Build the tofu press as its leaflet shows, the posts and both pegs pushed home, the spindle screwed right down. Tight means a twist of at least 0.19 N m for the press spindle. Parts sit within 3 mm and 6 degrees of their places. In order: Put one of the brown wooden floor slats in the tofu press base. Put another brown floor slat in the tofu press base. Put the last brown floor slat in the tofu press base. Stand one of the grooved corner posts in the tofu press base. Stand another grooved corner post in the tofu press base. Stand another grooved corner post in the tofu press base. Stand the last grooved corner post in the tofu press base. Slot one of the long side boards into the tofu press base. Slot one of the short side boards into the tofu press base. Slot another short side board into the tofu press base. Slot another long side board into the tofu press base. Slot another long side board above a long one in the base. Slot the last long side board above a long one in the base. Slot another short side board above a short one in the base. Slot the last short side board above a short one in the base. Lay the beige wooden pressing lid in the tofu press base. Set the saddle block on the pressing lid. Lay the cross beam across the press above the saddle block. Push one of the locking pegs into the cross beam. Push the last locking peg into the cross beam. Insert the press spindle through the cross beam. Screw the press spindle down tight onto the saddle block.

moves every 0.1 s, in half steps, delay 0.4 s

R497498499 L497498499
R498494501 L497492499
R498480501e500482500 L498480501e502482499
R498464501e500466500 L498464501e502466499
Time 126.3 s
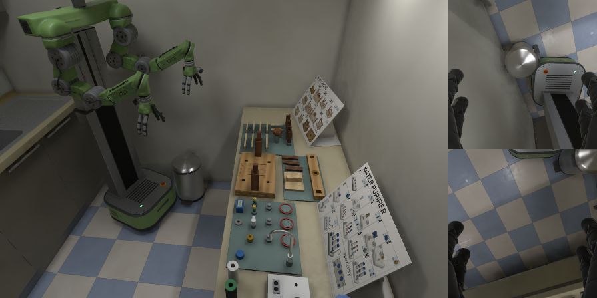C537 R394682551500600500549500587126t518426647i518574647m482574647r482426647e324647569 L439677651500600499452499412126t518574647i518426647m482426647r482574647e367640660

R497452499e500454500 L498452501e502456499
R496454500e500456500 L496454500e500456500
R496464500e500464500 L497464499e500464500
R497482499e500482500 L497480499e500480500
hold
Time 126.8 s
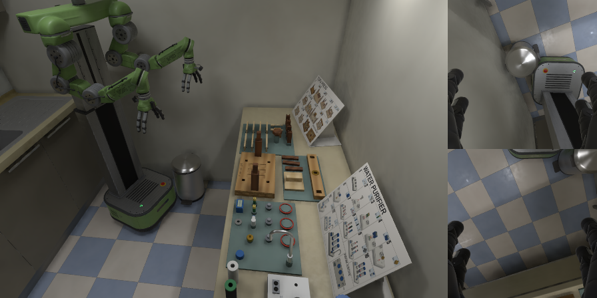C537 R394677551500600500549500587126t518426647i518574647m482574647r482426647e324643569 L439672651500600499452499412126t518574647i518426647m482426647r482574647e367637660

hold
hold
hold
hold
B502495503
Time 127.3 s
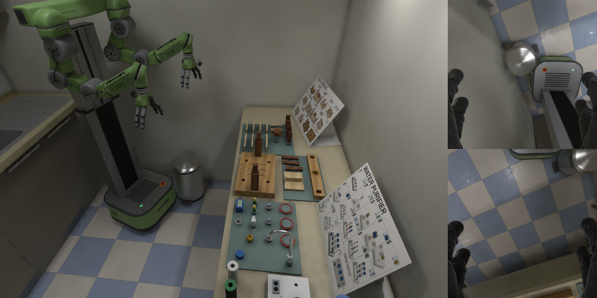C537 R394671551500600500549500587126t518426647i518574647m482574647r482426647e324636569 L439666651500600499452499412126t518574647i518426647m482426647r482574647e367630660

B506487509
B511476516
B515466522
B519457528
B523449533
B527443538
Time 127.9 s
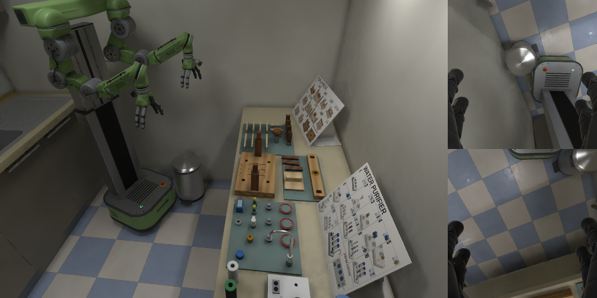C537 R394671550500600500548500588126t518426647i518574647m482574647r482426647e324636567 L439667651500600499453499412126t518574647i518426647m482426647r482574647e367629658

B529439540
B530437542
B530437542
B529438542
B527441540
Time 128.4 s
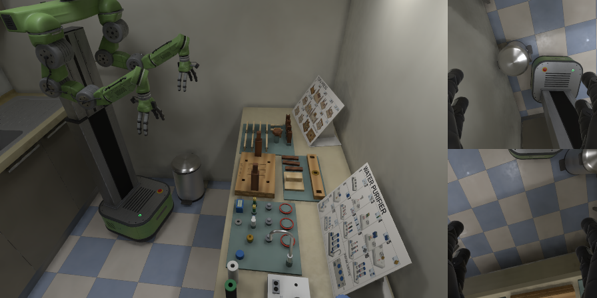C537 R400671533500600500538500592126t518426647i518574647m482574647r482426647e329636544 L434666638500600499462499408126t518574647i518426647m482426647r482574647e362629639

B525445537
B523451532
B519459527
B514469521
B509479514
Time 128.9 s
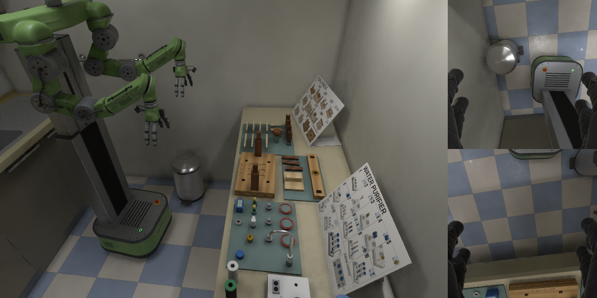C537 R413671513500600500524500597126t518426647i518574647m482574647r482426647e340636513 L430666621500600499476499403126t518574647i518426647m482426647r482574647e359630611

B505489507
hold
hold
hold
hold
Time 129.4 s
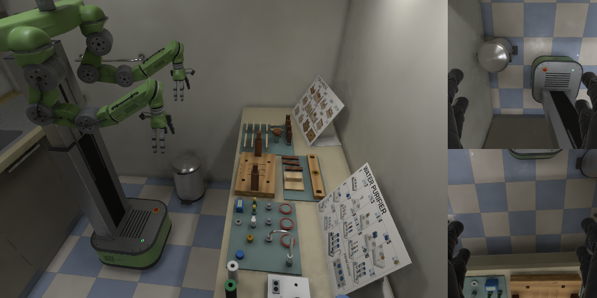C537 R421672500500600501515499599126t518426647i518574647m482574647r482426647e349636495 L429666610500600500485500401126t518574647i518426647m482426647r482574647e359630595

hold
hold
hold
hold
hold
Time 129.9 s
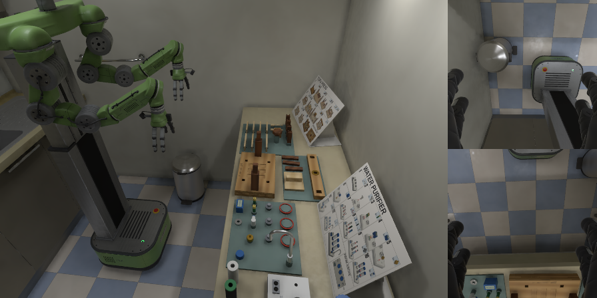C537 R421671502500600500515500599126t518426647i518574647m482574647r482426647e350636494 L429666612500600499485499401126t518574647i518426647m482426647r482574647e359629594

R497498502
R499498491500502500500 L500500496500504500500t500496500i500504500m500504500r500496500
R507498462500512500500 L508502483504512500500t500490500i500510500m500510500r500490500
R514498429500520500500e509490485 L515506469506524498500t500488500i500512500m500512500r500488500
R514498403500528500500 L522506457508532497500t500490500i500510500m500510500r500490500
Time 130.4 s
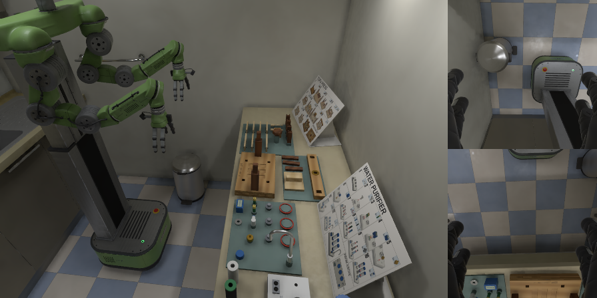C537 R422671501500600500515500599126t518426647i518574647m482574647r482426647e350636494 L429666611500600499485499401126t518574647i518426647m482426647r482574647e359629594

R511496388500532500500 L525508450509536499500t500499501i500505501m500505501r500495501
R505496385499534498500e514490470 L526508448509538499500t500506500i500500499m500500499r500500499
R499496384499532498500e508486471 L523510447510538501500t500501500i500501500m500501500r500499500
R491498387499532498500e510492467 L519508448510538501500t500497499
R486498385497532499500 L516506447510538501500t500494499e511502484
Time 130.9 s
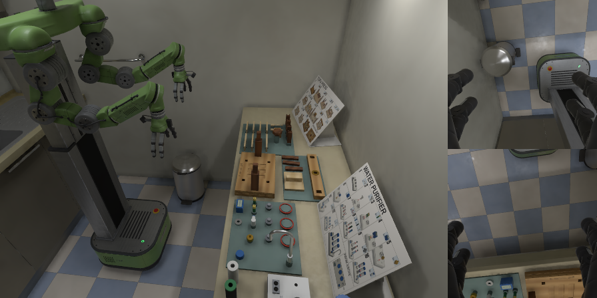C537 R424671489500600500527500596126t518426647i518574647m482574647r482426647e351634491 L432668606501600503471503404107t518562647i518438647m482438647r482562647e360632593

R482498388497532499500 L518506446508538502500t500490501i500515501m500515501r500485501e509496485
R479496390497532499500e509488463 L518506446508538502500t500501500i500499500m500499500r500501500e512496482
R471498395498530501500 L515510443509538503500t500501500i500498500m500498500r500502500e516504480
R463494398497530499500 L513508442511538502500i500494499m500494499r500506499e514498477
R454498399497530499500 L510508441509538503500i500498499m500498499r500502499e512496478
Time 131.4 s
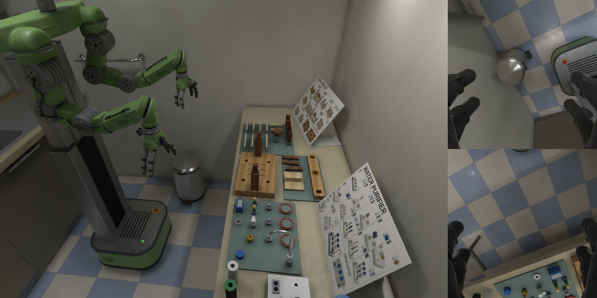C537 R423671459500600501554499584126t518426647i518574647m482574647r482426647e354633483 L438670593502599512441511420105t518561647i518440647m482440647r482560647e365635589

R447496399497530499500 L510508441509538503500e514494477
R440496403500530500500 L507510441510538505500e517496475
R437496405500530500500 L507510441510536505500e518498472
R431498407498530501500 L504510440512536507500
R427498409498530501500 L503510441512536507500
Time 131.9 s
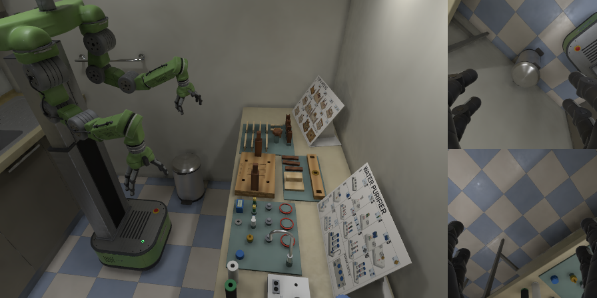C537 R415670432500600500575500566126t518426647i518574647m482574647r482426647e354631474 L442672578505598520417515446102t518559647i518442647m482442647r482558647e368634583

R427496412498530501500 L500508438510538508500
R423498417498528501500 L499508439510536508500
R418498424498528501500 L496508438511536510500
R413498432497528499500 L494508439511536510500e515490464
R406498439498528501500 L493506438511536510500
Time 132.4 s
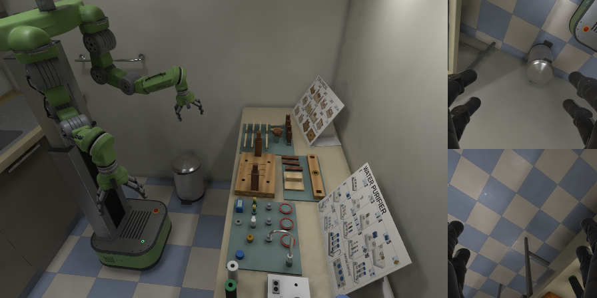C537 R399670407501600501590499544126t518426647i518574647m482574647r482426647e351630463 L444675563507596528403513478102t518559647i518441647m482441647r482559647e372633576

R408496445498526501500 L491506442511534510500
R422496457498522501500 L490506452508528509500
R444496469498516501500 L494504466506520506500
R471496488498508501500 L497502485502510503500
R490496499 L499500498501504502500
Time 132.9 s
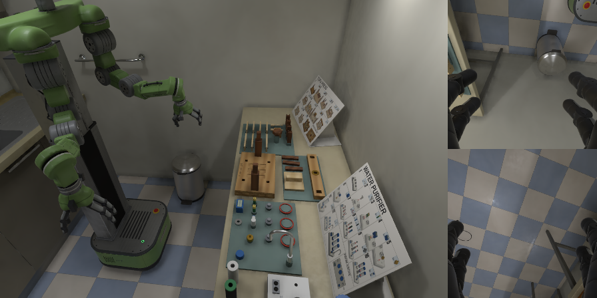C537 R377670387501600501598499520126t518426647i518574647m482574647r482426647e345629454 L444677546509593536401505511102t518559647i518441647m482441647r482559647e375632567

hold
hold
hold
hold
R497498502 L494498502
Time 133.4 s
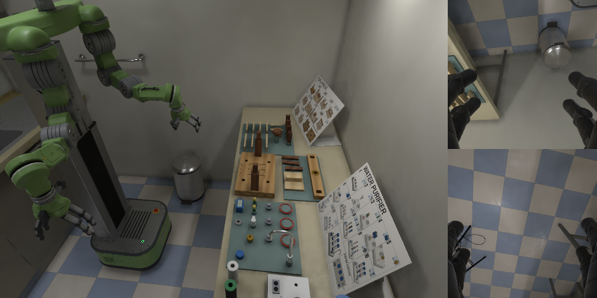C537 R365670380500600500600500508126t518426647i518574647m482574647r482426647e341629451 L443678538510591540404499526102t518559647i518441647m482441647r482559647e377631562

L495498503
hold
R498496504
hold
hold
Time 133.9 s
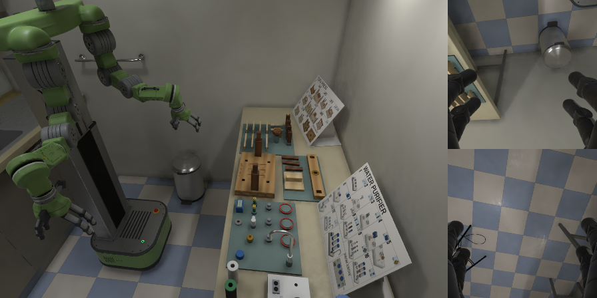C537 R365670380500600500600500508126t518426647i518574647m482574647r482426647e341629451 L442678539510591539404499526102t518559647i518441647m482441647r482559647e376631562

B502500500
B506500500
B511500500
B517500500
B523501500
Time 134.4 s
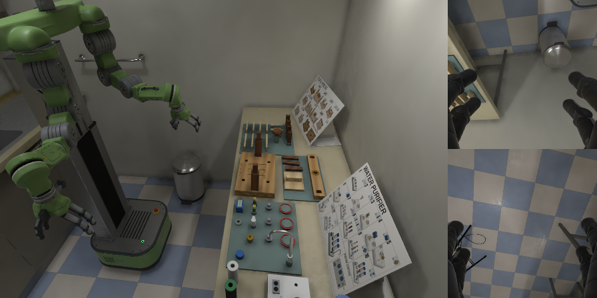C537 R365669380500600500600500508126t518426647i518574647m482574647r482426647e341629451 L442678539510591539404499526102t518559647i518441647m482441647r482559647e376631562

B528501500
B533501500
B538501500
B542501500
B546501500
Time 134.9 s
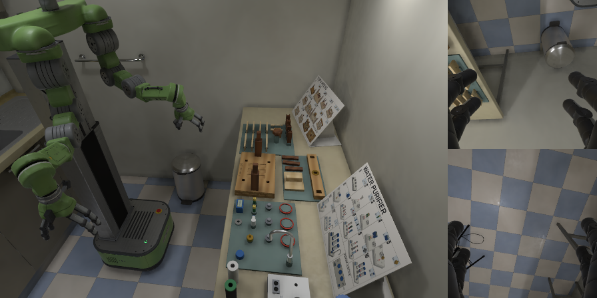C537 R371669380500600500600500508126t518426647i518574647m482574647r482426647e348629450 L448678538510591539404500526102t518559647i518441647m482441647r482559647e383631561

B550501501
B553502501
B556502500
B558502500
B560501500
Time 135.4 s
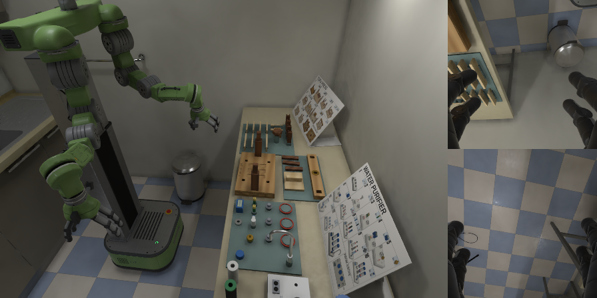C537 R391669377500600500600500508126t518426647i518574647m482574647r482426647e368629448 L468678536510591539404499526102t518559647i518441647m482441647r482559647e403631559

B561501501
B562502500
B562502500
B562502500
B561501501
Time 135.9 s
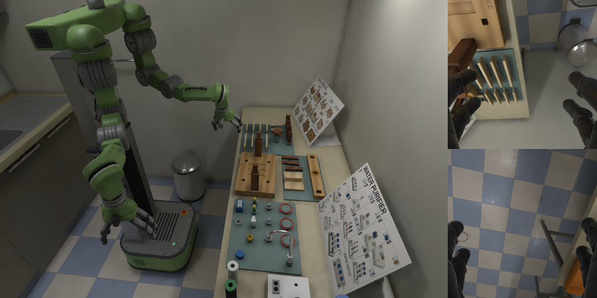C537 R420669374500600500600500508126t518426647i518574647m482574647r482426647e396629444 L497678532510591539403499526102t518559647i518441647m482441647r482559647e431631556

B559502500
B557502500
B556502500
B553501501
B549501500
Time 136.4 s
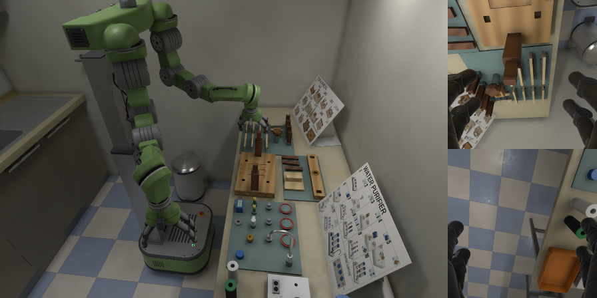C537 R452669370500600500600500508126t518426647i518574647m482574647r482426647e428629440 L529678529510591539403499526102t518559647i518441647m482441647r482559647e463631552

B545501500
B542501500
B537501500
B532501500
B527501500
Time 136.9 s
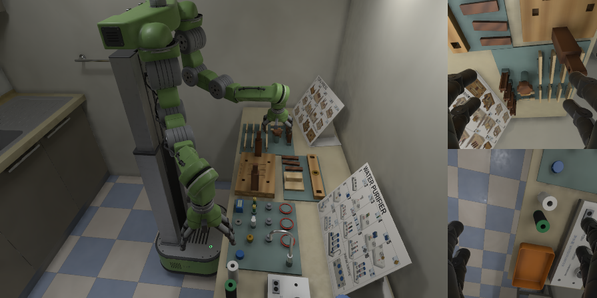C537 R480670367500600500600500509126t518426647i518574647m482574647r482426647e456629437 L557678525510591540403499526102t518559647i518441647m482441647r482559647e490631549

B522500501
B516500500
B511500500
hold
hold
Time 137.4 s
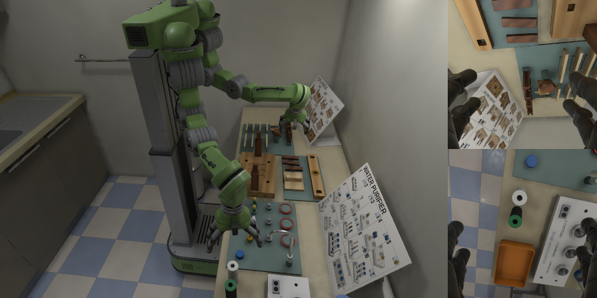C537 R498670365500600500600500509126t518426647i518574647m482574647r482426647e474629435 L575678523510591540403499526102t518559647i518441647m482441647r482559647e509631547

hold
L495524508
L497554509
L497580514
L495592515
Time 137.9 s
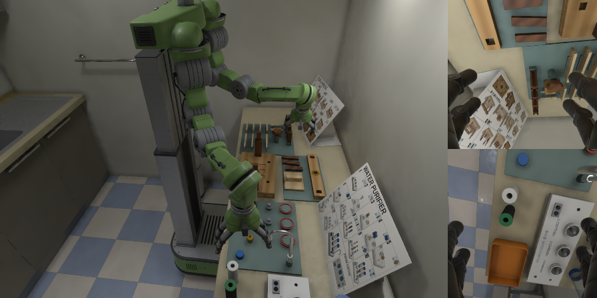C537 R503670364500600500600500509126t518426647i518574647m482574647r482426647e479629434 L580678523510591540403499526102t518559647i518441647m482441647r482559647e513631546

L492598517
L490598518499500498500
L489598516
L489598516
L493582514499500498500
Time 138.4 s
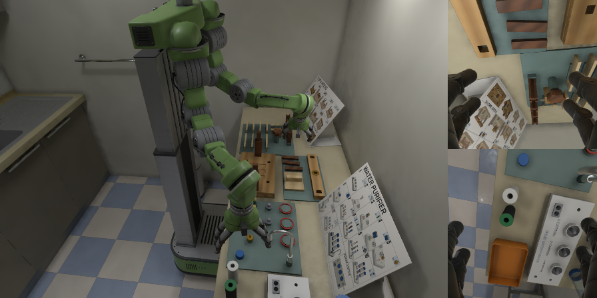C537 R503670364500600500600500509126t518426647i518574647m482574647r482426647e479629434 L579693525509591540403499526102t518559647i518441647m482441647r482559647e512638547

L495560510
L499532506
hold
hold
hold
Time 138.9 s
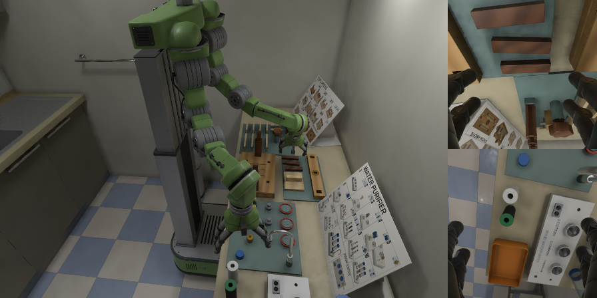C537 R503669364500600500600500509126t518426647i518574647m482574647r482426647e479629434 L577717529509591540403499525102t518559647i518441647m482441647r482559647e511646549

L499524503
L499550503497498499500
L500556504
L501542502
L500522500
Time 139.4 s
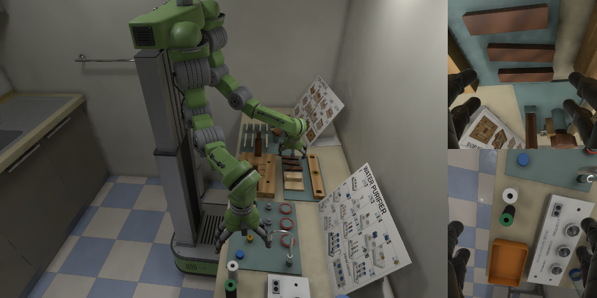C537 R503669364500600500600500509126t518426647i518574647m482574647r482426647e479629434 L577721529510591540403499525102t518559647i518441647m482441647r482559647e511647550

L498508501
hold
hold
hold
hold
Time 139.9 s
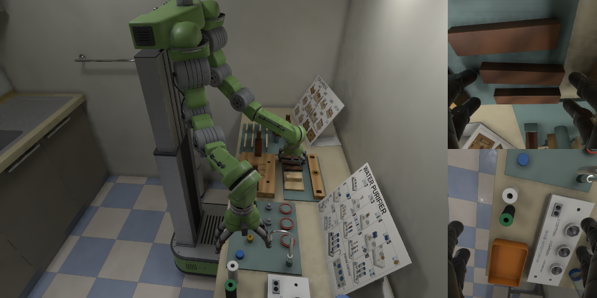C537 R503670364500600500600500509126t518426647i518574647m482574647r482426647e479629434 L578732529509592539403499524102t518559647i518441647m482441647r482559647e513649548

L501498502
hold
hold
hold
L498502501t500493500i500506500m500506500r500494500
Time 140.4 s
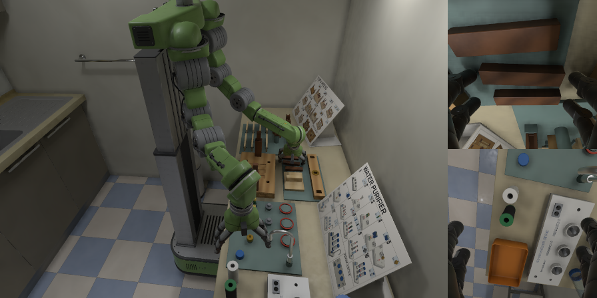C537 R503669364500600500600500509126t518426647i518574647m482574647r482426647e479629434 L578732529510592539403500524102t518559647i518441647m482441647r482559647e513649548

L497504502503502501500t500487500i500511500m500511500r500489500
Lt500490500i500506500m500506500r500494500
L497502502t500498500i500506501m500505501r500495501
Lt500496500i500513501m500509501r500491501
Lt500491500i500520501m500516500r500484500
Li500519500
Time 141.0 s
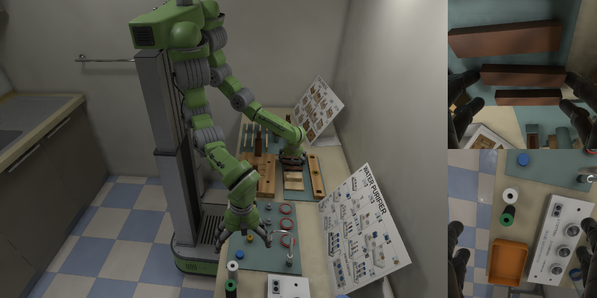C537 R503669364500600500600500509126t518426647i518574647m482574647r482426647e479629434 L578733529510591540403500525089t518551647i518446646m482448647r482552647e514649548

Lt500485499i500522499m500514498r500486498
Lt500483499i500524498m500511498r500489498
Lt500486499i500521499m500505499r500495499
L495496503t500490500i500515500m500495501r500505501
L490470499t500492500i500513500m500491501r500509501
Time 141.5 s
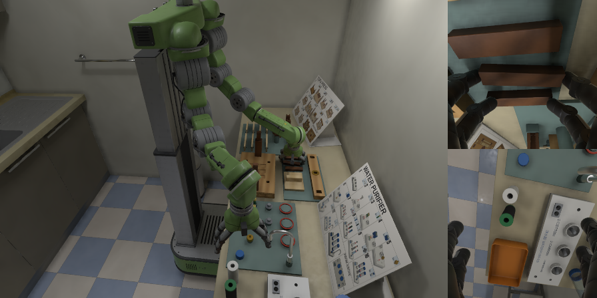C537 R503669364500600500600500509126t518426647i518574647m482574647r482426647e479629434 L578732529510591540403500525085t518550647i518448647m482463647r482537647e513649548

L482442490t500493500i500511500m500490501r500510501
L452440474500496500500t500494500i500510500m500492500r500507500
L422458460500494500500t500495500i500509500r500506500e456504502
L402476458501492502500m500496500
L394486464501492502500t500495500i500508500m500497500r500503500
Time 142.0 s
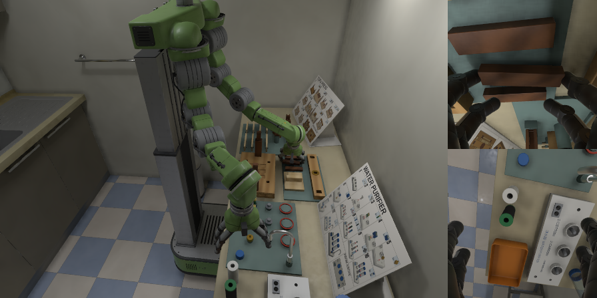C537 R503670364500600500600500509126t518426647i518574647m482574647r482426647e479629434 L577729528510591540403500525085t518549647i518448646m482464646r482536646e512649548

L388492474501492502500t500494500i500510500m500499500r500501500
L385492488501494502500t500491500i500513500m500504500r500496500
L385490503499494503500t500489500i500516500m500507500r500493500
L392492513499492503500m500507500r500493500
L425506513t500491500i500514500m500503500r500497500
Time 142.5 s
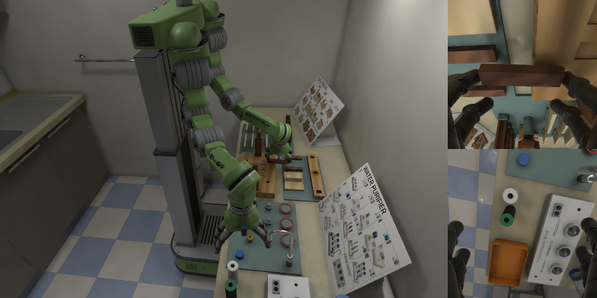C537 R503669364500600500600500509126t518426647i518574647m482574647r482426647e479629434 L555721519509591540402500521086t518549646i518448646m482457646r482543646e501649550

L462520508t500492500i500512500m500498500r500502500
L488524503t500494500i500511500m500496500r500504500
L497518499i500509500m500495500r500505500
L500510500t500495500m500496500r500504500
Li500508500m500496500r500504500
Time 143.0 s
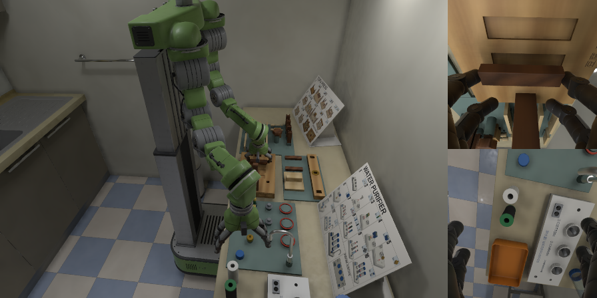C537 R503669364500600500600500509126t518426647i518574647m482574647r482426647e479629434 L531720520506591540401500516085t518549647i518448646m482463647r482537647e488648559

hold
Lt500494500i500509500m500499500r500501500
Lt500491500i500513500m500504500r500496500
Lt500489500i500516500m500508500r500492500
L498500504i500517500
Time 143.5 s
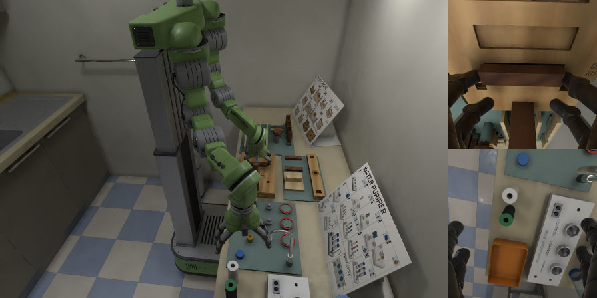C537 R503670364500600500600500509126t518426647i518574647m482574647r482426647e479629434 L531724520505591540401499516086t518549646i518448646m482457647r482543647e488649559

L497504507502500499500t500491500i500514500m500503500r500497500
L495506508t500492500i500512500m500498500r500502500
L496508505501500497500t500493500i500511501m500495500r500505500
L498506504t500494500i500509501m500495500r500505500
L498506504t500495500m500495500r500505500
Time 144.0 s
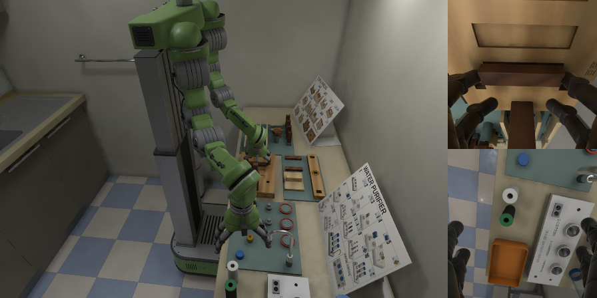C537 R503670364500600500600500509126t518426647i518574647m482574647r482426647e479629434 L531724520505591540401499516085t518549647i518448646m482463647r482537647e488649559

Lt500496500i500507500m500495500r500505500
hold
Lt500494500i500510500m500501500r500499500
Lt500490500i500515500m500507499r500493499
Lt500487500i500518500m500511499r500489499
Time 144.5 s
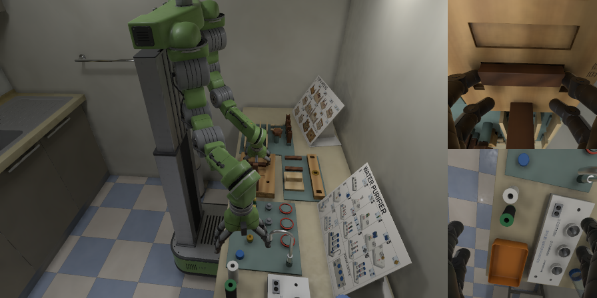C537 R503669364500600500600500509126t518426647i518574647m482574647r482426647e479629434 L531725521507591541401500516085t518549646i518448646m482458647r482542647e488650559

L495502503
L494498502t501490500i500514500m500501500r500499500
Lt501492500i500512501m500496501r500504501
L497498502t500493500i500511501m500494501r500506501
Lt500496501i500507501m500491501r500509501
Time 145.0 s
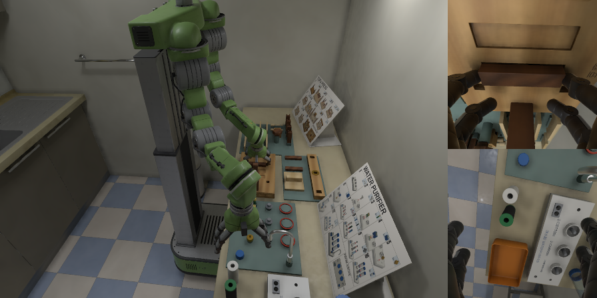C537 R503669364500600500600500509126t518426647i518574647m482574647r482426647e479629434 L531725521507591541401500516085t518550646i518448646m482463646r482537646e488650559

Lt500496500
Lt500496500
Lt500493500i500511501m500502500r500498500
Lt500489500i500517500m500509499r500491499
L499500503t500484499i500523499m500516498r500484498
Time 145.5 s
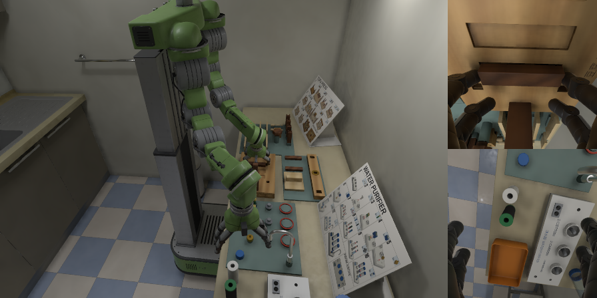C537 R503669364500600500600500509126t518426647i518574647m482574647r482426647e479629434 L530724521507591541401500516086t518550647i518448646m482458647r482542647e488650560

L503502505500502500500t500483499i500524498m500514498r500486498
L503502505t500487499i500519499m500505499r500495499
Lt500494500i500508500m500489501r500511501
Lt500496500i500506500m500485501r500515501
Lm500487501r500513501
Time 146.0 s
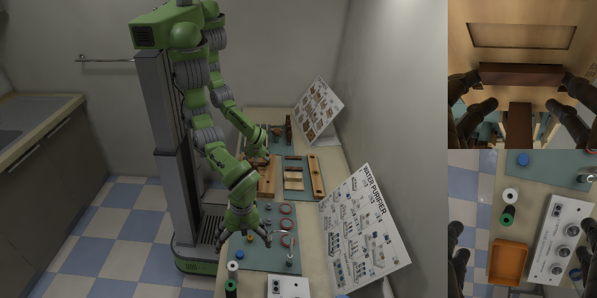C537 R503669364500600500600500509126t518426647i518574647m482574647r482426647e479629434 L530724521507591541401500516084t518549647i518449646m482466646r482534646e488650559

hold
Lt500494500i500508500m500499500r500501500
Lt500490500i500513500m500506500r500494500
Lt500486500i500518500m500512499r500488499
L498500501t500484500i500521500m500513499r500487499
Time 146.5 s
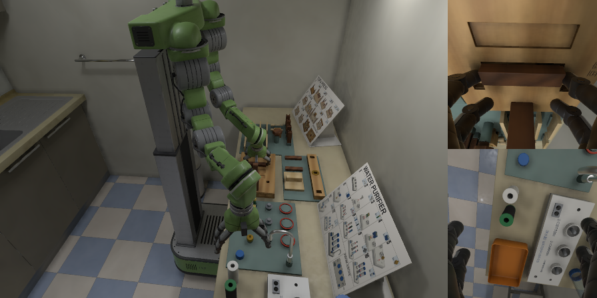C537 R503669364500600500600500509126t518426647i518574647m482574647r482426647e479629434 L531725521507591541401500517086t518550646i518448646m482456646r482544646e488650560

L497498499t500487500i500518500m500506500r500494500
Lt500490500i500514500m500498500r500502500
Lt500492500i500513500m500494501r500506501
Lt500497500i500507501m500488501r500512501
hold
hold
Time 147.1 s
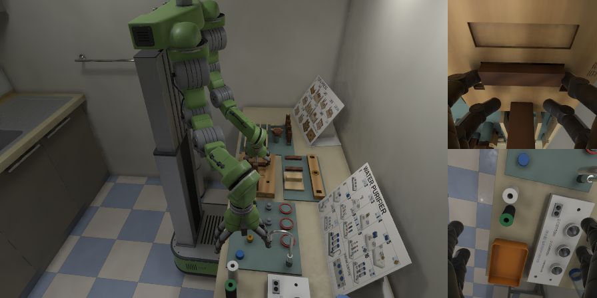C537 R503669364500600500600500509126t518426647i518574647m482574647r482426647e479629434 L531724521507591541401500517084t518549647i518448646m482467646r482533646e488650559

Lt500494500i500509500m500500499r500500499
Lt500490500i500515500m500507499r500493499
L498500504500498500500t500485500i500521499m500514499r500486499
Lt500483499i500524499m500515499r500485499
L499500503t500487500i500520500m500507500r500493500
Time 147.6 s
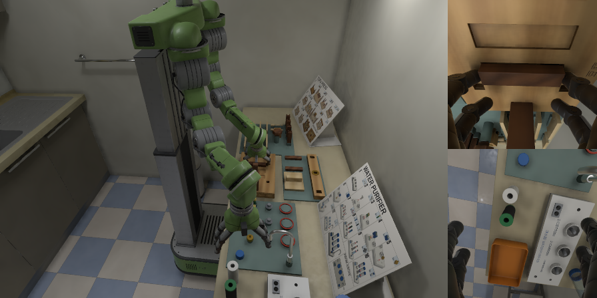C537 R503669364500600500600500509126t518426647i518574647m482574647r482426647e479629434 L531724521507591541401500517086t518550646i518448646m482455647r482545647e488650559

L499500503t500492500i500513500m500495501r500505501
Lt500497500i500506500m500485501r500515501
hold
hold
Lt500495500i500507500m500498499r500502499
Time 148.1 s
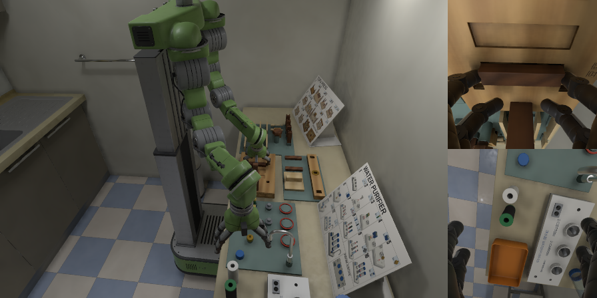C537 R503669364500600500600500509126t518426647i518574647m482574647r482426647e479629434 L531724521507591541401500516084t518549647i518448646m482469646r482531646e488650559

Lt500498500i500504500m500501500r500499500
Lt500499500i500500501m500502500r500498500
Lt500501500i500499500m500501500r500499500
Lt500502500i500498500m500499500r500501500
Lt500503500i500498500m500498500r500502500
Lt500503500i500497500m500496500r500504500
Lt500507500i500491500m500487500r500513500
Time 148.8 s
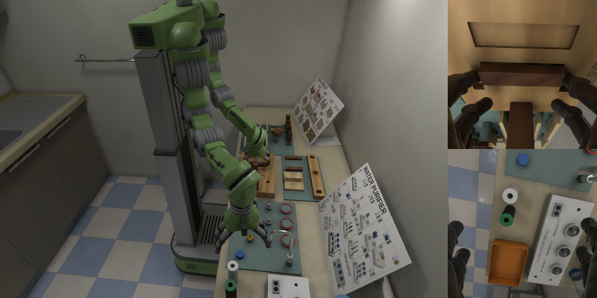C537 R503669364500600500600500509126t518426647i518574647m482574647r482426647e479629434 L531725521507591541401500516087t518550646i518447646m482456647r482544647e488650559

Lt500505500i500490500
Lt500503500
Li500499500
Lt500499500i500504500
Li500506500
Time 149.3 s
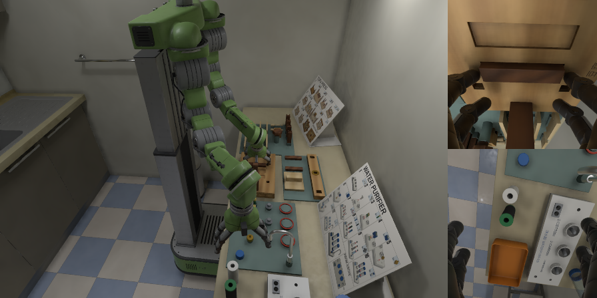C537 R503669364500600500600500509126t518426647i518574647m482574647r482426647e479629434 L531724521507591541401500516095t518555647i518443646m482452647r482548647e488650559

Li500505500
hold
Li500502500
hold
hold
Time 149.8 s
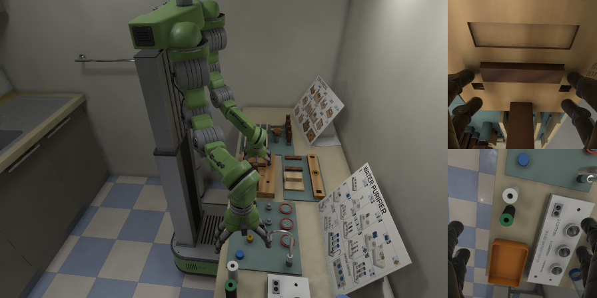C537 R503669364500600500600500509126t518426647i518574647m482574647r482426647e479629434 L531725521506591541401500516102t518557646i518440646m482443647r482557647e488650559

L519480500494500502500t500502500i500499500m500498500r500502500
L543466496487500501500
L573472491476498503500m500498500r500502500
L595492489470498505500
L609502485466498503500i500499500
L612506482466498503500
L613506484466500503500
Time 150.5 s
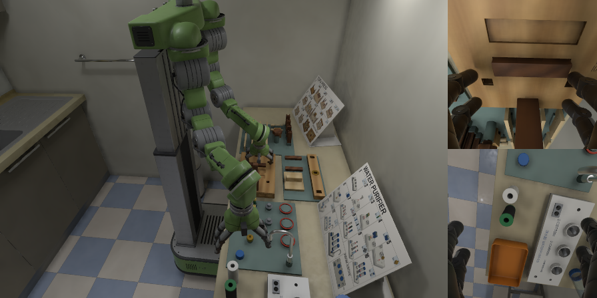C537 R503669364500600500600500509126t518426647i518574647m482574647r482426647e479629434 L535721520506593537401500516100t518558647i518442646m482442647r482558647e489649559

L612504485468500502500
L611504483477500501500
L607504481
L590504485496500498500
L566502488
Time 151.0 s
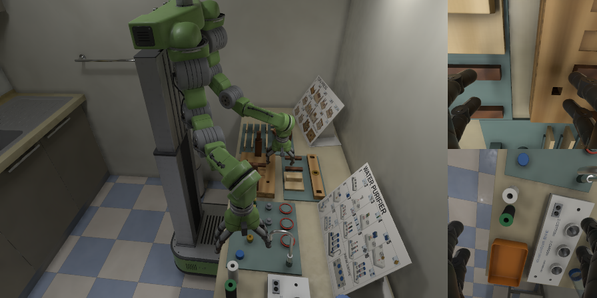C537 R503669364500600500600500509126t518426647i518574647m482574647r482426647e479629434 L561722515500599511401498514102t518559646i518441646m482442647r482559647e502649556

Re502498499 L534500494e532492487
L512498500
hold
hold
hold
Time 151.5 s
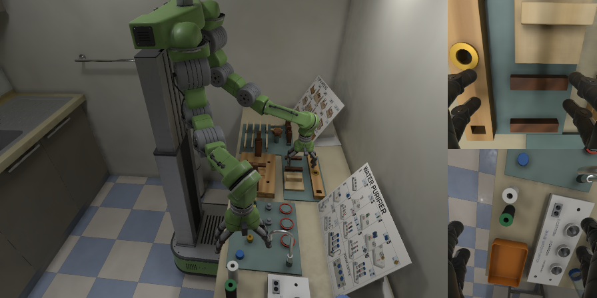C537 R503670364500600500600500509126t518426647i518574647m482574647r482426647e479629434 L586723510498600500401498514102t518559646i518441646m482442647r482559647e522642548

hold
B497502501
B487508503
B477513504
B474515505
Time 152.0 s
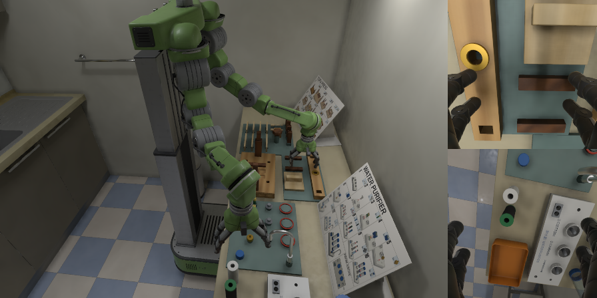C537 R503669364500600500600500509126t518426647i518574647m482574647r482426647e479629434 L588723510499600500401499514102t518559646i518441646m482441647r482559647e523643548

B481511503
hold
hold
hold
hold
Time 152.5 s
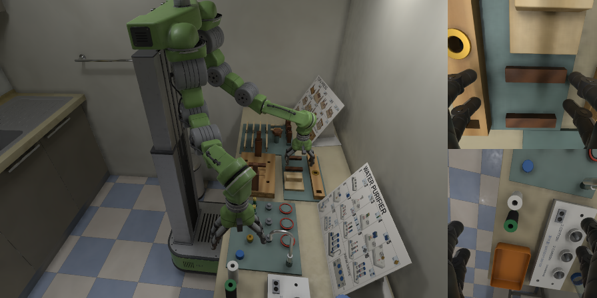C537 R499670369500600500600500510126t518426647i518574647m482574647r482426647e473629440 L582724516499600500401499513102t518559646i518441646m482441647r482559647e516643554

hold
hold
hold
hold
hold
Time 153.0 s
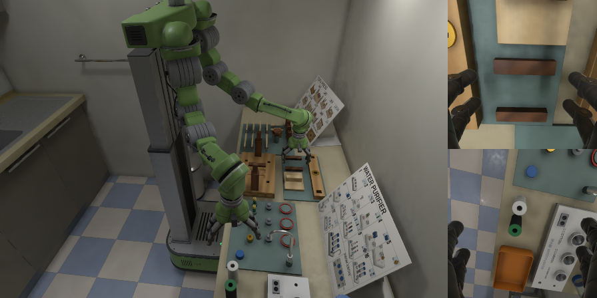C537 R498670370500600500600500510126t518426647i518574647m482574647r482426647e472629441 L580724517499600501401499513102t518559646i518441646m482441647r482559647e515643555

hold
R503502498 L501530497
L496556498
L492560503
L495542503
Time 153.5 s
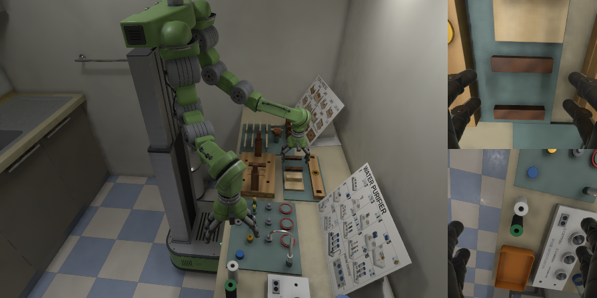C537 R496669372500600500600500510126t518426647i518574647m482574647r482426647e472629442 L579723518500600500401500513102t518559646i518441646m482441647r482559647e514643555

L496522505
hold
L497502502
hold
Lt500496500i500504500m500503500r500497500
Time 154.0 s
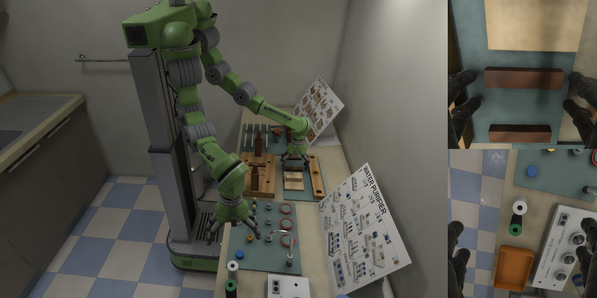C537 R496669371500600500600500510126t518426647i518574647m482574647r482426647e472629442 L579734517499600500401499513102t518559646i518441646m482441647r482559647e517644553

L496500505t500491500i500509500m500509500r500492500
L497500509499502503500t500488500i500513500m500512500r500488500
Lt500496501i500502501m500502501r500498501
Li500506501m500506501r500492501
Lt500498501i500509501m500506501r500494501
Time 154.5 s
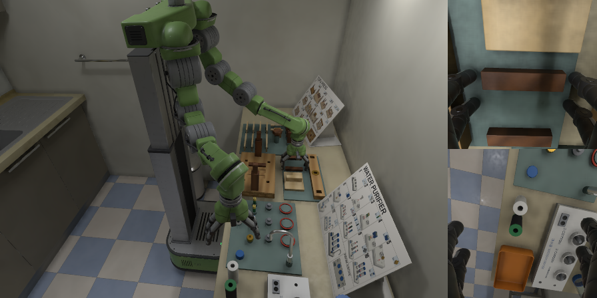C537 R496669371500600500600500510126t518426647i518574647m482574647r482426647e472629441 L579735517500600500401500513101t518559646i518441646m482441646r482558647e517644554

Lt500494500i500513500m500510500r500488500
Lt500490500i500513500m500512500r500487500
Lt500487499i500515499m500513499r500487499
L495498503t500484499i500520499m500511500r500490500
L491472501t500482499i500524498m500509500r500492500
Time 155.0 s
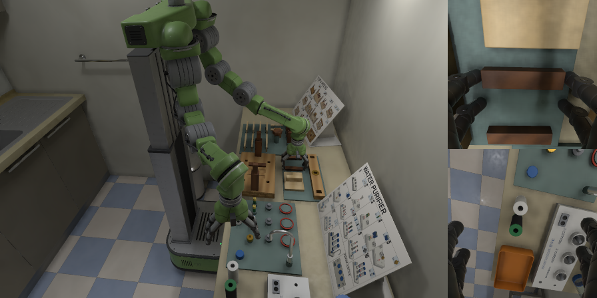C537 R496669371500600500600500510126t518426647i518574647m482574647r482426647e472629442 L579734518499600500401499514087t518553647i518449647m482449647r482551647e517644554

L482442495t500486499i500521498m500508499r500492499
L450432482t500489500i500517500m500501500r500499500
L412444471t500492500i500514500m500495500r500504500
L390456466t500493500i500511500m500491501r500508501
L390462466501502502500t500494500i500510500m500491500r500508500
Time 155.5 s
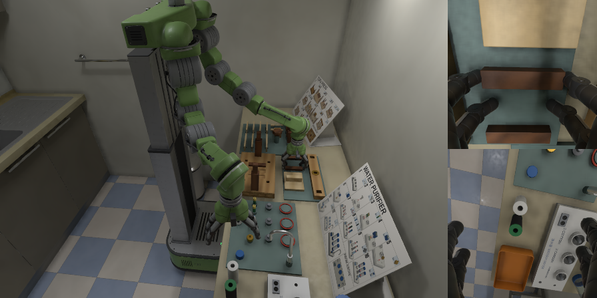C537 R496669371500600500600500510126t518426647i518574647m482574647r482426647e472629442 L578733518498600500401498514084t518550647i518450647m482465647r482536647e516644554

L394466464t500495500i500508500m500493500r500507500
L396468460499502503500t500496500i500507500m500495500r500505500
L395470458499502503500m500496500r500504500
L395476458t500493500i500510500m500501500r500499500e455500508
L412506466499502503500t500489500i500515499m500508499r500493499e466508506
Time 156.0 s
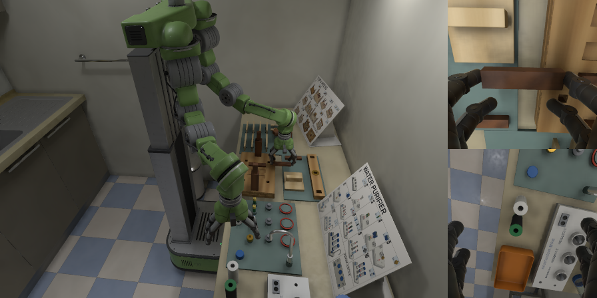C537 R496669371500600500600500510126t518426647i518574647m482574647r482426647e472629441 L558719512500600500401500514085t518551647i518449647m482460647r482539647e498647559

L433538477t500486500i500520499m500512499r500488499e478516502
L461552487t500487500i500519499r500491499
L483546496500500500500t500490500i500514500m500501500r500499500
L496532500t500492500i500511500m500495501r500505501
L498520504t500493500i500509500m500492501r500508501
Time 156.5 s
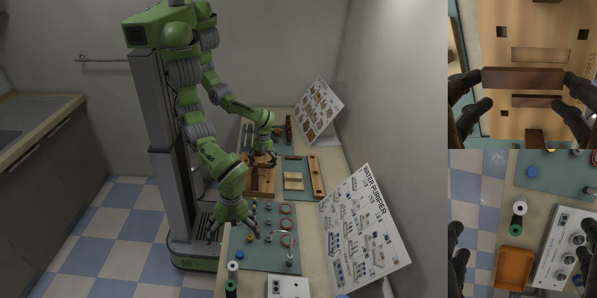C537 R496669371500600500600500510126t518426647i518574647m482574647r482426647e472629441 L533714502499600500401499516085t518551646i518450646m482458646r482542647e485647562

L498508504t500494500i500508500m500493500r500507500
Lt500495500i500507500m500494500r500506500
Lt500496500
Lm500497500
Lt500493500i500511500m500502500r500497500
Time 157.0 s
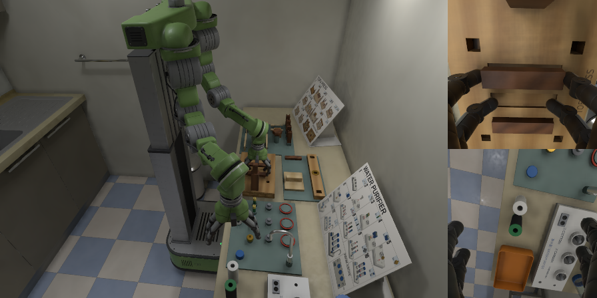C537 R497669371500600500600500510126t518426647i518574647m482574647r482426647e472629441 L528725500499600501401499516085t518551646i518449646m482462647r482539647e484650562

Lt500489500i500516500m500508500r500492500
Lt500488500i500518499m500510499r500490499
L497500502t500489500i500516500m500506500r500494500
Lt500491500i500513500m500499500r500501500
Lt500493500i500510500m500495500r500505500
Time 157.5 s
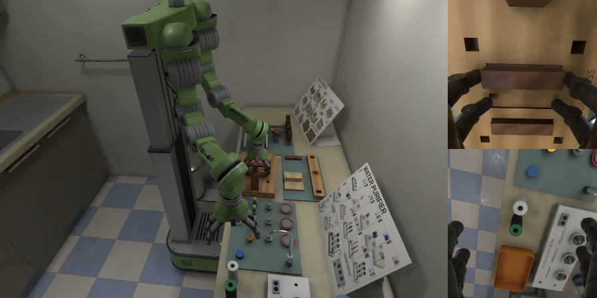C537 R496669371500600500600500510126t518426647i518574647m482574647r482426647e472629441 L528725500499600500401499516085t518551646i518449646m482457646r482543647e484650562

Lt500494500i500509500m500494500r500507500
Lt500495500i500507500m500494500r500506500
Lt500496500i500506500m500495500r500505500
L496502500500502500500m500496500r500504500
L496506500502502499500t500495500i500508500m500499500r500501500
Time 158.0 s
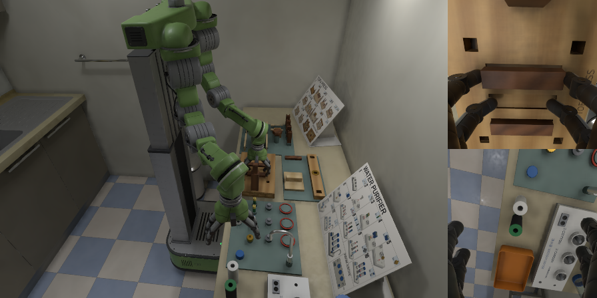C537 R496669371500600500600500510126t518426647i518574647m482574647r482426647e472629441 L528725500499600500401499516085t518551646i518450646m482461646r482539646e484651562

L498508501t500491500i500512500m500505500r500495500
L501506502t500488500i500516500m500509500r500491500
Li500517500m500509500r500491500
Lt500490500i500514500m500503500r500497500
L497502502t500492500i500512500m500496500r500503500
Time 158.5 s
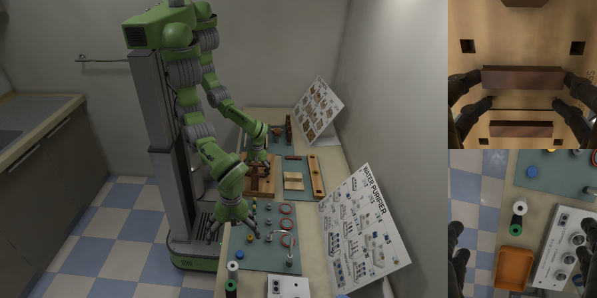C537 R496669371500600500600500510126t518426647i518574647m482574647r482426647e472629441 L527726500499600501401499517086t518551646i518449646m482456646r482544646e484651562

Lt500494500i500510500m500493500r500506500
Li500508500m500492500r500507500
Lt500495500
L497500502t500496501i500507501r500504500
Lt500495501i500508501m500499501r500501500
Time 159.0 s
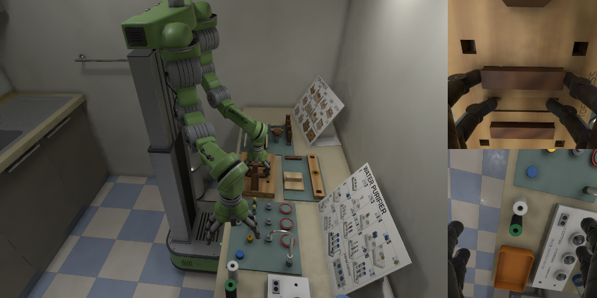C537 R496669371500600500600500510126t518426647i518574647m482574647r482426647e472629441 L528727500500600501401499517085t518551646i518449646m482461646r482538647e484651561

L497498502t500493501i500511501m500503501r500496500
Lt500490500i500516500m500509500r500491500
Lt500487499i500520499m500513499r500487499
Lm500510499r500493499
Lt500490500i500516500m500502500r500503500
Lt500492500i500513500m500495501
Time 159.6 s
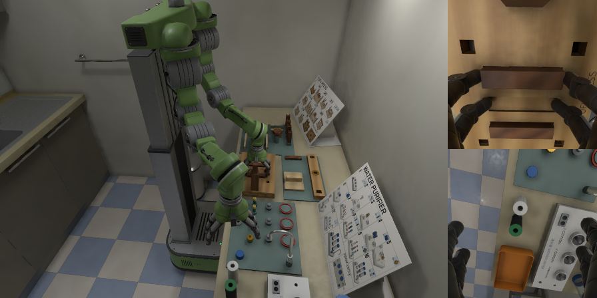C537 R496669371500600500600500510126t518426647i518574647m482574647r482426647e472629441 L527727500500600501401499517086t518551647i518449646m482455647r482543647e484651562

Lt500494500i500510500m500492501r500508501
L499500503t500495500i500508500m500492500r500506500
Lt500496500i500507500m500493500r500505500
L500502504i500506500m500494500r500505500
Li500505500
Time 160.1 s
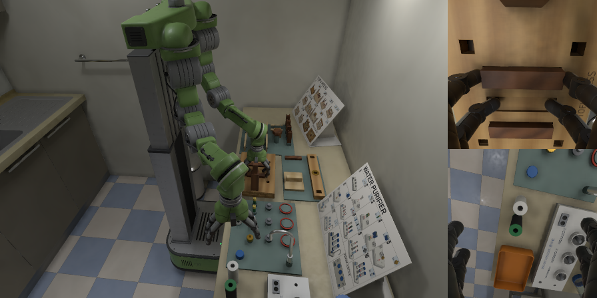C537 R496669371500600500600500510126t518426647i518574647m482574647r482426647e472629441 L527727500499600501401499517085t518550646i518449646m482465646r482537646e484651562

Lt500494500i500508500m500504500r500499500
Lt500490500i500514500m500506500r500494500
Lt500488500i500517500m500508500r500491500
Lt500490500i500516500m500504500r500493500
Lt500492500i500513500m500499500r500499500
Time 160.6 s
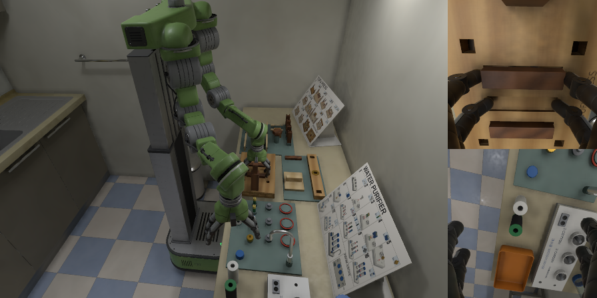C537 R496669371500600500600500510126t518426647i518574647m482574647r482426647e472629441 L528727500499600501401499517086t518551646i518449646m482456647r482544647e484651562

L497500502t500494500i500510500m500495500r500505500
L497498502t500495500i500508500m500494500r500507500
Lt500496500m500494500r500506500
Li500507500r500504500
L498498501
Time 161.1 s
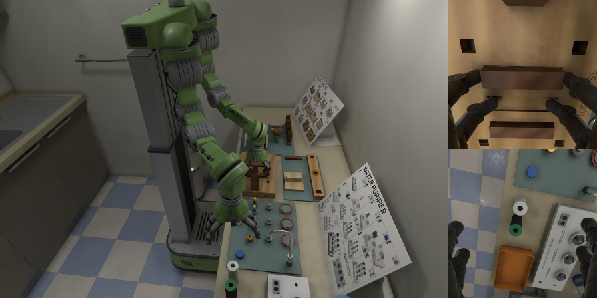C537 R496669371500600500600500510126t518426647i518574647m482574647r482426647e472629441 L528727500500600501401499517085t518551646i518449646m482463647r482537647e484651562

Lt500492500i500512500m500503500r500497500
Lt500490500i500515500m500507500r500493500
Lt500489500i500516500m500508500r500492500
Lt500490500i500515500m500504500r500496500
Lt500493500i500510500m500498500r500503500
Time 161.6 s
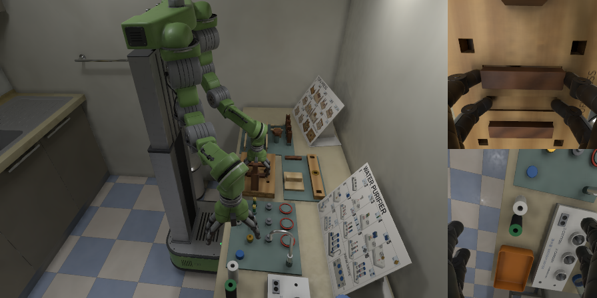C537 R496669371500600500600500510126t518426647i518574647m482574647r482426647e472629441 L527727500499600501401499517086t518551646i518449646m482456647r482544647e484651562

L501500502t500494500i500509500m500495500r500506500
Lt500495500i500508500m500494500r500506500
Li500507501m500495500r500505500
Lt500496501i500506501m500496500
Lt500495501i500507501m500499500r500501500
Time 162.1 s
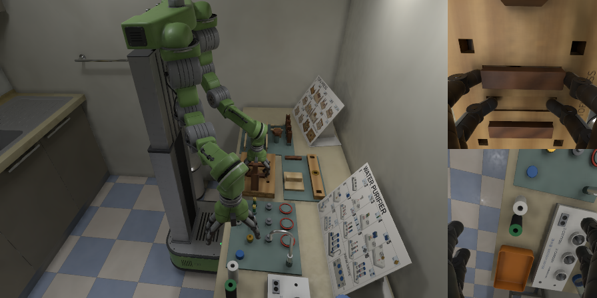C537 R496669371500600500600500510126t518426647i518574647m482574647r482426647e472629441 L527727500499600501401499517085t518551646i518450646m482461647r482539647e484651562

Lt500491501i500512500m500504500r500496500
Lt500487500i500517500m500509500r500490500
Lt500486499i500519499m500511499r500488499
Lt500493500i500510500m500503500r500497500
Lt500501500i500499500m500494500r500507500
Lt500502500m500491500r500510500
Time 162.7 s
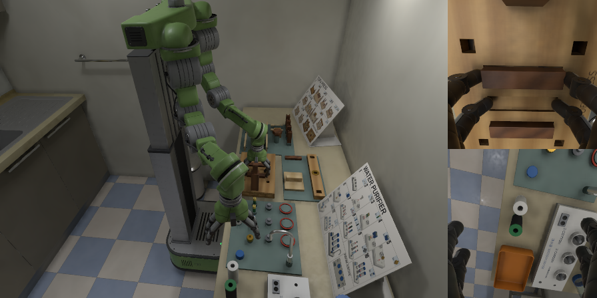C537 R496669371500600500600500510126t518426647i518574647m482574647r482426647e472629441 L528727500499600501401499517086t518551647i518449646m482457647r482544647e484651562

Lt500502500i500498500m500492500r500509500
Lt500502500i500498500m500494500r500506500
Lt500503500i500497500m500495500r500505500
Lt500507500i500490500m500486500r500513500
Lt500504500i500489500m500483500r500516500
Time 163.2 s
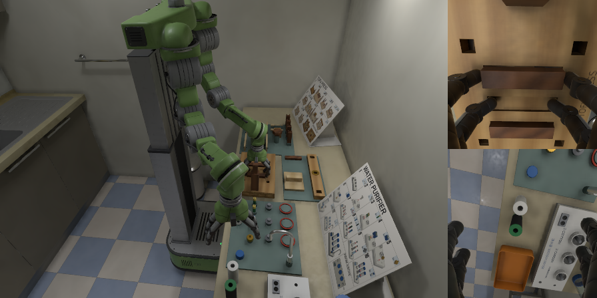C537 R496669371500600500600500510126t518426647i518574647m482574647r482426647e472629441 L528727500499600501401499517088t518552647i518448646m482460647r482541647e484651562

Lt500501500i500493500m500482499r500518499
Li500501500m500493499r500512499
Li500505500r500503499
Li500505500m500503500r500497500
Li500505500r500494500
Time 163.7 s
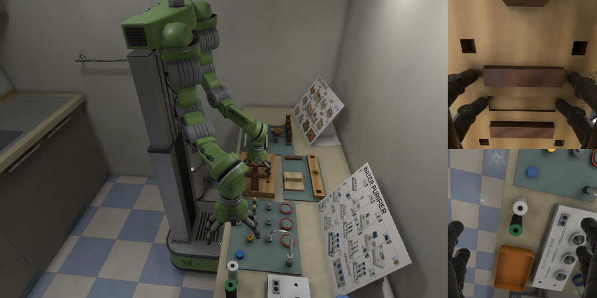C537 R496669371500600500600500510126t518426647i518574647m482574647r482426647e472629441 L528727500499600501401499517102t519558647i518440647m482447647r482553647e484651561

Lm500503501
hold
hold
L497502502t500499500i500505501m500503500r500496501
L497504502t500494500i500506501m500509500r500493501
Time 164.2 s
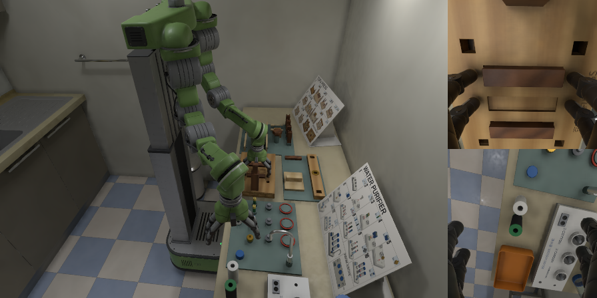C537 R496669371500600500600500510126t518426647i518574647m482574647r482426647e472629441 L528727500499600501401499517099t519557647i518442646m482441646r482559646e484651562

Lt500490500i500506500m500511500
Lt500490500m500505500
Lt500497500i500505500m500505500r500495500
Lt500505500i500501500r500495500
Lr500495500
Lm500504500r500494500
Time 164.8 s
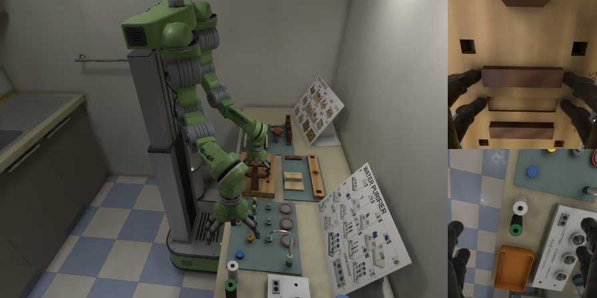C537 R496669371500600500600500510126t518426647i518574647m482574647r482426647e472629441 L527727500499600501401499517088t518551647i518447646m482449647r482555646e484651562

Lt500502500r500494500
Lt500494500i500507501m500506500r500493501
Lt500489500i500514501m500512500r500489501
L495504503t500489500r500489500
L495504503t500491500i500515500m500509500r500488500
Lt500490500m500506500
Li500516500r500497500
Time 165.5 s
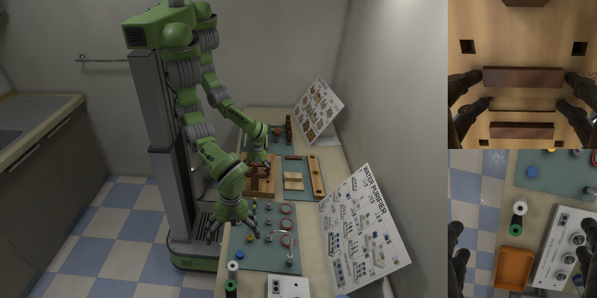C537 R496669371500600500600500510126t518426647i518574647m482574647r482426647e472629441 L528727500500600501401499517091t518554647i518448646m482453646r482549646e484651562

L495504503t500492500i500513500m500499500r500503500
Lt500494500i500511500m500496500r500506500
Lt500495500i500509500m500495500r500507500
Lt500498500i500505500m500491500r500507500
Lt500499500i500504500m500495500r500503500
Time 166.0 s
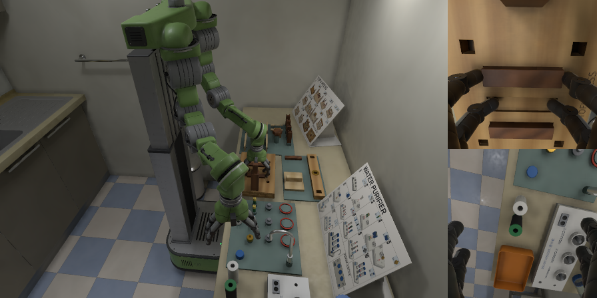C537 R496669371500600500600500510126t518426647i518574647m482574647r482426647e472629441 L527727500500600501401500517085t518551647i518449646m482464646r482539646e483651562

L497502502t500499500i500501500m500501500r500501500
L497500502t500499500i500499500m500504500r500499500
Lt500501500m500503500r500501500
Lt500502500i500498500m500501500r500502500
Lt500503500i500498500m500499500r500503500
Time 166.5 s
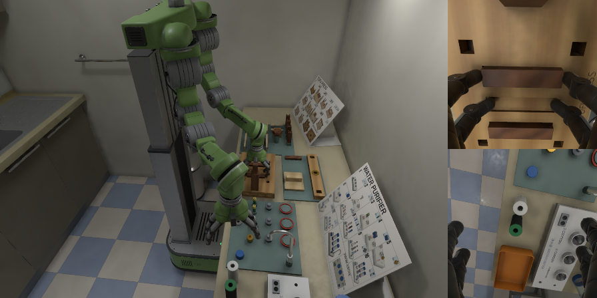C537 R496669371500600500600500510126t518426647i518574647m482574647r482426647e472629441 L527727500500600501401500517087t518551646i518448646m482458646r482543646e483651562

Lt500505500i500494500m500493500r500509500
Lt500507500i500490500m500481500r500518499
Lt500504500i500490500m500478500r500521499
Lt500501500i500497500m500481499r500523498
Lt500498500i500502500m500496500r500524498
Li500505500m500503500r500523497
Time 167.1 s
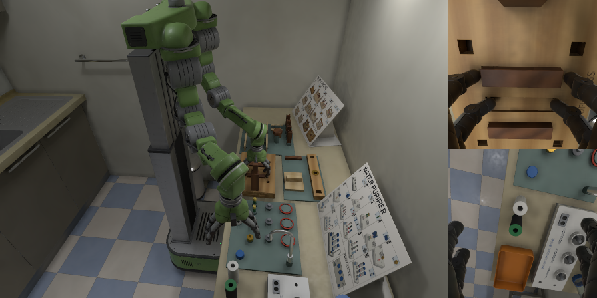C537 R496669371500600500600500510126t518426647i518574647m482574647r482426647e472629441 L527727500499600501401499517093t518554646i518445646m482459646r482543646e483651562

L497490502t500490500m500506500r500496500e502484499
L499462503t500486500i500510500m500510500r500486501e502478499
L507436503500504500500t500490501i500513501m500513501r500484502
L517430508500512500500t500497500i500514501m500514501r500485501
L530440514500522500500i500513500m500513500r500487500
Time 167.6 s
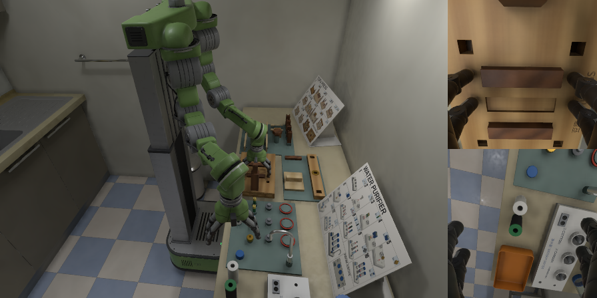C537 R496669371500600500600500510126t518426647i518574647m482574647r482426647e472629441 L527727500499600501401499517102t519557646i518438646m482440646r482567645e483651562

L541470519501532502500t500500499i500512500m500512500r500488500
L547494522501538502500t500497500i500512500m500512500r500488500
L548506524501540502500t500493500i500512500m500512500r500488500
L550506525500540500500t500492500i500512500m500512500r500488500
L551506527499540498500t500488500i500511500m500505500r500488500
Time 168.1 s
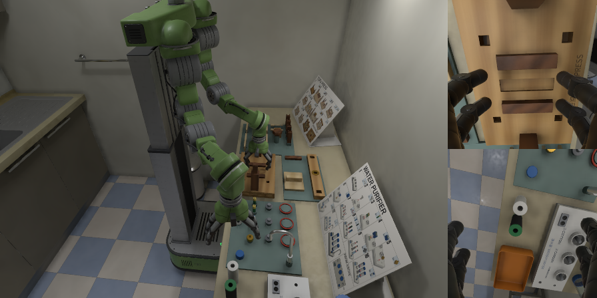C537 R496669371500600500600500510126t518426647i518574647m482574647r482426647e472628442 L530714501499600501403499525075t518546647i518455647m482456647r482547646e484646562

L549506528499538498500t500488500i500505500m500505500r500494500
L547506529500538500500t500488500i500504500m500503500r500495500
L546508530500540500500t500499500i500504500m500504500r500497500
L544508531500540500500t500497499i500510498m500510498r500490498
L542506532499540498500t500497500i500501500m500501500r500498500
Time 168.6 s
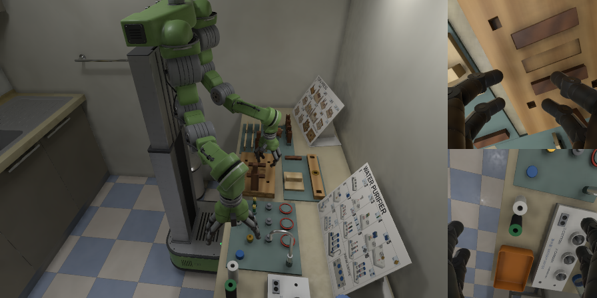C537 R496669371500600500600500510126t518426647i518574647m482574647r482426647e472628442 L543714507499600501418498557049t518537646i518472647m482473647r482530646e490646561

L542506535499540498500t500496499i500503499m500503499r500497499
L540506541499540498500t500501501i500496501m500496501r500503501
L540506541500538500500t500499501
L539506539500538500500
L536508541500540500500t500498500i500498500
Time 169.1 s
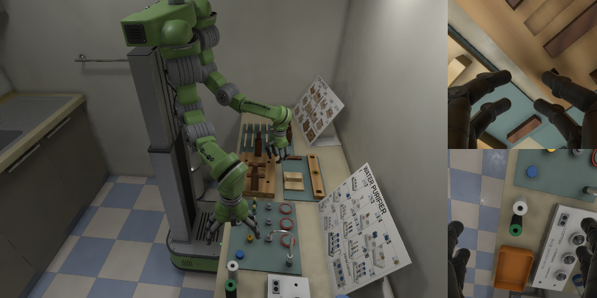C537 R496669371500600500600500510126t518426647i518574647m482574647r482426647e472628442 L556716514498600501442498582030t518527646i518480646m482480646r482521646e496647561

L534508545499540498500
L534508545499540498500
L534508545499540498500
L535506547500540500500
L531506544500536500500
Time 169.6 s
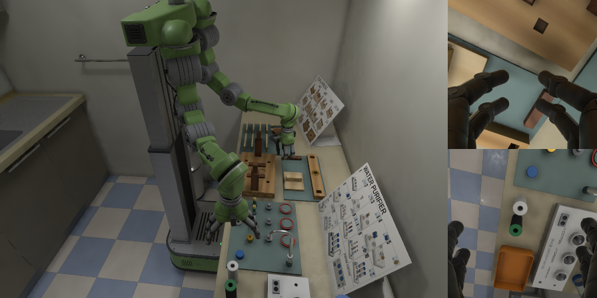C537 R496669371500600500600500510126t518426647i518574647m482574647r482426647e472628442 L567719524498600501474498597031t518524647i518477647m482476647r482524646e501648562

L523514535500528500500
L513518525501520497500
L508510512501510497500
L500502504
L498498501
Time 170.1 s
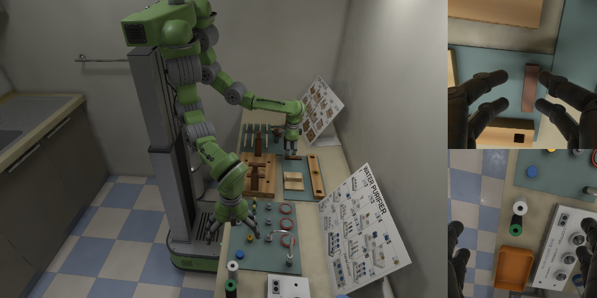C537 R496669371500600500600500510126t518426647i518574647m482574647r482426647e472628442 L576721535499600501509499600032t518524647i518476646m482476647r482524646e506648565

L498498501500500500500
hold
hold
L498528501499494498500
L498556501499488498500
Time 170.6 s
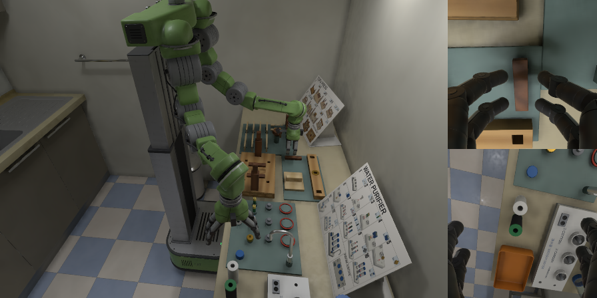C537 R496669371500600500600500510126t518426647i518574647m482574647r482426647e471628442 L578723537499600501518499598032t518524647i518476646m482476647r482524646e507649566

L497560502
L498542501
L497522502
hold
L497502502
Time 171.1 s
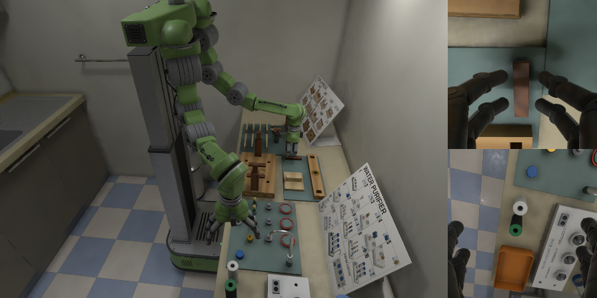C537 R496669371500600500600500510126t518426647i518574647m482574647r482426647e472628442 L578729537499600501514499599032t518524647i518476646m482476647r482524646e508649565

hold
hold
L498502501500498500500t500497500i500502500m500503500r500498500
Lt500491500i500508500m500508500r500492500
Lt500488500i500512500m500511500r500488500
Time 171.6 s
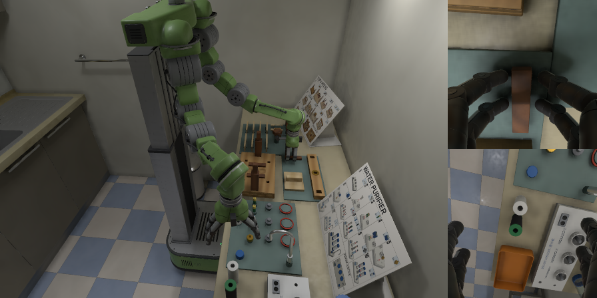C537 R496669371500600500600500510126t518426647i518574647m482574647r482426647e472628442 L578734537500600501513499599032t518524647i518476646m482476647r482524646e509650565

Lt500495498i500508498m500508498r500492498
Lt500490496i500515494m500515494r500486494
Lt500487494i500520491m500520491r500481491
Li500518492
Li500517493m500518493
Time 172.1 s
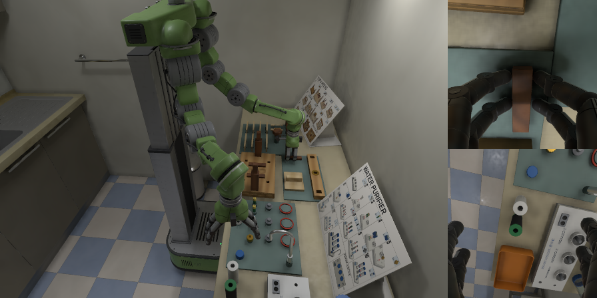C537 R496669371500600500600500510126t518426647i518574647m482574647r482426647e472628442 L579734537500600501512499599020t518517647i518482647m482482647r482518647e509650565

L494496499
L483474492
L472452482500500500500
L451444468
L429452456500502500500
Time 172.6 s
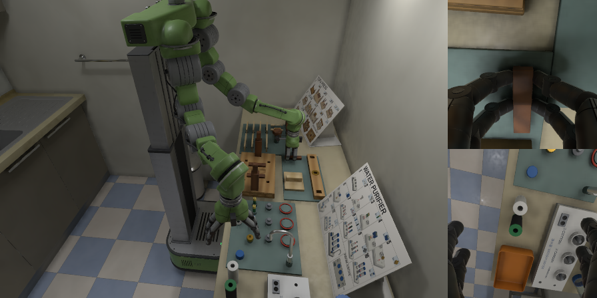C537 R496669371500600500600500510126t518426647i518574647m482574647r482426647e472628442 L579735537500600501512499599016t518516646i518484646m482484646r482517646e509650565

L415466445
L412478440e447510499
L408486438499502503500e452512500
L409488440499504503500
L409490440
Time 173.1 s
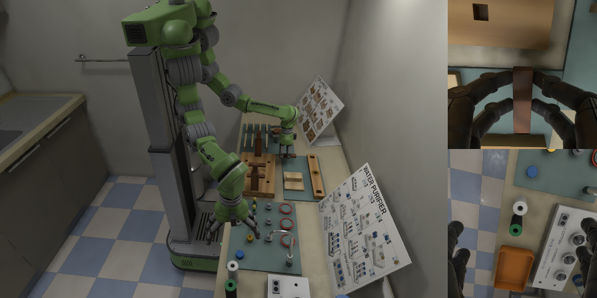C537 R496669371500600500600500510126t518426647i518574647m482574647r482426647e471628442 L567724529501600501513499599016t518516646i518484646m482484646r482517646e500651565

L408492442498502501500
L410496446498502501500
L418498453
L444510469
L477520486
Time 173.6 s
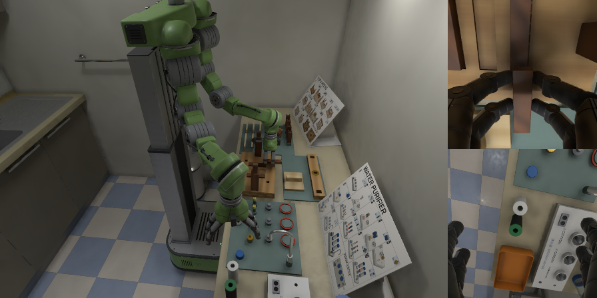C537 R496669371500600500600500510126t518426647i518574647m482574647r482426647e472628442 L543721514500600501515499599016t518516646i518484646m482484646r482517646e487653566

L496522498
L499516503500502500500
hold
L497502502
hold
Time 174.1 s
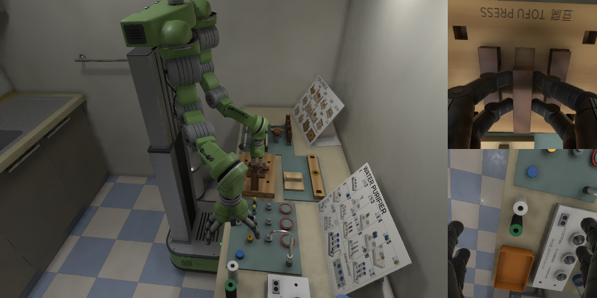C537 R496669371500600500600500510126t518426647i518574647m482574647r482426647e472628442 L529724506500600501515499599016t518516646i518484646m482484646r482517646e482653566

hold
L498500501499500498500
L499502503
L499506503499500498500
L499506503
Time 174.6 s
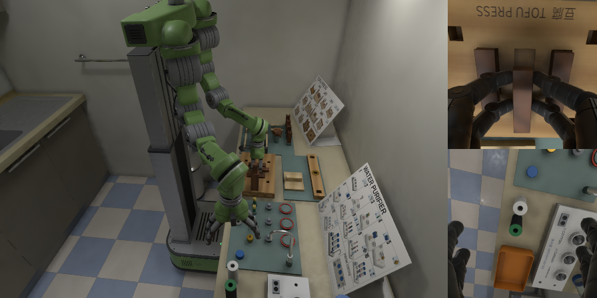C537 R496669371500600500600500510126t518426647i518574647m482574647r482426647e472628442 L529725506500600501516499599016t518516646i518484646m482484646r482517646e482654566

L498504504
hold
hold
L498500501
hold
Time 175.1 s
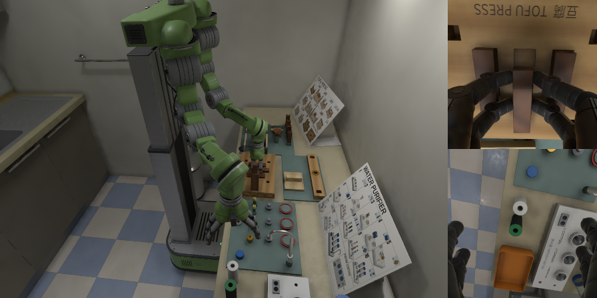C537 R496669371500600500600500510126t518426647i518574647m482574647r482426647e472628442 L530727506501600501516499599016t518516646i518484646m482484646r482517646e481654566

hold
L501500502
L504498502499498498500
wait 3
L499500503
L501500502
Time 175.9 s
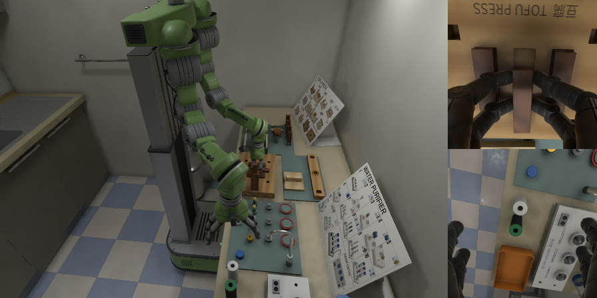C537 R496669371500600500600500510126t518426647i518574647m482574647r482426647e472628442 L530727506501600501516499599016t519516646i518484646m482484646r482517646e482654566

hold
hold
hold
L499498503
hold
hold
L497498502
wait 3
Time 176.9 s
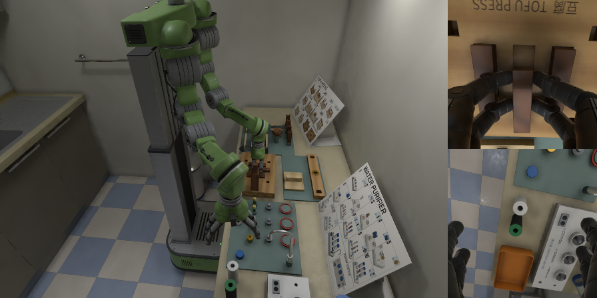C537 R496669371500600500600500510126t518426647i518574647m482574647r482426647e472628442 L531726506501600501515499599016t519516646i518484646m482484646r482517646e482654566

L501500502
L501500502500502500500
hold
hold
hold
Lt500494498i500509497m500509497r500491497
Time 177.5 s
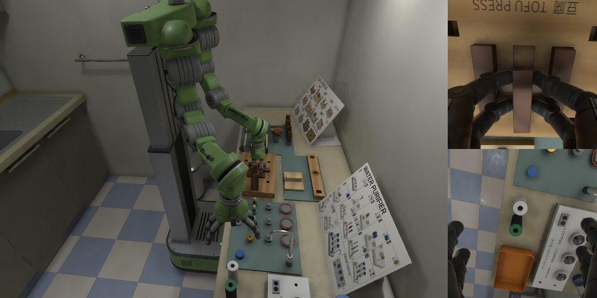C537 R496669371500600500600500510126t518426647i518574647m482574647r482426647e472628442 L531727506502600501515499599016t519516646i518484646m482484646r482517646e482654566

Lt500499500i500501500m500501500r500499500
Lt500501500i500499500m500499500r500501500
Lt500502500i500499500m500499500r500502500
Lt500502500i500498500m500498500r500502500
hold
Lt500501500
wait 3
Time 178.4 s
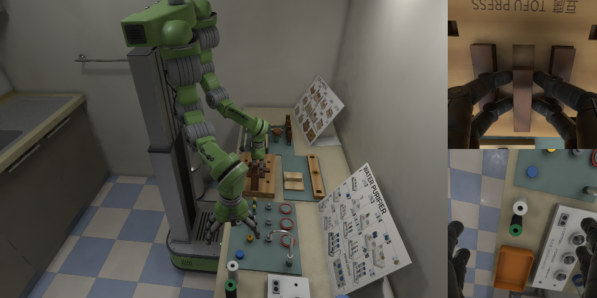C537 R496669371500600500600500510126t518426647i518574647m482574647r482426647e472628442 L531726506501600501516499599021t519519646i518481646m482481646r482519646e482654566

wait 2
L499502503t500496500i500504500m500505500r500496500
L499504503
Lt500496500r500496500
Lt500499499i500502499r500498499
Lt500495498i500507497m500508497r500493497
Lt500493497i500510496m500511495r500490496
Li500509497m500510496
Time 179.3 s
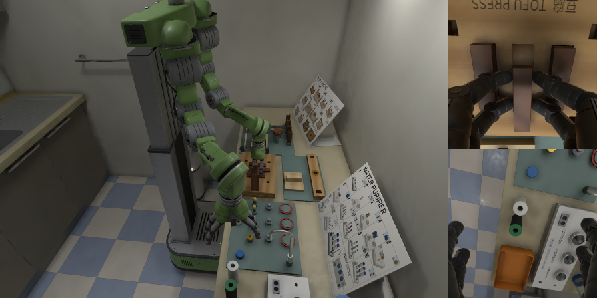C537 R496669371500600500600500510126t518426647i518574647m482574647r482426647e472628442 L531726506502600501516499599020t519518647i518482646m482483647r482518647e482654566

hold
hold
L504502502
L508502502
L508502502
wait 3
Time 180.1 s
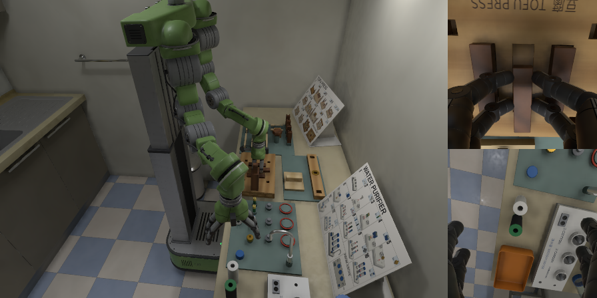C537 R496669371500600500600500510126t518426647i518574647m482574647r482426647e472628442 L531727506501600501516499599018t519517646i518483646m482484646r482517646e482654566

Lt500497499i500504499m500505499r500495499
L499500503t500501500i500501500m500501500r500500501
Li500499500m500499500r500501500
Lt500502500i500498500m500498500r500502500
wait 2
Li500499500
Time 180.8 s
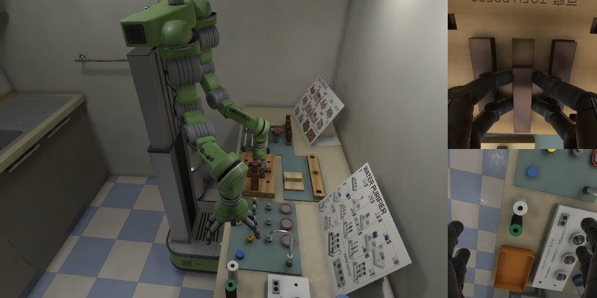C537 R496669371500600500600500510126t518426647i518574647m482574647r482426647e472628442 L532727506501600501516499599019t519517646i518483646m482483646r482518646e483654565

Lm500499500
Li500499500
Lt500501500r500501500
Li500499500
Lr500502500
L498498501
hold
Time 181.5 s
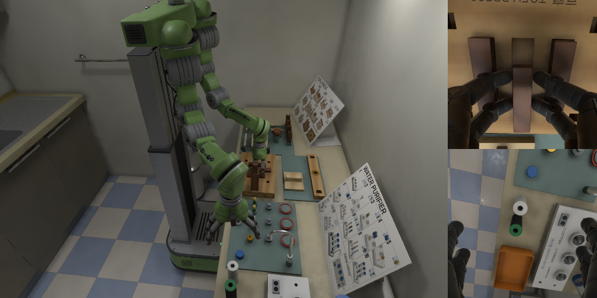C537 R496669371500600500600500510126t518426647i518574647m482574647r482426647e472628442 L532727506502600501516499599022t519519646i518481646m482481646r482519646e483654565

hold
Lt500497501i500503501m500504500r500497500
L498500501i500508501
Lt500496501i500503501r500496501
Lt500499500i500500501m500501500r500501500
L498504504t500496498i500504498m500505498r500495498
Lt500493497i500510496m500510496r500490496
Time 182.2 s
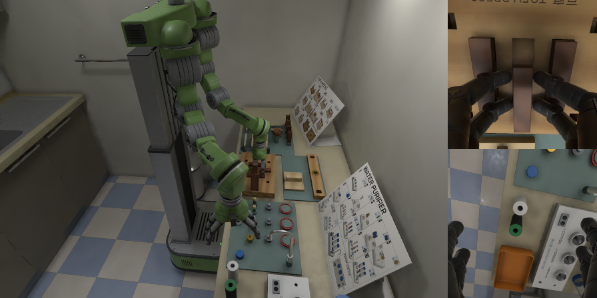C537 R496669371500600500600500510126t518426647i518574647m482574647r482426647e472628442 L532726506502600501516499599021t519519646i518481646m482482646r482520646e483654565

hold
L498502504500500500500
Li500509497
hold
hold
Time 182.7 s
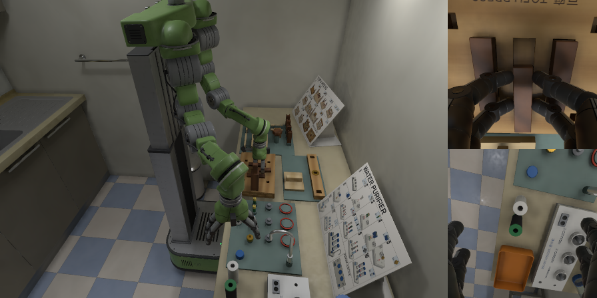C537 R496669371500600500600500510126t518426647i518574647m482574647r482426647e472628442 L532726506501600501516499599018t519517646i518483646m482484646r482518646e483654565

hold
L495500503
L493500504
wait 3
Lt500497499i500505499m500505499r500496499
Lt500501500i500501500m500501500r500499500
Li500499500m500499500r500501500
Lt500502500i500498500m500498500r500502500
L498500501t500502500i500497500r500502500
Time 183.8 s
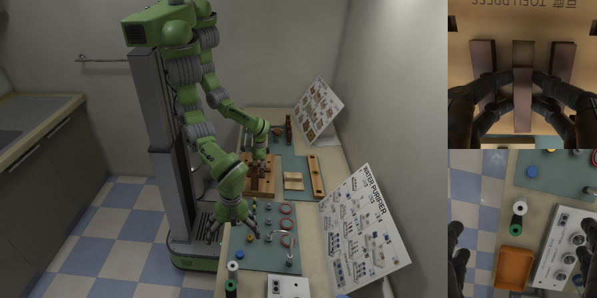C537 R496669371500600500600500510126t518426647i518574647m482574647r482426647e472628442 L532727506501600501516499599018t519517646i518483646m482484646r482518646e482654566

hold
Lm500499500r500500499
Li500498500r500499500
Lt500501500
hold
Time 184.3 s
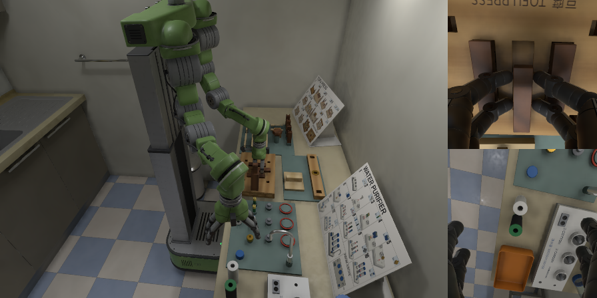C537 R496669371500600500600500510126t518426647i518574647m482574647r482426647e472628442 L532727506501600501516499599022t519519646i518481646m482482646r482520646e482654566

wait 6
Li500500501
hold
hold
Lm500501500
Lt500496500i500505500m500504500r500496500
hold
Lm500505500r500496500
Lt499500500i500502499m500502499r500498499
Lt500496498i500507497m500507497r500493497
Lt500494498i500510496m500510496r500489496
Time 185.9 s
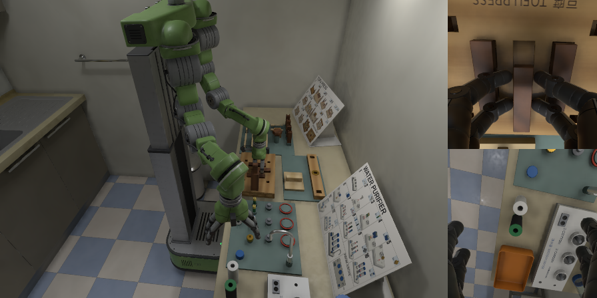C537 R496669371500600500600500510126t518426647i518574647m482574647r482426647e472628442 L532726506501600501516499599021t519519646i518482647m482482647r482518646e482654566

Lr500490497
Lt500494498
hold
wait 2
L504500502
L508500502
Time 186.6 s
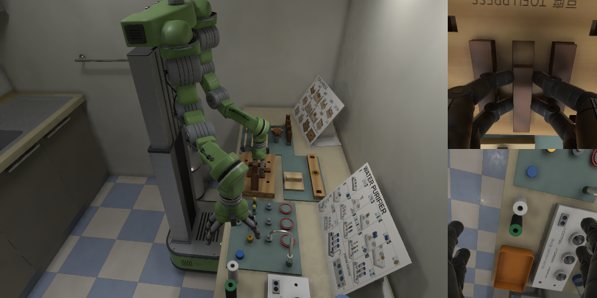C537 R496669371500600500600500510126t518426647i518574647m482574647r482426647e472628442 L532727506501600501516499599018t518517646i518483646m482483646r482517646e482654566

L507500500
L503500501
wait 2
Lt500497499i500504499m500505499r500495499
L498498501t500499500i500501500m500501500r500499500
Lt500501500i500499500m500499500r500501500
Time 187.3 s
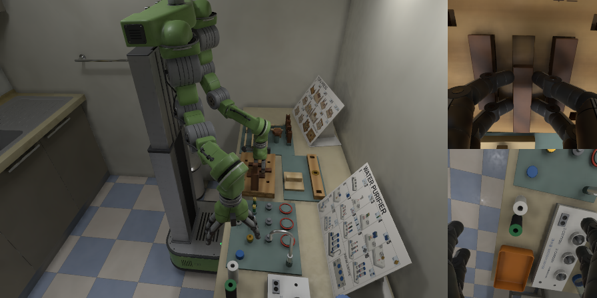C537 R496669371500600500600500510126t518426647i518574647m482574647r482426647e472628442 L533727506501600501516499599018t518517646i518483646m482483646r482517646e483654565

Lt500502500i500498500m500498500r500502500
Lt500502500
hold
Li500499500
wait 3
Lm500498500r500501500
Li500499500
hold
hold
Lt500496500i500504500m500505500r500495500
L498500504
Lt500496500m500505500r500495500
Lt500499500i500501500m500502500r500498500
Lt500496498i500507497m500507497r500493497
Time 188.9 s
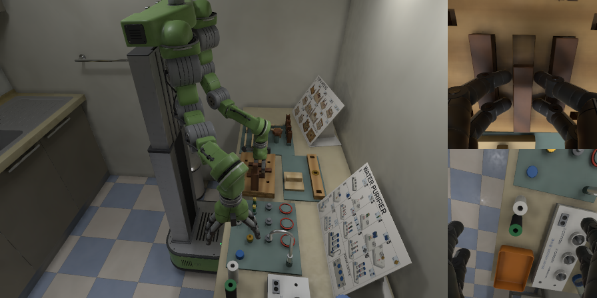C537 R496669371500600500600500510126t518426647i518574647m482574647r482426647e472628442 L533726506501600501516499599024t518520646i518480646m482479647r482520647e483654565

Lt500493497i500511496m500511495r500489495
Lm500511496r500490496
Lt500494498i500509497
hold
hold
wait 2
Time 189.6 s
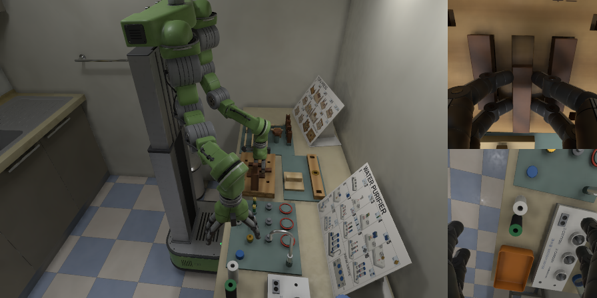C537 R496669371500600500600500510126t518426647i518574647m482574647r482426647e472628442 L533727506501600501516499599018t518516646i518483646m482483646r482516646e483654565

L504498502
L508498502
L507498500
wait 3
Lt500497499i500505499m500505499r500495499
Lt500499500i500501500m500501500r500499500
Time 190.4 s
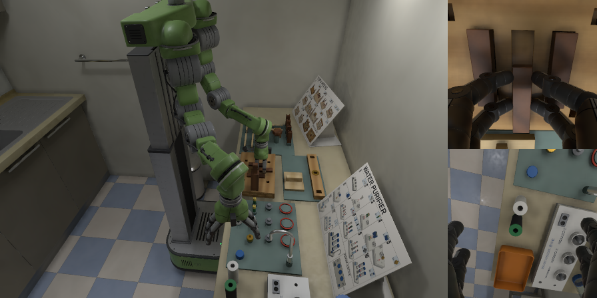C537 R496669371500600500600500510126t518426647i518574647m482574647r482426647e472628442 L534726506501600501516499599018t518516646i518483646m482483646r482516646e484654564

Lt500501500i500499500m500499500r500501500
Lt500502500i500498500m500498500r500502500
Lt500502500i500498500m500498500r500502500
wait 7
Lt500495500i500505500m500506500r500495500
hold
Lr500495500
Lt500498499i500503499m500504498r500496498
Lt500495498i500508497m500509496r500491496
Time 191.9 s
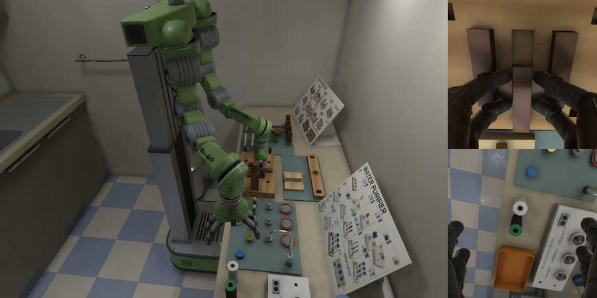C537 R496669371500600500600500510126t518426647i518574647m482574647r482426647e472628442 L534726506501600501516499599023t518519646i518480646m482480647r482519647e484654564

Lt500491496i500513495m500514494r500486494
Li500514495
Li500513495
hold
hold
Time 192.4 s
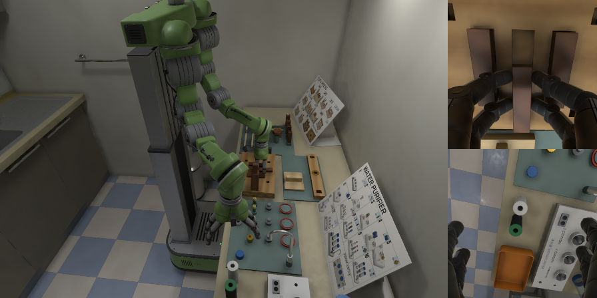C537 R496669371500600500600500510126t518426647i518574647m482574647r482426647e472628442 L534726506501600501516499599018t518516647i518482647m482483647r482517647e484654564

L488498503
L477496505
L468496506
L466498506
L468500506
L475500506
L484500505
L492500503
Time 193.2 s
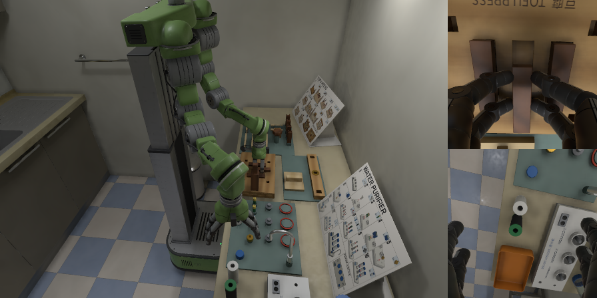C537 R496669371500600500600500510126t518426647i518574647m482574647r482426647e472628442 L531726506501600501516499599017t518516646i518483646m482483646r482516646e482654566

hold
L497500502
hold
hold
hold
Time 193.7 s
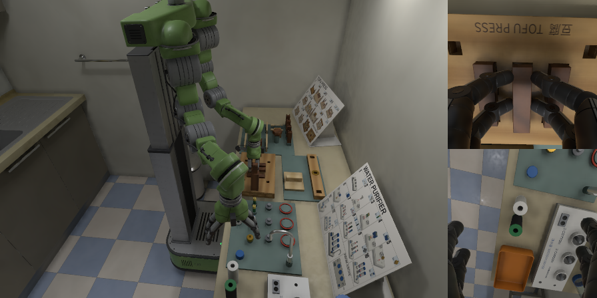C537 R496669371500600500600500510126t518426647i518574647m482574647r482426647e472628442 L526726507501600501516499599017t518516646i518483646m482483646r482516646e479655569

L497498502500502500500
L495500503
L495500503500502500500
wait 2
Lt500496499i500507498m500507498r500493498
Lt500501500i500501500m500501500r500499500
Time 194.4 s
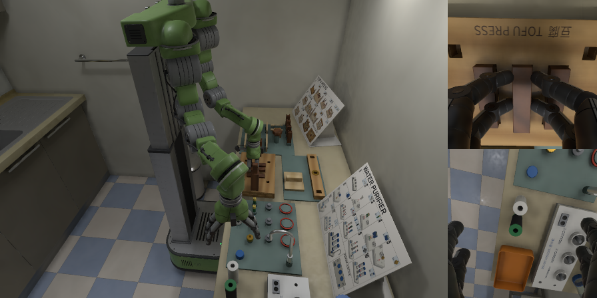C537 R496669371500600500600500510126t518426647i518574647m482574647r482426647e472628442 L525726507501600501517499599017t518516646i518483646m482483646r482516646e479655569

Li500499500m500499500r500501500
Lt500501500i500498500m500498500r500502500
Lt500502500i500498500m500498500r500502500
L499498503t500502500i500498500m500498500r500502500
Lt500502500i500498500
hold
Lr500501500
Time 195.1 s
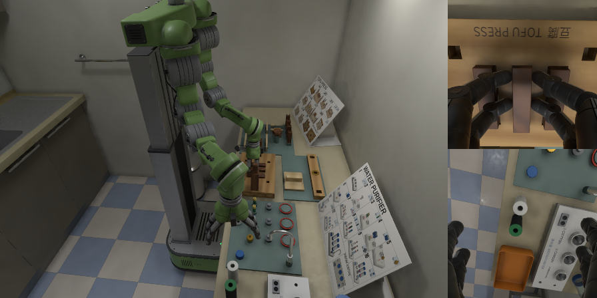C537 R496669371500600500600500510126t518426647i518574647m482574647r482426647e472628442 L525726507501600501517499598021t518518647i518481647m482481647r482519647e479655569

Li500501500
Li500501500
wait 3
L514474507
L534450516
L566448529500498500500
L588464541500496500500t500501500i500499500m500499500r500501500
L597470552
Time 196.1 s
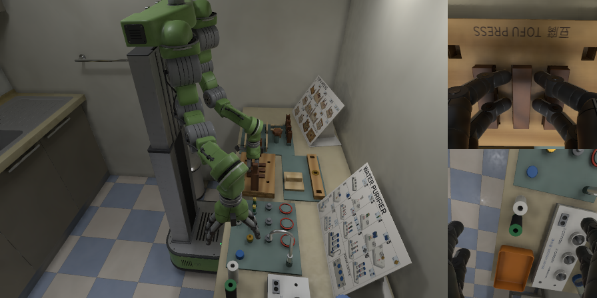C537 R496669371500600500600500510126t518426647i518574647m482574647r482426647e472628442 L525726508501600501518499598024t518520647i518480646m482479647r482520647e479655569

L594472561500498500500
L585472574500496500500
L576474584
L563476595502496499500
L556480602502496499500
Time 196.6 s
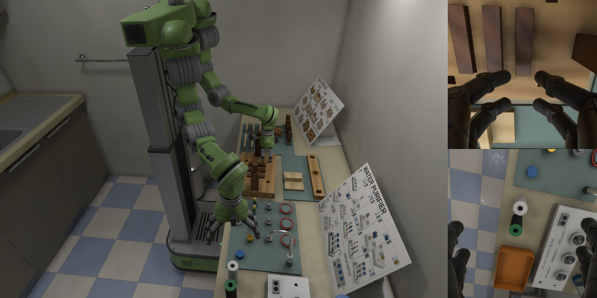C537 R496669371500600500600500510126t518426647i518574647m482574647r482426647e472628442 L545715516501600500516500599026t518521647i518479647m482479647r482521647e485652567

L549484606502496499500
L546486608502496499500
L545486607
Re502498499 L547488606502496499500e530502521
L549486606
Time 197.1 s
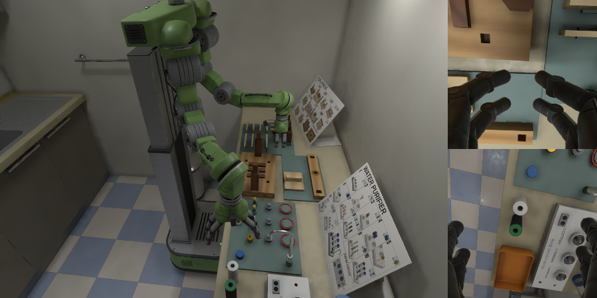C537 R496669371500600500600500510126t518426647i518574647m482574647r482426647e472628442 L563710539500600500512500599026t518521647i518479647m482479647r482521647e492650570

L554484606503496501500
L559482602502496499500
L559488595502496499500
L550496577
L536504556502498499500
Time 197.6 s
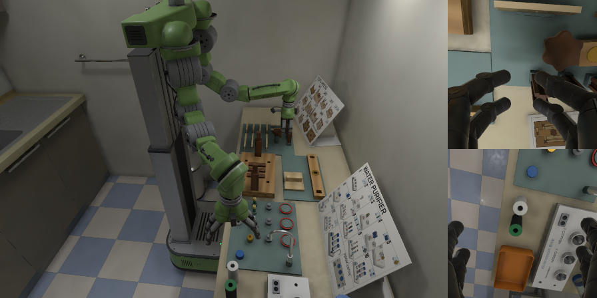C537 R496669371500600500600500510126t518426647i518574647m482574647r482426647e472628442 L576706566500600500510500600026t518521647i518479647m482479647r482521647e498649576

L517506530
hold
hold
hold
L498500501
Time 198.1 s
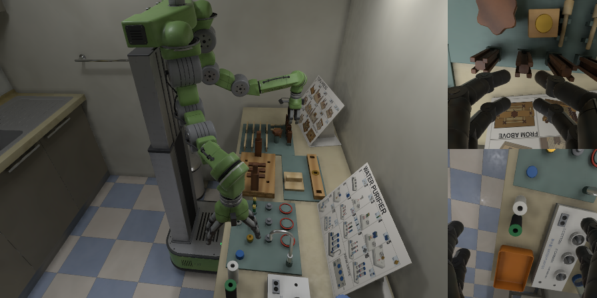C537 R496669371500600500600500510126t518426647i518574647m482574647r482426647e472628441 L589705585499600500507500600026t518521647i518479647m482479647r482521647e511645582

hold
L500516500500504500500t500503500i500497500m500497500r500503500
L501540497500510500500
L498556497500510500500
L498552497500506500500
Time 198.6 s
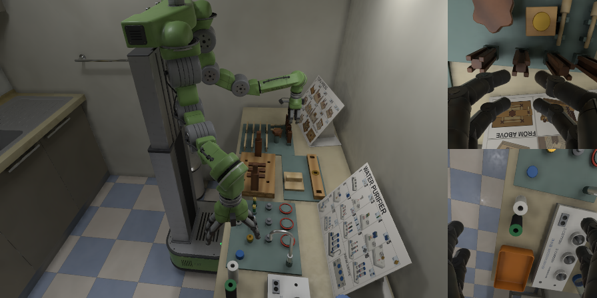C537 R496669371500600500600500510126t518426647i518574647m482574647r482426647e471628442 L589706585500600501507499600026t518521647i518479647m482479647r482521647e512645582

L497534499
L498514501
hold
hold
hold
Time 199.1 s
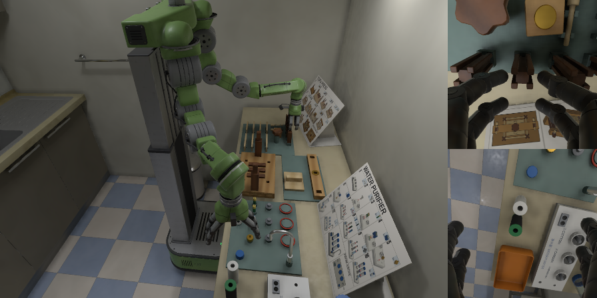C537 R496669371500600500600500510126t518426647i518574647m482574647r482426647e472628442 L590716584499600501513499599032t518524647i518476647m482476647r482524647e513647582

Lt500495500i500505500m500506500r500494500
L498498501499502498500
Lt500495500i500505500m500506500
Lt500495500i500505500m500506500r500494500
Lt500495500i500505500m500506500r500494500
Lt500495500i500505500m500506500r500494500
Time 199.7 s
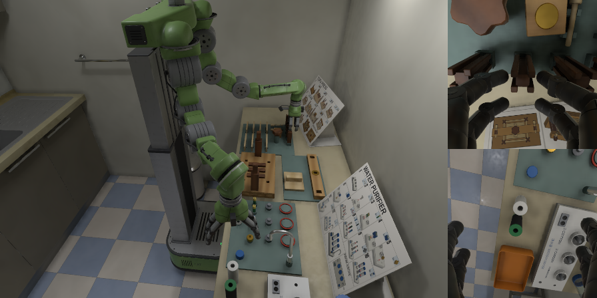C537 R496669371500600500600500510126t518426647i518574647m482574647r482426647e471628442 L590717584500600501513499599028t518522647i518478647m482478647r482522647e512648582

Lt500495500i500505500m500506500r500494500
Lt500500499i500500499m500506500r500494500
Lt500501499i500500499m500506499r500494499
Lm500506499r500494499
L499498503t500495498i500507498m500506497r500494497
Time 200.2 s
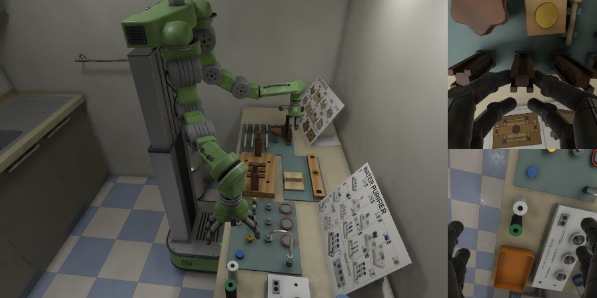C537 R496669371500600500600500510126t518426647i518574647m482574647r482426647e471628442 L590717584500600501513499599016t518515647i518483647m482487647r482513647e512648582

Lt500485494i500520492m500518490r500482490
Lt500477489i500532483m500529481r500471481
Lt500475487i500535480m500532478r500468478
L494482499r500469479
L492452495i500531482
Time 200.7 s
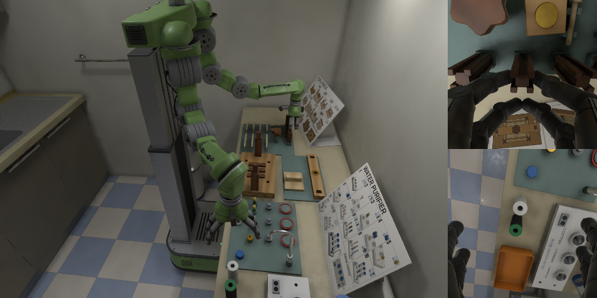C537 R496669371500600500600500510126t518426647i518574647m482574647r482426647e472628442 L590717584500600501513499599015t518515646i518484646m482494646r482506646e512648582

L483424485
L471408473
L454414458
L445434445
L438462433499502503500
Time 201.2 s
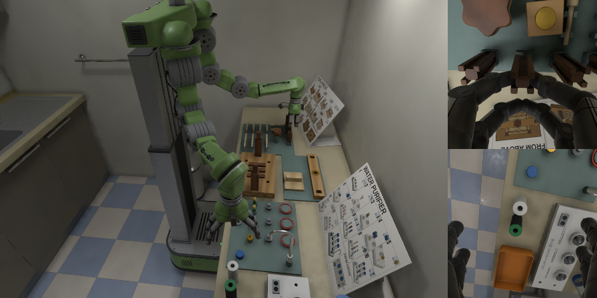C537 R496669371500600500600500510126t518426647i518574647m482574647r482426647e471628442 L589711584501600501513499599007t518511645i518488645m482495645r482505645e511647582

L433488422
L432508413
L436516408
L442518406498502501500
L447520406
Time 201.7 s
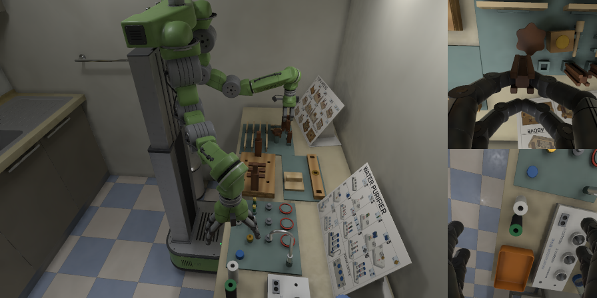C537 R496669371500600500600500510126t518426647i518574647m482574647r482426647e471628442 L576694570501600501514499599007t518511645i518488645m482495645r482505645e501645578

L452520403498502501500
L457518399
L463516398498502501500
L465518397
L473520417
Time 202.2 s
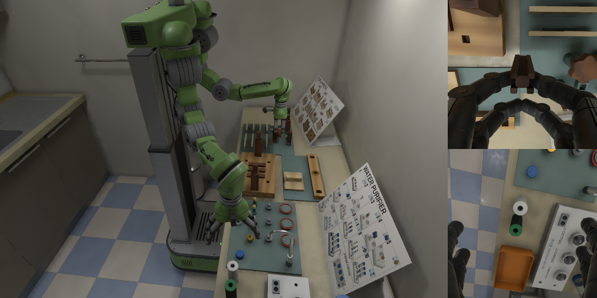C537 R496669371500600500600500510126t518426647i518574647m482574647r482426647e472628442 L561699546501600501515499599007t518511645i518488645m482495645r482505645e489646574

L482526454
L491526487
L497520499
L498512501
hold
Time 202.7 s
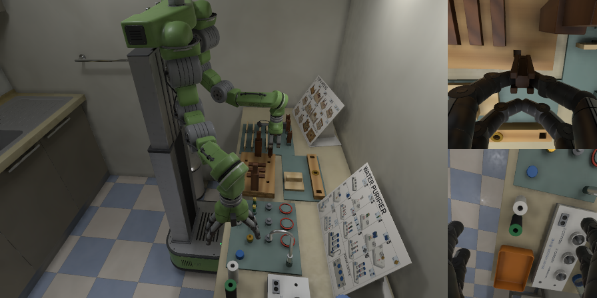C537 R496669371500600500600500510126t518426647i518574647m482574647r482426647e472628442 L552704523501600502516498599007t518511645i518488645m482495645r482505645e489646567

hold
hold
L497500502
L495502503
L493506504499500498500
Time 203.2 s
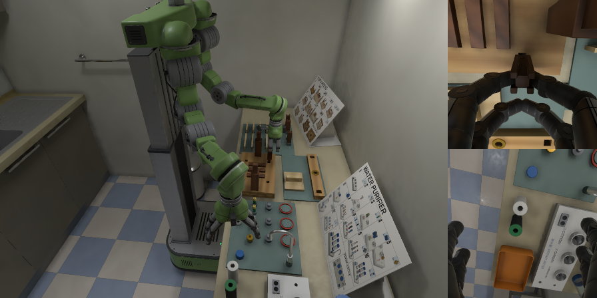C537 R496669371500600500600500510126t518426647i518574647m482574647r482426647e472628442 L552708522500600501516499599007t518511645i518488645m482495645r482505645e489647567

L495510503
L497510502
L501510502
L501510502
L499512503
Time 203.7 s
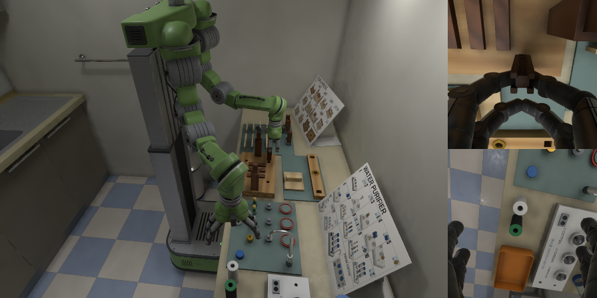C537 R496669371500600500600500510126t518426647i518574647m482574647r482426647e472628442 L551709522501600501516499599007t518511645i518488645m482495645r482505645e488648567

L497512502
L497510502
L498510501
L499510503
L499512503
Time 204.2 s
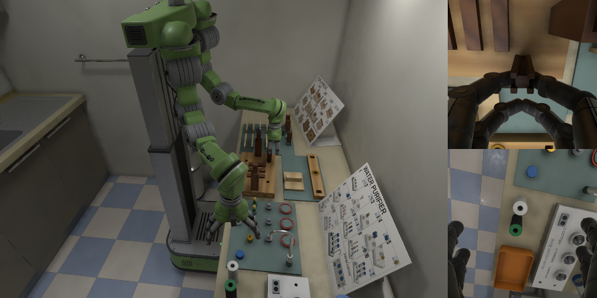C537 R496669371500600500600500510126t518426647i518574647m482574647r482426647e472628442 L552712522501600501516499599007t518511645i518488645m482495645r482505645e488649567

L499514503
L499498503
hold
hold
hold
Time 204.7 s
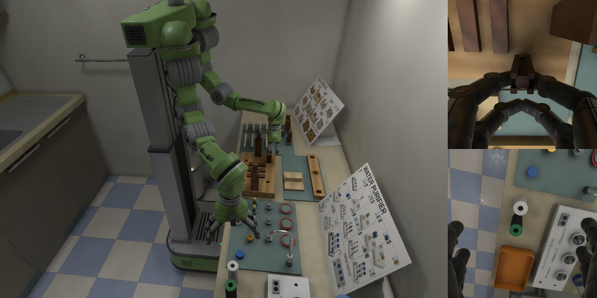C537 R496669371500600500600500510126t518426647i518574647m482574647r482426647e472628442 L552714522501600500516500599007t519511645i518488645m482495645r482505645e488649567

hold
hold
L499500503
L498500501
hold
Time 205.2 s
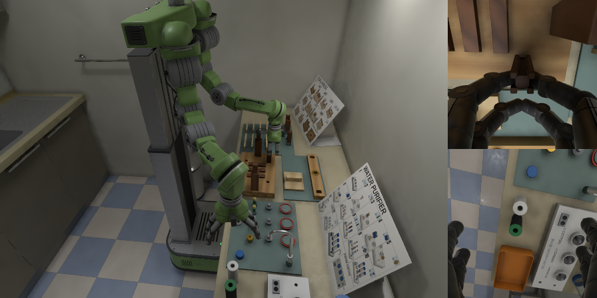C537 R496669371500600500600500510126t518426647i518574647m482574647r482426647e472628442 L551714522501600500516499599007t519511645i518488645m482495645r482505645e488649567

L497498502
hold
hold
L498496504
hold
L497498502
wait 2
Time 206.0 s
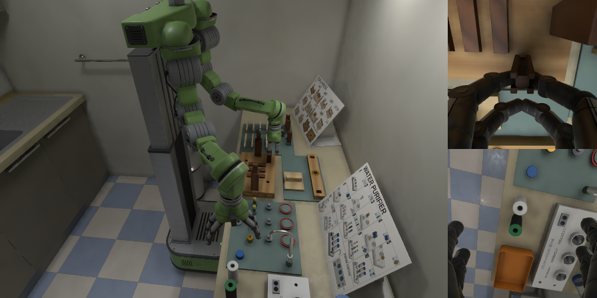C537 R496669371500600500600500510126t518426647i518574647m482574647r482426647e472628442 L551714522501600500516500599007t518511645i518488645m482495645r482505645e488649568

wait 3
L498500501t500481490i500528485m500527483r500473483
Lt500492496i500512495m500512494r500488494
Lt500501500i500500501m500500501r500500501
Lt500501500i500499500m500499500r500501500
Lt500501500i500498500m500499500r500501500
Lt500502500i500497500m500499499r500502499
Lt500504500i500495500m500496499r500504499
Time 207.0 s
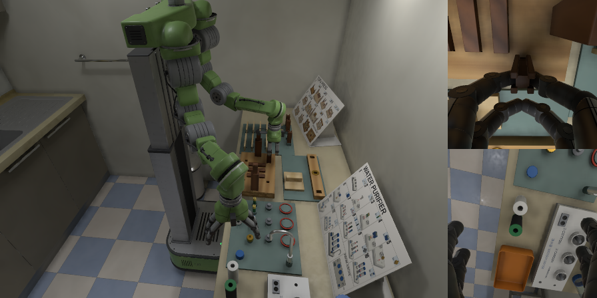C537 R496669371500600500600500510126t518426647i518574647m482574647r482426647e472628442 L551714522501600500516499599008t518512645i518488645m482495645r482505645e488649568

Lt500508500i500493500m500489500r500510500
Lt500508501i500493501m500489501r500511501
Lt500504501i500496501m500492501r500508502
L499482503t500505501i500495501m500492501r500509501
L499456506t500502501i500498501m500494501
L513448525t500501500i500498500
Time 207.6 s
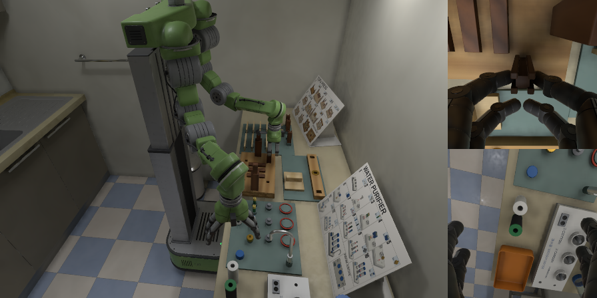C537 R496669371500600500600500510126t518426647i518574647m482574647r482426647e472628442 L551714522501600500516499599019t518518645i518482646m482489645r482511645e488649567

L535460554
L553478575
L562490586501498502500m500499500
L565498586
L565498586
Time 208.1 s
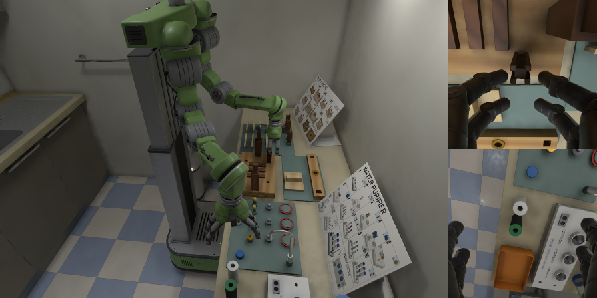C537 R496669371500600500600500510126t518426647i518574647m482574647r482426647e472628442 L552707523501600500516500599032t518524647i518476647m482477647r482523646e488648568

L564498585502498499500
L562498589
L563496590502498499500
L561496591
L551500576502498499500
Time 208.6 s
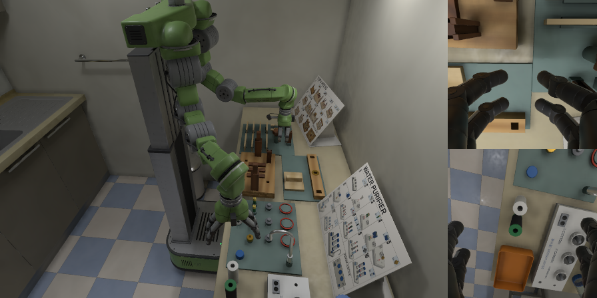C537 R496669371500600500600500510126t518426647i518574647m482574647r482426647e472628442 L568704543500600500515500599032t518524646i518476647m482476647r482524646e496646571

L538508556
L522508534
hold
L499498503
hold
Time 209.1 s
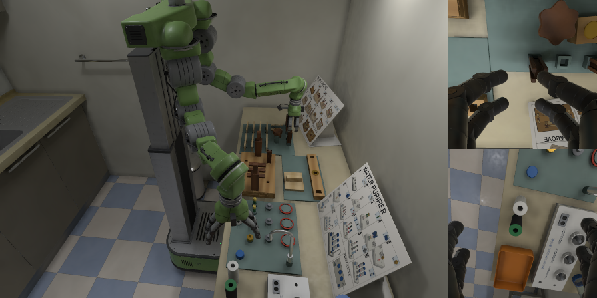C537 R496669371500600500600500510126t518426647i518574647m482574647r482426647e471628442 L584704565499600500514500599032t518524646i518476647m482476647r482524646e508644575

hold
L499500503
L499506503
L498530504
L497552502
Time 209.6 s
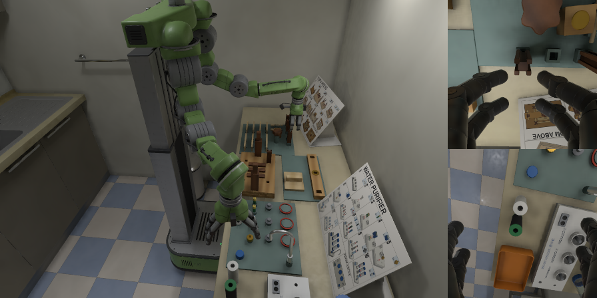C537 R496669371500600500600500510126t518426647i518574647m482574647r482426647e471628442 L588705569500600501513499599032t518524646i518476647m482476647r482524646e510643576

L495556503
L498542501
L498522501
hold
hold
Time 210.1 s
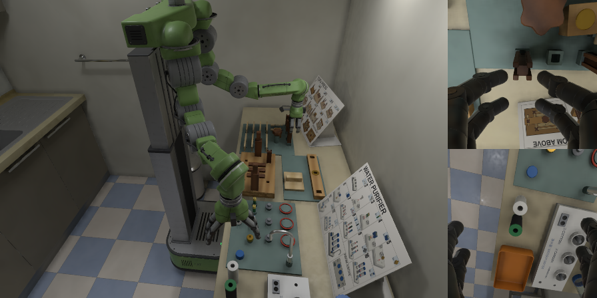C537 R496669371500600500600500510126t518426647i518574647m482574647r482426647e472628442 L587711569500600501513499599032t518524646i518476647m482476647r482524646e511645576

Lm500501500
L498496504t500496500i500505500m500505500r500496500
L498494504
Lt500496500i500505500m500505500r500496500
Lt500496500i500505500m500506500r500496500
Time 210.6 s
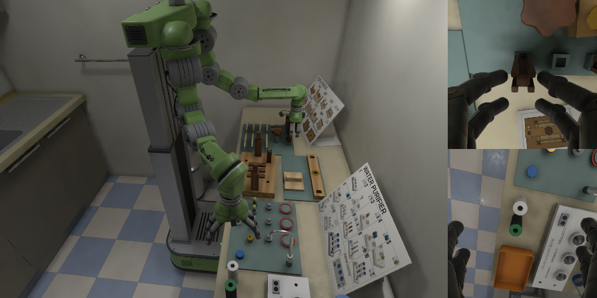C537 R496669371500600500600500510126t518426647i518574647m482574647r482426647e471628442 L588717569500600501513499599032t518524646i518476647m482476647r482524646e511647576

Lt500496500i500505500m500505500r500496500
Lt500496500i500505500m500506500r500496500
Lt500496500i500505500m500506500r500496500
Lt500501500i500501500m500506500r500496500
Lt500501500m500506500r500496501
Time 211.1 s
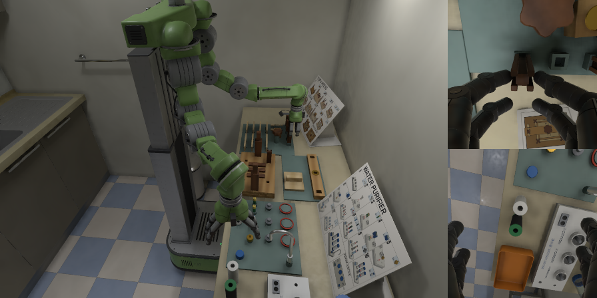C537 R496669371500600500600500510126t518426647i518574647m482574647r482426647e472628442 L587716569500600501513499599022t518519646i518481647m482482647r482519646e510646576

Lm500506500r500496501
Lm500506500r500495500
Lr500494500
Lr500494500
Lr500494500
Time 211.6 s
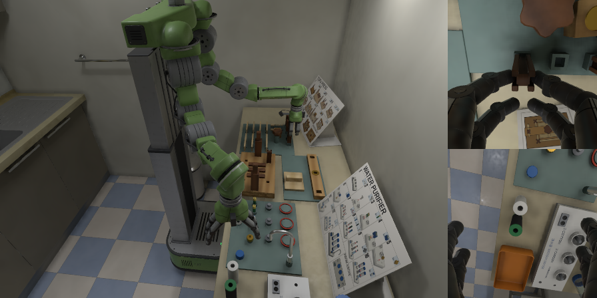C537 R496669371500600500600500510126t518426647i518574647m482574647r482426647e471628442 L587716569500600501513499599017t518517647i518484647m482490647r482514647e510646576

Lt500490496i500514494m500515492r500486493
Lt500481492i500528487m500528483r500474484
Lt500474487i500536479m500537474r500466475
Lm500535475
Li500531481m500536474
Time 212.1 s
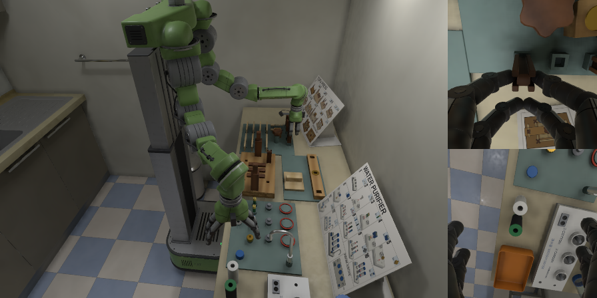C537 R496669371500600500600500510126t518426647i518574647m482574647r482426647e472628442 L587716569500600501513499599017t518517647i518484647m482494648r482508648e510646576

L497494499497498499500m500536475
L491472489497492499500t500477488r500467477
L480452477500486500500
L471456455500474500500
L461476439500464500500
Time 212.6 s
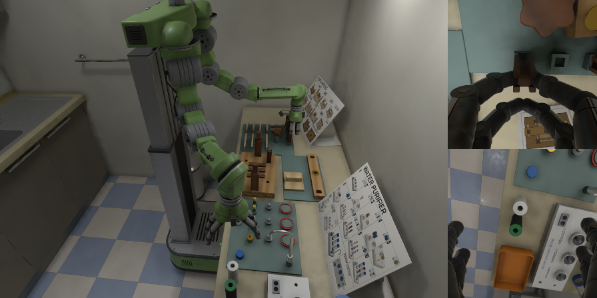C537 R496669371500600500600500510126t518426647i518574647m482574647r482426647e471628442 L587716569500600501513499599006t518513645i518490645m482496646r482506646e510646576

L457490430498460501500
L456494428499460503500
L459492429499460503500e478500481
L460490431498460501500
L460490431498460501500
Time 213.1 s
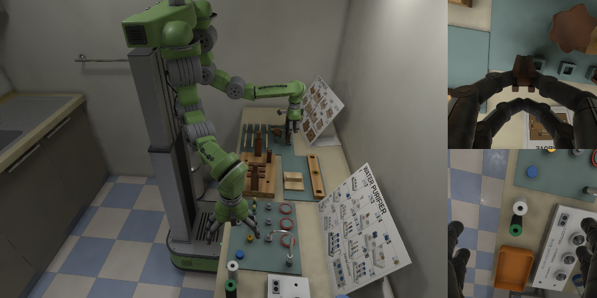C537 R496669371500600500600500510126t518426647i518574647m482574647r482426647e471628442 L582709561501600501496499600007t518513645i518489646m482497646r482506646e505645574

L457492430498460501500
L459490429498458501500
L461488428498458501500
L459490429498460501500
L458492427500460500500
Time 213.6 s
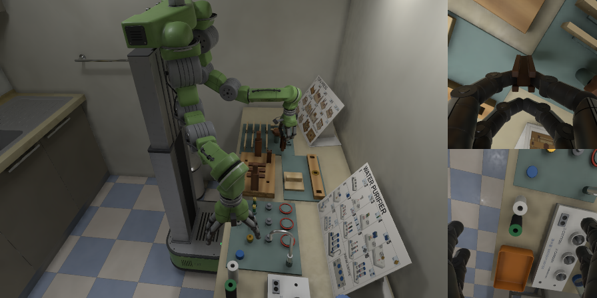C537 R496669371500600500600500510126t518426647i518574647m482574647r482426647e472628442 L571707542500600501461499592007t518513645i518489646m482497646r482506646e499645569

L456492428500460500500
L456492428498460501500
L456494431498460501500
L459492429498458501500
L459492429498458501500
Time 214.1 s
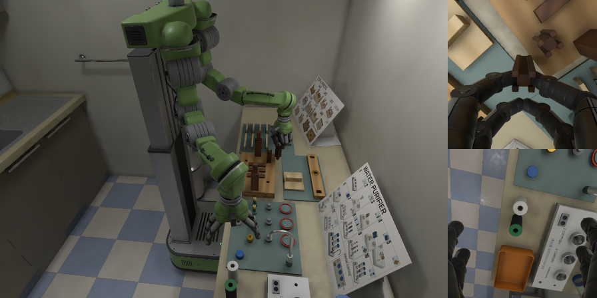C537 R496669371500600500600500510126t518426647i518574647m482574647r482426647e472628442 L560705523500600501431499572007t518513645i518489646m482497646r482506646e495642564

L459492429497460499500
L458492432497460499500
L462494437498462501500i500533479e500492467
L472506456498474501500
L483522478500486500500
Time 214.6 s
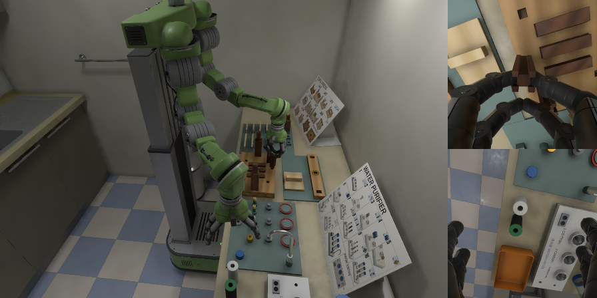C537 R496669371500600500600500510126t518426647i518574647m482574647r482426647e472628442 L549703504499600501409499542007t518513645i518489646m482497646r482506646e494638558

L493524493
L497518499
hold
hold
L498498501
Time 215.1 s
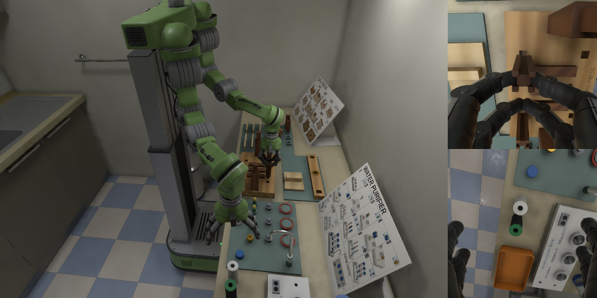C537 R496669371500600500600500510126t518426647i518574647m482574647r482426647e472628442 L541704491499600500401499517007t518513645i518489646m482497646r482506646e494637551

hold
hold
L498502501499500498500
L497504502498500497500
L498508504
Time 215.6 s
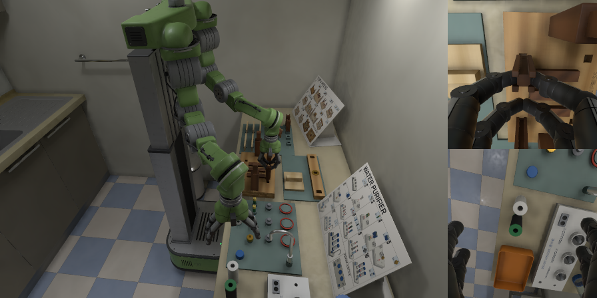C537 R496669371500600500600500510126t518426647i518574647m482574647r482426647e472628442 L541707490499600500401499517007t518513645i518489646m482497646r482506646e494638551

L498508501
L498510501
L498510501
L499510503
L499510503
L498510504
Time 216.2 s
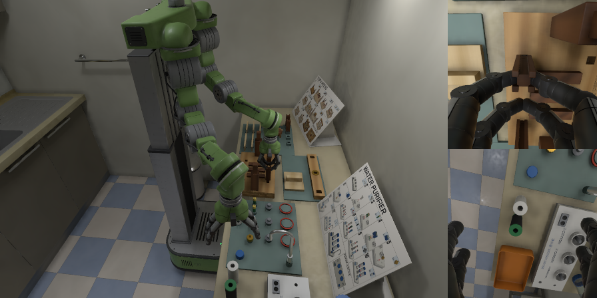C537 R496669371500600500600500510126t518426647i518574647m482574647r482426647e472628442 L541708490501600499401501517007t518513645i518489646m482497646r482506646e493639551

L497510502
L498510501
L498510501
L498510501
L498514501
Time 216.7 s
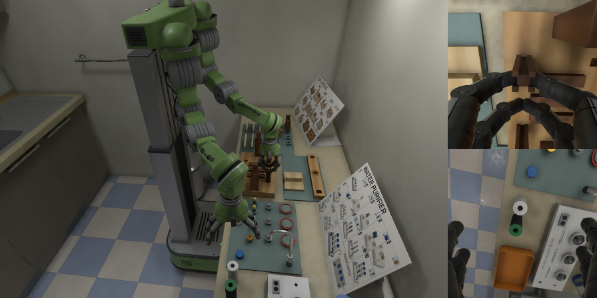C537 R496669371500600500600500510126t518426647i518574647m482574647r482426647e472628442 L541712490500600499401501517007t518513645i518489646m482497646r482506646e493640551

L498498501
hold
hold
hold
hold
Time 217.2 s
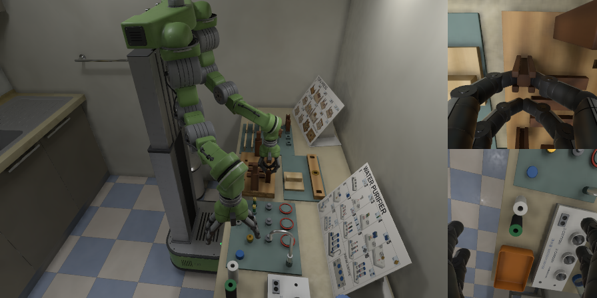C537 R496669372500600500600500510126t518426647i518574647m482574647r482426647e472628442 L541713490501600499401501517007t518513645i518490645m482497646r482506646e494640551

hold
L498498501
hold
hold
hold
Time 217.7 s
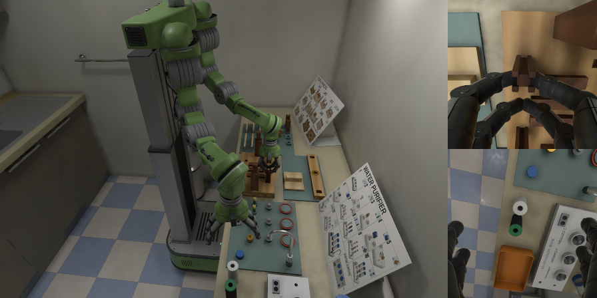C537 R496669371500600500600500510126t518426647i518574647m482574647r482426647e472628442 L541713490500600499401501517007t518513645i518489645m482497646r482506646e493640551

L497496502
hold
L498498501
hold
hold
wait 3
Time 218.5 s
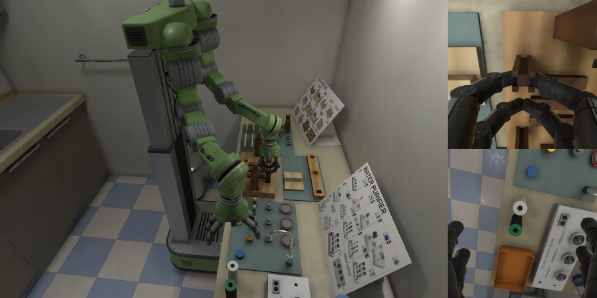C537 R496669371500600500600500510126t518426647i518574647m482574647r482426647e472628442 L541713490500600499401501517007t518513645i518489645m482497646r482506646e493640551

Lt500479490i500532480m500534477r500468479
L499500503t500490496i500517493m500518491r500483492
Lt500500499i500501500m500501500r500499500
L497502502t500501500i500499500m500499500r500501500
L497502502t500501500i500498500m500499500r500501500
Lt500502500i500498500m500499499r500501499
Lt500503500i500497500m500498499r500502499
Lt500508500i500492500m500489499r500511499
Lt500509501i500492500m500486500
Li500492500
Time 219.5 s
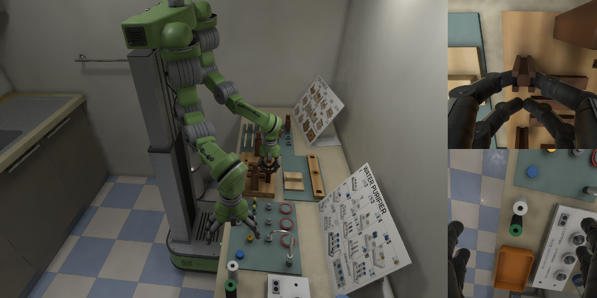C537 R496669371500600500600500510126t518426647i518574647m482574647r482426647e472628442 L541713490501600499401501517010t518514645i518488646m482494647r482508647e493640551

L500494504i500496501m500492501r500506501e500486500
L501468509t500502500i500497500m500494500r500506500e499480506
L504446521t500499500
L516454554500498500500i500499500r500503500
L530474588
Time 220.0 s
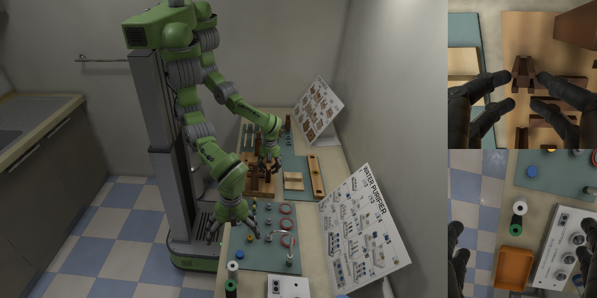C537 R496669371500600500600500510126t518426647i518574647m482574647r482426647e472628442 L541713490500600499401501517030t518524646i518479646m482482647r482518646e493640551

L536490608m500499500
L538494611
L539498608
L539498605
L539498605501498502500
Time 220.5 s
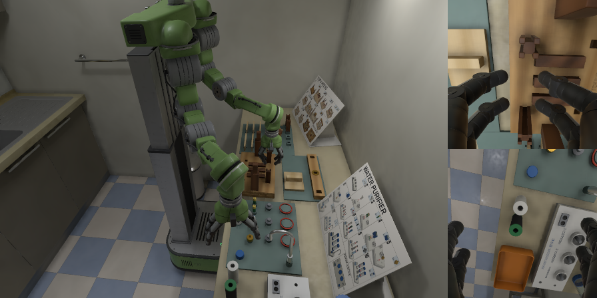C537 R496669371500600500600500510126t518426647i518574647m482574647r482426647e472628442 L545705499501600499401501516032t518524646i518476646m482477647r482524646e492637557

L540498607
L540500610
L538502611
L537504609502498499500
Re502498499 L536502608e515512519
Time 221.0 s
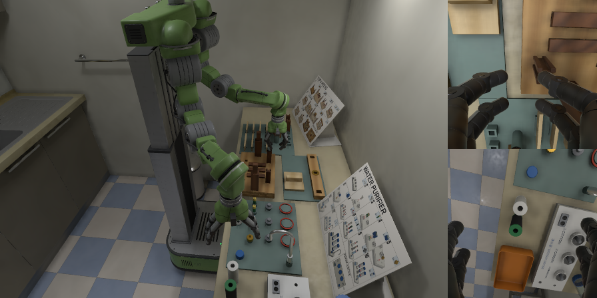C537 R496669371500600500600500510126t518426647i518574647m482574647r482426647e472628442 L555704527500600498401500515032t518524646i518476646m482476647r482524646e490639568

L537500609
L537500609
L537502609503498501500
L540502610
L541498609
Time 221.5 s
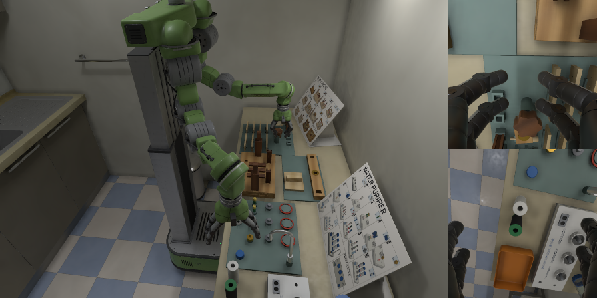C537 R496669371500600500600500510126t518426647i518574647m482574647r482426647e472628442 L566705554499600498401500514032t518524646i518476646m482476647r482524646e491640575

L540496610
L539496608
L538500604
L531506585502498499500
L522512560
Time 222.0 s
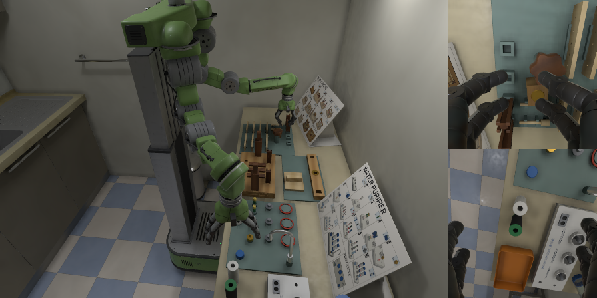C537 R496669371500600500600500510126t518426647i518574647m482574647r482426647e471627442 L577705581499600498401499513032t518524646i518476646m482476647r482524646e500640581

L511510531
hold
hold
hold
hold
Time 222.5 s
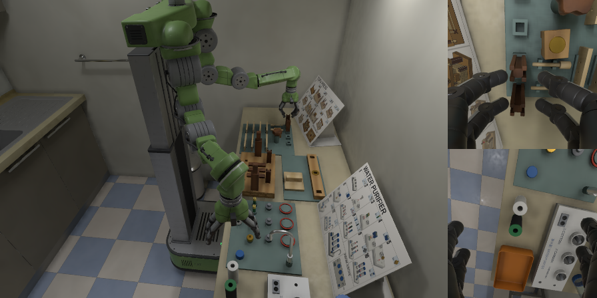C537 R496669372500600500600500510126t518426647i518574647m482574647r482426647e471627442 L586706604499600498401499513032t518524646i518476646m482476647r482524646e511638589

hold
L500500500
hold
hold
hold
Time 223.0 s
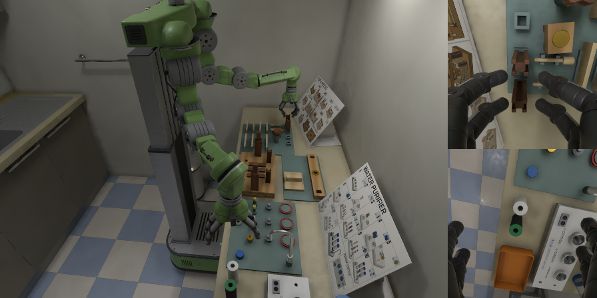C537 R496669371500600500600500510126t518426647i518574647m482574647r482426647e471627442 L586707605499600499401499513032t518524646i518476646m482476647r482524646e511638589

L499522498
L499544498502502499500
L498550501
L498540501
L498522501
hold
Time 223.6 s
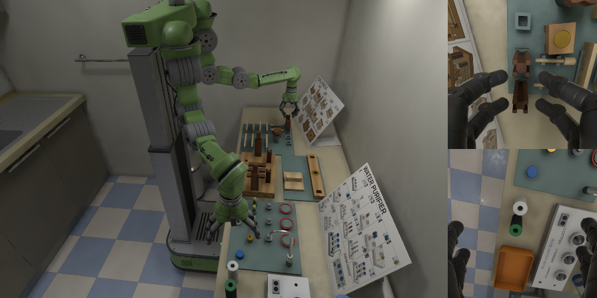C537 R496669371500600500600500510126t518426647i518574647m482574647r482426647e471627442 L587708605499600499401499513032t518524646i518476646m482476647r482524646e512638589

hold
hold
hold
hold
L499500503
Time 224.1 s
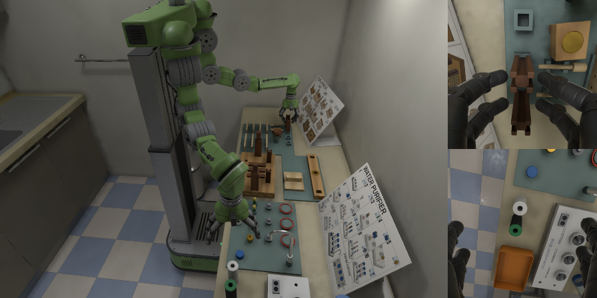C537 R496669371500600500600500510126t518426647i518574647m482574647r482426647e471627442 L587717605499600500401499514032t518524646i518476646m482476647r482524646e512641589

hold
hold
hold
Lt500495500i500505500m500505500r500495500
L499498503498498501500
Lt500495500m500505500
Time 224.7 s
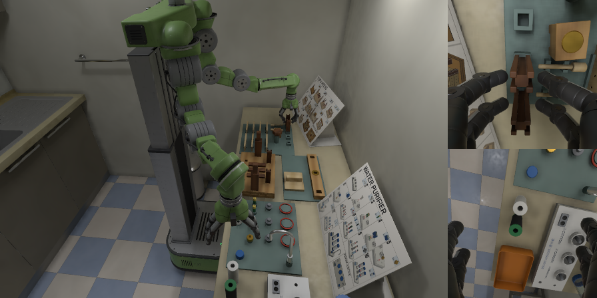C537 R496669371500600500600500510126t518426647i518574647m482574647r482426647e471627442 L587717605500600500401500514032t518524646i518476646m482476647r482524646e512641589

L499500503500500500500t500495500i500505500m500505500r500495500
Lt500495500i500504500m500505500r500495500
Lt500495500i500504500m500505500r500495500
Lt500495500i500505500m500505500r500495500
Lt500501500i500499500m500505500r500495500
Lt500501500i500500499m500505500r500495500
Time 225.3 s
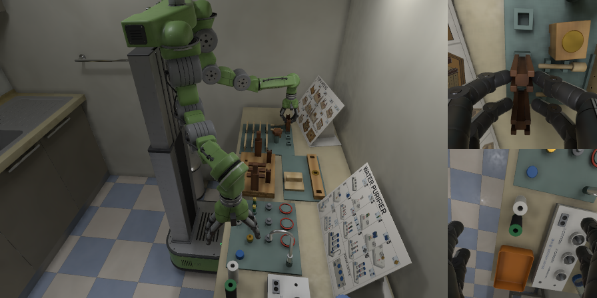C537 R496669371500600500600500510126t518426647i518574647m482574647r482426647e471627442 L587717605499600500401499513019t518517646i518482646m482482647r482518646e513641589

Lm500505500r500495500
Lm500505500r500495500
Lm500505500r500495500
Lt500499499m500501499r500499499
Lt500489496i500514495m500513493r500487493
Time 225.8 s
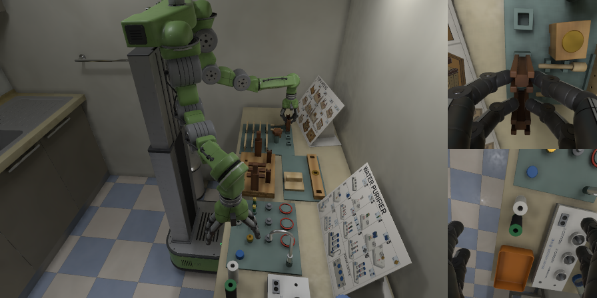C537 R496669371500600500600500510126t518426647i518574647m482574647r482426647e471627442 L587717605499600500401499513017t518516647i518483646m482489647r482511647e513641589

Lt500480491i500527488m500526484r500475485
Lt500475487i500535481m500533477r500467478
Lt500476487
hold
hold
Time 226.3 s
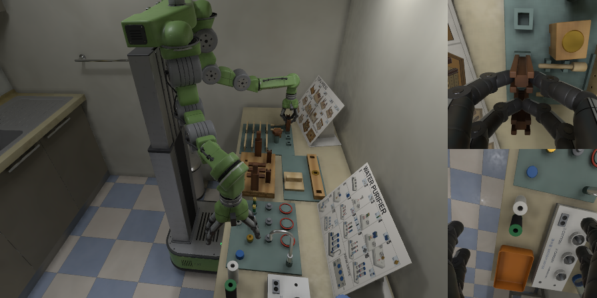C537 R496669371500600500600500510126t518426647i518574647m482574647r482426647e471627442 L587717605499600500401499513013t518513646i518484646m482494645r482506645e513641589

L496468498
L494438490
L477420465
L460422438
L449430421
L448440415e452488469
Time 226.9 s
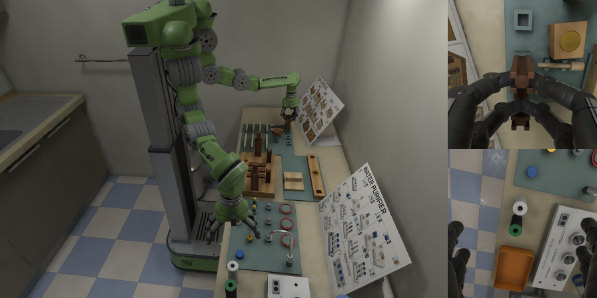C537 R496669371500600500600500510126t518426647i518574647m482574647r482426647e471627442 L587713605499600500401499513007t518511645i518487645m482495645r482505645e512640589

L448458408e456494472
L451472401499502503500
L451484398
L453486397
L453486397
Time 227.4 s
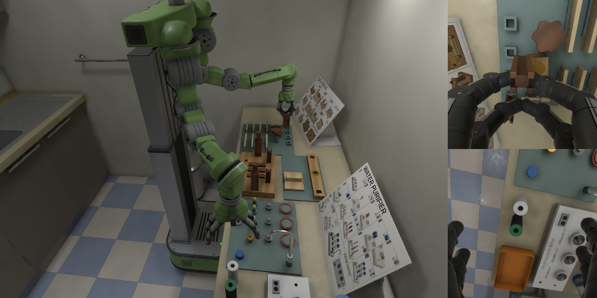C537 R496669371500600500600500510126t518426647i518574647m482574647r482426647e471627442 L576695587500600500401500513007t518511645i518487645m482495645r482505645e500637583

L450486397e475498483
L447488396e478504484
L449488395497502502500e485502484
L452486395
L452488395
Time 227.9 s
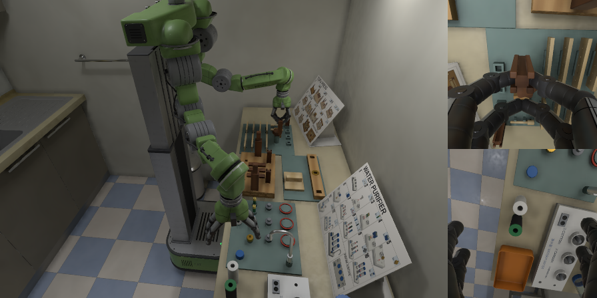C537 R496669371500600500600500510126t518426647i518574647m482574647r482426647e472627442 L564691561500600501401500514007t518511645i518487645m482495645r482505645e490635577

L450490397
L444496398
L437508402
L427522409
L425532417498502501500
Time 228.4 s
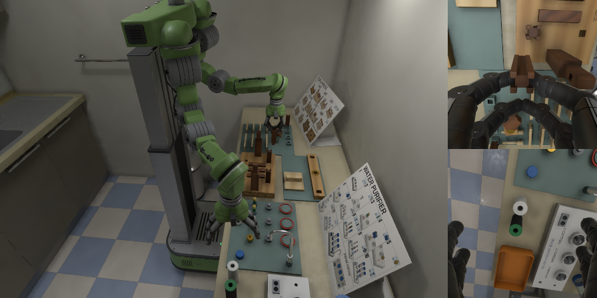C537 R496669371500600500600500510126t518426647i518574647m482574647r482426647e472627442 L551688535499600501401499515007t518511645i518487645m482495645r482505645e485634572

L421538422
L417538430
L412536438
L409536444
L411534450
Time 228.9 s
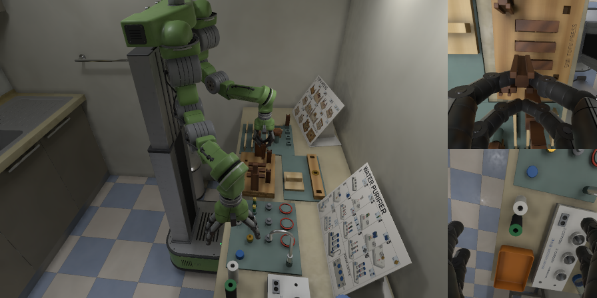C537 R496669371500600500600500510126t518426647i518574647m482574647r482426647e472627442 L535693511499600501401499515007t518511645i518487645m482495645r482505645e483633568

L436534467
L470532486
L492526498
L498518501
L499510503
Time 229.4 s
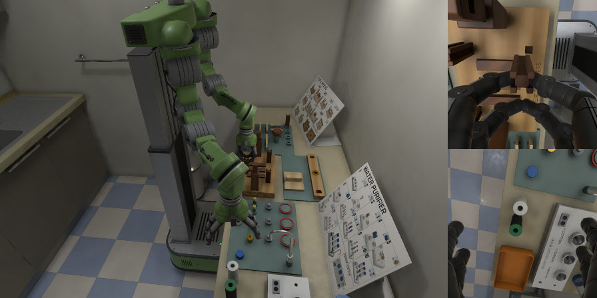C537 R496669371500600500600500510126t518426647i518574647m482574647r482426647e472627442 L513702496499600501401499516007t518511645i518487645m482495645r482505645e479636565

hold
hold
hold
hold
L498502501
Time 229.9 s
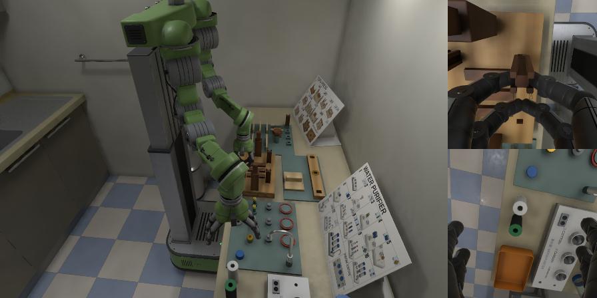C537 R496669371500600500600500510126t518426647i518574647m482574647r482426647e472627442 L511707495498600500401498516007t518511645i518487645m482495645r482505645e478638564

L499506503
L499508503
L498510501
L498512501
L497512502
L498510504
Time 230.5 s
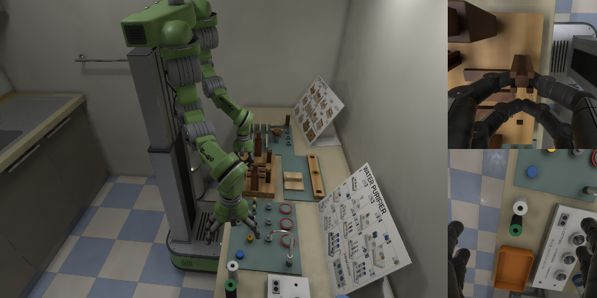C537 R496669371500600500600500510126t518426647i518574647m482574647r482426647e472627442 L511708495498600500401498516007t518511645i518487645m482495645r482505645e478638564

L499510503
L499512503
L498512501
L498510501
L498510501
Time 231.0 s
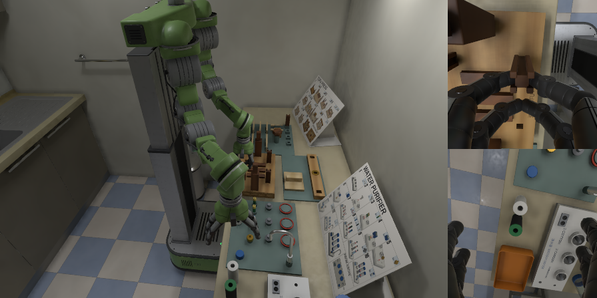C537 R496669371500600500600500510126t518426647i518574647m482574647r482426647e472627442 L511711495498600500401499516007t518511645i518487645m482495645r482505645e478639564

L498512504
L498498501
hold
hold
L498498501
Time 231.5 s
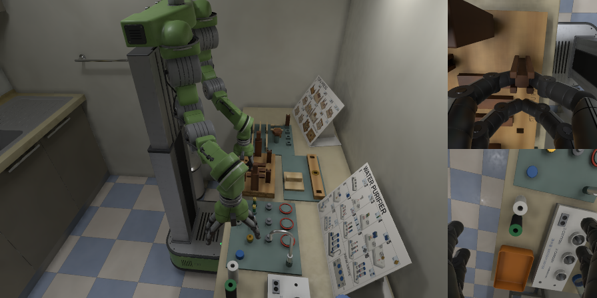C537 R496669371500600500600500510126t518426647i518574647m482574647r482426647e472627442 L511714495499600500401499516007t518511645i518487645m482495645r482505645e479640564

hold
hold
hold
hold
L499498503
hold
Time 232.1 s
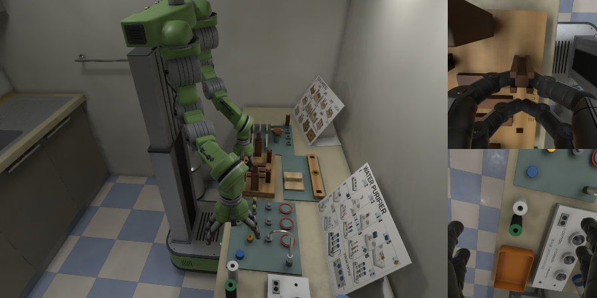C537 R496669371500600500600500510126t518426647i518574647m482574647r482426647e472627442 L511714495499600500401499516007t518511645i518487645m482495645r482505645e479640564

hold
L499496503
hold
L499498503
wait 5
L498500501t500482491i500526487m500527484r500474484
Lt500493497i500511496m500511495r500489495
Lt500501500i500500501m500499500r500501500
Lt500501500i500499500
L499502503t500501500i500498500m500499500r500501500
Lt500502500i500497500m500499500r500501500
L498502501502500499500t500505500i500494500m500494500r500506500
Lt500508500i500492500m500489500r500511500
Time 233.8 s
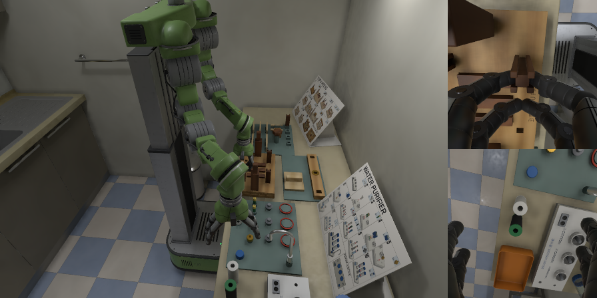C537 R496669371500600500600500510126t518426647i518574647m482574647r482426647e472627442 L511713495499600500401499516010t518513646i518487646m482494646r482506646e479640564

Lt500508501i500491501m500489501r500511501
L498498504t500504501i500496501
L499492503t500503501i500497501m500493501r500507501
L503466505m500494500r500506500
L515440509i500500501
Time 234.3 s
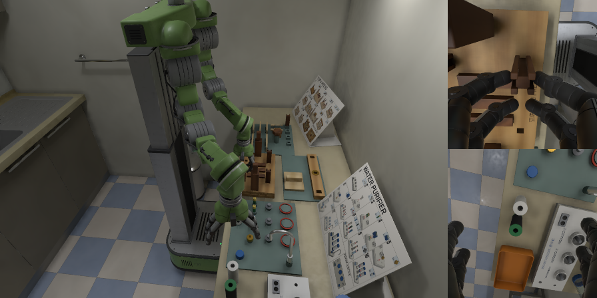C537 R496669371500600500600500510126t518426647i518574647m482574647r482426647e472627442 L511714495499600501401499516024t518519646i518480645m482486646r482514645e479640563

L551448524
L585472540
L603490550i500500499
L607494555
L602498565
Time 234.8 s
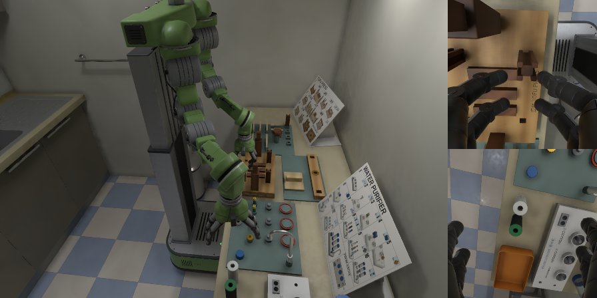C537 R496669371500600500600500510126t518426647i518574647m482574647r482426647e472627442 L514706496499600500401499516032t518523647i518476647m482477646r482523646e479638564

L592498576
L580498587
L572496594
L560498604
L550498611
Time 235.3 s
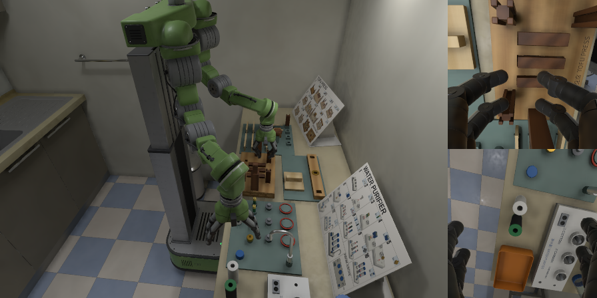C537 R497669371500600500600500510126t518426647i518574647m482574647r482426647e472627442 L540704509498600500401498516031t518524647i518476646m482476646r482524646e486637564

L542498613
L539498613e500510526
Re502500499 L536498615501498497500e502512525
Re500496500 L534498619e506510525
L532500620
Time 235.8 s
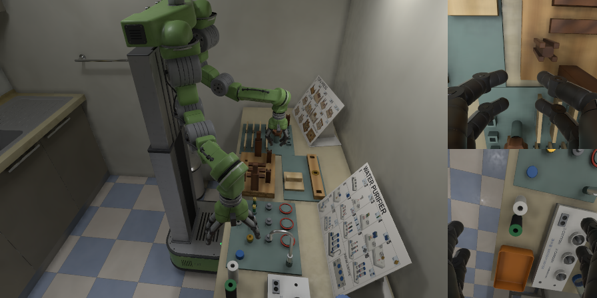C537 R496669371500600500600500510126t518426647i518574647m482574647r482426647e471627442 L557704534498600500401498516032t518524647i518476646m482476646r482524646e489638570

L531502618
L530502616
L529500615
L531498615
L536496615
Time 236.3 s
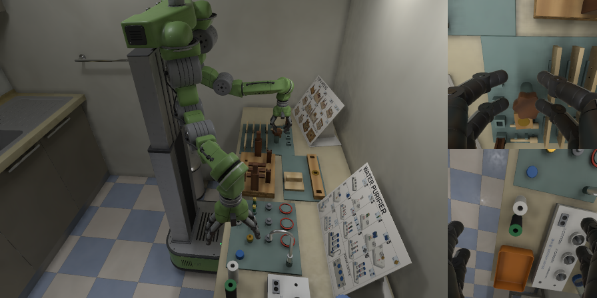C537 R496669371500600500600500510126t518426647i518574647m482574647r482426647e471627442 L567704564499600499401499515032t518524647i518476646m482476646r482524646e491640576

L544498612
L550500611
L550500611502498499500
L548500607
L539506587
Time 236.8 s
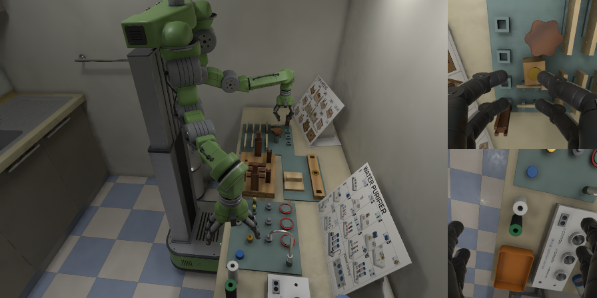C537 R496669371500600500600500510126t518426647i518574647m482574647r482426647e471627442 L576703593499600499401499515032t518524647i518476646m482476646r482524646e498639583

L529508564
L514506534
L505502511
hold
hold
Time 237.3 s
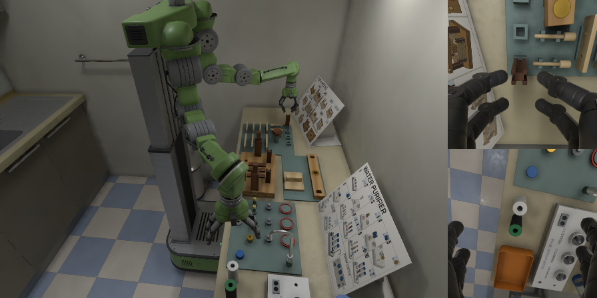C537 R496669372500600500600500510126t518426647i518574647m482574647r482426647e471627442 L588705618499600499401499514032t518524647i518476646m482476646r482524646e514636594

hold
hold
L500500500
hold
hold
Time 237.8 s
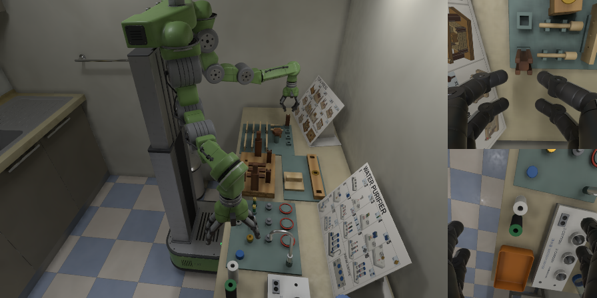C537 R496669371500600500600500510126t518426647i518574647m482574647r482426647e471627442 L590705621499600500401499514032t518524647i518476646m482476646r482524646e517635596

hold
L496526500
L496552500
L496558500
L498540501
L498522501
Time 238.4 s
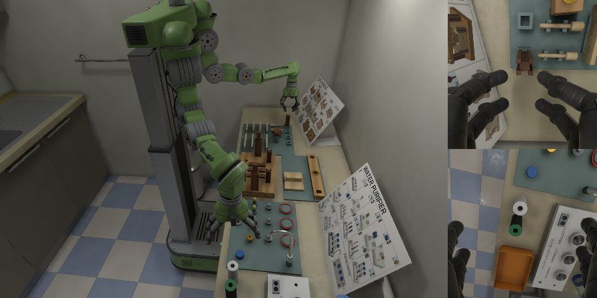C537 R496669371500600500600500510126t518426647i518574647m482574647r482426647e471627442 L590706620500600500401500514032t518524647i518476646m482476646r482524646e517635596

hold
hold
hold
hold
hold
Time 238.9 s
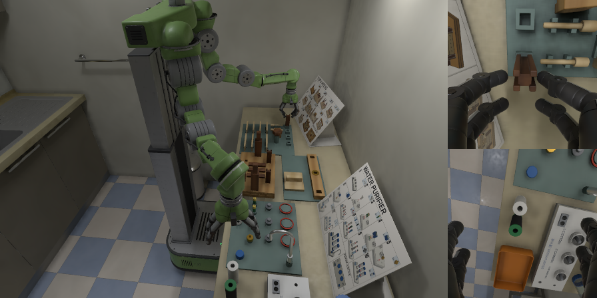C537 R496669372500600500600500510126t518426647i518574647m482574647r482426647e471627442 L590716620499600500401499514032t518524647i518476646m482476646r482524646e518638596

L497500502t500494499i500504500m500505500r500496500
L494502502
L494500502501498502500t500495500r500496500
Lt500496500i500504500m500505500r500496500
L498498501500500500500t500496500i500504500m500505500r500496500
Lt500495500r500496500
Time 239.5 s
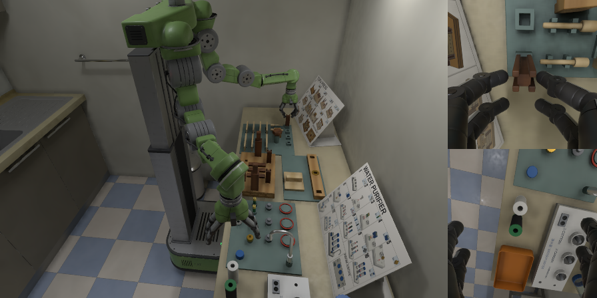C537 R496669371500600500600500510126t518426647i518574647m482574647r482426647e471627442 L589716620500600500401499514027t518521646i518477646m482478646r482522646e517638596

Lt500496500i500504500m500505500r500496500
Lt500501500i500499500m500505500r500496500
Lm500505500r500496500
Lm500505500r500496500
Lm500505500r500496500
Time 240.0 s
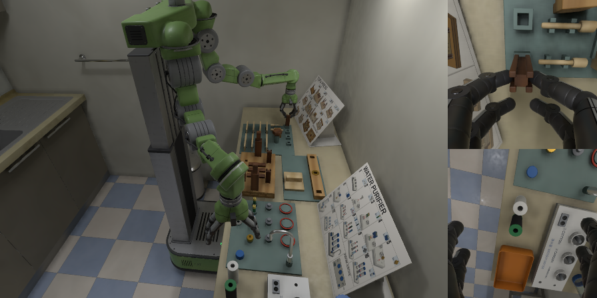C537 R496669371500600500600500510126t518426647i518574647m482574647r482426647e471627442 L589717620499600500401499513016t518514647i518482646m482485646r482517646e517638596

Lm500505500r500496500
Lm500505500r500496500
Lr500496500
L497498502r500496500
Lr500497500
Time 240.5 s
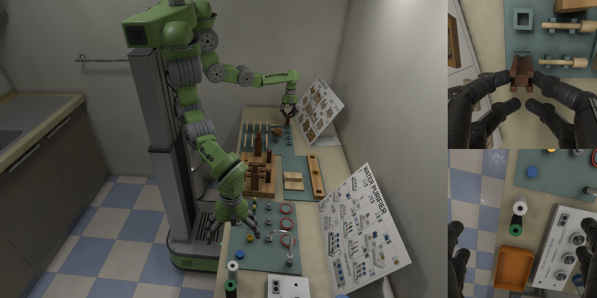C537 R496669371500600500600500510126t518426647i518574647m482574647r482426647e471627442 L589717620499600500401499513018t518516646i518481646m482492647r482511646e517638596

Lt500490496i500514495m500515492r500487493
Lt500498500i500501500m500502499r500497499
Li500501500m500504499r500497499
Lt500491496i500514495m500517491r500483492
Lt500481490i500528486m500530481r500470482
Lt500476487i500534481m500535475r500464476
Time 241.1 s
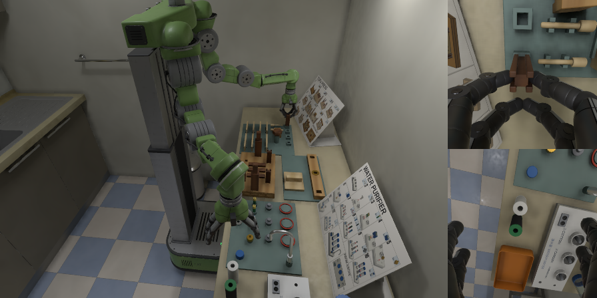C537 R496669371500600500600500510126t518426647i518574647m482574647r482426647e471627442 L589716621499600500401499513014t518514646i518484645m482496646r482507646e517639596

Lt500478488
Li500529484m500535475
hold
hold
hold
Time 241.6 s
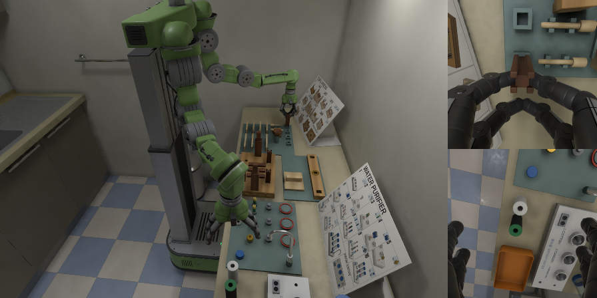C537 R496669371500600500600500510126t518426647i518574647m482574647r482426647e471627442 L589716621499600500401499513007t518511644i518488644m482496646r482506646e517639596

L502498503 B498499500
L508498505 B495498500
L513498506 B492496500
L516498506 B490495500
L520496509 B489494500
L523496509 B487494500
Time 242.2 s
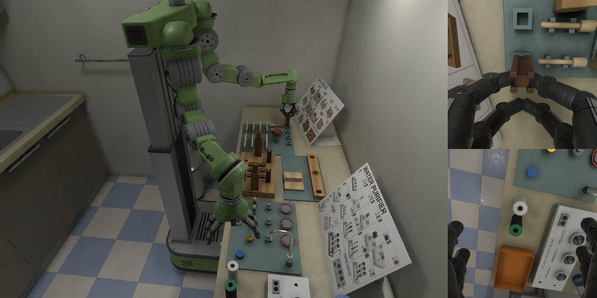C537 R496669371500600500600500510126t518426647i518574647m482574647r482426647e471627442 L589717621499600500401499513008t518511645i518487644m482496646r482506646e517638596

L526498512 B486494500
L528498510 B486493500
L528498510 B486493500
L526498512 B486493500
L525498510 B487494500
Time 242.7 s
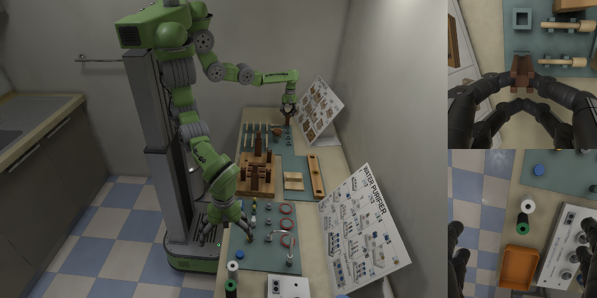C537 R491669370500600500600500510126t518426647i518574647m482574647r482426647e466627440 L589716621499600500401499513008t518511645i518487644m482496646r482506646e518635596

L520498509 B489495500
L517498508 B490496500
L514500507 B492496500
L509500506 B495497500
hold
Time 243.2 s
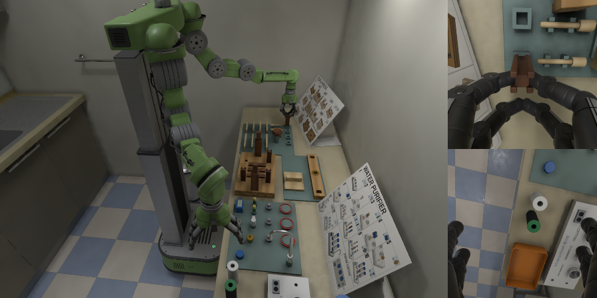C537 R483669367500600500600500510126t518426647i518574647m482574647r482426647e458627437 L589716621499600500401499513008t518511645i518487644m482496646r482506646e519630597

L500498500
hold
hold
hold
hold
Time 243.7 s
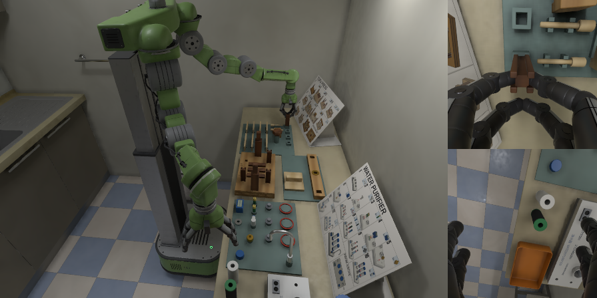C537 R479669366500600500600500510126t518426647i518574647m482574647r482426647e455627436 L588716621499600500401499513008t518511645i518487644m482496646r482506646e520626597

hold
hold
hold
L502470489500494500500e491510489
L506442472499488498500
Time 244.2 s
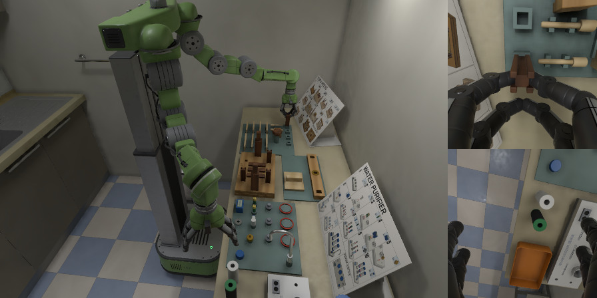C537 R480669366500600500600500510126t518426647i518574647m482574647r482426647e455627436 L589717621499600500401499513008t518511645i518487644m482496646r482506646e520626597

L511436447499476498500
L515450426498466501500
L516456414498460501500
L514458415500460500500
L507462419500460500500
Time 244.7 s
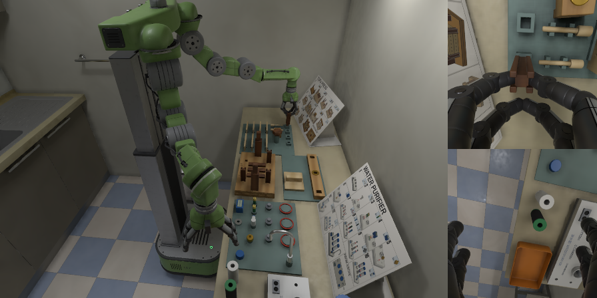C537 R480669366500600500600500510126t518426647i518574647m482574647r482426647e455627436 L590711618500600500400499509008t518511645i518487645m482496646r482506646e518628595

L502460422498460501500
L496460427498460501500
L492460429498460501500
L486460433498460501500e488492470
L481458436498460501500e483502470
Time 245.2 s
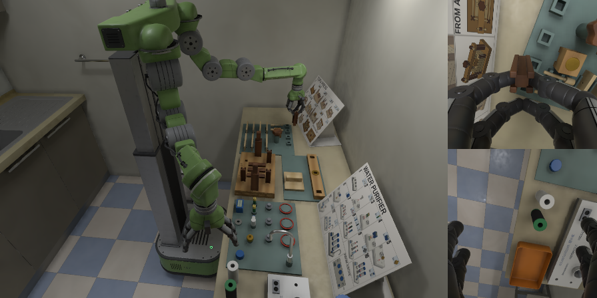C537 R480669366500600500600500510126t518426647i518574647m482574647r482426647e455627436 L593700598500600500403500477008t518511645i518487645m482496646r482506646e517625585

Re502502499 L474458438498460501500e477504472
L468460440500460500500
L460462445500460500500
L450464449498462501500
L443462451498462501500
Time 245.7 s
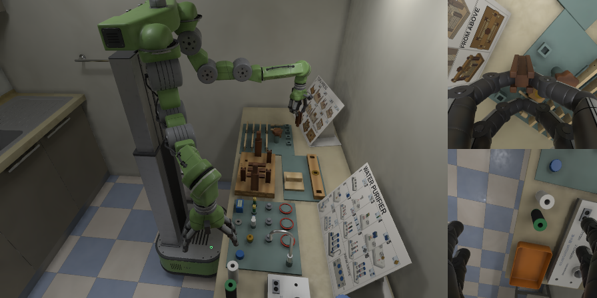C537 R480669366500600500600500510126t518426647i518574647m482574647r482426647e455627436 L591690579500600500417500444008t518511645i518487645m482496646r482506646e513623577

L437460455498460501500
Re502502499 L432456458499460503500e449488488
L430456462499460503500e450502489
L427458464499460503500e449510490
L425464465498460504500e448510493
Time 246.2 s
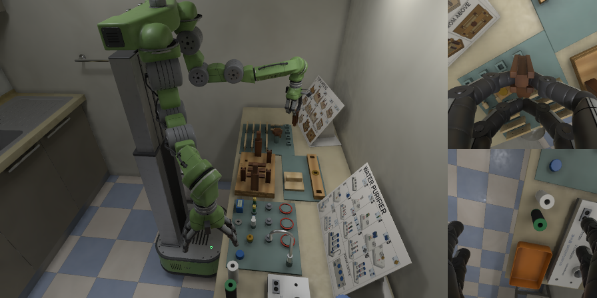C537 R480669366500600500600500510126t518426647i518574647m482574647r482426647e455627436 L580680564501600500441500419008t518511645i518487645m482496646r482506646e502621571

L436470470499468503500e458506494
L451478479499476503500e470508498
L473488491499486503500e486506500
L489496498e497502499
Le504500500
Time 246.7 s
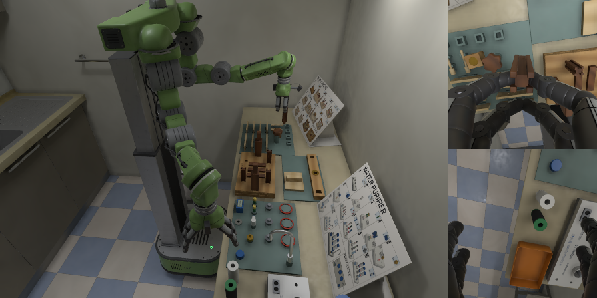C537 R480669366500600500600500510126t518426647i518574647m482574647r482426647e455628436 L562669554501600499473500404008t518511645i518487645m482496646r482506646e487622568

hold
hold
L498498504
hold
B497497500
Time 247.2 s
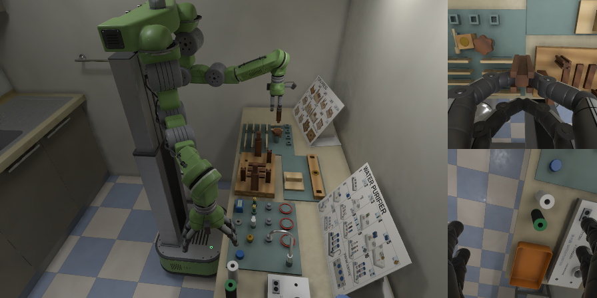C537 R480669366500600500600500510126t518426647i518574647m482574647r482426647e455628436 L556666550500600499485499401008t518511645i518487645m482496646r482506646e483623568

B488490500
B475481500
B463472501
B457467501
L483492492501500497500 B456466500
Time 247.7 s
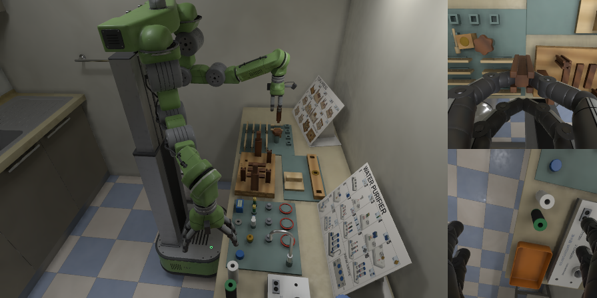C537 R479669366500600500600500510126t518426647i518574647m482574647r482426647e454628436 L556666551500600499485499401008t518511645i518487645m482496646r482506646e483623568

B461470500
B471478500
B486489500
hold
hold
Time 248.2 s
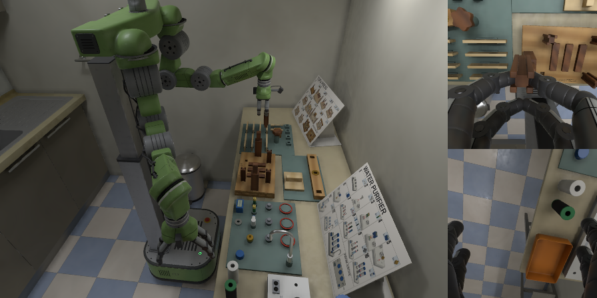C537 R459669355500600500600500510126t518426647i518574647m482574647r482426647e435628425 L535666539501600499485499401008t518511645i518487645m482496646r482506646e463623557

L509504506
hold
hold
hold
hold
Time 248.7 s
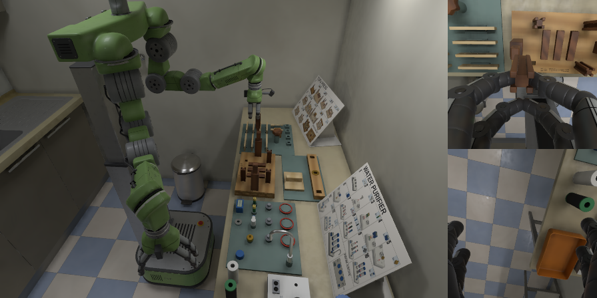C537 R452669350500600500600500510126t518426647i518574647m482574647r482426647e427628421 L528666535500600499485499401007t518511645i518487645m482496646r482506646e456624552

hold
hold
hold
L480520494
L458544482
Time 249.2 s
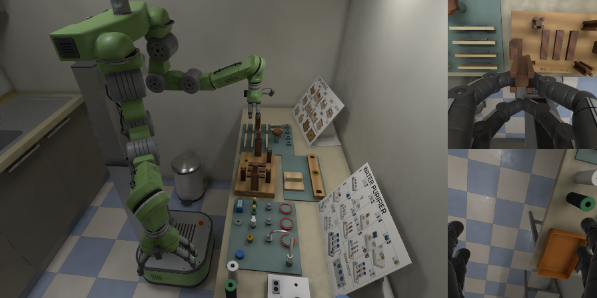C537 R451670349500600500600500510126t518426647i518574647m482574647r482426647e427628420 L527666534501600499485500401007t518511645i518487645m482496646r482506646e455623552

L449572480
L456590483500502500500
L461604484
R502498503 L466606484
L465602487
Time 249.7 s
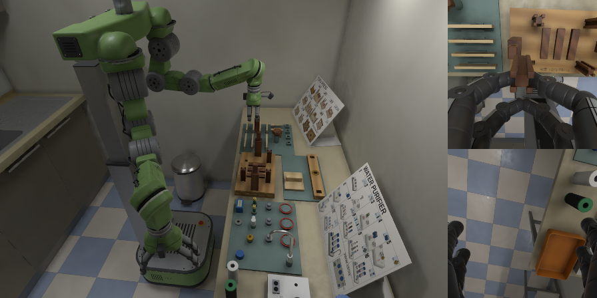C537 R453669350500600500600500510126t518426647i518574647m482574647r482426647e427628420 L525671533500600499485499401007t518511645i518487645m482496646r482506646e452626552

L469592489
L478568492
L489544498
L496524500
L499516503
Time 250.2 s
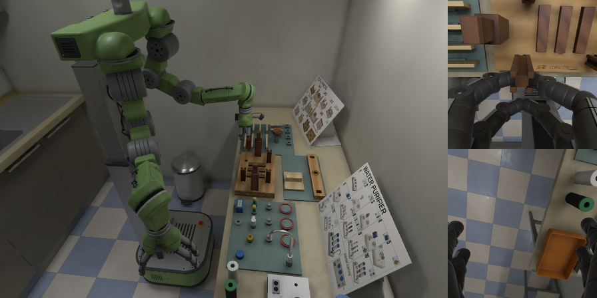C537 R452669350500600500600500510126t518426647i518574647m482574647r482426647e427628420 L515696528500600500484500401007t518511644i518487645m482496646r482506646e442638553

hold
L499502503
hold
hold
hold
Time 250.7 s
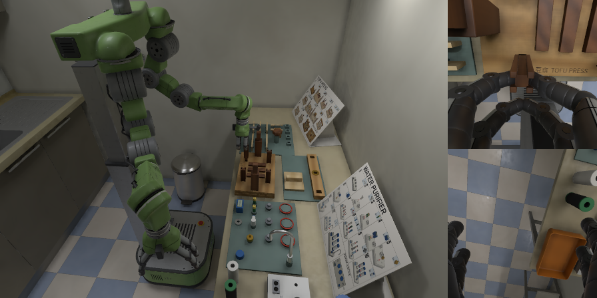C537 R452669350500600500600500510126t518426647i518574647m482574647r482426647e427628420 L512708527500600499484499401007t518511644i518487645m482496646r482506646e440643554

L498500501498498501500
L498502501
L498506501
L498508501
L497510502
L497512502
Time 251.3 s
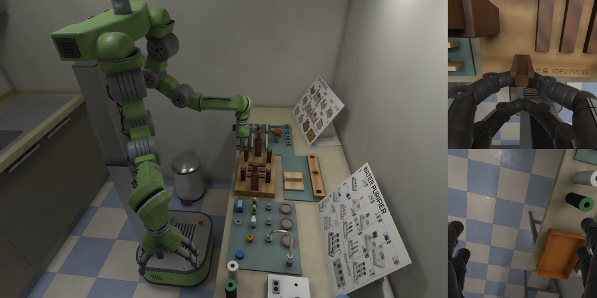C537 R452669350500600500600500510126t518426647i518574647m482574647r482426647e427628420 L512708527500600499485499401007t518511644i518487645m482496646r482506646e440643554

L497512502
L499512503
L499510503500500500500
L499510503
L498510501
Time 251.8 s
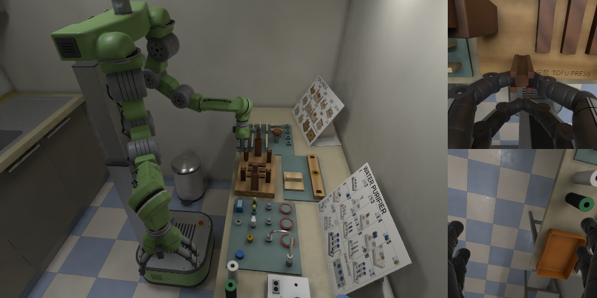C537 R452669350500600500600500510126t518426647i518574647m482574647r482426647e427628420 L512711527499600499485499401007t518511644i518487645m482496646r482506646e440644554

L497512502
L497514502
L499498503
L499498503
hold
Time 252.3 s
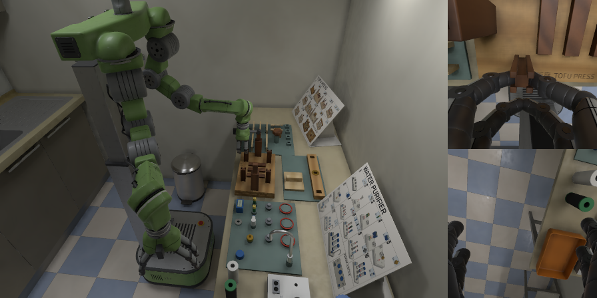C537 R452669350500600500600500510126t518426647i518574647m482574647r482426647e427628420 L512713527499600499485499401007t518511644i518487644m482496646r482506646e440644554

hold
hold
hold
L498500501
hold
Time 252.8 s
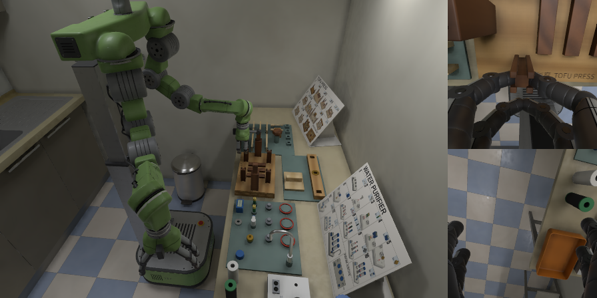C537 R452669350500600500600500510126t518426647i518574647m482574647r482426647e427628420 L512713527499600499485499401007t518511644i518487644m482496646r482506646e440644554

hold
L499498503
hold
Li499530483
L499496503
hold
L499500503
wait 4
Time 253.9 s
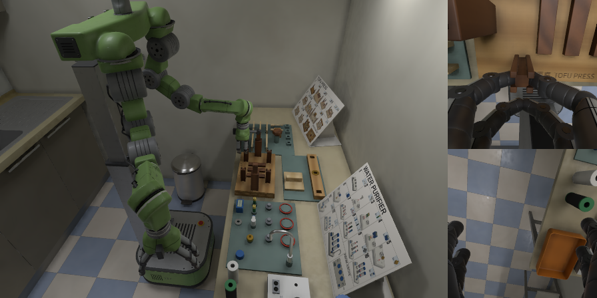C537 R452669350500600500600500510126t518426647i518574647m482574647r482426647e427628420 L512713527499600499485499401007t518511644i518487644m482496646r482506646e440644554

hold
Lt500482491i499526486m500531480r500470481
L499500503t500492497i500512496m500514494r500486494
Lt500501500i500500501m500500501r500500501
Lt500501500i500499500m500499500r500501500
L499502503t500501499i500498499m500499499r500501499
Lt500502500i500497500m500499499r500501499
Lt500505500i500495500m500496499r500504499
Lt500509501i500492501m500489500r500511500
Lt500510501i500491501m500487500r500511500
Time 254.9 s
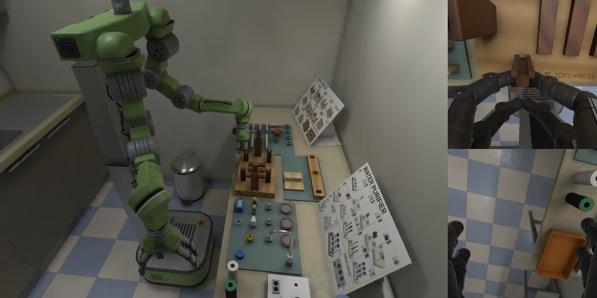C537 R452669350500600500600500510126t518426647i518574647m482574647r482426647e427628420 L512713527499600499485499401010t518513645i518486645m482494648r482508647e440644554

Lt500506501i500495501
L498492504t500500501i500500501e502486499
L500466507500502500500t500496501i500503501e501480502
L505446518500508500500i500504500
L513456539500520496500i500503500
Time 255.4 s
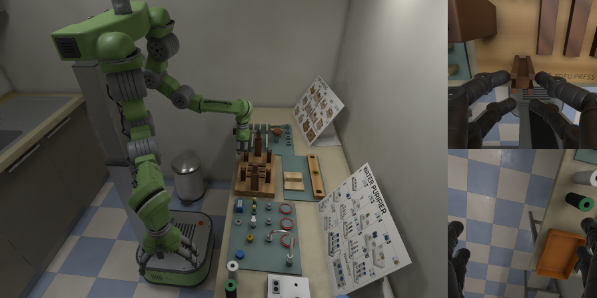C537 R452669350500600500600500510126t518426647i518574647m482574647r482426647e427628420 L512714527499600499485499401030t518523646i518477646m482484647r482517646e440644554

L518478562500530496500
L520496572501536494500
L522504574500538493500
L517508575500538493500
L513508572502536492500
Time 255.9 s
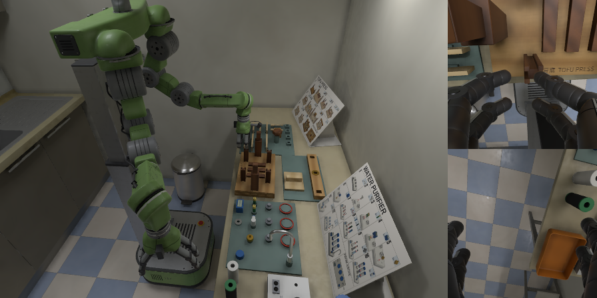C537 R452670350500600500600500510126t518426647i518574647m482574647r482426647e427627420 L514705533501600499475499403024t518520647i518480646m482480647r482520646e440641554

L512510571505536492500
L512512571505538492500
L513512572503538493500
L513512572503538493500
L512512571505536492500
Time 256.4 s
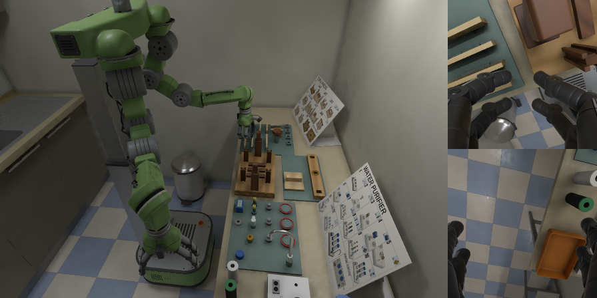C537 R452669350500600500600500510126t518426647i518574647m482574647r482426647e427627420 L520707551506600498445501416023t518520647i518480646m482480647r482520646e439644557

L509512573505536492500
L503510574505536492500
L499510577506538491500
L501510575506538491500
L501510575506538491500
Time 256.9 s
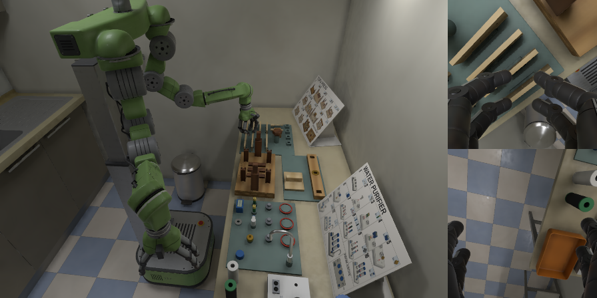C537 R452669350500600500600500510126t518426647i518574647m482574647r482426647e427627420 L524710569511599497421507439023t518520647i518480646m482480647r482520646e440647560

L499512577507536493500
L494514575507536493500
L492514576507536493500
L492514576509536492500
L492514576509536492500
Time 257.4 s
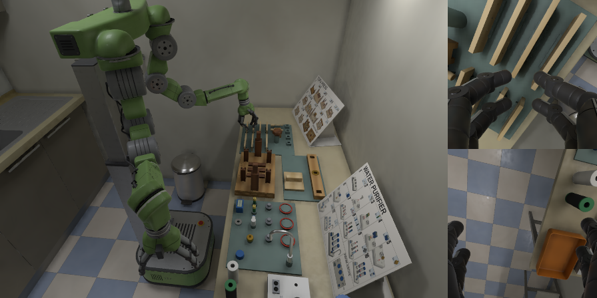C537 R452669350500600500600500510126t518426647i518574647m482574647r482426647e427627420 L525713588517598497406515468023t518520647i518480646m482480647r482520646e441649564

L493512571509534492500
L495516555507528493500
L495518537505520497500
L497512518
hold
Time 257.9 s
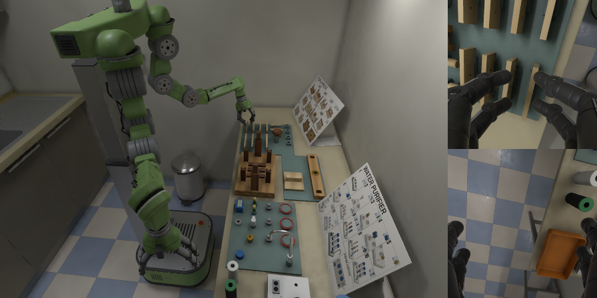C537 R452669350500600500600500510126t518426647i518574647m482574647r482426647e427627420 L524717608522597496403522501023t518520647i518480646m482480647r482520646e444651569

L497500499502500499500
hold
hold
L503496475500500504500t500498500i500502500m500502500r500498500
L506494446501500509500t500496499i500505499m500506499r500495499
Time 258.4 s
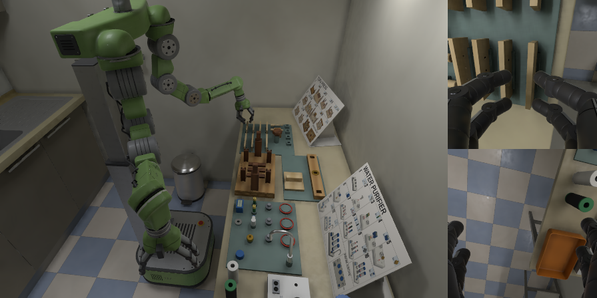C537 R452669350500600500600500510126t518426647i518574647m482574647r482426647e427627420 L524720614524597496404524513023t518520647i518480646m482480647r482520646e446652573

L509492418501500513500t500499500i500501500m500502500r500498500
L511494403502500518500
L514492396502500518500i500499501e514496477
L514492396502500518500e518494479
L514492396499500517500e525492479
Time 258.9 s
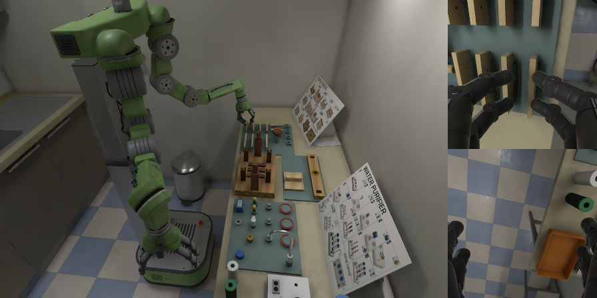C537 R452669350500600500600500510126t518426647i518574647m482574647r482426647e427627420 L524719607520598497403521513018t518517646i518483646m482483646r482517646e445652570

L513494401499500517500
L509504425500500514500
L506510451499500510500
L501508476
hold
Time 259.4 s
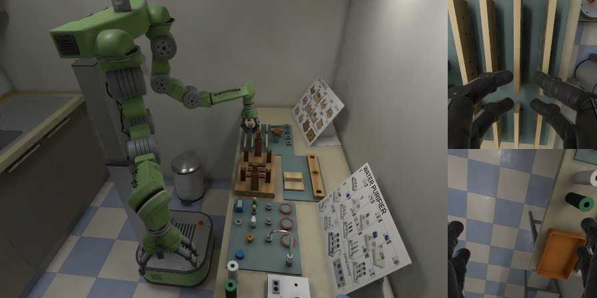C537 R452669350500600500600500510126t518426647i518574647m482574647r482426647e427627420 L527717580505600500401505513020t518518647i518482647m482482647r482517646e448650564

hold
hold
hold
hold
L501500502
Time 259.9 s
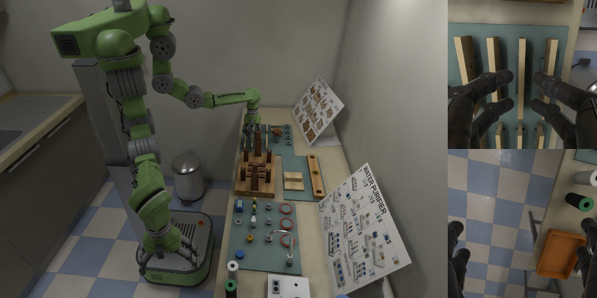C537 R452669350500600500600500510126t518426647i518574647m482574647r482426647e427627420 L528719571499600500401499513020t518518647i518482647m482482647r482517646e452649562

hold
L499500503
hold
hold
hold
L500526500
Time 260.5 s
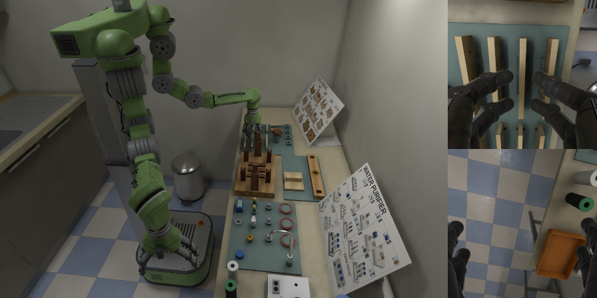C537 R452669350500600500600500510126t518426647i518574647m482574647r482426647e427627420 L529719571499600500401499513020t518518647i518482647m482482647r482517646e452649562

L501550502
L501556502
L501542502
L500524500
L498508501
hold
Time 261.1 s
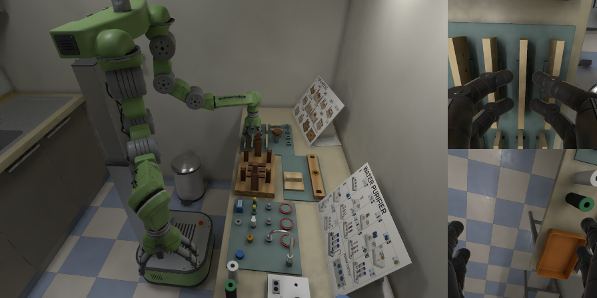C537 R452669350500600500600500510126t518426647i518574647m482574647r482426647e427627420 L529725571499600500401499513020t518518647i518482647m482482647r482517646e453650562

hold
hold
Lt500499500i500501500m500501500
L497500502t500495500i500506500m500505500r500496500
L494500502
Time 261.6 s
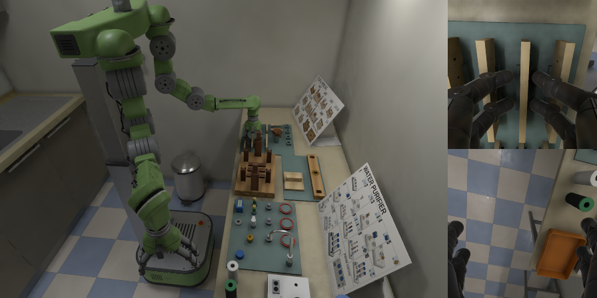C537 R452669350500600500600500510126t518426647i518574647m482574647r482426647e427627420 L529730571499600500401499513020t518518647i518482647m482482647r482517646e454651562

Lt500495500i500506500m500505500r500496500
Lt500495500i500506500m500505500r500496500
Lt500495500i500506500m500505500r500496500
Lt500497500i500506499m500505500r500496500
Lt501500499i500501499m500501499r500495500
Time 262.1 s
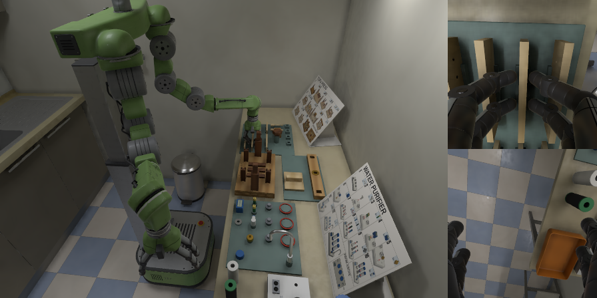C537 R452669350500600500600500510126t518426647i518574647m482574647r482426647e427627420 L529730571499600500401499513011t518514647i518487647m482486647r482514646e454651562

Lt501491496i500513494m500512495r500489496
Lt500482491i500525486m500523487r500478488
Lt500476487i500533479m500532480r500470481
L493482497i500533480m500531481
L484452486t500478488
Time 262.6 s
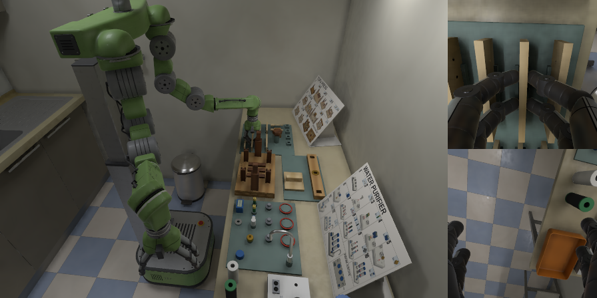C537 R452669350500600500600500510126t518426647i518574647m482574647r482426647e427627420 L529730571499600500401499513006t518512647i518489647m482489647r482511647e454651562

L468432468r500472483
L453432445500502500500i500532481
L441440426
L437446417
L443448411
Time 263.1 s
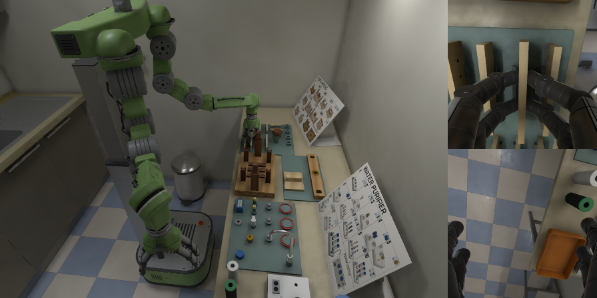C537 R452669350500600500600500510126t518426647i518574647m482574647r482426647e427627420 L527724569500600500401500513002t518509646i518491646m482491646r482509646e451651561

L449450407
L465454401499502503500
L480458394e509484487
L498464390e529488479
L511468388
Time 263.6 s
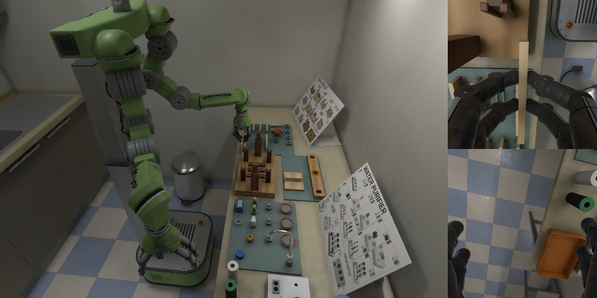C537 R452669350500600500600500510126t518426647i518574647m482574647r482426647e427627420 L512709549500600501401500514002t518509646i518491646m482491646r482509646e436648558

L520474390497502502500
L524474394
L520484413
L510504449
L501518480
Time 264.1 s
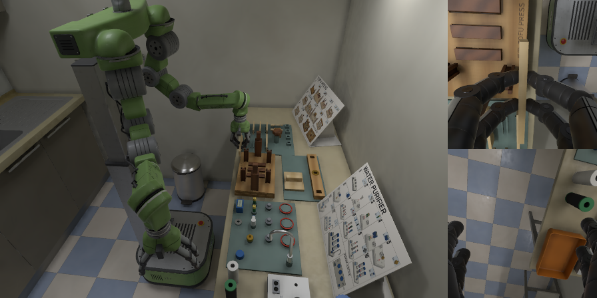C537 R452669350500600500600500510126t518426647i518574647m482574647r482426647e427627420 L510700521499600501401499515002t518509646i518491646m482491646r482509646e439644553

L498518497
L498512504
L498506504
hold
hold
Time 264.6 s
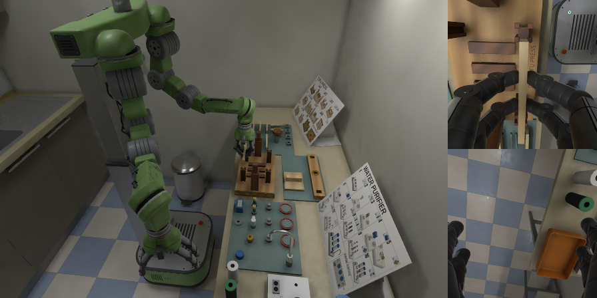C537 R452670350500600500600500510126t518426647i518574647m482574647r482426647e427627420 L513700506498600501401498516002t518509646i518491646m482491646r482509646e448641546

hold
L498500504
L497502507
L498506508
L499508506
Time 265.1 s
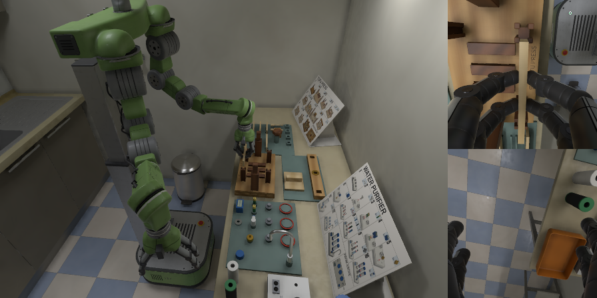C537 R452669350500600500600500510126t518426647i518574647m482574647r482426647e427627420 L513701506499600500401499516002t518509646i518491646m482491646r482509646e448641546

L499510503
L498510501
L497512502
L497510502
L497510502
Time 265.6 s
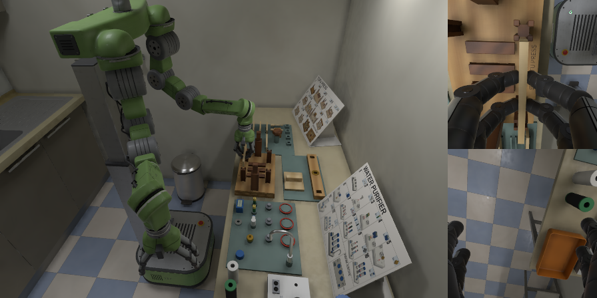C537 R452669350500600500600500510126t518426647i518574647m482574647r482426647e427627420 L513703507499600500401499516002t518509646i518491646m482491646r482509646e447642546

L498508501
Li501532481m501530482r501471482
hold
hold
L498518501
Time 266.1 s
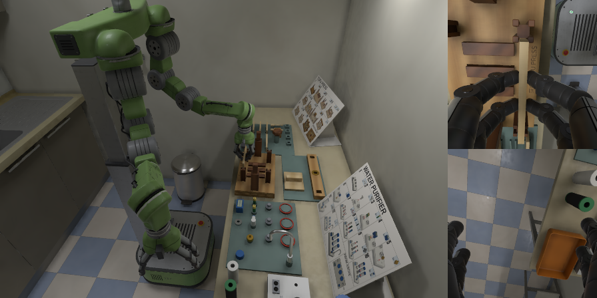C537 R452669350500600500600500510126t518426647i518574647m482574647r482426647e427627420 L513706507499600500401499516002t518509646i518491646m482491646r482509646e447643546

L498536501
L499546503
L499546503
L498546504
L498542504
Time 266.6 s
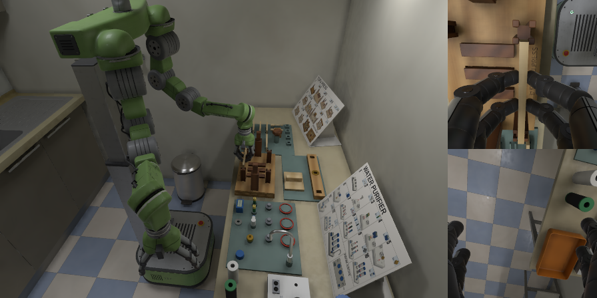C537 R452669350500600500600500510126t518426647i518574647m482574647r482426647e427627420 L513709506498600500401498516002t518509646i518491646m482491646r482509646e447644546

L498534504
L498524501
L498512501501502497500
Lt499479488i501531481m501531481r501471482
L497506502500500500500i501531482m501530482r501471482
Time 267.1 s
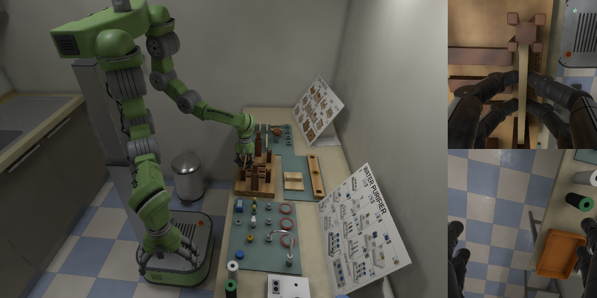C537 R452669350500600500600500510126t518426647i518574647m482574647r482426647e427627420 L513720507498600500401498516002t518509646i518491646m482491646r482509646e448647546

hold
Lt500484492i501524487m501524487r501477487
L498502504t500494498i500509497m500509497r500492497
L498498504t500501500i500499500m500499500r500501500
Lt500501500i500499500m500499500r500501500
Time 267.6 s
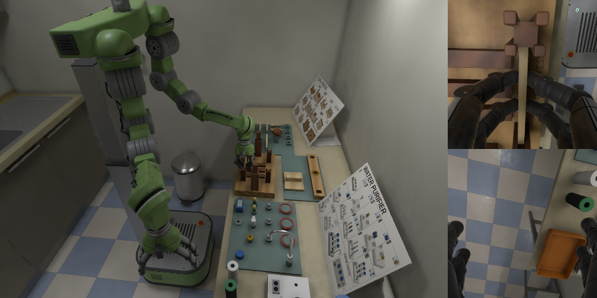C537 R452669350500600500600500510126t518426647i518574647m482574647r482426647e427627420 L513722506499600500401499516002t518509646i518491646m482491646r482509646e448648545

Lt500501500i500498500m500498500r500501500
Lt500502500i500498500m500498500r500501500
Lt500503499i500497499m500497499r500503499
Lt500503499
L498498501t500502500i500497500m500497500r500502500
Lr500502501
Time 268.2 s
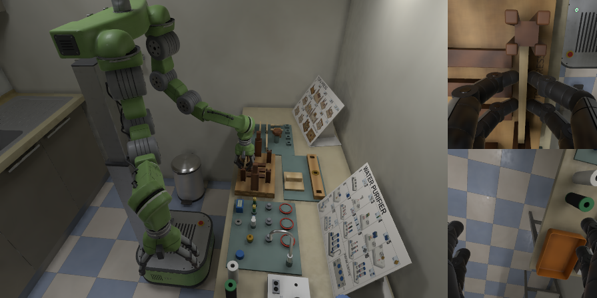C537 R452669350500600500600500510126t518426647i518574647m482574647r482426647e427627420 L513722507499600500401499516007t518512647i518489647m482489647r482512646e448648545

L498496501t500501501
Li500499500
hold
hold
L499468510t500503500i500497500m500497500r500503500
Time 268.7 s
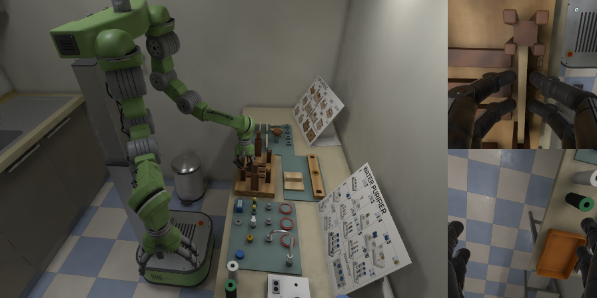C537 R452669350500600500600500510126t518426647i518574647m482574647r482426647e427627420 L513722507499600501401499516014t518515646i518485646m482485646r482515646e448648545

L501434521
L503416546
L502420570e485486524
L504420583
L505422589
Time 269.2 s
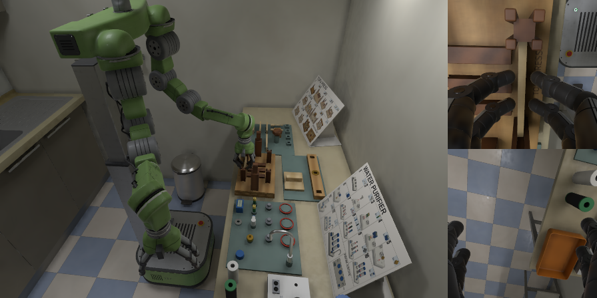C537 R452669350500600500600500510126t518426647i518574647m482574647r482426647e427627420 L513718507499600500401499516018t518517647i518483646m482484646r482516646e448647546

L506430594
L506444601
L505474608501500497500
L507504614500498493500
L505530615501498490500
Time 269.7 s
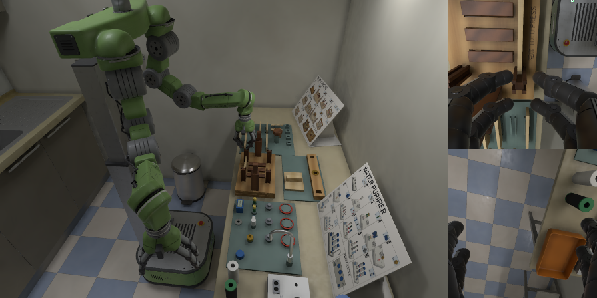C537 R452669350500600500600500510126t518426647i518574647m482574647r482426647e427627420 L515697526500600500401500516021t518519647i518482647m482482646r482518646e443643552

L504540614501498490500
L505546611500500488500
L507544610501500487500
L506544613501498487500
L506544613501498487500
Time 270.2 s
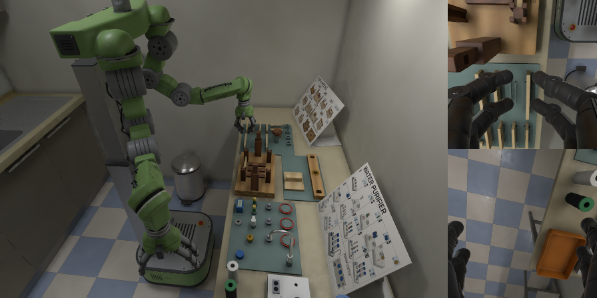C537 R452669350500600500600500510126t518426647i518574647m482574647r482426647e427627420 L517696553504600499401504515021t518519647i518482647m482482646r482518646e439643557

L504544614500498486500
L503544612501498487500
L505542611501498487500
L505542604500498488500
L502540584501498490500
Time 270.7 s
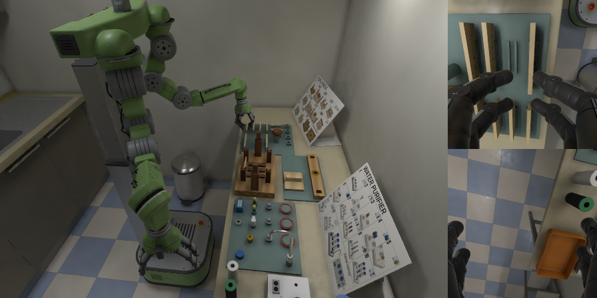C537 R452669350500600500600500510126t518426647i518574647m482574647r482426647e427627420 L520708580514599497402514514021t518519647i518482647m482482646r482518646e437649561

L500536562502500492500
Re500498500 L498522534501500494500e504516509
hold
hold
hold
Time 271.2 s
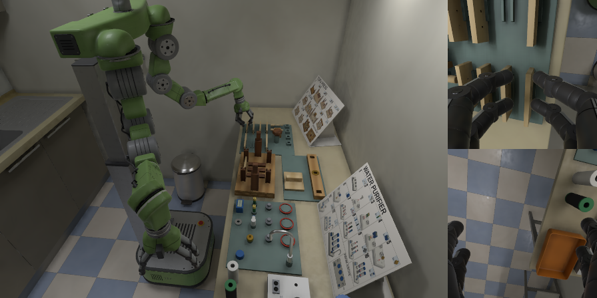C537 R452669350500600500600500510126t518426647i518574647m482574647r482426647e427627420 L522719605523597496404523513021t518519647i518482647m482482646r482518646e441652567

L502492518
L504486536
L504492540
L503502531
hold
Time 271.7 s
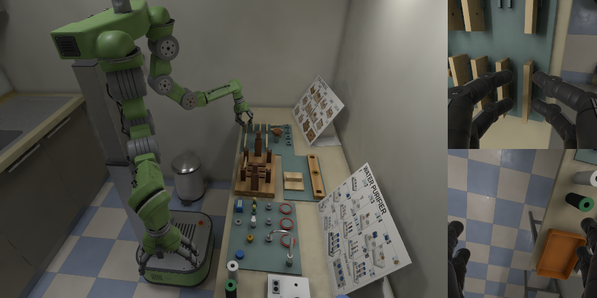C537 R452669350500600500600500510126t518426647i518574647m482574647r482426647e427627420 L522720607524597496404525513021t518519647i518482647m482482646r482518646e441654568

L499500506
hold
hold
L499528503502500499500
L500556504
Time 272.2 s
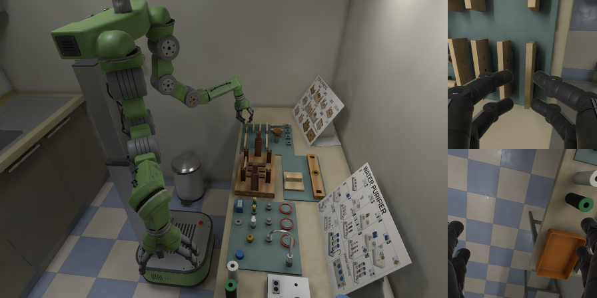C537 R452669350500600500600500510126t518426647i518574647m482574647r482426647e427627420 L523720614524597496404525513021t518519647i518482647m482482646r482518646e445653572

L499560503
L499544503
L498526501
hold
hold
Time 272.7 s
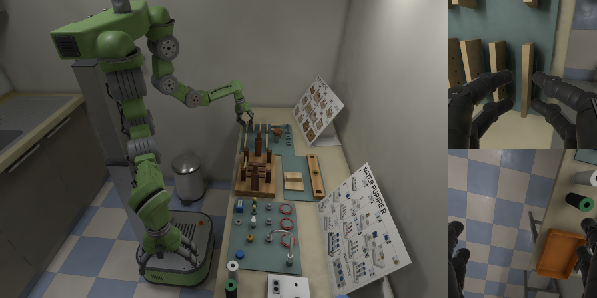C537 R452669350500600500600500510126t518426647i518574647m482574647r482426647e427627420 L524726615525597497404525513021t518519647i518482647m482482646r482518646e445654572

hold
L497498499t500497500i500503500m500502500r500498500
L496496498t500495500i500505500m500504500r500495500
Lt500495500
Lt500495500i500505500m500504500r500495500
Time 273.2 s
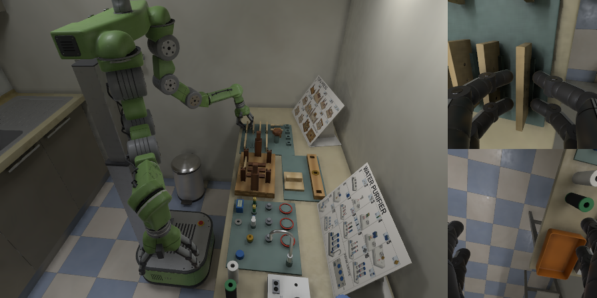C537 R452669350500600500600500510126t518426647i518574647m482574647r482426647e427627420 L524731615525597497404525513021t518519647i518482647m482482646r482518646e446656573

Lt500495500i500505500m500504500r500495500
Lt500495500i500505500m500504500r500495500
Li500505500m500504500r500495500
Lt500498499i500502499m500501500r500499500
Lt500492496i500512494m500510495r500490495
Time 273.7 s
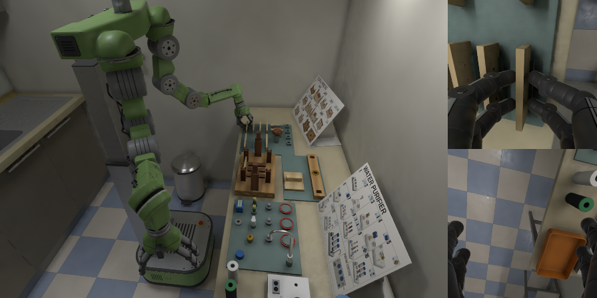C537 R452669350500600500600500510126t518426647i518574647m482574647r482426647e427627420 L523731614525597497404525513009t518512647i518487647m482486646r482513646e445656572

Lt500485493i500521489m500520490r500481490
Lt500481490i500527485m500525486r500475485
L501500502i500525487m500523488r500476487
Li500525487
hold
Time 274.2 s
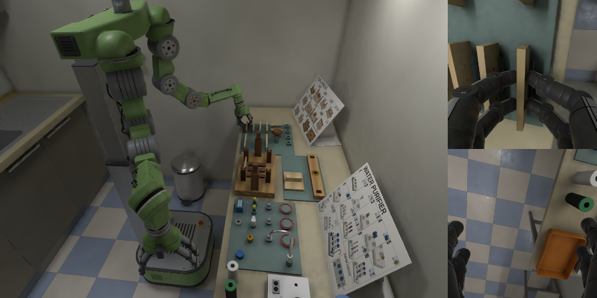C537 R452669350500600500600500510126t518426647i518574647m482574647r482426647e427627420 L523731614525597497404525513004t518510647i518489646m482489646r482510646e445656572

hold
L500470488498492501500
L502442470497486502500
L506432446498476504500
L506440427499466506500
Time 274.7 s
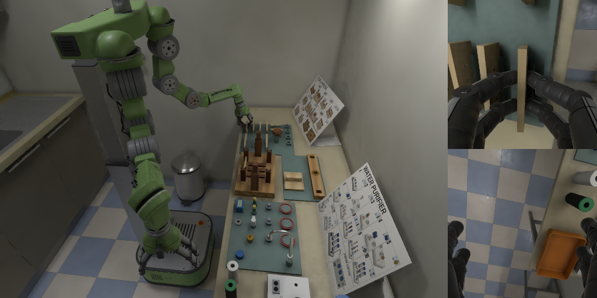C537 R452669350500600500600500510126t518426647i518574647m482574647r482426647e427627420 L524731614525597497404525513003t518509646i518490646m482490645r482509646e446656572

L507442419499460506500
L508444416496460505500
L510444420496460505500
L510446422498460504500
L511448424498460504500
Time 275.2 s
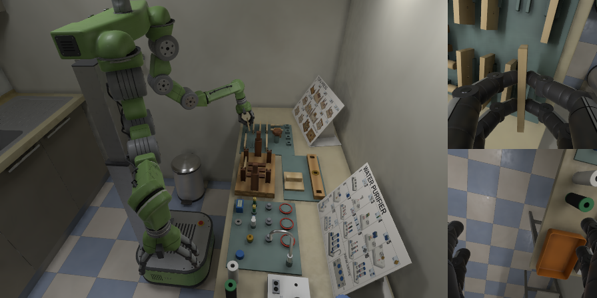C537 R452669350500600500600500510126t518426647i518574647m482574647r482426647e427627420 L525717603522597501403522494002t518509646i518490646m482490645r482509646e442653567

L509450421498460504500
L509450421499460503500
L507446422499462503500
L506448420499462503500e521476484
L505448419500460500500e524476482
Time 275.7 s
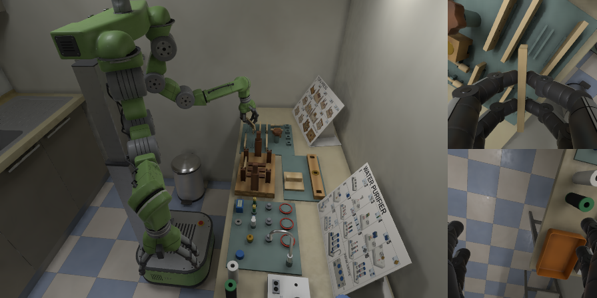C537 R452669350500600500600500510126t518426647i518574647m482574647r482426647e427627420 L527704582518598507411519460002t518509646i518490646m482490645r482509646e440649562

L506448420500460500500e528472480
L507448422501460502500
L510452422500460500500
L510460422502460499500
L509472421503460498500
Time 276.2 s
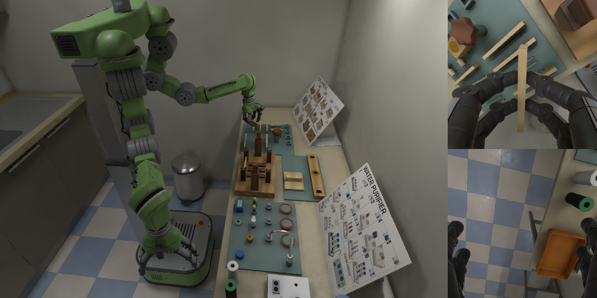C537 R452669350500600500600500510126t518426647i518574647m482574647r482426647e427627420 L528690561513598514430519431002t518509646i518490646m482490645r482509646e444643558

L509488421503460498500
L507514422503460498500
L506536425502462496500
L505564437502468496500
L503582453502478496500
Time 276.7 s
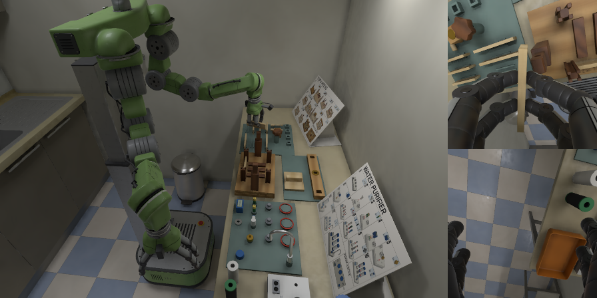C537 R452669350500600500600500510126t518426647i518574647m482574647r482426647e427626420 L531681540508598520458522412002t518509646i518490646m482490645r482509646e452634551

L501576476501488497500
L500556493e504526495
L499534503e499520503
L497522507e499514503
L498508504e500506500
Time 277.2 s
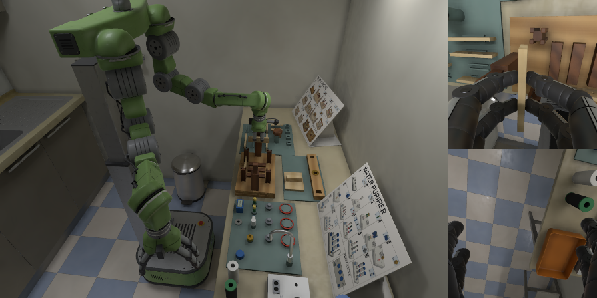C537 R452670350500600500600500510126t518426647i518574647m482574647r482426647e427626420 L532695524504597526484526405002t518509646i518490646m482490645r482509646e460632542

hold
hold
hold
L497500502497500499500
L493502500494500499500
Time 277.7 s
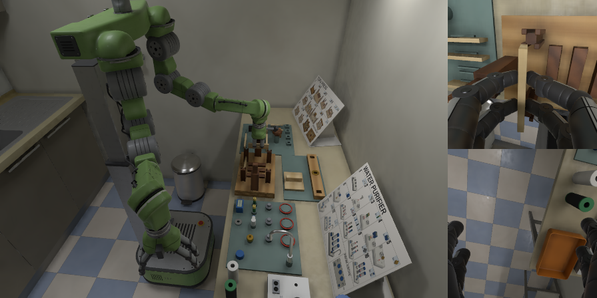C537 R452669350500600500600500510126t518426647i518574647m482574647r482426647e427627420 L532702524504597525485525404002t518509646i518490646m482490645r482509646e461636542

L492504498493500500500
L492508498
L497510499
L498512501
L499510503502502499500m500522490
L499512506
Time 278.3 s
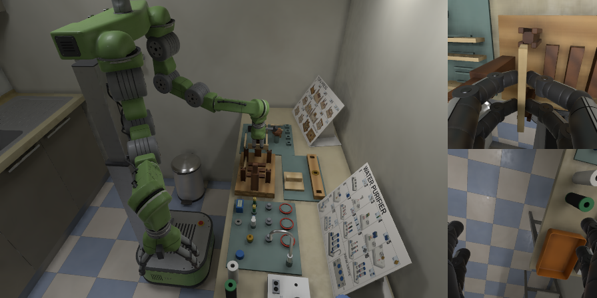C537 R452669350500600500600500510126t518426647i518574647m482574647r482426647e427627420 L531702523504597522485523404002t518509646i518490646m482490645r482509646e459637543

L498510508502500499500
L498508508
L497506507
hold
hold
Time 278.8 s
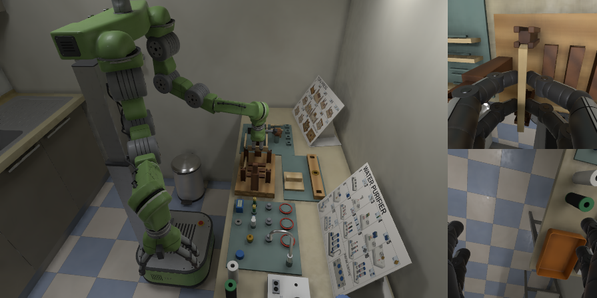C537 R452669350500600500600500510126t518426647i518574647m482574647r482426647e427627420 L531706523505597522484523404002t518509646i518490646m482490645r482509646e459638543

L499504506503500501500
L498520504507500500500
L498538504513500499500
L497550502518500498500
L498550501519500497500t501483491i500526486m500523487
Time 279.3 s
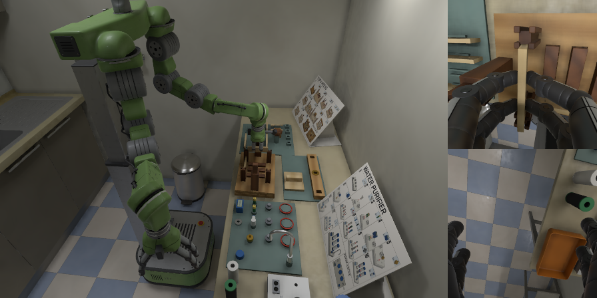C537 R452669350500600500600500510126t518426647i518574647m482574647r482426647e427627420 L531707523505597523485523404002t518509646i518490646m482490646r482509646e459638543

L498546501515500497500
L498542501509500496500
L498536504m500525486r500479489
L497528507
L499514506t500484492i500528484
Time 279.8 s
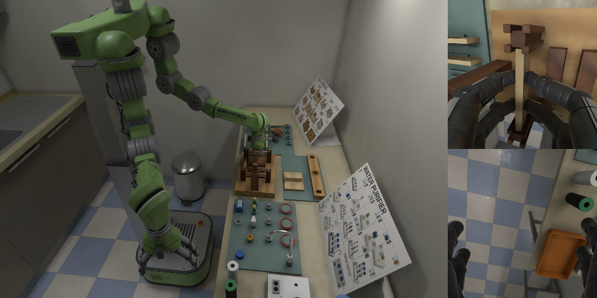C537 R452669350500600500600500510126t518426647i518574647m482574647r482426647e427627420 L531715524505594533485534407003t518508646i518489647m482489646r482508645e462640539

hold
hold
L498500504t500488494i500521489m500520490r500484493
L498498504t500496498i500508497m500507497r500494498
Lt500501500i500499500m500499500r500501500
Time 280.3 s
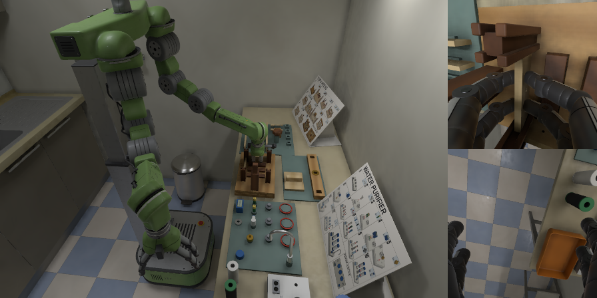C537 R452669350500600500600500510126t518426647i518574647m482574647r482426647e427627420 L532723524507593537485538409003t518508645i518489647m482489646r482508645e464642537

Lt500501500i500499500m500499500r500501500
Lt500502500i500499500m500499500r500502500
Lt500502500i500499499m500499499r500502500
Lt500503500i500498499m500498499r500502500
L498492501r500503500
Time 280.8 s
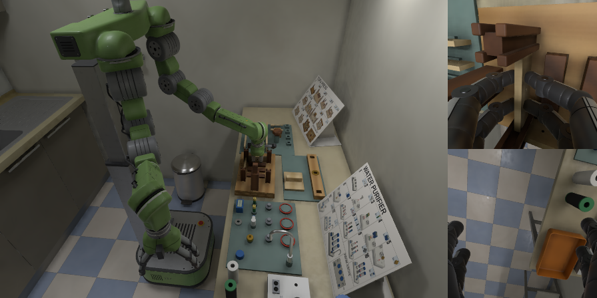C537 R452669350500600500600500510126t518426647i518574647m482574647r482426647e427627420 L532723523507593537486538408005t518509646i518488647m482487647r482509645e463642537

L498464501t500502500i500498500m500498500
L499430503i500498500
L498402501t500502501r500502501
L497386502r500502501
L499382503501502502500t500502501
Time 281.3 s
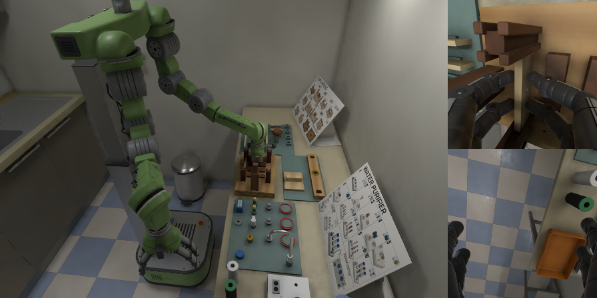C537 R452669350500600500600500510126t518426647i518574647m482574647r482426647e427627420 L531723524507592537486538409011t518513646i518485647m482485646r482512645e463642537

L500388512499504503500r500502501
L499408536497514507500t500501500
L498432560497526509500
L498460575495532510500
L499480579494534509500
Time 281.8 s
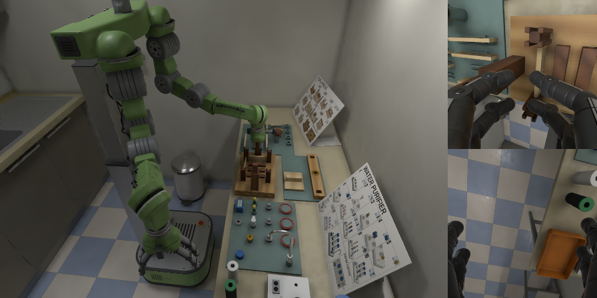C537 R452669350500600500600500510126t518426647i518574647m482574647r482426647e427627420 L531699524508593537485538409015t518515647i518483647m482484646r482515646e460635539

L499494579494536509500
L497500580495538508500
L498508578496538505500
L498520575496538505500
L497530576496538505500
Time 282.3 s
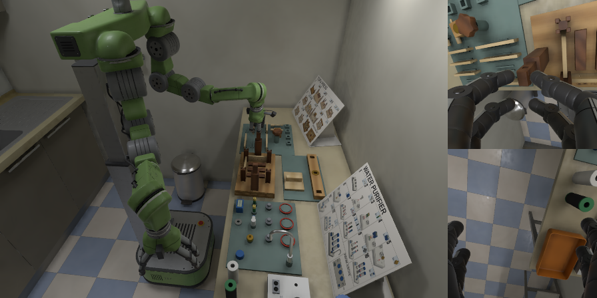C537 R452669350500600500600500510126t518426647i518574647m482574647r482426647e427627420 L532684537510595531463532413016t518516647i518483647m482484646r482516647e455632547

L496536579495538503500
L497540580495538503500
L499540579497538502500
L500540578496538500500
L502540577497538499500
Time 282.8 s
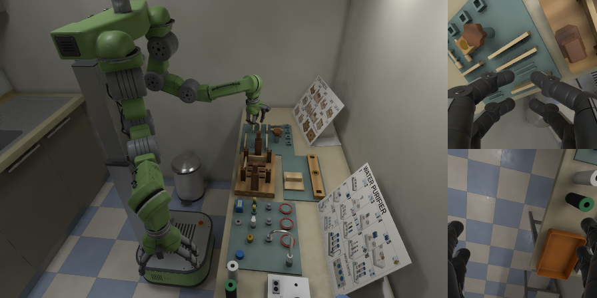C537 R452669350500600500600500510126t518426647i518574647m482574647r482426647e427627420 L532687557513597522434525429016t518516647i518483647m482484646r482516647e449638555

L500540578497538499500
L499540579499538498500
L497540580499538498500
L497540580499538498500
L500540581498538497500
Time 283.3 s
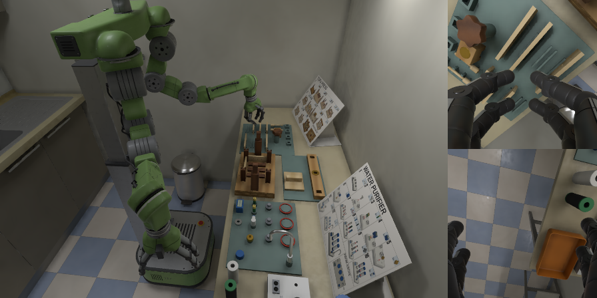C537 R452669350500600500600500510126t518426647i518574647m482574647r482426647e427627420 L533698576517598513414521454016t518516647i518483647m482484646r482516647e446644561

L500540578500538496500
L501540575500538496500
L501540571500536496500
L499538558500530496500
L498534542502520496500
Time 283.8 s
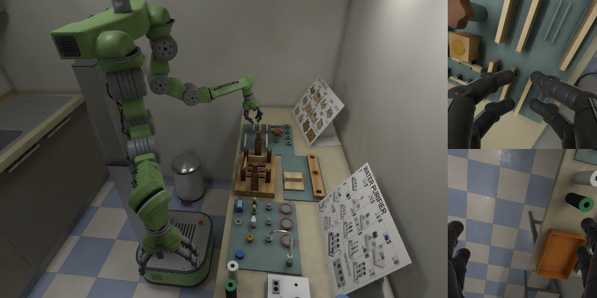C537 R452669350500600500600500510126t518426647i518574647m482574647r482426647e427627420 L533708596521598504404521484016t518516647i518483647m482484646r482516647e448647567

L499520520501510497500
L499506506
hold
hold
L498498501
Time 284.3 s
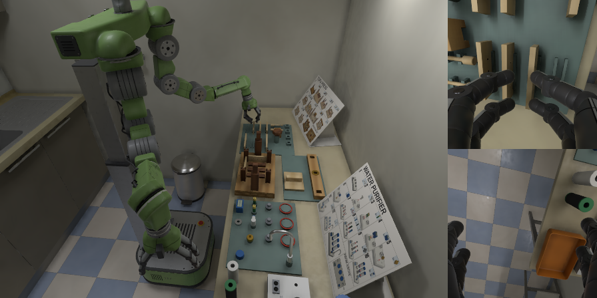C537 R452669350500600500600500510126t518426647i518574647m482574647r482426647e427627420 L534719612524597497404524511016t518516647i518483647m482484646r482516647e453649575

Lt500501500r500501500
L498516501t500503500i500498500m500498500r500503500
L498542501
L498554501r500502500
L497548502502500499500
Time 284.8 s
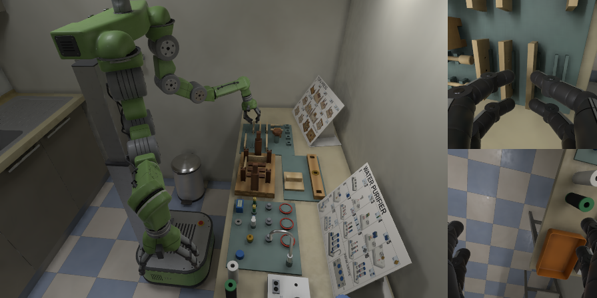C537 R452669350500600500600500510126t518426647i518574647m482574647r482426647e427627420 L534720613525597496404525513016t518516647i518483647m482484646r482516647e453649575

L497530502
L496514500
hold
hold
hold
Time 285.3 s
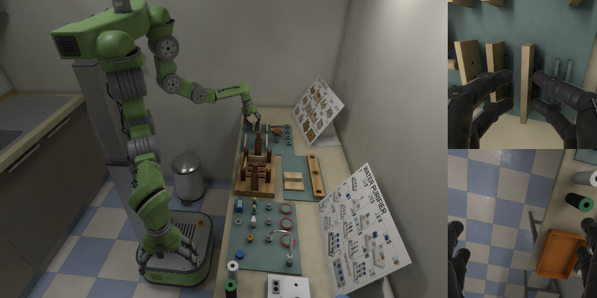C537 R452669350500600500600500510126t518426647i518574647m482574647r482426647e427627420 L535729613524597496404525513021t518519647i518481647m482482646r482519647e454651576

hold
L498502501t500497500i500504500m500502500r500497500
Lt500495500i500505500m500504500r500495500
Lt500495500i500505500
Lt500495500i500506500m500504501r500495500
L498500501t500495500i500506500m500504500r500495500
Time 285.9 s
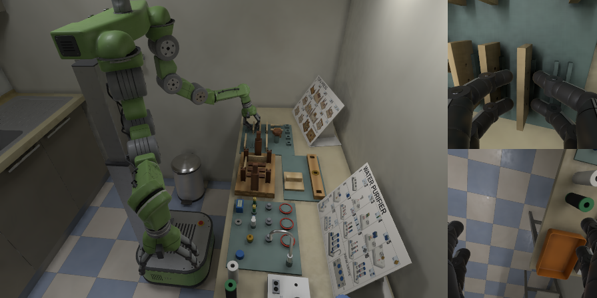C537 R452669350500600500600500510126t518426647i518574647m482574647r482426647e427627420 L534731613525597497404525513021t518519647i518481647m482482646r482519647e454651576

Lt500495500i500506500m500505500r500495500
Lt500499500i500501500m500506500r500495500
Lt500499499i500503498m500501499r500498499
Lt500492496i500513494m500510495r500489495
Lt500485493i500522489m500519490r500480490
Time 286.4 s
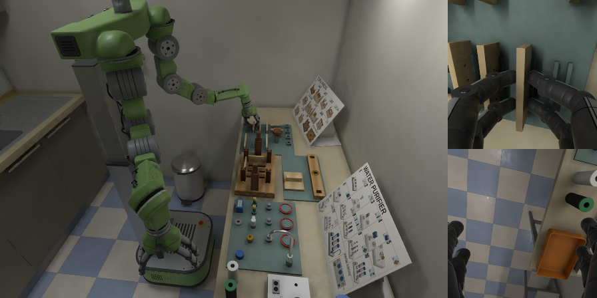C537 R452669350500600500600500510126t518426647i518574647m482574647r482426647e427627420 L534731613525597497404525513007t518511647i518488647m482487647r482512647e454652576

Lt500481491i500527486m500525487r500474486
hold
Lm500523488
hold
hold
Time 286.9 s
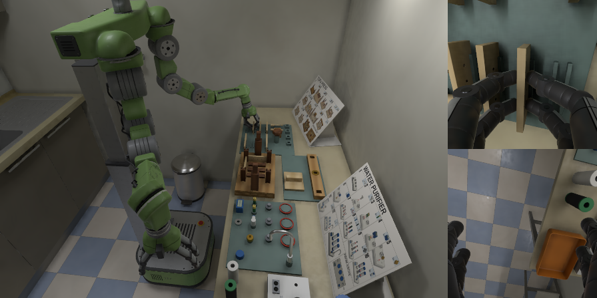C537 R452669350500600500600500510126t518426647i518574647m482574647r482426647e427627420 L534731613525597497404525513003t518510646i518491646m482490646r482510646e454652576

L496468491500504500500
L494438475501510502500
L492428443501520502500
L488436415500530504500
L486440400502536506500
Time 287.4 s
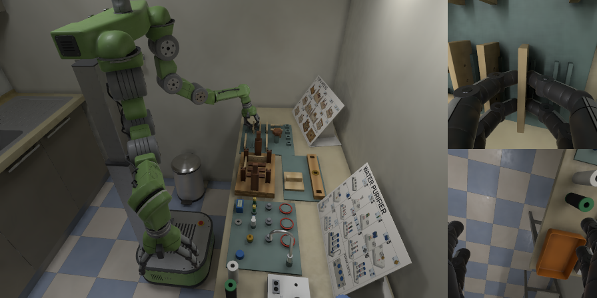C537 R452669350500600500600500510126t518426647i518574647m482574647r482426647e427627420 L534731613525597497404525513002t518510646i518491646m482491646r482510646e454652576

L487442399502538506500
L488444401502538506500
L488442401502538506500
L487442402500538504500
L485442403499538506500
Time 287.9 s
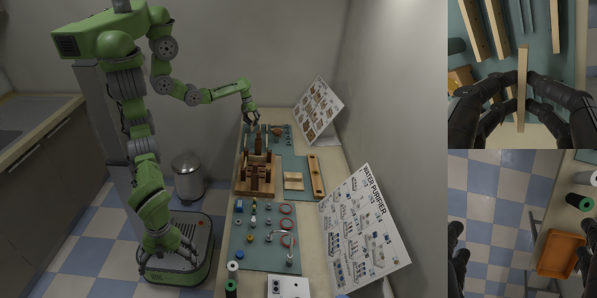C537 R452669350500600500600500510126t518426647i518574647m482574647r482426647e427627420 L532714595521598494409522535002t518510646i518491646m482491646r482509646e448650569

L485440403498538504500
L483440404498540504500
L482442405498538504500
L483444404498538504500
L482448402498538504500
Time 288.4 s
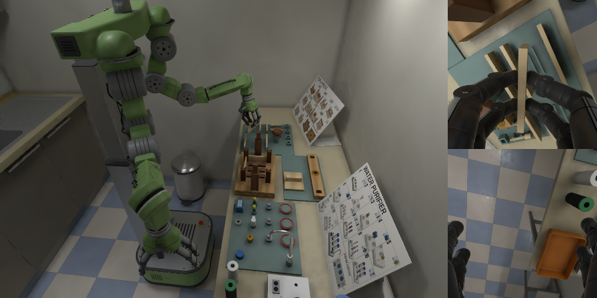C537 R452669350500600500600500510126t518426647i518574647m482574647r482426647e427627420 L528699569515598490424518562002t518509646i518491646m482491646r482509646e443646562

L483452399497540502500
L486468400495540503500
L488486401495540503500
L492506398494540502500
L493518397496540500500
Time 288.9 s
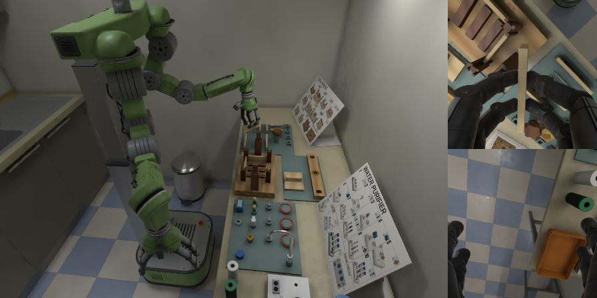C537 R452669350500600500600500510126t518426647i518574647m482574647r482426647e427627420 L524685544509599486448517584002t518509646i518491646m482491646r482509646e442640558

L501526397494538499500
L508528397494538499500
L512528397492538498500
L513528399492538498500
L513540409493534497500
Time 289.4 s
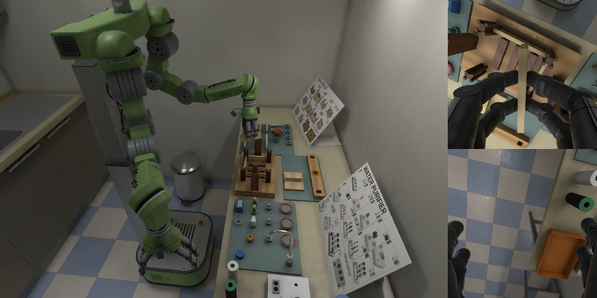C537 R452669350500600500600500510126t518426647i518574647m482574647r482426647e427627420 L522684518502598481480519596002t518509646i518491646m482491646r482509646e447638553

L512552426493526497500
L506552458496516498500
L501542487496506498500
L498530501
L496520505
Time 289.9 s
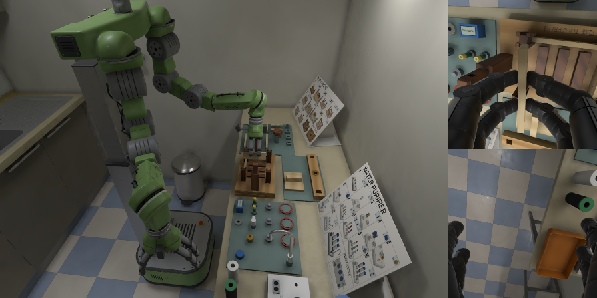C537 R452669350500600500600500510126t518426647i518574647m482574647r482426647e427627420 L525694492496597477511523597002t518509646i518491646m482491646r482509646e458639543

hold
L498502501
Lt500482491i500525487m500522489r500475486
hold
hold
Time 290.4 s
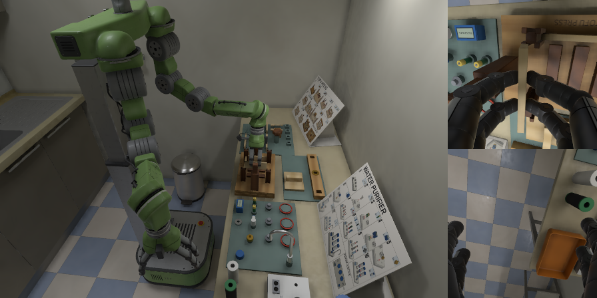C537 R452669350500600500600500510126t518426647i518574647m482574647r482426647e427627420 L525702488495597475516525595002t518509646i518491646m482491646r482509646e460642541

hold
L496498505
L497498507
hold
hold
hold
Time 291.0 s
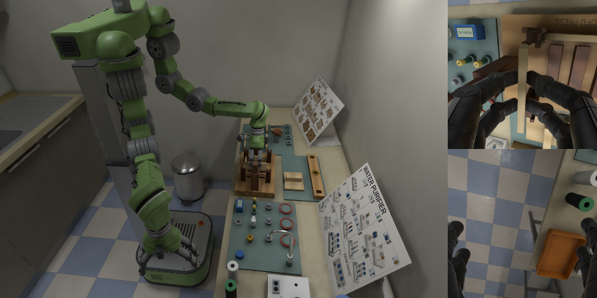C537 R452669350500600500600500510126t518426647i518574647m482574647r482426647e427627420 L526703488496597475515525596002t518509646i518491646m482491646r482509646e460642541

L499498503502500499500
L502502506506500498500
L503506505
L500510504
L498512504
L497510502
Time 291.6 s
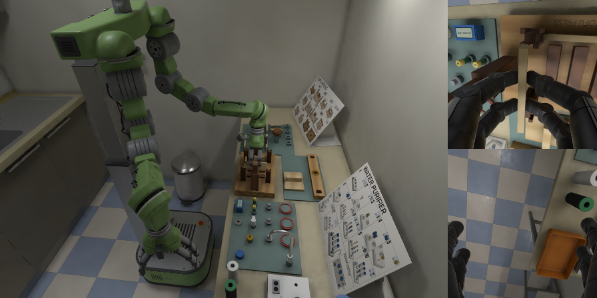C537 R452669350500600500600500510126t518426647i518574647m482574647r482426647e427627420 L525703489496597475515525596002t518509646i518491646m482491646r482509646e459642541

L497510499
L499510498
L497510499497500499500
L497506499
hold
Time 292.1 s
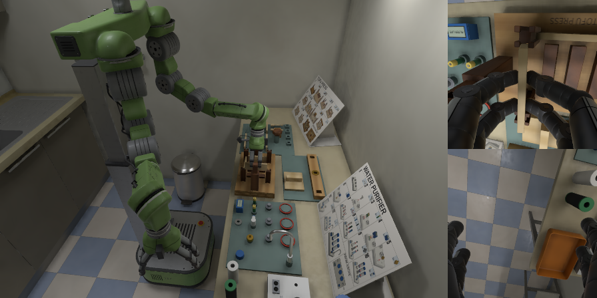C537 R452669350500600500600500510126t518426647i518574647m482574647r482426647e427627420 L526705489496597478515522596002t518509646i518491646m482491646r482509646e460643540

hold
L497520499494500502500
L498538501485500503500
L498550504481500503500
L498550504481500503500
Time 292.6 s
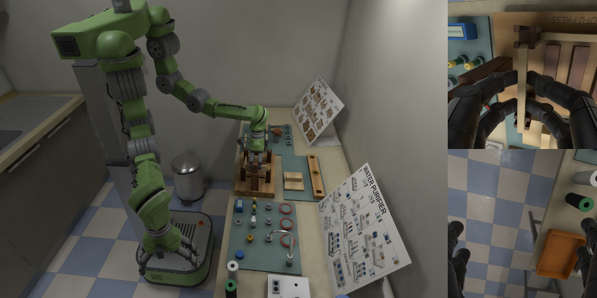C537 R452669350500600500600500510126t518426647i518574647m482574647r482426647e427627420 L526707489496597477515523596002t518509646i518491646m482491646r482509646e460643540

L497550502485500503500
L498542501490500499500t500484492i500528485m500525487
L498532501
L498524501
hold
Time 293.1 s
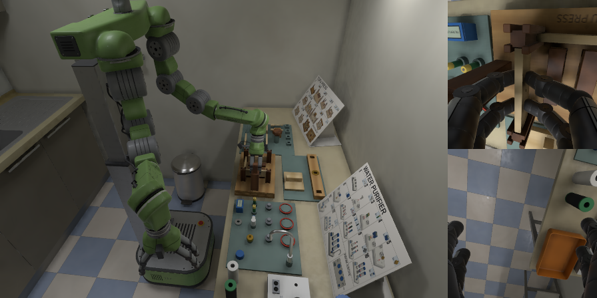C537 R452669350500600500600500510126t518426647i518574647m482574647r482426647e427627420 L526716489494594467515534593003t518508646i518490647m482489647r482508645e460647543

L498506501
hold
hold
L498500501t500492497i500515494m500514494r500488495
L499498503t500501500i500501500m500501500r500499500
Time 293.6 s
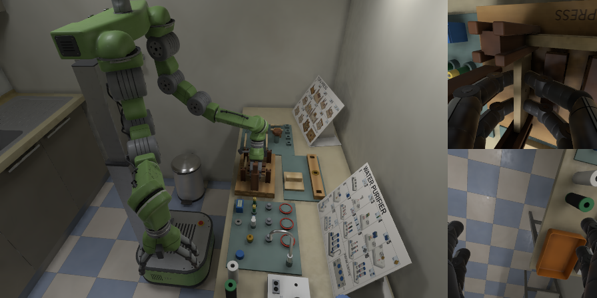C537 R452669350500600500600500510126t518426647i518574647m482574647r482426647e427627420 L526724489494593463515537592003t518508645i518489647m482489647r482508645e461649543

L499498503i500499500m500499500r500501500
Lt500502500i500499500m500499500r500501500
Lt500502500i500499499m500499499r500502500
Lt500503500i500498499m500498499r500503500
Lt500503500i500497499m500497499r500503500
L497492502t500502500i500498500m500498500
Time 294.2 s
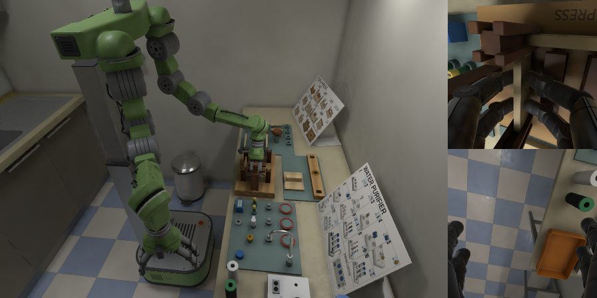C537 R452669350500600500600500510126t518426647i518574647m482574647r482426647e427627420 L526723489494593463515538591006t518510646i518487648m482487648r482509645e461649543

L497468502t500504500i500495499m500496500r500505500
L498438504t500504501r500505501
L496412505t500504501i500497500
L495400508499498503500i500499500m500499500r500503501
L503404519502490503500
L511418536506480506500t500501500
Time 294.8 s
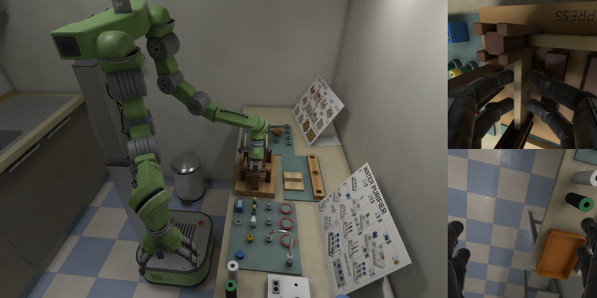C537 R452669350500600500600500510126t518426647i518574647m482574647r482426647e427627420 L526721489494593463515538591014t518514646i518484647m482484647r482513645e460649544

L518442550508472509500
L523462559509468511500
L523474566510464508500
L523476569510464508500
L520474568509464506500
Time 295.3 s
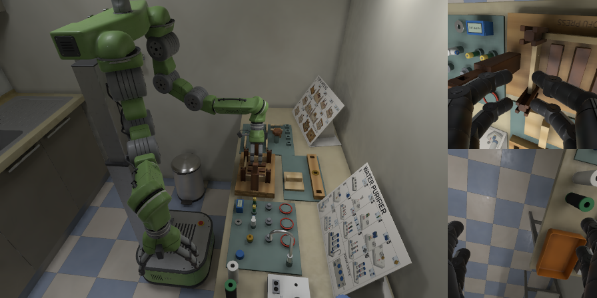C537 R452669350500600500600500510126t518426647i518574647m482574647r482426647e427627420 L527699492496593464508536593021t518518647i518481647m482481647r482518646e458643545

L519470566509464506500
L516474566509464506500
L515476564509464506500
L514478562509464503500
L512478563508464502500
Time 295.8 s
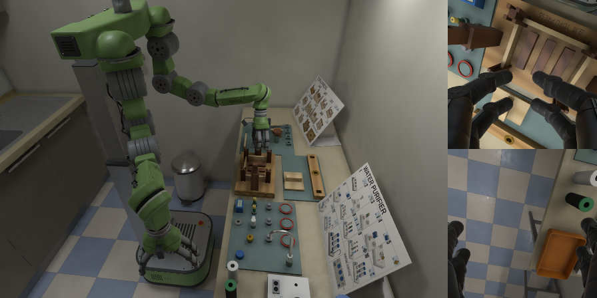C537 R452669350500600500600500510126t518426647i518574647m482574647r482426647e427627420 L533691508499595470476529593021t518518647i518481647m482481647r482518647e459638549

L509486566507464503500
L506494565507464503500
L504502566507464503500
L504506566506462501500
L503512567506462501500
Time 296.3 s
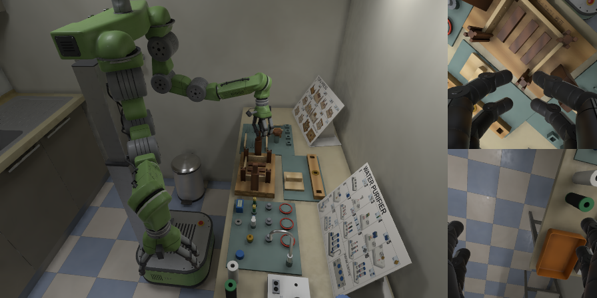C537 R452669350500600500600500510126t518426647i518574647m482574647r482426647e427627420 L538685525504597478446521582021t518518647i518481647m482481647r482518647e460634553

L501520568507464500500
L498542568506464498500
L497570566503464498500
L496588564503462498500
L496592564505462497500
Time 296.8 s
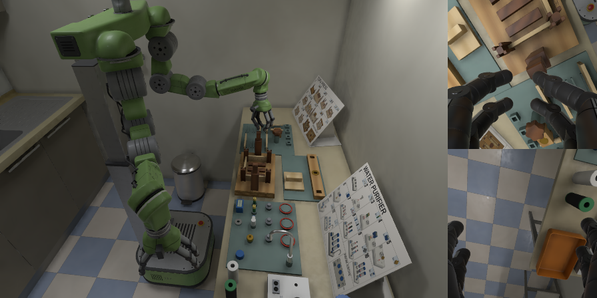C537 R452669350500600500600500510126t518426647i518574647m482574647r482426647e427627420 L540686542508598485422516561021t518518647i518481647m482481647r482518647e458634557

L496596564505464497500
L496594564504466495500
L495580551504472495500
Re500498500 L495558537502482496500e494528506
L496532519502492496500
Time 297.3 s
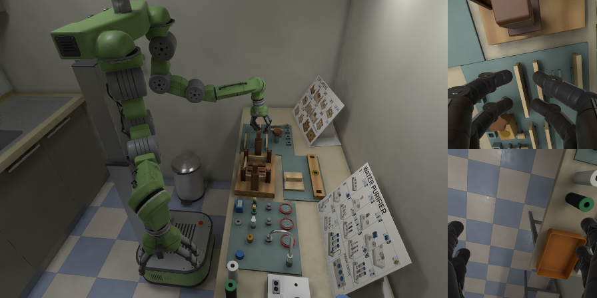C537 R452669350500600500600500510126t518426647i518574647m482574647r482426647e427627420 L540703558512599492407514533021t518518647i518481647m482481647r482518647e455641560

hold
hold
L498498501500500500500
hold
L498504501e504486500
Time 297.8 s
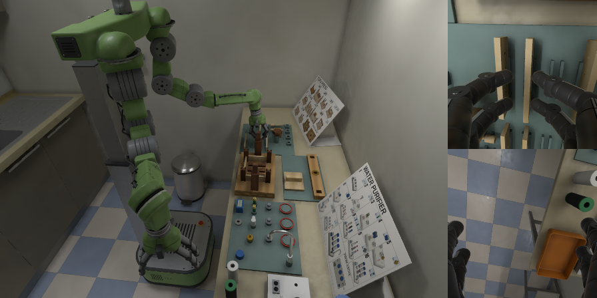C537 R452670350500600500600500510126t518426647i518574647m482574647r482426647e427627420 L539721570515599497402516513021t518518647i518481647m482481647r482518647e453648562

Re500494500 L497522499e504494500
L497540499
L494546502
L497532502
L496520500
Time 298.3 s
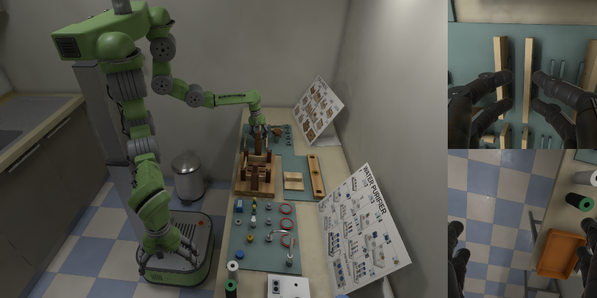C537 R452669350500600500600500510126t518426647i518574647m482574647r482426647e427626420 L539721570516599497402516513021t518518647i518481647m482481647r482518647e453647562

hold
hold
hold
hold
hold
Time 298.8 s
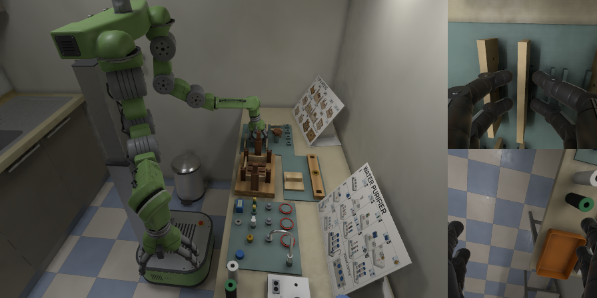C537 R452669350500600500600500510126t518426647i518574647m482574647r482426647e427626420 L539730569516599497402516513021t518518647i518481647m482481647r482518647e454648562

hold
L500500500
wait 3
L498498504502500499500t500495500i500505500m500505500r500495500
L496498505
Lt500495500i500505500m500505500r500495500
Lt500495500i500505500m500505500r500495500
Lt500495500i500505500m500505500r500495500
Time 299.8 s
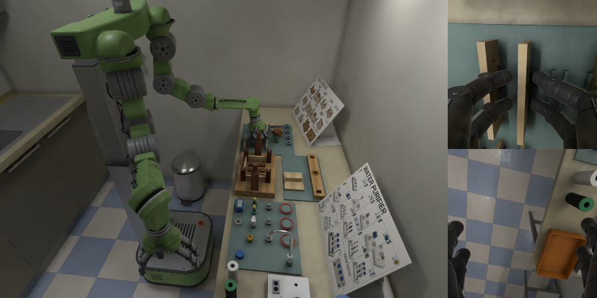C537 R452669350500600500600500510126t518426647i518574647m482574647r482426647e427626420 L539730569516599497402516513021t518518647i518481647m482481647r482518647e454649562

Lt500495500i500505500m500505500r500495500
Lt501500500i500501500m500501500r500495500
Lt500493497i500511495m500511495r500490496
Lt500486493i500522489m500522489r500480489
Lt500479489i500530483m500530483r500472483
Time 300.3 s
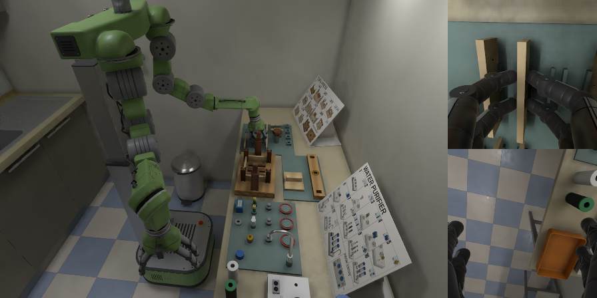C537 R452669350500600500600500510126t518426647i518574647m482574647r482426647e427626420 L539730570516599498402517513007t518511647i518488647m482488647r482511647e454649562

L500482500i500528484
L505450497m500528484
L516422485
L532408468
L547416448
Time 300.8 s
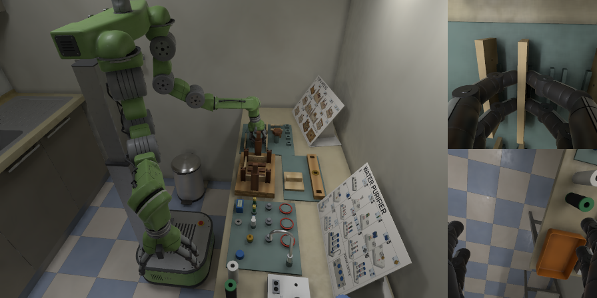C537 R452669350500600500600500510126t518426647i518574647m482574647r482426647e427626420 L539730570516599498402516513003t518509646i518490646m482490646r482509646e454649562

L563436431
L568456418
L566466410
L553468404500502500500
L534468397
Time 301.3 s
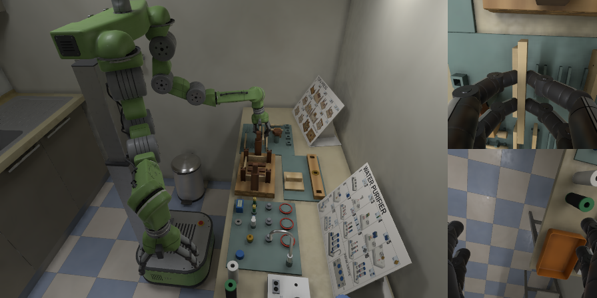C537 R452669350500600500600500510126t518426647i518574647m482574647r482426647e427626420 L544713563517599498402517513002t519509646i518490646m482490646r482509646e457643560

L509470392499502498500
L483474389497502499500
L463476391
L448480398
L441482405500502500500
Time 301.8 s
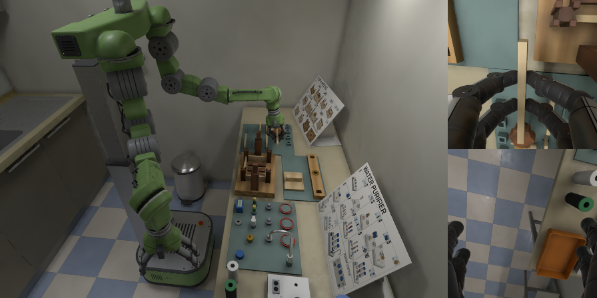C537 R452669350500600500600500510126t518426647i518574647m482574647r482426647e427626420 L559704539516599499402516514002t519509646i518490646m482490646r482509646e472635551

L437482412
L446492430
L465510461
L486522485
L496524498
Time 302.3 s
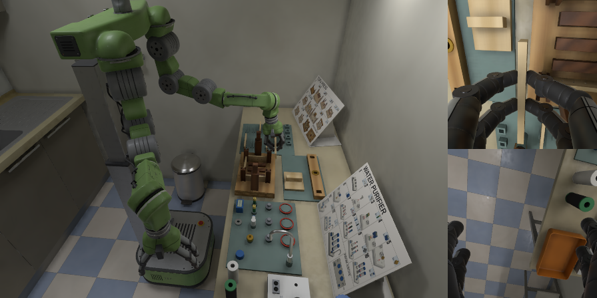C537 R452669350500600500600500510126t518426647i518574647m482574647r482426647e427626421 L550698511516599498403516515002t519509646i518490646m482490646r482509646e468633542

L499514503
L499506503
hold
L497498502
hold
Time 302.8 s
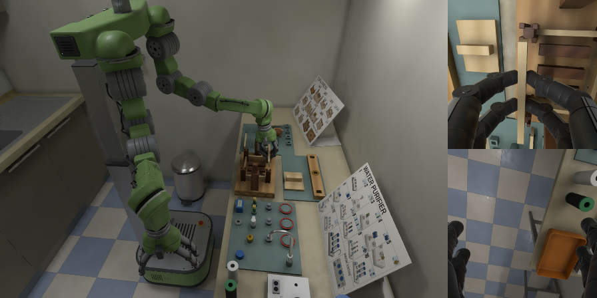C537 R452669350500600500600500510126t518426647i518574647m482574647r482426647e427626421 L542700501516599498403516515002t519509646i518490646m482490646r482509646e464634539

L499500503499502506500
L502504503499502520500
L503504505501502523500
L502506503
L498510504
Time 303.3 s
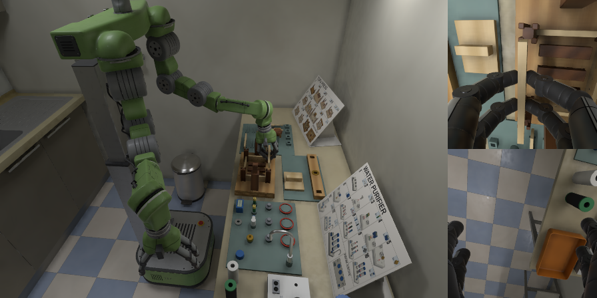C537 R452669350500600500600500510126t518426647i518574647m482574647r482426647e427626421 L542701501516599498403516515002t519509646i518490646m482490646r482509646e464634539

L497510502
L497508502
L497508502
L498508501
hold
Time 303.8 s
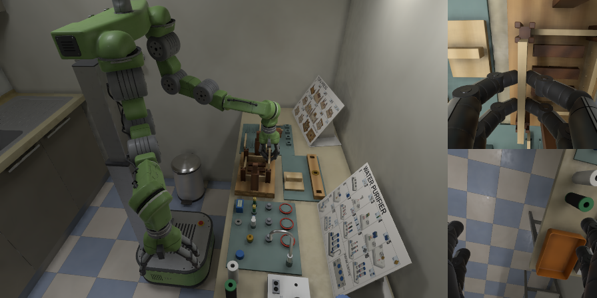C537 R452670350500600500600500510126t518426647i518574647m482574647r482426647e427626421 L543703501504600498402504517002t519509646i518490646m482490646r482509646e471631537

hold
L498500501
hold
L498504501
L498520501
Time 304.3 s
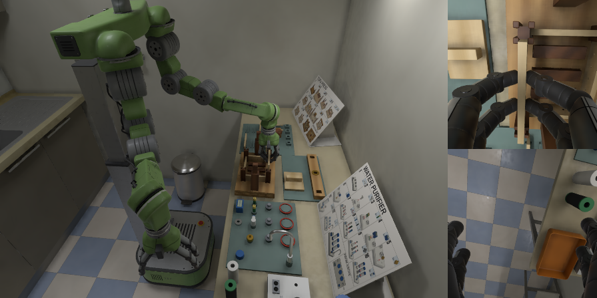C537 R452669350500600500600500510126t518426647i518574647m482574647r482426647e427626421 L542705501504600498402505517002t519509646i518490646m482490646r482509646e471632536

L498538501498500501500
L499548503t499481489i501527485m501527485r501473483
L499548503
L498546501
L498540501
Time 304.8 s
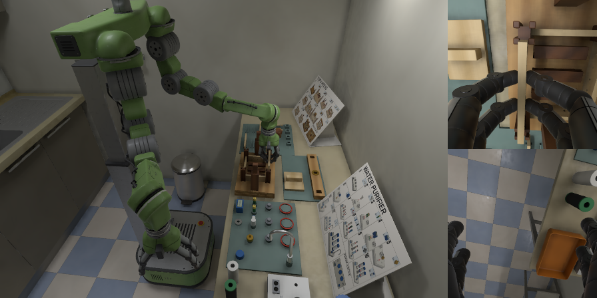C537 R452669350500600500600500510126t518426647i518574647m482574647r482426647e427626421 L543707501504600498402505517002t519509646i518490646m482490646r482509646e471632536

L497532502
L497520502
L497510502
hold
hold
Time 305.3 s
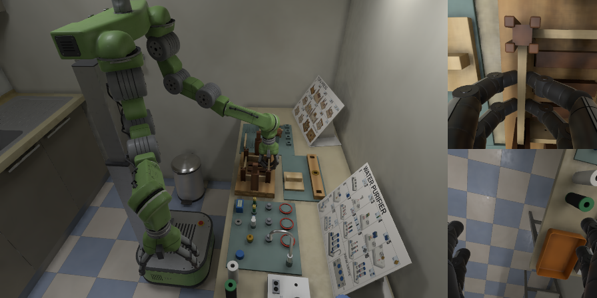C537 R452669350500600500600500510126t518426647i518574647m482574647r482426647e427626421 L543720501503600498401504517002t518508646i518490646m482490646r482509646e473635535

L497498502t500487494i501518491m501518491r501482491
L497496502t500497498i500505498m500505498r500495498
Lt500501500i500499500m500499500r500501500
L497496502t500501500i500499500m500499500r500501500
Lt500501500i500498500m500498500r500501500
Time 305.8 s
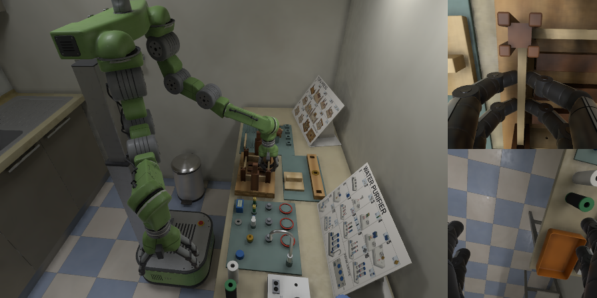C537 R452669350500600500600500510126t518426647i518574647m482574647r482426647e427626421 L543722501504600498402504517002t518509646i518490646m482490646r482509646e474636535

Lt500502500i500498500m500498500r500502500
Lt500504499i500497499m500497499r500503499
L499498503t500503500
Lt500501500i500500499m500499500r500501500
L502478506t500503501i500497501m500496501r500504501
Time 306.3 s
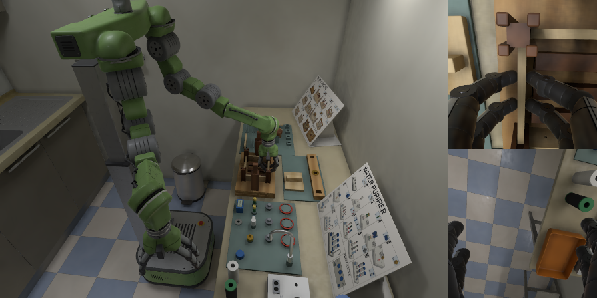C537 R452669350500600500600500510126t518426647i518574647m482574647r482426647e427626421 L542722501504600498402504517007t518511646i518487647m482488647r482511646e473636535

L504448509t500504501i500497501r500504501
L516426525e502484511
L528422546501500502500
L542436568501498502500r500501500
L551460586502498503500
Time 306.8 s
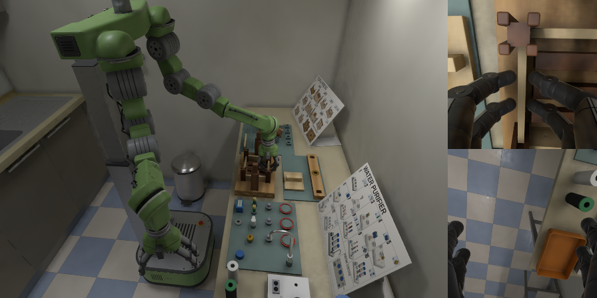C537 R452669350500600500600500510126t518426647i518574647m482574647r482426647e427626421 L542721502504600498402504517013t518514646i518485646m482485646r482514646e473636536

L548484600502498503500
L540494607502498503500
L524504611
L507510610501498502500
L488522610
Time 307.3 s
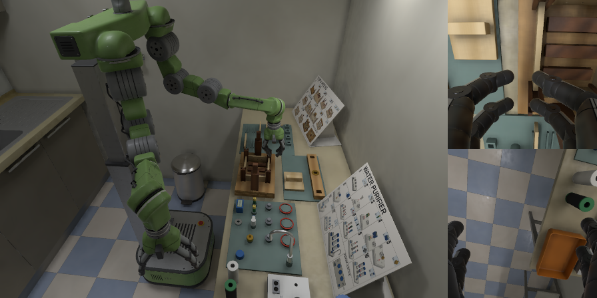C537 R452669350500600500600500510126t518426647i518574647m482574647r482426647e427626421 L551705514503600498401503516019t518518647i518483647m482482647r482518646e477631541

L477532608501498502500
L467538604
L462536600503498501500
L463536583
L474536559501498502500
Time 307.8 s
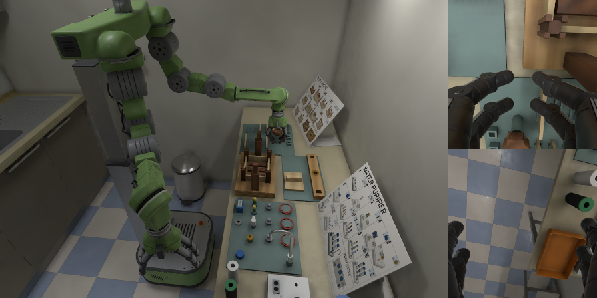C537 R452669350500600500600500510126t518426647i518574647m482574647r482426647e427626421 L557707542501600499401501515019t518518647i518482647m482482647r482518646e480631552

L486528533
L494514513
hold
hold
hold
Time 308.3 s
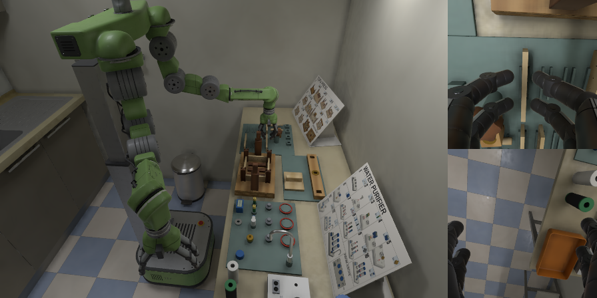C537 R452669350500600500600500510126t518426647i518574647m482574647r482426647e427626420 L549716564499600499401500513019t518518647i518482647m482482647r482518646e474637561

hold
L499528503
L499556503
L499562503
L501546502502502499500
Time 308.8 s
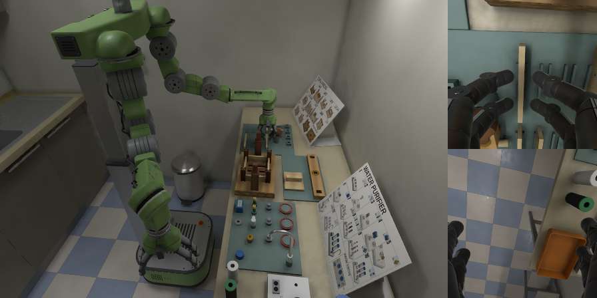C537 R452669350500600500600500510126t518426647i518574647m482574647r482426647e427626420 L549718566499600500401499513019t518518647i518482647m482482647r482518646e474638561

L501524502
hold
L497498502
hold
Lt500496500i500503500m500503500r500498500
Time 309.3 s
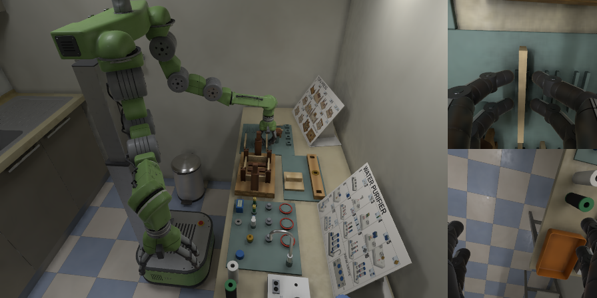C537 R452669350500600500600500510126t518426647i518574647m482574647r482426647e427626420 L549729566499600500401499513019t518518647i518482647m482482647r482518646e477640562

Lt500494500i500505500m500505500r500495500
L496500500500498500500t500494500i500505500m500505500
Lt500494500i500505500m500506500r500495500
Lt500494500i500505500m500506500r500495500
Lt500494500i500505500m500506500r500495500
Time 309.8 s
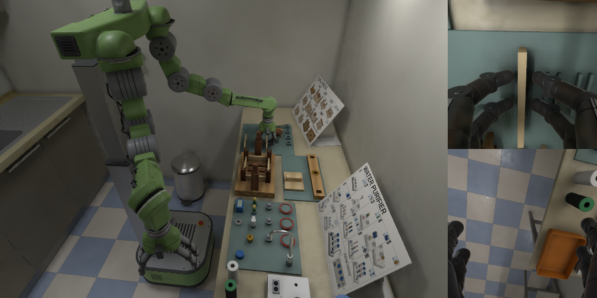C537 R452669350500600500600500510126t518426647i518574647m482574647r482426647e427626420 L549730566499600501401499514018t518517647i518483647m482482647r482517646e477640561

L498498501t500499499i500501499m500501499r500495500
Lt500494497i500508497m500508497r500494498
Lt500485493i500520490m500520490r500483491
L498494501t500478488i500531483m500531483r500473484
L498468501t500476486i500533480m500533479r500470481
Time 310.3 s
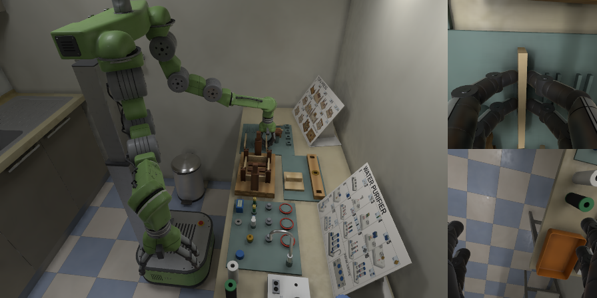C537 R452669350500600500600500510126t518426647i518574647m482574647r482426647e427626420 L549730566499600501401499513005t518510648i518488648m482489648r482511647e476640561

L499440498t500477487m500533480r500471482
L500416481e487482491
L504406462498500501500e493480485
L508408442e502472477
L511416431
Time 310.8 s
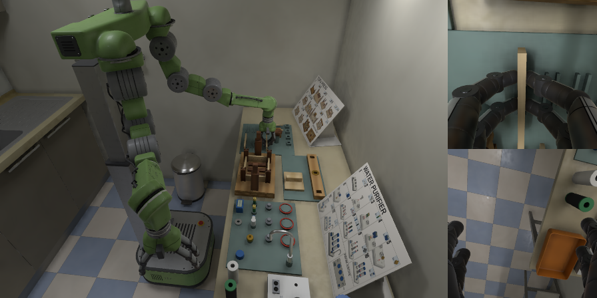C537 R452669350500600500600500510126t518426647i518574647m482574647r482426647e427626420 L549728566499600501401499513002t518508647i518489647m482490647r482509646e476640561

L513422420
L511430414500502500500
L505450404
L496474398498502501500
L488492393
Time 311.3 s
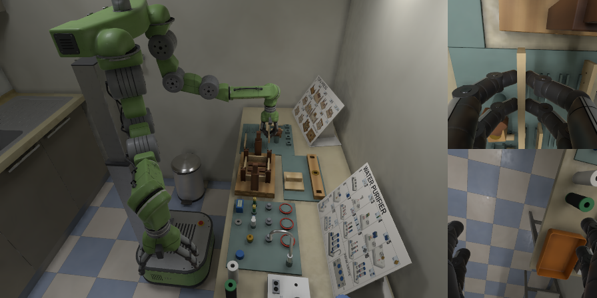C537 R452669350500600500600500510126t518426647i518574647m482574647r482426647e427625421 L550706555500600500401500513002t518507646i518489647m482490646r482508646e473634557

L484498394
L474504393
L468502392500502500500
L465504397
L468506409
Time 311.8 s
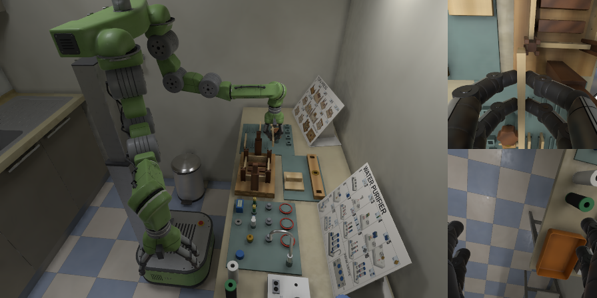C537 R452669350500600500600500510126t518426647i518574647m482574647r482426647e427625421 L551695529499600500401499514002t518507646i518489647m482490646r482508646e476628547

L479514442
L488522474
L496524498
L499518503497500499500
hold
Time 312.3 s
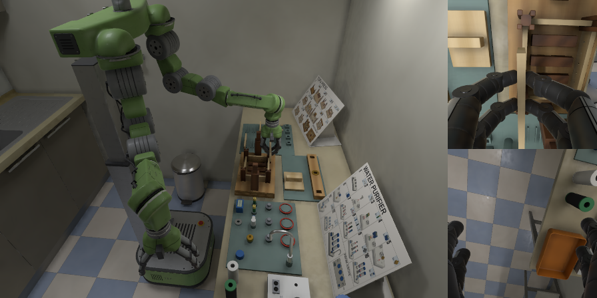C537 R452669350500600500600500510126t518426647i518574647m482574647r482426647e427625421 L543697503499600501401499515002t518507646i518489647m482490646r482508646e474626535

hold
hold
hold
hold
L497500502500502500500
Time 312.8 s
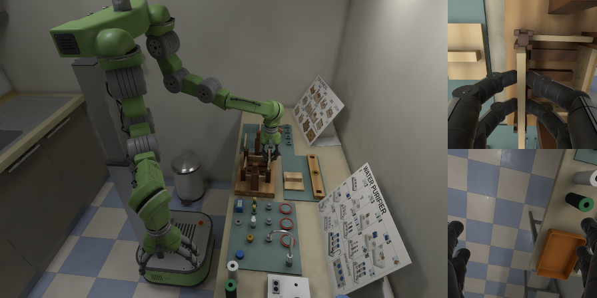C537 R452669350500600500600500510126t518426647i518574647m482574647r482426647e427625421 L542702499499600500401499515002t518507646i518489647m482490646r482508646e474628534

L498502504500506500500
L497506502500506500500
L498508501
L497510502
L498510504
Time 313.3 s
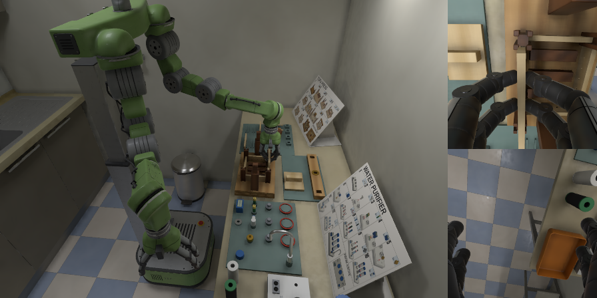C537 R452669350500600500600500510126t518426647i518574647m482574647r482426647e427625421 L542702499499600500401499516002t518507646i518489647m482490646r482508646e474628534

L498510504
L498510501
L497510502
hold
hold
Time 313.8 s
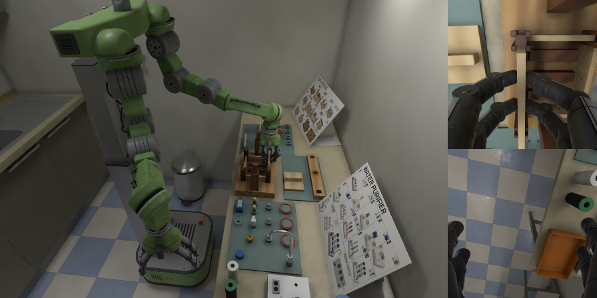C537 R452669350500600500600500510126t518426647i518574647m482574647r482426647e427625421 L542704499499600500402499518002t518507646i518489647m482490646r482508646e474629534

hold
hold
L499516503
L499534503t500478488i500533480
L499538503
L499530503
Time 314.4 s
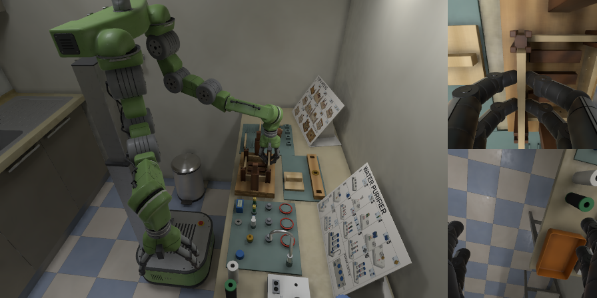C537 R452669350500600500600500510126t518426647i518574647m482574647r482426647e427625421 L542706499499600500402499518002t518507646i518489647m482490646r482508646e474629534

L498516501
L497504502
hold
hold
Lt500483492i500526486m500525487r500478488
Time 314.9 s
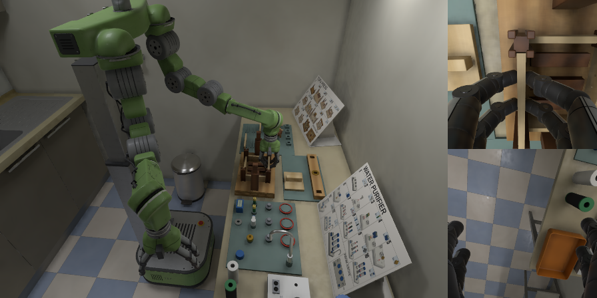C537 R452669350500600500600500510126t518426647i518574647m482574647r482426647e427625421 L542713499499600500402499518002t518508646i518489647m482490646r482508646e476631533

L498500504t500494498i500509497m500509497r500492497
L498498504t500501500i500499500m500499500r500501500
Lt500501500m500499500r500501500
Lt500502499i500499499m500499499r500501499
Lt500502499i500498499m500498499r500502499
Lt500506500i500495500m500495500r500505500
Li500495500m500495500r500506501
Li500498500m500497500r500504501
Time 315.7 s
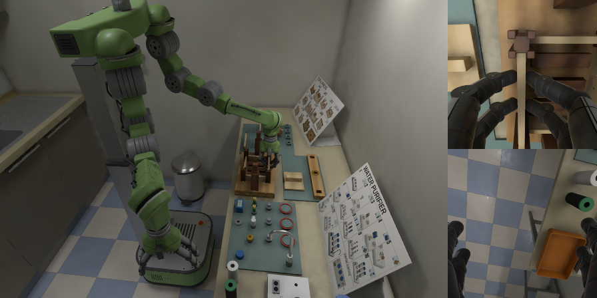C537 R452669350500600500600500510126t518426647i518574647m482574647r482426647e427625421 L542714499499600500402499518006t518510647i518487647m482488647r482510646e476631533

L499494503t500503500i500499500m500498500r500503501
L504472509i500499500r500502500e499502506
L510450522e500492512
L524452551m500499500
L536468579
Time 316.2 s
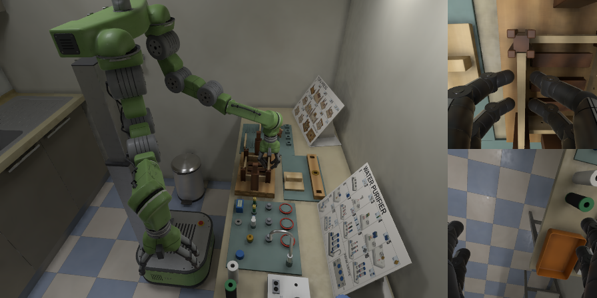C537 R452669350500600500600500510126t518426647i518574647m482574647r482426647e427625421 L542714499499600500402499518017t518516647i518483647m482484647r482516646e476631533

L542486599
L544492605500498500500
L537498609
L530498609
L512506611502498499500
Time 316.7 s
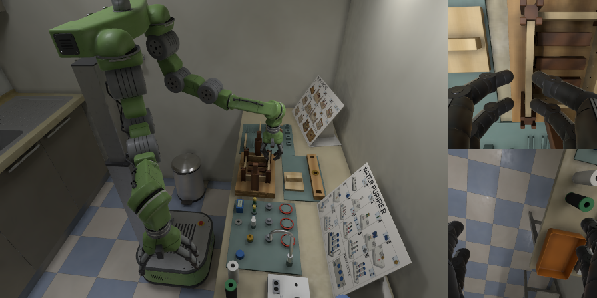C537 R452669350500600500600500510126t518426647i518574647m482574647r482426647e427625421 L547705508499600500402499518019t518518647i518482647m482482647r482518646e477630538

L494514609
L469522603500498500500
L452522595500498500500
L431522585500498500500
L418518572
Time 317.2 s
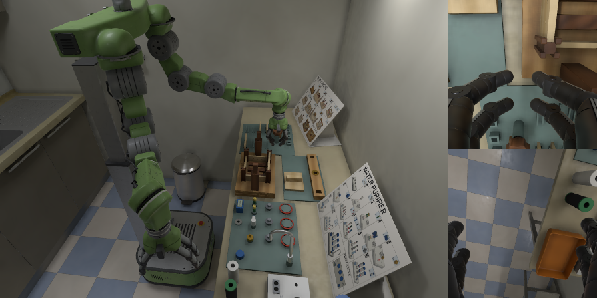C537 R452669350500600500600500510126t518426647i518574647m482574647r482426647e427625421 L556705536499600500401499517019t518518647i518482647m482482647r482518646e481629549

L408518564500498500500e412540519
L404516557
L402522551501498502500
L408528545501498502500
L426534536
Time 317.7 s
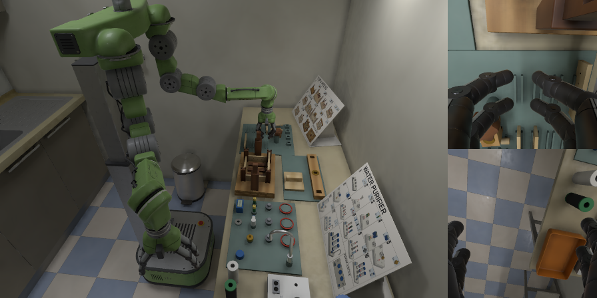C537 R452669350500600500600500510126t518426647i518574647m482574647r482426647e427625421 L544710559499600499401499516019t518518647i518482647m482482647r482518646e467637559

L450532525
L475520513
hold
L498502501
hold
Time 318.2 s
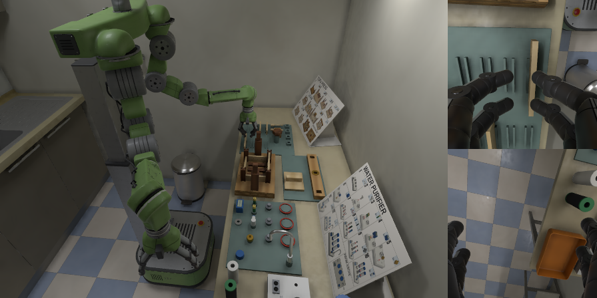C537 R452669350500600500600500510126t518426647i518574647m482574647r482426647e427626420 L521717571500600499401500514019t518518647i518482647m482482647r482518646e445644561

L497504499
L496526500
L496550500500498500500
L498554501
L500542500
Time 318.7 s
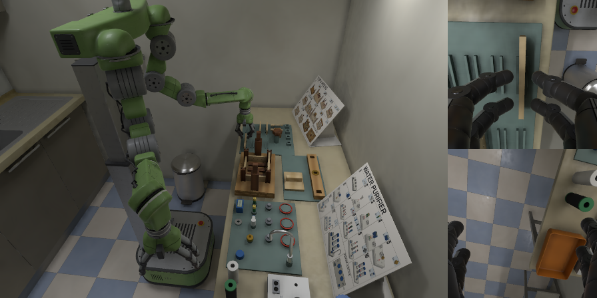C537 R452669350500600500600500510126t518426647i518574647m482574647r482426647e427626420 L518719573499600500401499514019t518518647i518482647m482482647r482518646e443645561

L500524500
hold
hold
hold
L498496501502500499500t500494500i500505500m500505500r500496500
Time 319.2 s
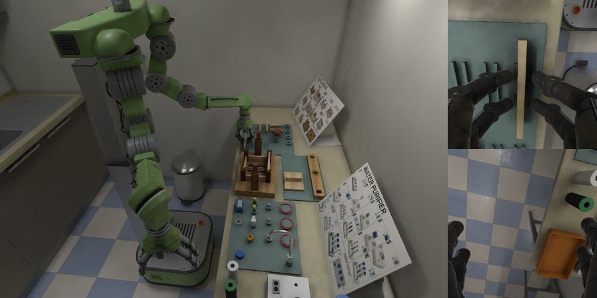C537 R452669350500600500600500510126t518426647i518574647m482574647r482426647e427626420 L518729573499600500401499513020t518518647i518482647m482482647r482518646e444648561

L501494502
Lt500494500i500505500m500505500r500496500
Lt500494500i500505500m500505500r500495500
Lt500495500i500505500m500505500
Li500505500m500505500r500495500
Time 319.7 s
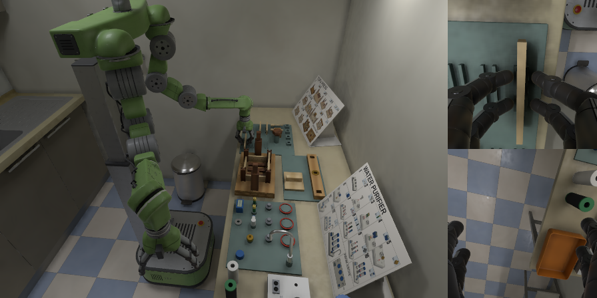C537 R452669350500600500600500510126t518426647i518574647m482574647r482426647e427626420 L518730572499600500401499513018t518517647i518483647m482483647r482517646e444648561

Lt500500499i500500499m500500499r500495500
Lt500496499i500503499m500503499r500499500
L498500501t500488495i500515493m500515493r500488494
Lt500480490i500527486m500527486r500477487
L498482497t500476486i500534480m500533480r500470481
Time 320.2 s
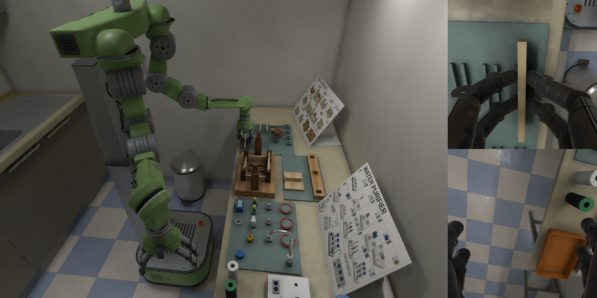C537 R452669350500600500600500510126t518426647i518574647m482574647r482426647e427626420 L518730572499600501401499513005t518510648i518488647m482489647r482511647e444648561

L497450485m500532481r500471482
L497424466i500532481
L495412444
L495410429498502501500
L496408424
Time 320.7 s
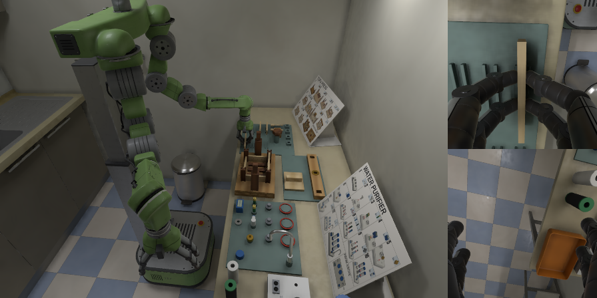C537 R452669350500600500600500510126t518426647i518574647m482574647r482426647e427626420 L518729572499600501401499513002t518508647i518490646m482490646r482509646e444648561

L499410420
L495418415
L493438407e509484485
L490466395499502503500e513496480
L490488385e518498476
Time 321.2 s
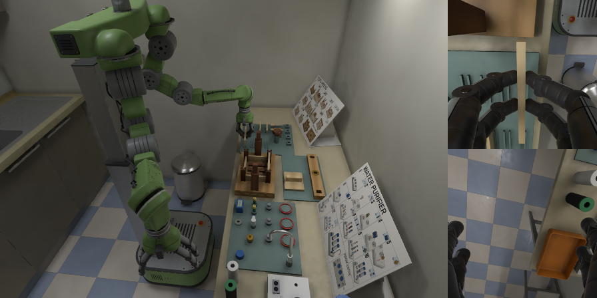C537 R452669350500600500600500510126t518426647i518574647m482574647r482426647e427626420 L517707558500600501401500514002t518508647i518489646m482491646r482509646e440641558

L491500382498502501500e520492473
L491506382e524494468
L492510384497502499500e527498464
Re500500500 L492516406e524502468
L495522444
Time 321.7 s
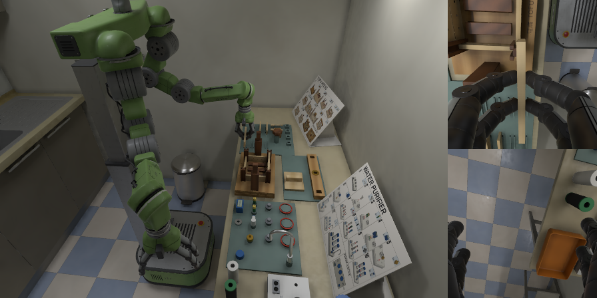C537 R452669350500600500600500510126t518426647i518574647m482574647r482426647e427626420 L515694532499600501401499515002t518508647i518489646m482491646r482509646e442637554

L497524476
L497522495
L498514501
hold
hold
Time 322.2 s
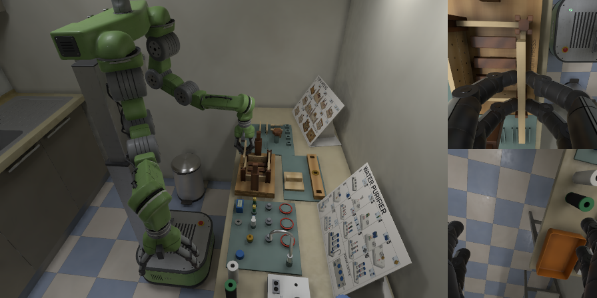C537 R452670350500600500600500510126t518426647i518574647m482574647r482426647e427626421 L513698507499600501401499516002t518508647i518489646m482491646r482509646e447636546

hold
L497500502500502500500
L494502502498506501500
L494506502497506499500
L497508502
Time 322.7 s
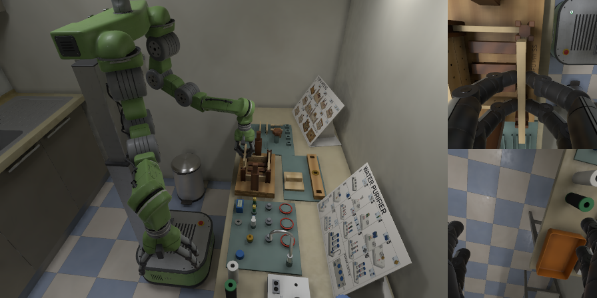C537 R452669350500600500600500510126t518426647i518574647m482574647r482426647e427626421 L513701506500600500401499516002t518508647i518489646m482491646r482509646e447638546

L499510503
L499510503
L499510503
L499510503
L499508503
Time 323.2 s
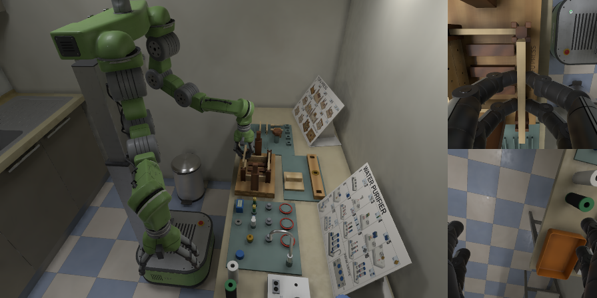C537 R452669350500600500600500510126t518426647i518574647m482574647r482426647e427626421 L513703506500600499402500519002t518508647i518489646m482491646r482509646e446638546

L499506503
hold
hold
L498502501
L498518501
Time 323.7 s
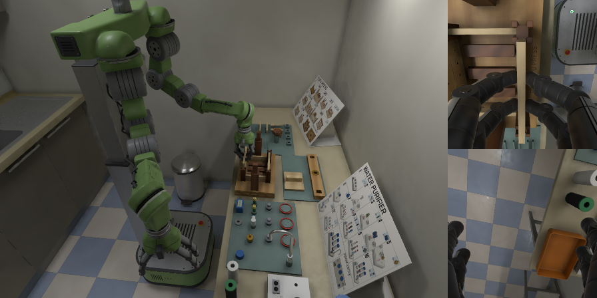C537 R452669350500600500600500510126t518426647i518574647m482574647r482426647e427626421 L513705506500600499402500519002t518508647i518489646m482491646r482509646e447639546

L498534501
L497538502
L497530502
L497518502
hold
hold
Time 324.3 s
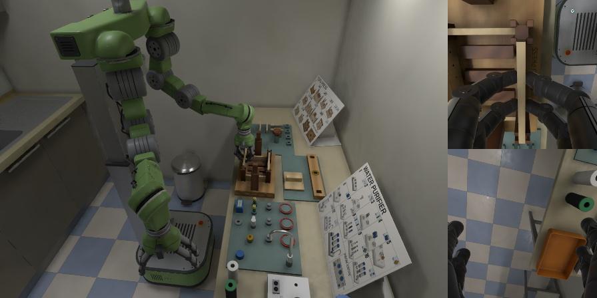C537 R452669350500600500600500510126t518426647i518574647m482574647r482426647e427626421 L513709506499600499402500519002t518508647i518489646m482491646r482509646e447641546

hold
L499500503t500483491i500526486m500524487r500478488
L499498503t500494498i500509497m500509497r500492497
L498496501t500501500i500499500m500499500r500501500
Lt500501500
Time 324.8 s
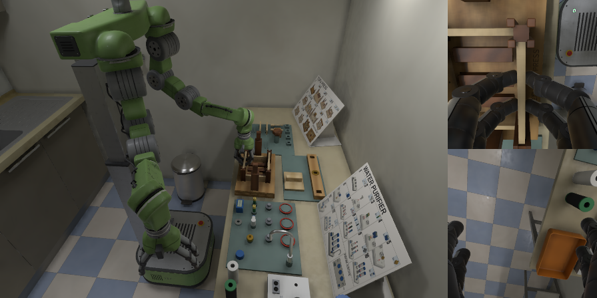C537 R452669350500600500600500510126t518426647i518574647m482574647r482426647e427626421 L513713506500600499402500519002t518508646i518489646m482491646r482509645e447642546

Lt500501499i500498499m500498499r500501499
Lt500502499i500498499m500498499r500501499
Lt500506500i500495500m500495500r500505500
Lt500506500i500496500r500506501
L499494506t500504500r500505501
L502470511t500504500i500498500m500497500r500504501
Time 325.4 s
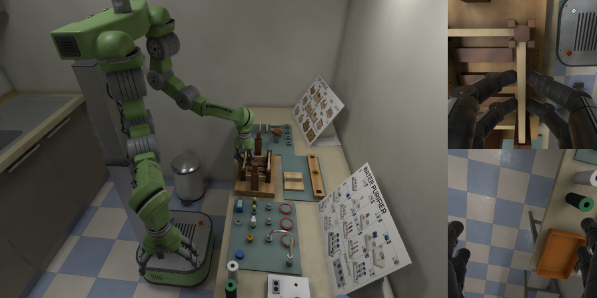C537 R452669350500600500600500510126t518426647i518574647m482574647r482426647e427626421 L513713506500600499402500519007t518510647i518487647m482488647r482511646e447642546

L505442523
L514426548501500497500
L519424574500500496500
L522424586500498496500
L523430587500498496500
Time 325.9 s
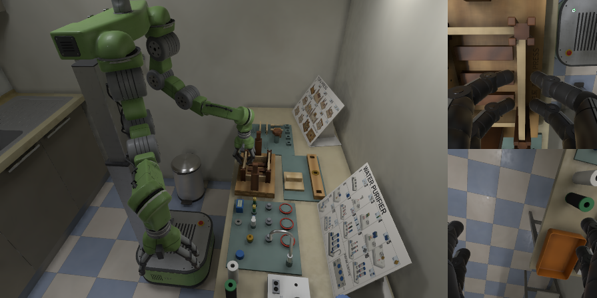C537 R452669350500600500600500510126t518426647i518574647m482574647r482426647e427626421 L513711507500600499402500519018t518517647i518483646m482483646r482517646e447641546

L523440592501498494500
L522452597501498494500
L526474602501498494500
L528494606500498493500
L528514606500498493500
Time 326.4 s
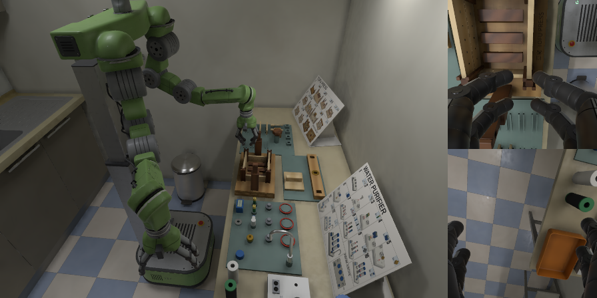C537 R452669350500600500600500510126t518426647i518574647m482574647r482426647e427626421 L519692523504600498402504518021t518519647i518482647m482482646r482518647e444636552

L526526607502498492500
L525538605502498492500
L523546602500500493500
L525550598500500493500
L527552597502498492500
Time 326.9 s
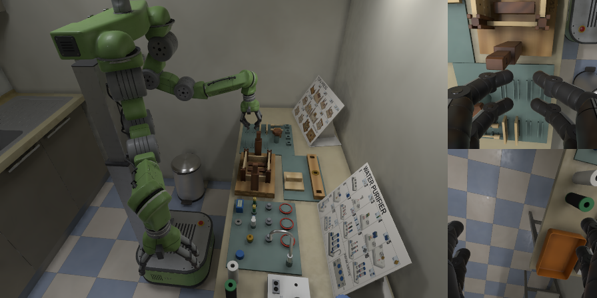C537 R452669350500600500600500510126t518426647i518574647m482574647r482426647e427626420 L526687549509600497402510516021t518519647i518482647m482482646r482518647e444635557

L528552599501498490500
L526552602501498490500
L526550602502498492500
L526550600502498492500
L526552600499498491500
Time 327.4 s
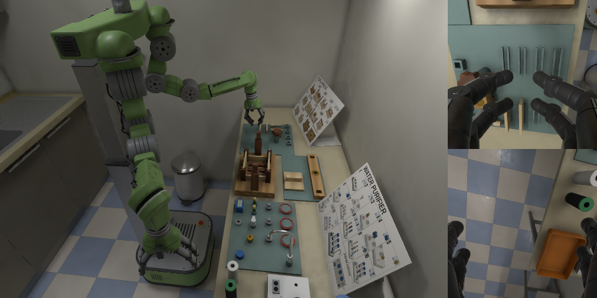C537 R452669350500600500600500510126t518426647i518574647m482574647r482426647e427626420 L534698574515599497402515515021t518519647i518482647m482482646r482518647e448641563

L522554597500498493500
L518548579501498494500
L511540555501498494500
L505522526
L500508507
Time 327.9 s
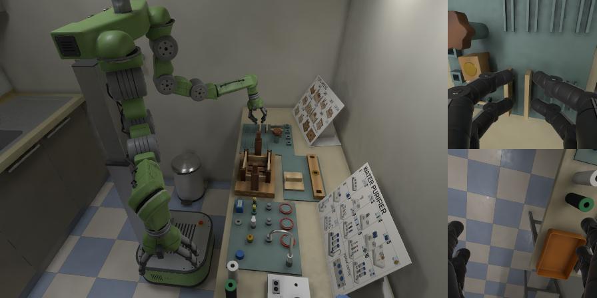C537 R452669350500600500600500510126t518426647i518574647m482574647r482426647e427626420 L541711599521598496403521514021t518519647i518482647m482482646r482518647e457644572

hold
L497500499502500499500
L498504501
L498526501
L498550501501500497500
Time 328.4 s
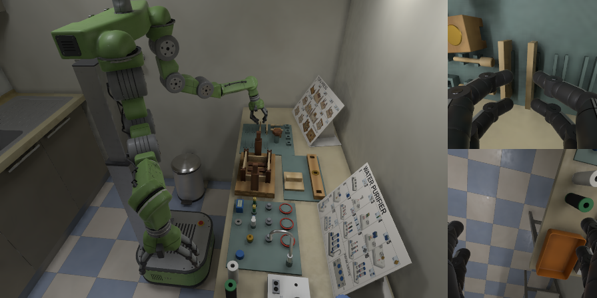C537 R452669350500600500600500510126t518426647i518574647m482574647r482426647e427626420 L545720612524597496404524513021t518519647i518482647m482482646r482518647e462644578

L497556502
L496544505
L497524502
hold
L497500499
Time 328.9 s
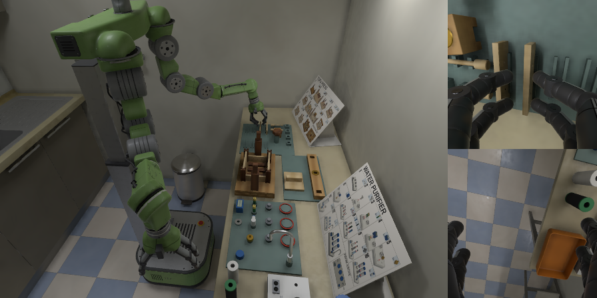C537 R452669350500600500600500510126t518426647i518574647m482574647r482426647e427626420 L545725611525597496404525513021t518519647i518482647m482482646r482518647e463646578

hold
hold
hold
L501498502t500494500i500505500m500504500r500495500
hold
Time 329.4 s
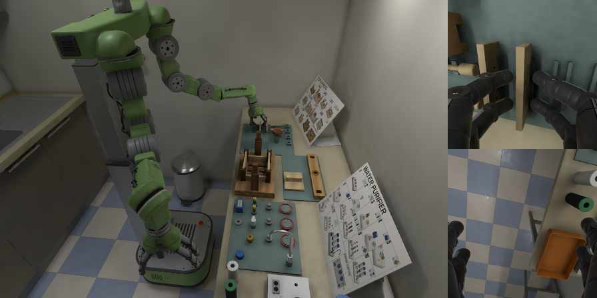C537 R452669350500600500600500510126t518426647i518574647m482574647r482426647e427626420 L544731612525597497404526513021t518519647i518482647m482482646r482518647e463647579

Lt500494500i500505500m500504500r500495500
Lt500494500i500505500m500504500r500494500
Lt500495500i500505500m500504500r500495500
Lt500494500i500505500m500504500r500494500
Lt500500499i500500499m500502500r500499499
Lt500492496i500511495m500509496r500490495
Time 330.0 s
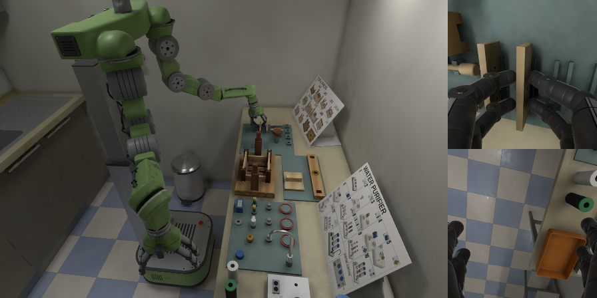C537 R452669350500600500600500510126t518426647i518574647m482574647r482426647e427626420 L545731612525597497404526513010t518512647i518486647m482486646r482514647e464647579

L500496500500498500500t500485493i500521490m500519491r500481490
L500470493499496503500t500480490i500527486m500525487r500474486
L498442482499490503500
L496432460499480503500e479498471
L490442437498470504500e472502461
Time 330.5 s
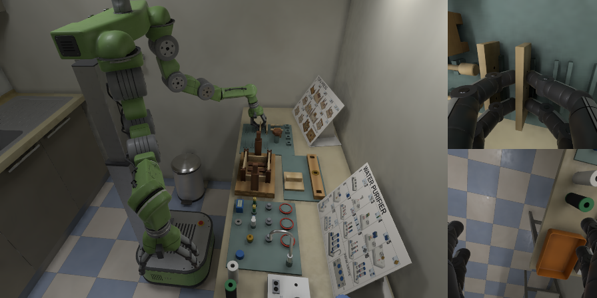C537 R452669350500600500600500510126t518426647i518574647m482574647r482426647e427626420 L545731612525597497404525513005t518510647i518489646m482489646r482510646e463647579

L488450427498464504500e475502461
L488454427497462507500
L490456428497462507500
L491454430498462504500
L490454428498464504500
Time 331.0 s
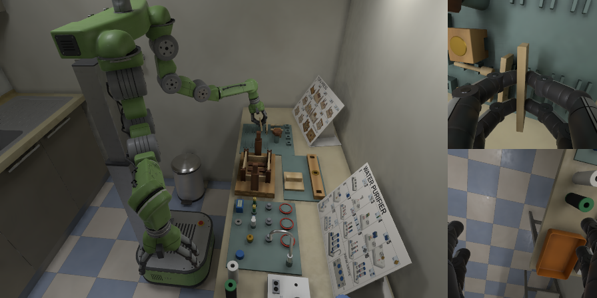C537 R452669350500600500600500510126t518426647i518574647m482574647r482426647e427626420 L544718602523597500403523497003t518509647i518490646m482490646r482509646e459646573

L490454428498464504500
L490452425499462503500
L489452424499462503500
L487454425499462503500
L487456428499462503500
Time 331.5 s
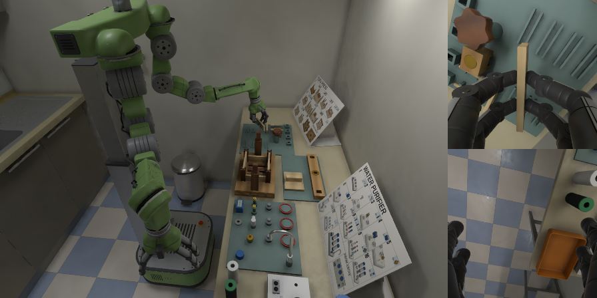C537 R452669350500600500600500510126t518426647i518574647m482574647r482426647e427625421 L541706584518598506408519465003t518509647i518490646m482490646r482509646e453644565

L488456429501462502500
L490452428501464502500
L490452428501464502500
L490452428502462499500
L490458428502462499500
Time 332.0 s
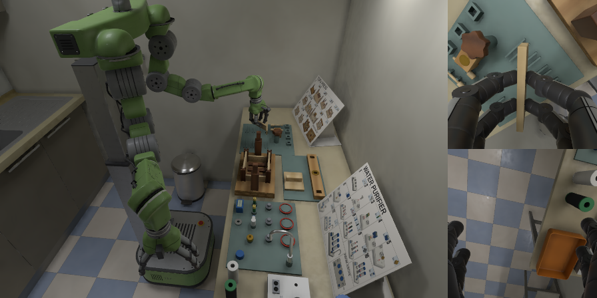C537 R452669350500600500600500510126t518426647i518574647m482574647r482426647e427625421 L538695565514598512425519436003t518509647i518490646m482490646r482509646e452639559

L488466429502462499500
L487480432502464499500
L488496434503464498500
L490520433503464498500
L490546433503466498500
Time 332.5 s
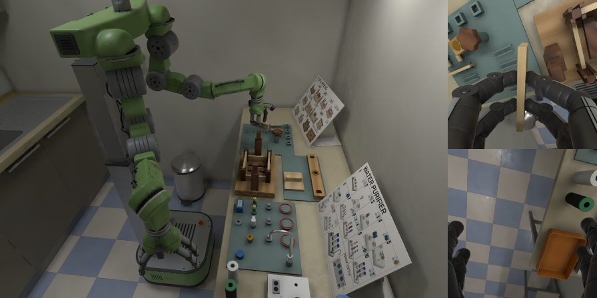C537 R452669350500600500600500510126t518426647i518574647m482574647r482426647e427625421 L535683546510598519450521416003t518509647i518490646m482490646r482509646e454631553

L491570449502472499500
L491582468501482497500
L493570485499490498500
L495546496
L497528502499500498500
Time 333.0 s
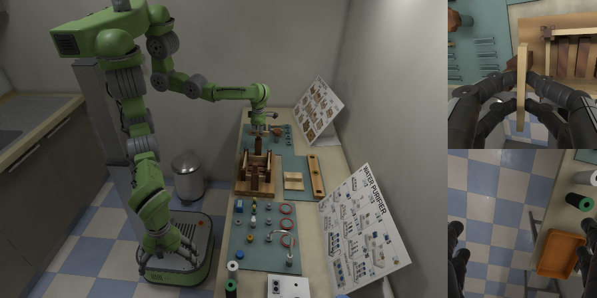C537 R452669350500600500600500510126t518426647i518574647m482574647r482426647e427625421 L532688528505597525479525406003t518509647i518490646m482490646r482509646e458627545

L497518502
L498508501i500524487r500477488
hold
hold
hold
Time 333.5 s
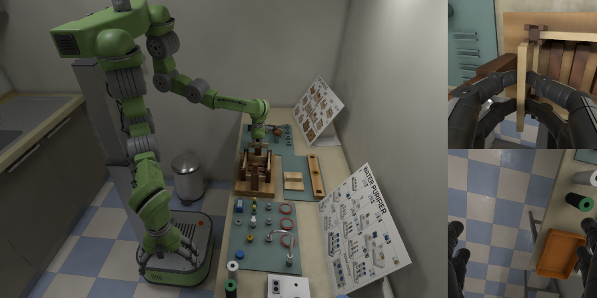C537 R452669350500600500600500510126t518426647i518574647m482574647r482426647e427625421 L531702525503597525485526404003t518509647i518490646m482490646r482509646e460632542

hold
L497502499497500499500
L497504495494500499500
L497506495494500499500
L498508497
L497512499
L498512501
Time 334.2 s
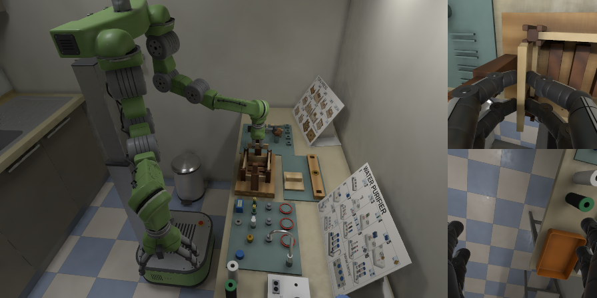C537 R452669350500600500600500510126t518426647i518574647m482574647r482426647e427625421 L531703524504597525485525404003t518509647i518490646m482490646r482509646e460632542

L500510504e502510499
L499510506502500499500e502510499
L498508504e502506499
Le502502499
hold
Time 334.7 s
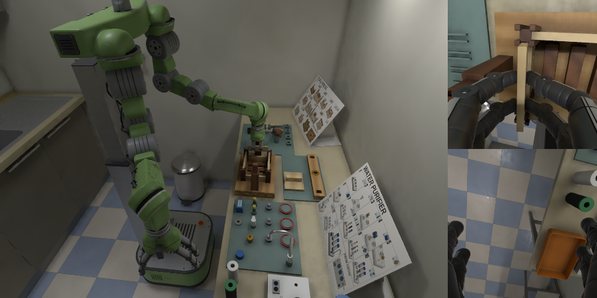C537 R452669350500600500600500510126t518426647i518574647m482574647r482426647e427625421 L531706523504597522485523404003t518509647i518490646m482490646r482509646e460633542

hold
hold
hold
L499520503508500497500
L499538503515500497500
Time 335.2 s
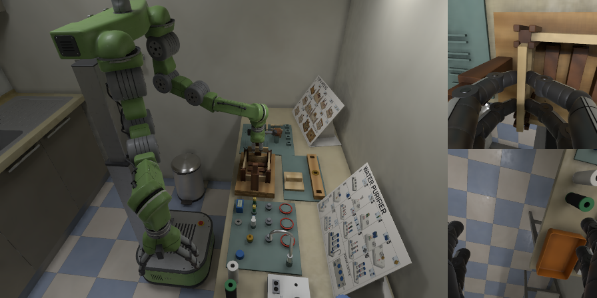C537 R452669350500600500600500510126t518426647i518574647m482574647r482426647e427626421 L531707523505597523485524404003t518509647i518490646m482490646r482509646e460635542

L498542501516500499500
L497534499513500499500
L498520501508500497500
Li500526486m500525486r500479490
hold
hold
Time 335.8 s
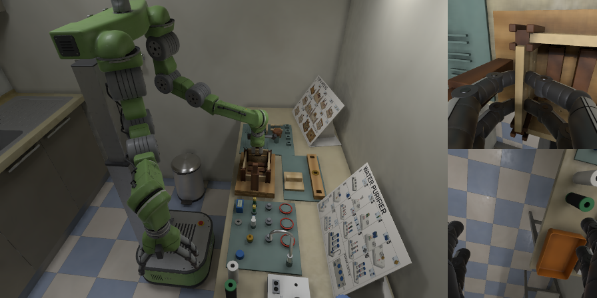C537 R452669350500600500600500510126t518426647i518574647m482574647r482426647e427626421 L531712524505595531485531406003t518508646i518489646m482489646r482508645e462636540

L498502501t500487493i500520490m500520490r500484493
L498500501t500495498i500507497m500507497r500494498
L497498502t500501500i500499500m500499500r500501500
Lt500502500
Lt500502500i500499500m500499500r500502500
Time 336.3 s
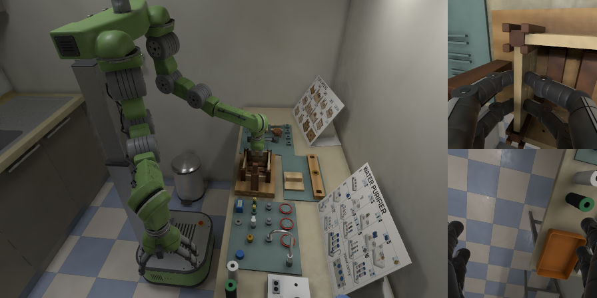C537 R452669350500600500600500510126t518426647i518574647m482574647r482426647e427626421 L531715523506594534486534407003t518508646i518488647m482488646r482507645e462637539

Lt500502500i500499500m500499500r500502500
Lt500503500i500497500m500497500r500503500
Lr500503500
Lt500503500i500499499m500499499
Lm500501500r500503501
L498482501t500505501i500498500m500498500r500505501
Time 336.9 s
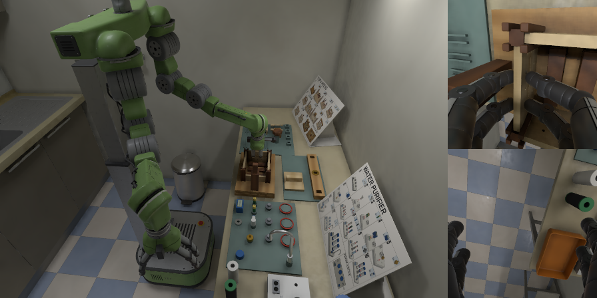C537 R452669350500600500600500510126t518426647i518574647m482574647r482426647e427626421 L531715523506594534486535407009t518511646i518485647m482485647r482510645e462637539

L499452503r500505501
L501418502
L499394503500502500500r500502500
L501390513499508503500i500499500
L505400537498516504500r500501500
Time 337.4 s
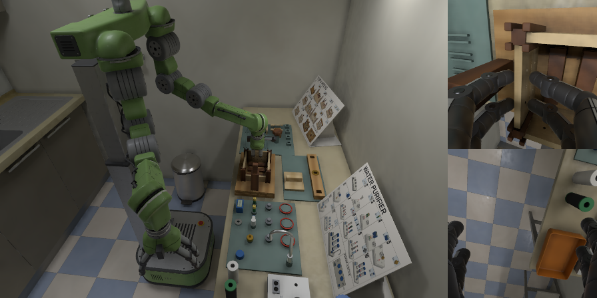C537 R452669350500600500600500510126t518426647i518574647m482574647r482426647e427626421 L531712523506594534486535407016t518516646i518483647m482483647r482515646e462636539

L511424557497524507500
L514454570495532508500
L517478575494536509500
L516494577495538508500
L516504577496538505500
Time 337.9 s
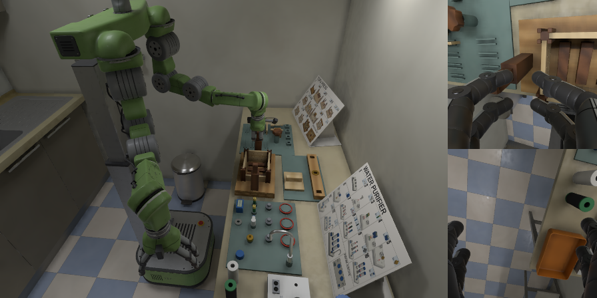C537 R452669350500600500600500510126t518426647i518574647m482574647r482426647e427626421 L532687528509594532478533408020t518518647i518482647m482482647r482518646e459628542

L515518576496538505500
L515528576496538505500
L516536577495538503500
L518538579497538502500
L516538580497540499500
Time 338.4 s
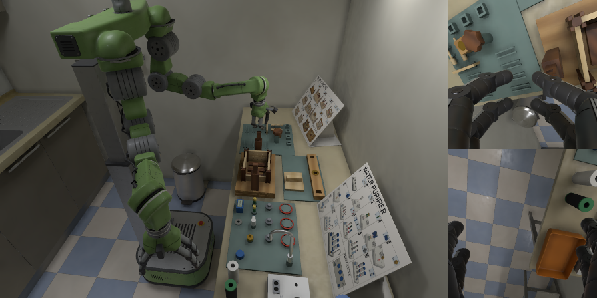C537 R452669350500600500600500510126t518426647i518574647m482574647r482426647e427626421 L537684546512596524447526419020t518518647i518481647m482481647r482518646e456630550

L516538580497540499500
L518538579497538499500
L518538579497538499500
L518542579499540498500
L516542580499540498500
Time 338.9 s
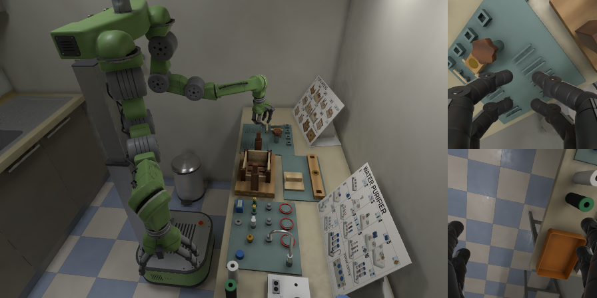C537 R452669350500600500600500510126t518426647i518574647m482574647r482426647e427626420 L542694566515598516422522441020t518518647i518481647m482481647r482518646e456636557

L516538580499538498500
L518536579500538496500
L519538578500540496500
L516538577500540496500
L516536577498538494500
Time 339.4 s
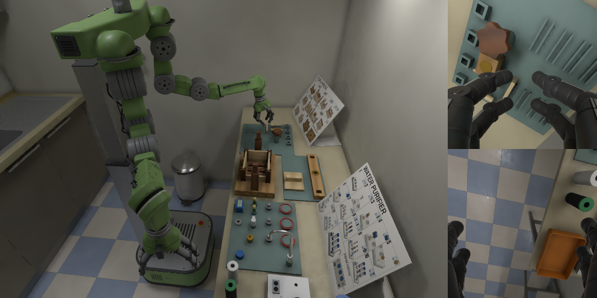C537 R452669350500600500600500510126t518426647i518574647m482574647r482426647e427626420 L548704585519598507407520470020t518518647i518481647m482481647r482518646e459640565

L513536568500534493500
L509538554501526494500
L504530533502516496500
L501514513
L498502501502502499500
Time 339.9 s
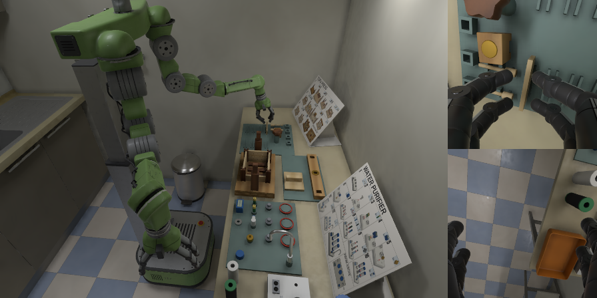C537 R452669350500600500600500510126t518426647i518574647m482574647r482426647e427626420 L553714605523597499403523503020t518518647i518481647m482481647r482518646e467641575

hold
hold
hold
hold
L500500500
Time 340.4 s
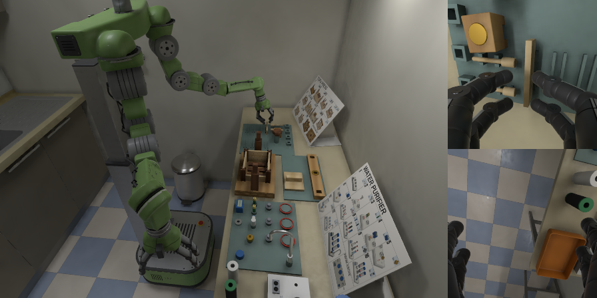C537 R452669350500600500600500510126t518426647i518574647m482574647r482426647e427626420 L554719611525597497404525513020t518518647i518481647m482481647r482518646e470641580

L499500498
hold
hold
hold
L498526501498500501500
L501552502
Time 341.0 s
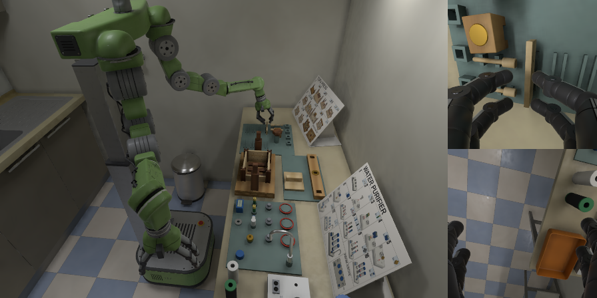C537 R452669350500600500600500510126t518426647i518574647m482574647r482426647e427626420 L555720611525597497404525513020t518518647i518481647m482481647r482518646e470641580

L501556502
L498542501
L496522500
L496506500
hold
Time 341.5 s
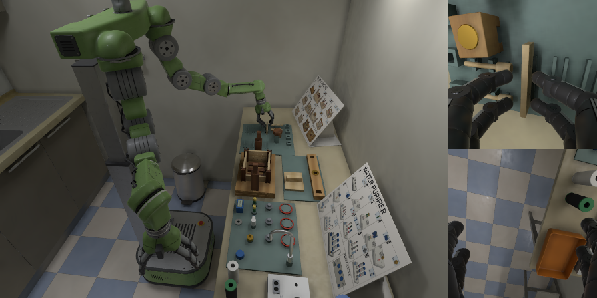C537 R452669350500600500600500510126t518426647i518574647m482574647r482426647e427626420 L555726610524597496404525513020t518518647i518481647m482481647r482518646e472641581

hold
Lt500497500i500504500m500503500r500498500
L500500500t500494500i500506500m500505500r500495500
L500498500499500498500m500505500
L499498498t500494500i500506500m500506500r500495500
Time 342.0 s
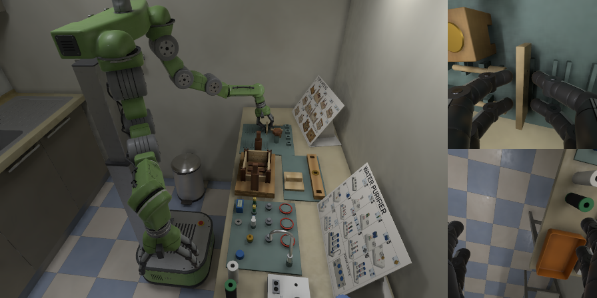C537 R452669350500600500600500510126t518426647i518574647m482574647r482426647e427626420 L555730610525597497404525513020t518518647i518481647m482481647r482518646e474642581

Lt501494500i500506500m500506500r500495500
Lt501494500i500506500m500506500r500495500
Lt500500499i500501499m500501499r500495500
Lt500495497i500508497m500506497r500495498
L499496498500502500500t500488494i500518491m500516492r500486493
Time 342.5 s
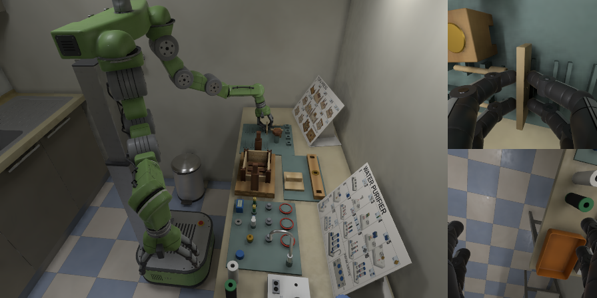C537 R452669350500600500600500510126t518426647i518574647m482574647r482426647e427626420 L555730610525597496404525513007t518511647i518488647m482487647r482513647e473642581

L500470488501506502500t500481491i500526487m500525487r500478488
L502442473501510502500t500479490i500527485m500527486r500475486
L505426445501518502500t500480490m500525487e483500470
L501430421502526503500
L504434407503532505500
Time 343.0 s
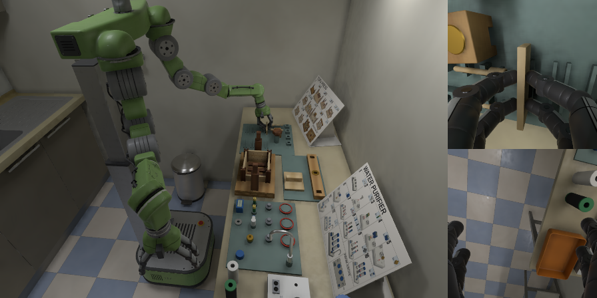C537 R452669350500600500600500510126t518426647i518574647m482574647r482426647e427626420 L555730610525597496404525514004t518510647i518490647m482490646r482510646e473642581

L505438404503534505500
L504444402502536506500
L499450398500538504500
L497454395500538504500
L494456394499538506500
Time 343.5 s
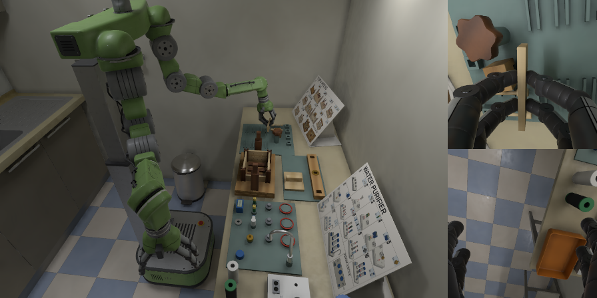C537 R452669350500600500600500510126t518426647i518574647m482574647r482426647e427626421 L556713592522597494408522533002t518509647i518490647m482491646r482510646e469642573

L492456396499540506500
L490456395498540504500
L482458395498540504500
L476458396499538503500
L476458399498538501500
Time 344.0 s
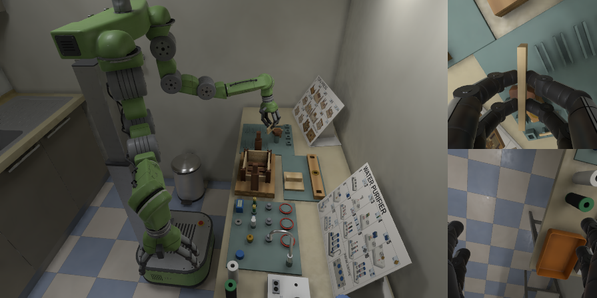C537 R452669350500600500600500510126t518426647i518574647m482574647r482426647e427626420 L555701566515598490423518562002t518509647i518490647m482491646r482510646e468639564

L475464402497538502500
L472476404497540502500
L464490404497540502500
L460502404494538502500
L458504406494538502500
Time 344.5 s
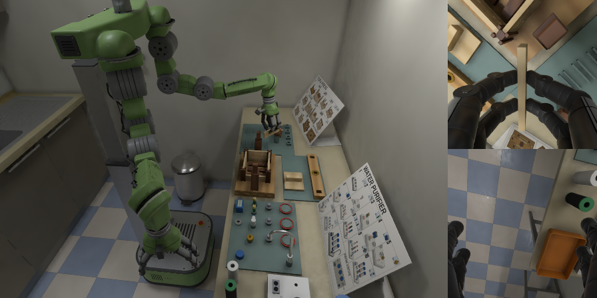C537 R452669350500600500600500510126t518426647i518574647m482574647r482426647e427626420 L550690539510598486448517584002t518509647i518490647m482491646r482510646e467635556

L454506406494538499500
L449508409494538499500
L447512410494538499500m500523488r500475486
L451514413493538500500
L455526419493534500500
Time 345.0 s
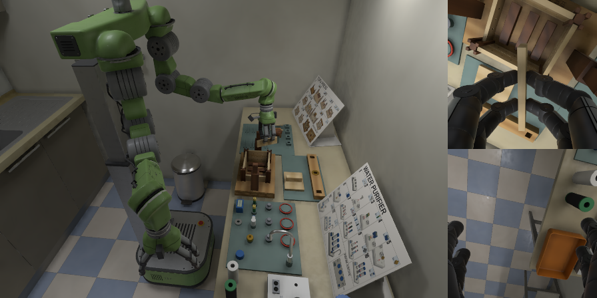C537 R452669350500600500600500510126t518426647i518574647m482574647r482426647e427626421 L541689514503598481479520596002t518509647i518490647m482491646r482510646e465634549

L461536432494528499500
L475540461496516498500
L490536488497506499500
L498526501
L499516503
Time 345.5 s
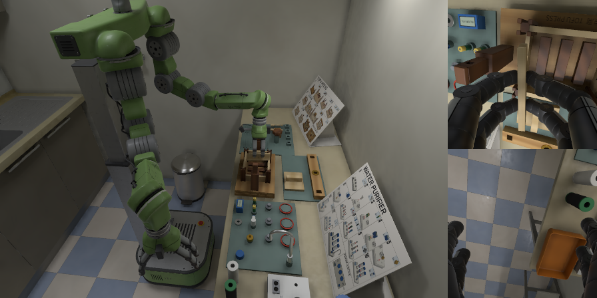C537 R452669350500600500600500510126t518426647i518574647m482574647r482426647e427626421 L528694491497597476511524597002t518509647i518490647m482491646r482510646e461637542

L499508503
hold
hold
hold
hold
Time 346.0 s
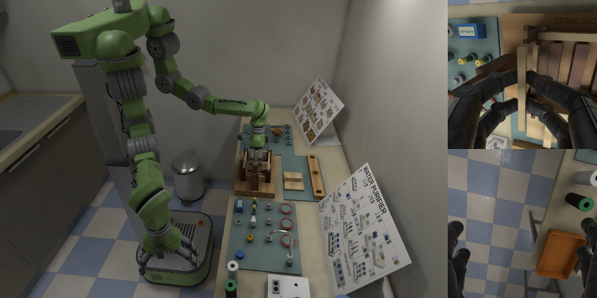C537 R452669350500600500600500510126t518426647i518574647m482574647r482426647e427626421 L526701488496597475516525596002t518509647i518490647m482491646r482510646e460640540

hold
L498498504
L496498505
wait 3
L499498503502502499500
L500502507503504498500
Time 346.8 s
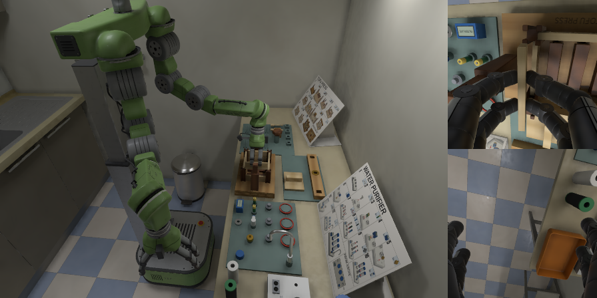C537 R452669350500600500600500510126t518426647i518574647m482574647r482426647e427626421 L526701488496597475516525596002t518509647i518490647m482491646r482510646e460640540

L500506507503504498500
L499510506
L498510504
L498510504
L498510501
L497510499
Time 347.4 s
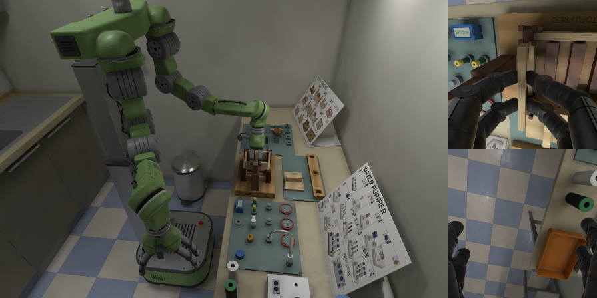C537 R452669350500600500600500510126t518426647i518574647m482574647r482426647e427626421 L526702489496597477518523596002t518509647i518490647m482491646r482510646e460640540

L496510498498500501500
L499510498
L498498501500500500500
hold
hold
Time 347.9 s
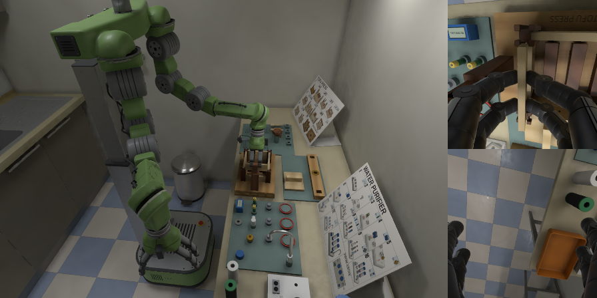C537 R452669350500600500600500510126t518426647i518574647m482574647r482426647e427626421 L526705489496597477518523596002t518509647i518490647m482491646r482510646e460641540

hold
hold
hold
hold
L498496501
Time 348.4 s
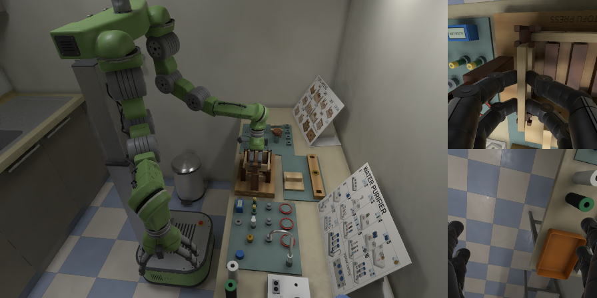C537 R452669350500600500600500510126t518426647i518574647m482574647r482426647e427626420 L526705489496597478518523596002t518509647i518490647m482491646r482509646e460641540

L498492501499500503500
L498488501500500504500
L499490503500500504500
L499496503
L499506503
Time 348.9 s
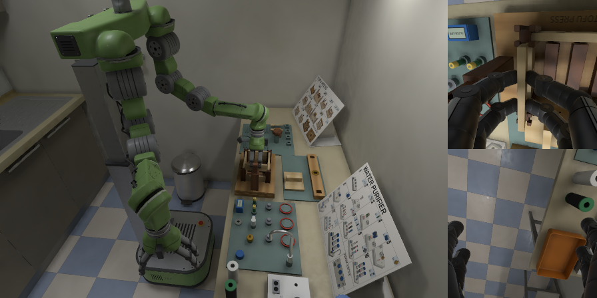C537 R452669350500600500600500510126t518426647i518574647m482574647r482426647e427626421 L526705489496597477518523596002t518509647i518490647m482491646r482509646e460641540

L498508501
L497510499497500499500m500523489r500475486
L496514498
L498498501500500500500
hold
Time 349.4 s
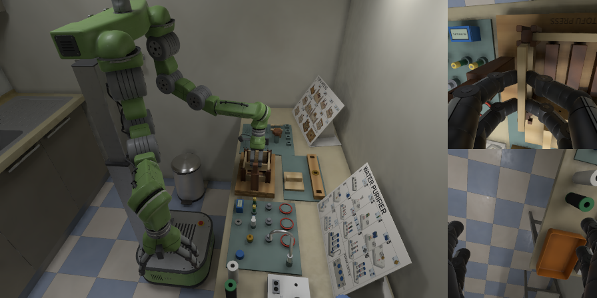C537 R452669350500600500600500510126t518426647i518574647m482574647r482426647e427626421 L526704489494597478517523596002t518509647i518490647m482491646r482509646e462640539

hold
L497500502
L496500505500500500500
hold
L497498502
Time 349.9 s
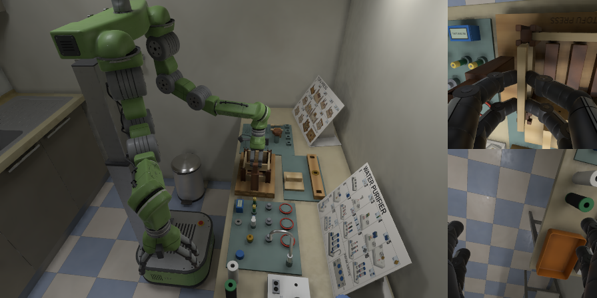C537 R452669350500600500600500510126t518426647i518574647m482574647r482426647e427626420 L527704488494597477517523596002t518509646i518490647m482490646r482509645e462640539

L497494502
L497490502
L497492502
hold
hold
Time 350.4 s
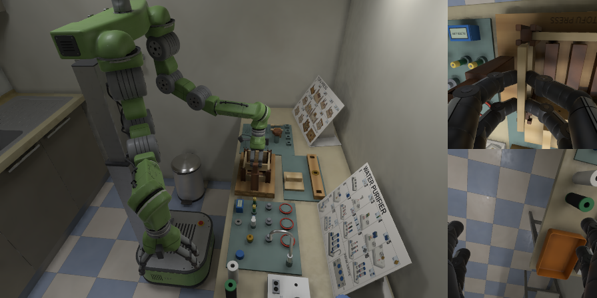C537 R452669350500600500600500510126t518426647i518574647m482574647r482426647e427626421 L526704489494597478517523596002t518509647i518490647m482490646r482509645e462640540

hold
L499498503501500502500
L500496504501498502500
L499500503
L498506504
L497510502
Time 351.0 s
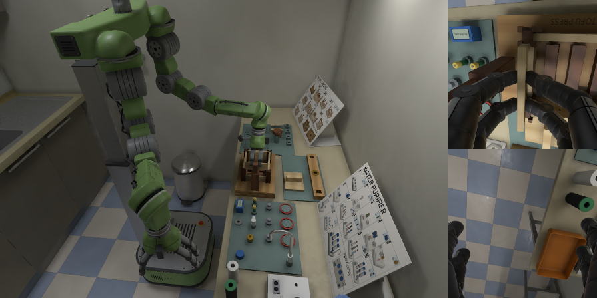C537 R452669350500600500600500510126t518426647i518574647m482574647r482426647e427626421 L526703489494597478517523596002t518509646i518490647m482490646r482509645e461639540

L498510501
L499510498498500501500
L499510498
L499506498497500499500
hold
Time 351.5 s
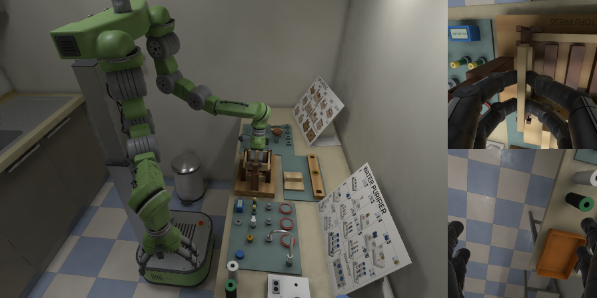C537 R452669350500600500600500510126t518426647i518574647m482574647r482426647e427626421 L526704489493597478516523596002t518509646i518490647m482490646r482509645e462639540

L497500499
hold
hold
L497512499496500500500
L496530500487500501500
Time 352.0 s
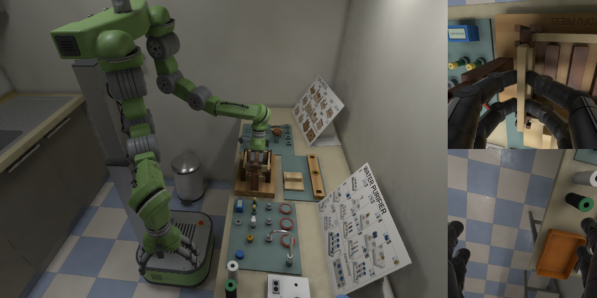C537 R452669350500600500600500510126t518426647i518574647m482574647r482426647e427626421 L526706489493597477516523596002t518509647i518490647m482490646r482509645e462640539

L497540502482500502500
L497536502482498502500m500524487r500476487
L498524501488498500500
Li500528485m500526486r500477488
L498502501497500499500
hold
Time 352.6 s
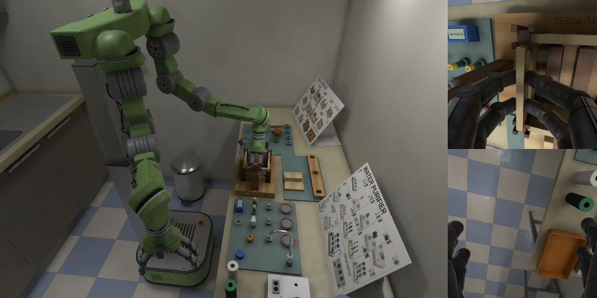C537 R452669350500600500600500510126t518426647i518574647m482574647r482426647e427626421 L526711488492595471516530594002t518508646i518490647m482490647r482509645e462642541

Lt500483492i500527485m500525487r500479489
Lt500492497i500514494m500513495r500489496
L497498502t500501500i500501500m500500501r500499500
Li500499500m500499500r500501500
Lt500502500i500499500m500499500r500502500
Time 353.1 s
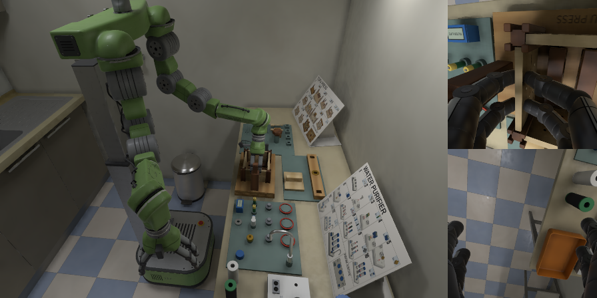C537 R452669350500600500600500510126t518426647i518574647m482574647r482426647e427626420 L526714489492594467515534593003t518508646i518489647m482489647r482508645e462644542

Lt500502500i500499499m500499499r500502500
Lt500503500i500498499m500497499r500503500
Lt500504500i500496499m500496499r500504500
Lt500502500i500497500m500497500r500503500
Lt500502500i500498500m500499500
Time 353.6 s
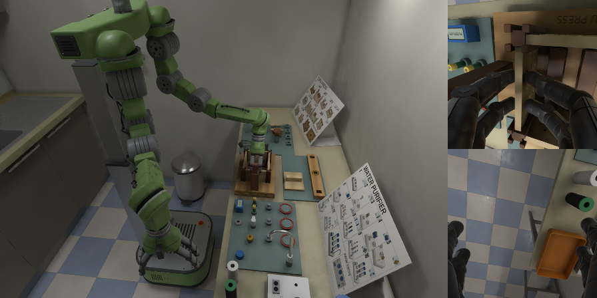C537 R452669350500600500600500510126t518426647i518574647m482574647r482426647e427626421 L526714489492594466515535593008t518510646i518486648m482487648r482510645e461644542

L499496503t500502500m500499500r500502501
L499476503t500508500i500494499m500494499r500507501
L499450503t500508500r500508501
L499424503
L498406501
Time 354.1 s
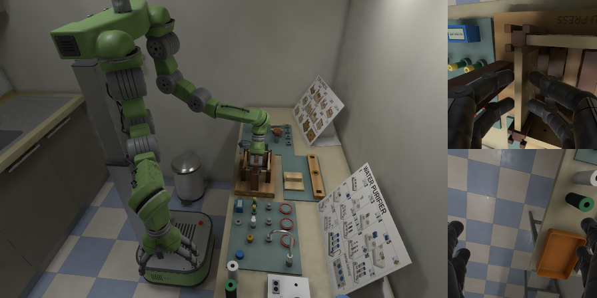C537 R452669350500600500600500510126t518426647i518574647m482574647r482426647e427626421 L526714489492594466515535593015t518514646i518483647m482484647r482514645e461644542

L498398494504500500500
L496404483512500500500
L492430465521498499500
L489462450528498496500
L488482441533496496500
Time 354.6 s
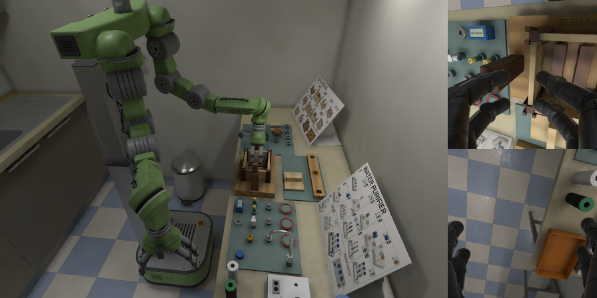C537 R452669350500600500600500510126t518426647i518574647m482574647r482426647e427626421 L526697489492594466515535593028t518522646i518478646m482478646r482522647e460640543

L490486440534496494500
L489486450529496493500
L489490464522498493500
L491494482511498495500
hold
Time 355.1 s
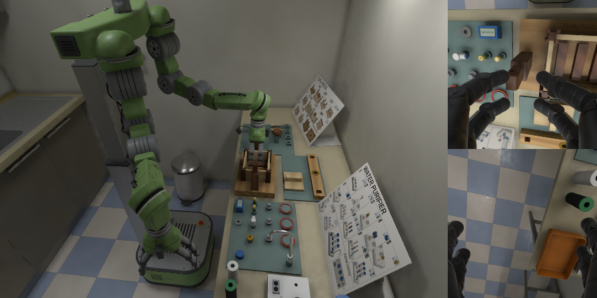C537 R452669350500600500600500510126t518426647i518574647m482574647r482426647e427626421 L524685478496599487513513598029t518522646i518478646m482478646r482522647e463630533

L498498504500500500500
hold
hold
hold
B504502500
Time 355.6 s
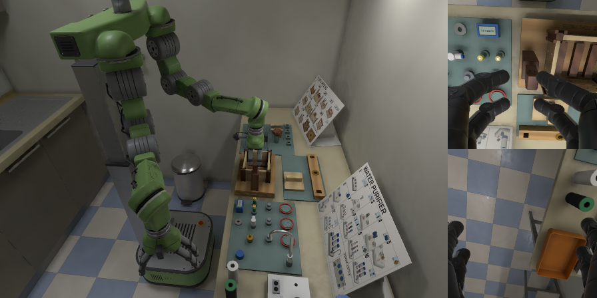C537 R452669350500600500600500510126t518426647i518574647m482574647r482426647e427626421 L523683471500600501512499599029t518522646i518478646m482478646r482522647e465625523

B513507500
B524513500
B534519499
B543523499
B549527499
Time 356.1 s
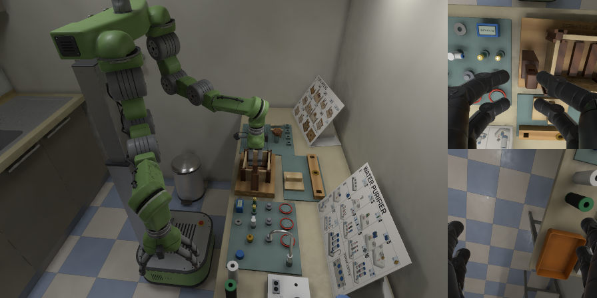C537 R452670350500600500600500510126t518426647i518574647m482574647r482426647e427626421 L523683472500600501512499599029t518522646i518478646m482478646r482522647e466625523

B552528500
B553529499
B551527499
B546525499
B539521500
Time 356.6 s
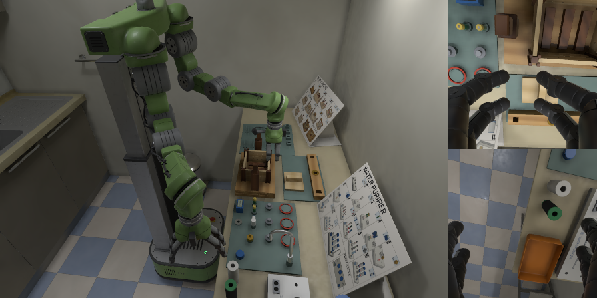C537 R474669359500600500600500510126t518426647i518574647m482574647r482426647e446626428 L546683480500600501512499599029t518522646i518478646m482478646r482522647e485625531

B531517500
B521511500
B510506500
hold
hold
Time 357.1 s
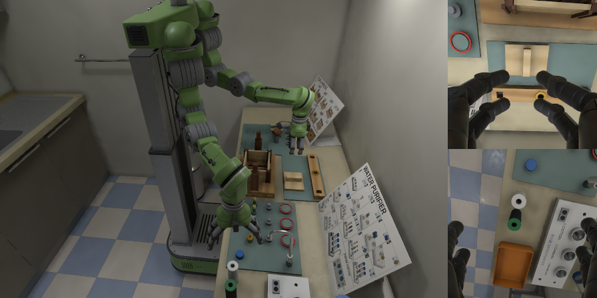C537 R499669368500600500600500509126t518426647i518574647m482574647r482426647e472626438 L571684489500600501513499599029t518522646i518478646m482478646r482522647e511625540

hold
hold
hold
hold
hold
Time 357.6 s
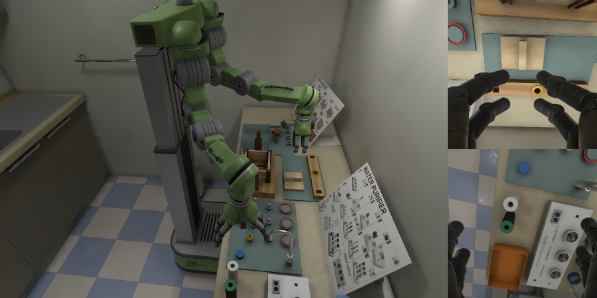C537 R502669369500600500600500509126t518426647i518574647m482574647r482426647e478626440 L574683490500600501513499599029t518522646i518478646m482478646r482522647e517625543

hold
hold
hold
L497524502t500503500i500497500m500497500r500503500
L497554502
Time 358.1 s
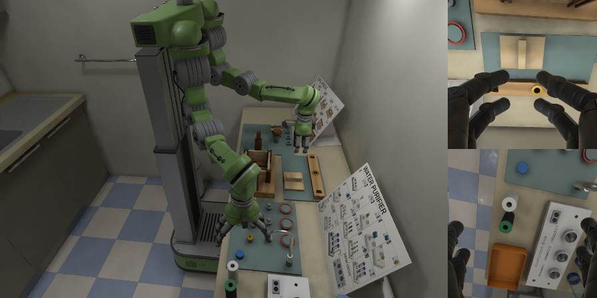C537 R504669369500600500600500509126t518426647i518574647m482574647r482426647e478626440 L575684491499600501513499599029t518522646i518478646m482478646r482522647e517625543

L497580502t500502500
L498590501i500499500
L496598500
L494598502
L494582502
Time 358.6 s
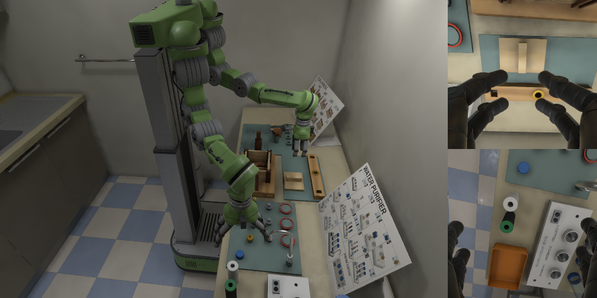C537 R503669369500600500600500509126t518426647i518574647m482574647r482426647e478626440 L574691491499600501513499599034t518525646i518475646m482475646r482525647e517627543

L494560502
L496530500
L497510502
hold
hold
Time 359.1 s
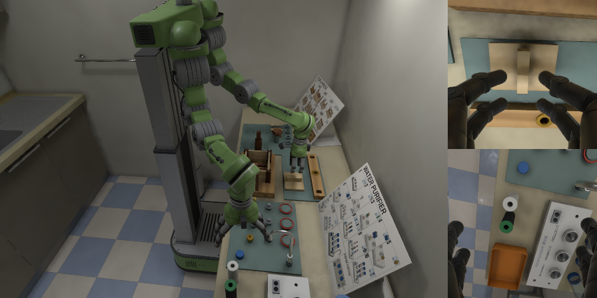C537 R503669369500600500600500509126t518426647i518574647m482574647r482426647e478626440 L574714490499600501513499599034t518525646i518475646m482475646r482525647e518635542

L500528504501500497500
L503558508
L501566509
L500550504
L498528504
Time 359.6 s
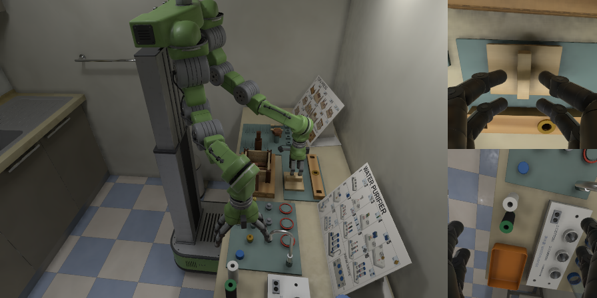C537 R503669369500600500600500509126t518426647i518574647m482574647r482426647e478626440 L573717490500600501513499599034t518525646i518475646m482475646r482525647e518636542

hold
hold
hold
L498498501t500498500i500502500m500502500r500497500
L499498498498502501500t500492500i500508500m500508500r500491500
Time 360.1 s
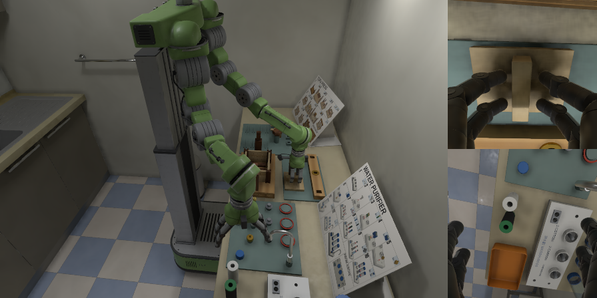C537 R503670369500600500600500509126t518426647i518574647m482574647r482426647e478626440 L574729491500600502513498599034t518525646i518475646m482475646r482525647e520638540

Lt500488500i500511500m500511500r500488500
Lt500488500i500511500m500511500r500488500
Lt500497499i500505499m500505499r500495498
Lt500491495i500515493m500515493r500485493
Lt500483491i500527486m500526486r500474486
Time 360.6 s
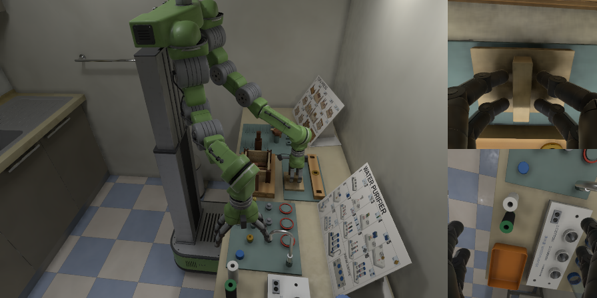C537 R503669369500600500600500509126t518426647i518574647m482574647r482426647e478626440 L574729491500600501514499599026t518520647i518479646m482479646r482521647e520639540

Lt500479489i500530484m500530484r500470483
Li500528485m500528485r500470484
L498498501t500480490
hold
L497492502
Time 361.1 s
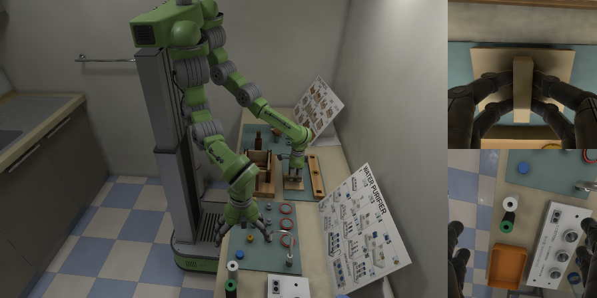C537 R503669369500600500600500509126t518426647i518574647m482574647r482426647e478626440 L574729491500600501514499599014t518515646i518485646m482485645r482515646e520639540

L489468505
L478442510
L464418514
L453406516
L447400517
L442406521501502502500
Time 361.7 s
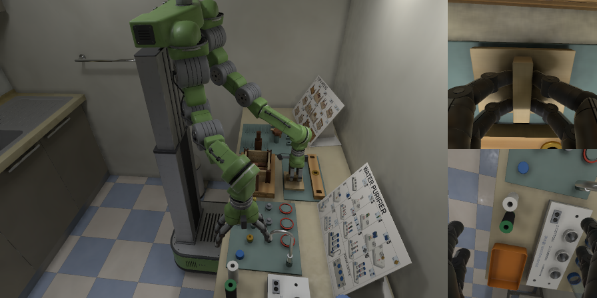C537 R503669369500600500600500509126t518426647i518574647m482574647r482426647e478626440 L573727491500600501514499599014t518514645i518485645m482485645r482515646e519639541

L429428529
L411454536e438506547
L396474538501502502500
L391482537
L392490536502502503500
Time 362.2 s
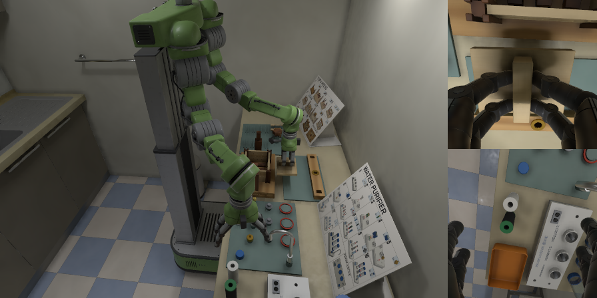C537 R503669369500600500600500509126t518426647i518574647m482574647r482426647e478626440 L562704495501600500514500599014t518514645i518485645m482485645r482515646e506638550

L405496533502502503500
L438510521
L470520510
L492522503
L499518503
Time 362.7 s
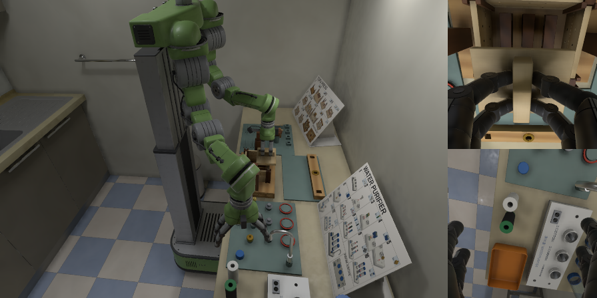C537 R503669369500600500600500509126t518426647i518574647m482574647r482426647e478626440 L537697504501600500515500599014t518514645i518485645m482485645r482515646e489639565

hold
hold
hold
hold
L497518502502502499500
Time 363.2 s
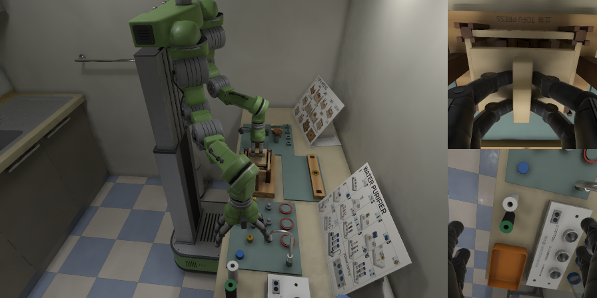C537 R503669369500600500600500509126t518426647i518574647m482574647r482426647e478626440 L529701506500600501516499599014t518514645i518485645m482485645r482515646e484640569

L494538502
L494550502
L498550504
L498548504
L496544505
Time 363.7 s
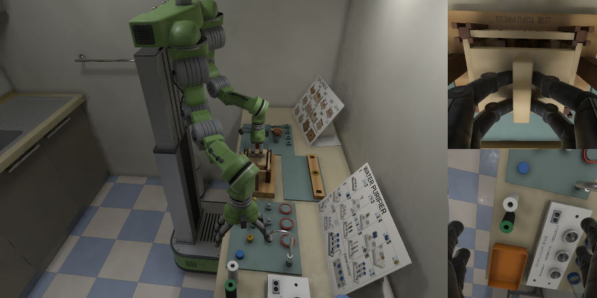C537 R503669369500600500600500509126t518426647i518574647m482574647r482426647e478626440 L529702507500600501516499599014t518514645i518485645m482485645r482515646e484641569

L497536502
L498526501
L500512500
hold
L499500503
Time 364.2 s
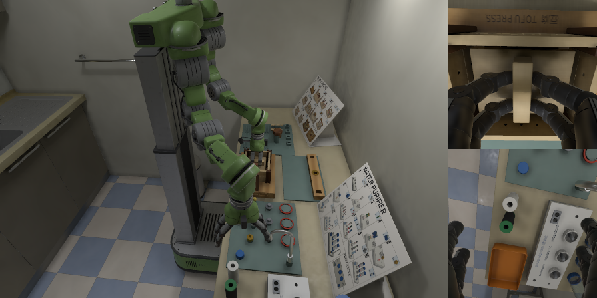C537 R503669369500600500600500509126t518426647i518574647m482574647r482426647e478626440 L529715507500600502517498599014t518514645i518485645m482485645r482515646e484645569

hold
Lt500485494i500522490m500522490r500478490
L498498504t500495498i500508497m500508497r500492497
L498496504t500501500i500499500m500499500r500501500
Lt500501500i500499500m500499500r500501500
Lt500502500i500499500m500499500r500501500
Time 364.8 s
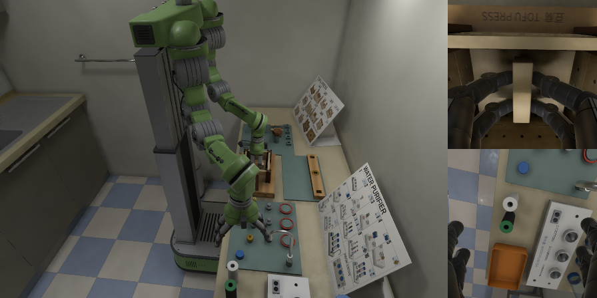C537 R503669369500600500600500509126t518426647i518574647m482574647r482426647e478626440 L529719506500600501517499599014t518515645i518485645m482485645r482515646e484646569

Lt500502500i500498500m500498500r500502500
Lt500502500i500498500m500498500
L498498501t500499500i500500499m500500499r500500499
L503478505500498500500t500505500i500495500m500495500r500506500
L509448511500494500500t500512500i500489500m500489500r500512500
L523430521500486500500t500516501i500485501m500485501r500516501
L541430531500476500500i500488501m500488501
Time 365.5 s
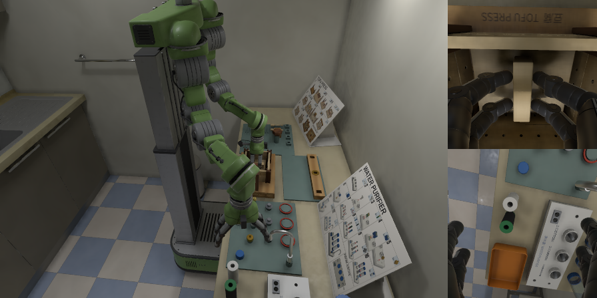C537 R503669369500600500600500509126t518426647i518574647m482574647r482426647e478626440 L529719507500600501517499599021t518519646i518481646m482481646r482518646e484646569

L558448541500468500500
L567472549502464499500t500502500r500503500
L570490553502462499500
L570494553502462499500i500499500m500499500
L566498555500462500500
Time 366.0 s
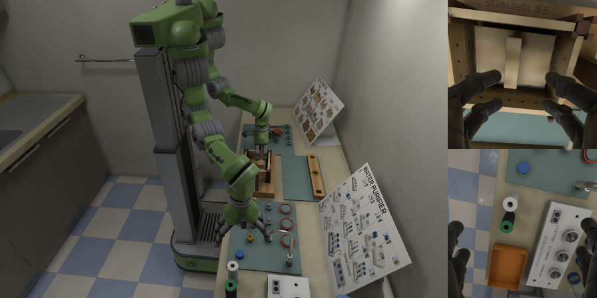C537 R503669369500600500600500509126t518426647i518574647m482574647r482426647e478626440 L535705511501600501504499600050t518533647i518467646m482467646r482533647e485642570

L563500557500462500500
L555504560501462497500
L548506560501462497500
L543508560501460497500
L540506562500460500500
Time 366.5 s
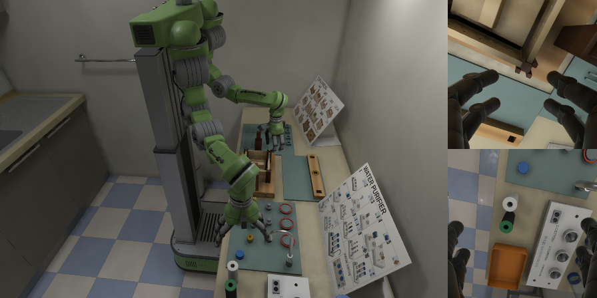C537 R503669369500600500600500509126t518426647i518574647m482574647r482426647e478626440 L553703524499600501471499596053t518535647i518465647m482465647r482535647e490640569

L536506567502462499500
L531506570501462497500
L523510573501462497500
L515508576500462500500e501508516
L509508577500462500500
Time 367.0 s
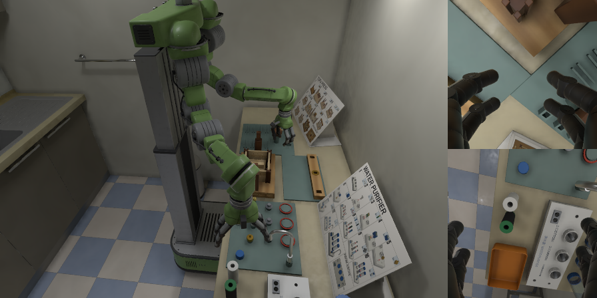C537 R503669369500600500600500509126t518426647i518574647m482574647r482426647e478626440 L566705539499600501440499580053t518535647i518465647m482465647r482535647e495640570

L508508578502462499500
L505508582502462499500
L500508585502462499500
L494508587500460500500
L490508587500462500500
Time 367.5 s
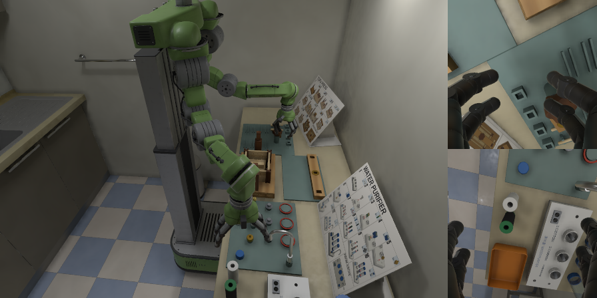C537 R503669369500600500600500509126t518426647i518574647m482574647r482426647e478626440 L571707558499600500416499555053t518535647i518465647m482465647r482535647e496641574

L488508589502462499500
L488508589502462499500
L490516573502468499500
L492528550500478500500
L496526527500488500500
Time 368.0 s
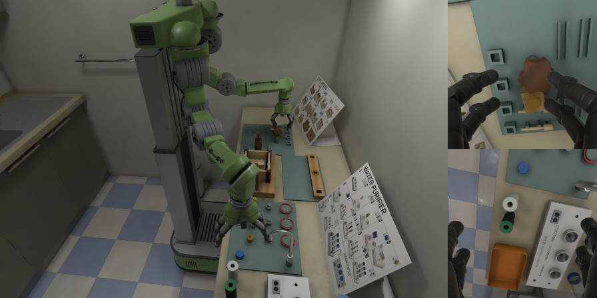C537 R503669369500600500600500509126t518426647i518574647m482574647r482426647e478626440 L571710580499600500403499523053t518535647i518465647m482465647r482535647e495641578

L498512511
hold
L497500499502500499500
hold
hold
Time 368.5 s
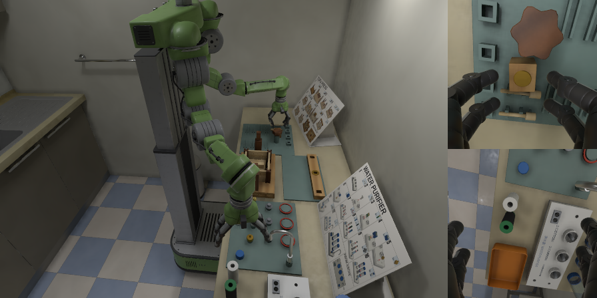C537 R503669369500600500600500509126t518426647i518574647m482574647r482426647e478626440 L570714593499600499400499502053t518535647i518465647m482465647r482535647e494642581

L498512504
R499498503 L499530506
L499544506
L499548506
L499544506
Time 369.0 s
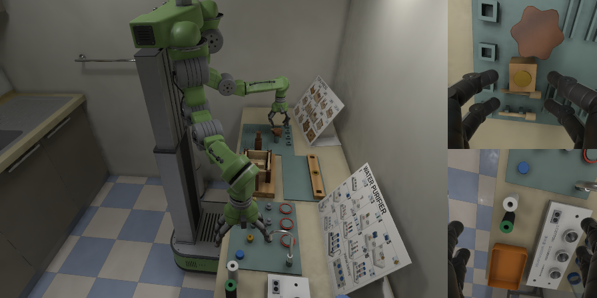C537 R503669369500600500600500509126t518426647i518574647m482574647r482426647e478626440 L569715593499600500400499502053t518535647i518465647m482465647r482535647e494643581

L499532503
L499518503
hold
hold
L498500501t500499500i500501500m500501500r500499500
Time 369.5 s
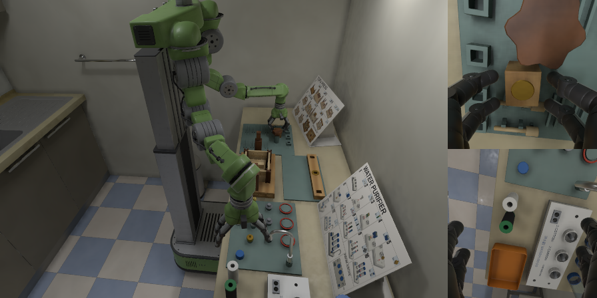C537 R503669369500600500600500509126t518426647i518574647m482574647r482426647e478626440 L570726594499600500400499502053t518535647i518465647m482465647r482535647e495646581

Lt500494500i500506500m500506500r500494500
L496502500t500488500i500512500m500512500r500488500
Lt500494500i500505500m500505500r500495500
Lt500494498i500508498m500508498r500492498
Lt500489496i500517495m500517495r500484495
Lt500482494i500526491m500525491r500475491
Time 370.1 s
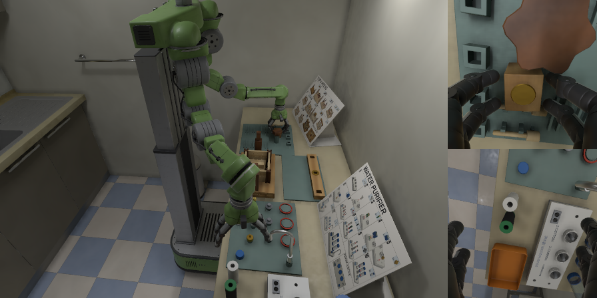C537 R503669369500600500600500509126t518426647i518574647m482574647r482426647e478626440 L570727594499600500400499502047t518531647i518468647m482468647r482532647e496647581

hold
hold
L498466501
L498430501
L501402497
L499398487
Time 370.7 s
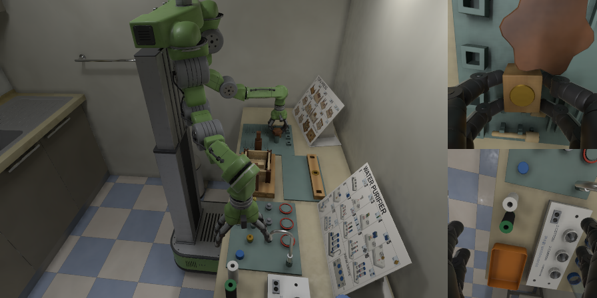C537 R503669369500600500600500509126t518426647i518574647m482574647r482426647e478626440 L569728594499600500400499502036t518526646i518474646m482474646r482526646e495647581

L502416456498502501500
L504444421499504503500
L506470399499504503500
L508482390498504501500
Re500498500 L507488389498504501500e516498480
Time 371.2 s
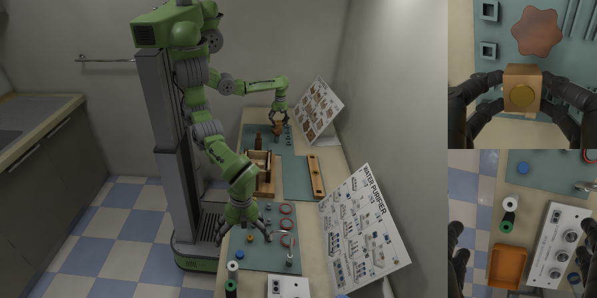C537 R503669369500600500600500509126t518426647i518574647m482574647r482426647e478626440 L569711592500600500400500502036t518526646i518474646m482474646r482526646e493641581

L504488388498504501500
L494490387497504499500
L483488389497504499500
L467490393498504501500
L456488395498504501500
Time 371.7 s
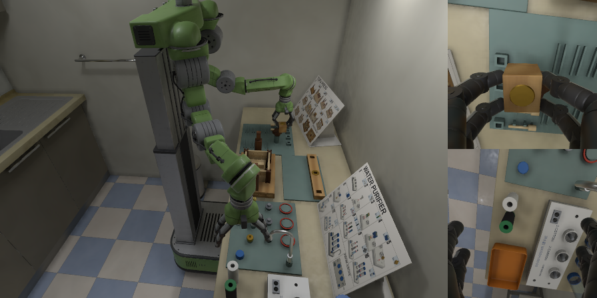C537 R503669369500600500600500509126t518426647i518574647m482574647r482426647e478626440 L571702568499600501400499506036t518526646i518474646m482474646r482526646e494637576

L444490403497506499500
L434492409497506499500
L424496418498504501500
L417498423498504501500
L411498429498504501500
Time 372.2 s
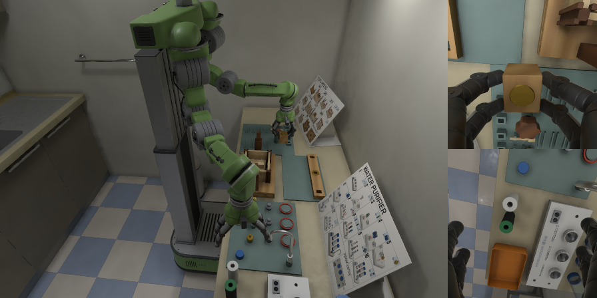C537 R503669369500600500600500509126t518426647i518574647m482574647r482426647e478626440 L565700540499600501400499509036t518526646i518474646m482474646r482526646e495635571

L407500434498504501500
L405506437498504501500
L409516444
L436522463498502501500
L467528486
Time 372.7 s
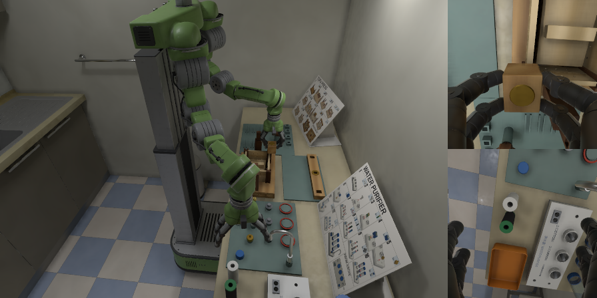C537 R503669369500600500600500509126t518426647i518574647m482574647r482426647e478626440 L546699518500600501401499513036t518526646i518474646m482474646r482526646e488634569

L489524498
L498518501
hold
hold
hold
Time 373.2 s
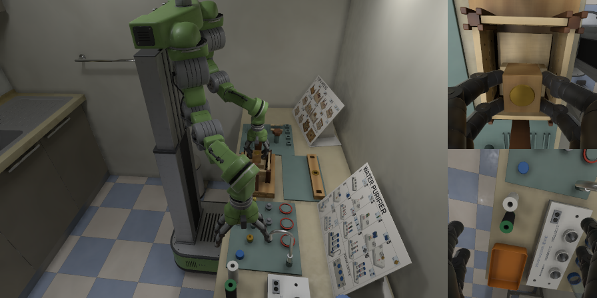C537 R503669369500600500600500509126t518426647i518574647m482574647r482426647e478626440 L528703507500600501401500516036t518526646i518474646m482474646r482526646e484634569

hold
L498502504498502501500
L499504506498504501500
Re500498500 L499506506e499514503
L499508503
L498510501
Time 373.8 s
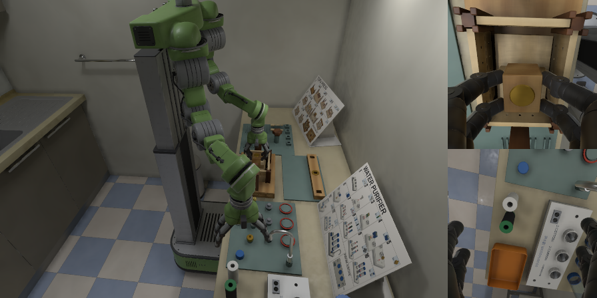C537 R503669369500600500600500509126t518426647i518574647m482574647r482426647e478626440 L528706506499600500401499516036t518526646i518474646m482474646r482526646e484635569

L498510501
L498510501
L498508501
hold
L498502504
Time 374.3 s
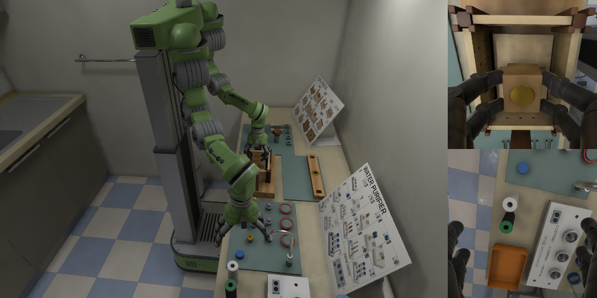C537 R503669369500600500600500509126t518426647i518574647m482574647r482426647e478625440 L528708507499600499402499517036t518526646i518474646m482474646r482526646e484637570

hold
hold
L498500501
L498504501
hold
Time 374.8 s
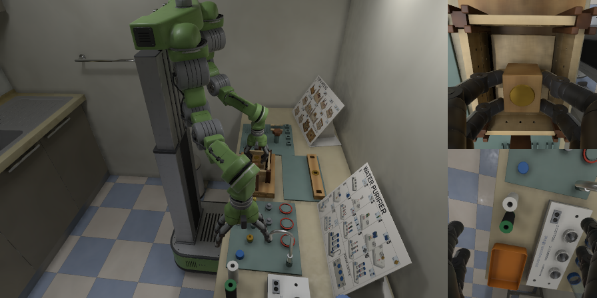C537 R503669369500600500600500509126t518426647i518574647m482574647r482426647e478625440 L528710507499600499402499517036t518526646i518474646m482474646r482526646e484638570

hold
hold
Lt500492498i500513497m500512497r500488497
L499498503t500501500i500501500m500501500r500499500
Li500499500m500499500r500501500
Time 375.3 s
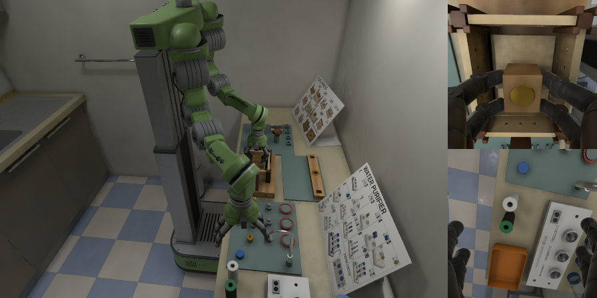C537 R503669369500600500600500509126t518426647i518574647m482574647r482426647e478625440 L528710507499600499402499517037t518526646i518473646m482474646r482527646e484638569

L498498501t500501500i500498500m500499500r500501500
Lt500501500i500498500m500498500r500501500
Lt500502500i500498500m500498500r500502500
Lt500503500i500497500m500497500r500503500
hold
L499496503i500499500r500501500e502488499
L506476506t500506500i500494500m500494500r500506500
L516450511t500507500i500493500m500493500r500507500
L547454525i500494500
L581474538500498500500
L601496547
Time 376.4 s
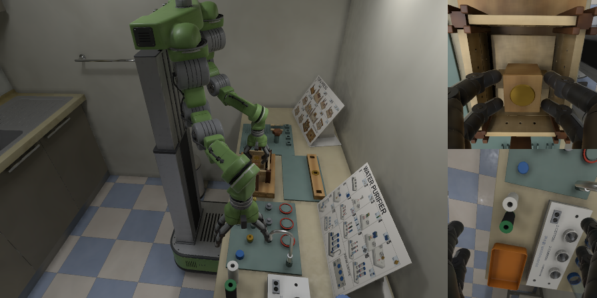C537 R503669369500600500600500509126t518426647i518574647m482574647r482426647e478625440 L528710507499600499402499517046t518531646i518469646m482469646r482531646e484637569

L606502546
L607508545
L605514544501498497500
L602520544
L599526543501498497500
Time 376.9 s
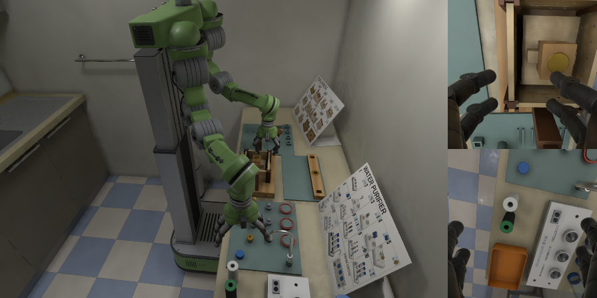C537 R503669369500600500600500509126t518426647i518574647m482574647r482426647e478625440 L543702513498600499401498516059t518538646i518463646m482463646r482538646e489634567

L599530543501498497500
L599534543501498497500
L599534543
L597532544500498496500
L583526537
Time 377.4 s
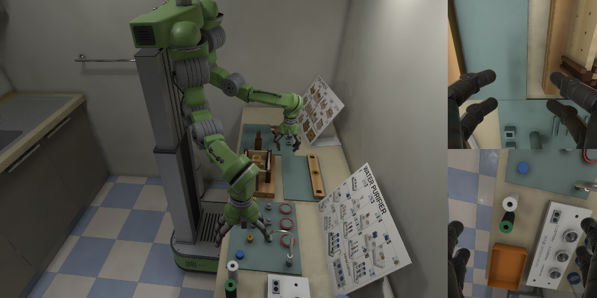C537 R503669369500600500600500509126t518426647i518574647m482574647r482426647e478625440 L570707524498600499401498515059t518538646i518462646m482462646r482538646e505635563

L564522530
L537512517501500497500
L513504506
hold
hold
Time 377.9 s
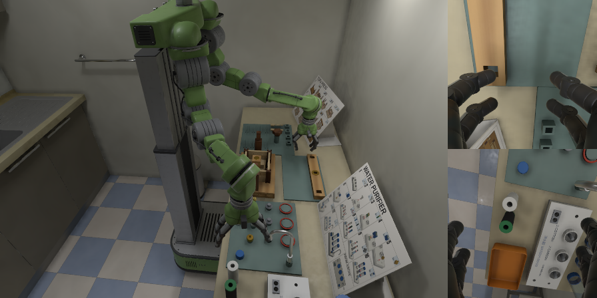C537 R503669369500600500600500509126t518426647i518574647m482574647r482426647e478625440 L595715534498600500401498514059t518538646i518462646m482462646r482538646e526634560

hold
B501495500
B503484500
B505471500
B507460500
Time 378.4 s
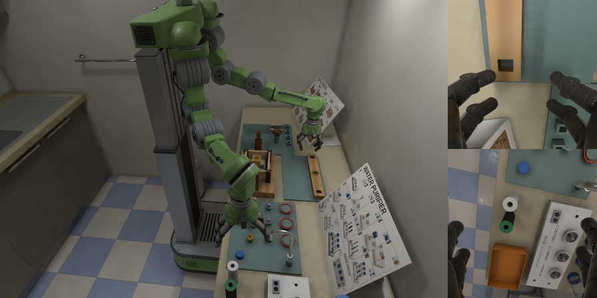C537 R503669369500600500600500509126t518426647i518574647m482574647r482426647e478625440 L600717535499600500401499514059t518538646i518462646m482462646r482538646e530633560

B509453500
B509450500
B509451500
B508457500
B506466500
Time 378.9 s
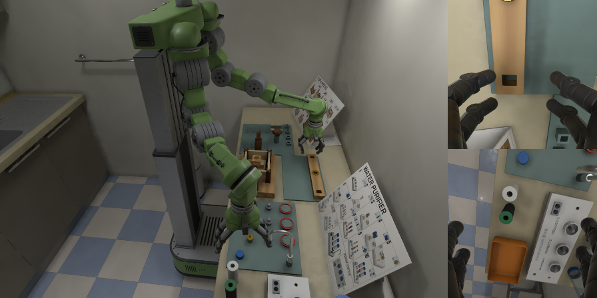C537 R504668361500600499600500509126t518426647i518574647m482574647r482426647e479625430 L601717527499600499401499514059t518538646i518462646m482462646r482538646e531633550

B504478500
hold
hold
hold
hold
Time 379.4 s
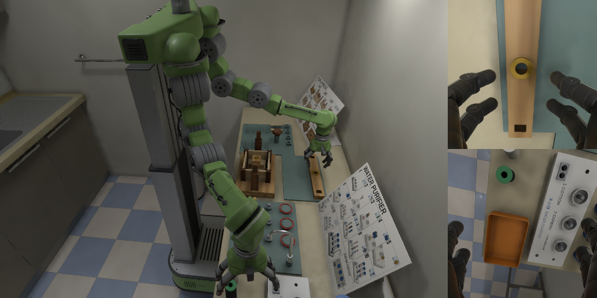C537 R505670334500600500600500509126t518426647i518574647m482574647r482426647e480625407 L602717501499600500401499514059t518538646i518462646m482462646r482538646e532633527

hold
hold
hold
hold
hold
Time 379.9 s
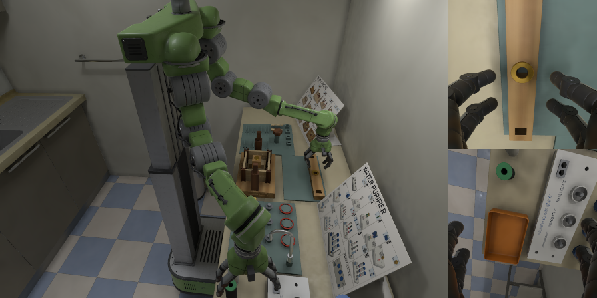C537 R505669335500600499600500509126t518426647i518574647m482574647r482426647e480625405 L602717500499600499401499514059t518538646i518462646m482462646r482538646e532633524

hold
L498502504
L497522502
L497546502
L497560502
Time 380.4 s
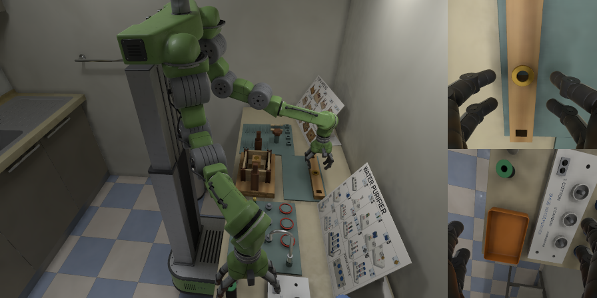C537 R505670333500600500600500509126t518426647i518574647m482574647r482426647e480625404 L602717499499600500401499514059t518538646i518462646m482462646r482538646e532633524

L498560504
L496548505
L496532505
L497516502
hold
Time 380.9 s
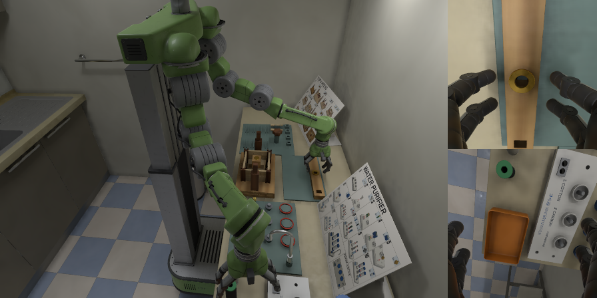C537 R505669333500600500600500509126t518426647i518574647m482574647r482426647e480625404 L602725500499600500401499514059t518538646i518462646m482462646r482538646e534635523

hold
hold
hold
hold
L498496501t500494500i500505500m500505500r500495500
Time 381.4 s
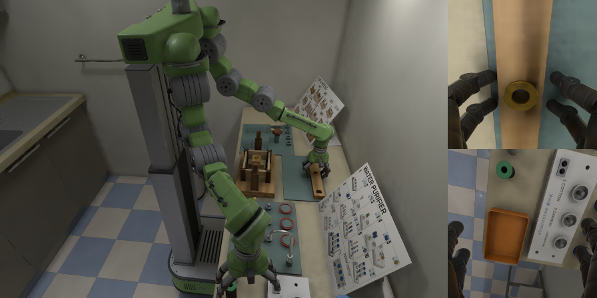C537 R505669333500600500600500509126t518426647i518574647m482574647r482426647e480625404 L601733500499600500401499514059t518538646i518462646m482462646r482538646e536636523

L500492500t500489500i500511500m500511500r500489500e499504498
Lt500488500i500512500m500512500r500488500
L498498501500498500500t500497499i500505499m500505499r500495499
L498498501t500490497i500516496m500516496r500485496
Lt500479493i500530489m500530490r500471490
Lt500474490i500536485m500536485r500464485
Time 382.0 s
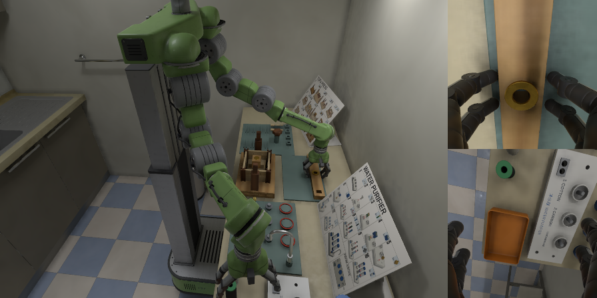C537 R505669333500600500600500509126t518426647i518574647m482574647r482426647e480625404 L601733500499600500401499514050t518533647i518466647m482466646r482534646e536637523

Lm500535486
Lt500475491
Lr500465486
hold
L498496501
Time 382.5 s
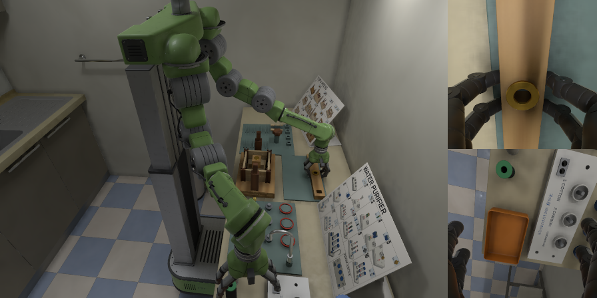C537 R505669333500600500600500509126t518426647i518574647m482574647r482426647e480625404 L602733499499600500401499513041t518529646i518471646m482471646r482529646e536637523

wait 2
L488466496e484488501
L475434487e462488503
L457414478e443490504
L436416470500502500500e435496502
L427420461
L421432458
L416440459
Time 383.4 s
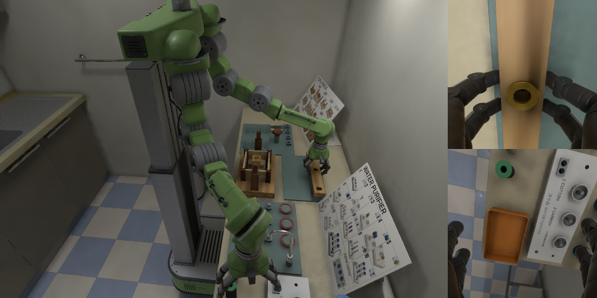C537 R505670333500600500600500510126t518426647i518574647m482574647r482426647e480624404 L599724497499600500401499513041t518529646i518471646m482471646r482529646e532635523

L414440458
L414438458
L412436459499502503500
L412436459e453486504
L412436459e457498504
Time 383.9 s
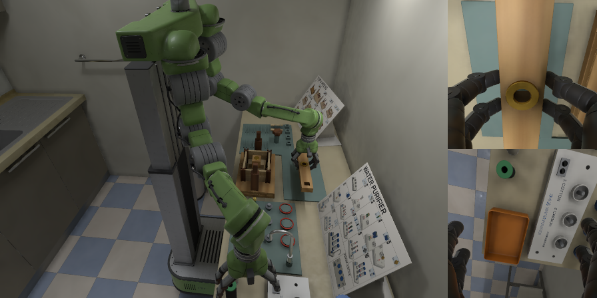C537 R505669333500600500600500509126t518426647i518574647m482574647r482426647e480624405 L579706488500600500401500514041t518529646i518471646m482471646r482529646e513634524

L415438457e467504500
Re501500497 L421442458e475506497
Re502496499 L434450464e482504495
L447462473501502502500e488498496
Re500496500 L469478485e495498496
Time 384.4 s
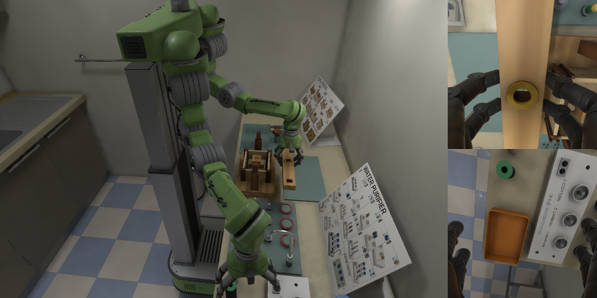C537 R505669333500600500600500509126t518426647i518574647m482574647r482426647e480624405 L557691477500600500401500515041t518529646i518471646m482471646r482529646e499632527

hold
hold
hold
hold
hold
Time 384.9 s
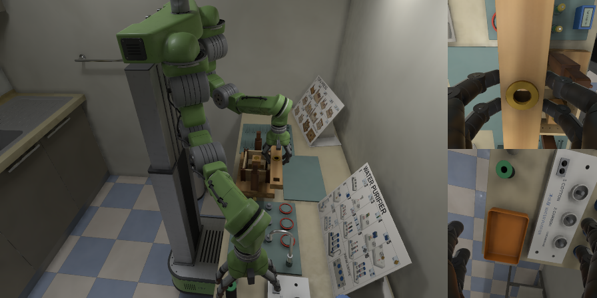C537 R505669333500600500600500509126t518426647i518574647m482574647r482426647e480624405 L545682470500600500401500515041t518529646i518471646m482471646r482529646e494632526

hold
L498498501
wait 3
B498503500
B493513500
B485526500
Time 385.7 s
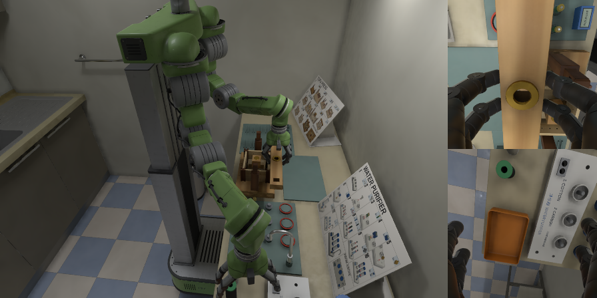C537 R505669333500600500600500509126t518426647i518574647m482574647r482426647e480624405 L545682470499600500401499515041t518529646i518471646m482471646r482529646e494633526

B478539500
B473548500
B470552499
B471551499
B474545500
L502500489 B480535500
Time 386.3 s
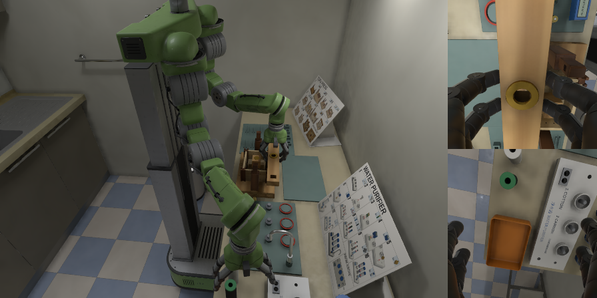C537 R501671341500600501600500509126t518426647i518574647m482574647r482426647e476624415 L541682478499600501401499515041t518529646i518471646m482471646r482529646e490633536

B487522500
hold
hold
hold
hold
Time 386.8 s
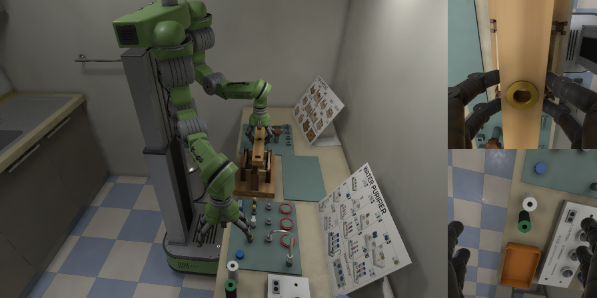C537 R489668371500600499600500509126t518426647i518574647m482574647r482426647e466624440 L530681507500600499401500516041t518529646i518471646m482471646r482529646e480633561

hold
hold
hold
hold
hold
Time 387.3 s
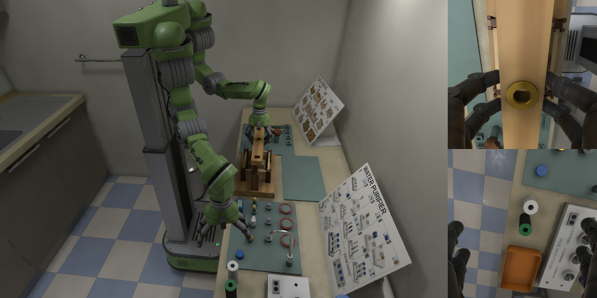C537 R490670370500600500600500509126t518426647i518574647m482574647r482426647e465624442 L530682506499600501401499516041t518529646i518471646m482471646r482529646e479633564

hold
L495498496
L491496497
Re500498500 L490500499e501512497
L493506504
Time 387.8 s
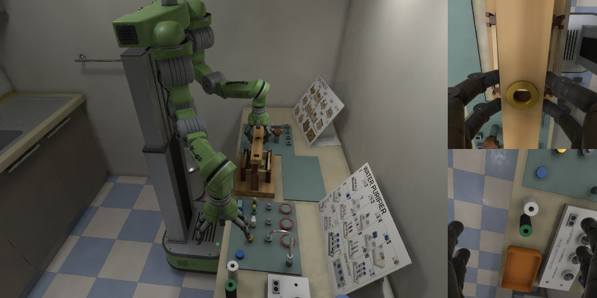C537 R489669371500600500600500509126t518426647i518574647m482574647r482426647e465624442 L529682508499600500401499516041t518529646i518471646m482471646r482529646e479633564

L498510504
L498508501
hold
hold
hold
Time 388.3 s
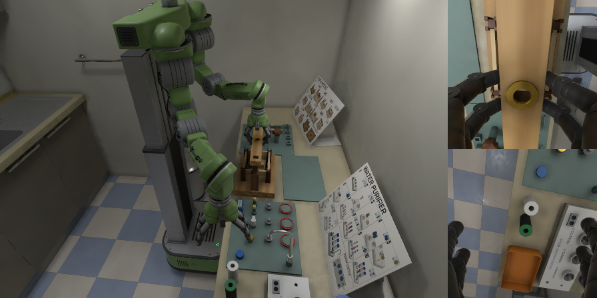C537 R489669371500600500600500509126t518426647i518574647m482574647r482426647e464624443 L528683507500600500401499516041t518529646i518471646m482471646r482529646e479634564

hold
hold
hold
L499498503
L498498504
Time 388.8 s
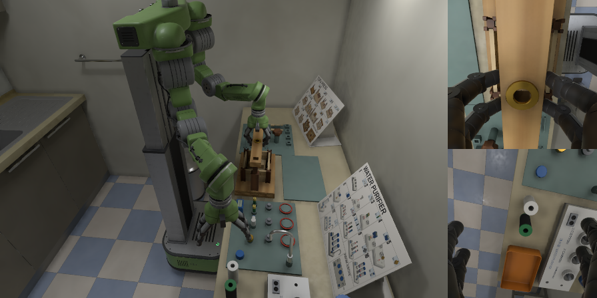C537 R489670371500600500600500509126t518426647i518574647m482574647r482426647e464623442 L528684506499600500401499516041t518529646i518471646m482471646r482529646e479635564

L498498504
hold
hold
hold
L499498503498502501500
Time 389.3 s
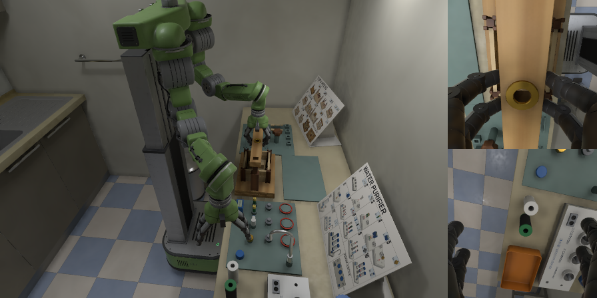C537 R489669371500600500600500509126t518426647i518574647m482574647r482426647e464624442 L528684507499600500401499516041t518529646i518471646m482471646r482529646e479635564

L499502503
L499506503
L498510504
L498510504
L497510502t500476492m500535485
L497508502
L497508502
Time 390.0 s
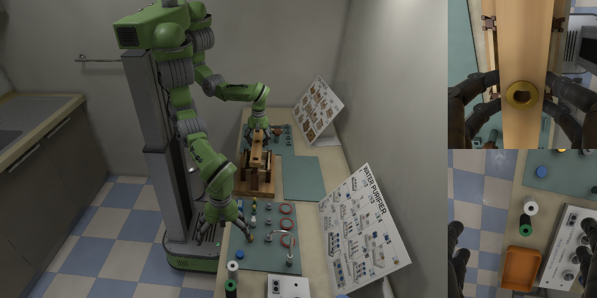C537 R489669371500600500600500509126t518426647i518574647m482574647r482426647e464624442 L528685507499600500401499516041t518529646i518471646m482471646r482529646e479636564

hold
hold
hold
L498522501
L500546500
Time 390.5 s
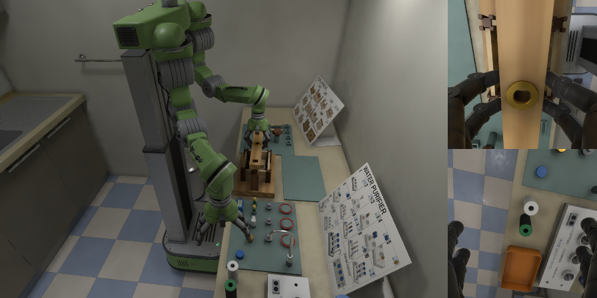C537 R489669371500600500600500509126t518426647i518574647m482574647r482426647e464624442 L528688507499600500401499516041t518529646i518471646m482471646r482529646e478637564

L498554501
L499540503
L498522504
hold
hold
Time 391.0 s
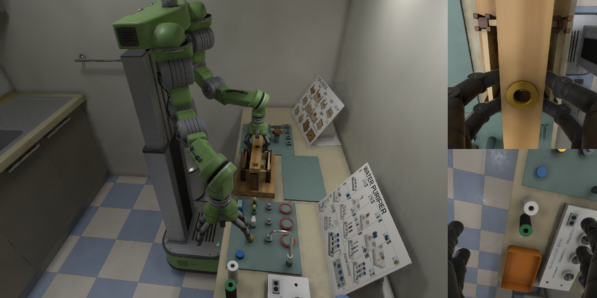C537 R489669371500600500600500509126t518426647i518574647m482574647r482426647e464624442 L528695507499600500401499516041t518529646i518471646m482471646r482529646e478639564

hold
Lt500481494i500527491m500527490r500473491
L498500504t500494499i500510498m500510498r500490498
L498498504t500501500i500499500m500499500r500500501
Lt500501500i500499500m500499500r500501500
Lt500502500i500499500m500499500r500501500
Lt500502500i500499500m500499500r500502500
Lt500505500i500495500m500496500r500504500
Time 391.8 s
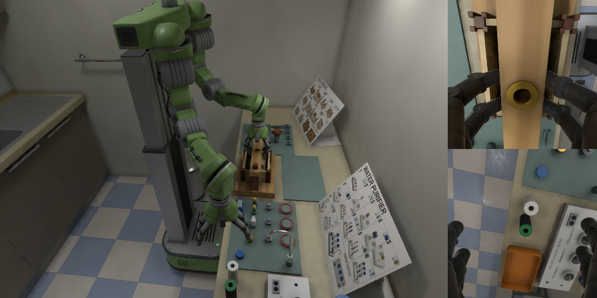C537 R489669371500600500600500509126t518426647i518574647m482574647r482426647e464624442 L529698507499600500401499516044t518530646i518470646m482470646r482530646e478641565

Li500494500m500494500r500505500
Li500496500m500495500
L498490504t500496500i500505500m500504500r500495500e500486500
L501462509500502500500t500489500i500512500m500511500r500489500e501478502
L505440523501510502500t500489500r500488500
L510444553500522504500t500499500i500502500m500501500r500498500
L515460576500532507500t500492498i500512497m500512497r500488497
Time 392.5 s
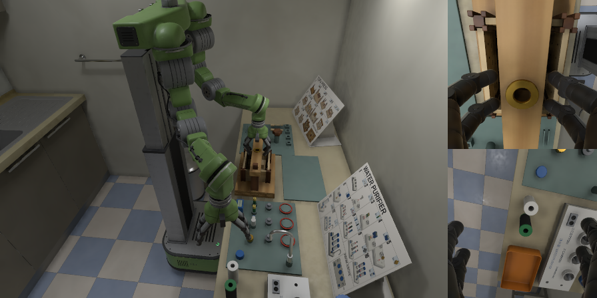C537 R489669371500600500600500509126t518426647i518574647m482574647r482426647e464624442 L528698507499600500401499516056t518536646i518464646m482464646r482535646e478641565

R498496504 L523474587500536507500t500497500i500503500m500502500r500497500
L529482589500538507500i500503501m500503501
L526492588501538509500t500498500i500503500m500503500r500496500
L525498586501538509500t500488496i500519494m500519494r500481494
L522506586500536507500t500499501i500500501m500501501r500501501
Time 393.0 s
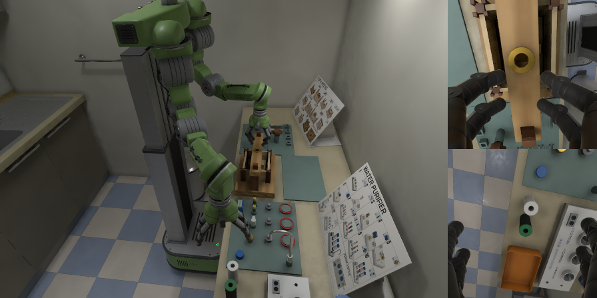C537 R489670371500600500600500509126t518426647i518574647m482574647r482426647e464623443 L531687516496600500405497530036t518527646i518475646m482474646r482525646e477636568

L522510586498536508500i500495502m500496502
L522520586498538508500r500511503
L524530585497538507500
L524538585497538507500t500501500e512514511
L524536585497536507500
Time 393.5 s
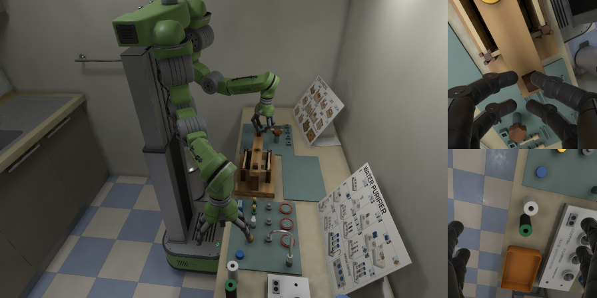C537 R489669371500600500600500509126t518426647i518574647m482574647r482426647e464623443 L538686537490599501420491559011t518516644i518488643m482488643r482511643e477636573

L522536586497536507500
L520536587495536508500
L523534587495538508500
L525532586494538506500
L526532585494536506500
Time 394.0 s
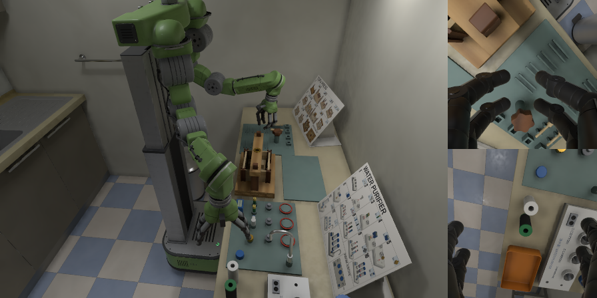C537 R489669371500600500600500509126t518426647i518574647m482574647r482426647e464622443 L544693559483598502445488582027t518522647i518478647m482478647r482522646e480639576

L526532585494536506500
L527534587493536507500
L526538588493536507500
L525548586493536507500
L519558578494532506500
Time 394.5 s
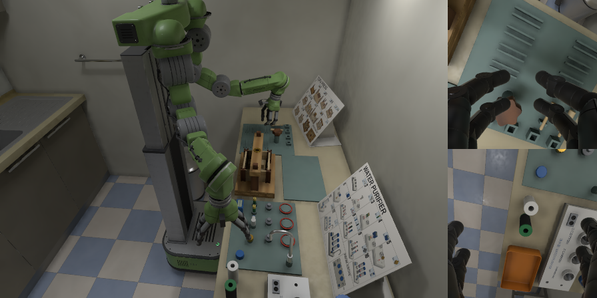C537 R489669371500600500600500509126t518426647i518574647m482574647r482426647e464623443 L551702580476597503475491596027t518522647i518478647m482478647r482522646e489644580

L513556561495524503500
L506546539498516501500
L502526518
hold
hold
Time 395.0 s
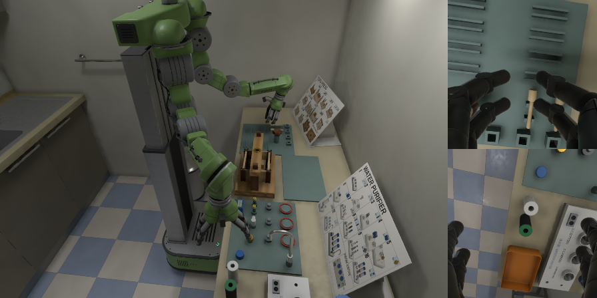C537 R489669371500600500600500509126t518426647i518574647m482574647r482426647e464623442 L558714602470595504506498600027t518522647i518478647m482478647r482522646e501648586

hold
hold
L499500503
L500502500
hold
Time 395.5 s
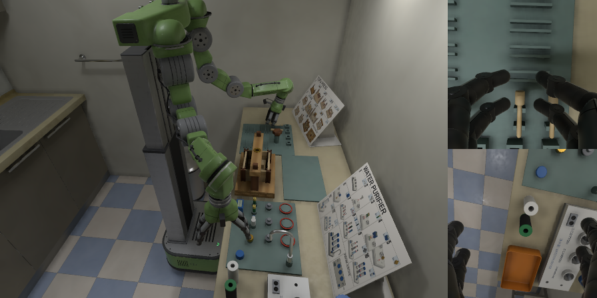C537 R489669371500600500600500509126t518426647i518574647m482574647r482426647e464623443 L559720607469595505513499599027t518522647i518478647m482478647r482522646e503650588

hold
hold
L503528501
L504554500e514512503
L502558499
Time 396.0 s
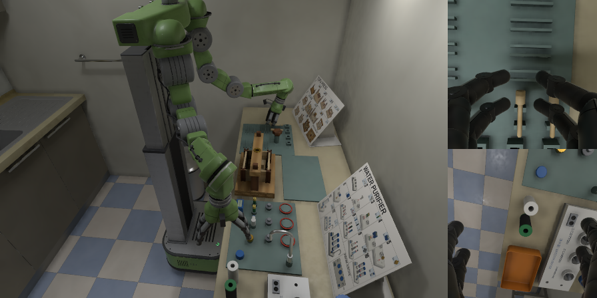C537 R489669371500600500600500509126t518426647i518574647m482574647r482426647e464623443 L559720606469595505513499599027t518522647i518478647m482478647r482522646e503650588

L500544500499502498500
L500524500
hold
hold
hold
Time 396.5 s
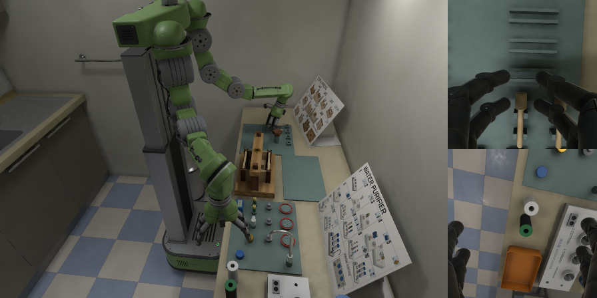C537 R489670371500600500600500509126t518426647i518574647m482574647r482426647e464623442 L560729606469595505513499599027t518522647i518478647m482478647r482522646e505652588

hold
hold
L497498502500498500500t500495500i500505500m500505500r500495500
hold
Lt500495500i500506500m500505500
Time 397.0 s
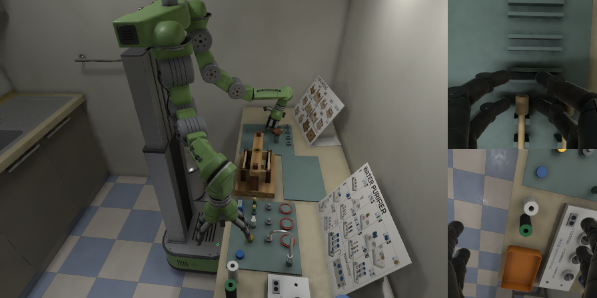C537 R489669371500600500600500509126t518426647i518574647m482574647r482426647e464623442 L560732606470595505514499599027t518522647i518478647m482478647r482522646e506652588

L497500502t500495500i500506500m500505500r500495500
Lt500495500i500506500m500505500r500495500
Lt500495500i500506500m500505500
Lt500495500i500506500m500502500r500498500
Lt500495500i500506500m500500499r500501500
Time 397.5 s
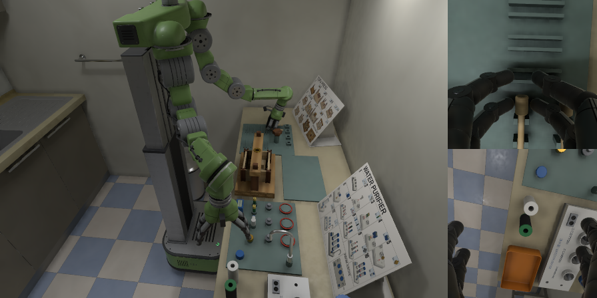C537 R489669371500600500600500509126t518426647i518574647m482574647r482426647e464623442 L560732606470595505513499599017t518516647i518483647m482483647r482517646e505652588

Lt500495500i500506500
Lt500495500i500505500
Lt500495498i500508496m500510497r500490497
Lt500487492i500520488m500522490r500477490
L498498501t500479486i500531478m500533482r500466481
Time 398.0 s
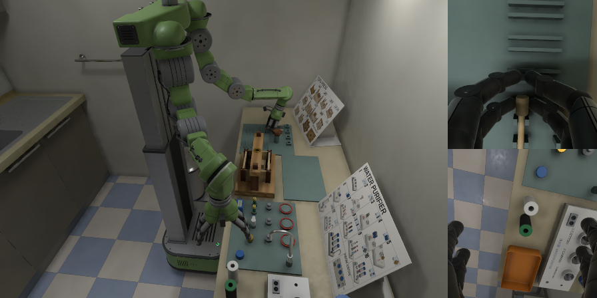C537 R489669371500600500600500509126t518426647i518574647m482574647r482426647e464623442 L560732606470595505513499599001t518509647i518492647m482485647r482516647e505652588

Lt500478485i500533476m500535479r500465478
L497498502i500532478r500465479
Lt500479487
hold
hold
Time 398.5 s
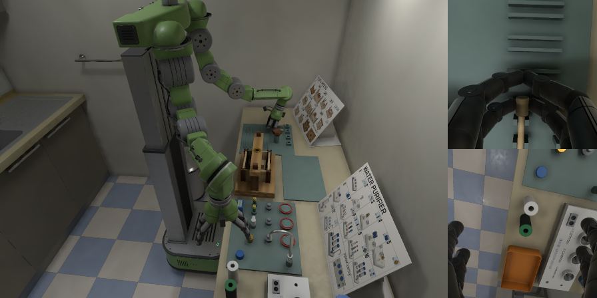C537 R489669371500600500600500509126t518426647i518574647m482574647r482426647e464623442 L560732606469595505513499599000t518505645i518496645m482488646r482513646e505652588

L497468492
L494434480
L487414458
L481410441
L476418425
L473428417
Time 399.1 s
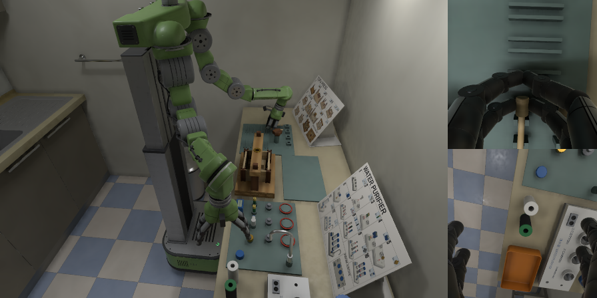C537 R489669371500600500600500509126t518426647i518574647m482574647r482426647e464623442 L559730606469595505513499599000t518505645i518496645m482488646r482513646e504652588

L466440410e471454473
L464442407e471440473
L461444406e472430475
L462446408497502502500e476436477
L464444407
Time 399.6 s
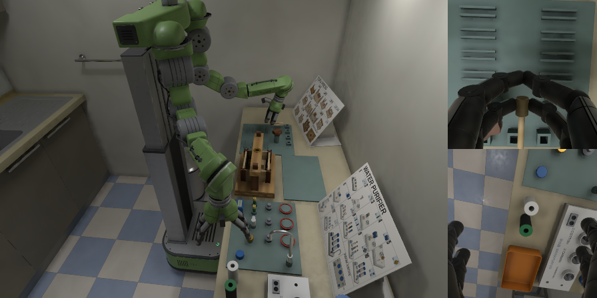C537 R489669371500600500600500509126t518426647i518574647m482574647r482426647e464623442 L555709590471595506513498599000t518505645i518496645m482488646r482513646e496648582

L464444407
L462444403e487470480
L461446402e490478478
L457464399e490488478
L451482398e492496477
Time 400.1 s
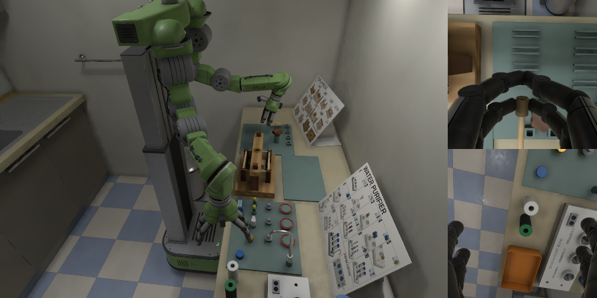C537 R489669371500600500600500509126t518426647i518574647m482574647r482426647e464623443 L545694566471595506514498599000t518505645i518496645m482488646r482513646e488633576

L447496399499500503500e494504475
L448498398e497502473
L448496398e500498471
L447496399e501498468
L444498398e502500466
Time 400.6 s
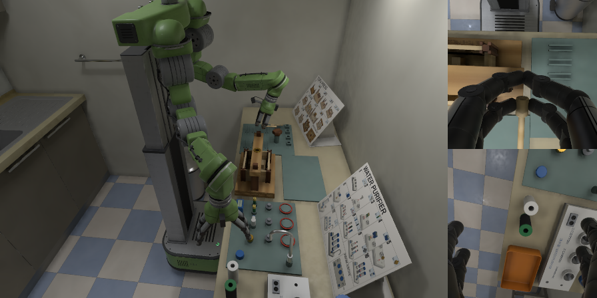C537 R489669371500600500600500509126t518426647i518574647m482574647r482426647e464623443 L535684541470595506515499599000t518505645i518496645m482488646r482513646e484628571

Re502500499 L441500400e500504462
L439500401496502500500
L437500402
L437500402
L437504402
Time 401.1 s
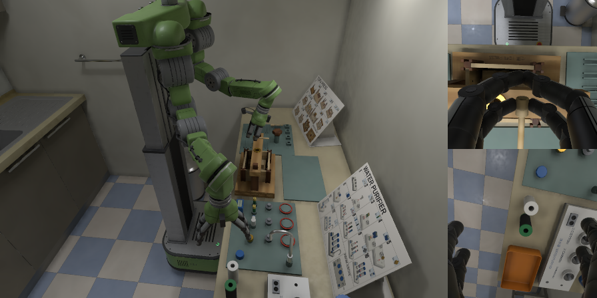C537 R489669371500600500600500509126t518426647i518574647m482574647r482426647e464623443 L522684515470595507515498599000t518505645i518496645m482488646r482513646e483628563

L439512406498500501500
L447520418
L466528451
L484532482
L494528502
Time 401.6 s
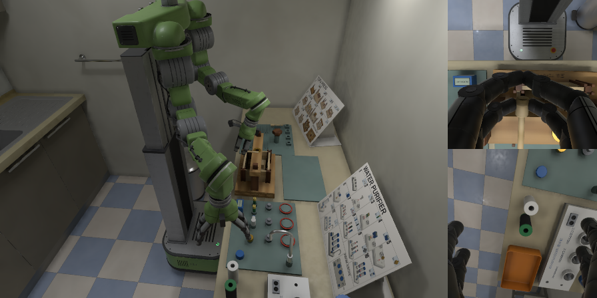C537 R489669371500600500600500509126t518426647i518574647m482574647r482426647e464623443 L506684490470595506516498599000t518505645i518496645m482488646r482513646e483628551

L496518505
L498510504
hold
hold
hold
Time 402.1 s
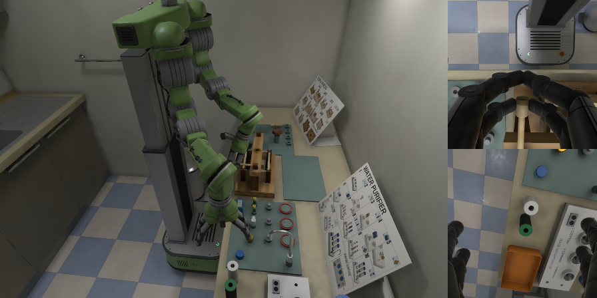C537 R489669371500600500600500509126t518426647i518574647m482574647r482426647e464623443 L499691478469595506516499599000t518505645i518496645m482488646r482513646e483631544

hold
hold
L498500504
L498504504500498500500
L500506504
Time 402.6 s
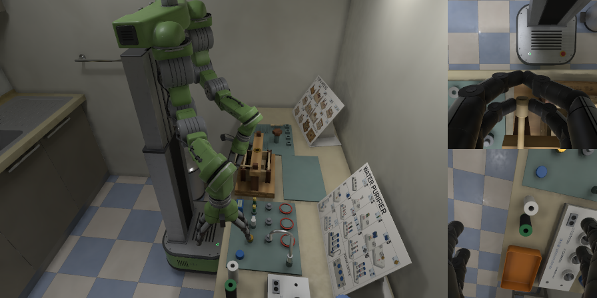C537 R489669371500600500600500509126t518426647i518574647m482574647r482426647e464623443 L499692478469595506516499599000t518505645i518496645m482488646r482513646e483632544

L502506503
L506504501
L510502501
L513498501
L513498501
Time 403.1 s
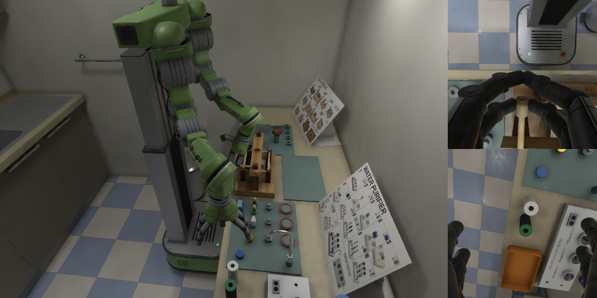C537 R489669371500600500600500509126t518426647i518574647m482574647r482426647e464623443 L499693479469595506515499599000t518505645i518496645m482488646r482513646e483632545

L510498501
L508498502
L508498502
L510498501
L509498499
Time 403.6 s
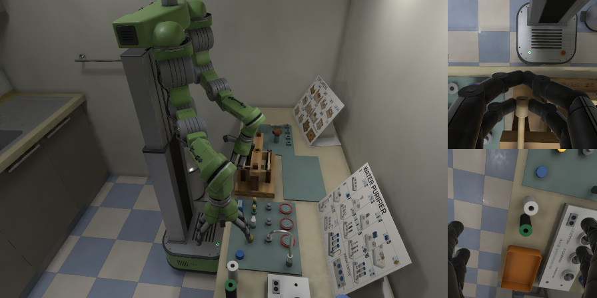C537 R489669371500600500600500509126t518426647i518574647m482574647r482426647e464623443 L502694478469595506515499599000t518505645i518496645m482488646r482513646e484632544

L510498501
L510498501
L510498501
L510498501
L510498501
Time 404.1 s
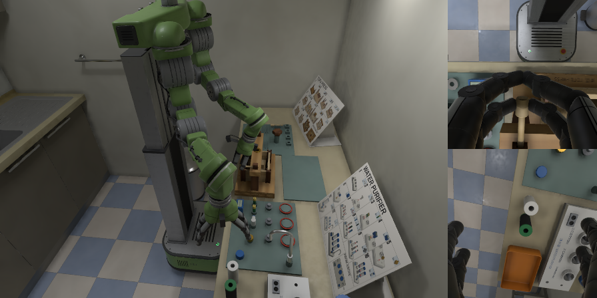C537 R489669371500600500600500509126t518426647i518574647m482574647r482426647e464623443 L504694478469595506515499599000t518505645i518496645m482488646r482513646e486631542

L510498501
L508500502
L511500502
L511498502
L510496501
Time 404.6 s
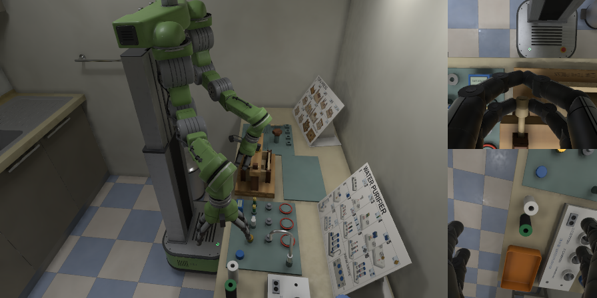C537 R489669371500600500600500509126t518426647i518574647m482574647r482426647e464623443 L508694477469595506515499599000t518505645i518496645m482488646r482513646e487631541

L510498501
L508498502
L498498504
hold
hold
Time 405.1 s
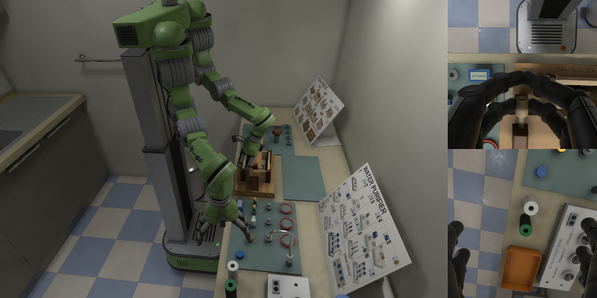C537 R489669371500600500600500509126t518426647i518574647m482574647r482426647e464623443 L511694477469595506515499599000t518505645i518496645m482488646r482513646e489630540

hold
hold
hold
hold
L499496503t500484490i500526483m500529484r500471484
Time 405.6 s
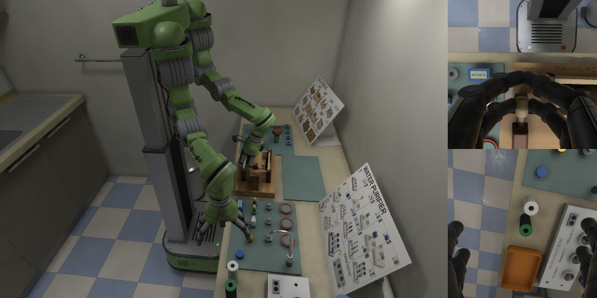C537 R489669371500600500600500509126t518426647i518574647m482574647r482426647e464623443 L511694477469595506515499599000t518505645i518496645m482488646r482513646e489630540

Lt500498497i500508494m500513494r500487494
Lt500511501i500489500m500497500r500503500
Lt500514502i500484502m500493501r500507501
Lm500492501r500508501
Lt500506501m500493501
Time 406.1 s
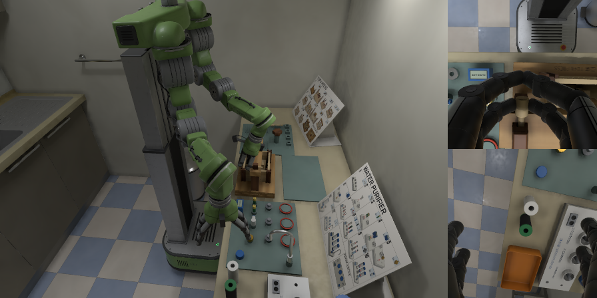C537 R489669371500600500600500509126t518426647i518574647m482574647r482426647e464623443 L511693477469595506515499599000t518505645i518496645m482488646r482513646e489630540

Lm500497500r500502500
L498490504t500502500i500497500m500498500r500502500
L500462512
L506442527t500502500
L517450560i500499500
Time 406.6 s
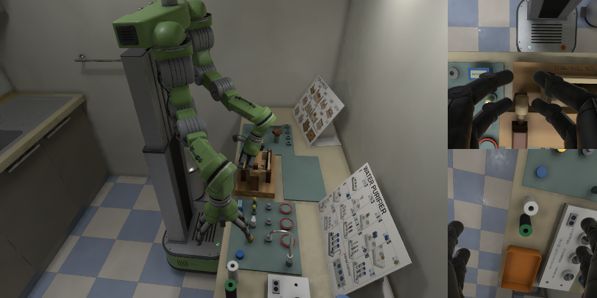C537 R489669371500600500600500509126t518426647i518574647m482574647r482426647e464623443 L511693477469595506515499599022t518520647i518481647m482480647r482520647e489630540

L525472591
L532490608500498500500
L534498612
L536502612503500501500
Re501498497 L536502612e491514549
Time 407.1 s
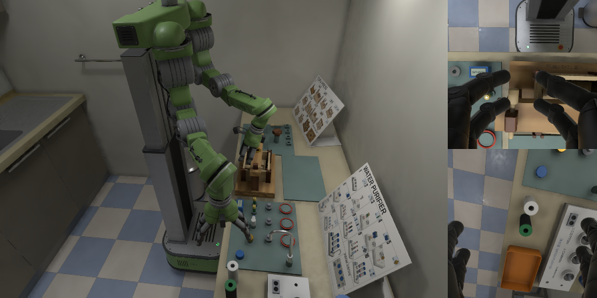C537 R489669371500600500600500509126t518426647i518574647m482574647r482426647e464623443 L513685483470595505515500599027t518522647i518479647m482478647r482522647e489626544

L535500610e490514547
L534498612e489506543
L532498613e490498540
L530502614e489502535
L530502614e492504531
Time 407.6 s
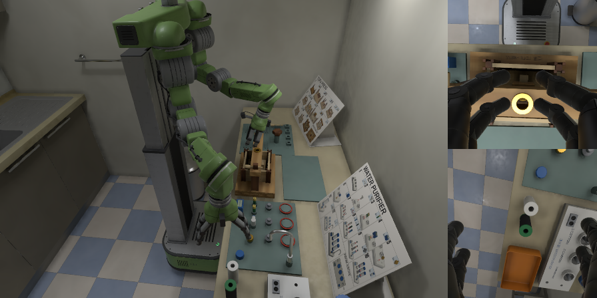C537 R489669371500600500600500509126t518426647i518574647m482574647r482426647e464623443 L523683510470595504514500599027t518522647i518478647m482478647r482522647e485627560

L529506612502500499500
L532512613
L534522612
L534536609
L532548605503500501500e516530518
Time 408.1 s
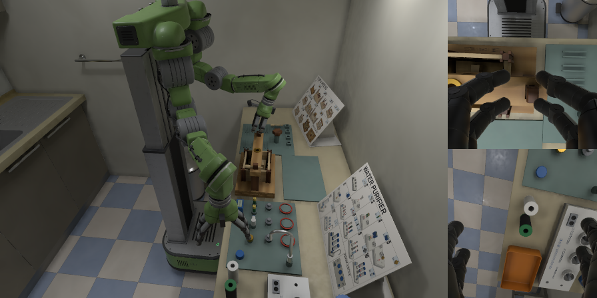C537 R489669371500600500600500509126t518426647i518574647m482574647r482426647e464622443 L532683537470595504514500599027t518522647i518478647m482478647r482522647e482629571

L529552600
L529550600502500499500e519518519
Re500496500 L529548600e523516521
L532548601
L533550603
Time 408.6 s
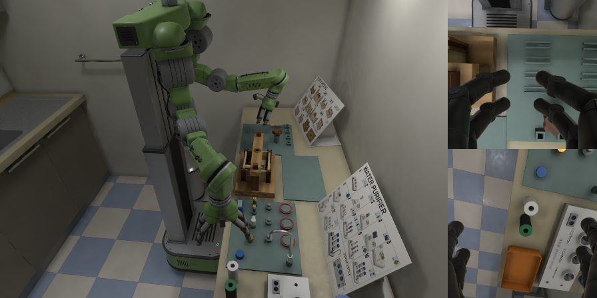C537 R489669371500600500600500509126t518426647i518574647m482574647r482426647e464623443 L541691564469595504514500599027t518522647i518478647m482478647r482522647e484634576

L535546603
L533546603
L532546601
L532548601
L528546596502500496500
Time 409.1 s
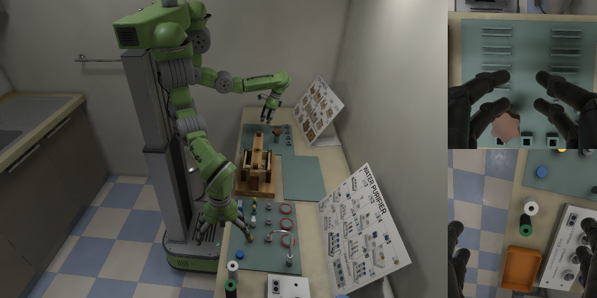C537 R489669371500600500600500509126t518426647i518574647m482574647r482426647e464622443 L549703589469595504513500599027t518522647i518478647m482478647r482522647e492640582

L522542574
L511534547
L505520523
hold
hold
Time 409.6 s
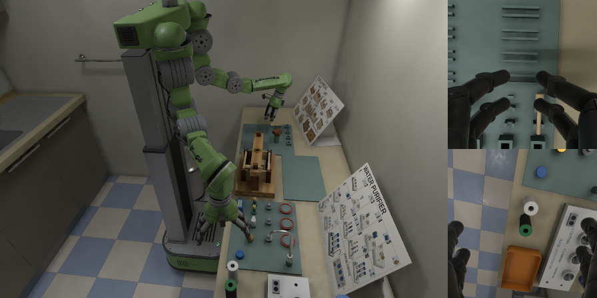C537 R489669371500600500600500509126t518426647i518574647m482574647r482426647e464622443 L558715614469595504513500599027t518522647i518478647m482478647r482522647e504645591

hold
hold
hold
hold
L500502500
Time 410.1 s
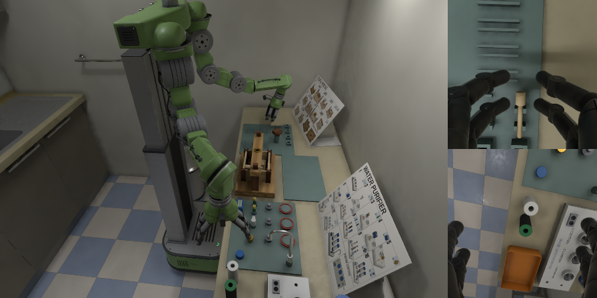C537 R489669371500600500600500509126t518426647i518574647m482574647r482426647e464622443 L560720620470595505513499599027t518522647i518478647m482478647r482522647e507645594

hold
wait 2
L500528500e512492504
L501554502
L501560502
L501546502500500500500
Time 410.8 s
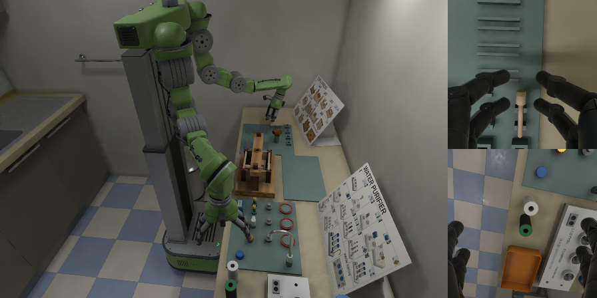C537 R489669371500600500600500509126t518426647i518574647m482574647r482426647e464622443 L561720620470595505513499599027t518522647i518478647m482478647r482522647e507646594

L501524502
hold
hold
L496498500
hold
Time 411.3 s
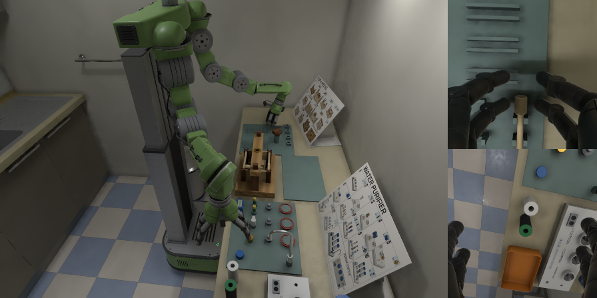C537 R489669371500600500600500509126t518426647i518574647m482574647r482426647e464622443 L561731620469595505513499599027t518522647i518478647m482478647r482522647e511645595

hold
L500498500t500497500i500503500m500503500r500497500
L501496497t500495500i500506500m500505500r500494500
L501496497500502500500t500495500m500505500
Lt500495500i500506500m500505500r500494500
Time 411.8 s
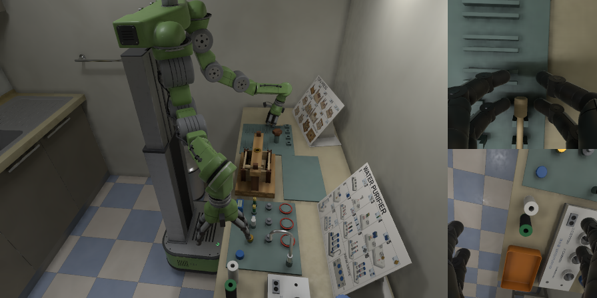C537 R489669371500600500600500509126t518426647i518574647m482574647r482426647e464622443 L561732620469595505513499599027t518522647i518478647m482478647r482522647e511645595

Lt500495500i500506500m500505500r500494500
Lt500495500i500506500m500505500r500494500
Lt500495500i500506500m500505500r500494500
Lt500495500i500506499m500500499r500499499
Lt500495500i500506500m500500499
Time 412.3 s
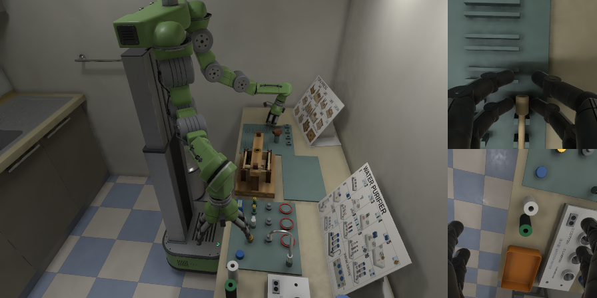C537 R489669371500600500600500509126t518426647i518574647m482574647r482426647e464622443 L562731619469595505514499599016t518517647i518484647m482483647r482517647e511645595

Lt500495500i500505500
Lt500499500i500501500m500502499r500497499
Lt500494497i500510495m500512496r500487496
Lt500486492i500522487m500524489r500475488
Lt500478486i500532478m500535480r500465479
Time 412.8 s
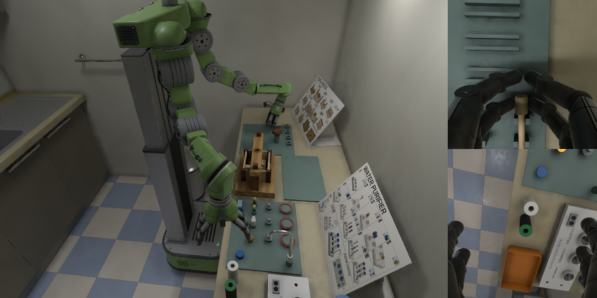C537 R489669371500600500600500509126t518426647i518574647m482574647r482426647e464622443 L562731619469595505514499599000t518509647i518493647m482484647r482514647e511645595

Lt500477486i500532478m500535479r500464478
Lt500478486i500531478m500535479
L497480492t500479487
L494450480
L491434453
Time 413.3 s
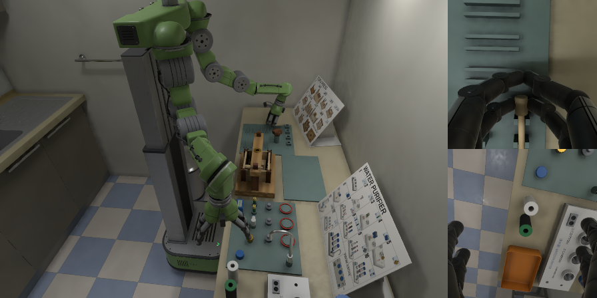C537 R489669371500600500600500509126t518426647i518574647m482574647r482426647e464622443 L562732620469595505514499599000t518506645i518496646m482486646r482512646e511645595

L486432426
L484436405
L484438401
L486442400
L482446398
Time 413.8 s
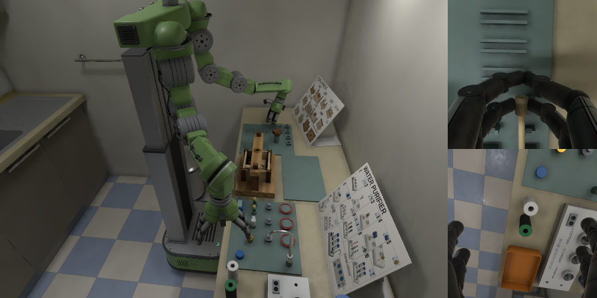C537 R489669371500600500600500509126t518426647i518574647m482574647r482426647e464622443 L561724615470595505514499599000t518505645i518496645m482487646r482512646e507645592

L482448398
L484448401
L484448401497502502500
L483446399
L483446399
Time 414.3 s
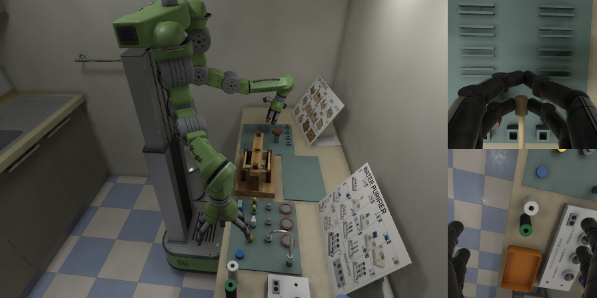C537 R489669371500600500600500509126t518426647i518574647m482574647r482426647e464622443 L557708590470595506514498599000t518505645i518496645m482487646r482512646e498640582

L483446399
L483446399
L482446398e507468467
L484452408e510478467
L487462428498500501500e512484474
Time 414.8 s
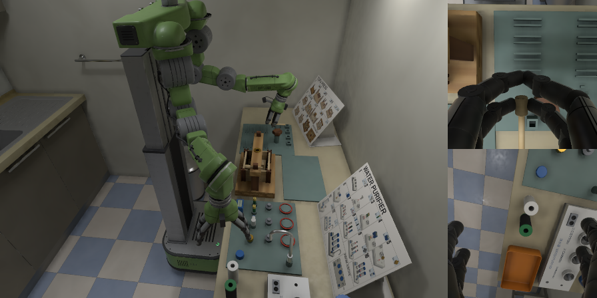C537 R489669371500600500600500509126t518426647i518574647m482574647r482426647e464622443 L552695564470595506515499599000t518505645i518496645m482487646r482512646e495631574

L492476455
L495490482
hold
hold
hold
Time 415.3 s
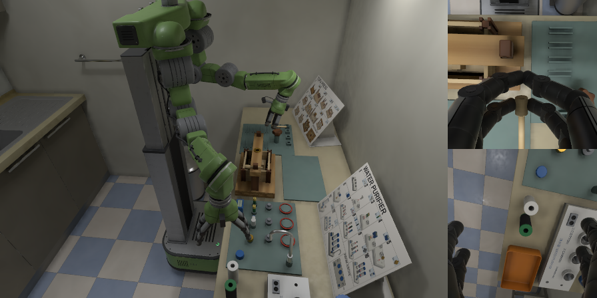C537 R489669371500600500600500509126t518426647i518574647m482574647r482426647e464622443 L548683540470595506516499599000t518505645i518496645m482487646r482512646e496624567

L498498501
hold
L498496501
hold
L497498502
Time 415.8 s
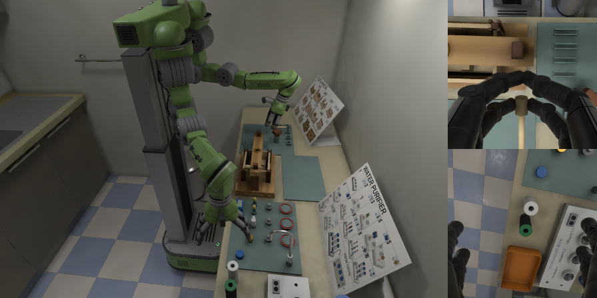C537 R489669371500600500600500509126t518426647i518574647m482574647r482426647e464622443 L548682538469595505515499599000t518505645i518496645m482487646r482512646e496623566

hold
hold
hold
B495500500
B482499500
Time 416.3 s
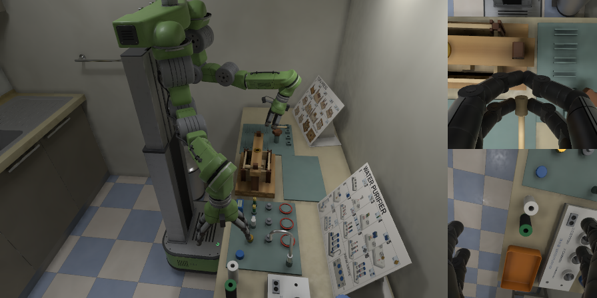C537 R489669371500600500600500509126t518426647i518574647m482574647r482426647e464622443 L548682538469595505515499599000t518505645i518496645m482487646r482512646e496623566

B466499500
B453499499
B448499499
B451498499
B463499500
B481500500
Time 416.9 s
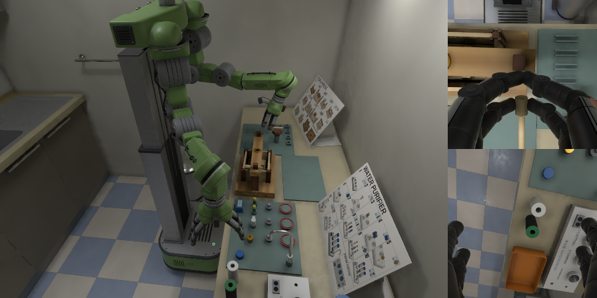C537 R482670372499600500600501509126t518426647i518574647m482574647r482426647e457622444 L541682538469595505515499599000t518505645i518496645m482487646r482512646e489623567

hold
hold
hold
hold
hold
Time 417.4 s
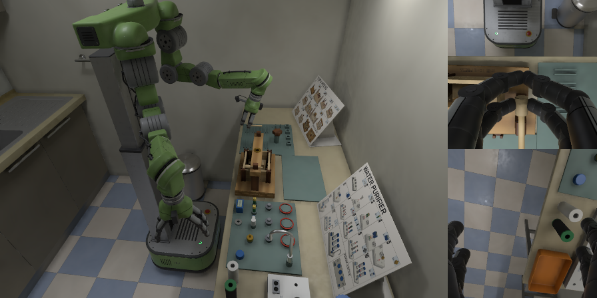C537 R458669374501600500600499509126t518426647i518574647m482574647r482426647e437622446 L517680541471595505516499599000t518505645i518496645m482487646r482512646e469623569

hold
hold
L504502502
hold
hold
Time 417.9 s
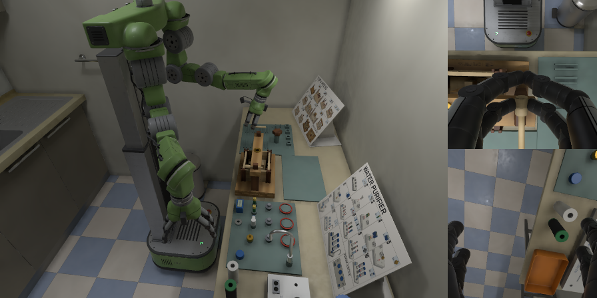C537 R462669374500600500600500509126t518426647i518574647m482574647r482426647e437622446 L521681540470595505516499599000t518505645i518496645m482487646r482512646e469623569

hold
hold
hold
hold
hold
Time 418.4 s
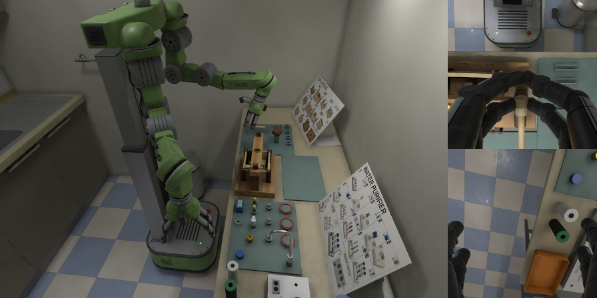C537 R463670374500600500600500509126t518426647i518574647m482574647r482426647e437622446 L522682540469595505516499599000t518505645i518496645m482487646r482512646e470623569

hold
L477510505
Re500498500 L452520510e459526514
L441536512
L447544510
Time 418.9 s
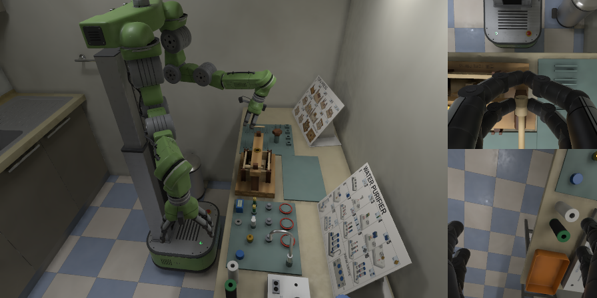C537 R462669374500600500600500509126t518426647i518574647m482574647r482426647e437622446 L521681540470595505516499599000t518505645i518496645m482487646r482512646e469623569

L467542507
L489532505
L501520502
L502512503
L499508503
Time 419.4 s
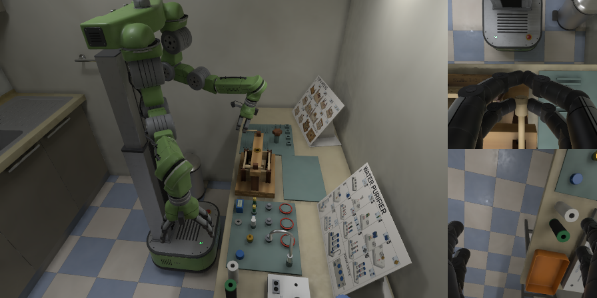C537 R462669374500600500600500509126t518426647i518574647m482574647r482426647e437621446 L510689542470595505515499599000t518505645i518496645m482487646r482512646e460629572

L497502502500500500500
hold
hold
hold
hold
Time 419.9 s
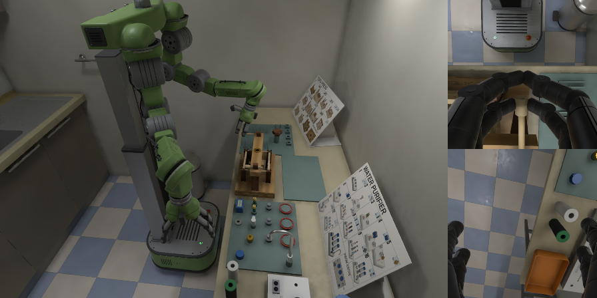C537 R462669374500600500600500509126t518426647i518574647m482574647r482426647e437621446 L510694542469595506516499599000t518505645i518496645m482487646r482512646e459632573

hold
L498500504
hold
hold
hold
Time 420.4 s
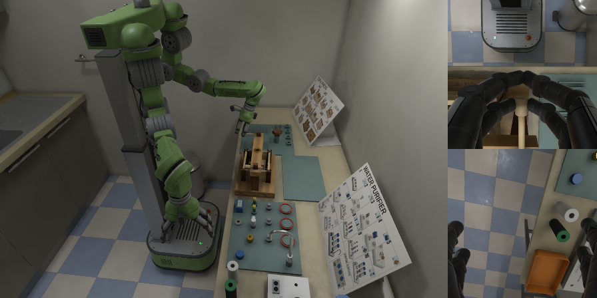C537 R462669374500600500600500509126t518426647i518574647m482574647r482426647e437621446 L510694542469595506516499599000t518505645i518496645m482487646r482512646e460632573

hold
L497498499500502500500
L494496499500506500500
L494498499
L497500499
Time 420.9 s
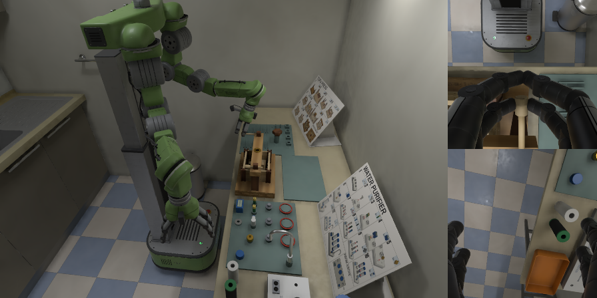C537 R462669374500600500600500509126t518426647i518574647m482574647r482426647e437621446 L510694543469595506516499599000t518505645i518496645m482487646r482512646e459632573

L504502500
L510500501
L510500501
L510498501
L510498501
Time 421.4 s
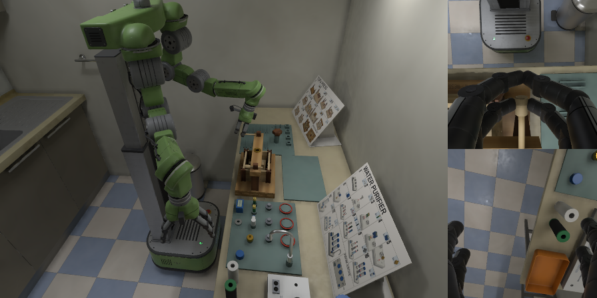C537 R462669374500600500600500509126t518426647i518574647m482574647r482426647e437621446 L510694542469595507518499598000t518505645i518496645m482487646r482512646e459632572

L510498501
L510500501
L510498501
L510498501
L512498500
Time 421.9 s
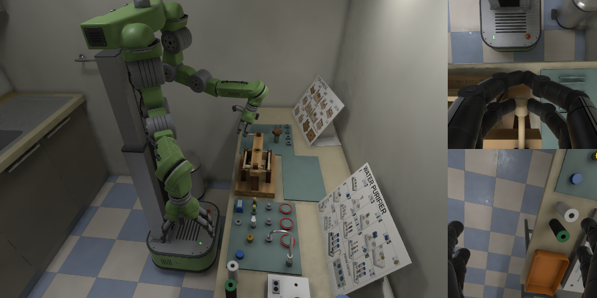C537 R462669374500600500600500509126t518426647i518574647m482574647r482426647e437621446 L513694541469595507518499598000t518505645i518496645m482487646r482512646e462632571

L512500500
L510500501
L509498503
L509498503
L510498501
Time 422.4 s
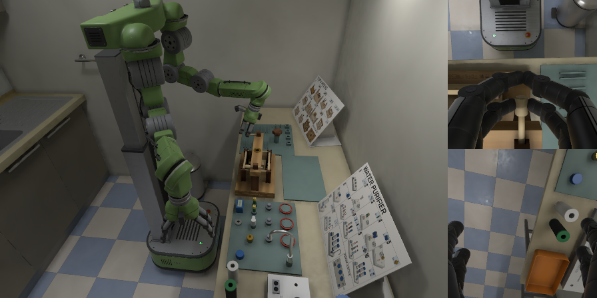C537 R462669374500600500600500509126t518426647i518574647m482574647r482426647e437621446 L516694541469595507518499598000t518505645i518496645m482487646r482512646e465632570

L510500501
L510500501
L510500501
L510498501
L510498501
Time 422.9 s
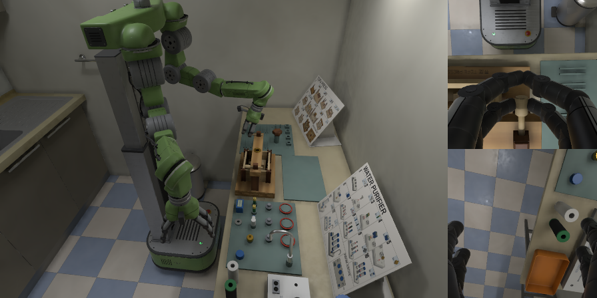C537 R462669374500600500600500509126t518426647i518574647m482574647r482426647e437621446 L519694541469595507518499598000t518505645i518496645m482487646r482512646e467632569

L508500502
L498498501
L495498503
L497500502
hold
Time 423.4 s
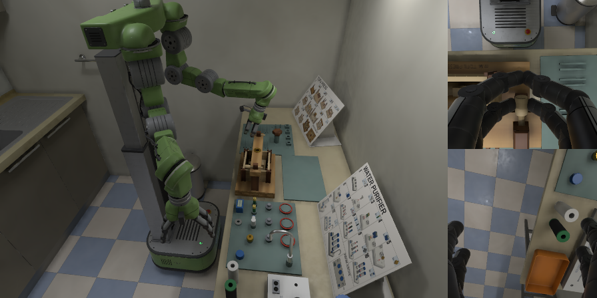C537 R462669374500600500600500509126t518426647i518574647m482574647r482426647e437621446 L522694540469595507518499598000t518505645i518496645m482487646r482512646e470631568

hold
hold
L497498502
L497496502t500483489i500527482m500530483r500469482
Lt500496496i500510493m500515493r500484492
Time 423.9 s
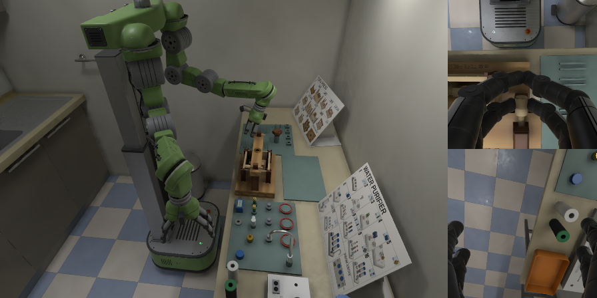C537 R462669374500600500600500509126t518426647i518574647m482574647r482426647e437621446 L522694540469595507518499598000t518505645i518496645m482487646r482512646e470631568

Lt500510500i500490500m500499499r500502499
Lt500514502i500484502m500494501r500508501
Lm500493500r500509500
Lm500493501r500508501
Lm500497500r500503500
L500490504t500503500i500496500m500497500r500503500
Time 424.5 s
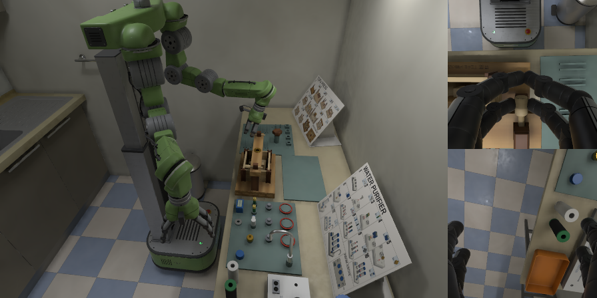C537 R462669374500600500600500509126t518426647i518574647m482574647r482426647e437621446 L521693540469595507518499598000t518508644i518495644m482486646r482513646e470631568

L505464508502494499500t500508500i500491500m500493500r500507500
L514444515504484495500t500513500i500486500m500487500r500512500
L524450523507474493500t500513500i500486500m500487500r500513500
L529470531509466492500
L533484533509464492500
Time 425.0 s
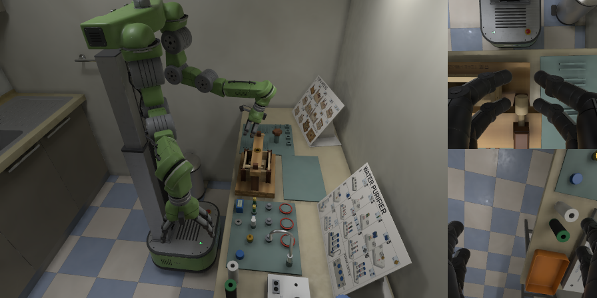C537 R462669374500600500600500509126t518426647i518574647m482574647r482426647e437621446 L522693540469595507518499598024t518521647i518480647m482479646r482522647e470631568

L534492535508464490500
L534498535508464490500
L534502535508464490500
L533508533506462491500
L533514533506462491500
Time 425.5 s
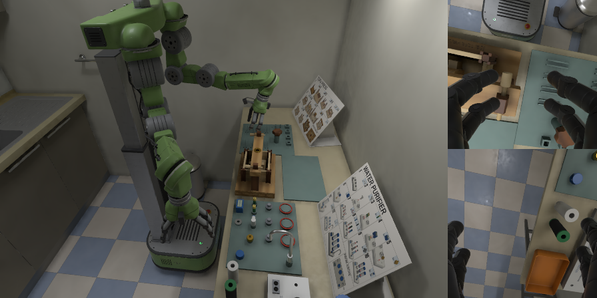C537 R462669374500600500600500509126t518426647i518574647m482574647r482426647e437621446 L528683546474596506495493600055t518535647i518465647m482465646r482535647e472624570

L533520533506464491500
L533524533506464491500
L533526533505464490500
L533524533505462490500
L532524534505462490500
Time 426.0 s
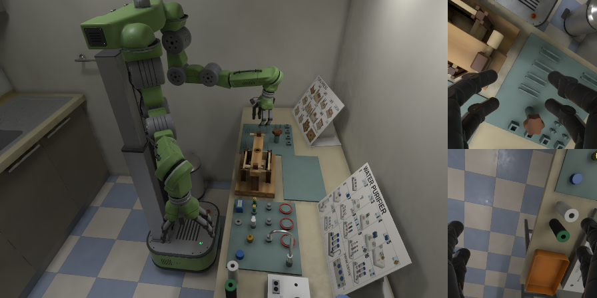C537 R462669374500600500600500509126t518426647i518574647m482574647r482426647e437621446 L538685554479598504462488592055t518536647i518464647m482464646r482536647e476625572

L533522536503464491500
L534524535503464491500
L533524533502462489500
L532526532502462489500
L531524533501464490500
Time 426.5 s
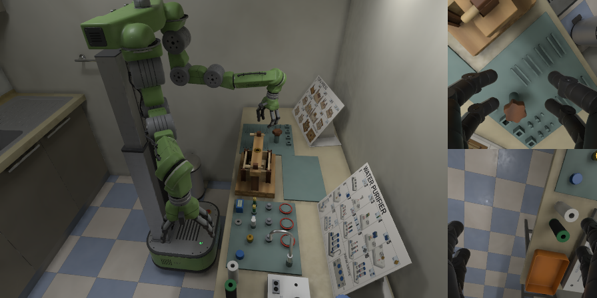C537 R462669374500600500600500509126t518426647i518574647m482574647r482426647e437621446 L547691562485599503433488573055t518536647i518464647m482464646r482536647e480628575

L532524532502464492500
L532524532502462492500
L534524531501462490500
L529526531499464491500
L523528525500472493500
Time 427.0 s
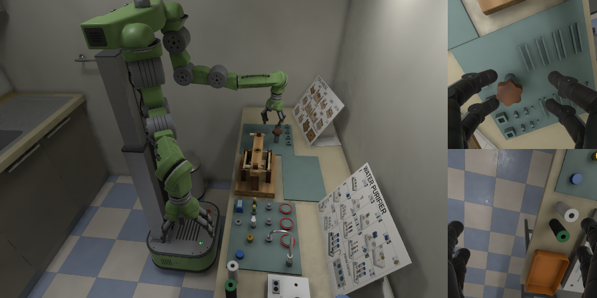C537 R462669374500600500600500509126t518426647i518574647m482574647r482426647e437621446 L557698570492600501412492547055t518536647i518464647m482464646r482536647e484630578

L514526517500482496500
L505516508500492496500
hold
hold
hold
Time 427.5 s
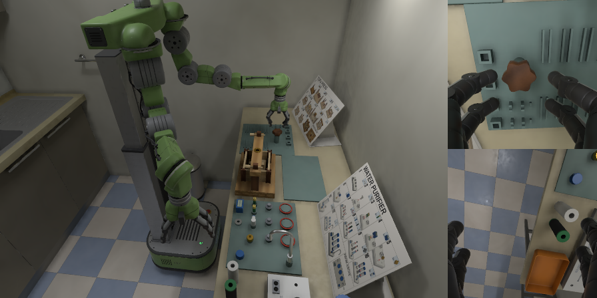C537 R462669374500600500600500509126t518426647i518574647m482574647r482426647e437621446 L565705577498600500402498517055t518536647i518464647m482464646r482536647e490631581

L498498501500500500500
L498500501e504488500
Re500494500 L497520502e504498500
L495548503
L492560503
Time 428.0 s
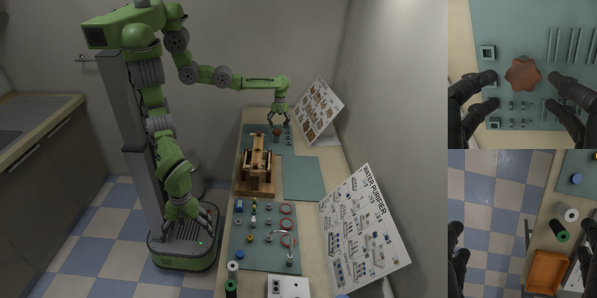C537 R462669374500600500600500509126t518426647i518574647m482574647r482426647e437621446 L566707578499600500401499514055t518536647i518464647m482464646r482536647e490632581

L496548500
L497528499
L497512502
hold
hold
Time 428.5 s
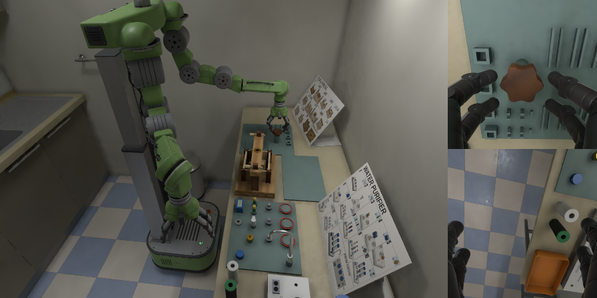C537 R462669374500600500600500509126t518426647i518574647m482574647r482426647e437621446 L565715578499600500401499514055t518536647i518464647m482464646r482536647e491633581

L498498501t500499500i500501500m500501500r500499500
L500498500500498500500t500493500i500507500m500506500r500493500
Lt500488500i500512500m500512500r500488500
Lt500488500i500512500m500512500r500488500
Lt500499500i500504500m500504500r500496500
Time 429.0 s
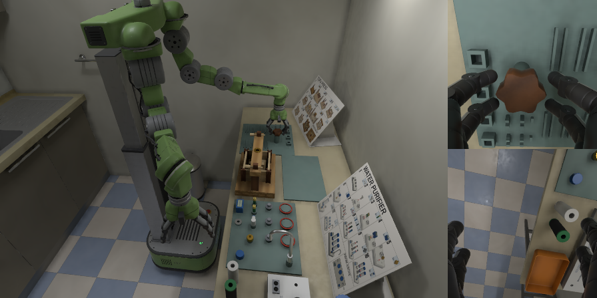C537 R462669374500600500600500509126t518426647i518574647m482574647r482426647e437621446 L565719578499600500401499514055t518536647i518464647m482464646r482536647e491634581

Lt500490496i500514495m500512496r500487496
Lt500482493i500526490m500524491r500476491
Lt500480493i500526490m500525491r500474490
L498494501t500482494
L499468503r500476491
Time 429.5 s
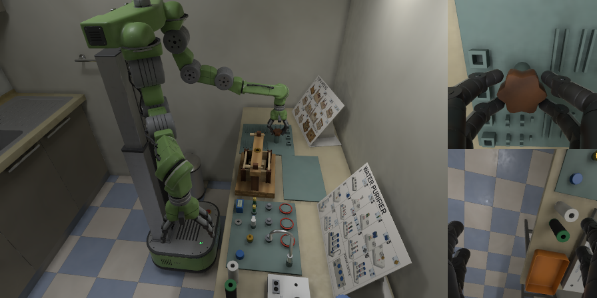C537 R462669374500600500600500509126t518426647i518574647m482574647r482426647e437621446 L565718577499600500401499513042t518529647i518471647m482471647r482529647e491634581

L497442499
L493422485500492500500t499481494i500527490m500526491r500474491
L487418465500482500500t499479492i500531488m500529489r500471488
L485430443500472500500t499476491i500534486m500533487r500467487
L481448426499466503500t500475490i500536484m500534485r500466485
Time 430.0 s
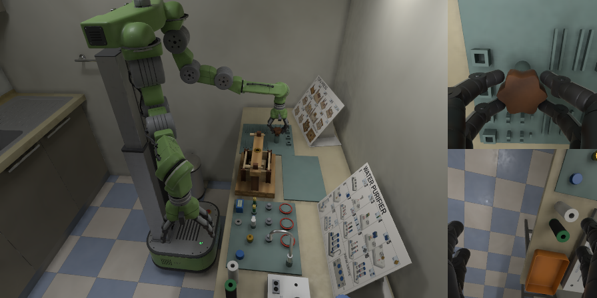C537 R462669374500600500600500509126t518426647i518574647m482574647r482426647e437621446 L566715578499600500401499513039t519527646i518472646m482473646r482527646e491634581

L479458419499462503500
L480460420498462501500
Re502498499 L476462423498462501500e490486470
Re502496499 L472462423498462501500e490496470
L467462423498462501500e488492470
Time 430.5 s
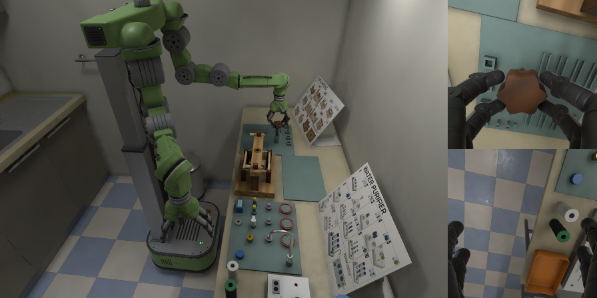C537 R462669374500600500600500509126t518426647i518574647m482574647r482426647e437621446 L562698565499600500400499492038t519526646i518472646m482473646r482526646e487627577

L466460425498462501500e488484470
Re502506499 L464458426500462500500e487480473
L462460429500462500500e487486473
L461460432498462501500e487488475
L459462436498462501500
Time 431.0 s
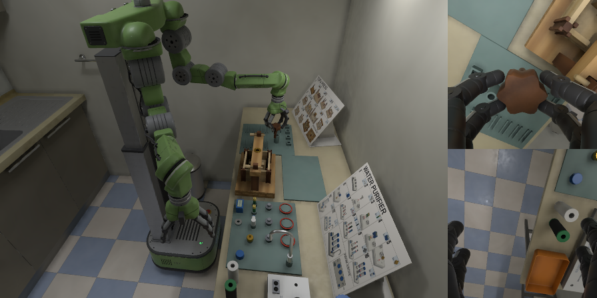C537 R462669374500600500600500509126t518426647i518574647m482574647r482426647e437620446 L555688544500600499409499459038t520526646i518472646m482473645r482526646e483624569

L454466437498462501500e485488476
L453468438499462503500e485490476
L450472437499462503500e485492476
L447476436500462500500t498476490i501536484m501533486r501467485e482494476
L446482438500464500500
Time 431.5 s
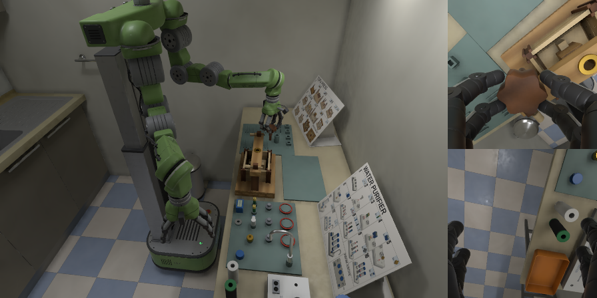C537 R462669374500600500600500509126t518426647i518574647m482574647r482426647e437621446 L545678526500600499428500431038t520526646i518472646m482473645r482526646e478620563

L450486444500466500500
L467500464498478501500i501536484m501533486r501467486e492500484
Re501502497 L483518485498490501500e497514492
L496520500
L499514503
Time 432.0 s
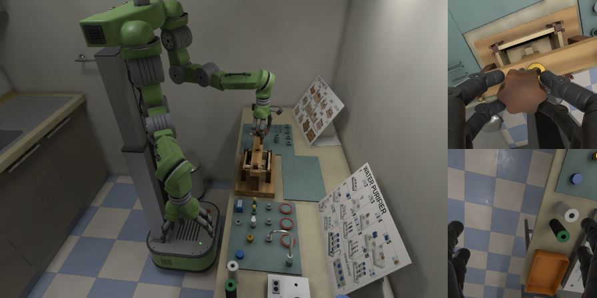C537 R462669374500600500600500509126t518426647i518574647m482574647r482426647e437621446 L532672509500600500454500411038t519526646i518472646m482473645r482526646e472618557

L499508506t499476491i501536484m501533486r501467486
Li501536484m501533486r501467486
L497498502i501536484m501533486r501467486
Li501536484m501533486r501467486
Li501536484m501533486r501467486
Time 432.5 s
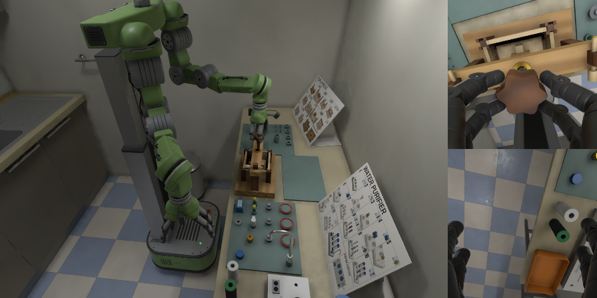C537 R462669374500600500600500509126t518426647i518574647m482574647r482426647e437621446 L530676505500600499461499408038t519526646i518472646m482473645r482526646e471620555

L495502503i501536484m501533486r501467486
L493504504i501536484m501533486r501467486
L493508504i502536484m502533486r502467486
L497508502i502536484m502533486r502467486
L497510502i502536484m502533486r502467486
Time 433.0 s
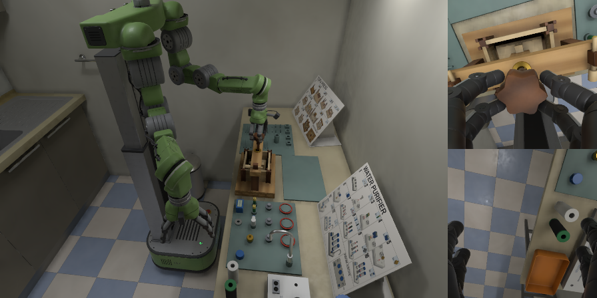C537 R462669374500600500600500509126t518426647i518574647m482574647r482426647e437621446 L529676505500600499460499408038t519526646i518472646m482473645r482526646e471620555

L499508503i502536484m502533486r502467486
Li502536484m502533486r502467486
Li502536484m502533486r502467486
L497498502i502536484m502533486r502467486
Li502536484m502533486r502467486
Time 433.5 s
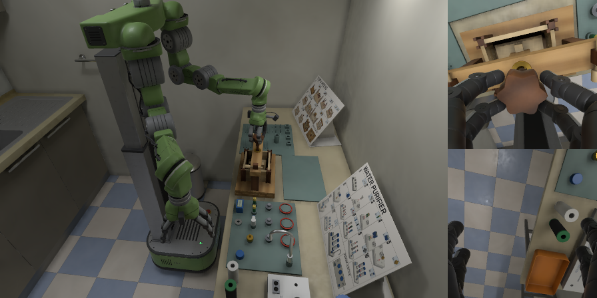C537 R462669374500600500600500509126t518426647i518574647m482574647r482426647e437621446 L528679505500600499460499408038t519526646i518472646m482473645r482526646e470621556

L497504502i502536484m502533486r502467486
L499518503i502536484m502533486r502467486
L498530504i502536484m502533486r502467486
L498528504i502536484m502533486r502467486
L498518504i502536484m502533486r502467486
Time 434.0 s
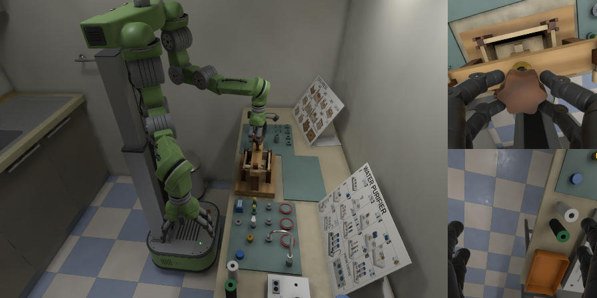C537 R462669374500600500600500509126t518426647i518574647m482574647r482426647e437621446 L529679505500600499460499408038t519526646i518472646m482473645r482526646e470621556

L498508504i502536484m502533486r502467486
Li502536484m502533486r502467486
Li502536484m502533486r502467486
Li502536484m502533486r502467486
L499500503500506500500i502536484m502533486r502467486
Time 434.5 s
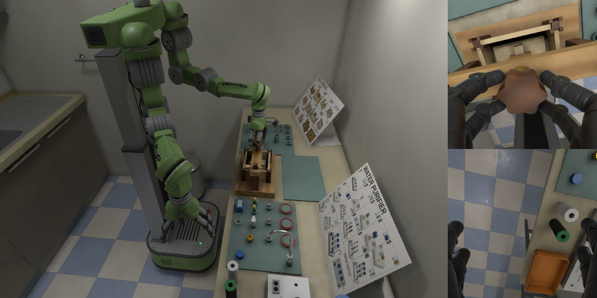C537 R462669374500600500600500509126t518426647i518574647m482574647r482426647e437621446 L529685506500600499460499408038t519526646i518472646m482473645r482526646e470624556

L499502503500516500500i502536484m502533486r502467486
L498502501500532500500i502536484m502533486r502467486
L498502501500552500500i502536484m502533486r502467486
L499502503498572501500i502536484m502533486r502467486
L499502503498592501500t498476491i502536484m503533486r503467486
L499502503499606498500i503536484m503533486r503467486
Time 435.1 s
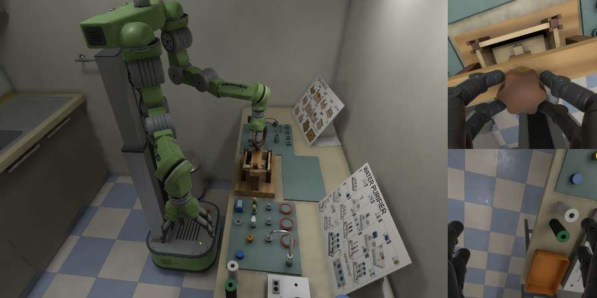C537 R462669374500600500600500509126t518426647i518574647m482574647r482426647e437621446 L529686506500600499454499411038t519526646i518472646m482473645r482526646e470625556

L498502501499612498500i503536484m503533486r503467486
L498502501500614500500i503536484m503533486r503467486
L498502501500614500500i503536484m503533486r503467486
L498502501500612500500i503536484m503533486r503467486
L498502501500612500500i503536484m503533486r503467486
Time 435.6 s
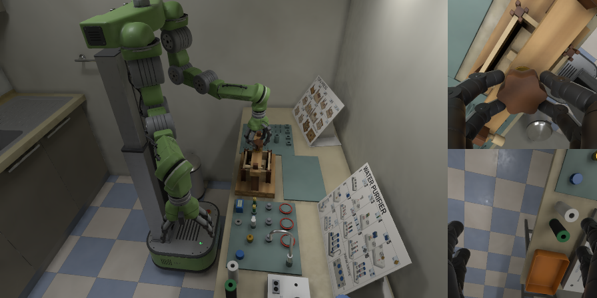C537 R462669374500600500600500509126t518426647i518574647m482574647r482426647e437621446 L529686506499600499406499467038t519526646i518472646m482473645r482526646e470627556

L498502501500614500500i503536484m503533486r503467486
L498502501500614500500i503536484m503533487r503467486
L498500501500614500500i503536484m503533486r503467486
L497502502500612500500i503536484m503533486r503467486
L497502502499612498500i503536484m503533486r503467486
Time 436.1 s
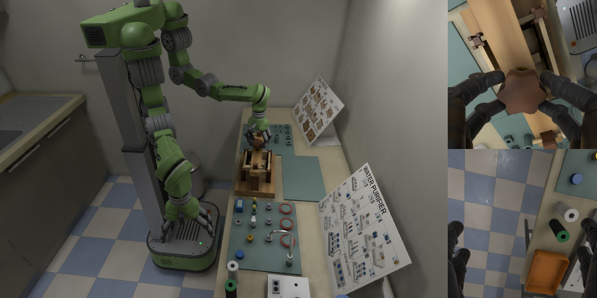C537 R462669374500600500600500509126t518426647i518574647m482574647r482426647e437621446 L529686507499600500422499562038t519526646i518472646m482473645r482526646e470631556

L497502502499614498500i503536484m503533486r503467486
L497500502500614500500i503536484m503533486r503467486
L497502502500612500500i503536484m503533486r503467486
L497502502500612500500i503536484m503533486r503467486
L497502502500612500500i503536484m503533486r503467486
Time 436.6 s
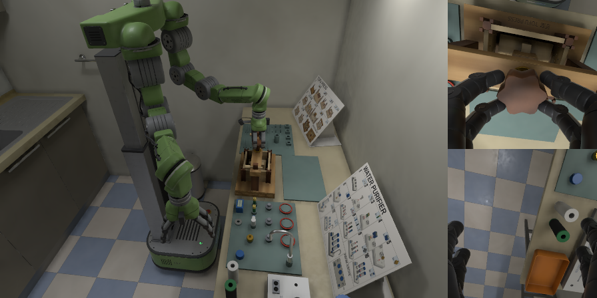C537 R462669374500600500600500509126t518426647i518574647m482574647r482426647e437621446 L530686506500600500510500599038t519526646i518472646m482473645r482526646e471635555

L498500504500614500500i503536484m503533486r503467486
L498502504499614498500i503536484m503533486r503467486
L498502504497614499500i503536484m503533486r503467486
L498500504498612501500i503536484m503533486r503467486
L498500504500612500500i503536484m503533486r503467486
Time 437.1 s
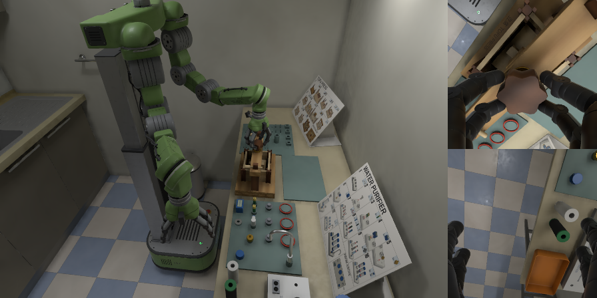C537 R462669374500600500600500509126t518426647i518574647m482574647r482426647e437621446 L530687506500600501589499545038t519526646i518472646m482473645r482526646e471638555

L499502503499612498500i503536484m503533486r503467486
L499502503499614498500i503536484m503533486r503467486
L499500503500614500500i503536484m503533486r503468486
L499500503500602500500i503536484m503533486r503467486
L499500503498580501500i503536484m503533486r503467486
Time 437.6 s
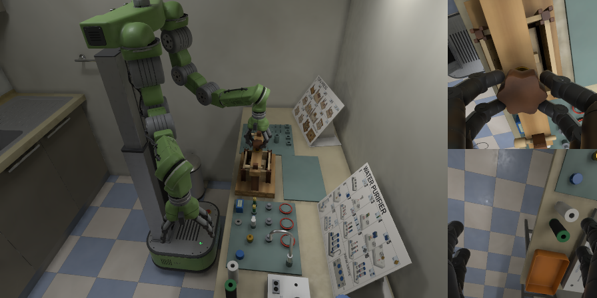C537 R462669374500600500600500509126t518426647i518574647m482574647r482426647e437621446 L529687505501600500586499449038t519526646i518472646m482473645r482526646e472642554

L499500503498554501500i503536484m503533486r503467486
L499500503500526500500i503536484m503533486r503467486
L499500503499508498500i503536484m503533486r503467486
Li503536484m503533486r503467486
Li503536484m503533486r503467486
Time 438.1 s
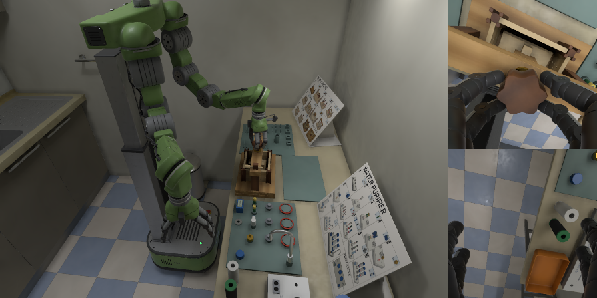C537 R462669374500600500600500509126t518426647i518574647m482574647r482426647e437621446 L529687506500600499517499401038t519526646i518472646m482473645r482526646e472645554

Li503536484m503533486r503467486
Lt499486496i502521493m502519494r502481494
L499500503500498500500t500499500i500502500m500502500r500498500
Lt500501500i500499500m500499500r500501500
L499502503500498500500t500501500i500499500m500499500r500501500
L498502504500496500500t500502500i500499500m500499500r500501500
L497500502500494500500t500502500i500498500m500499500r500501500
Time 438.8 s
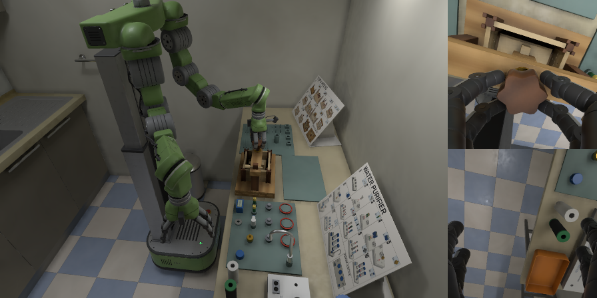C537 R462669374500600500600500509126t518426647i518574647m482574647r482426647e437621446 L529687506500600499510499400038t519527646i518472646m482473645r482526646e472645554

L497500502500480500500t500505500i500495500m500495500r500505500
L498498501500458500500t499505500m500494500r500506500
L498498501500432500500i500497500
L498498501500408500500m500498500r500502500
L497498502500394500500m500500501
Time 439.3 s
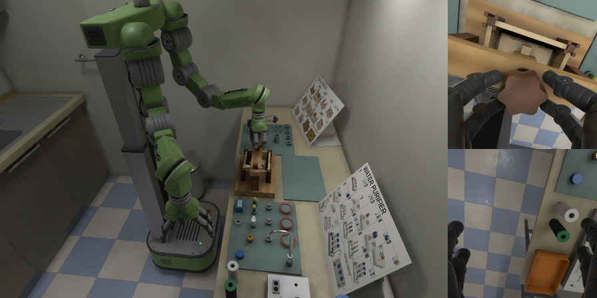C537 R462669374500600500600500509126t518426647i518574647m482574647r482426647e437621446 L529687506500600499513499401044t519530646i518469646m482470646r482529646e472645554

L498496504500390500500
L499498503500390500500
L499498503500390500500
L498498501500388500500
L497498502500388500500
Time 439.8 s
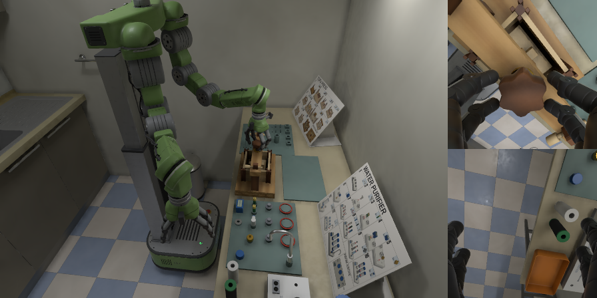C537 R462669374500600500600500509126t518426647i518574647m482574647r482426647e437621446 L529687505500600500570500428053t518535646i518466646m482465646r482535646e472643554

L498498501500390500500
L498500504500390500500e498488501
L499500503500390500500
L499498503500390500500
L498500501500390500500
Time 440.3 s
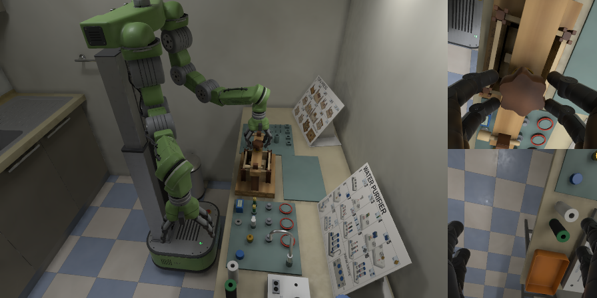C537 R462669374500600500600500509126t518426647i518574647m482574647r482426647e437621446 L529687506500600500598500519053t518535646i518466646m482465647r482535646e471638555

L497500502500388500500
L497498502500388500500e500488500
L498498504500390500500
L499498503500390500500
L499498503500390500500
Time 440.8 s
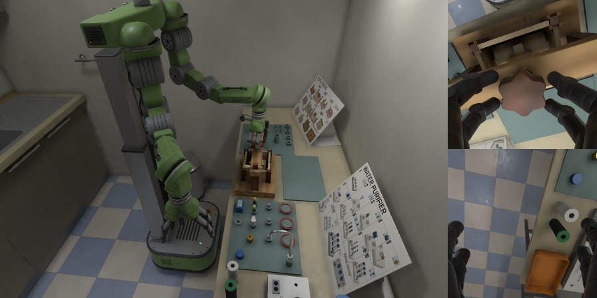C537 R462669374500600500600500509126t518426647i518574647m482574647r482426647e437621446 L530687506500600501539499592053t518535646i518466646m482465647r482535646e470634555

L499498503500390500500
L497500502500388500500
L497498502500388500500
L497498502500390500500e502486499
L498498501500390500500
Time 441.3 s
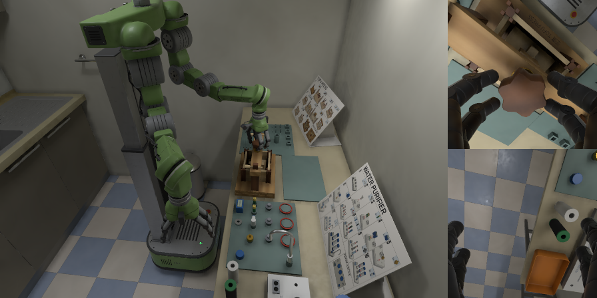C537 R462669374500600500600500509126t518426647i518574647m482574647r482426647e437621446 L529687506499600501444499583053t518535646i518466646m482465647r482535646e470630556

L499498503500388500500
L499498503500398500500
L498498504500420500500
L497498502499448498500
L497498502499474498500
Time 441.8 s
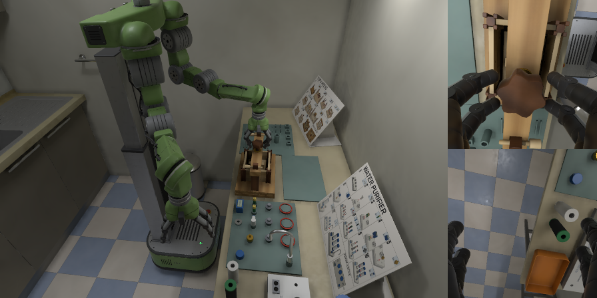C537 R462669374500600500600500509126t518426647i518574647m482574647r482426647e437621446 L529687506498600500400498499053t518535646i518466646m482465647r482535646e470626556

hold
hold
hold
L499496503500498500500t500495500i500505500m500505500r500496500
L499492503500496500500t500490500i500510500m500511500r500490500
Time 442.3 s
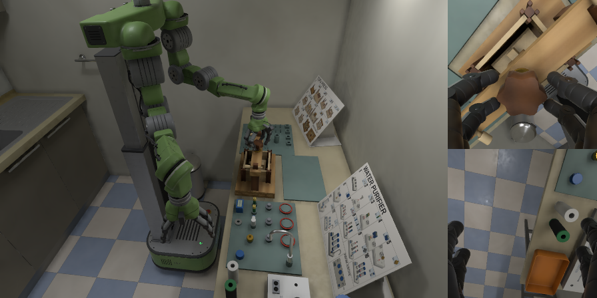C537 R462669374500600500600500509126t518426647i518574647m482574647r482426647e437621446 L529687506499600499419499441053t518535646i518466646m482465647r482535646e470623556

Lt500488500i500512500m500512500r500489500
L499496503500500500500t500489500i500511500m500512500r500489500
L499498503500504500500t500496499i500506499m500508498r500494499
L499500503500512500500t500487495i500520493m500522492r500480493
Re501498497 L499500503500532500500t500477491i500533486m500534485r500467486e501512497
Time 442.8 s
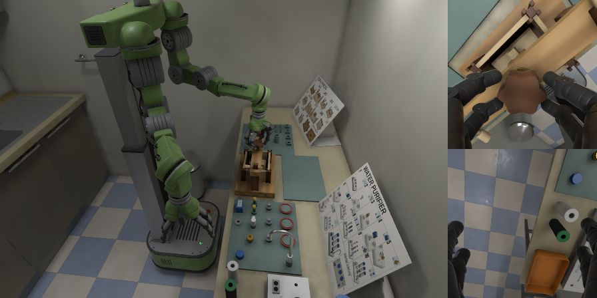C537 R462669374500600500600500509126t518426647i518574647m482574647r482426647e437621446 L529686506499600499420499440042t518529646i518471646m482471647r482530646e470622556

L498500501500558500500t500475489i500535484m500536483r500464484
L497498502500584500500t500476490i500534485m500535484r500465485
L498498501500600500500
L498498501500608500500
L498498501499610498500t499477491
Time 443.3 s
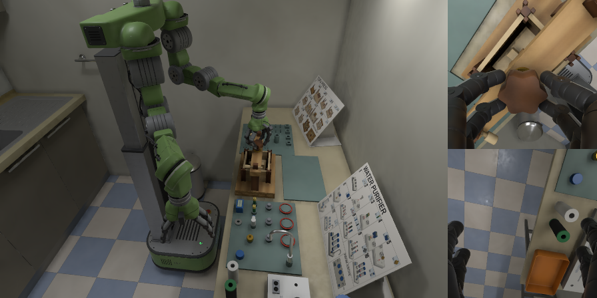C537 R462670374500600500600500509126t518426647i518574647m482574647r482426647e437621446 L529686506499600499412499453037t519527646i518474646m482473647r482528646e470623556

L498498501499610498500
L498498501500610500500
L498498501500610500500
L499498503500610500500
L498498504500610500500
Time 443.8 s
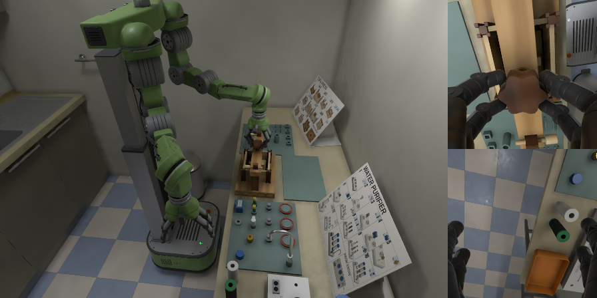C537 R462669374500600500600500509126t518426647i518574647m482574647r482426647e437620446 L529687506499600500409499540036t520526646i518474646m482474646r482527646e470627556

L498498504500610500500
L498498501498610501500
L498498501500610500500
L497498502500610500500
L497498502500610500500
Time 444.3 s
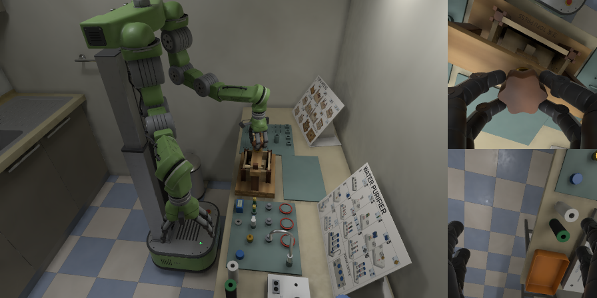C537 R462669374500600500600500509126t518426647i518574647m482574647r482426647e437620446 L529687506500600501483499598036t520526646i518474646m482474646r482527646e470631556

L499496503500610500500
L499496503500610500500
L498498501500608500500
L497498502500610500500
L498498504500610500500
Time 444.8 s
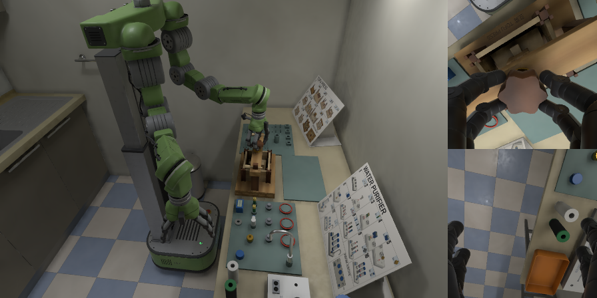C537 R462669374500600500600500509126t518426647i518574647m482574647r482426647e437620446 L529687506500600501572499569036t520526646i518474646m482474646r482527646e470635555

L499498503500610500500
L499498503498610501500i501534485m501534485r501466485
L499496503497610499500i501534485m501534485r501466485
L498496501499610498500i501534485m501534484r501466485
L498498501499606498500t498477491i501534485m501534484r501466485
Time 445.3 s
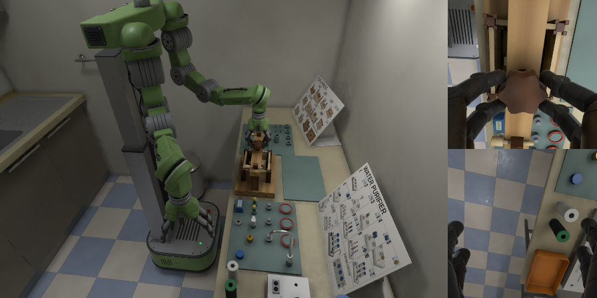C537 R462669374500600500600500509126t518426647i518574647m482574647r482426647e437620446 L529687506501600500598500479036t520526646i518474646m482474646r482527646e471638555

L498498501500588500500i501534485m502534485r501466486
L497496502500566500500i502534485m502534485r502466486
L497496502500536500500i502534485m502535485r502466486
Li502534485m502535485r502466486
L498496501500502500500i502534485m502535485r502466486
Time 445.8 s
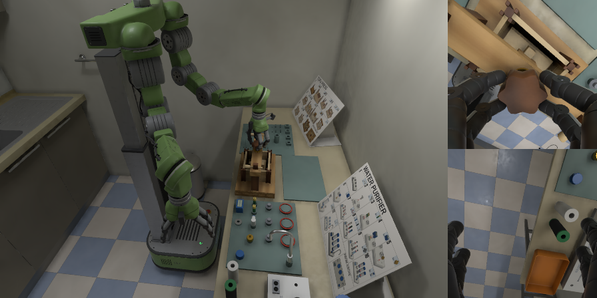C537 R462669374500600500600500509126t518426647i518574647m482574647r482426647e437620446 L529687505500600499540499408036t519526646i518474646m482474646r482527646e472642554

Li502534485m502535485r502466486
Lt499482494i501526490m501527490r501474490
Lt500494499i501509498m501510498r500491498
Lt500501500i500499500m500499500r500501500
L499498503499498498500t500501500i500499500r500501500
L499498503499496498500t500502500i500499500m500499500r500502500
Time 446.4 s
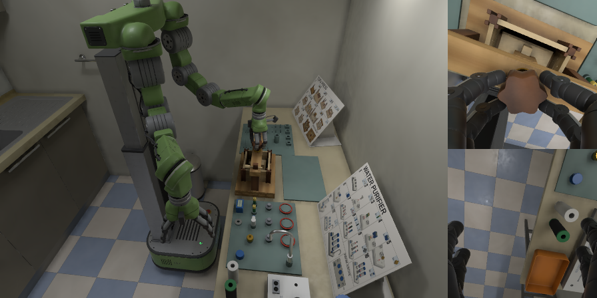C537 R462669374500600500600500509126t518426647i518574647m482574647r482426647e437620446 L529687505500600500518500402036t519526646i518474646m482474646r482527646e472643554

L498498504500494500500t500502500i500499500m500499500r500502500
L497498502500488500500t500505500i500495500m500495500r500505500
L499500503500468500500t499506500i500494500m500494499r500506500
L499500503500442500500t499504500r500504500
L498500504500416500500i500498500m500498500
L498498504500400500500
L497498502500392500500
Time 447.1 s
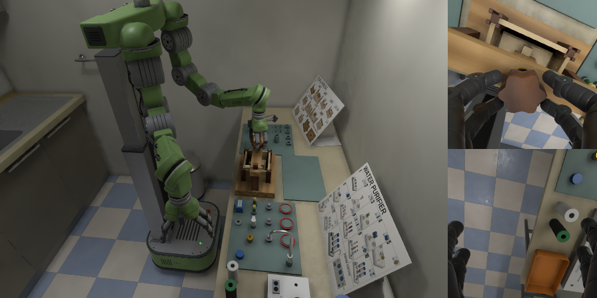C537 R462669374500600500600500509126t518426647i518574647m482574647r482426647e437620446 L529687505500600499523499403045t519530646i518470647m482469647r482531646e472642554

L498498504500390500500m500501500
L497498502500390500500
L498498501500388500500
L498500501500388500500
L499498503500390500500
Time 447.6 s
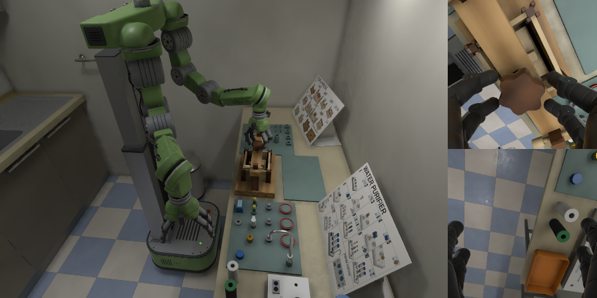C537 R462669374500600500600500509126t518426647i518574647m482574647r482426647e437620446 L529687505501600500582499443053t518534646i518465647m482465647r482535646e471639555

L498498504500390500500
L497498502500390500500e500490500
L497500502500390500500
L499498503500390500500
L499498503500388500500
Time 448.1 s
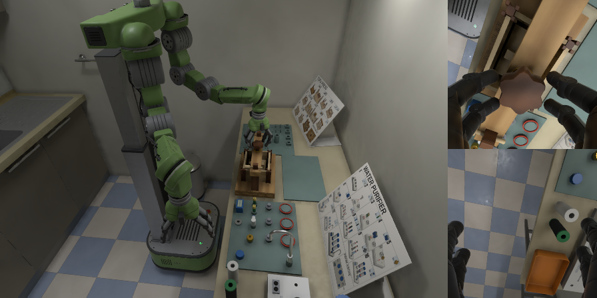C537 R462669374500600500600500509126t518426647i518574647m482574647r482426647e437620446 L530687506500600501593499538053t518534646i518465647m482465647r482535646e471635555

L498498501500388500500
L497498502500390500500
L498498504500390500500
L498498504500388500500
L498498504500388500500
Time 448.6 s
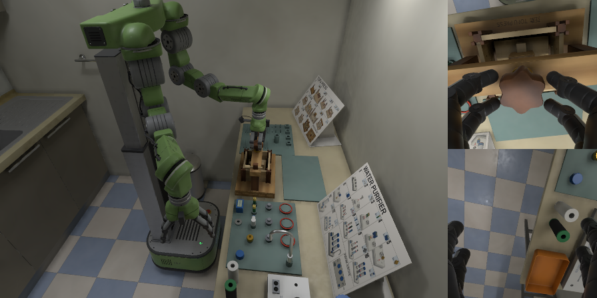C537 R462669374500600500600500509126t518426647i518574647m482574647r482426647e437620446 L530687506500600501520499598053t518534646i518465647m482465647r482535646e470631556

L498500501500390500500
L498500501500390500500e502488499
L498498501500390500500
L497498502500390500500e500494500
L498498504502390499500e500498500
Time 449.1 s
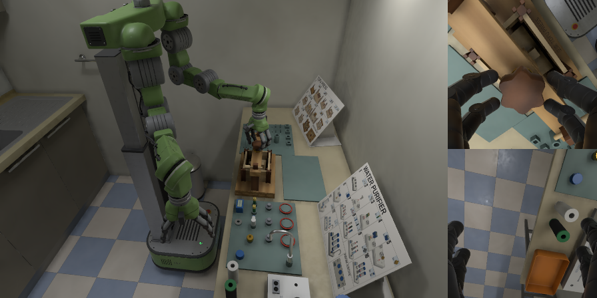C537 R462669374500600500600500509126t518426647i518574647m482574647r482426647e437621446 L529687506499600501429499570053t518534646i518465647m482465647r482535646e470626556

L498500504502392499500
Re501498497 L499498503499410498500e502502499
L499498503499434498500
L498498504500464500500
hold
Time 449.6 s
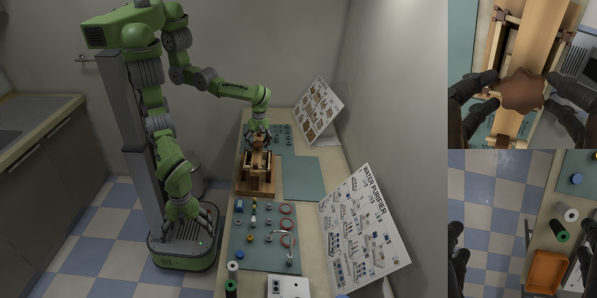C537 R462669374500600500600500509126t518426647i518574647m482574647r482426647e437621446 L529687506498600500402498480053t518534646i518465647m482465647r482535646e470623556

hold
hold
L497498499499498498500t500495500i500506500m500506500r500495500
L497498499499494498500t500489500i500511500m500511500r500489500
Lt500489500i500512500m500512500r500488500
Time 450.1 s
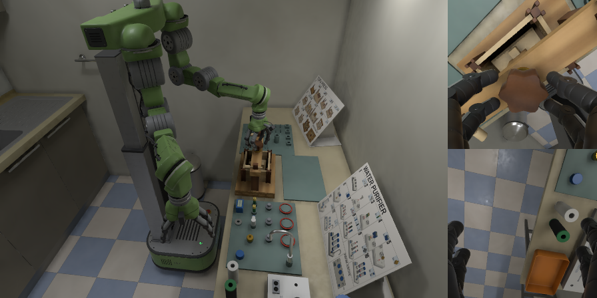C537 R462669374500600500600500509126t518426647i518574647m482574647r482426647e437620446 L529687506499600500424499435053t518534646i518465647m482465647r482535646e470623556

L497500502500500500500t500492500i500512500r500489500
L497500502500504500500t500495499i500507498m500509498r500493499
L498500504500512500500t500486495i500521492m500523492r500480493
L498500504500534500500t500477491i500534485m500536485r500467486
L498500504500558500500t500475489i500536483m500537483r500465484
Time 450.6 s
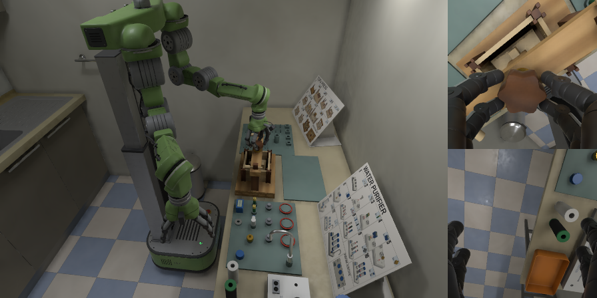C537 R462669374500600500600500509126t518426647i518574647m482574647r482426647e437620446 L529687506500600499426499433040t518528647i518472647m482471647r482529647e470623556

L497498502500584500500i500535485m500536484
L497498502500602500500t499477490r500466485
L498498501500610500500t499477491
L498498501500612500500
L498498501500612500500
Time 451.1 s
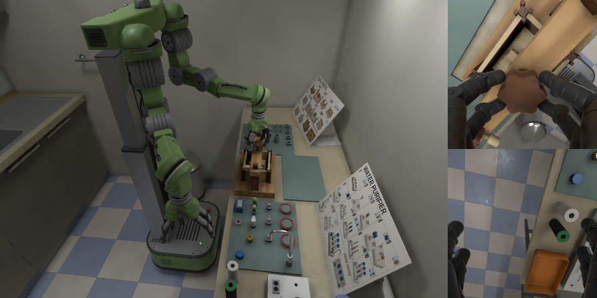C537 R462669374500600500600500509126t518426647i518574647m482574647r482426647e437620446 L529687506499600499409499458036t519526646i518473646m482473646r482527646e470624556

L498498501500612500500
L498498501500612500500
L498498501500612500500
L500498500500612500500
L500498500500612500500
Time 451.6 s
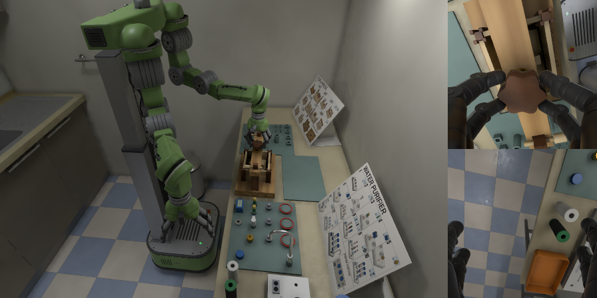C537 R462669374500600500600500509126t518426647i518574647m482574647r482426647e437620446 L529687506499600501414499552036t519526646i518474646m482473646r482527646e470628556

L500500500500614500500
L500500500500614500500
L500500500500612500500
L500500500500612500500
L500500500500612500500
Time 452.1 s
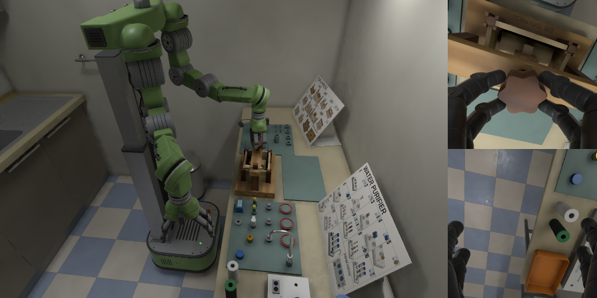C537 R462669374500600500600500509126t518426647i518574647m482574647r482426647e437620446 L529687506500600501497499600036t519526646i518474646m482473646r482527646e470632556

L498500501500612500500
L498500501500612500500
L498500501500612500500
L497500499499612498500
L497500499499612498500
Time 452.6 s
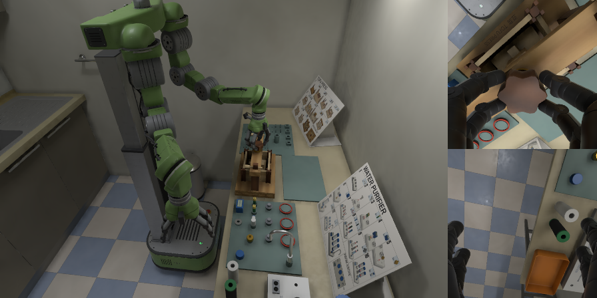C537 R462669374500600500600500509126t518426647i518574647m482574647r482426647e437620446 L529688506500600501583499556036t519526646i518474646m482473646r482527646e471635555

L497500499500612500500
L497500499500612500500
L497500499500612500500
L497500499500610500500
L497498499500590500500i501535485m501535485r501466485
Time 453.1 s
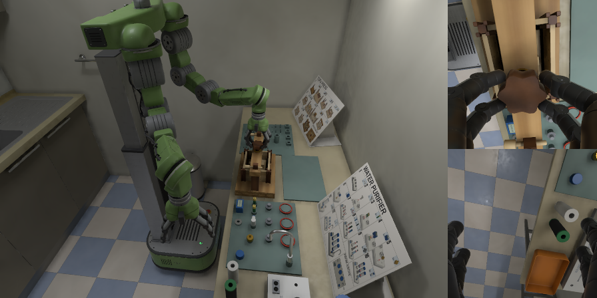C537 R462669374500600500600500509126t518426647i518574647m482574647r482426647e437620446 L529688506501600500592499461036t519526646i518473646m482473646r482527646e471639555

L497498499500566500500
L497498499498536501500i501535485m501535485r501466485
L497498499497514499500i501535485m501535485r501466485
Li501535485m501535485r501466485
Li501535485m501535485r501466485
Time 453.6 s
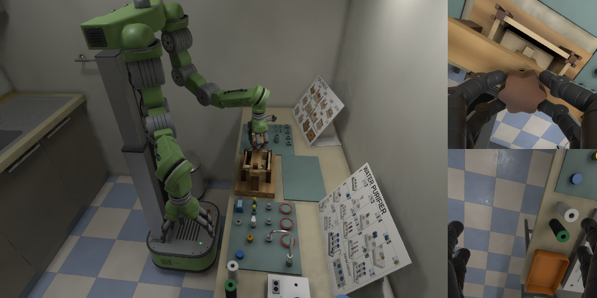C537 R462669374500600500600500509126t518426647i518574647m482574647r482426647e437620446 L529688505500600500527500404036t519526646i518473646m482473646r482527646e472643554

L497498499500498500500t499483494i501527490m501527490r501474490
Lt500494499i500510498m500510498r500491498
Lt500501500i500499500m500499500r500501500
L497498499500496500500t500501500r500501500
Lt500502500i500499500m500499500r500502500
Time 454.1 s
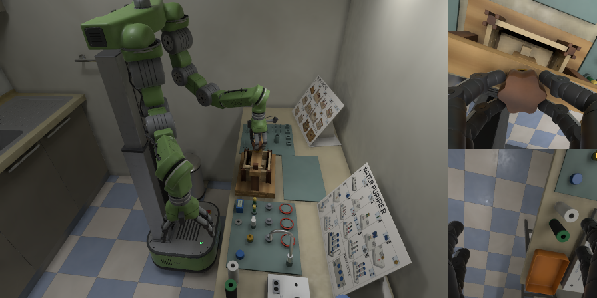C537 R462669374500600500600500509126t518426647i518574647m482574647r482426647e437620446 L529688505500600499516499401036t519526646i518473646m482473646r482527646e472643554

L498500501500494500500t500502500i500499500m500499500r500502500
L498500504500488500500t500506500i500496500m500496500r500506500
L498500504500466500500t499506500i500495500m500496500
L498500504500442500500
L498498501499416498500i500498500m500499500
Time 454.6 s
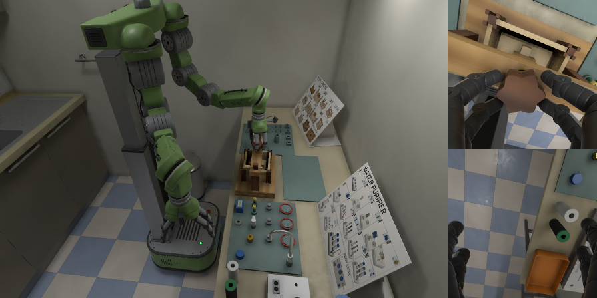C537 R462669374500600500600500509126t518426647i518574647m482574647r482426647e437620446 L529688505500600500518499402042t520528646i518470647m482469647r482529646e472643554

L497498502499398498500
L497498502500390500500
L498498504498390501500
L499498503500390500500
L498500504500390500500
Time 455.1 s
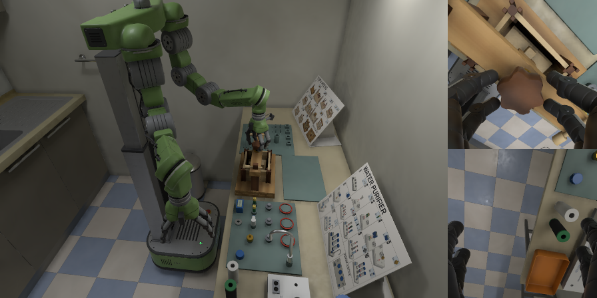C537 R462669374500600500600500509126t518426647i518574647m482574647r482426647e437620446 L529688505501600500561499421053t519534646i518465647m482465647r482534646e471642554

L498498501500390500500
L499498503500390500500
L498498504500388500500
L498498504500388500500e500490500
L498498501500390500500
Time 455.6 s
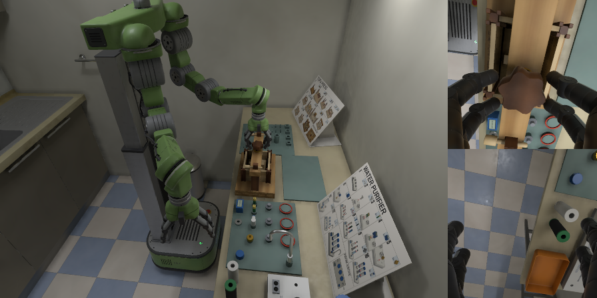C537 R462669374500600500600500509126t518426647i518574647m482574647r482426647e437620446 L529688505501600500600499507053t519534646i518465647m482465647r482534646e471637555

L498500501500390500500
L498500501499390498500
L498500504499388498500
L498498504500388500500
L498498504498390501500
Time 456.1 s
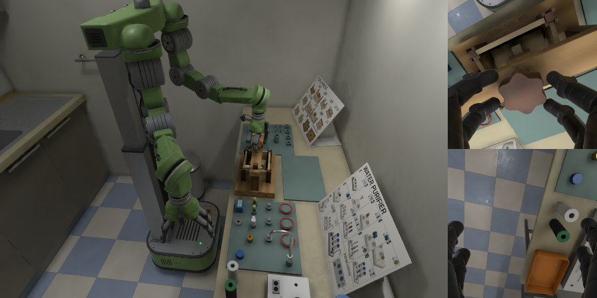C537 R462669374500600500600500509126t518426647i518574647m482574647r482426647e437621446 L529688506500600501549499587053t519534646i518465647m482465647r482534646e470633555

L499498503498390501500
L498498501500390500500
L498498501500390500500
L497498502500388500500
L498498504500388500500e500488500
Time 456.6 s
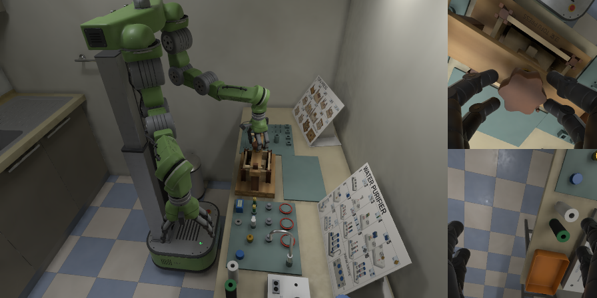C537 R462669374500600500600500509126t518426647i518574647m482574647r482426647e437620446 L529688506499600501454499589053t519534646i518465647m482465647r482534646e470629556

L499498503500390500500e502500499
L499500503499390498500
L498498504500392500500
L497498502500410500500
L498498501500434500500
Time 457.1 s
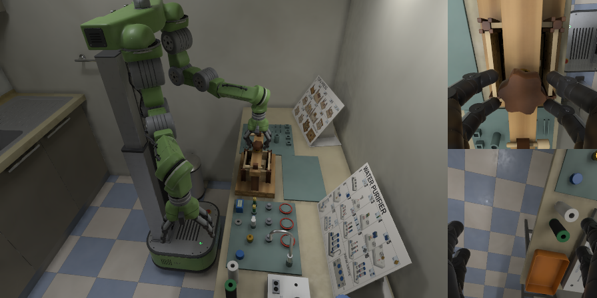C537 R462669374500600500600500509126t518426647i518574647m482574647r482426647e437620446 L529688506499600500401499510053t519534646i518465647m482465647r482534646e470624556

L498500501500464500500
hold
Le497524499
Le498524501
hold
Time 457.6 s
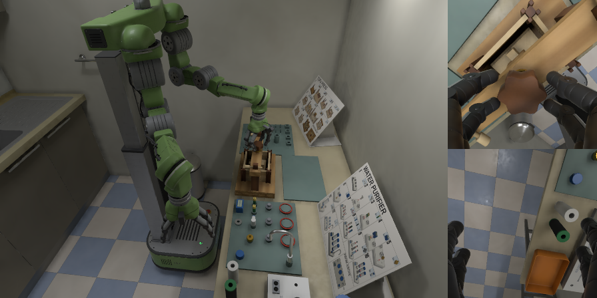C537 R462669374500600500600500509126t518426647i518574647m482574647r482426647e437621446 L529688506499600499422499438053t519534646i518465647m482465647r482534646e470622556

hold
L497498502t500498501i500503500m500503500r500498501
L495496503499498498500t500492501i500509500m500509500r500492501
L497496502499500498500t500488500i500512500m500512500r500488500
Lt500487500i500512500m500512500r500487500
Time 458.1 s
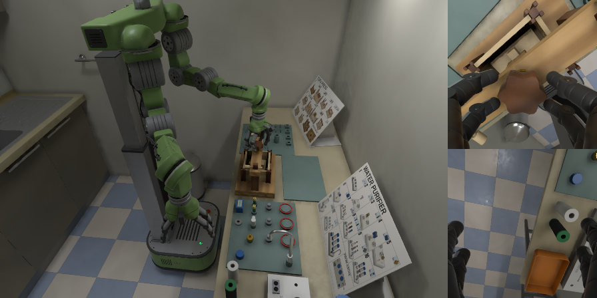C537 R462669374500600500600500509126t518426647i518574647m482574647r482426647e437621446 L529688506499600499423499436053t519534646i518465647m482465647r482534646e470624556

L498500501500504500500t500495498i500507498m500507498r500494498
L499500503500512500500t500486495i500521493m500521493r500480493
L499500503500534500500t500477490i500534485m500534485r500468486
L499500503500558500500t500474490i500537484m500537484r500464484
L497498502500584500500t499475490
L497498502500600500500
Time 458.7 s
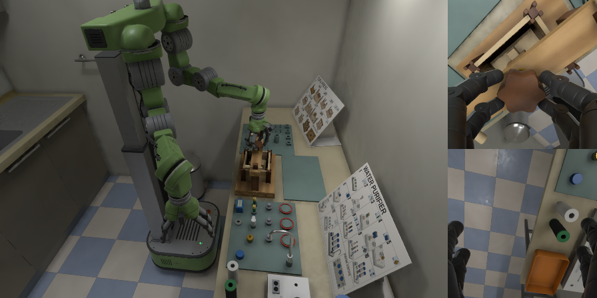C537 R462669374500600500600500509126t518426647i518574647m482574647r482426647e437621446 L528687506500600499423499437040t519527648i518471648m482471648r482528648e470624556

L498498501500610500500
L499498503500610500500
L499498503500612500500
L499498503499612498500
L498498501500612500500
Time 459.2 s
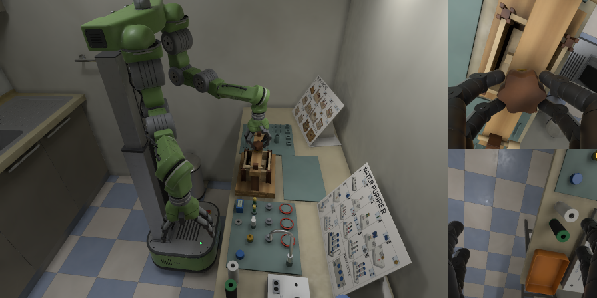C537 R462669374500600500600500509126t518426647i518574647m482574647r482426647e437621446 L528688506499600500401499488037t519526646i518473646m482472646r482527646e470626556

L498498501500610500500
L498498501500610500500
L498500501499610498500
L498500501500612500500
L498498501500612500500
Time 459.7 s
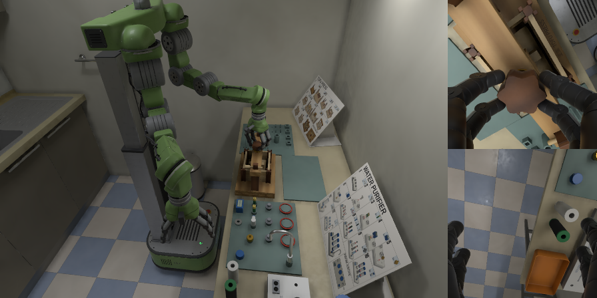C537 R462669374500600500600500509126t518426647i518574647m482574647r482426647e437621446 L529688506499600500436499577037t519526646i518473646m482472646r482527646e470630556

L498500501500612500500
L497500499499610498500
L497500499500610500500
L496500500500612500500
L496500500500612500500
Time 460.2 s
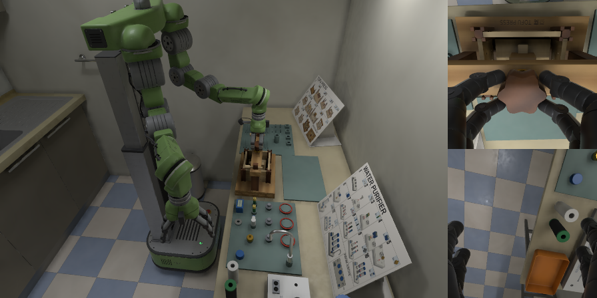C537 R462669374500600500600500509126t518426647i518574647m482574647r482426647e437621446 L529688506500600501529499596037t519526646i518473646m482472646r482527646e470634556

L496500500500612500500
L496500500500612500500
L496500500500610500500
L496500500500610500500
L496500500500612500500
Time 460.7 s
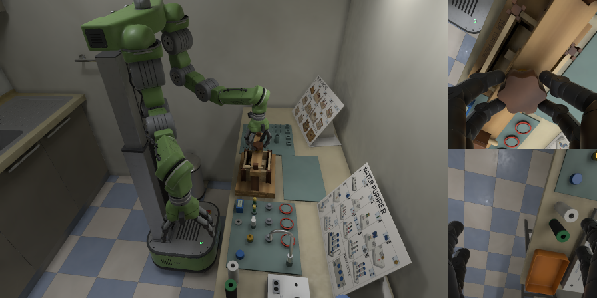C537 R462669374500600500600500509126t518426647i518574647m482574647r482426647e437621446 L530688506501600500596499529037t519526646i518473646m482473646r482527646e471638555

L496500500500612500500
L496500500500608500500
L496500500500590500500
L497500502500566500500
L497500502500536500500
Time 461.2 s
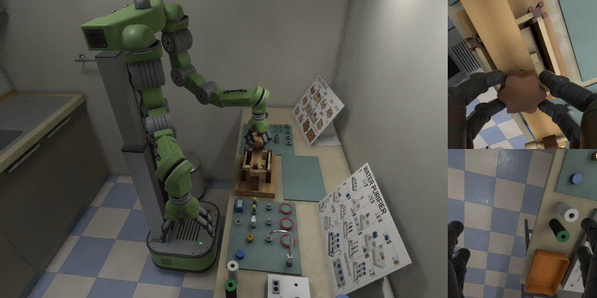C537 R462669374500600500600500509126t518426647i518574647m482574647r482426647e437621446 L529689505501600500577499436037t519526646i518473646m482473646r482527646e471641555

hold
hold
hold
L497498502t499488496i500519494m500519494r500481494
Lt500499500i500501500m500501500r500499500
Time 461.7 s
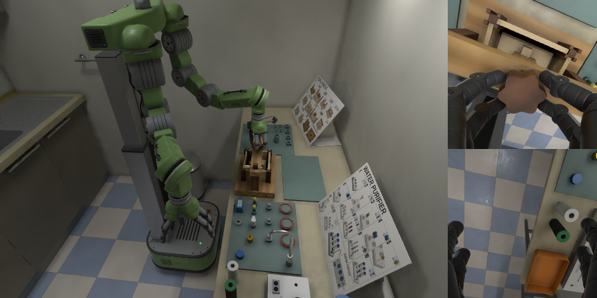C537 R462669374500600500600500509126t518426647i518574647m482574647r482426647e437621446 L529689505501600499518499402037t519526646i518473646m482472646r482527646e471644554

L497498502500498500500t500501500i500499500m500499500r500501500
Lt500501500i500499500m500499500r500501500
L497500502500494500500t500502500i500499500m500499500r500502500
L498500501500488500500t500502500i500498500m500498500r500502500
L499498503498466501500t500506500i500495500m500494500r500506500
L499498503498442501500t499507500i500494500m500495500r500505500
L498498504500416500500t499504500i500496500m500497500
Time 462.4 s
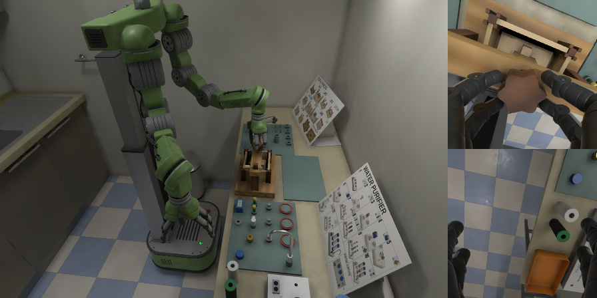C537 R462669374500600500600500509126t518426647i518574647m482574647r482426647e437621446 L529689505501600499519499402042t519528647i518470647m482470647r482529647e471644554

L497500502500400500500i500499500
L497498502500392500500
L499498503500390500500
L498498504500388500500
L498498504500390500500
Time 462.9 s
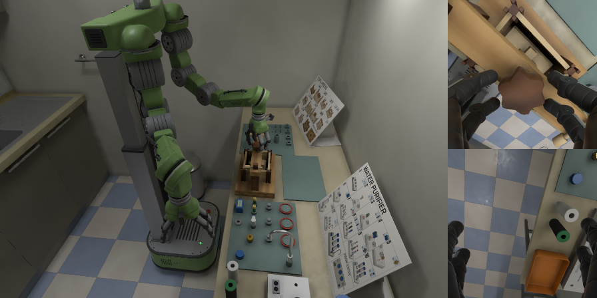C537 R462669374500600500600500509126t518426647i518574647m482574647r482426647e437621446 L529689505501600500562499422054t518535647i518465647m482465647r482534647e471642555

L498498501500390500500
L498498501500390500500
L498498501499388498500
L498498501499388498500
L497500502500390500500e502490499
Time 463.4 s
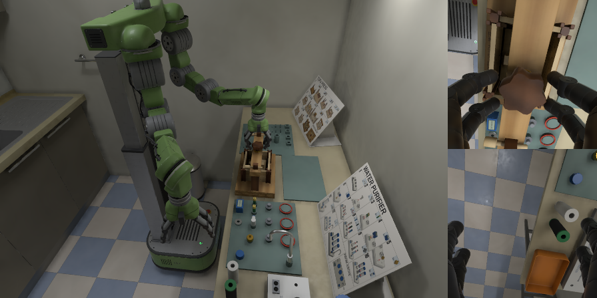C537 R462669374500600500600500509126t518426647i518574647m482574647r482426647e437621446 L529689506501600500600499508054t518535647i518465647m482465647r482534647e470638555

L498498501500390500500
L499498503500390500500
L499498503498388501500
L499500503498388501500
L499498503499390498500
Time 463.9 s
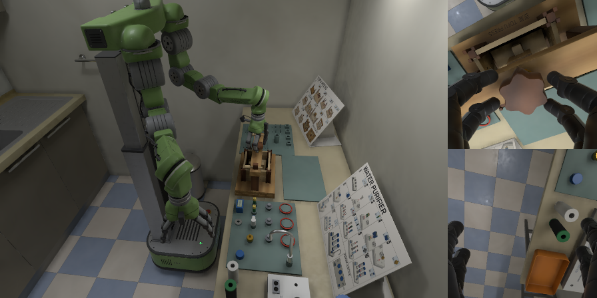C537 R462669374500600500600500509126t518426647i518574647m482574647r482426647e437621446 L529689506501600501548499588054t518535647i518465647m482465647r482535647e470634556

L498498501499390498500
L497498502500390500500
L497498502500390500500
L498498504500388500500
L498500504499388498500e500490500
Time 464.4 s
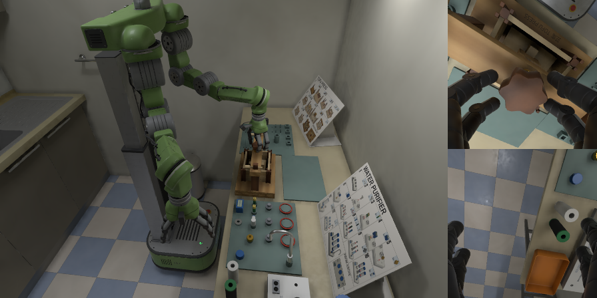C537 R462669374500600500600500509126t518426647i518574647m482574647r482426647e437621446 L529689506500600501453499588054t518535647i518465647m482465647r482535647e470629556

L498498504499390498500e500500500
L497498502498390501500
L498498501498392501500
L499500503500410500500
L498498501499434498500
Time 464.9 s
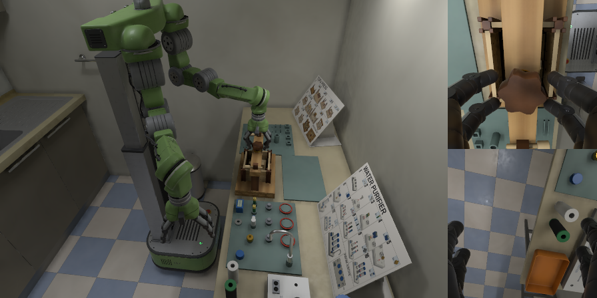C537 R462669374500600500600500509126t518426647i518574647m482574647r482426647e437621446 L529689506500600500400500509054t518535647i518465647m482465647r482535647e470625556

L497498502500464500500
hold
hold
L499500503
Lt500497500i500503500m500503500r500497500
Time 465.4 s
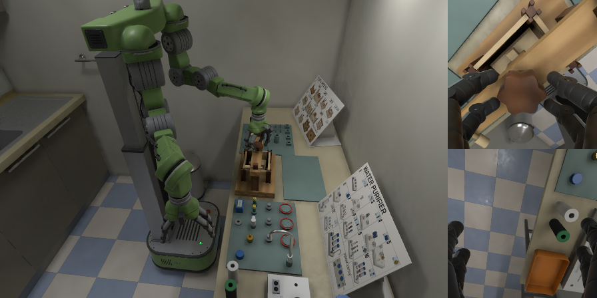C537 R462669374500600500600500509126t518426647i518574647m482574647r482426647e437621446 L528689506500600499422499437054t518535647i518465647m482465647r482535647e470622556

Lt500492500i500508500m500509500r500491500
L498498504t500488500i500512500m500512500r500488500e498508501
L498498504499502498500t500488500i500512500m500512500r500488500
L498498504499504498500t500497499i500502499m500502499r500498499
L498498504500506500500t500491496i500515495m500516495r500485495
L498500504500512500500t500481492i500528488m500529488r500471488
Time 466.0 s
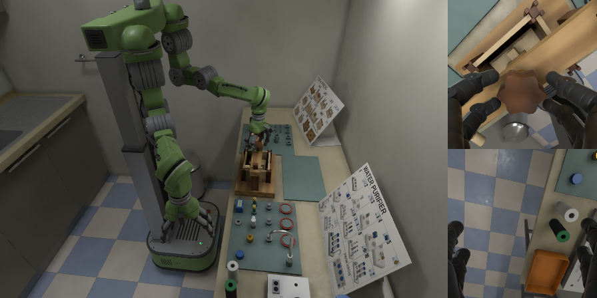C537 R462669374500600500600500509126t518426647i518574647m482574647r482426647e437621446 L528689506499600499424499435048t518532647i518467647m482468647r482532647e470622556

L499498503500532500500t500475490i500537484m500538484r500463484
L499498503500558500500i500535485m500536484
L498496504500582500500
L497496502500596500500m500535485
L497496502500604500500
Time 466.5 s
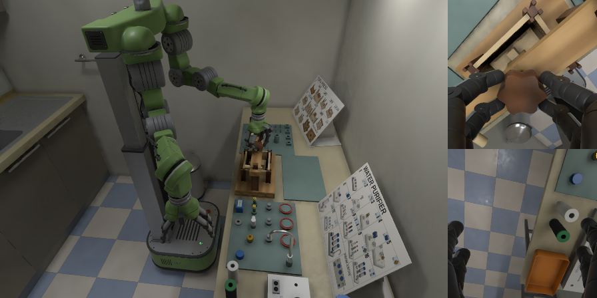C537 R462669374500600500600500509126t518426647i518574647m482574647r482426647e437621446 L528689506500600499421499439038t519526646i518472646m482472646r482527646e470623556

L498496501500604500500
L499498503500606500500
L498498501499606498500
L497498502499604498500
L497496502500604500500
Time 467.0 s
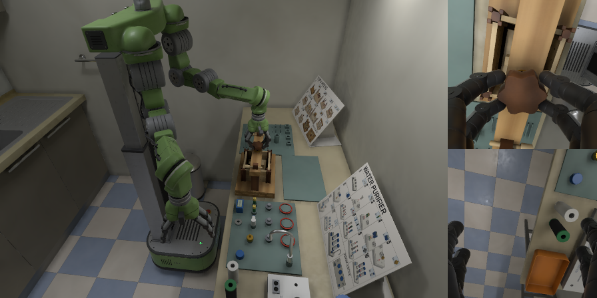C537 R462669374500600500600500509126t518426647i518574647m482574647r482426647e437621446 L528689506499600500400499506036t519526646i518473646m482473646r482527646e470626556

L499496503500606500500
L499498503500606500500
L498498501500606500500
L498498501500604500500
L498498501500606500500
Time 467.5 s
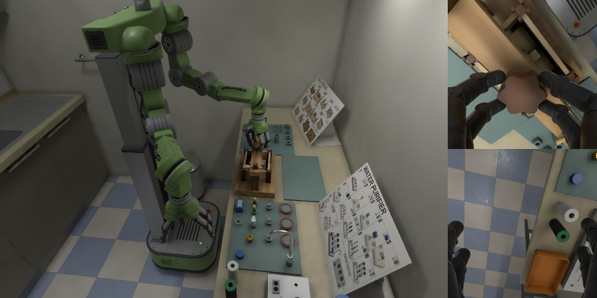C537 R462669374500600500600500509126t518426647i518574647m482574647r482426647e437621446 L529689506500600501445499584036t519526646i518473646m482473646r482527646e469630556

L497498502500602500500
L497498502499580498500
L497496502499556498500
L498496501500538500500
L498498501500528500500
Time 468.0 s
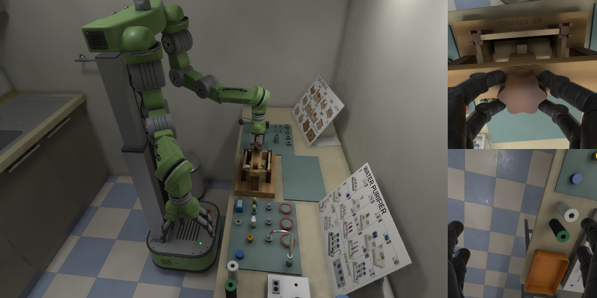C537 R462669374500600500600500509126t518426647i518574647m482574647r482426647e437621446 L529689506500600501535499594036t519526646i518473646m482473646r482527646e470633556

L499498503500526500500
L499498503500526500500
L498496501500524500500
L497496502500524500500
L497496502499524498500
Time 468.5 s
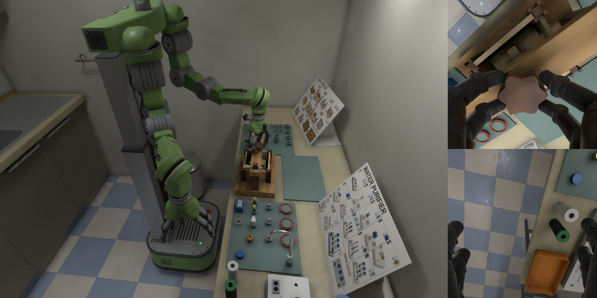C537 R462669374500600500600500509126t518426647i518574647m482574647r482426647e437621446 L529689506501600501576499565036t519526646i518473646m482473646r482527646e470636556

L497496502499526498500i501534486m501535485r501465485
L497498502500526500500i501534486m501535485r501465485
L498498501500526500500i501534486m501535485r501465485
L498498501500524500500i501534486m501535485r501465485
L497498502500524500500t498476491i502534486m502535485r502465485
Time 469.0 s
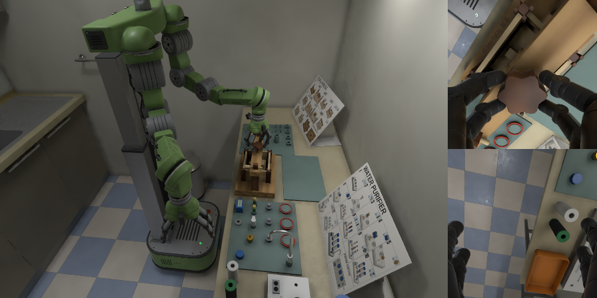C537 R462669374500600500600500509126t518426647i518574647m482574647r482426647e437621446 L529689506501600501588499547036t519526646i518473646m482473646r482527646e470636556

L498496504500526500500i502534486m502535485r502465485
L498496504500526500500i502534486m502535485r502465484
L499496503500526500500i502534486m502535485r502465485
L498496501500524500500i502534486m502535485r502465485
L498496501500520500500i502534486m502535485r502465485
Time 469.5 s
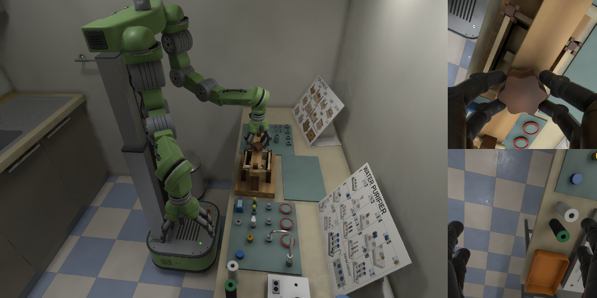C537 R462669374500600500600500509126t518426647i518574647m482574647r482426647e437621446 L529690506501600501597499526036t519526646i518473646m482473646r482527646e470637555

L498496501500514500500i502534486m502535485r502465485
L499496503499510498500i502534486m502535485r502465485
L499496503499510498500i502534486m502535485r502465485
L498496504500510500500i502534486m502535485r502465485
L499496503500510500500i502534486m502535485r502465485
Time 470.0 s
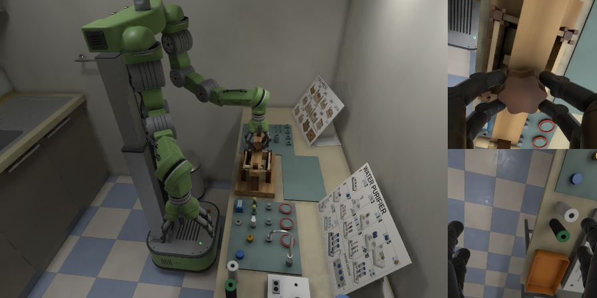C537 R462669374500600500600500509126t518426647i518574647m482574647r482426647e437621446 L529689506501600500600499506036t519526646i518473646m482473646r482527646e470638555

L499498503500510500500i502534486m502535485r502465485
L498498504500498500500i502534486m502535485r502465485
Li502534486m502535485r502465485
Li502534486m502535485r502465485
Li502534486m502535485r502465485
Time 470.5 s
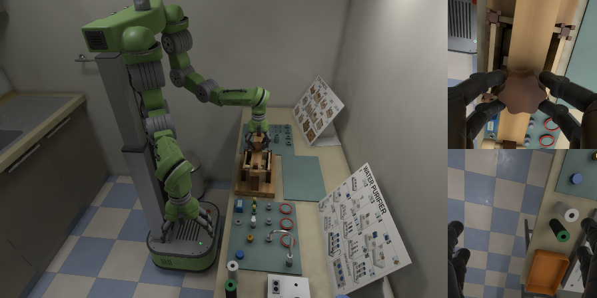C537 R462669374500600500600500509126t518426647i518574647m482574647r482426647e437621446 L529689506501600500600499499036t519526646i518473646m482473646r482527646e470638555

Li502534486m502535485r502465485
Lt499484495i502523493m502524492r502476492
L498496501t500496499i500506499m500506499r500494499
L499494503t500501500i500499500m500499500r500501500
Lt500501500i500499500m500499500r500501500
Lt500502500i500499500m500499500r500501500
Lt500502500i500499500m500499500r500502500
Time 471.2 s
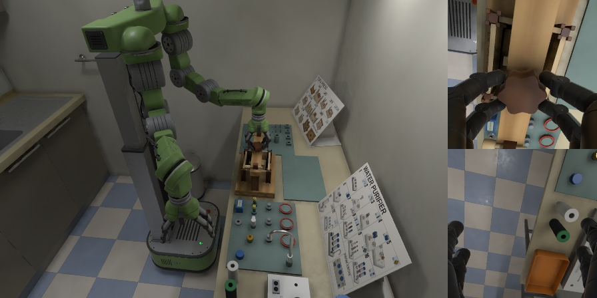C537 R462669374500600500600500509126t518426647i518574647m482574647r482426647e437621446 L529689506501600500600499499037t519526646i518473646m482473646r482527646e470638555

Lt499507500i500494500m500494500r500507500
Lt499507500i500493500m500493500r500508500
Lr500506500
L497498502i500497500m500498500r500502500e498488501
L497474502e502480499
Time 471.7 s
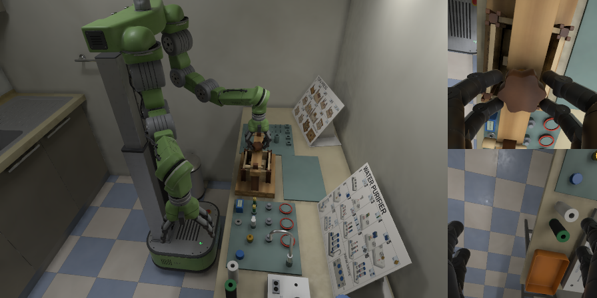C537 R462669374500600500600500509126t518426647i518574647m482574647r482426647e437621446 L530689506501600500600499499044t519529646i518470647m482469647r482530647e471638555

L498444504
L497436502500488500500
L494442502500474500500
L493460500500466500500
L492474503500464500500
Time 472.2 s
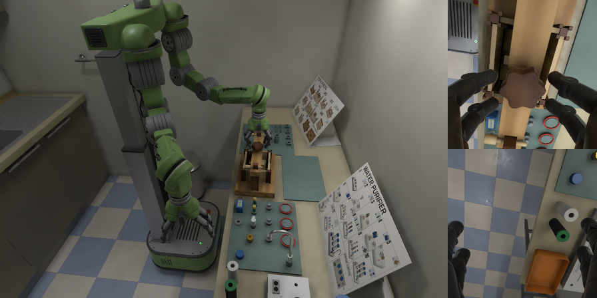C537 R462669374500600500600500509126t518426647i518574647m482574647r482426647e437620446 L529686506501600500600499499056t518536646i518464647m482464647r482536647e470636555

L493482504500462500500
L493480504500462500500
L493480504500462500500
L493480504498462501500
L492480503498462501500
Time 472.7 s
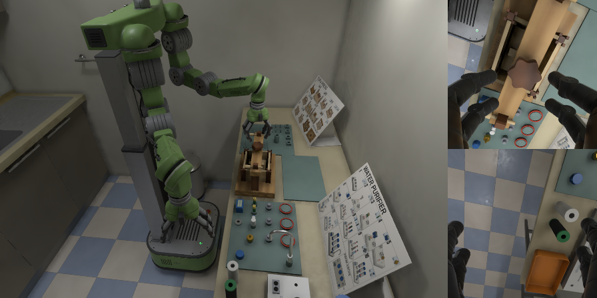C537 R462669374500600500600500509126t518426647i518574647m482574647r482426647e437621446 L528675506501600500597499524056t518536646i518464647m482464647r482536647e470629555

L492480503500462500500
L491482504501464502500
L491482504501464502500
L492482503500462500500
L494482502500462500500e497488499
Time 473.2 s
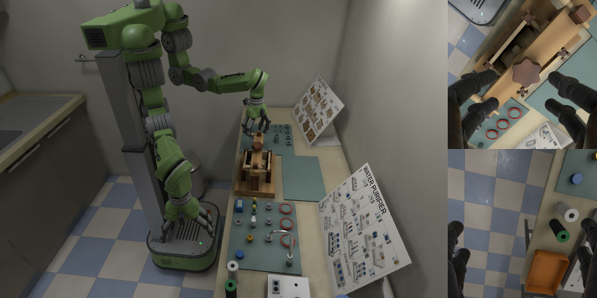C537 R462669374500600500600500509126t518426647i518574647m482574647r482426647e437620446 L527670506501600500583499555056t518536646i518464647m482464647r482536647e469624556

L495482503500462500500e499494498
L495482503500462500500e501496497
L494482502500462500500e501494497
L494482502500462500500e501494497
L492482503500464500500e501494497
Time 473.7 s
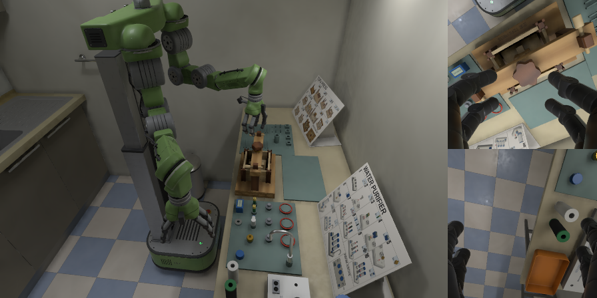C537 R462669374500600500600500509126t518426647i518574647m482574647r482426647e437620446 L525666507500600501560499580056t518536646i518464647m482464647r482536647e468620556

L492482503500464500500e499496498
L492484503500468500500e501496497
L494486502498476501500e502496499
L495490503498486501500
hold
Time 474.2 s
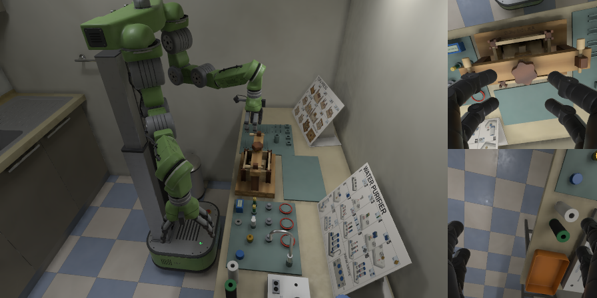C537 R462669374500600500600500509126t518426647i518574647m482574647r482426647e437620446 L524661507500600501530499595056t518536646i518464647m482464647r482536647e468619556

hold
hold
L471506507500490500500t500496500i500504500m500505500r500495500
L443514511500478500500t500490500i500510500m500510500r500490500
L422518515500470500500t500488500i500512500m500512500r500488500
L418520517500464500500t500488500i500512500m500513500r500488500
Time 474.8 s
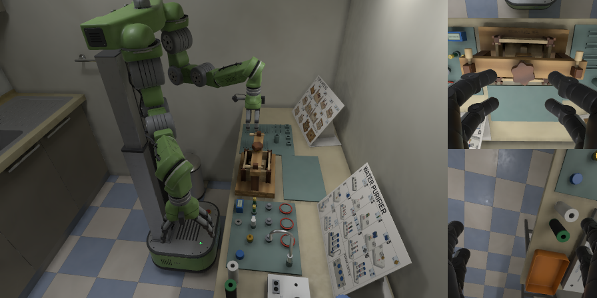C537 R462669374500600500600500509126t518426647i518574647m482574647r482426647e437620446 L523659507500600501515500599056t518536646i518464647m482464647r482536647e468618556

L426524522501462502500t500489500i500512500m500513500r500488500
L442528525501460502500t500489500i500512500m500513500r500488500
L463528528501460502500t500498500i500504499m500505499r500496499
L480528532501460502500t500490496i500515494m500515494r500484494
L494526535501462502500t500497500i500504500m500503500r500496500
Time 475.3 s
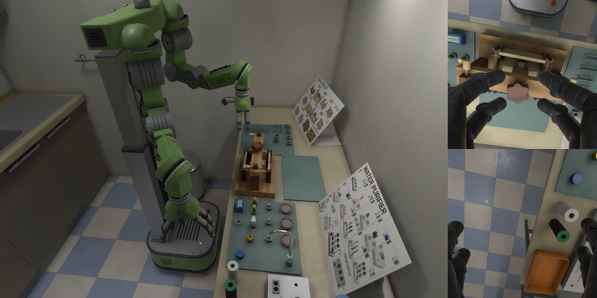C537 R462669374500600500600500509126t518426647i518574647m482574647r482426647e437620446 L510662509501600500496500600033t518524646i518474647m482475647r482525647e458624562

L503526538500462500500t500494498i500509497m500509497r500491497
L511524543500462500500t500489495i500516493m500517492r500484492
L515524545500462500500t500501501i500499501m500499501r500501501
L519522545500460500500t500496499i500506498m500508497r500492497
L524522544500460500500t500504503i500493504m500494503r500506503
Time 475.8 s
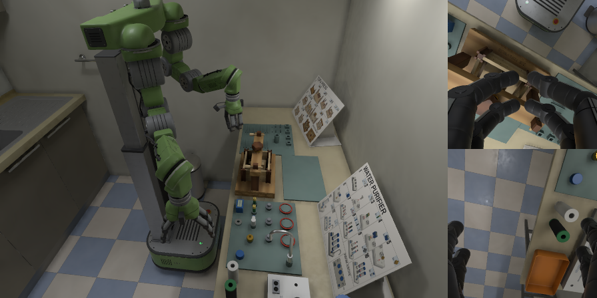C537 R462669374500600500600500509126t518426647i518574647m482574647r482426647e437620446 L502669516500600501462499592005t518511644i518490644m482492644r482509644e451630569

L526522545500462500500r500505502
L524524544500462500500m500494502
L523524543500462500500
L520526542502462499500
L517526541502462499500
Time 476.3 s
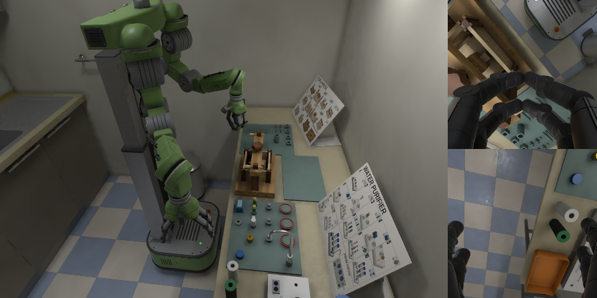C537 R462669374500600500600500509126t518426647i518574647m482574647r482426647e437620446 L506675527499600500432499574000t518508645i518494644m482494644r482507644e449632574

L513524542501462497500
L507522541499460498500
L503522538500462500500
L501520531500468500500
L497518525502476499500
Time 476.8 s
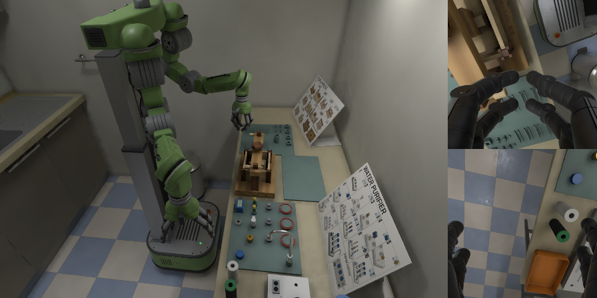C537 R462669374500600500600500509126t518426647i518574647m482574647r482426647e437620446 L512682537499600501412498547007t518512646i518488646m482488646r482512646e449635576

L495510515501486497500
hold
L498500501
hold
L499502503
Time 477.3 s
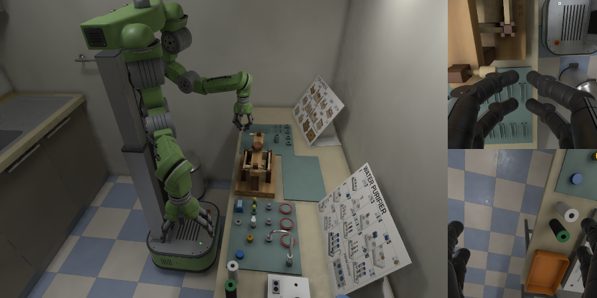C537 R462669374500600500600500509126t518426647i518574647m482574647r482426647e437620446 L514688545499600500402499518007t518512646i518488646m482488646r482512646e446636579

L501516502
L503530501498500501500
L507530500
L510522501
L507512500
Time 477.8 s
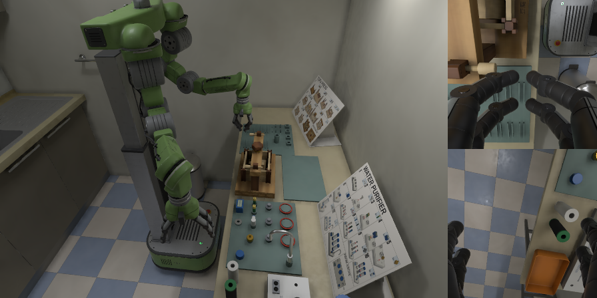C537 R462669374500600500600500509126t518426647i518574647m482574647r482426647e437620446 L514688546500600500401499516007t518512646i518488646m482488646r482512646e445637579

hold
hold
hold
L501500502i500498501
L506500501
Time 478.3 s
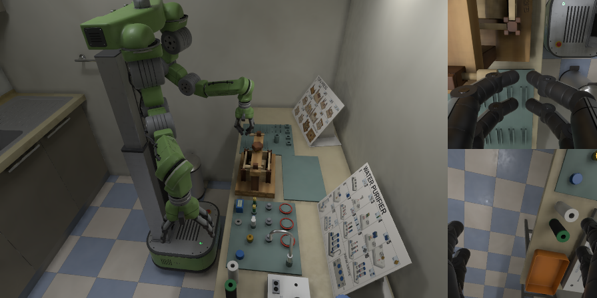C537 R462669374500600500600500509126t518426647i518574647m482574647r482426647e437620446 L516695545499600500401499516006t518512646i518489646m482488646r482512646e447639579

L510498501i500497501
L512498500
L512500500
L495502503i500493502
Li500491503
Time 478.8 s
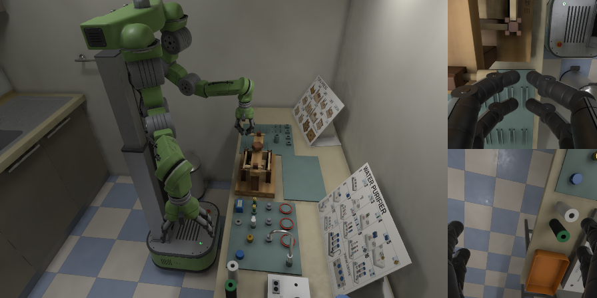C537 R462669374500600500600500509126t518426647i518574647m482574647r482426647e437620446 L516695545499600500401499516006t518512647i518490646m482488646r482512646e447639578

Li500491503
hold
Li500492502
hold
Li500492502
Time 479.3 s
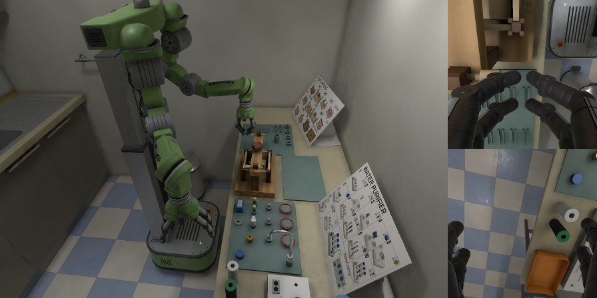C537 R462669374500600500600500509126t518426647i518574647m482574647r482426647e437620446 L517694545499600500401499516005t518512647i518490646m482488646r482512646e448639578

L495486503t500506500i500485502m500494500r500506500
L488458503t500512500i500478502m500489500r500511500e496494500
Re500500500 L486440497500508500500t500516500i500475500m500484500r500516500e501498497
L491438487500520500500t500518500i500485499m500482500r500518500e513492491
L499448477501530502500t500514500m500485500r500515500e520488487
L503462472501536502500t500508500i500499499e525488484
L507476470501538502500e522492483
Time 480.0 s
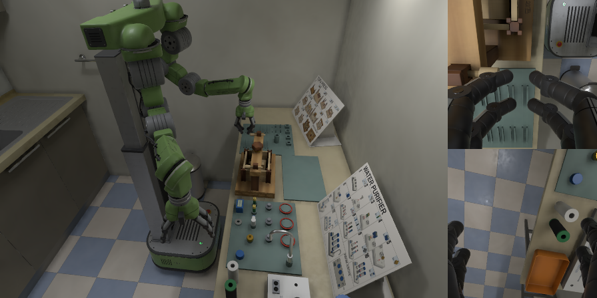C537 R462669374500600500600500509126t518426647i518574647m482574647r482426647e437621446 L516691545499600500401499516023t518517647i518478648m482484646r482516646e447638578

L507480470500538500500e521492484
L507480470498538501500e521492484
L505480471498538501500e521492484
L506478472500538500500e521492481
L507480470500538500500e521492481
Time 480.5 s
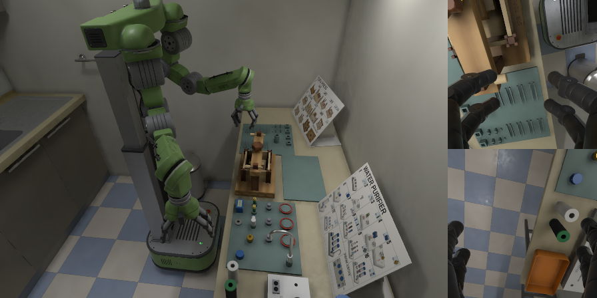C537 R462669374500600500600500509126t518426647i518574647m482574647r482426647e437620446 L516679539499600501409499541056t518536647i518464646m482465646r482535646e451636575

L508478469500538500500e521490481
L508478471500538500500e520490480
L508478471498538501500e519490481
L507478470497540499500e519490481
L507478470499540498500
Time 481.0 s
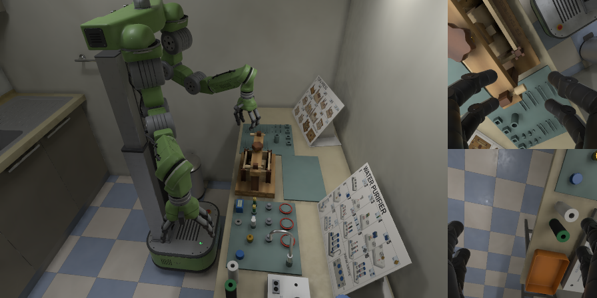C537 R462669374500600500600500509126t518426647i518574647m482574647r482426647e437620446 L518674531499600501428499569055t518536647i518464646m482464646r482536646e457634571

L505480471500538500500
L505480471500538500500
L505478471500538500500
L505478471499538498500e518478479
Re502498499 L506478468498538501500e516476480
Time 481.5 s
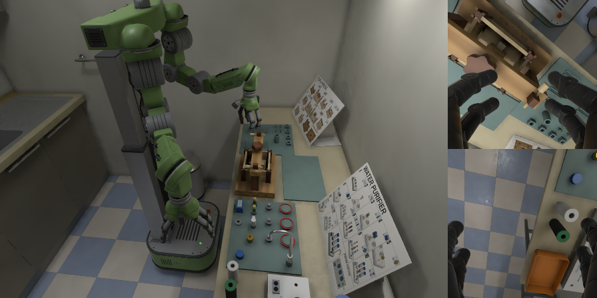C537 R462669374500600500600500509126t518426647i518574647m482574647r482426647e437620446 L521669523499600501456499590055t518536647i518464646m482464646r482536646e462631565

L507478470498538501500
L506478472500538500500
L505480475499534498500
L503482479499526498500
L501488487499516498500
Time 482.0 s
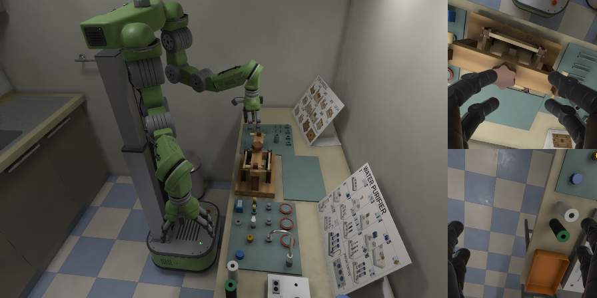C537 R462669374500600500600500509126t518426647i518574647m482574647r482426647e437620446 L523664514499600501489499599055t518536647i518464646m482464646r482536646e466626560

hold
L497498502498502501500
hold
hold
hold
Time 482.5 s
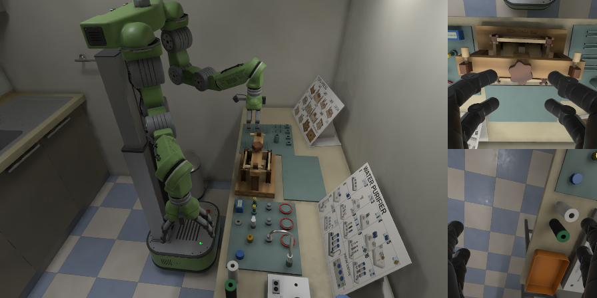C537 R462669374500600500600500509126t518426647i518574647m482574647r482426647e437620446 L524660507500600502515498599055t518536647i518464646m482464646r482536646e470623555

hold
hold
hold
hold
hold
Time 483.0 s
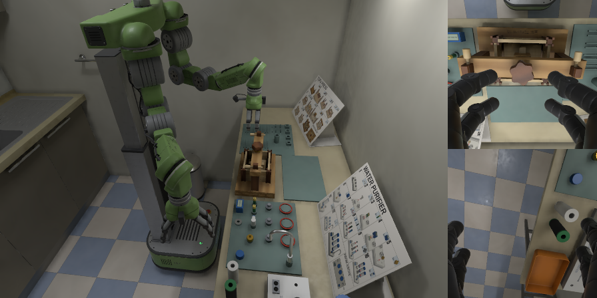C537 R462669374500600500600500509126t518426647i518574647m482574647r482426647e437620446 L524659507499600501516499599055t518536647i518464646m482464646r482536646e470623555

hold
hold
hold
hold
hold
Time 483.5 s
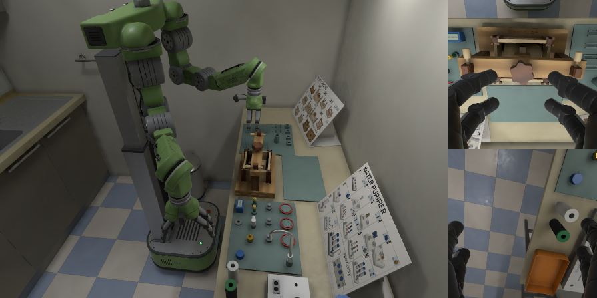C537 R462669374500600500600500509126t518426647i518574647m482574647r482426647e437620446 L524659507499600501516499599055t518536647i518464646m482464646r482536646e470623555

done
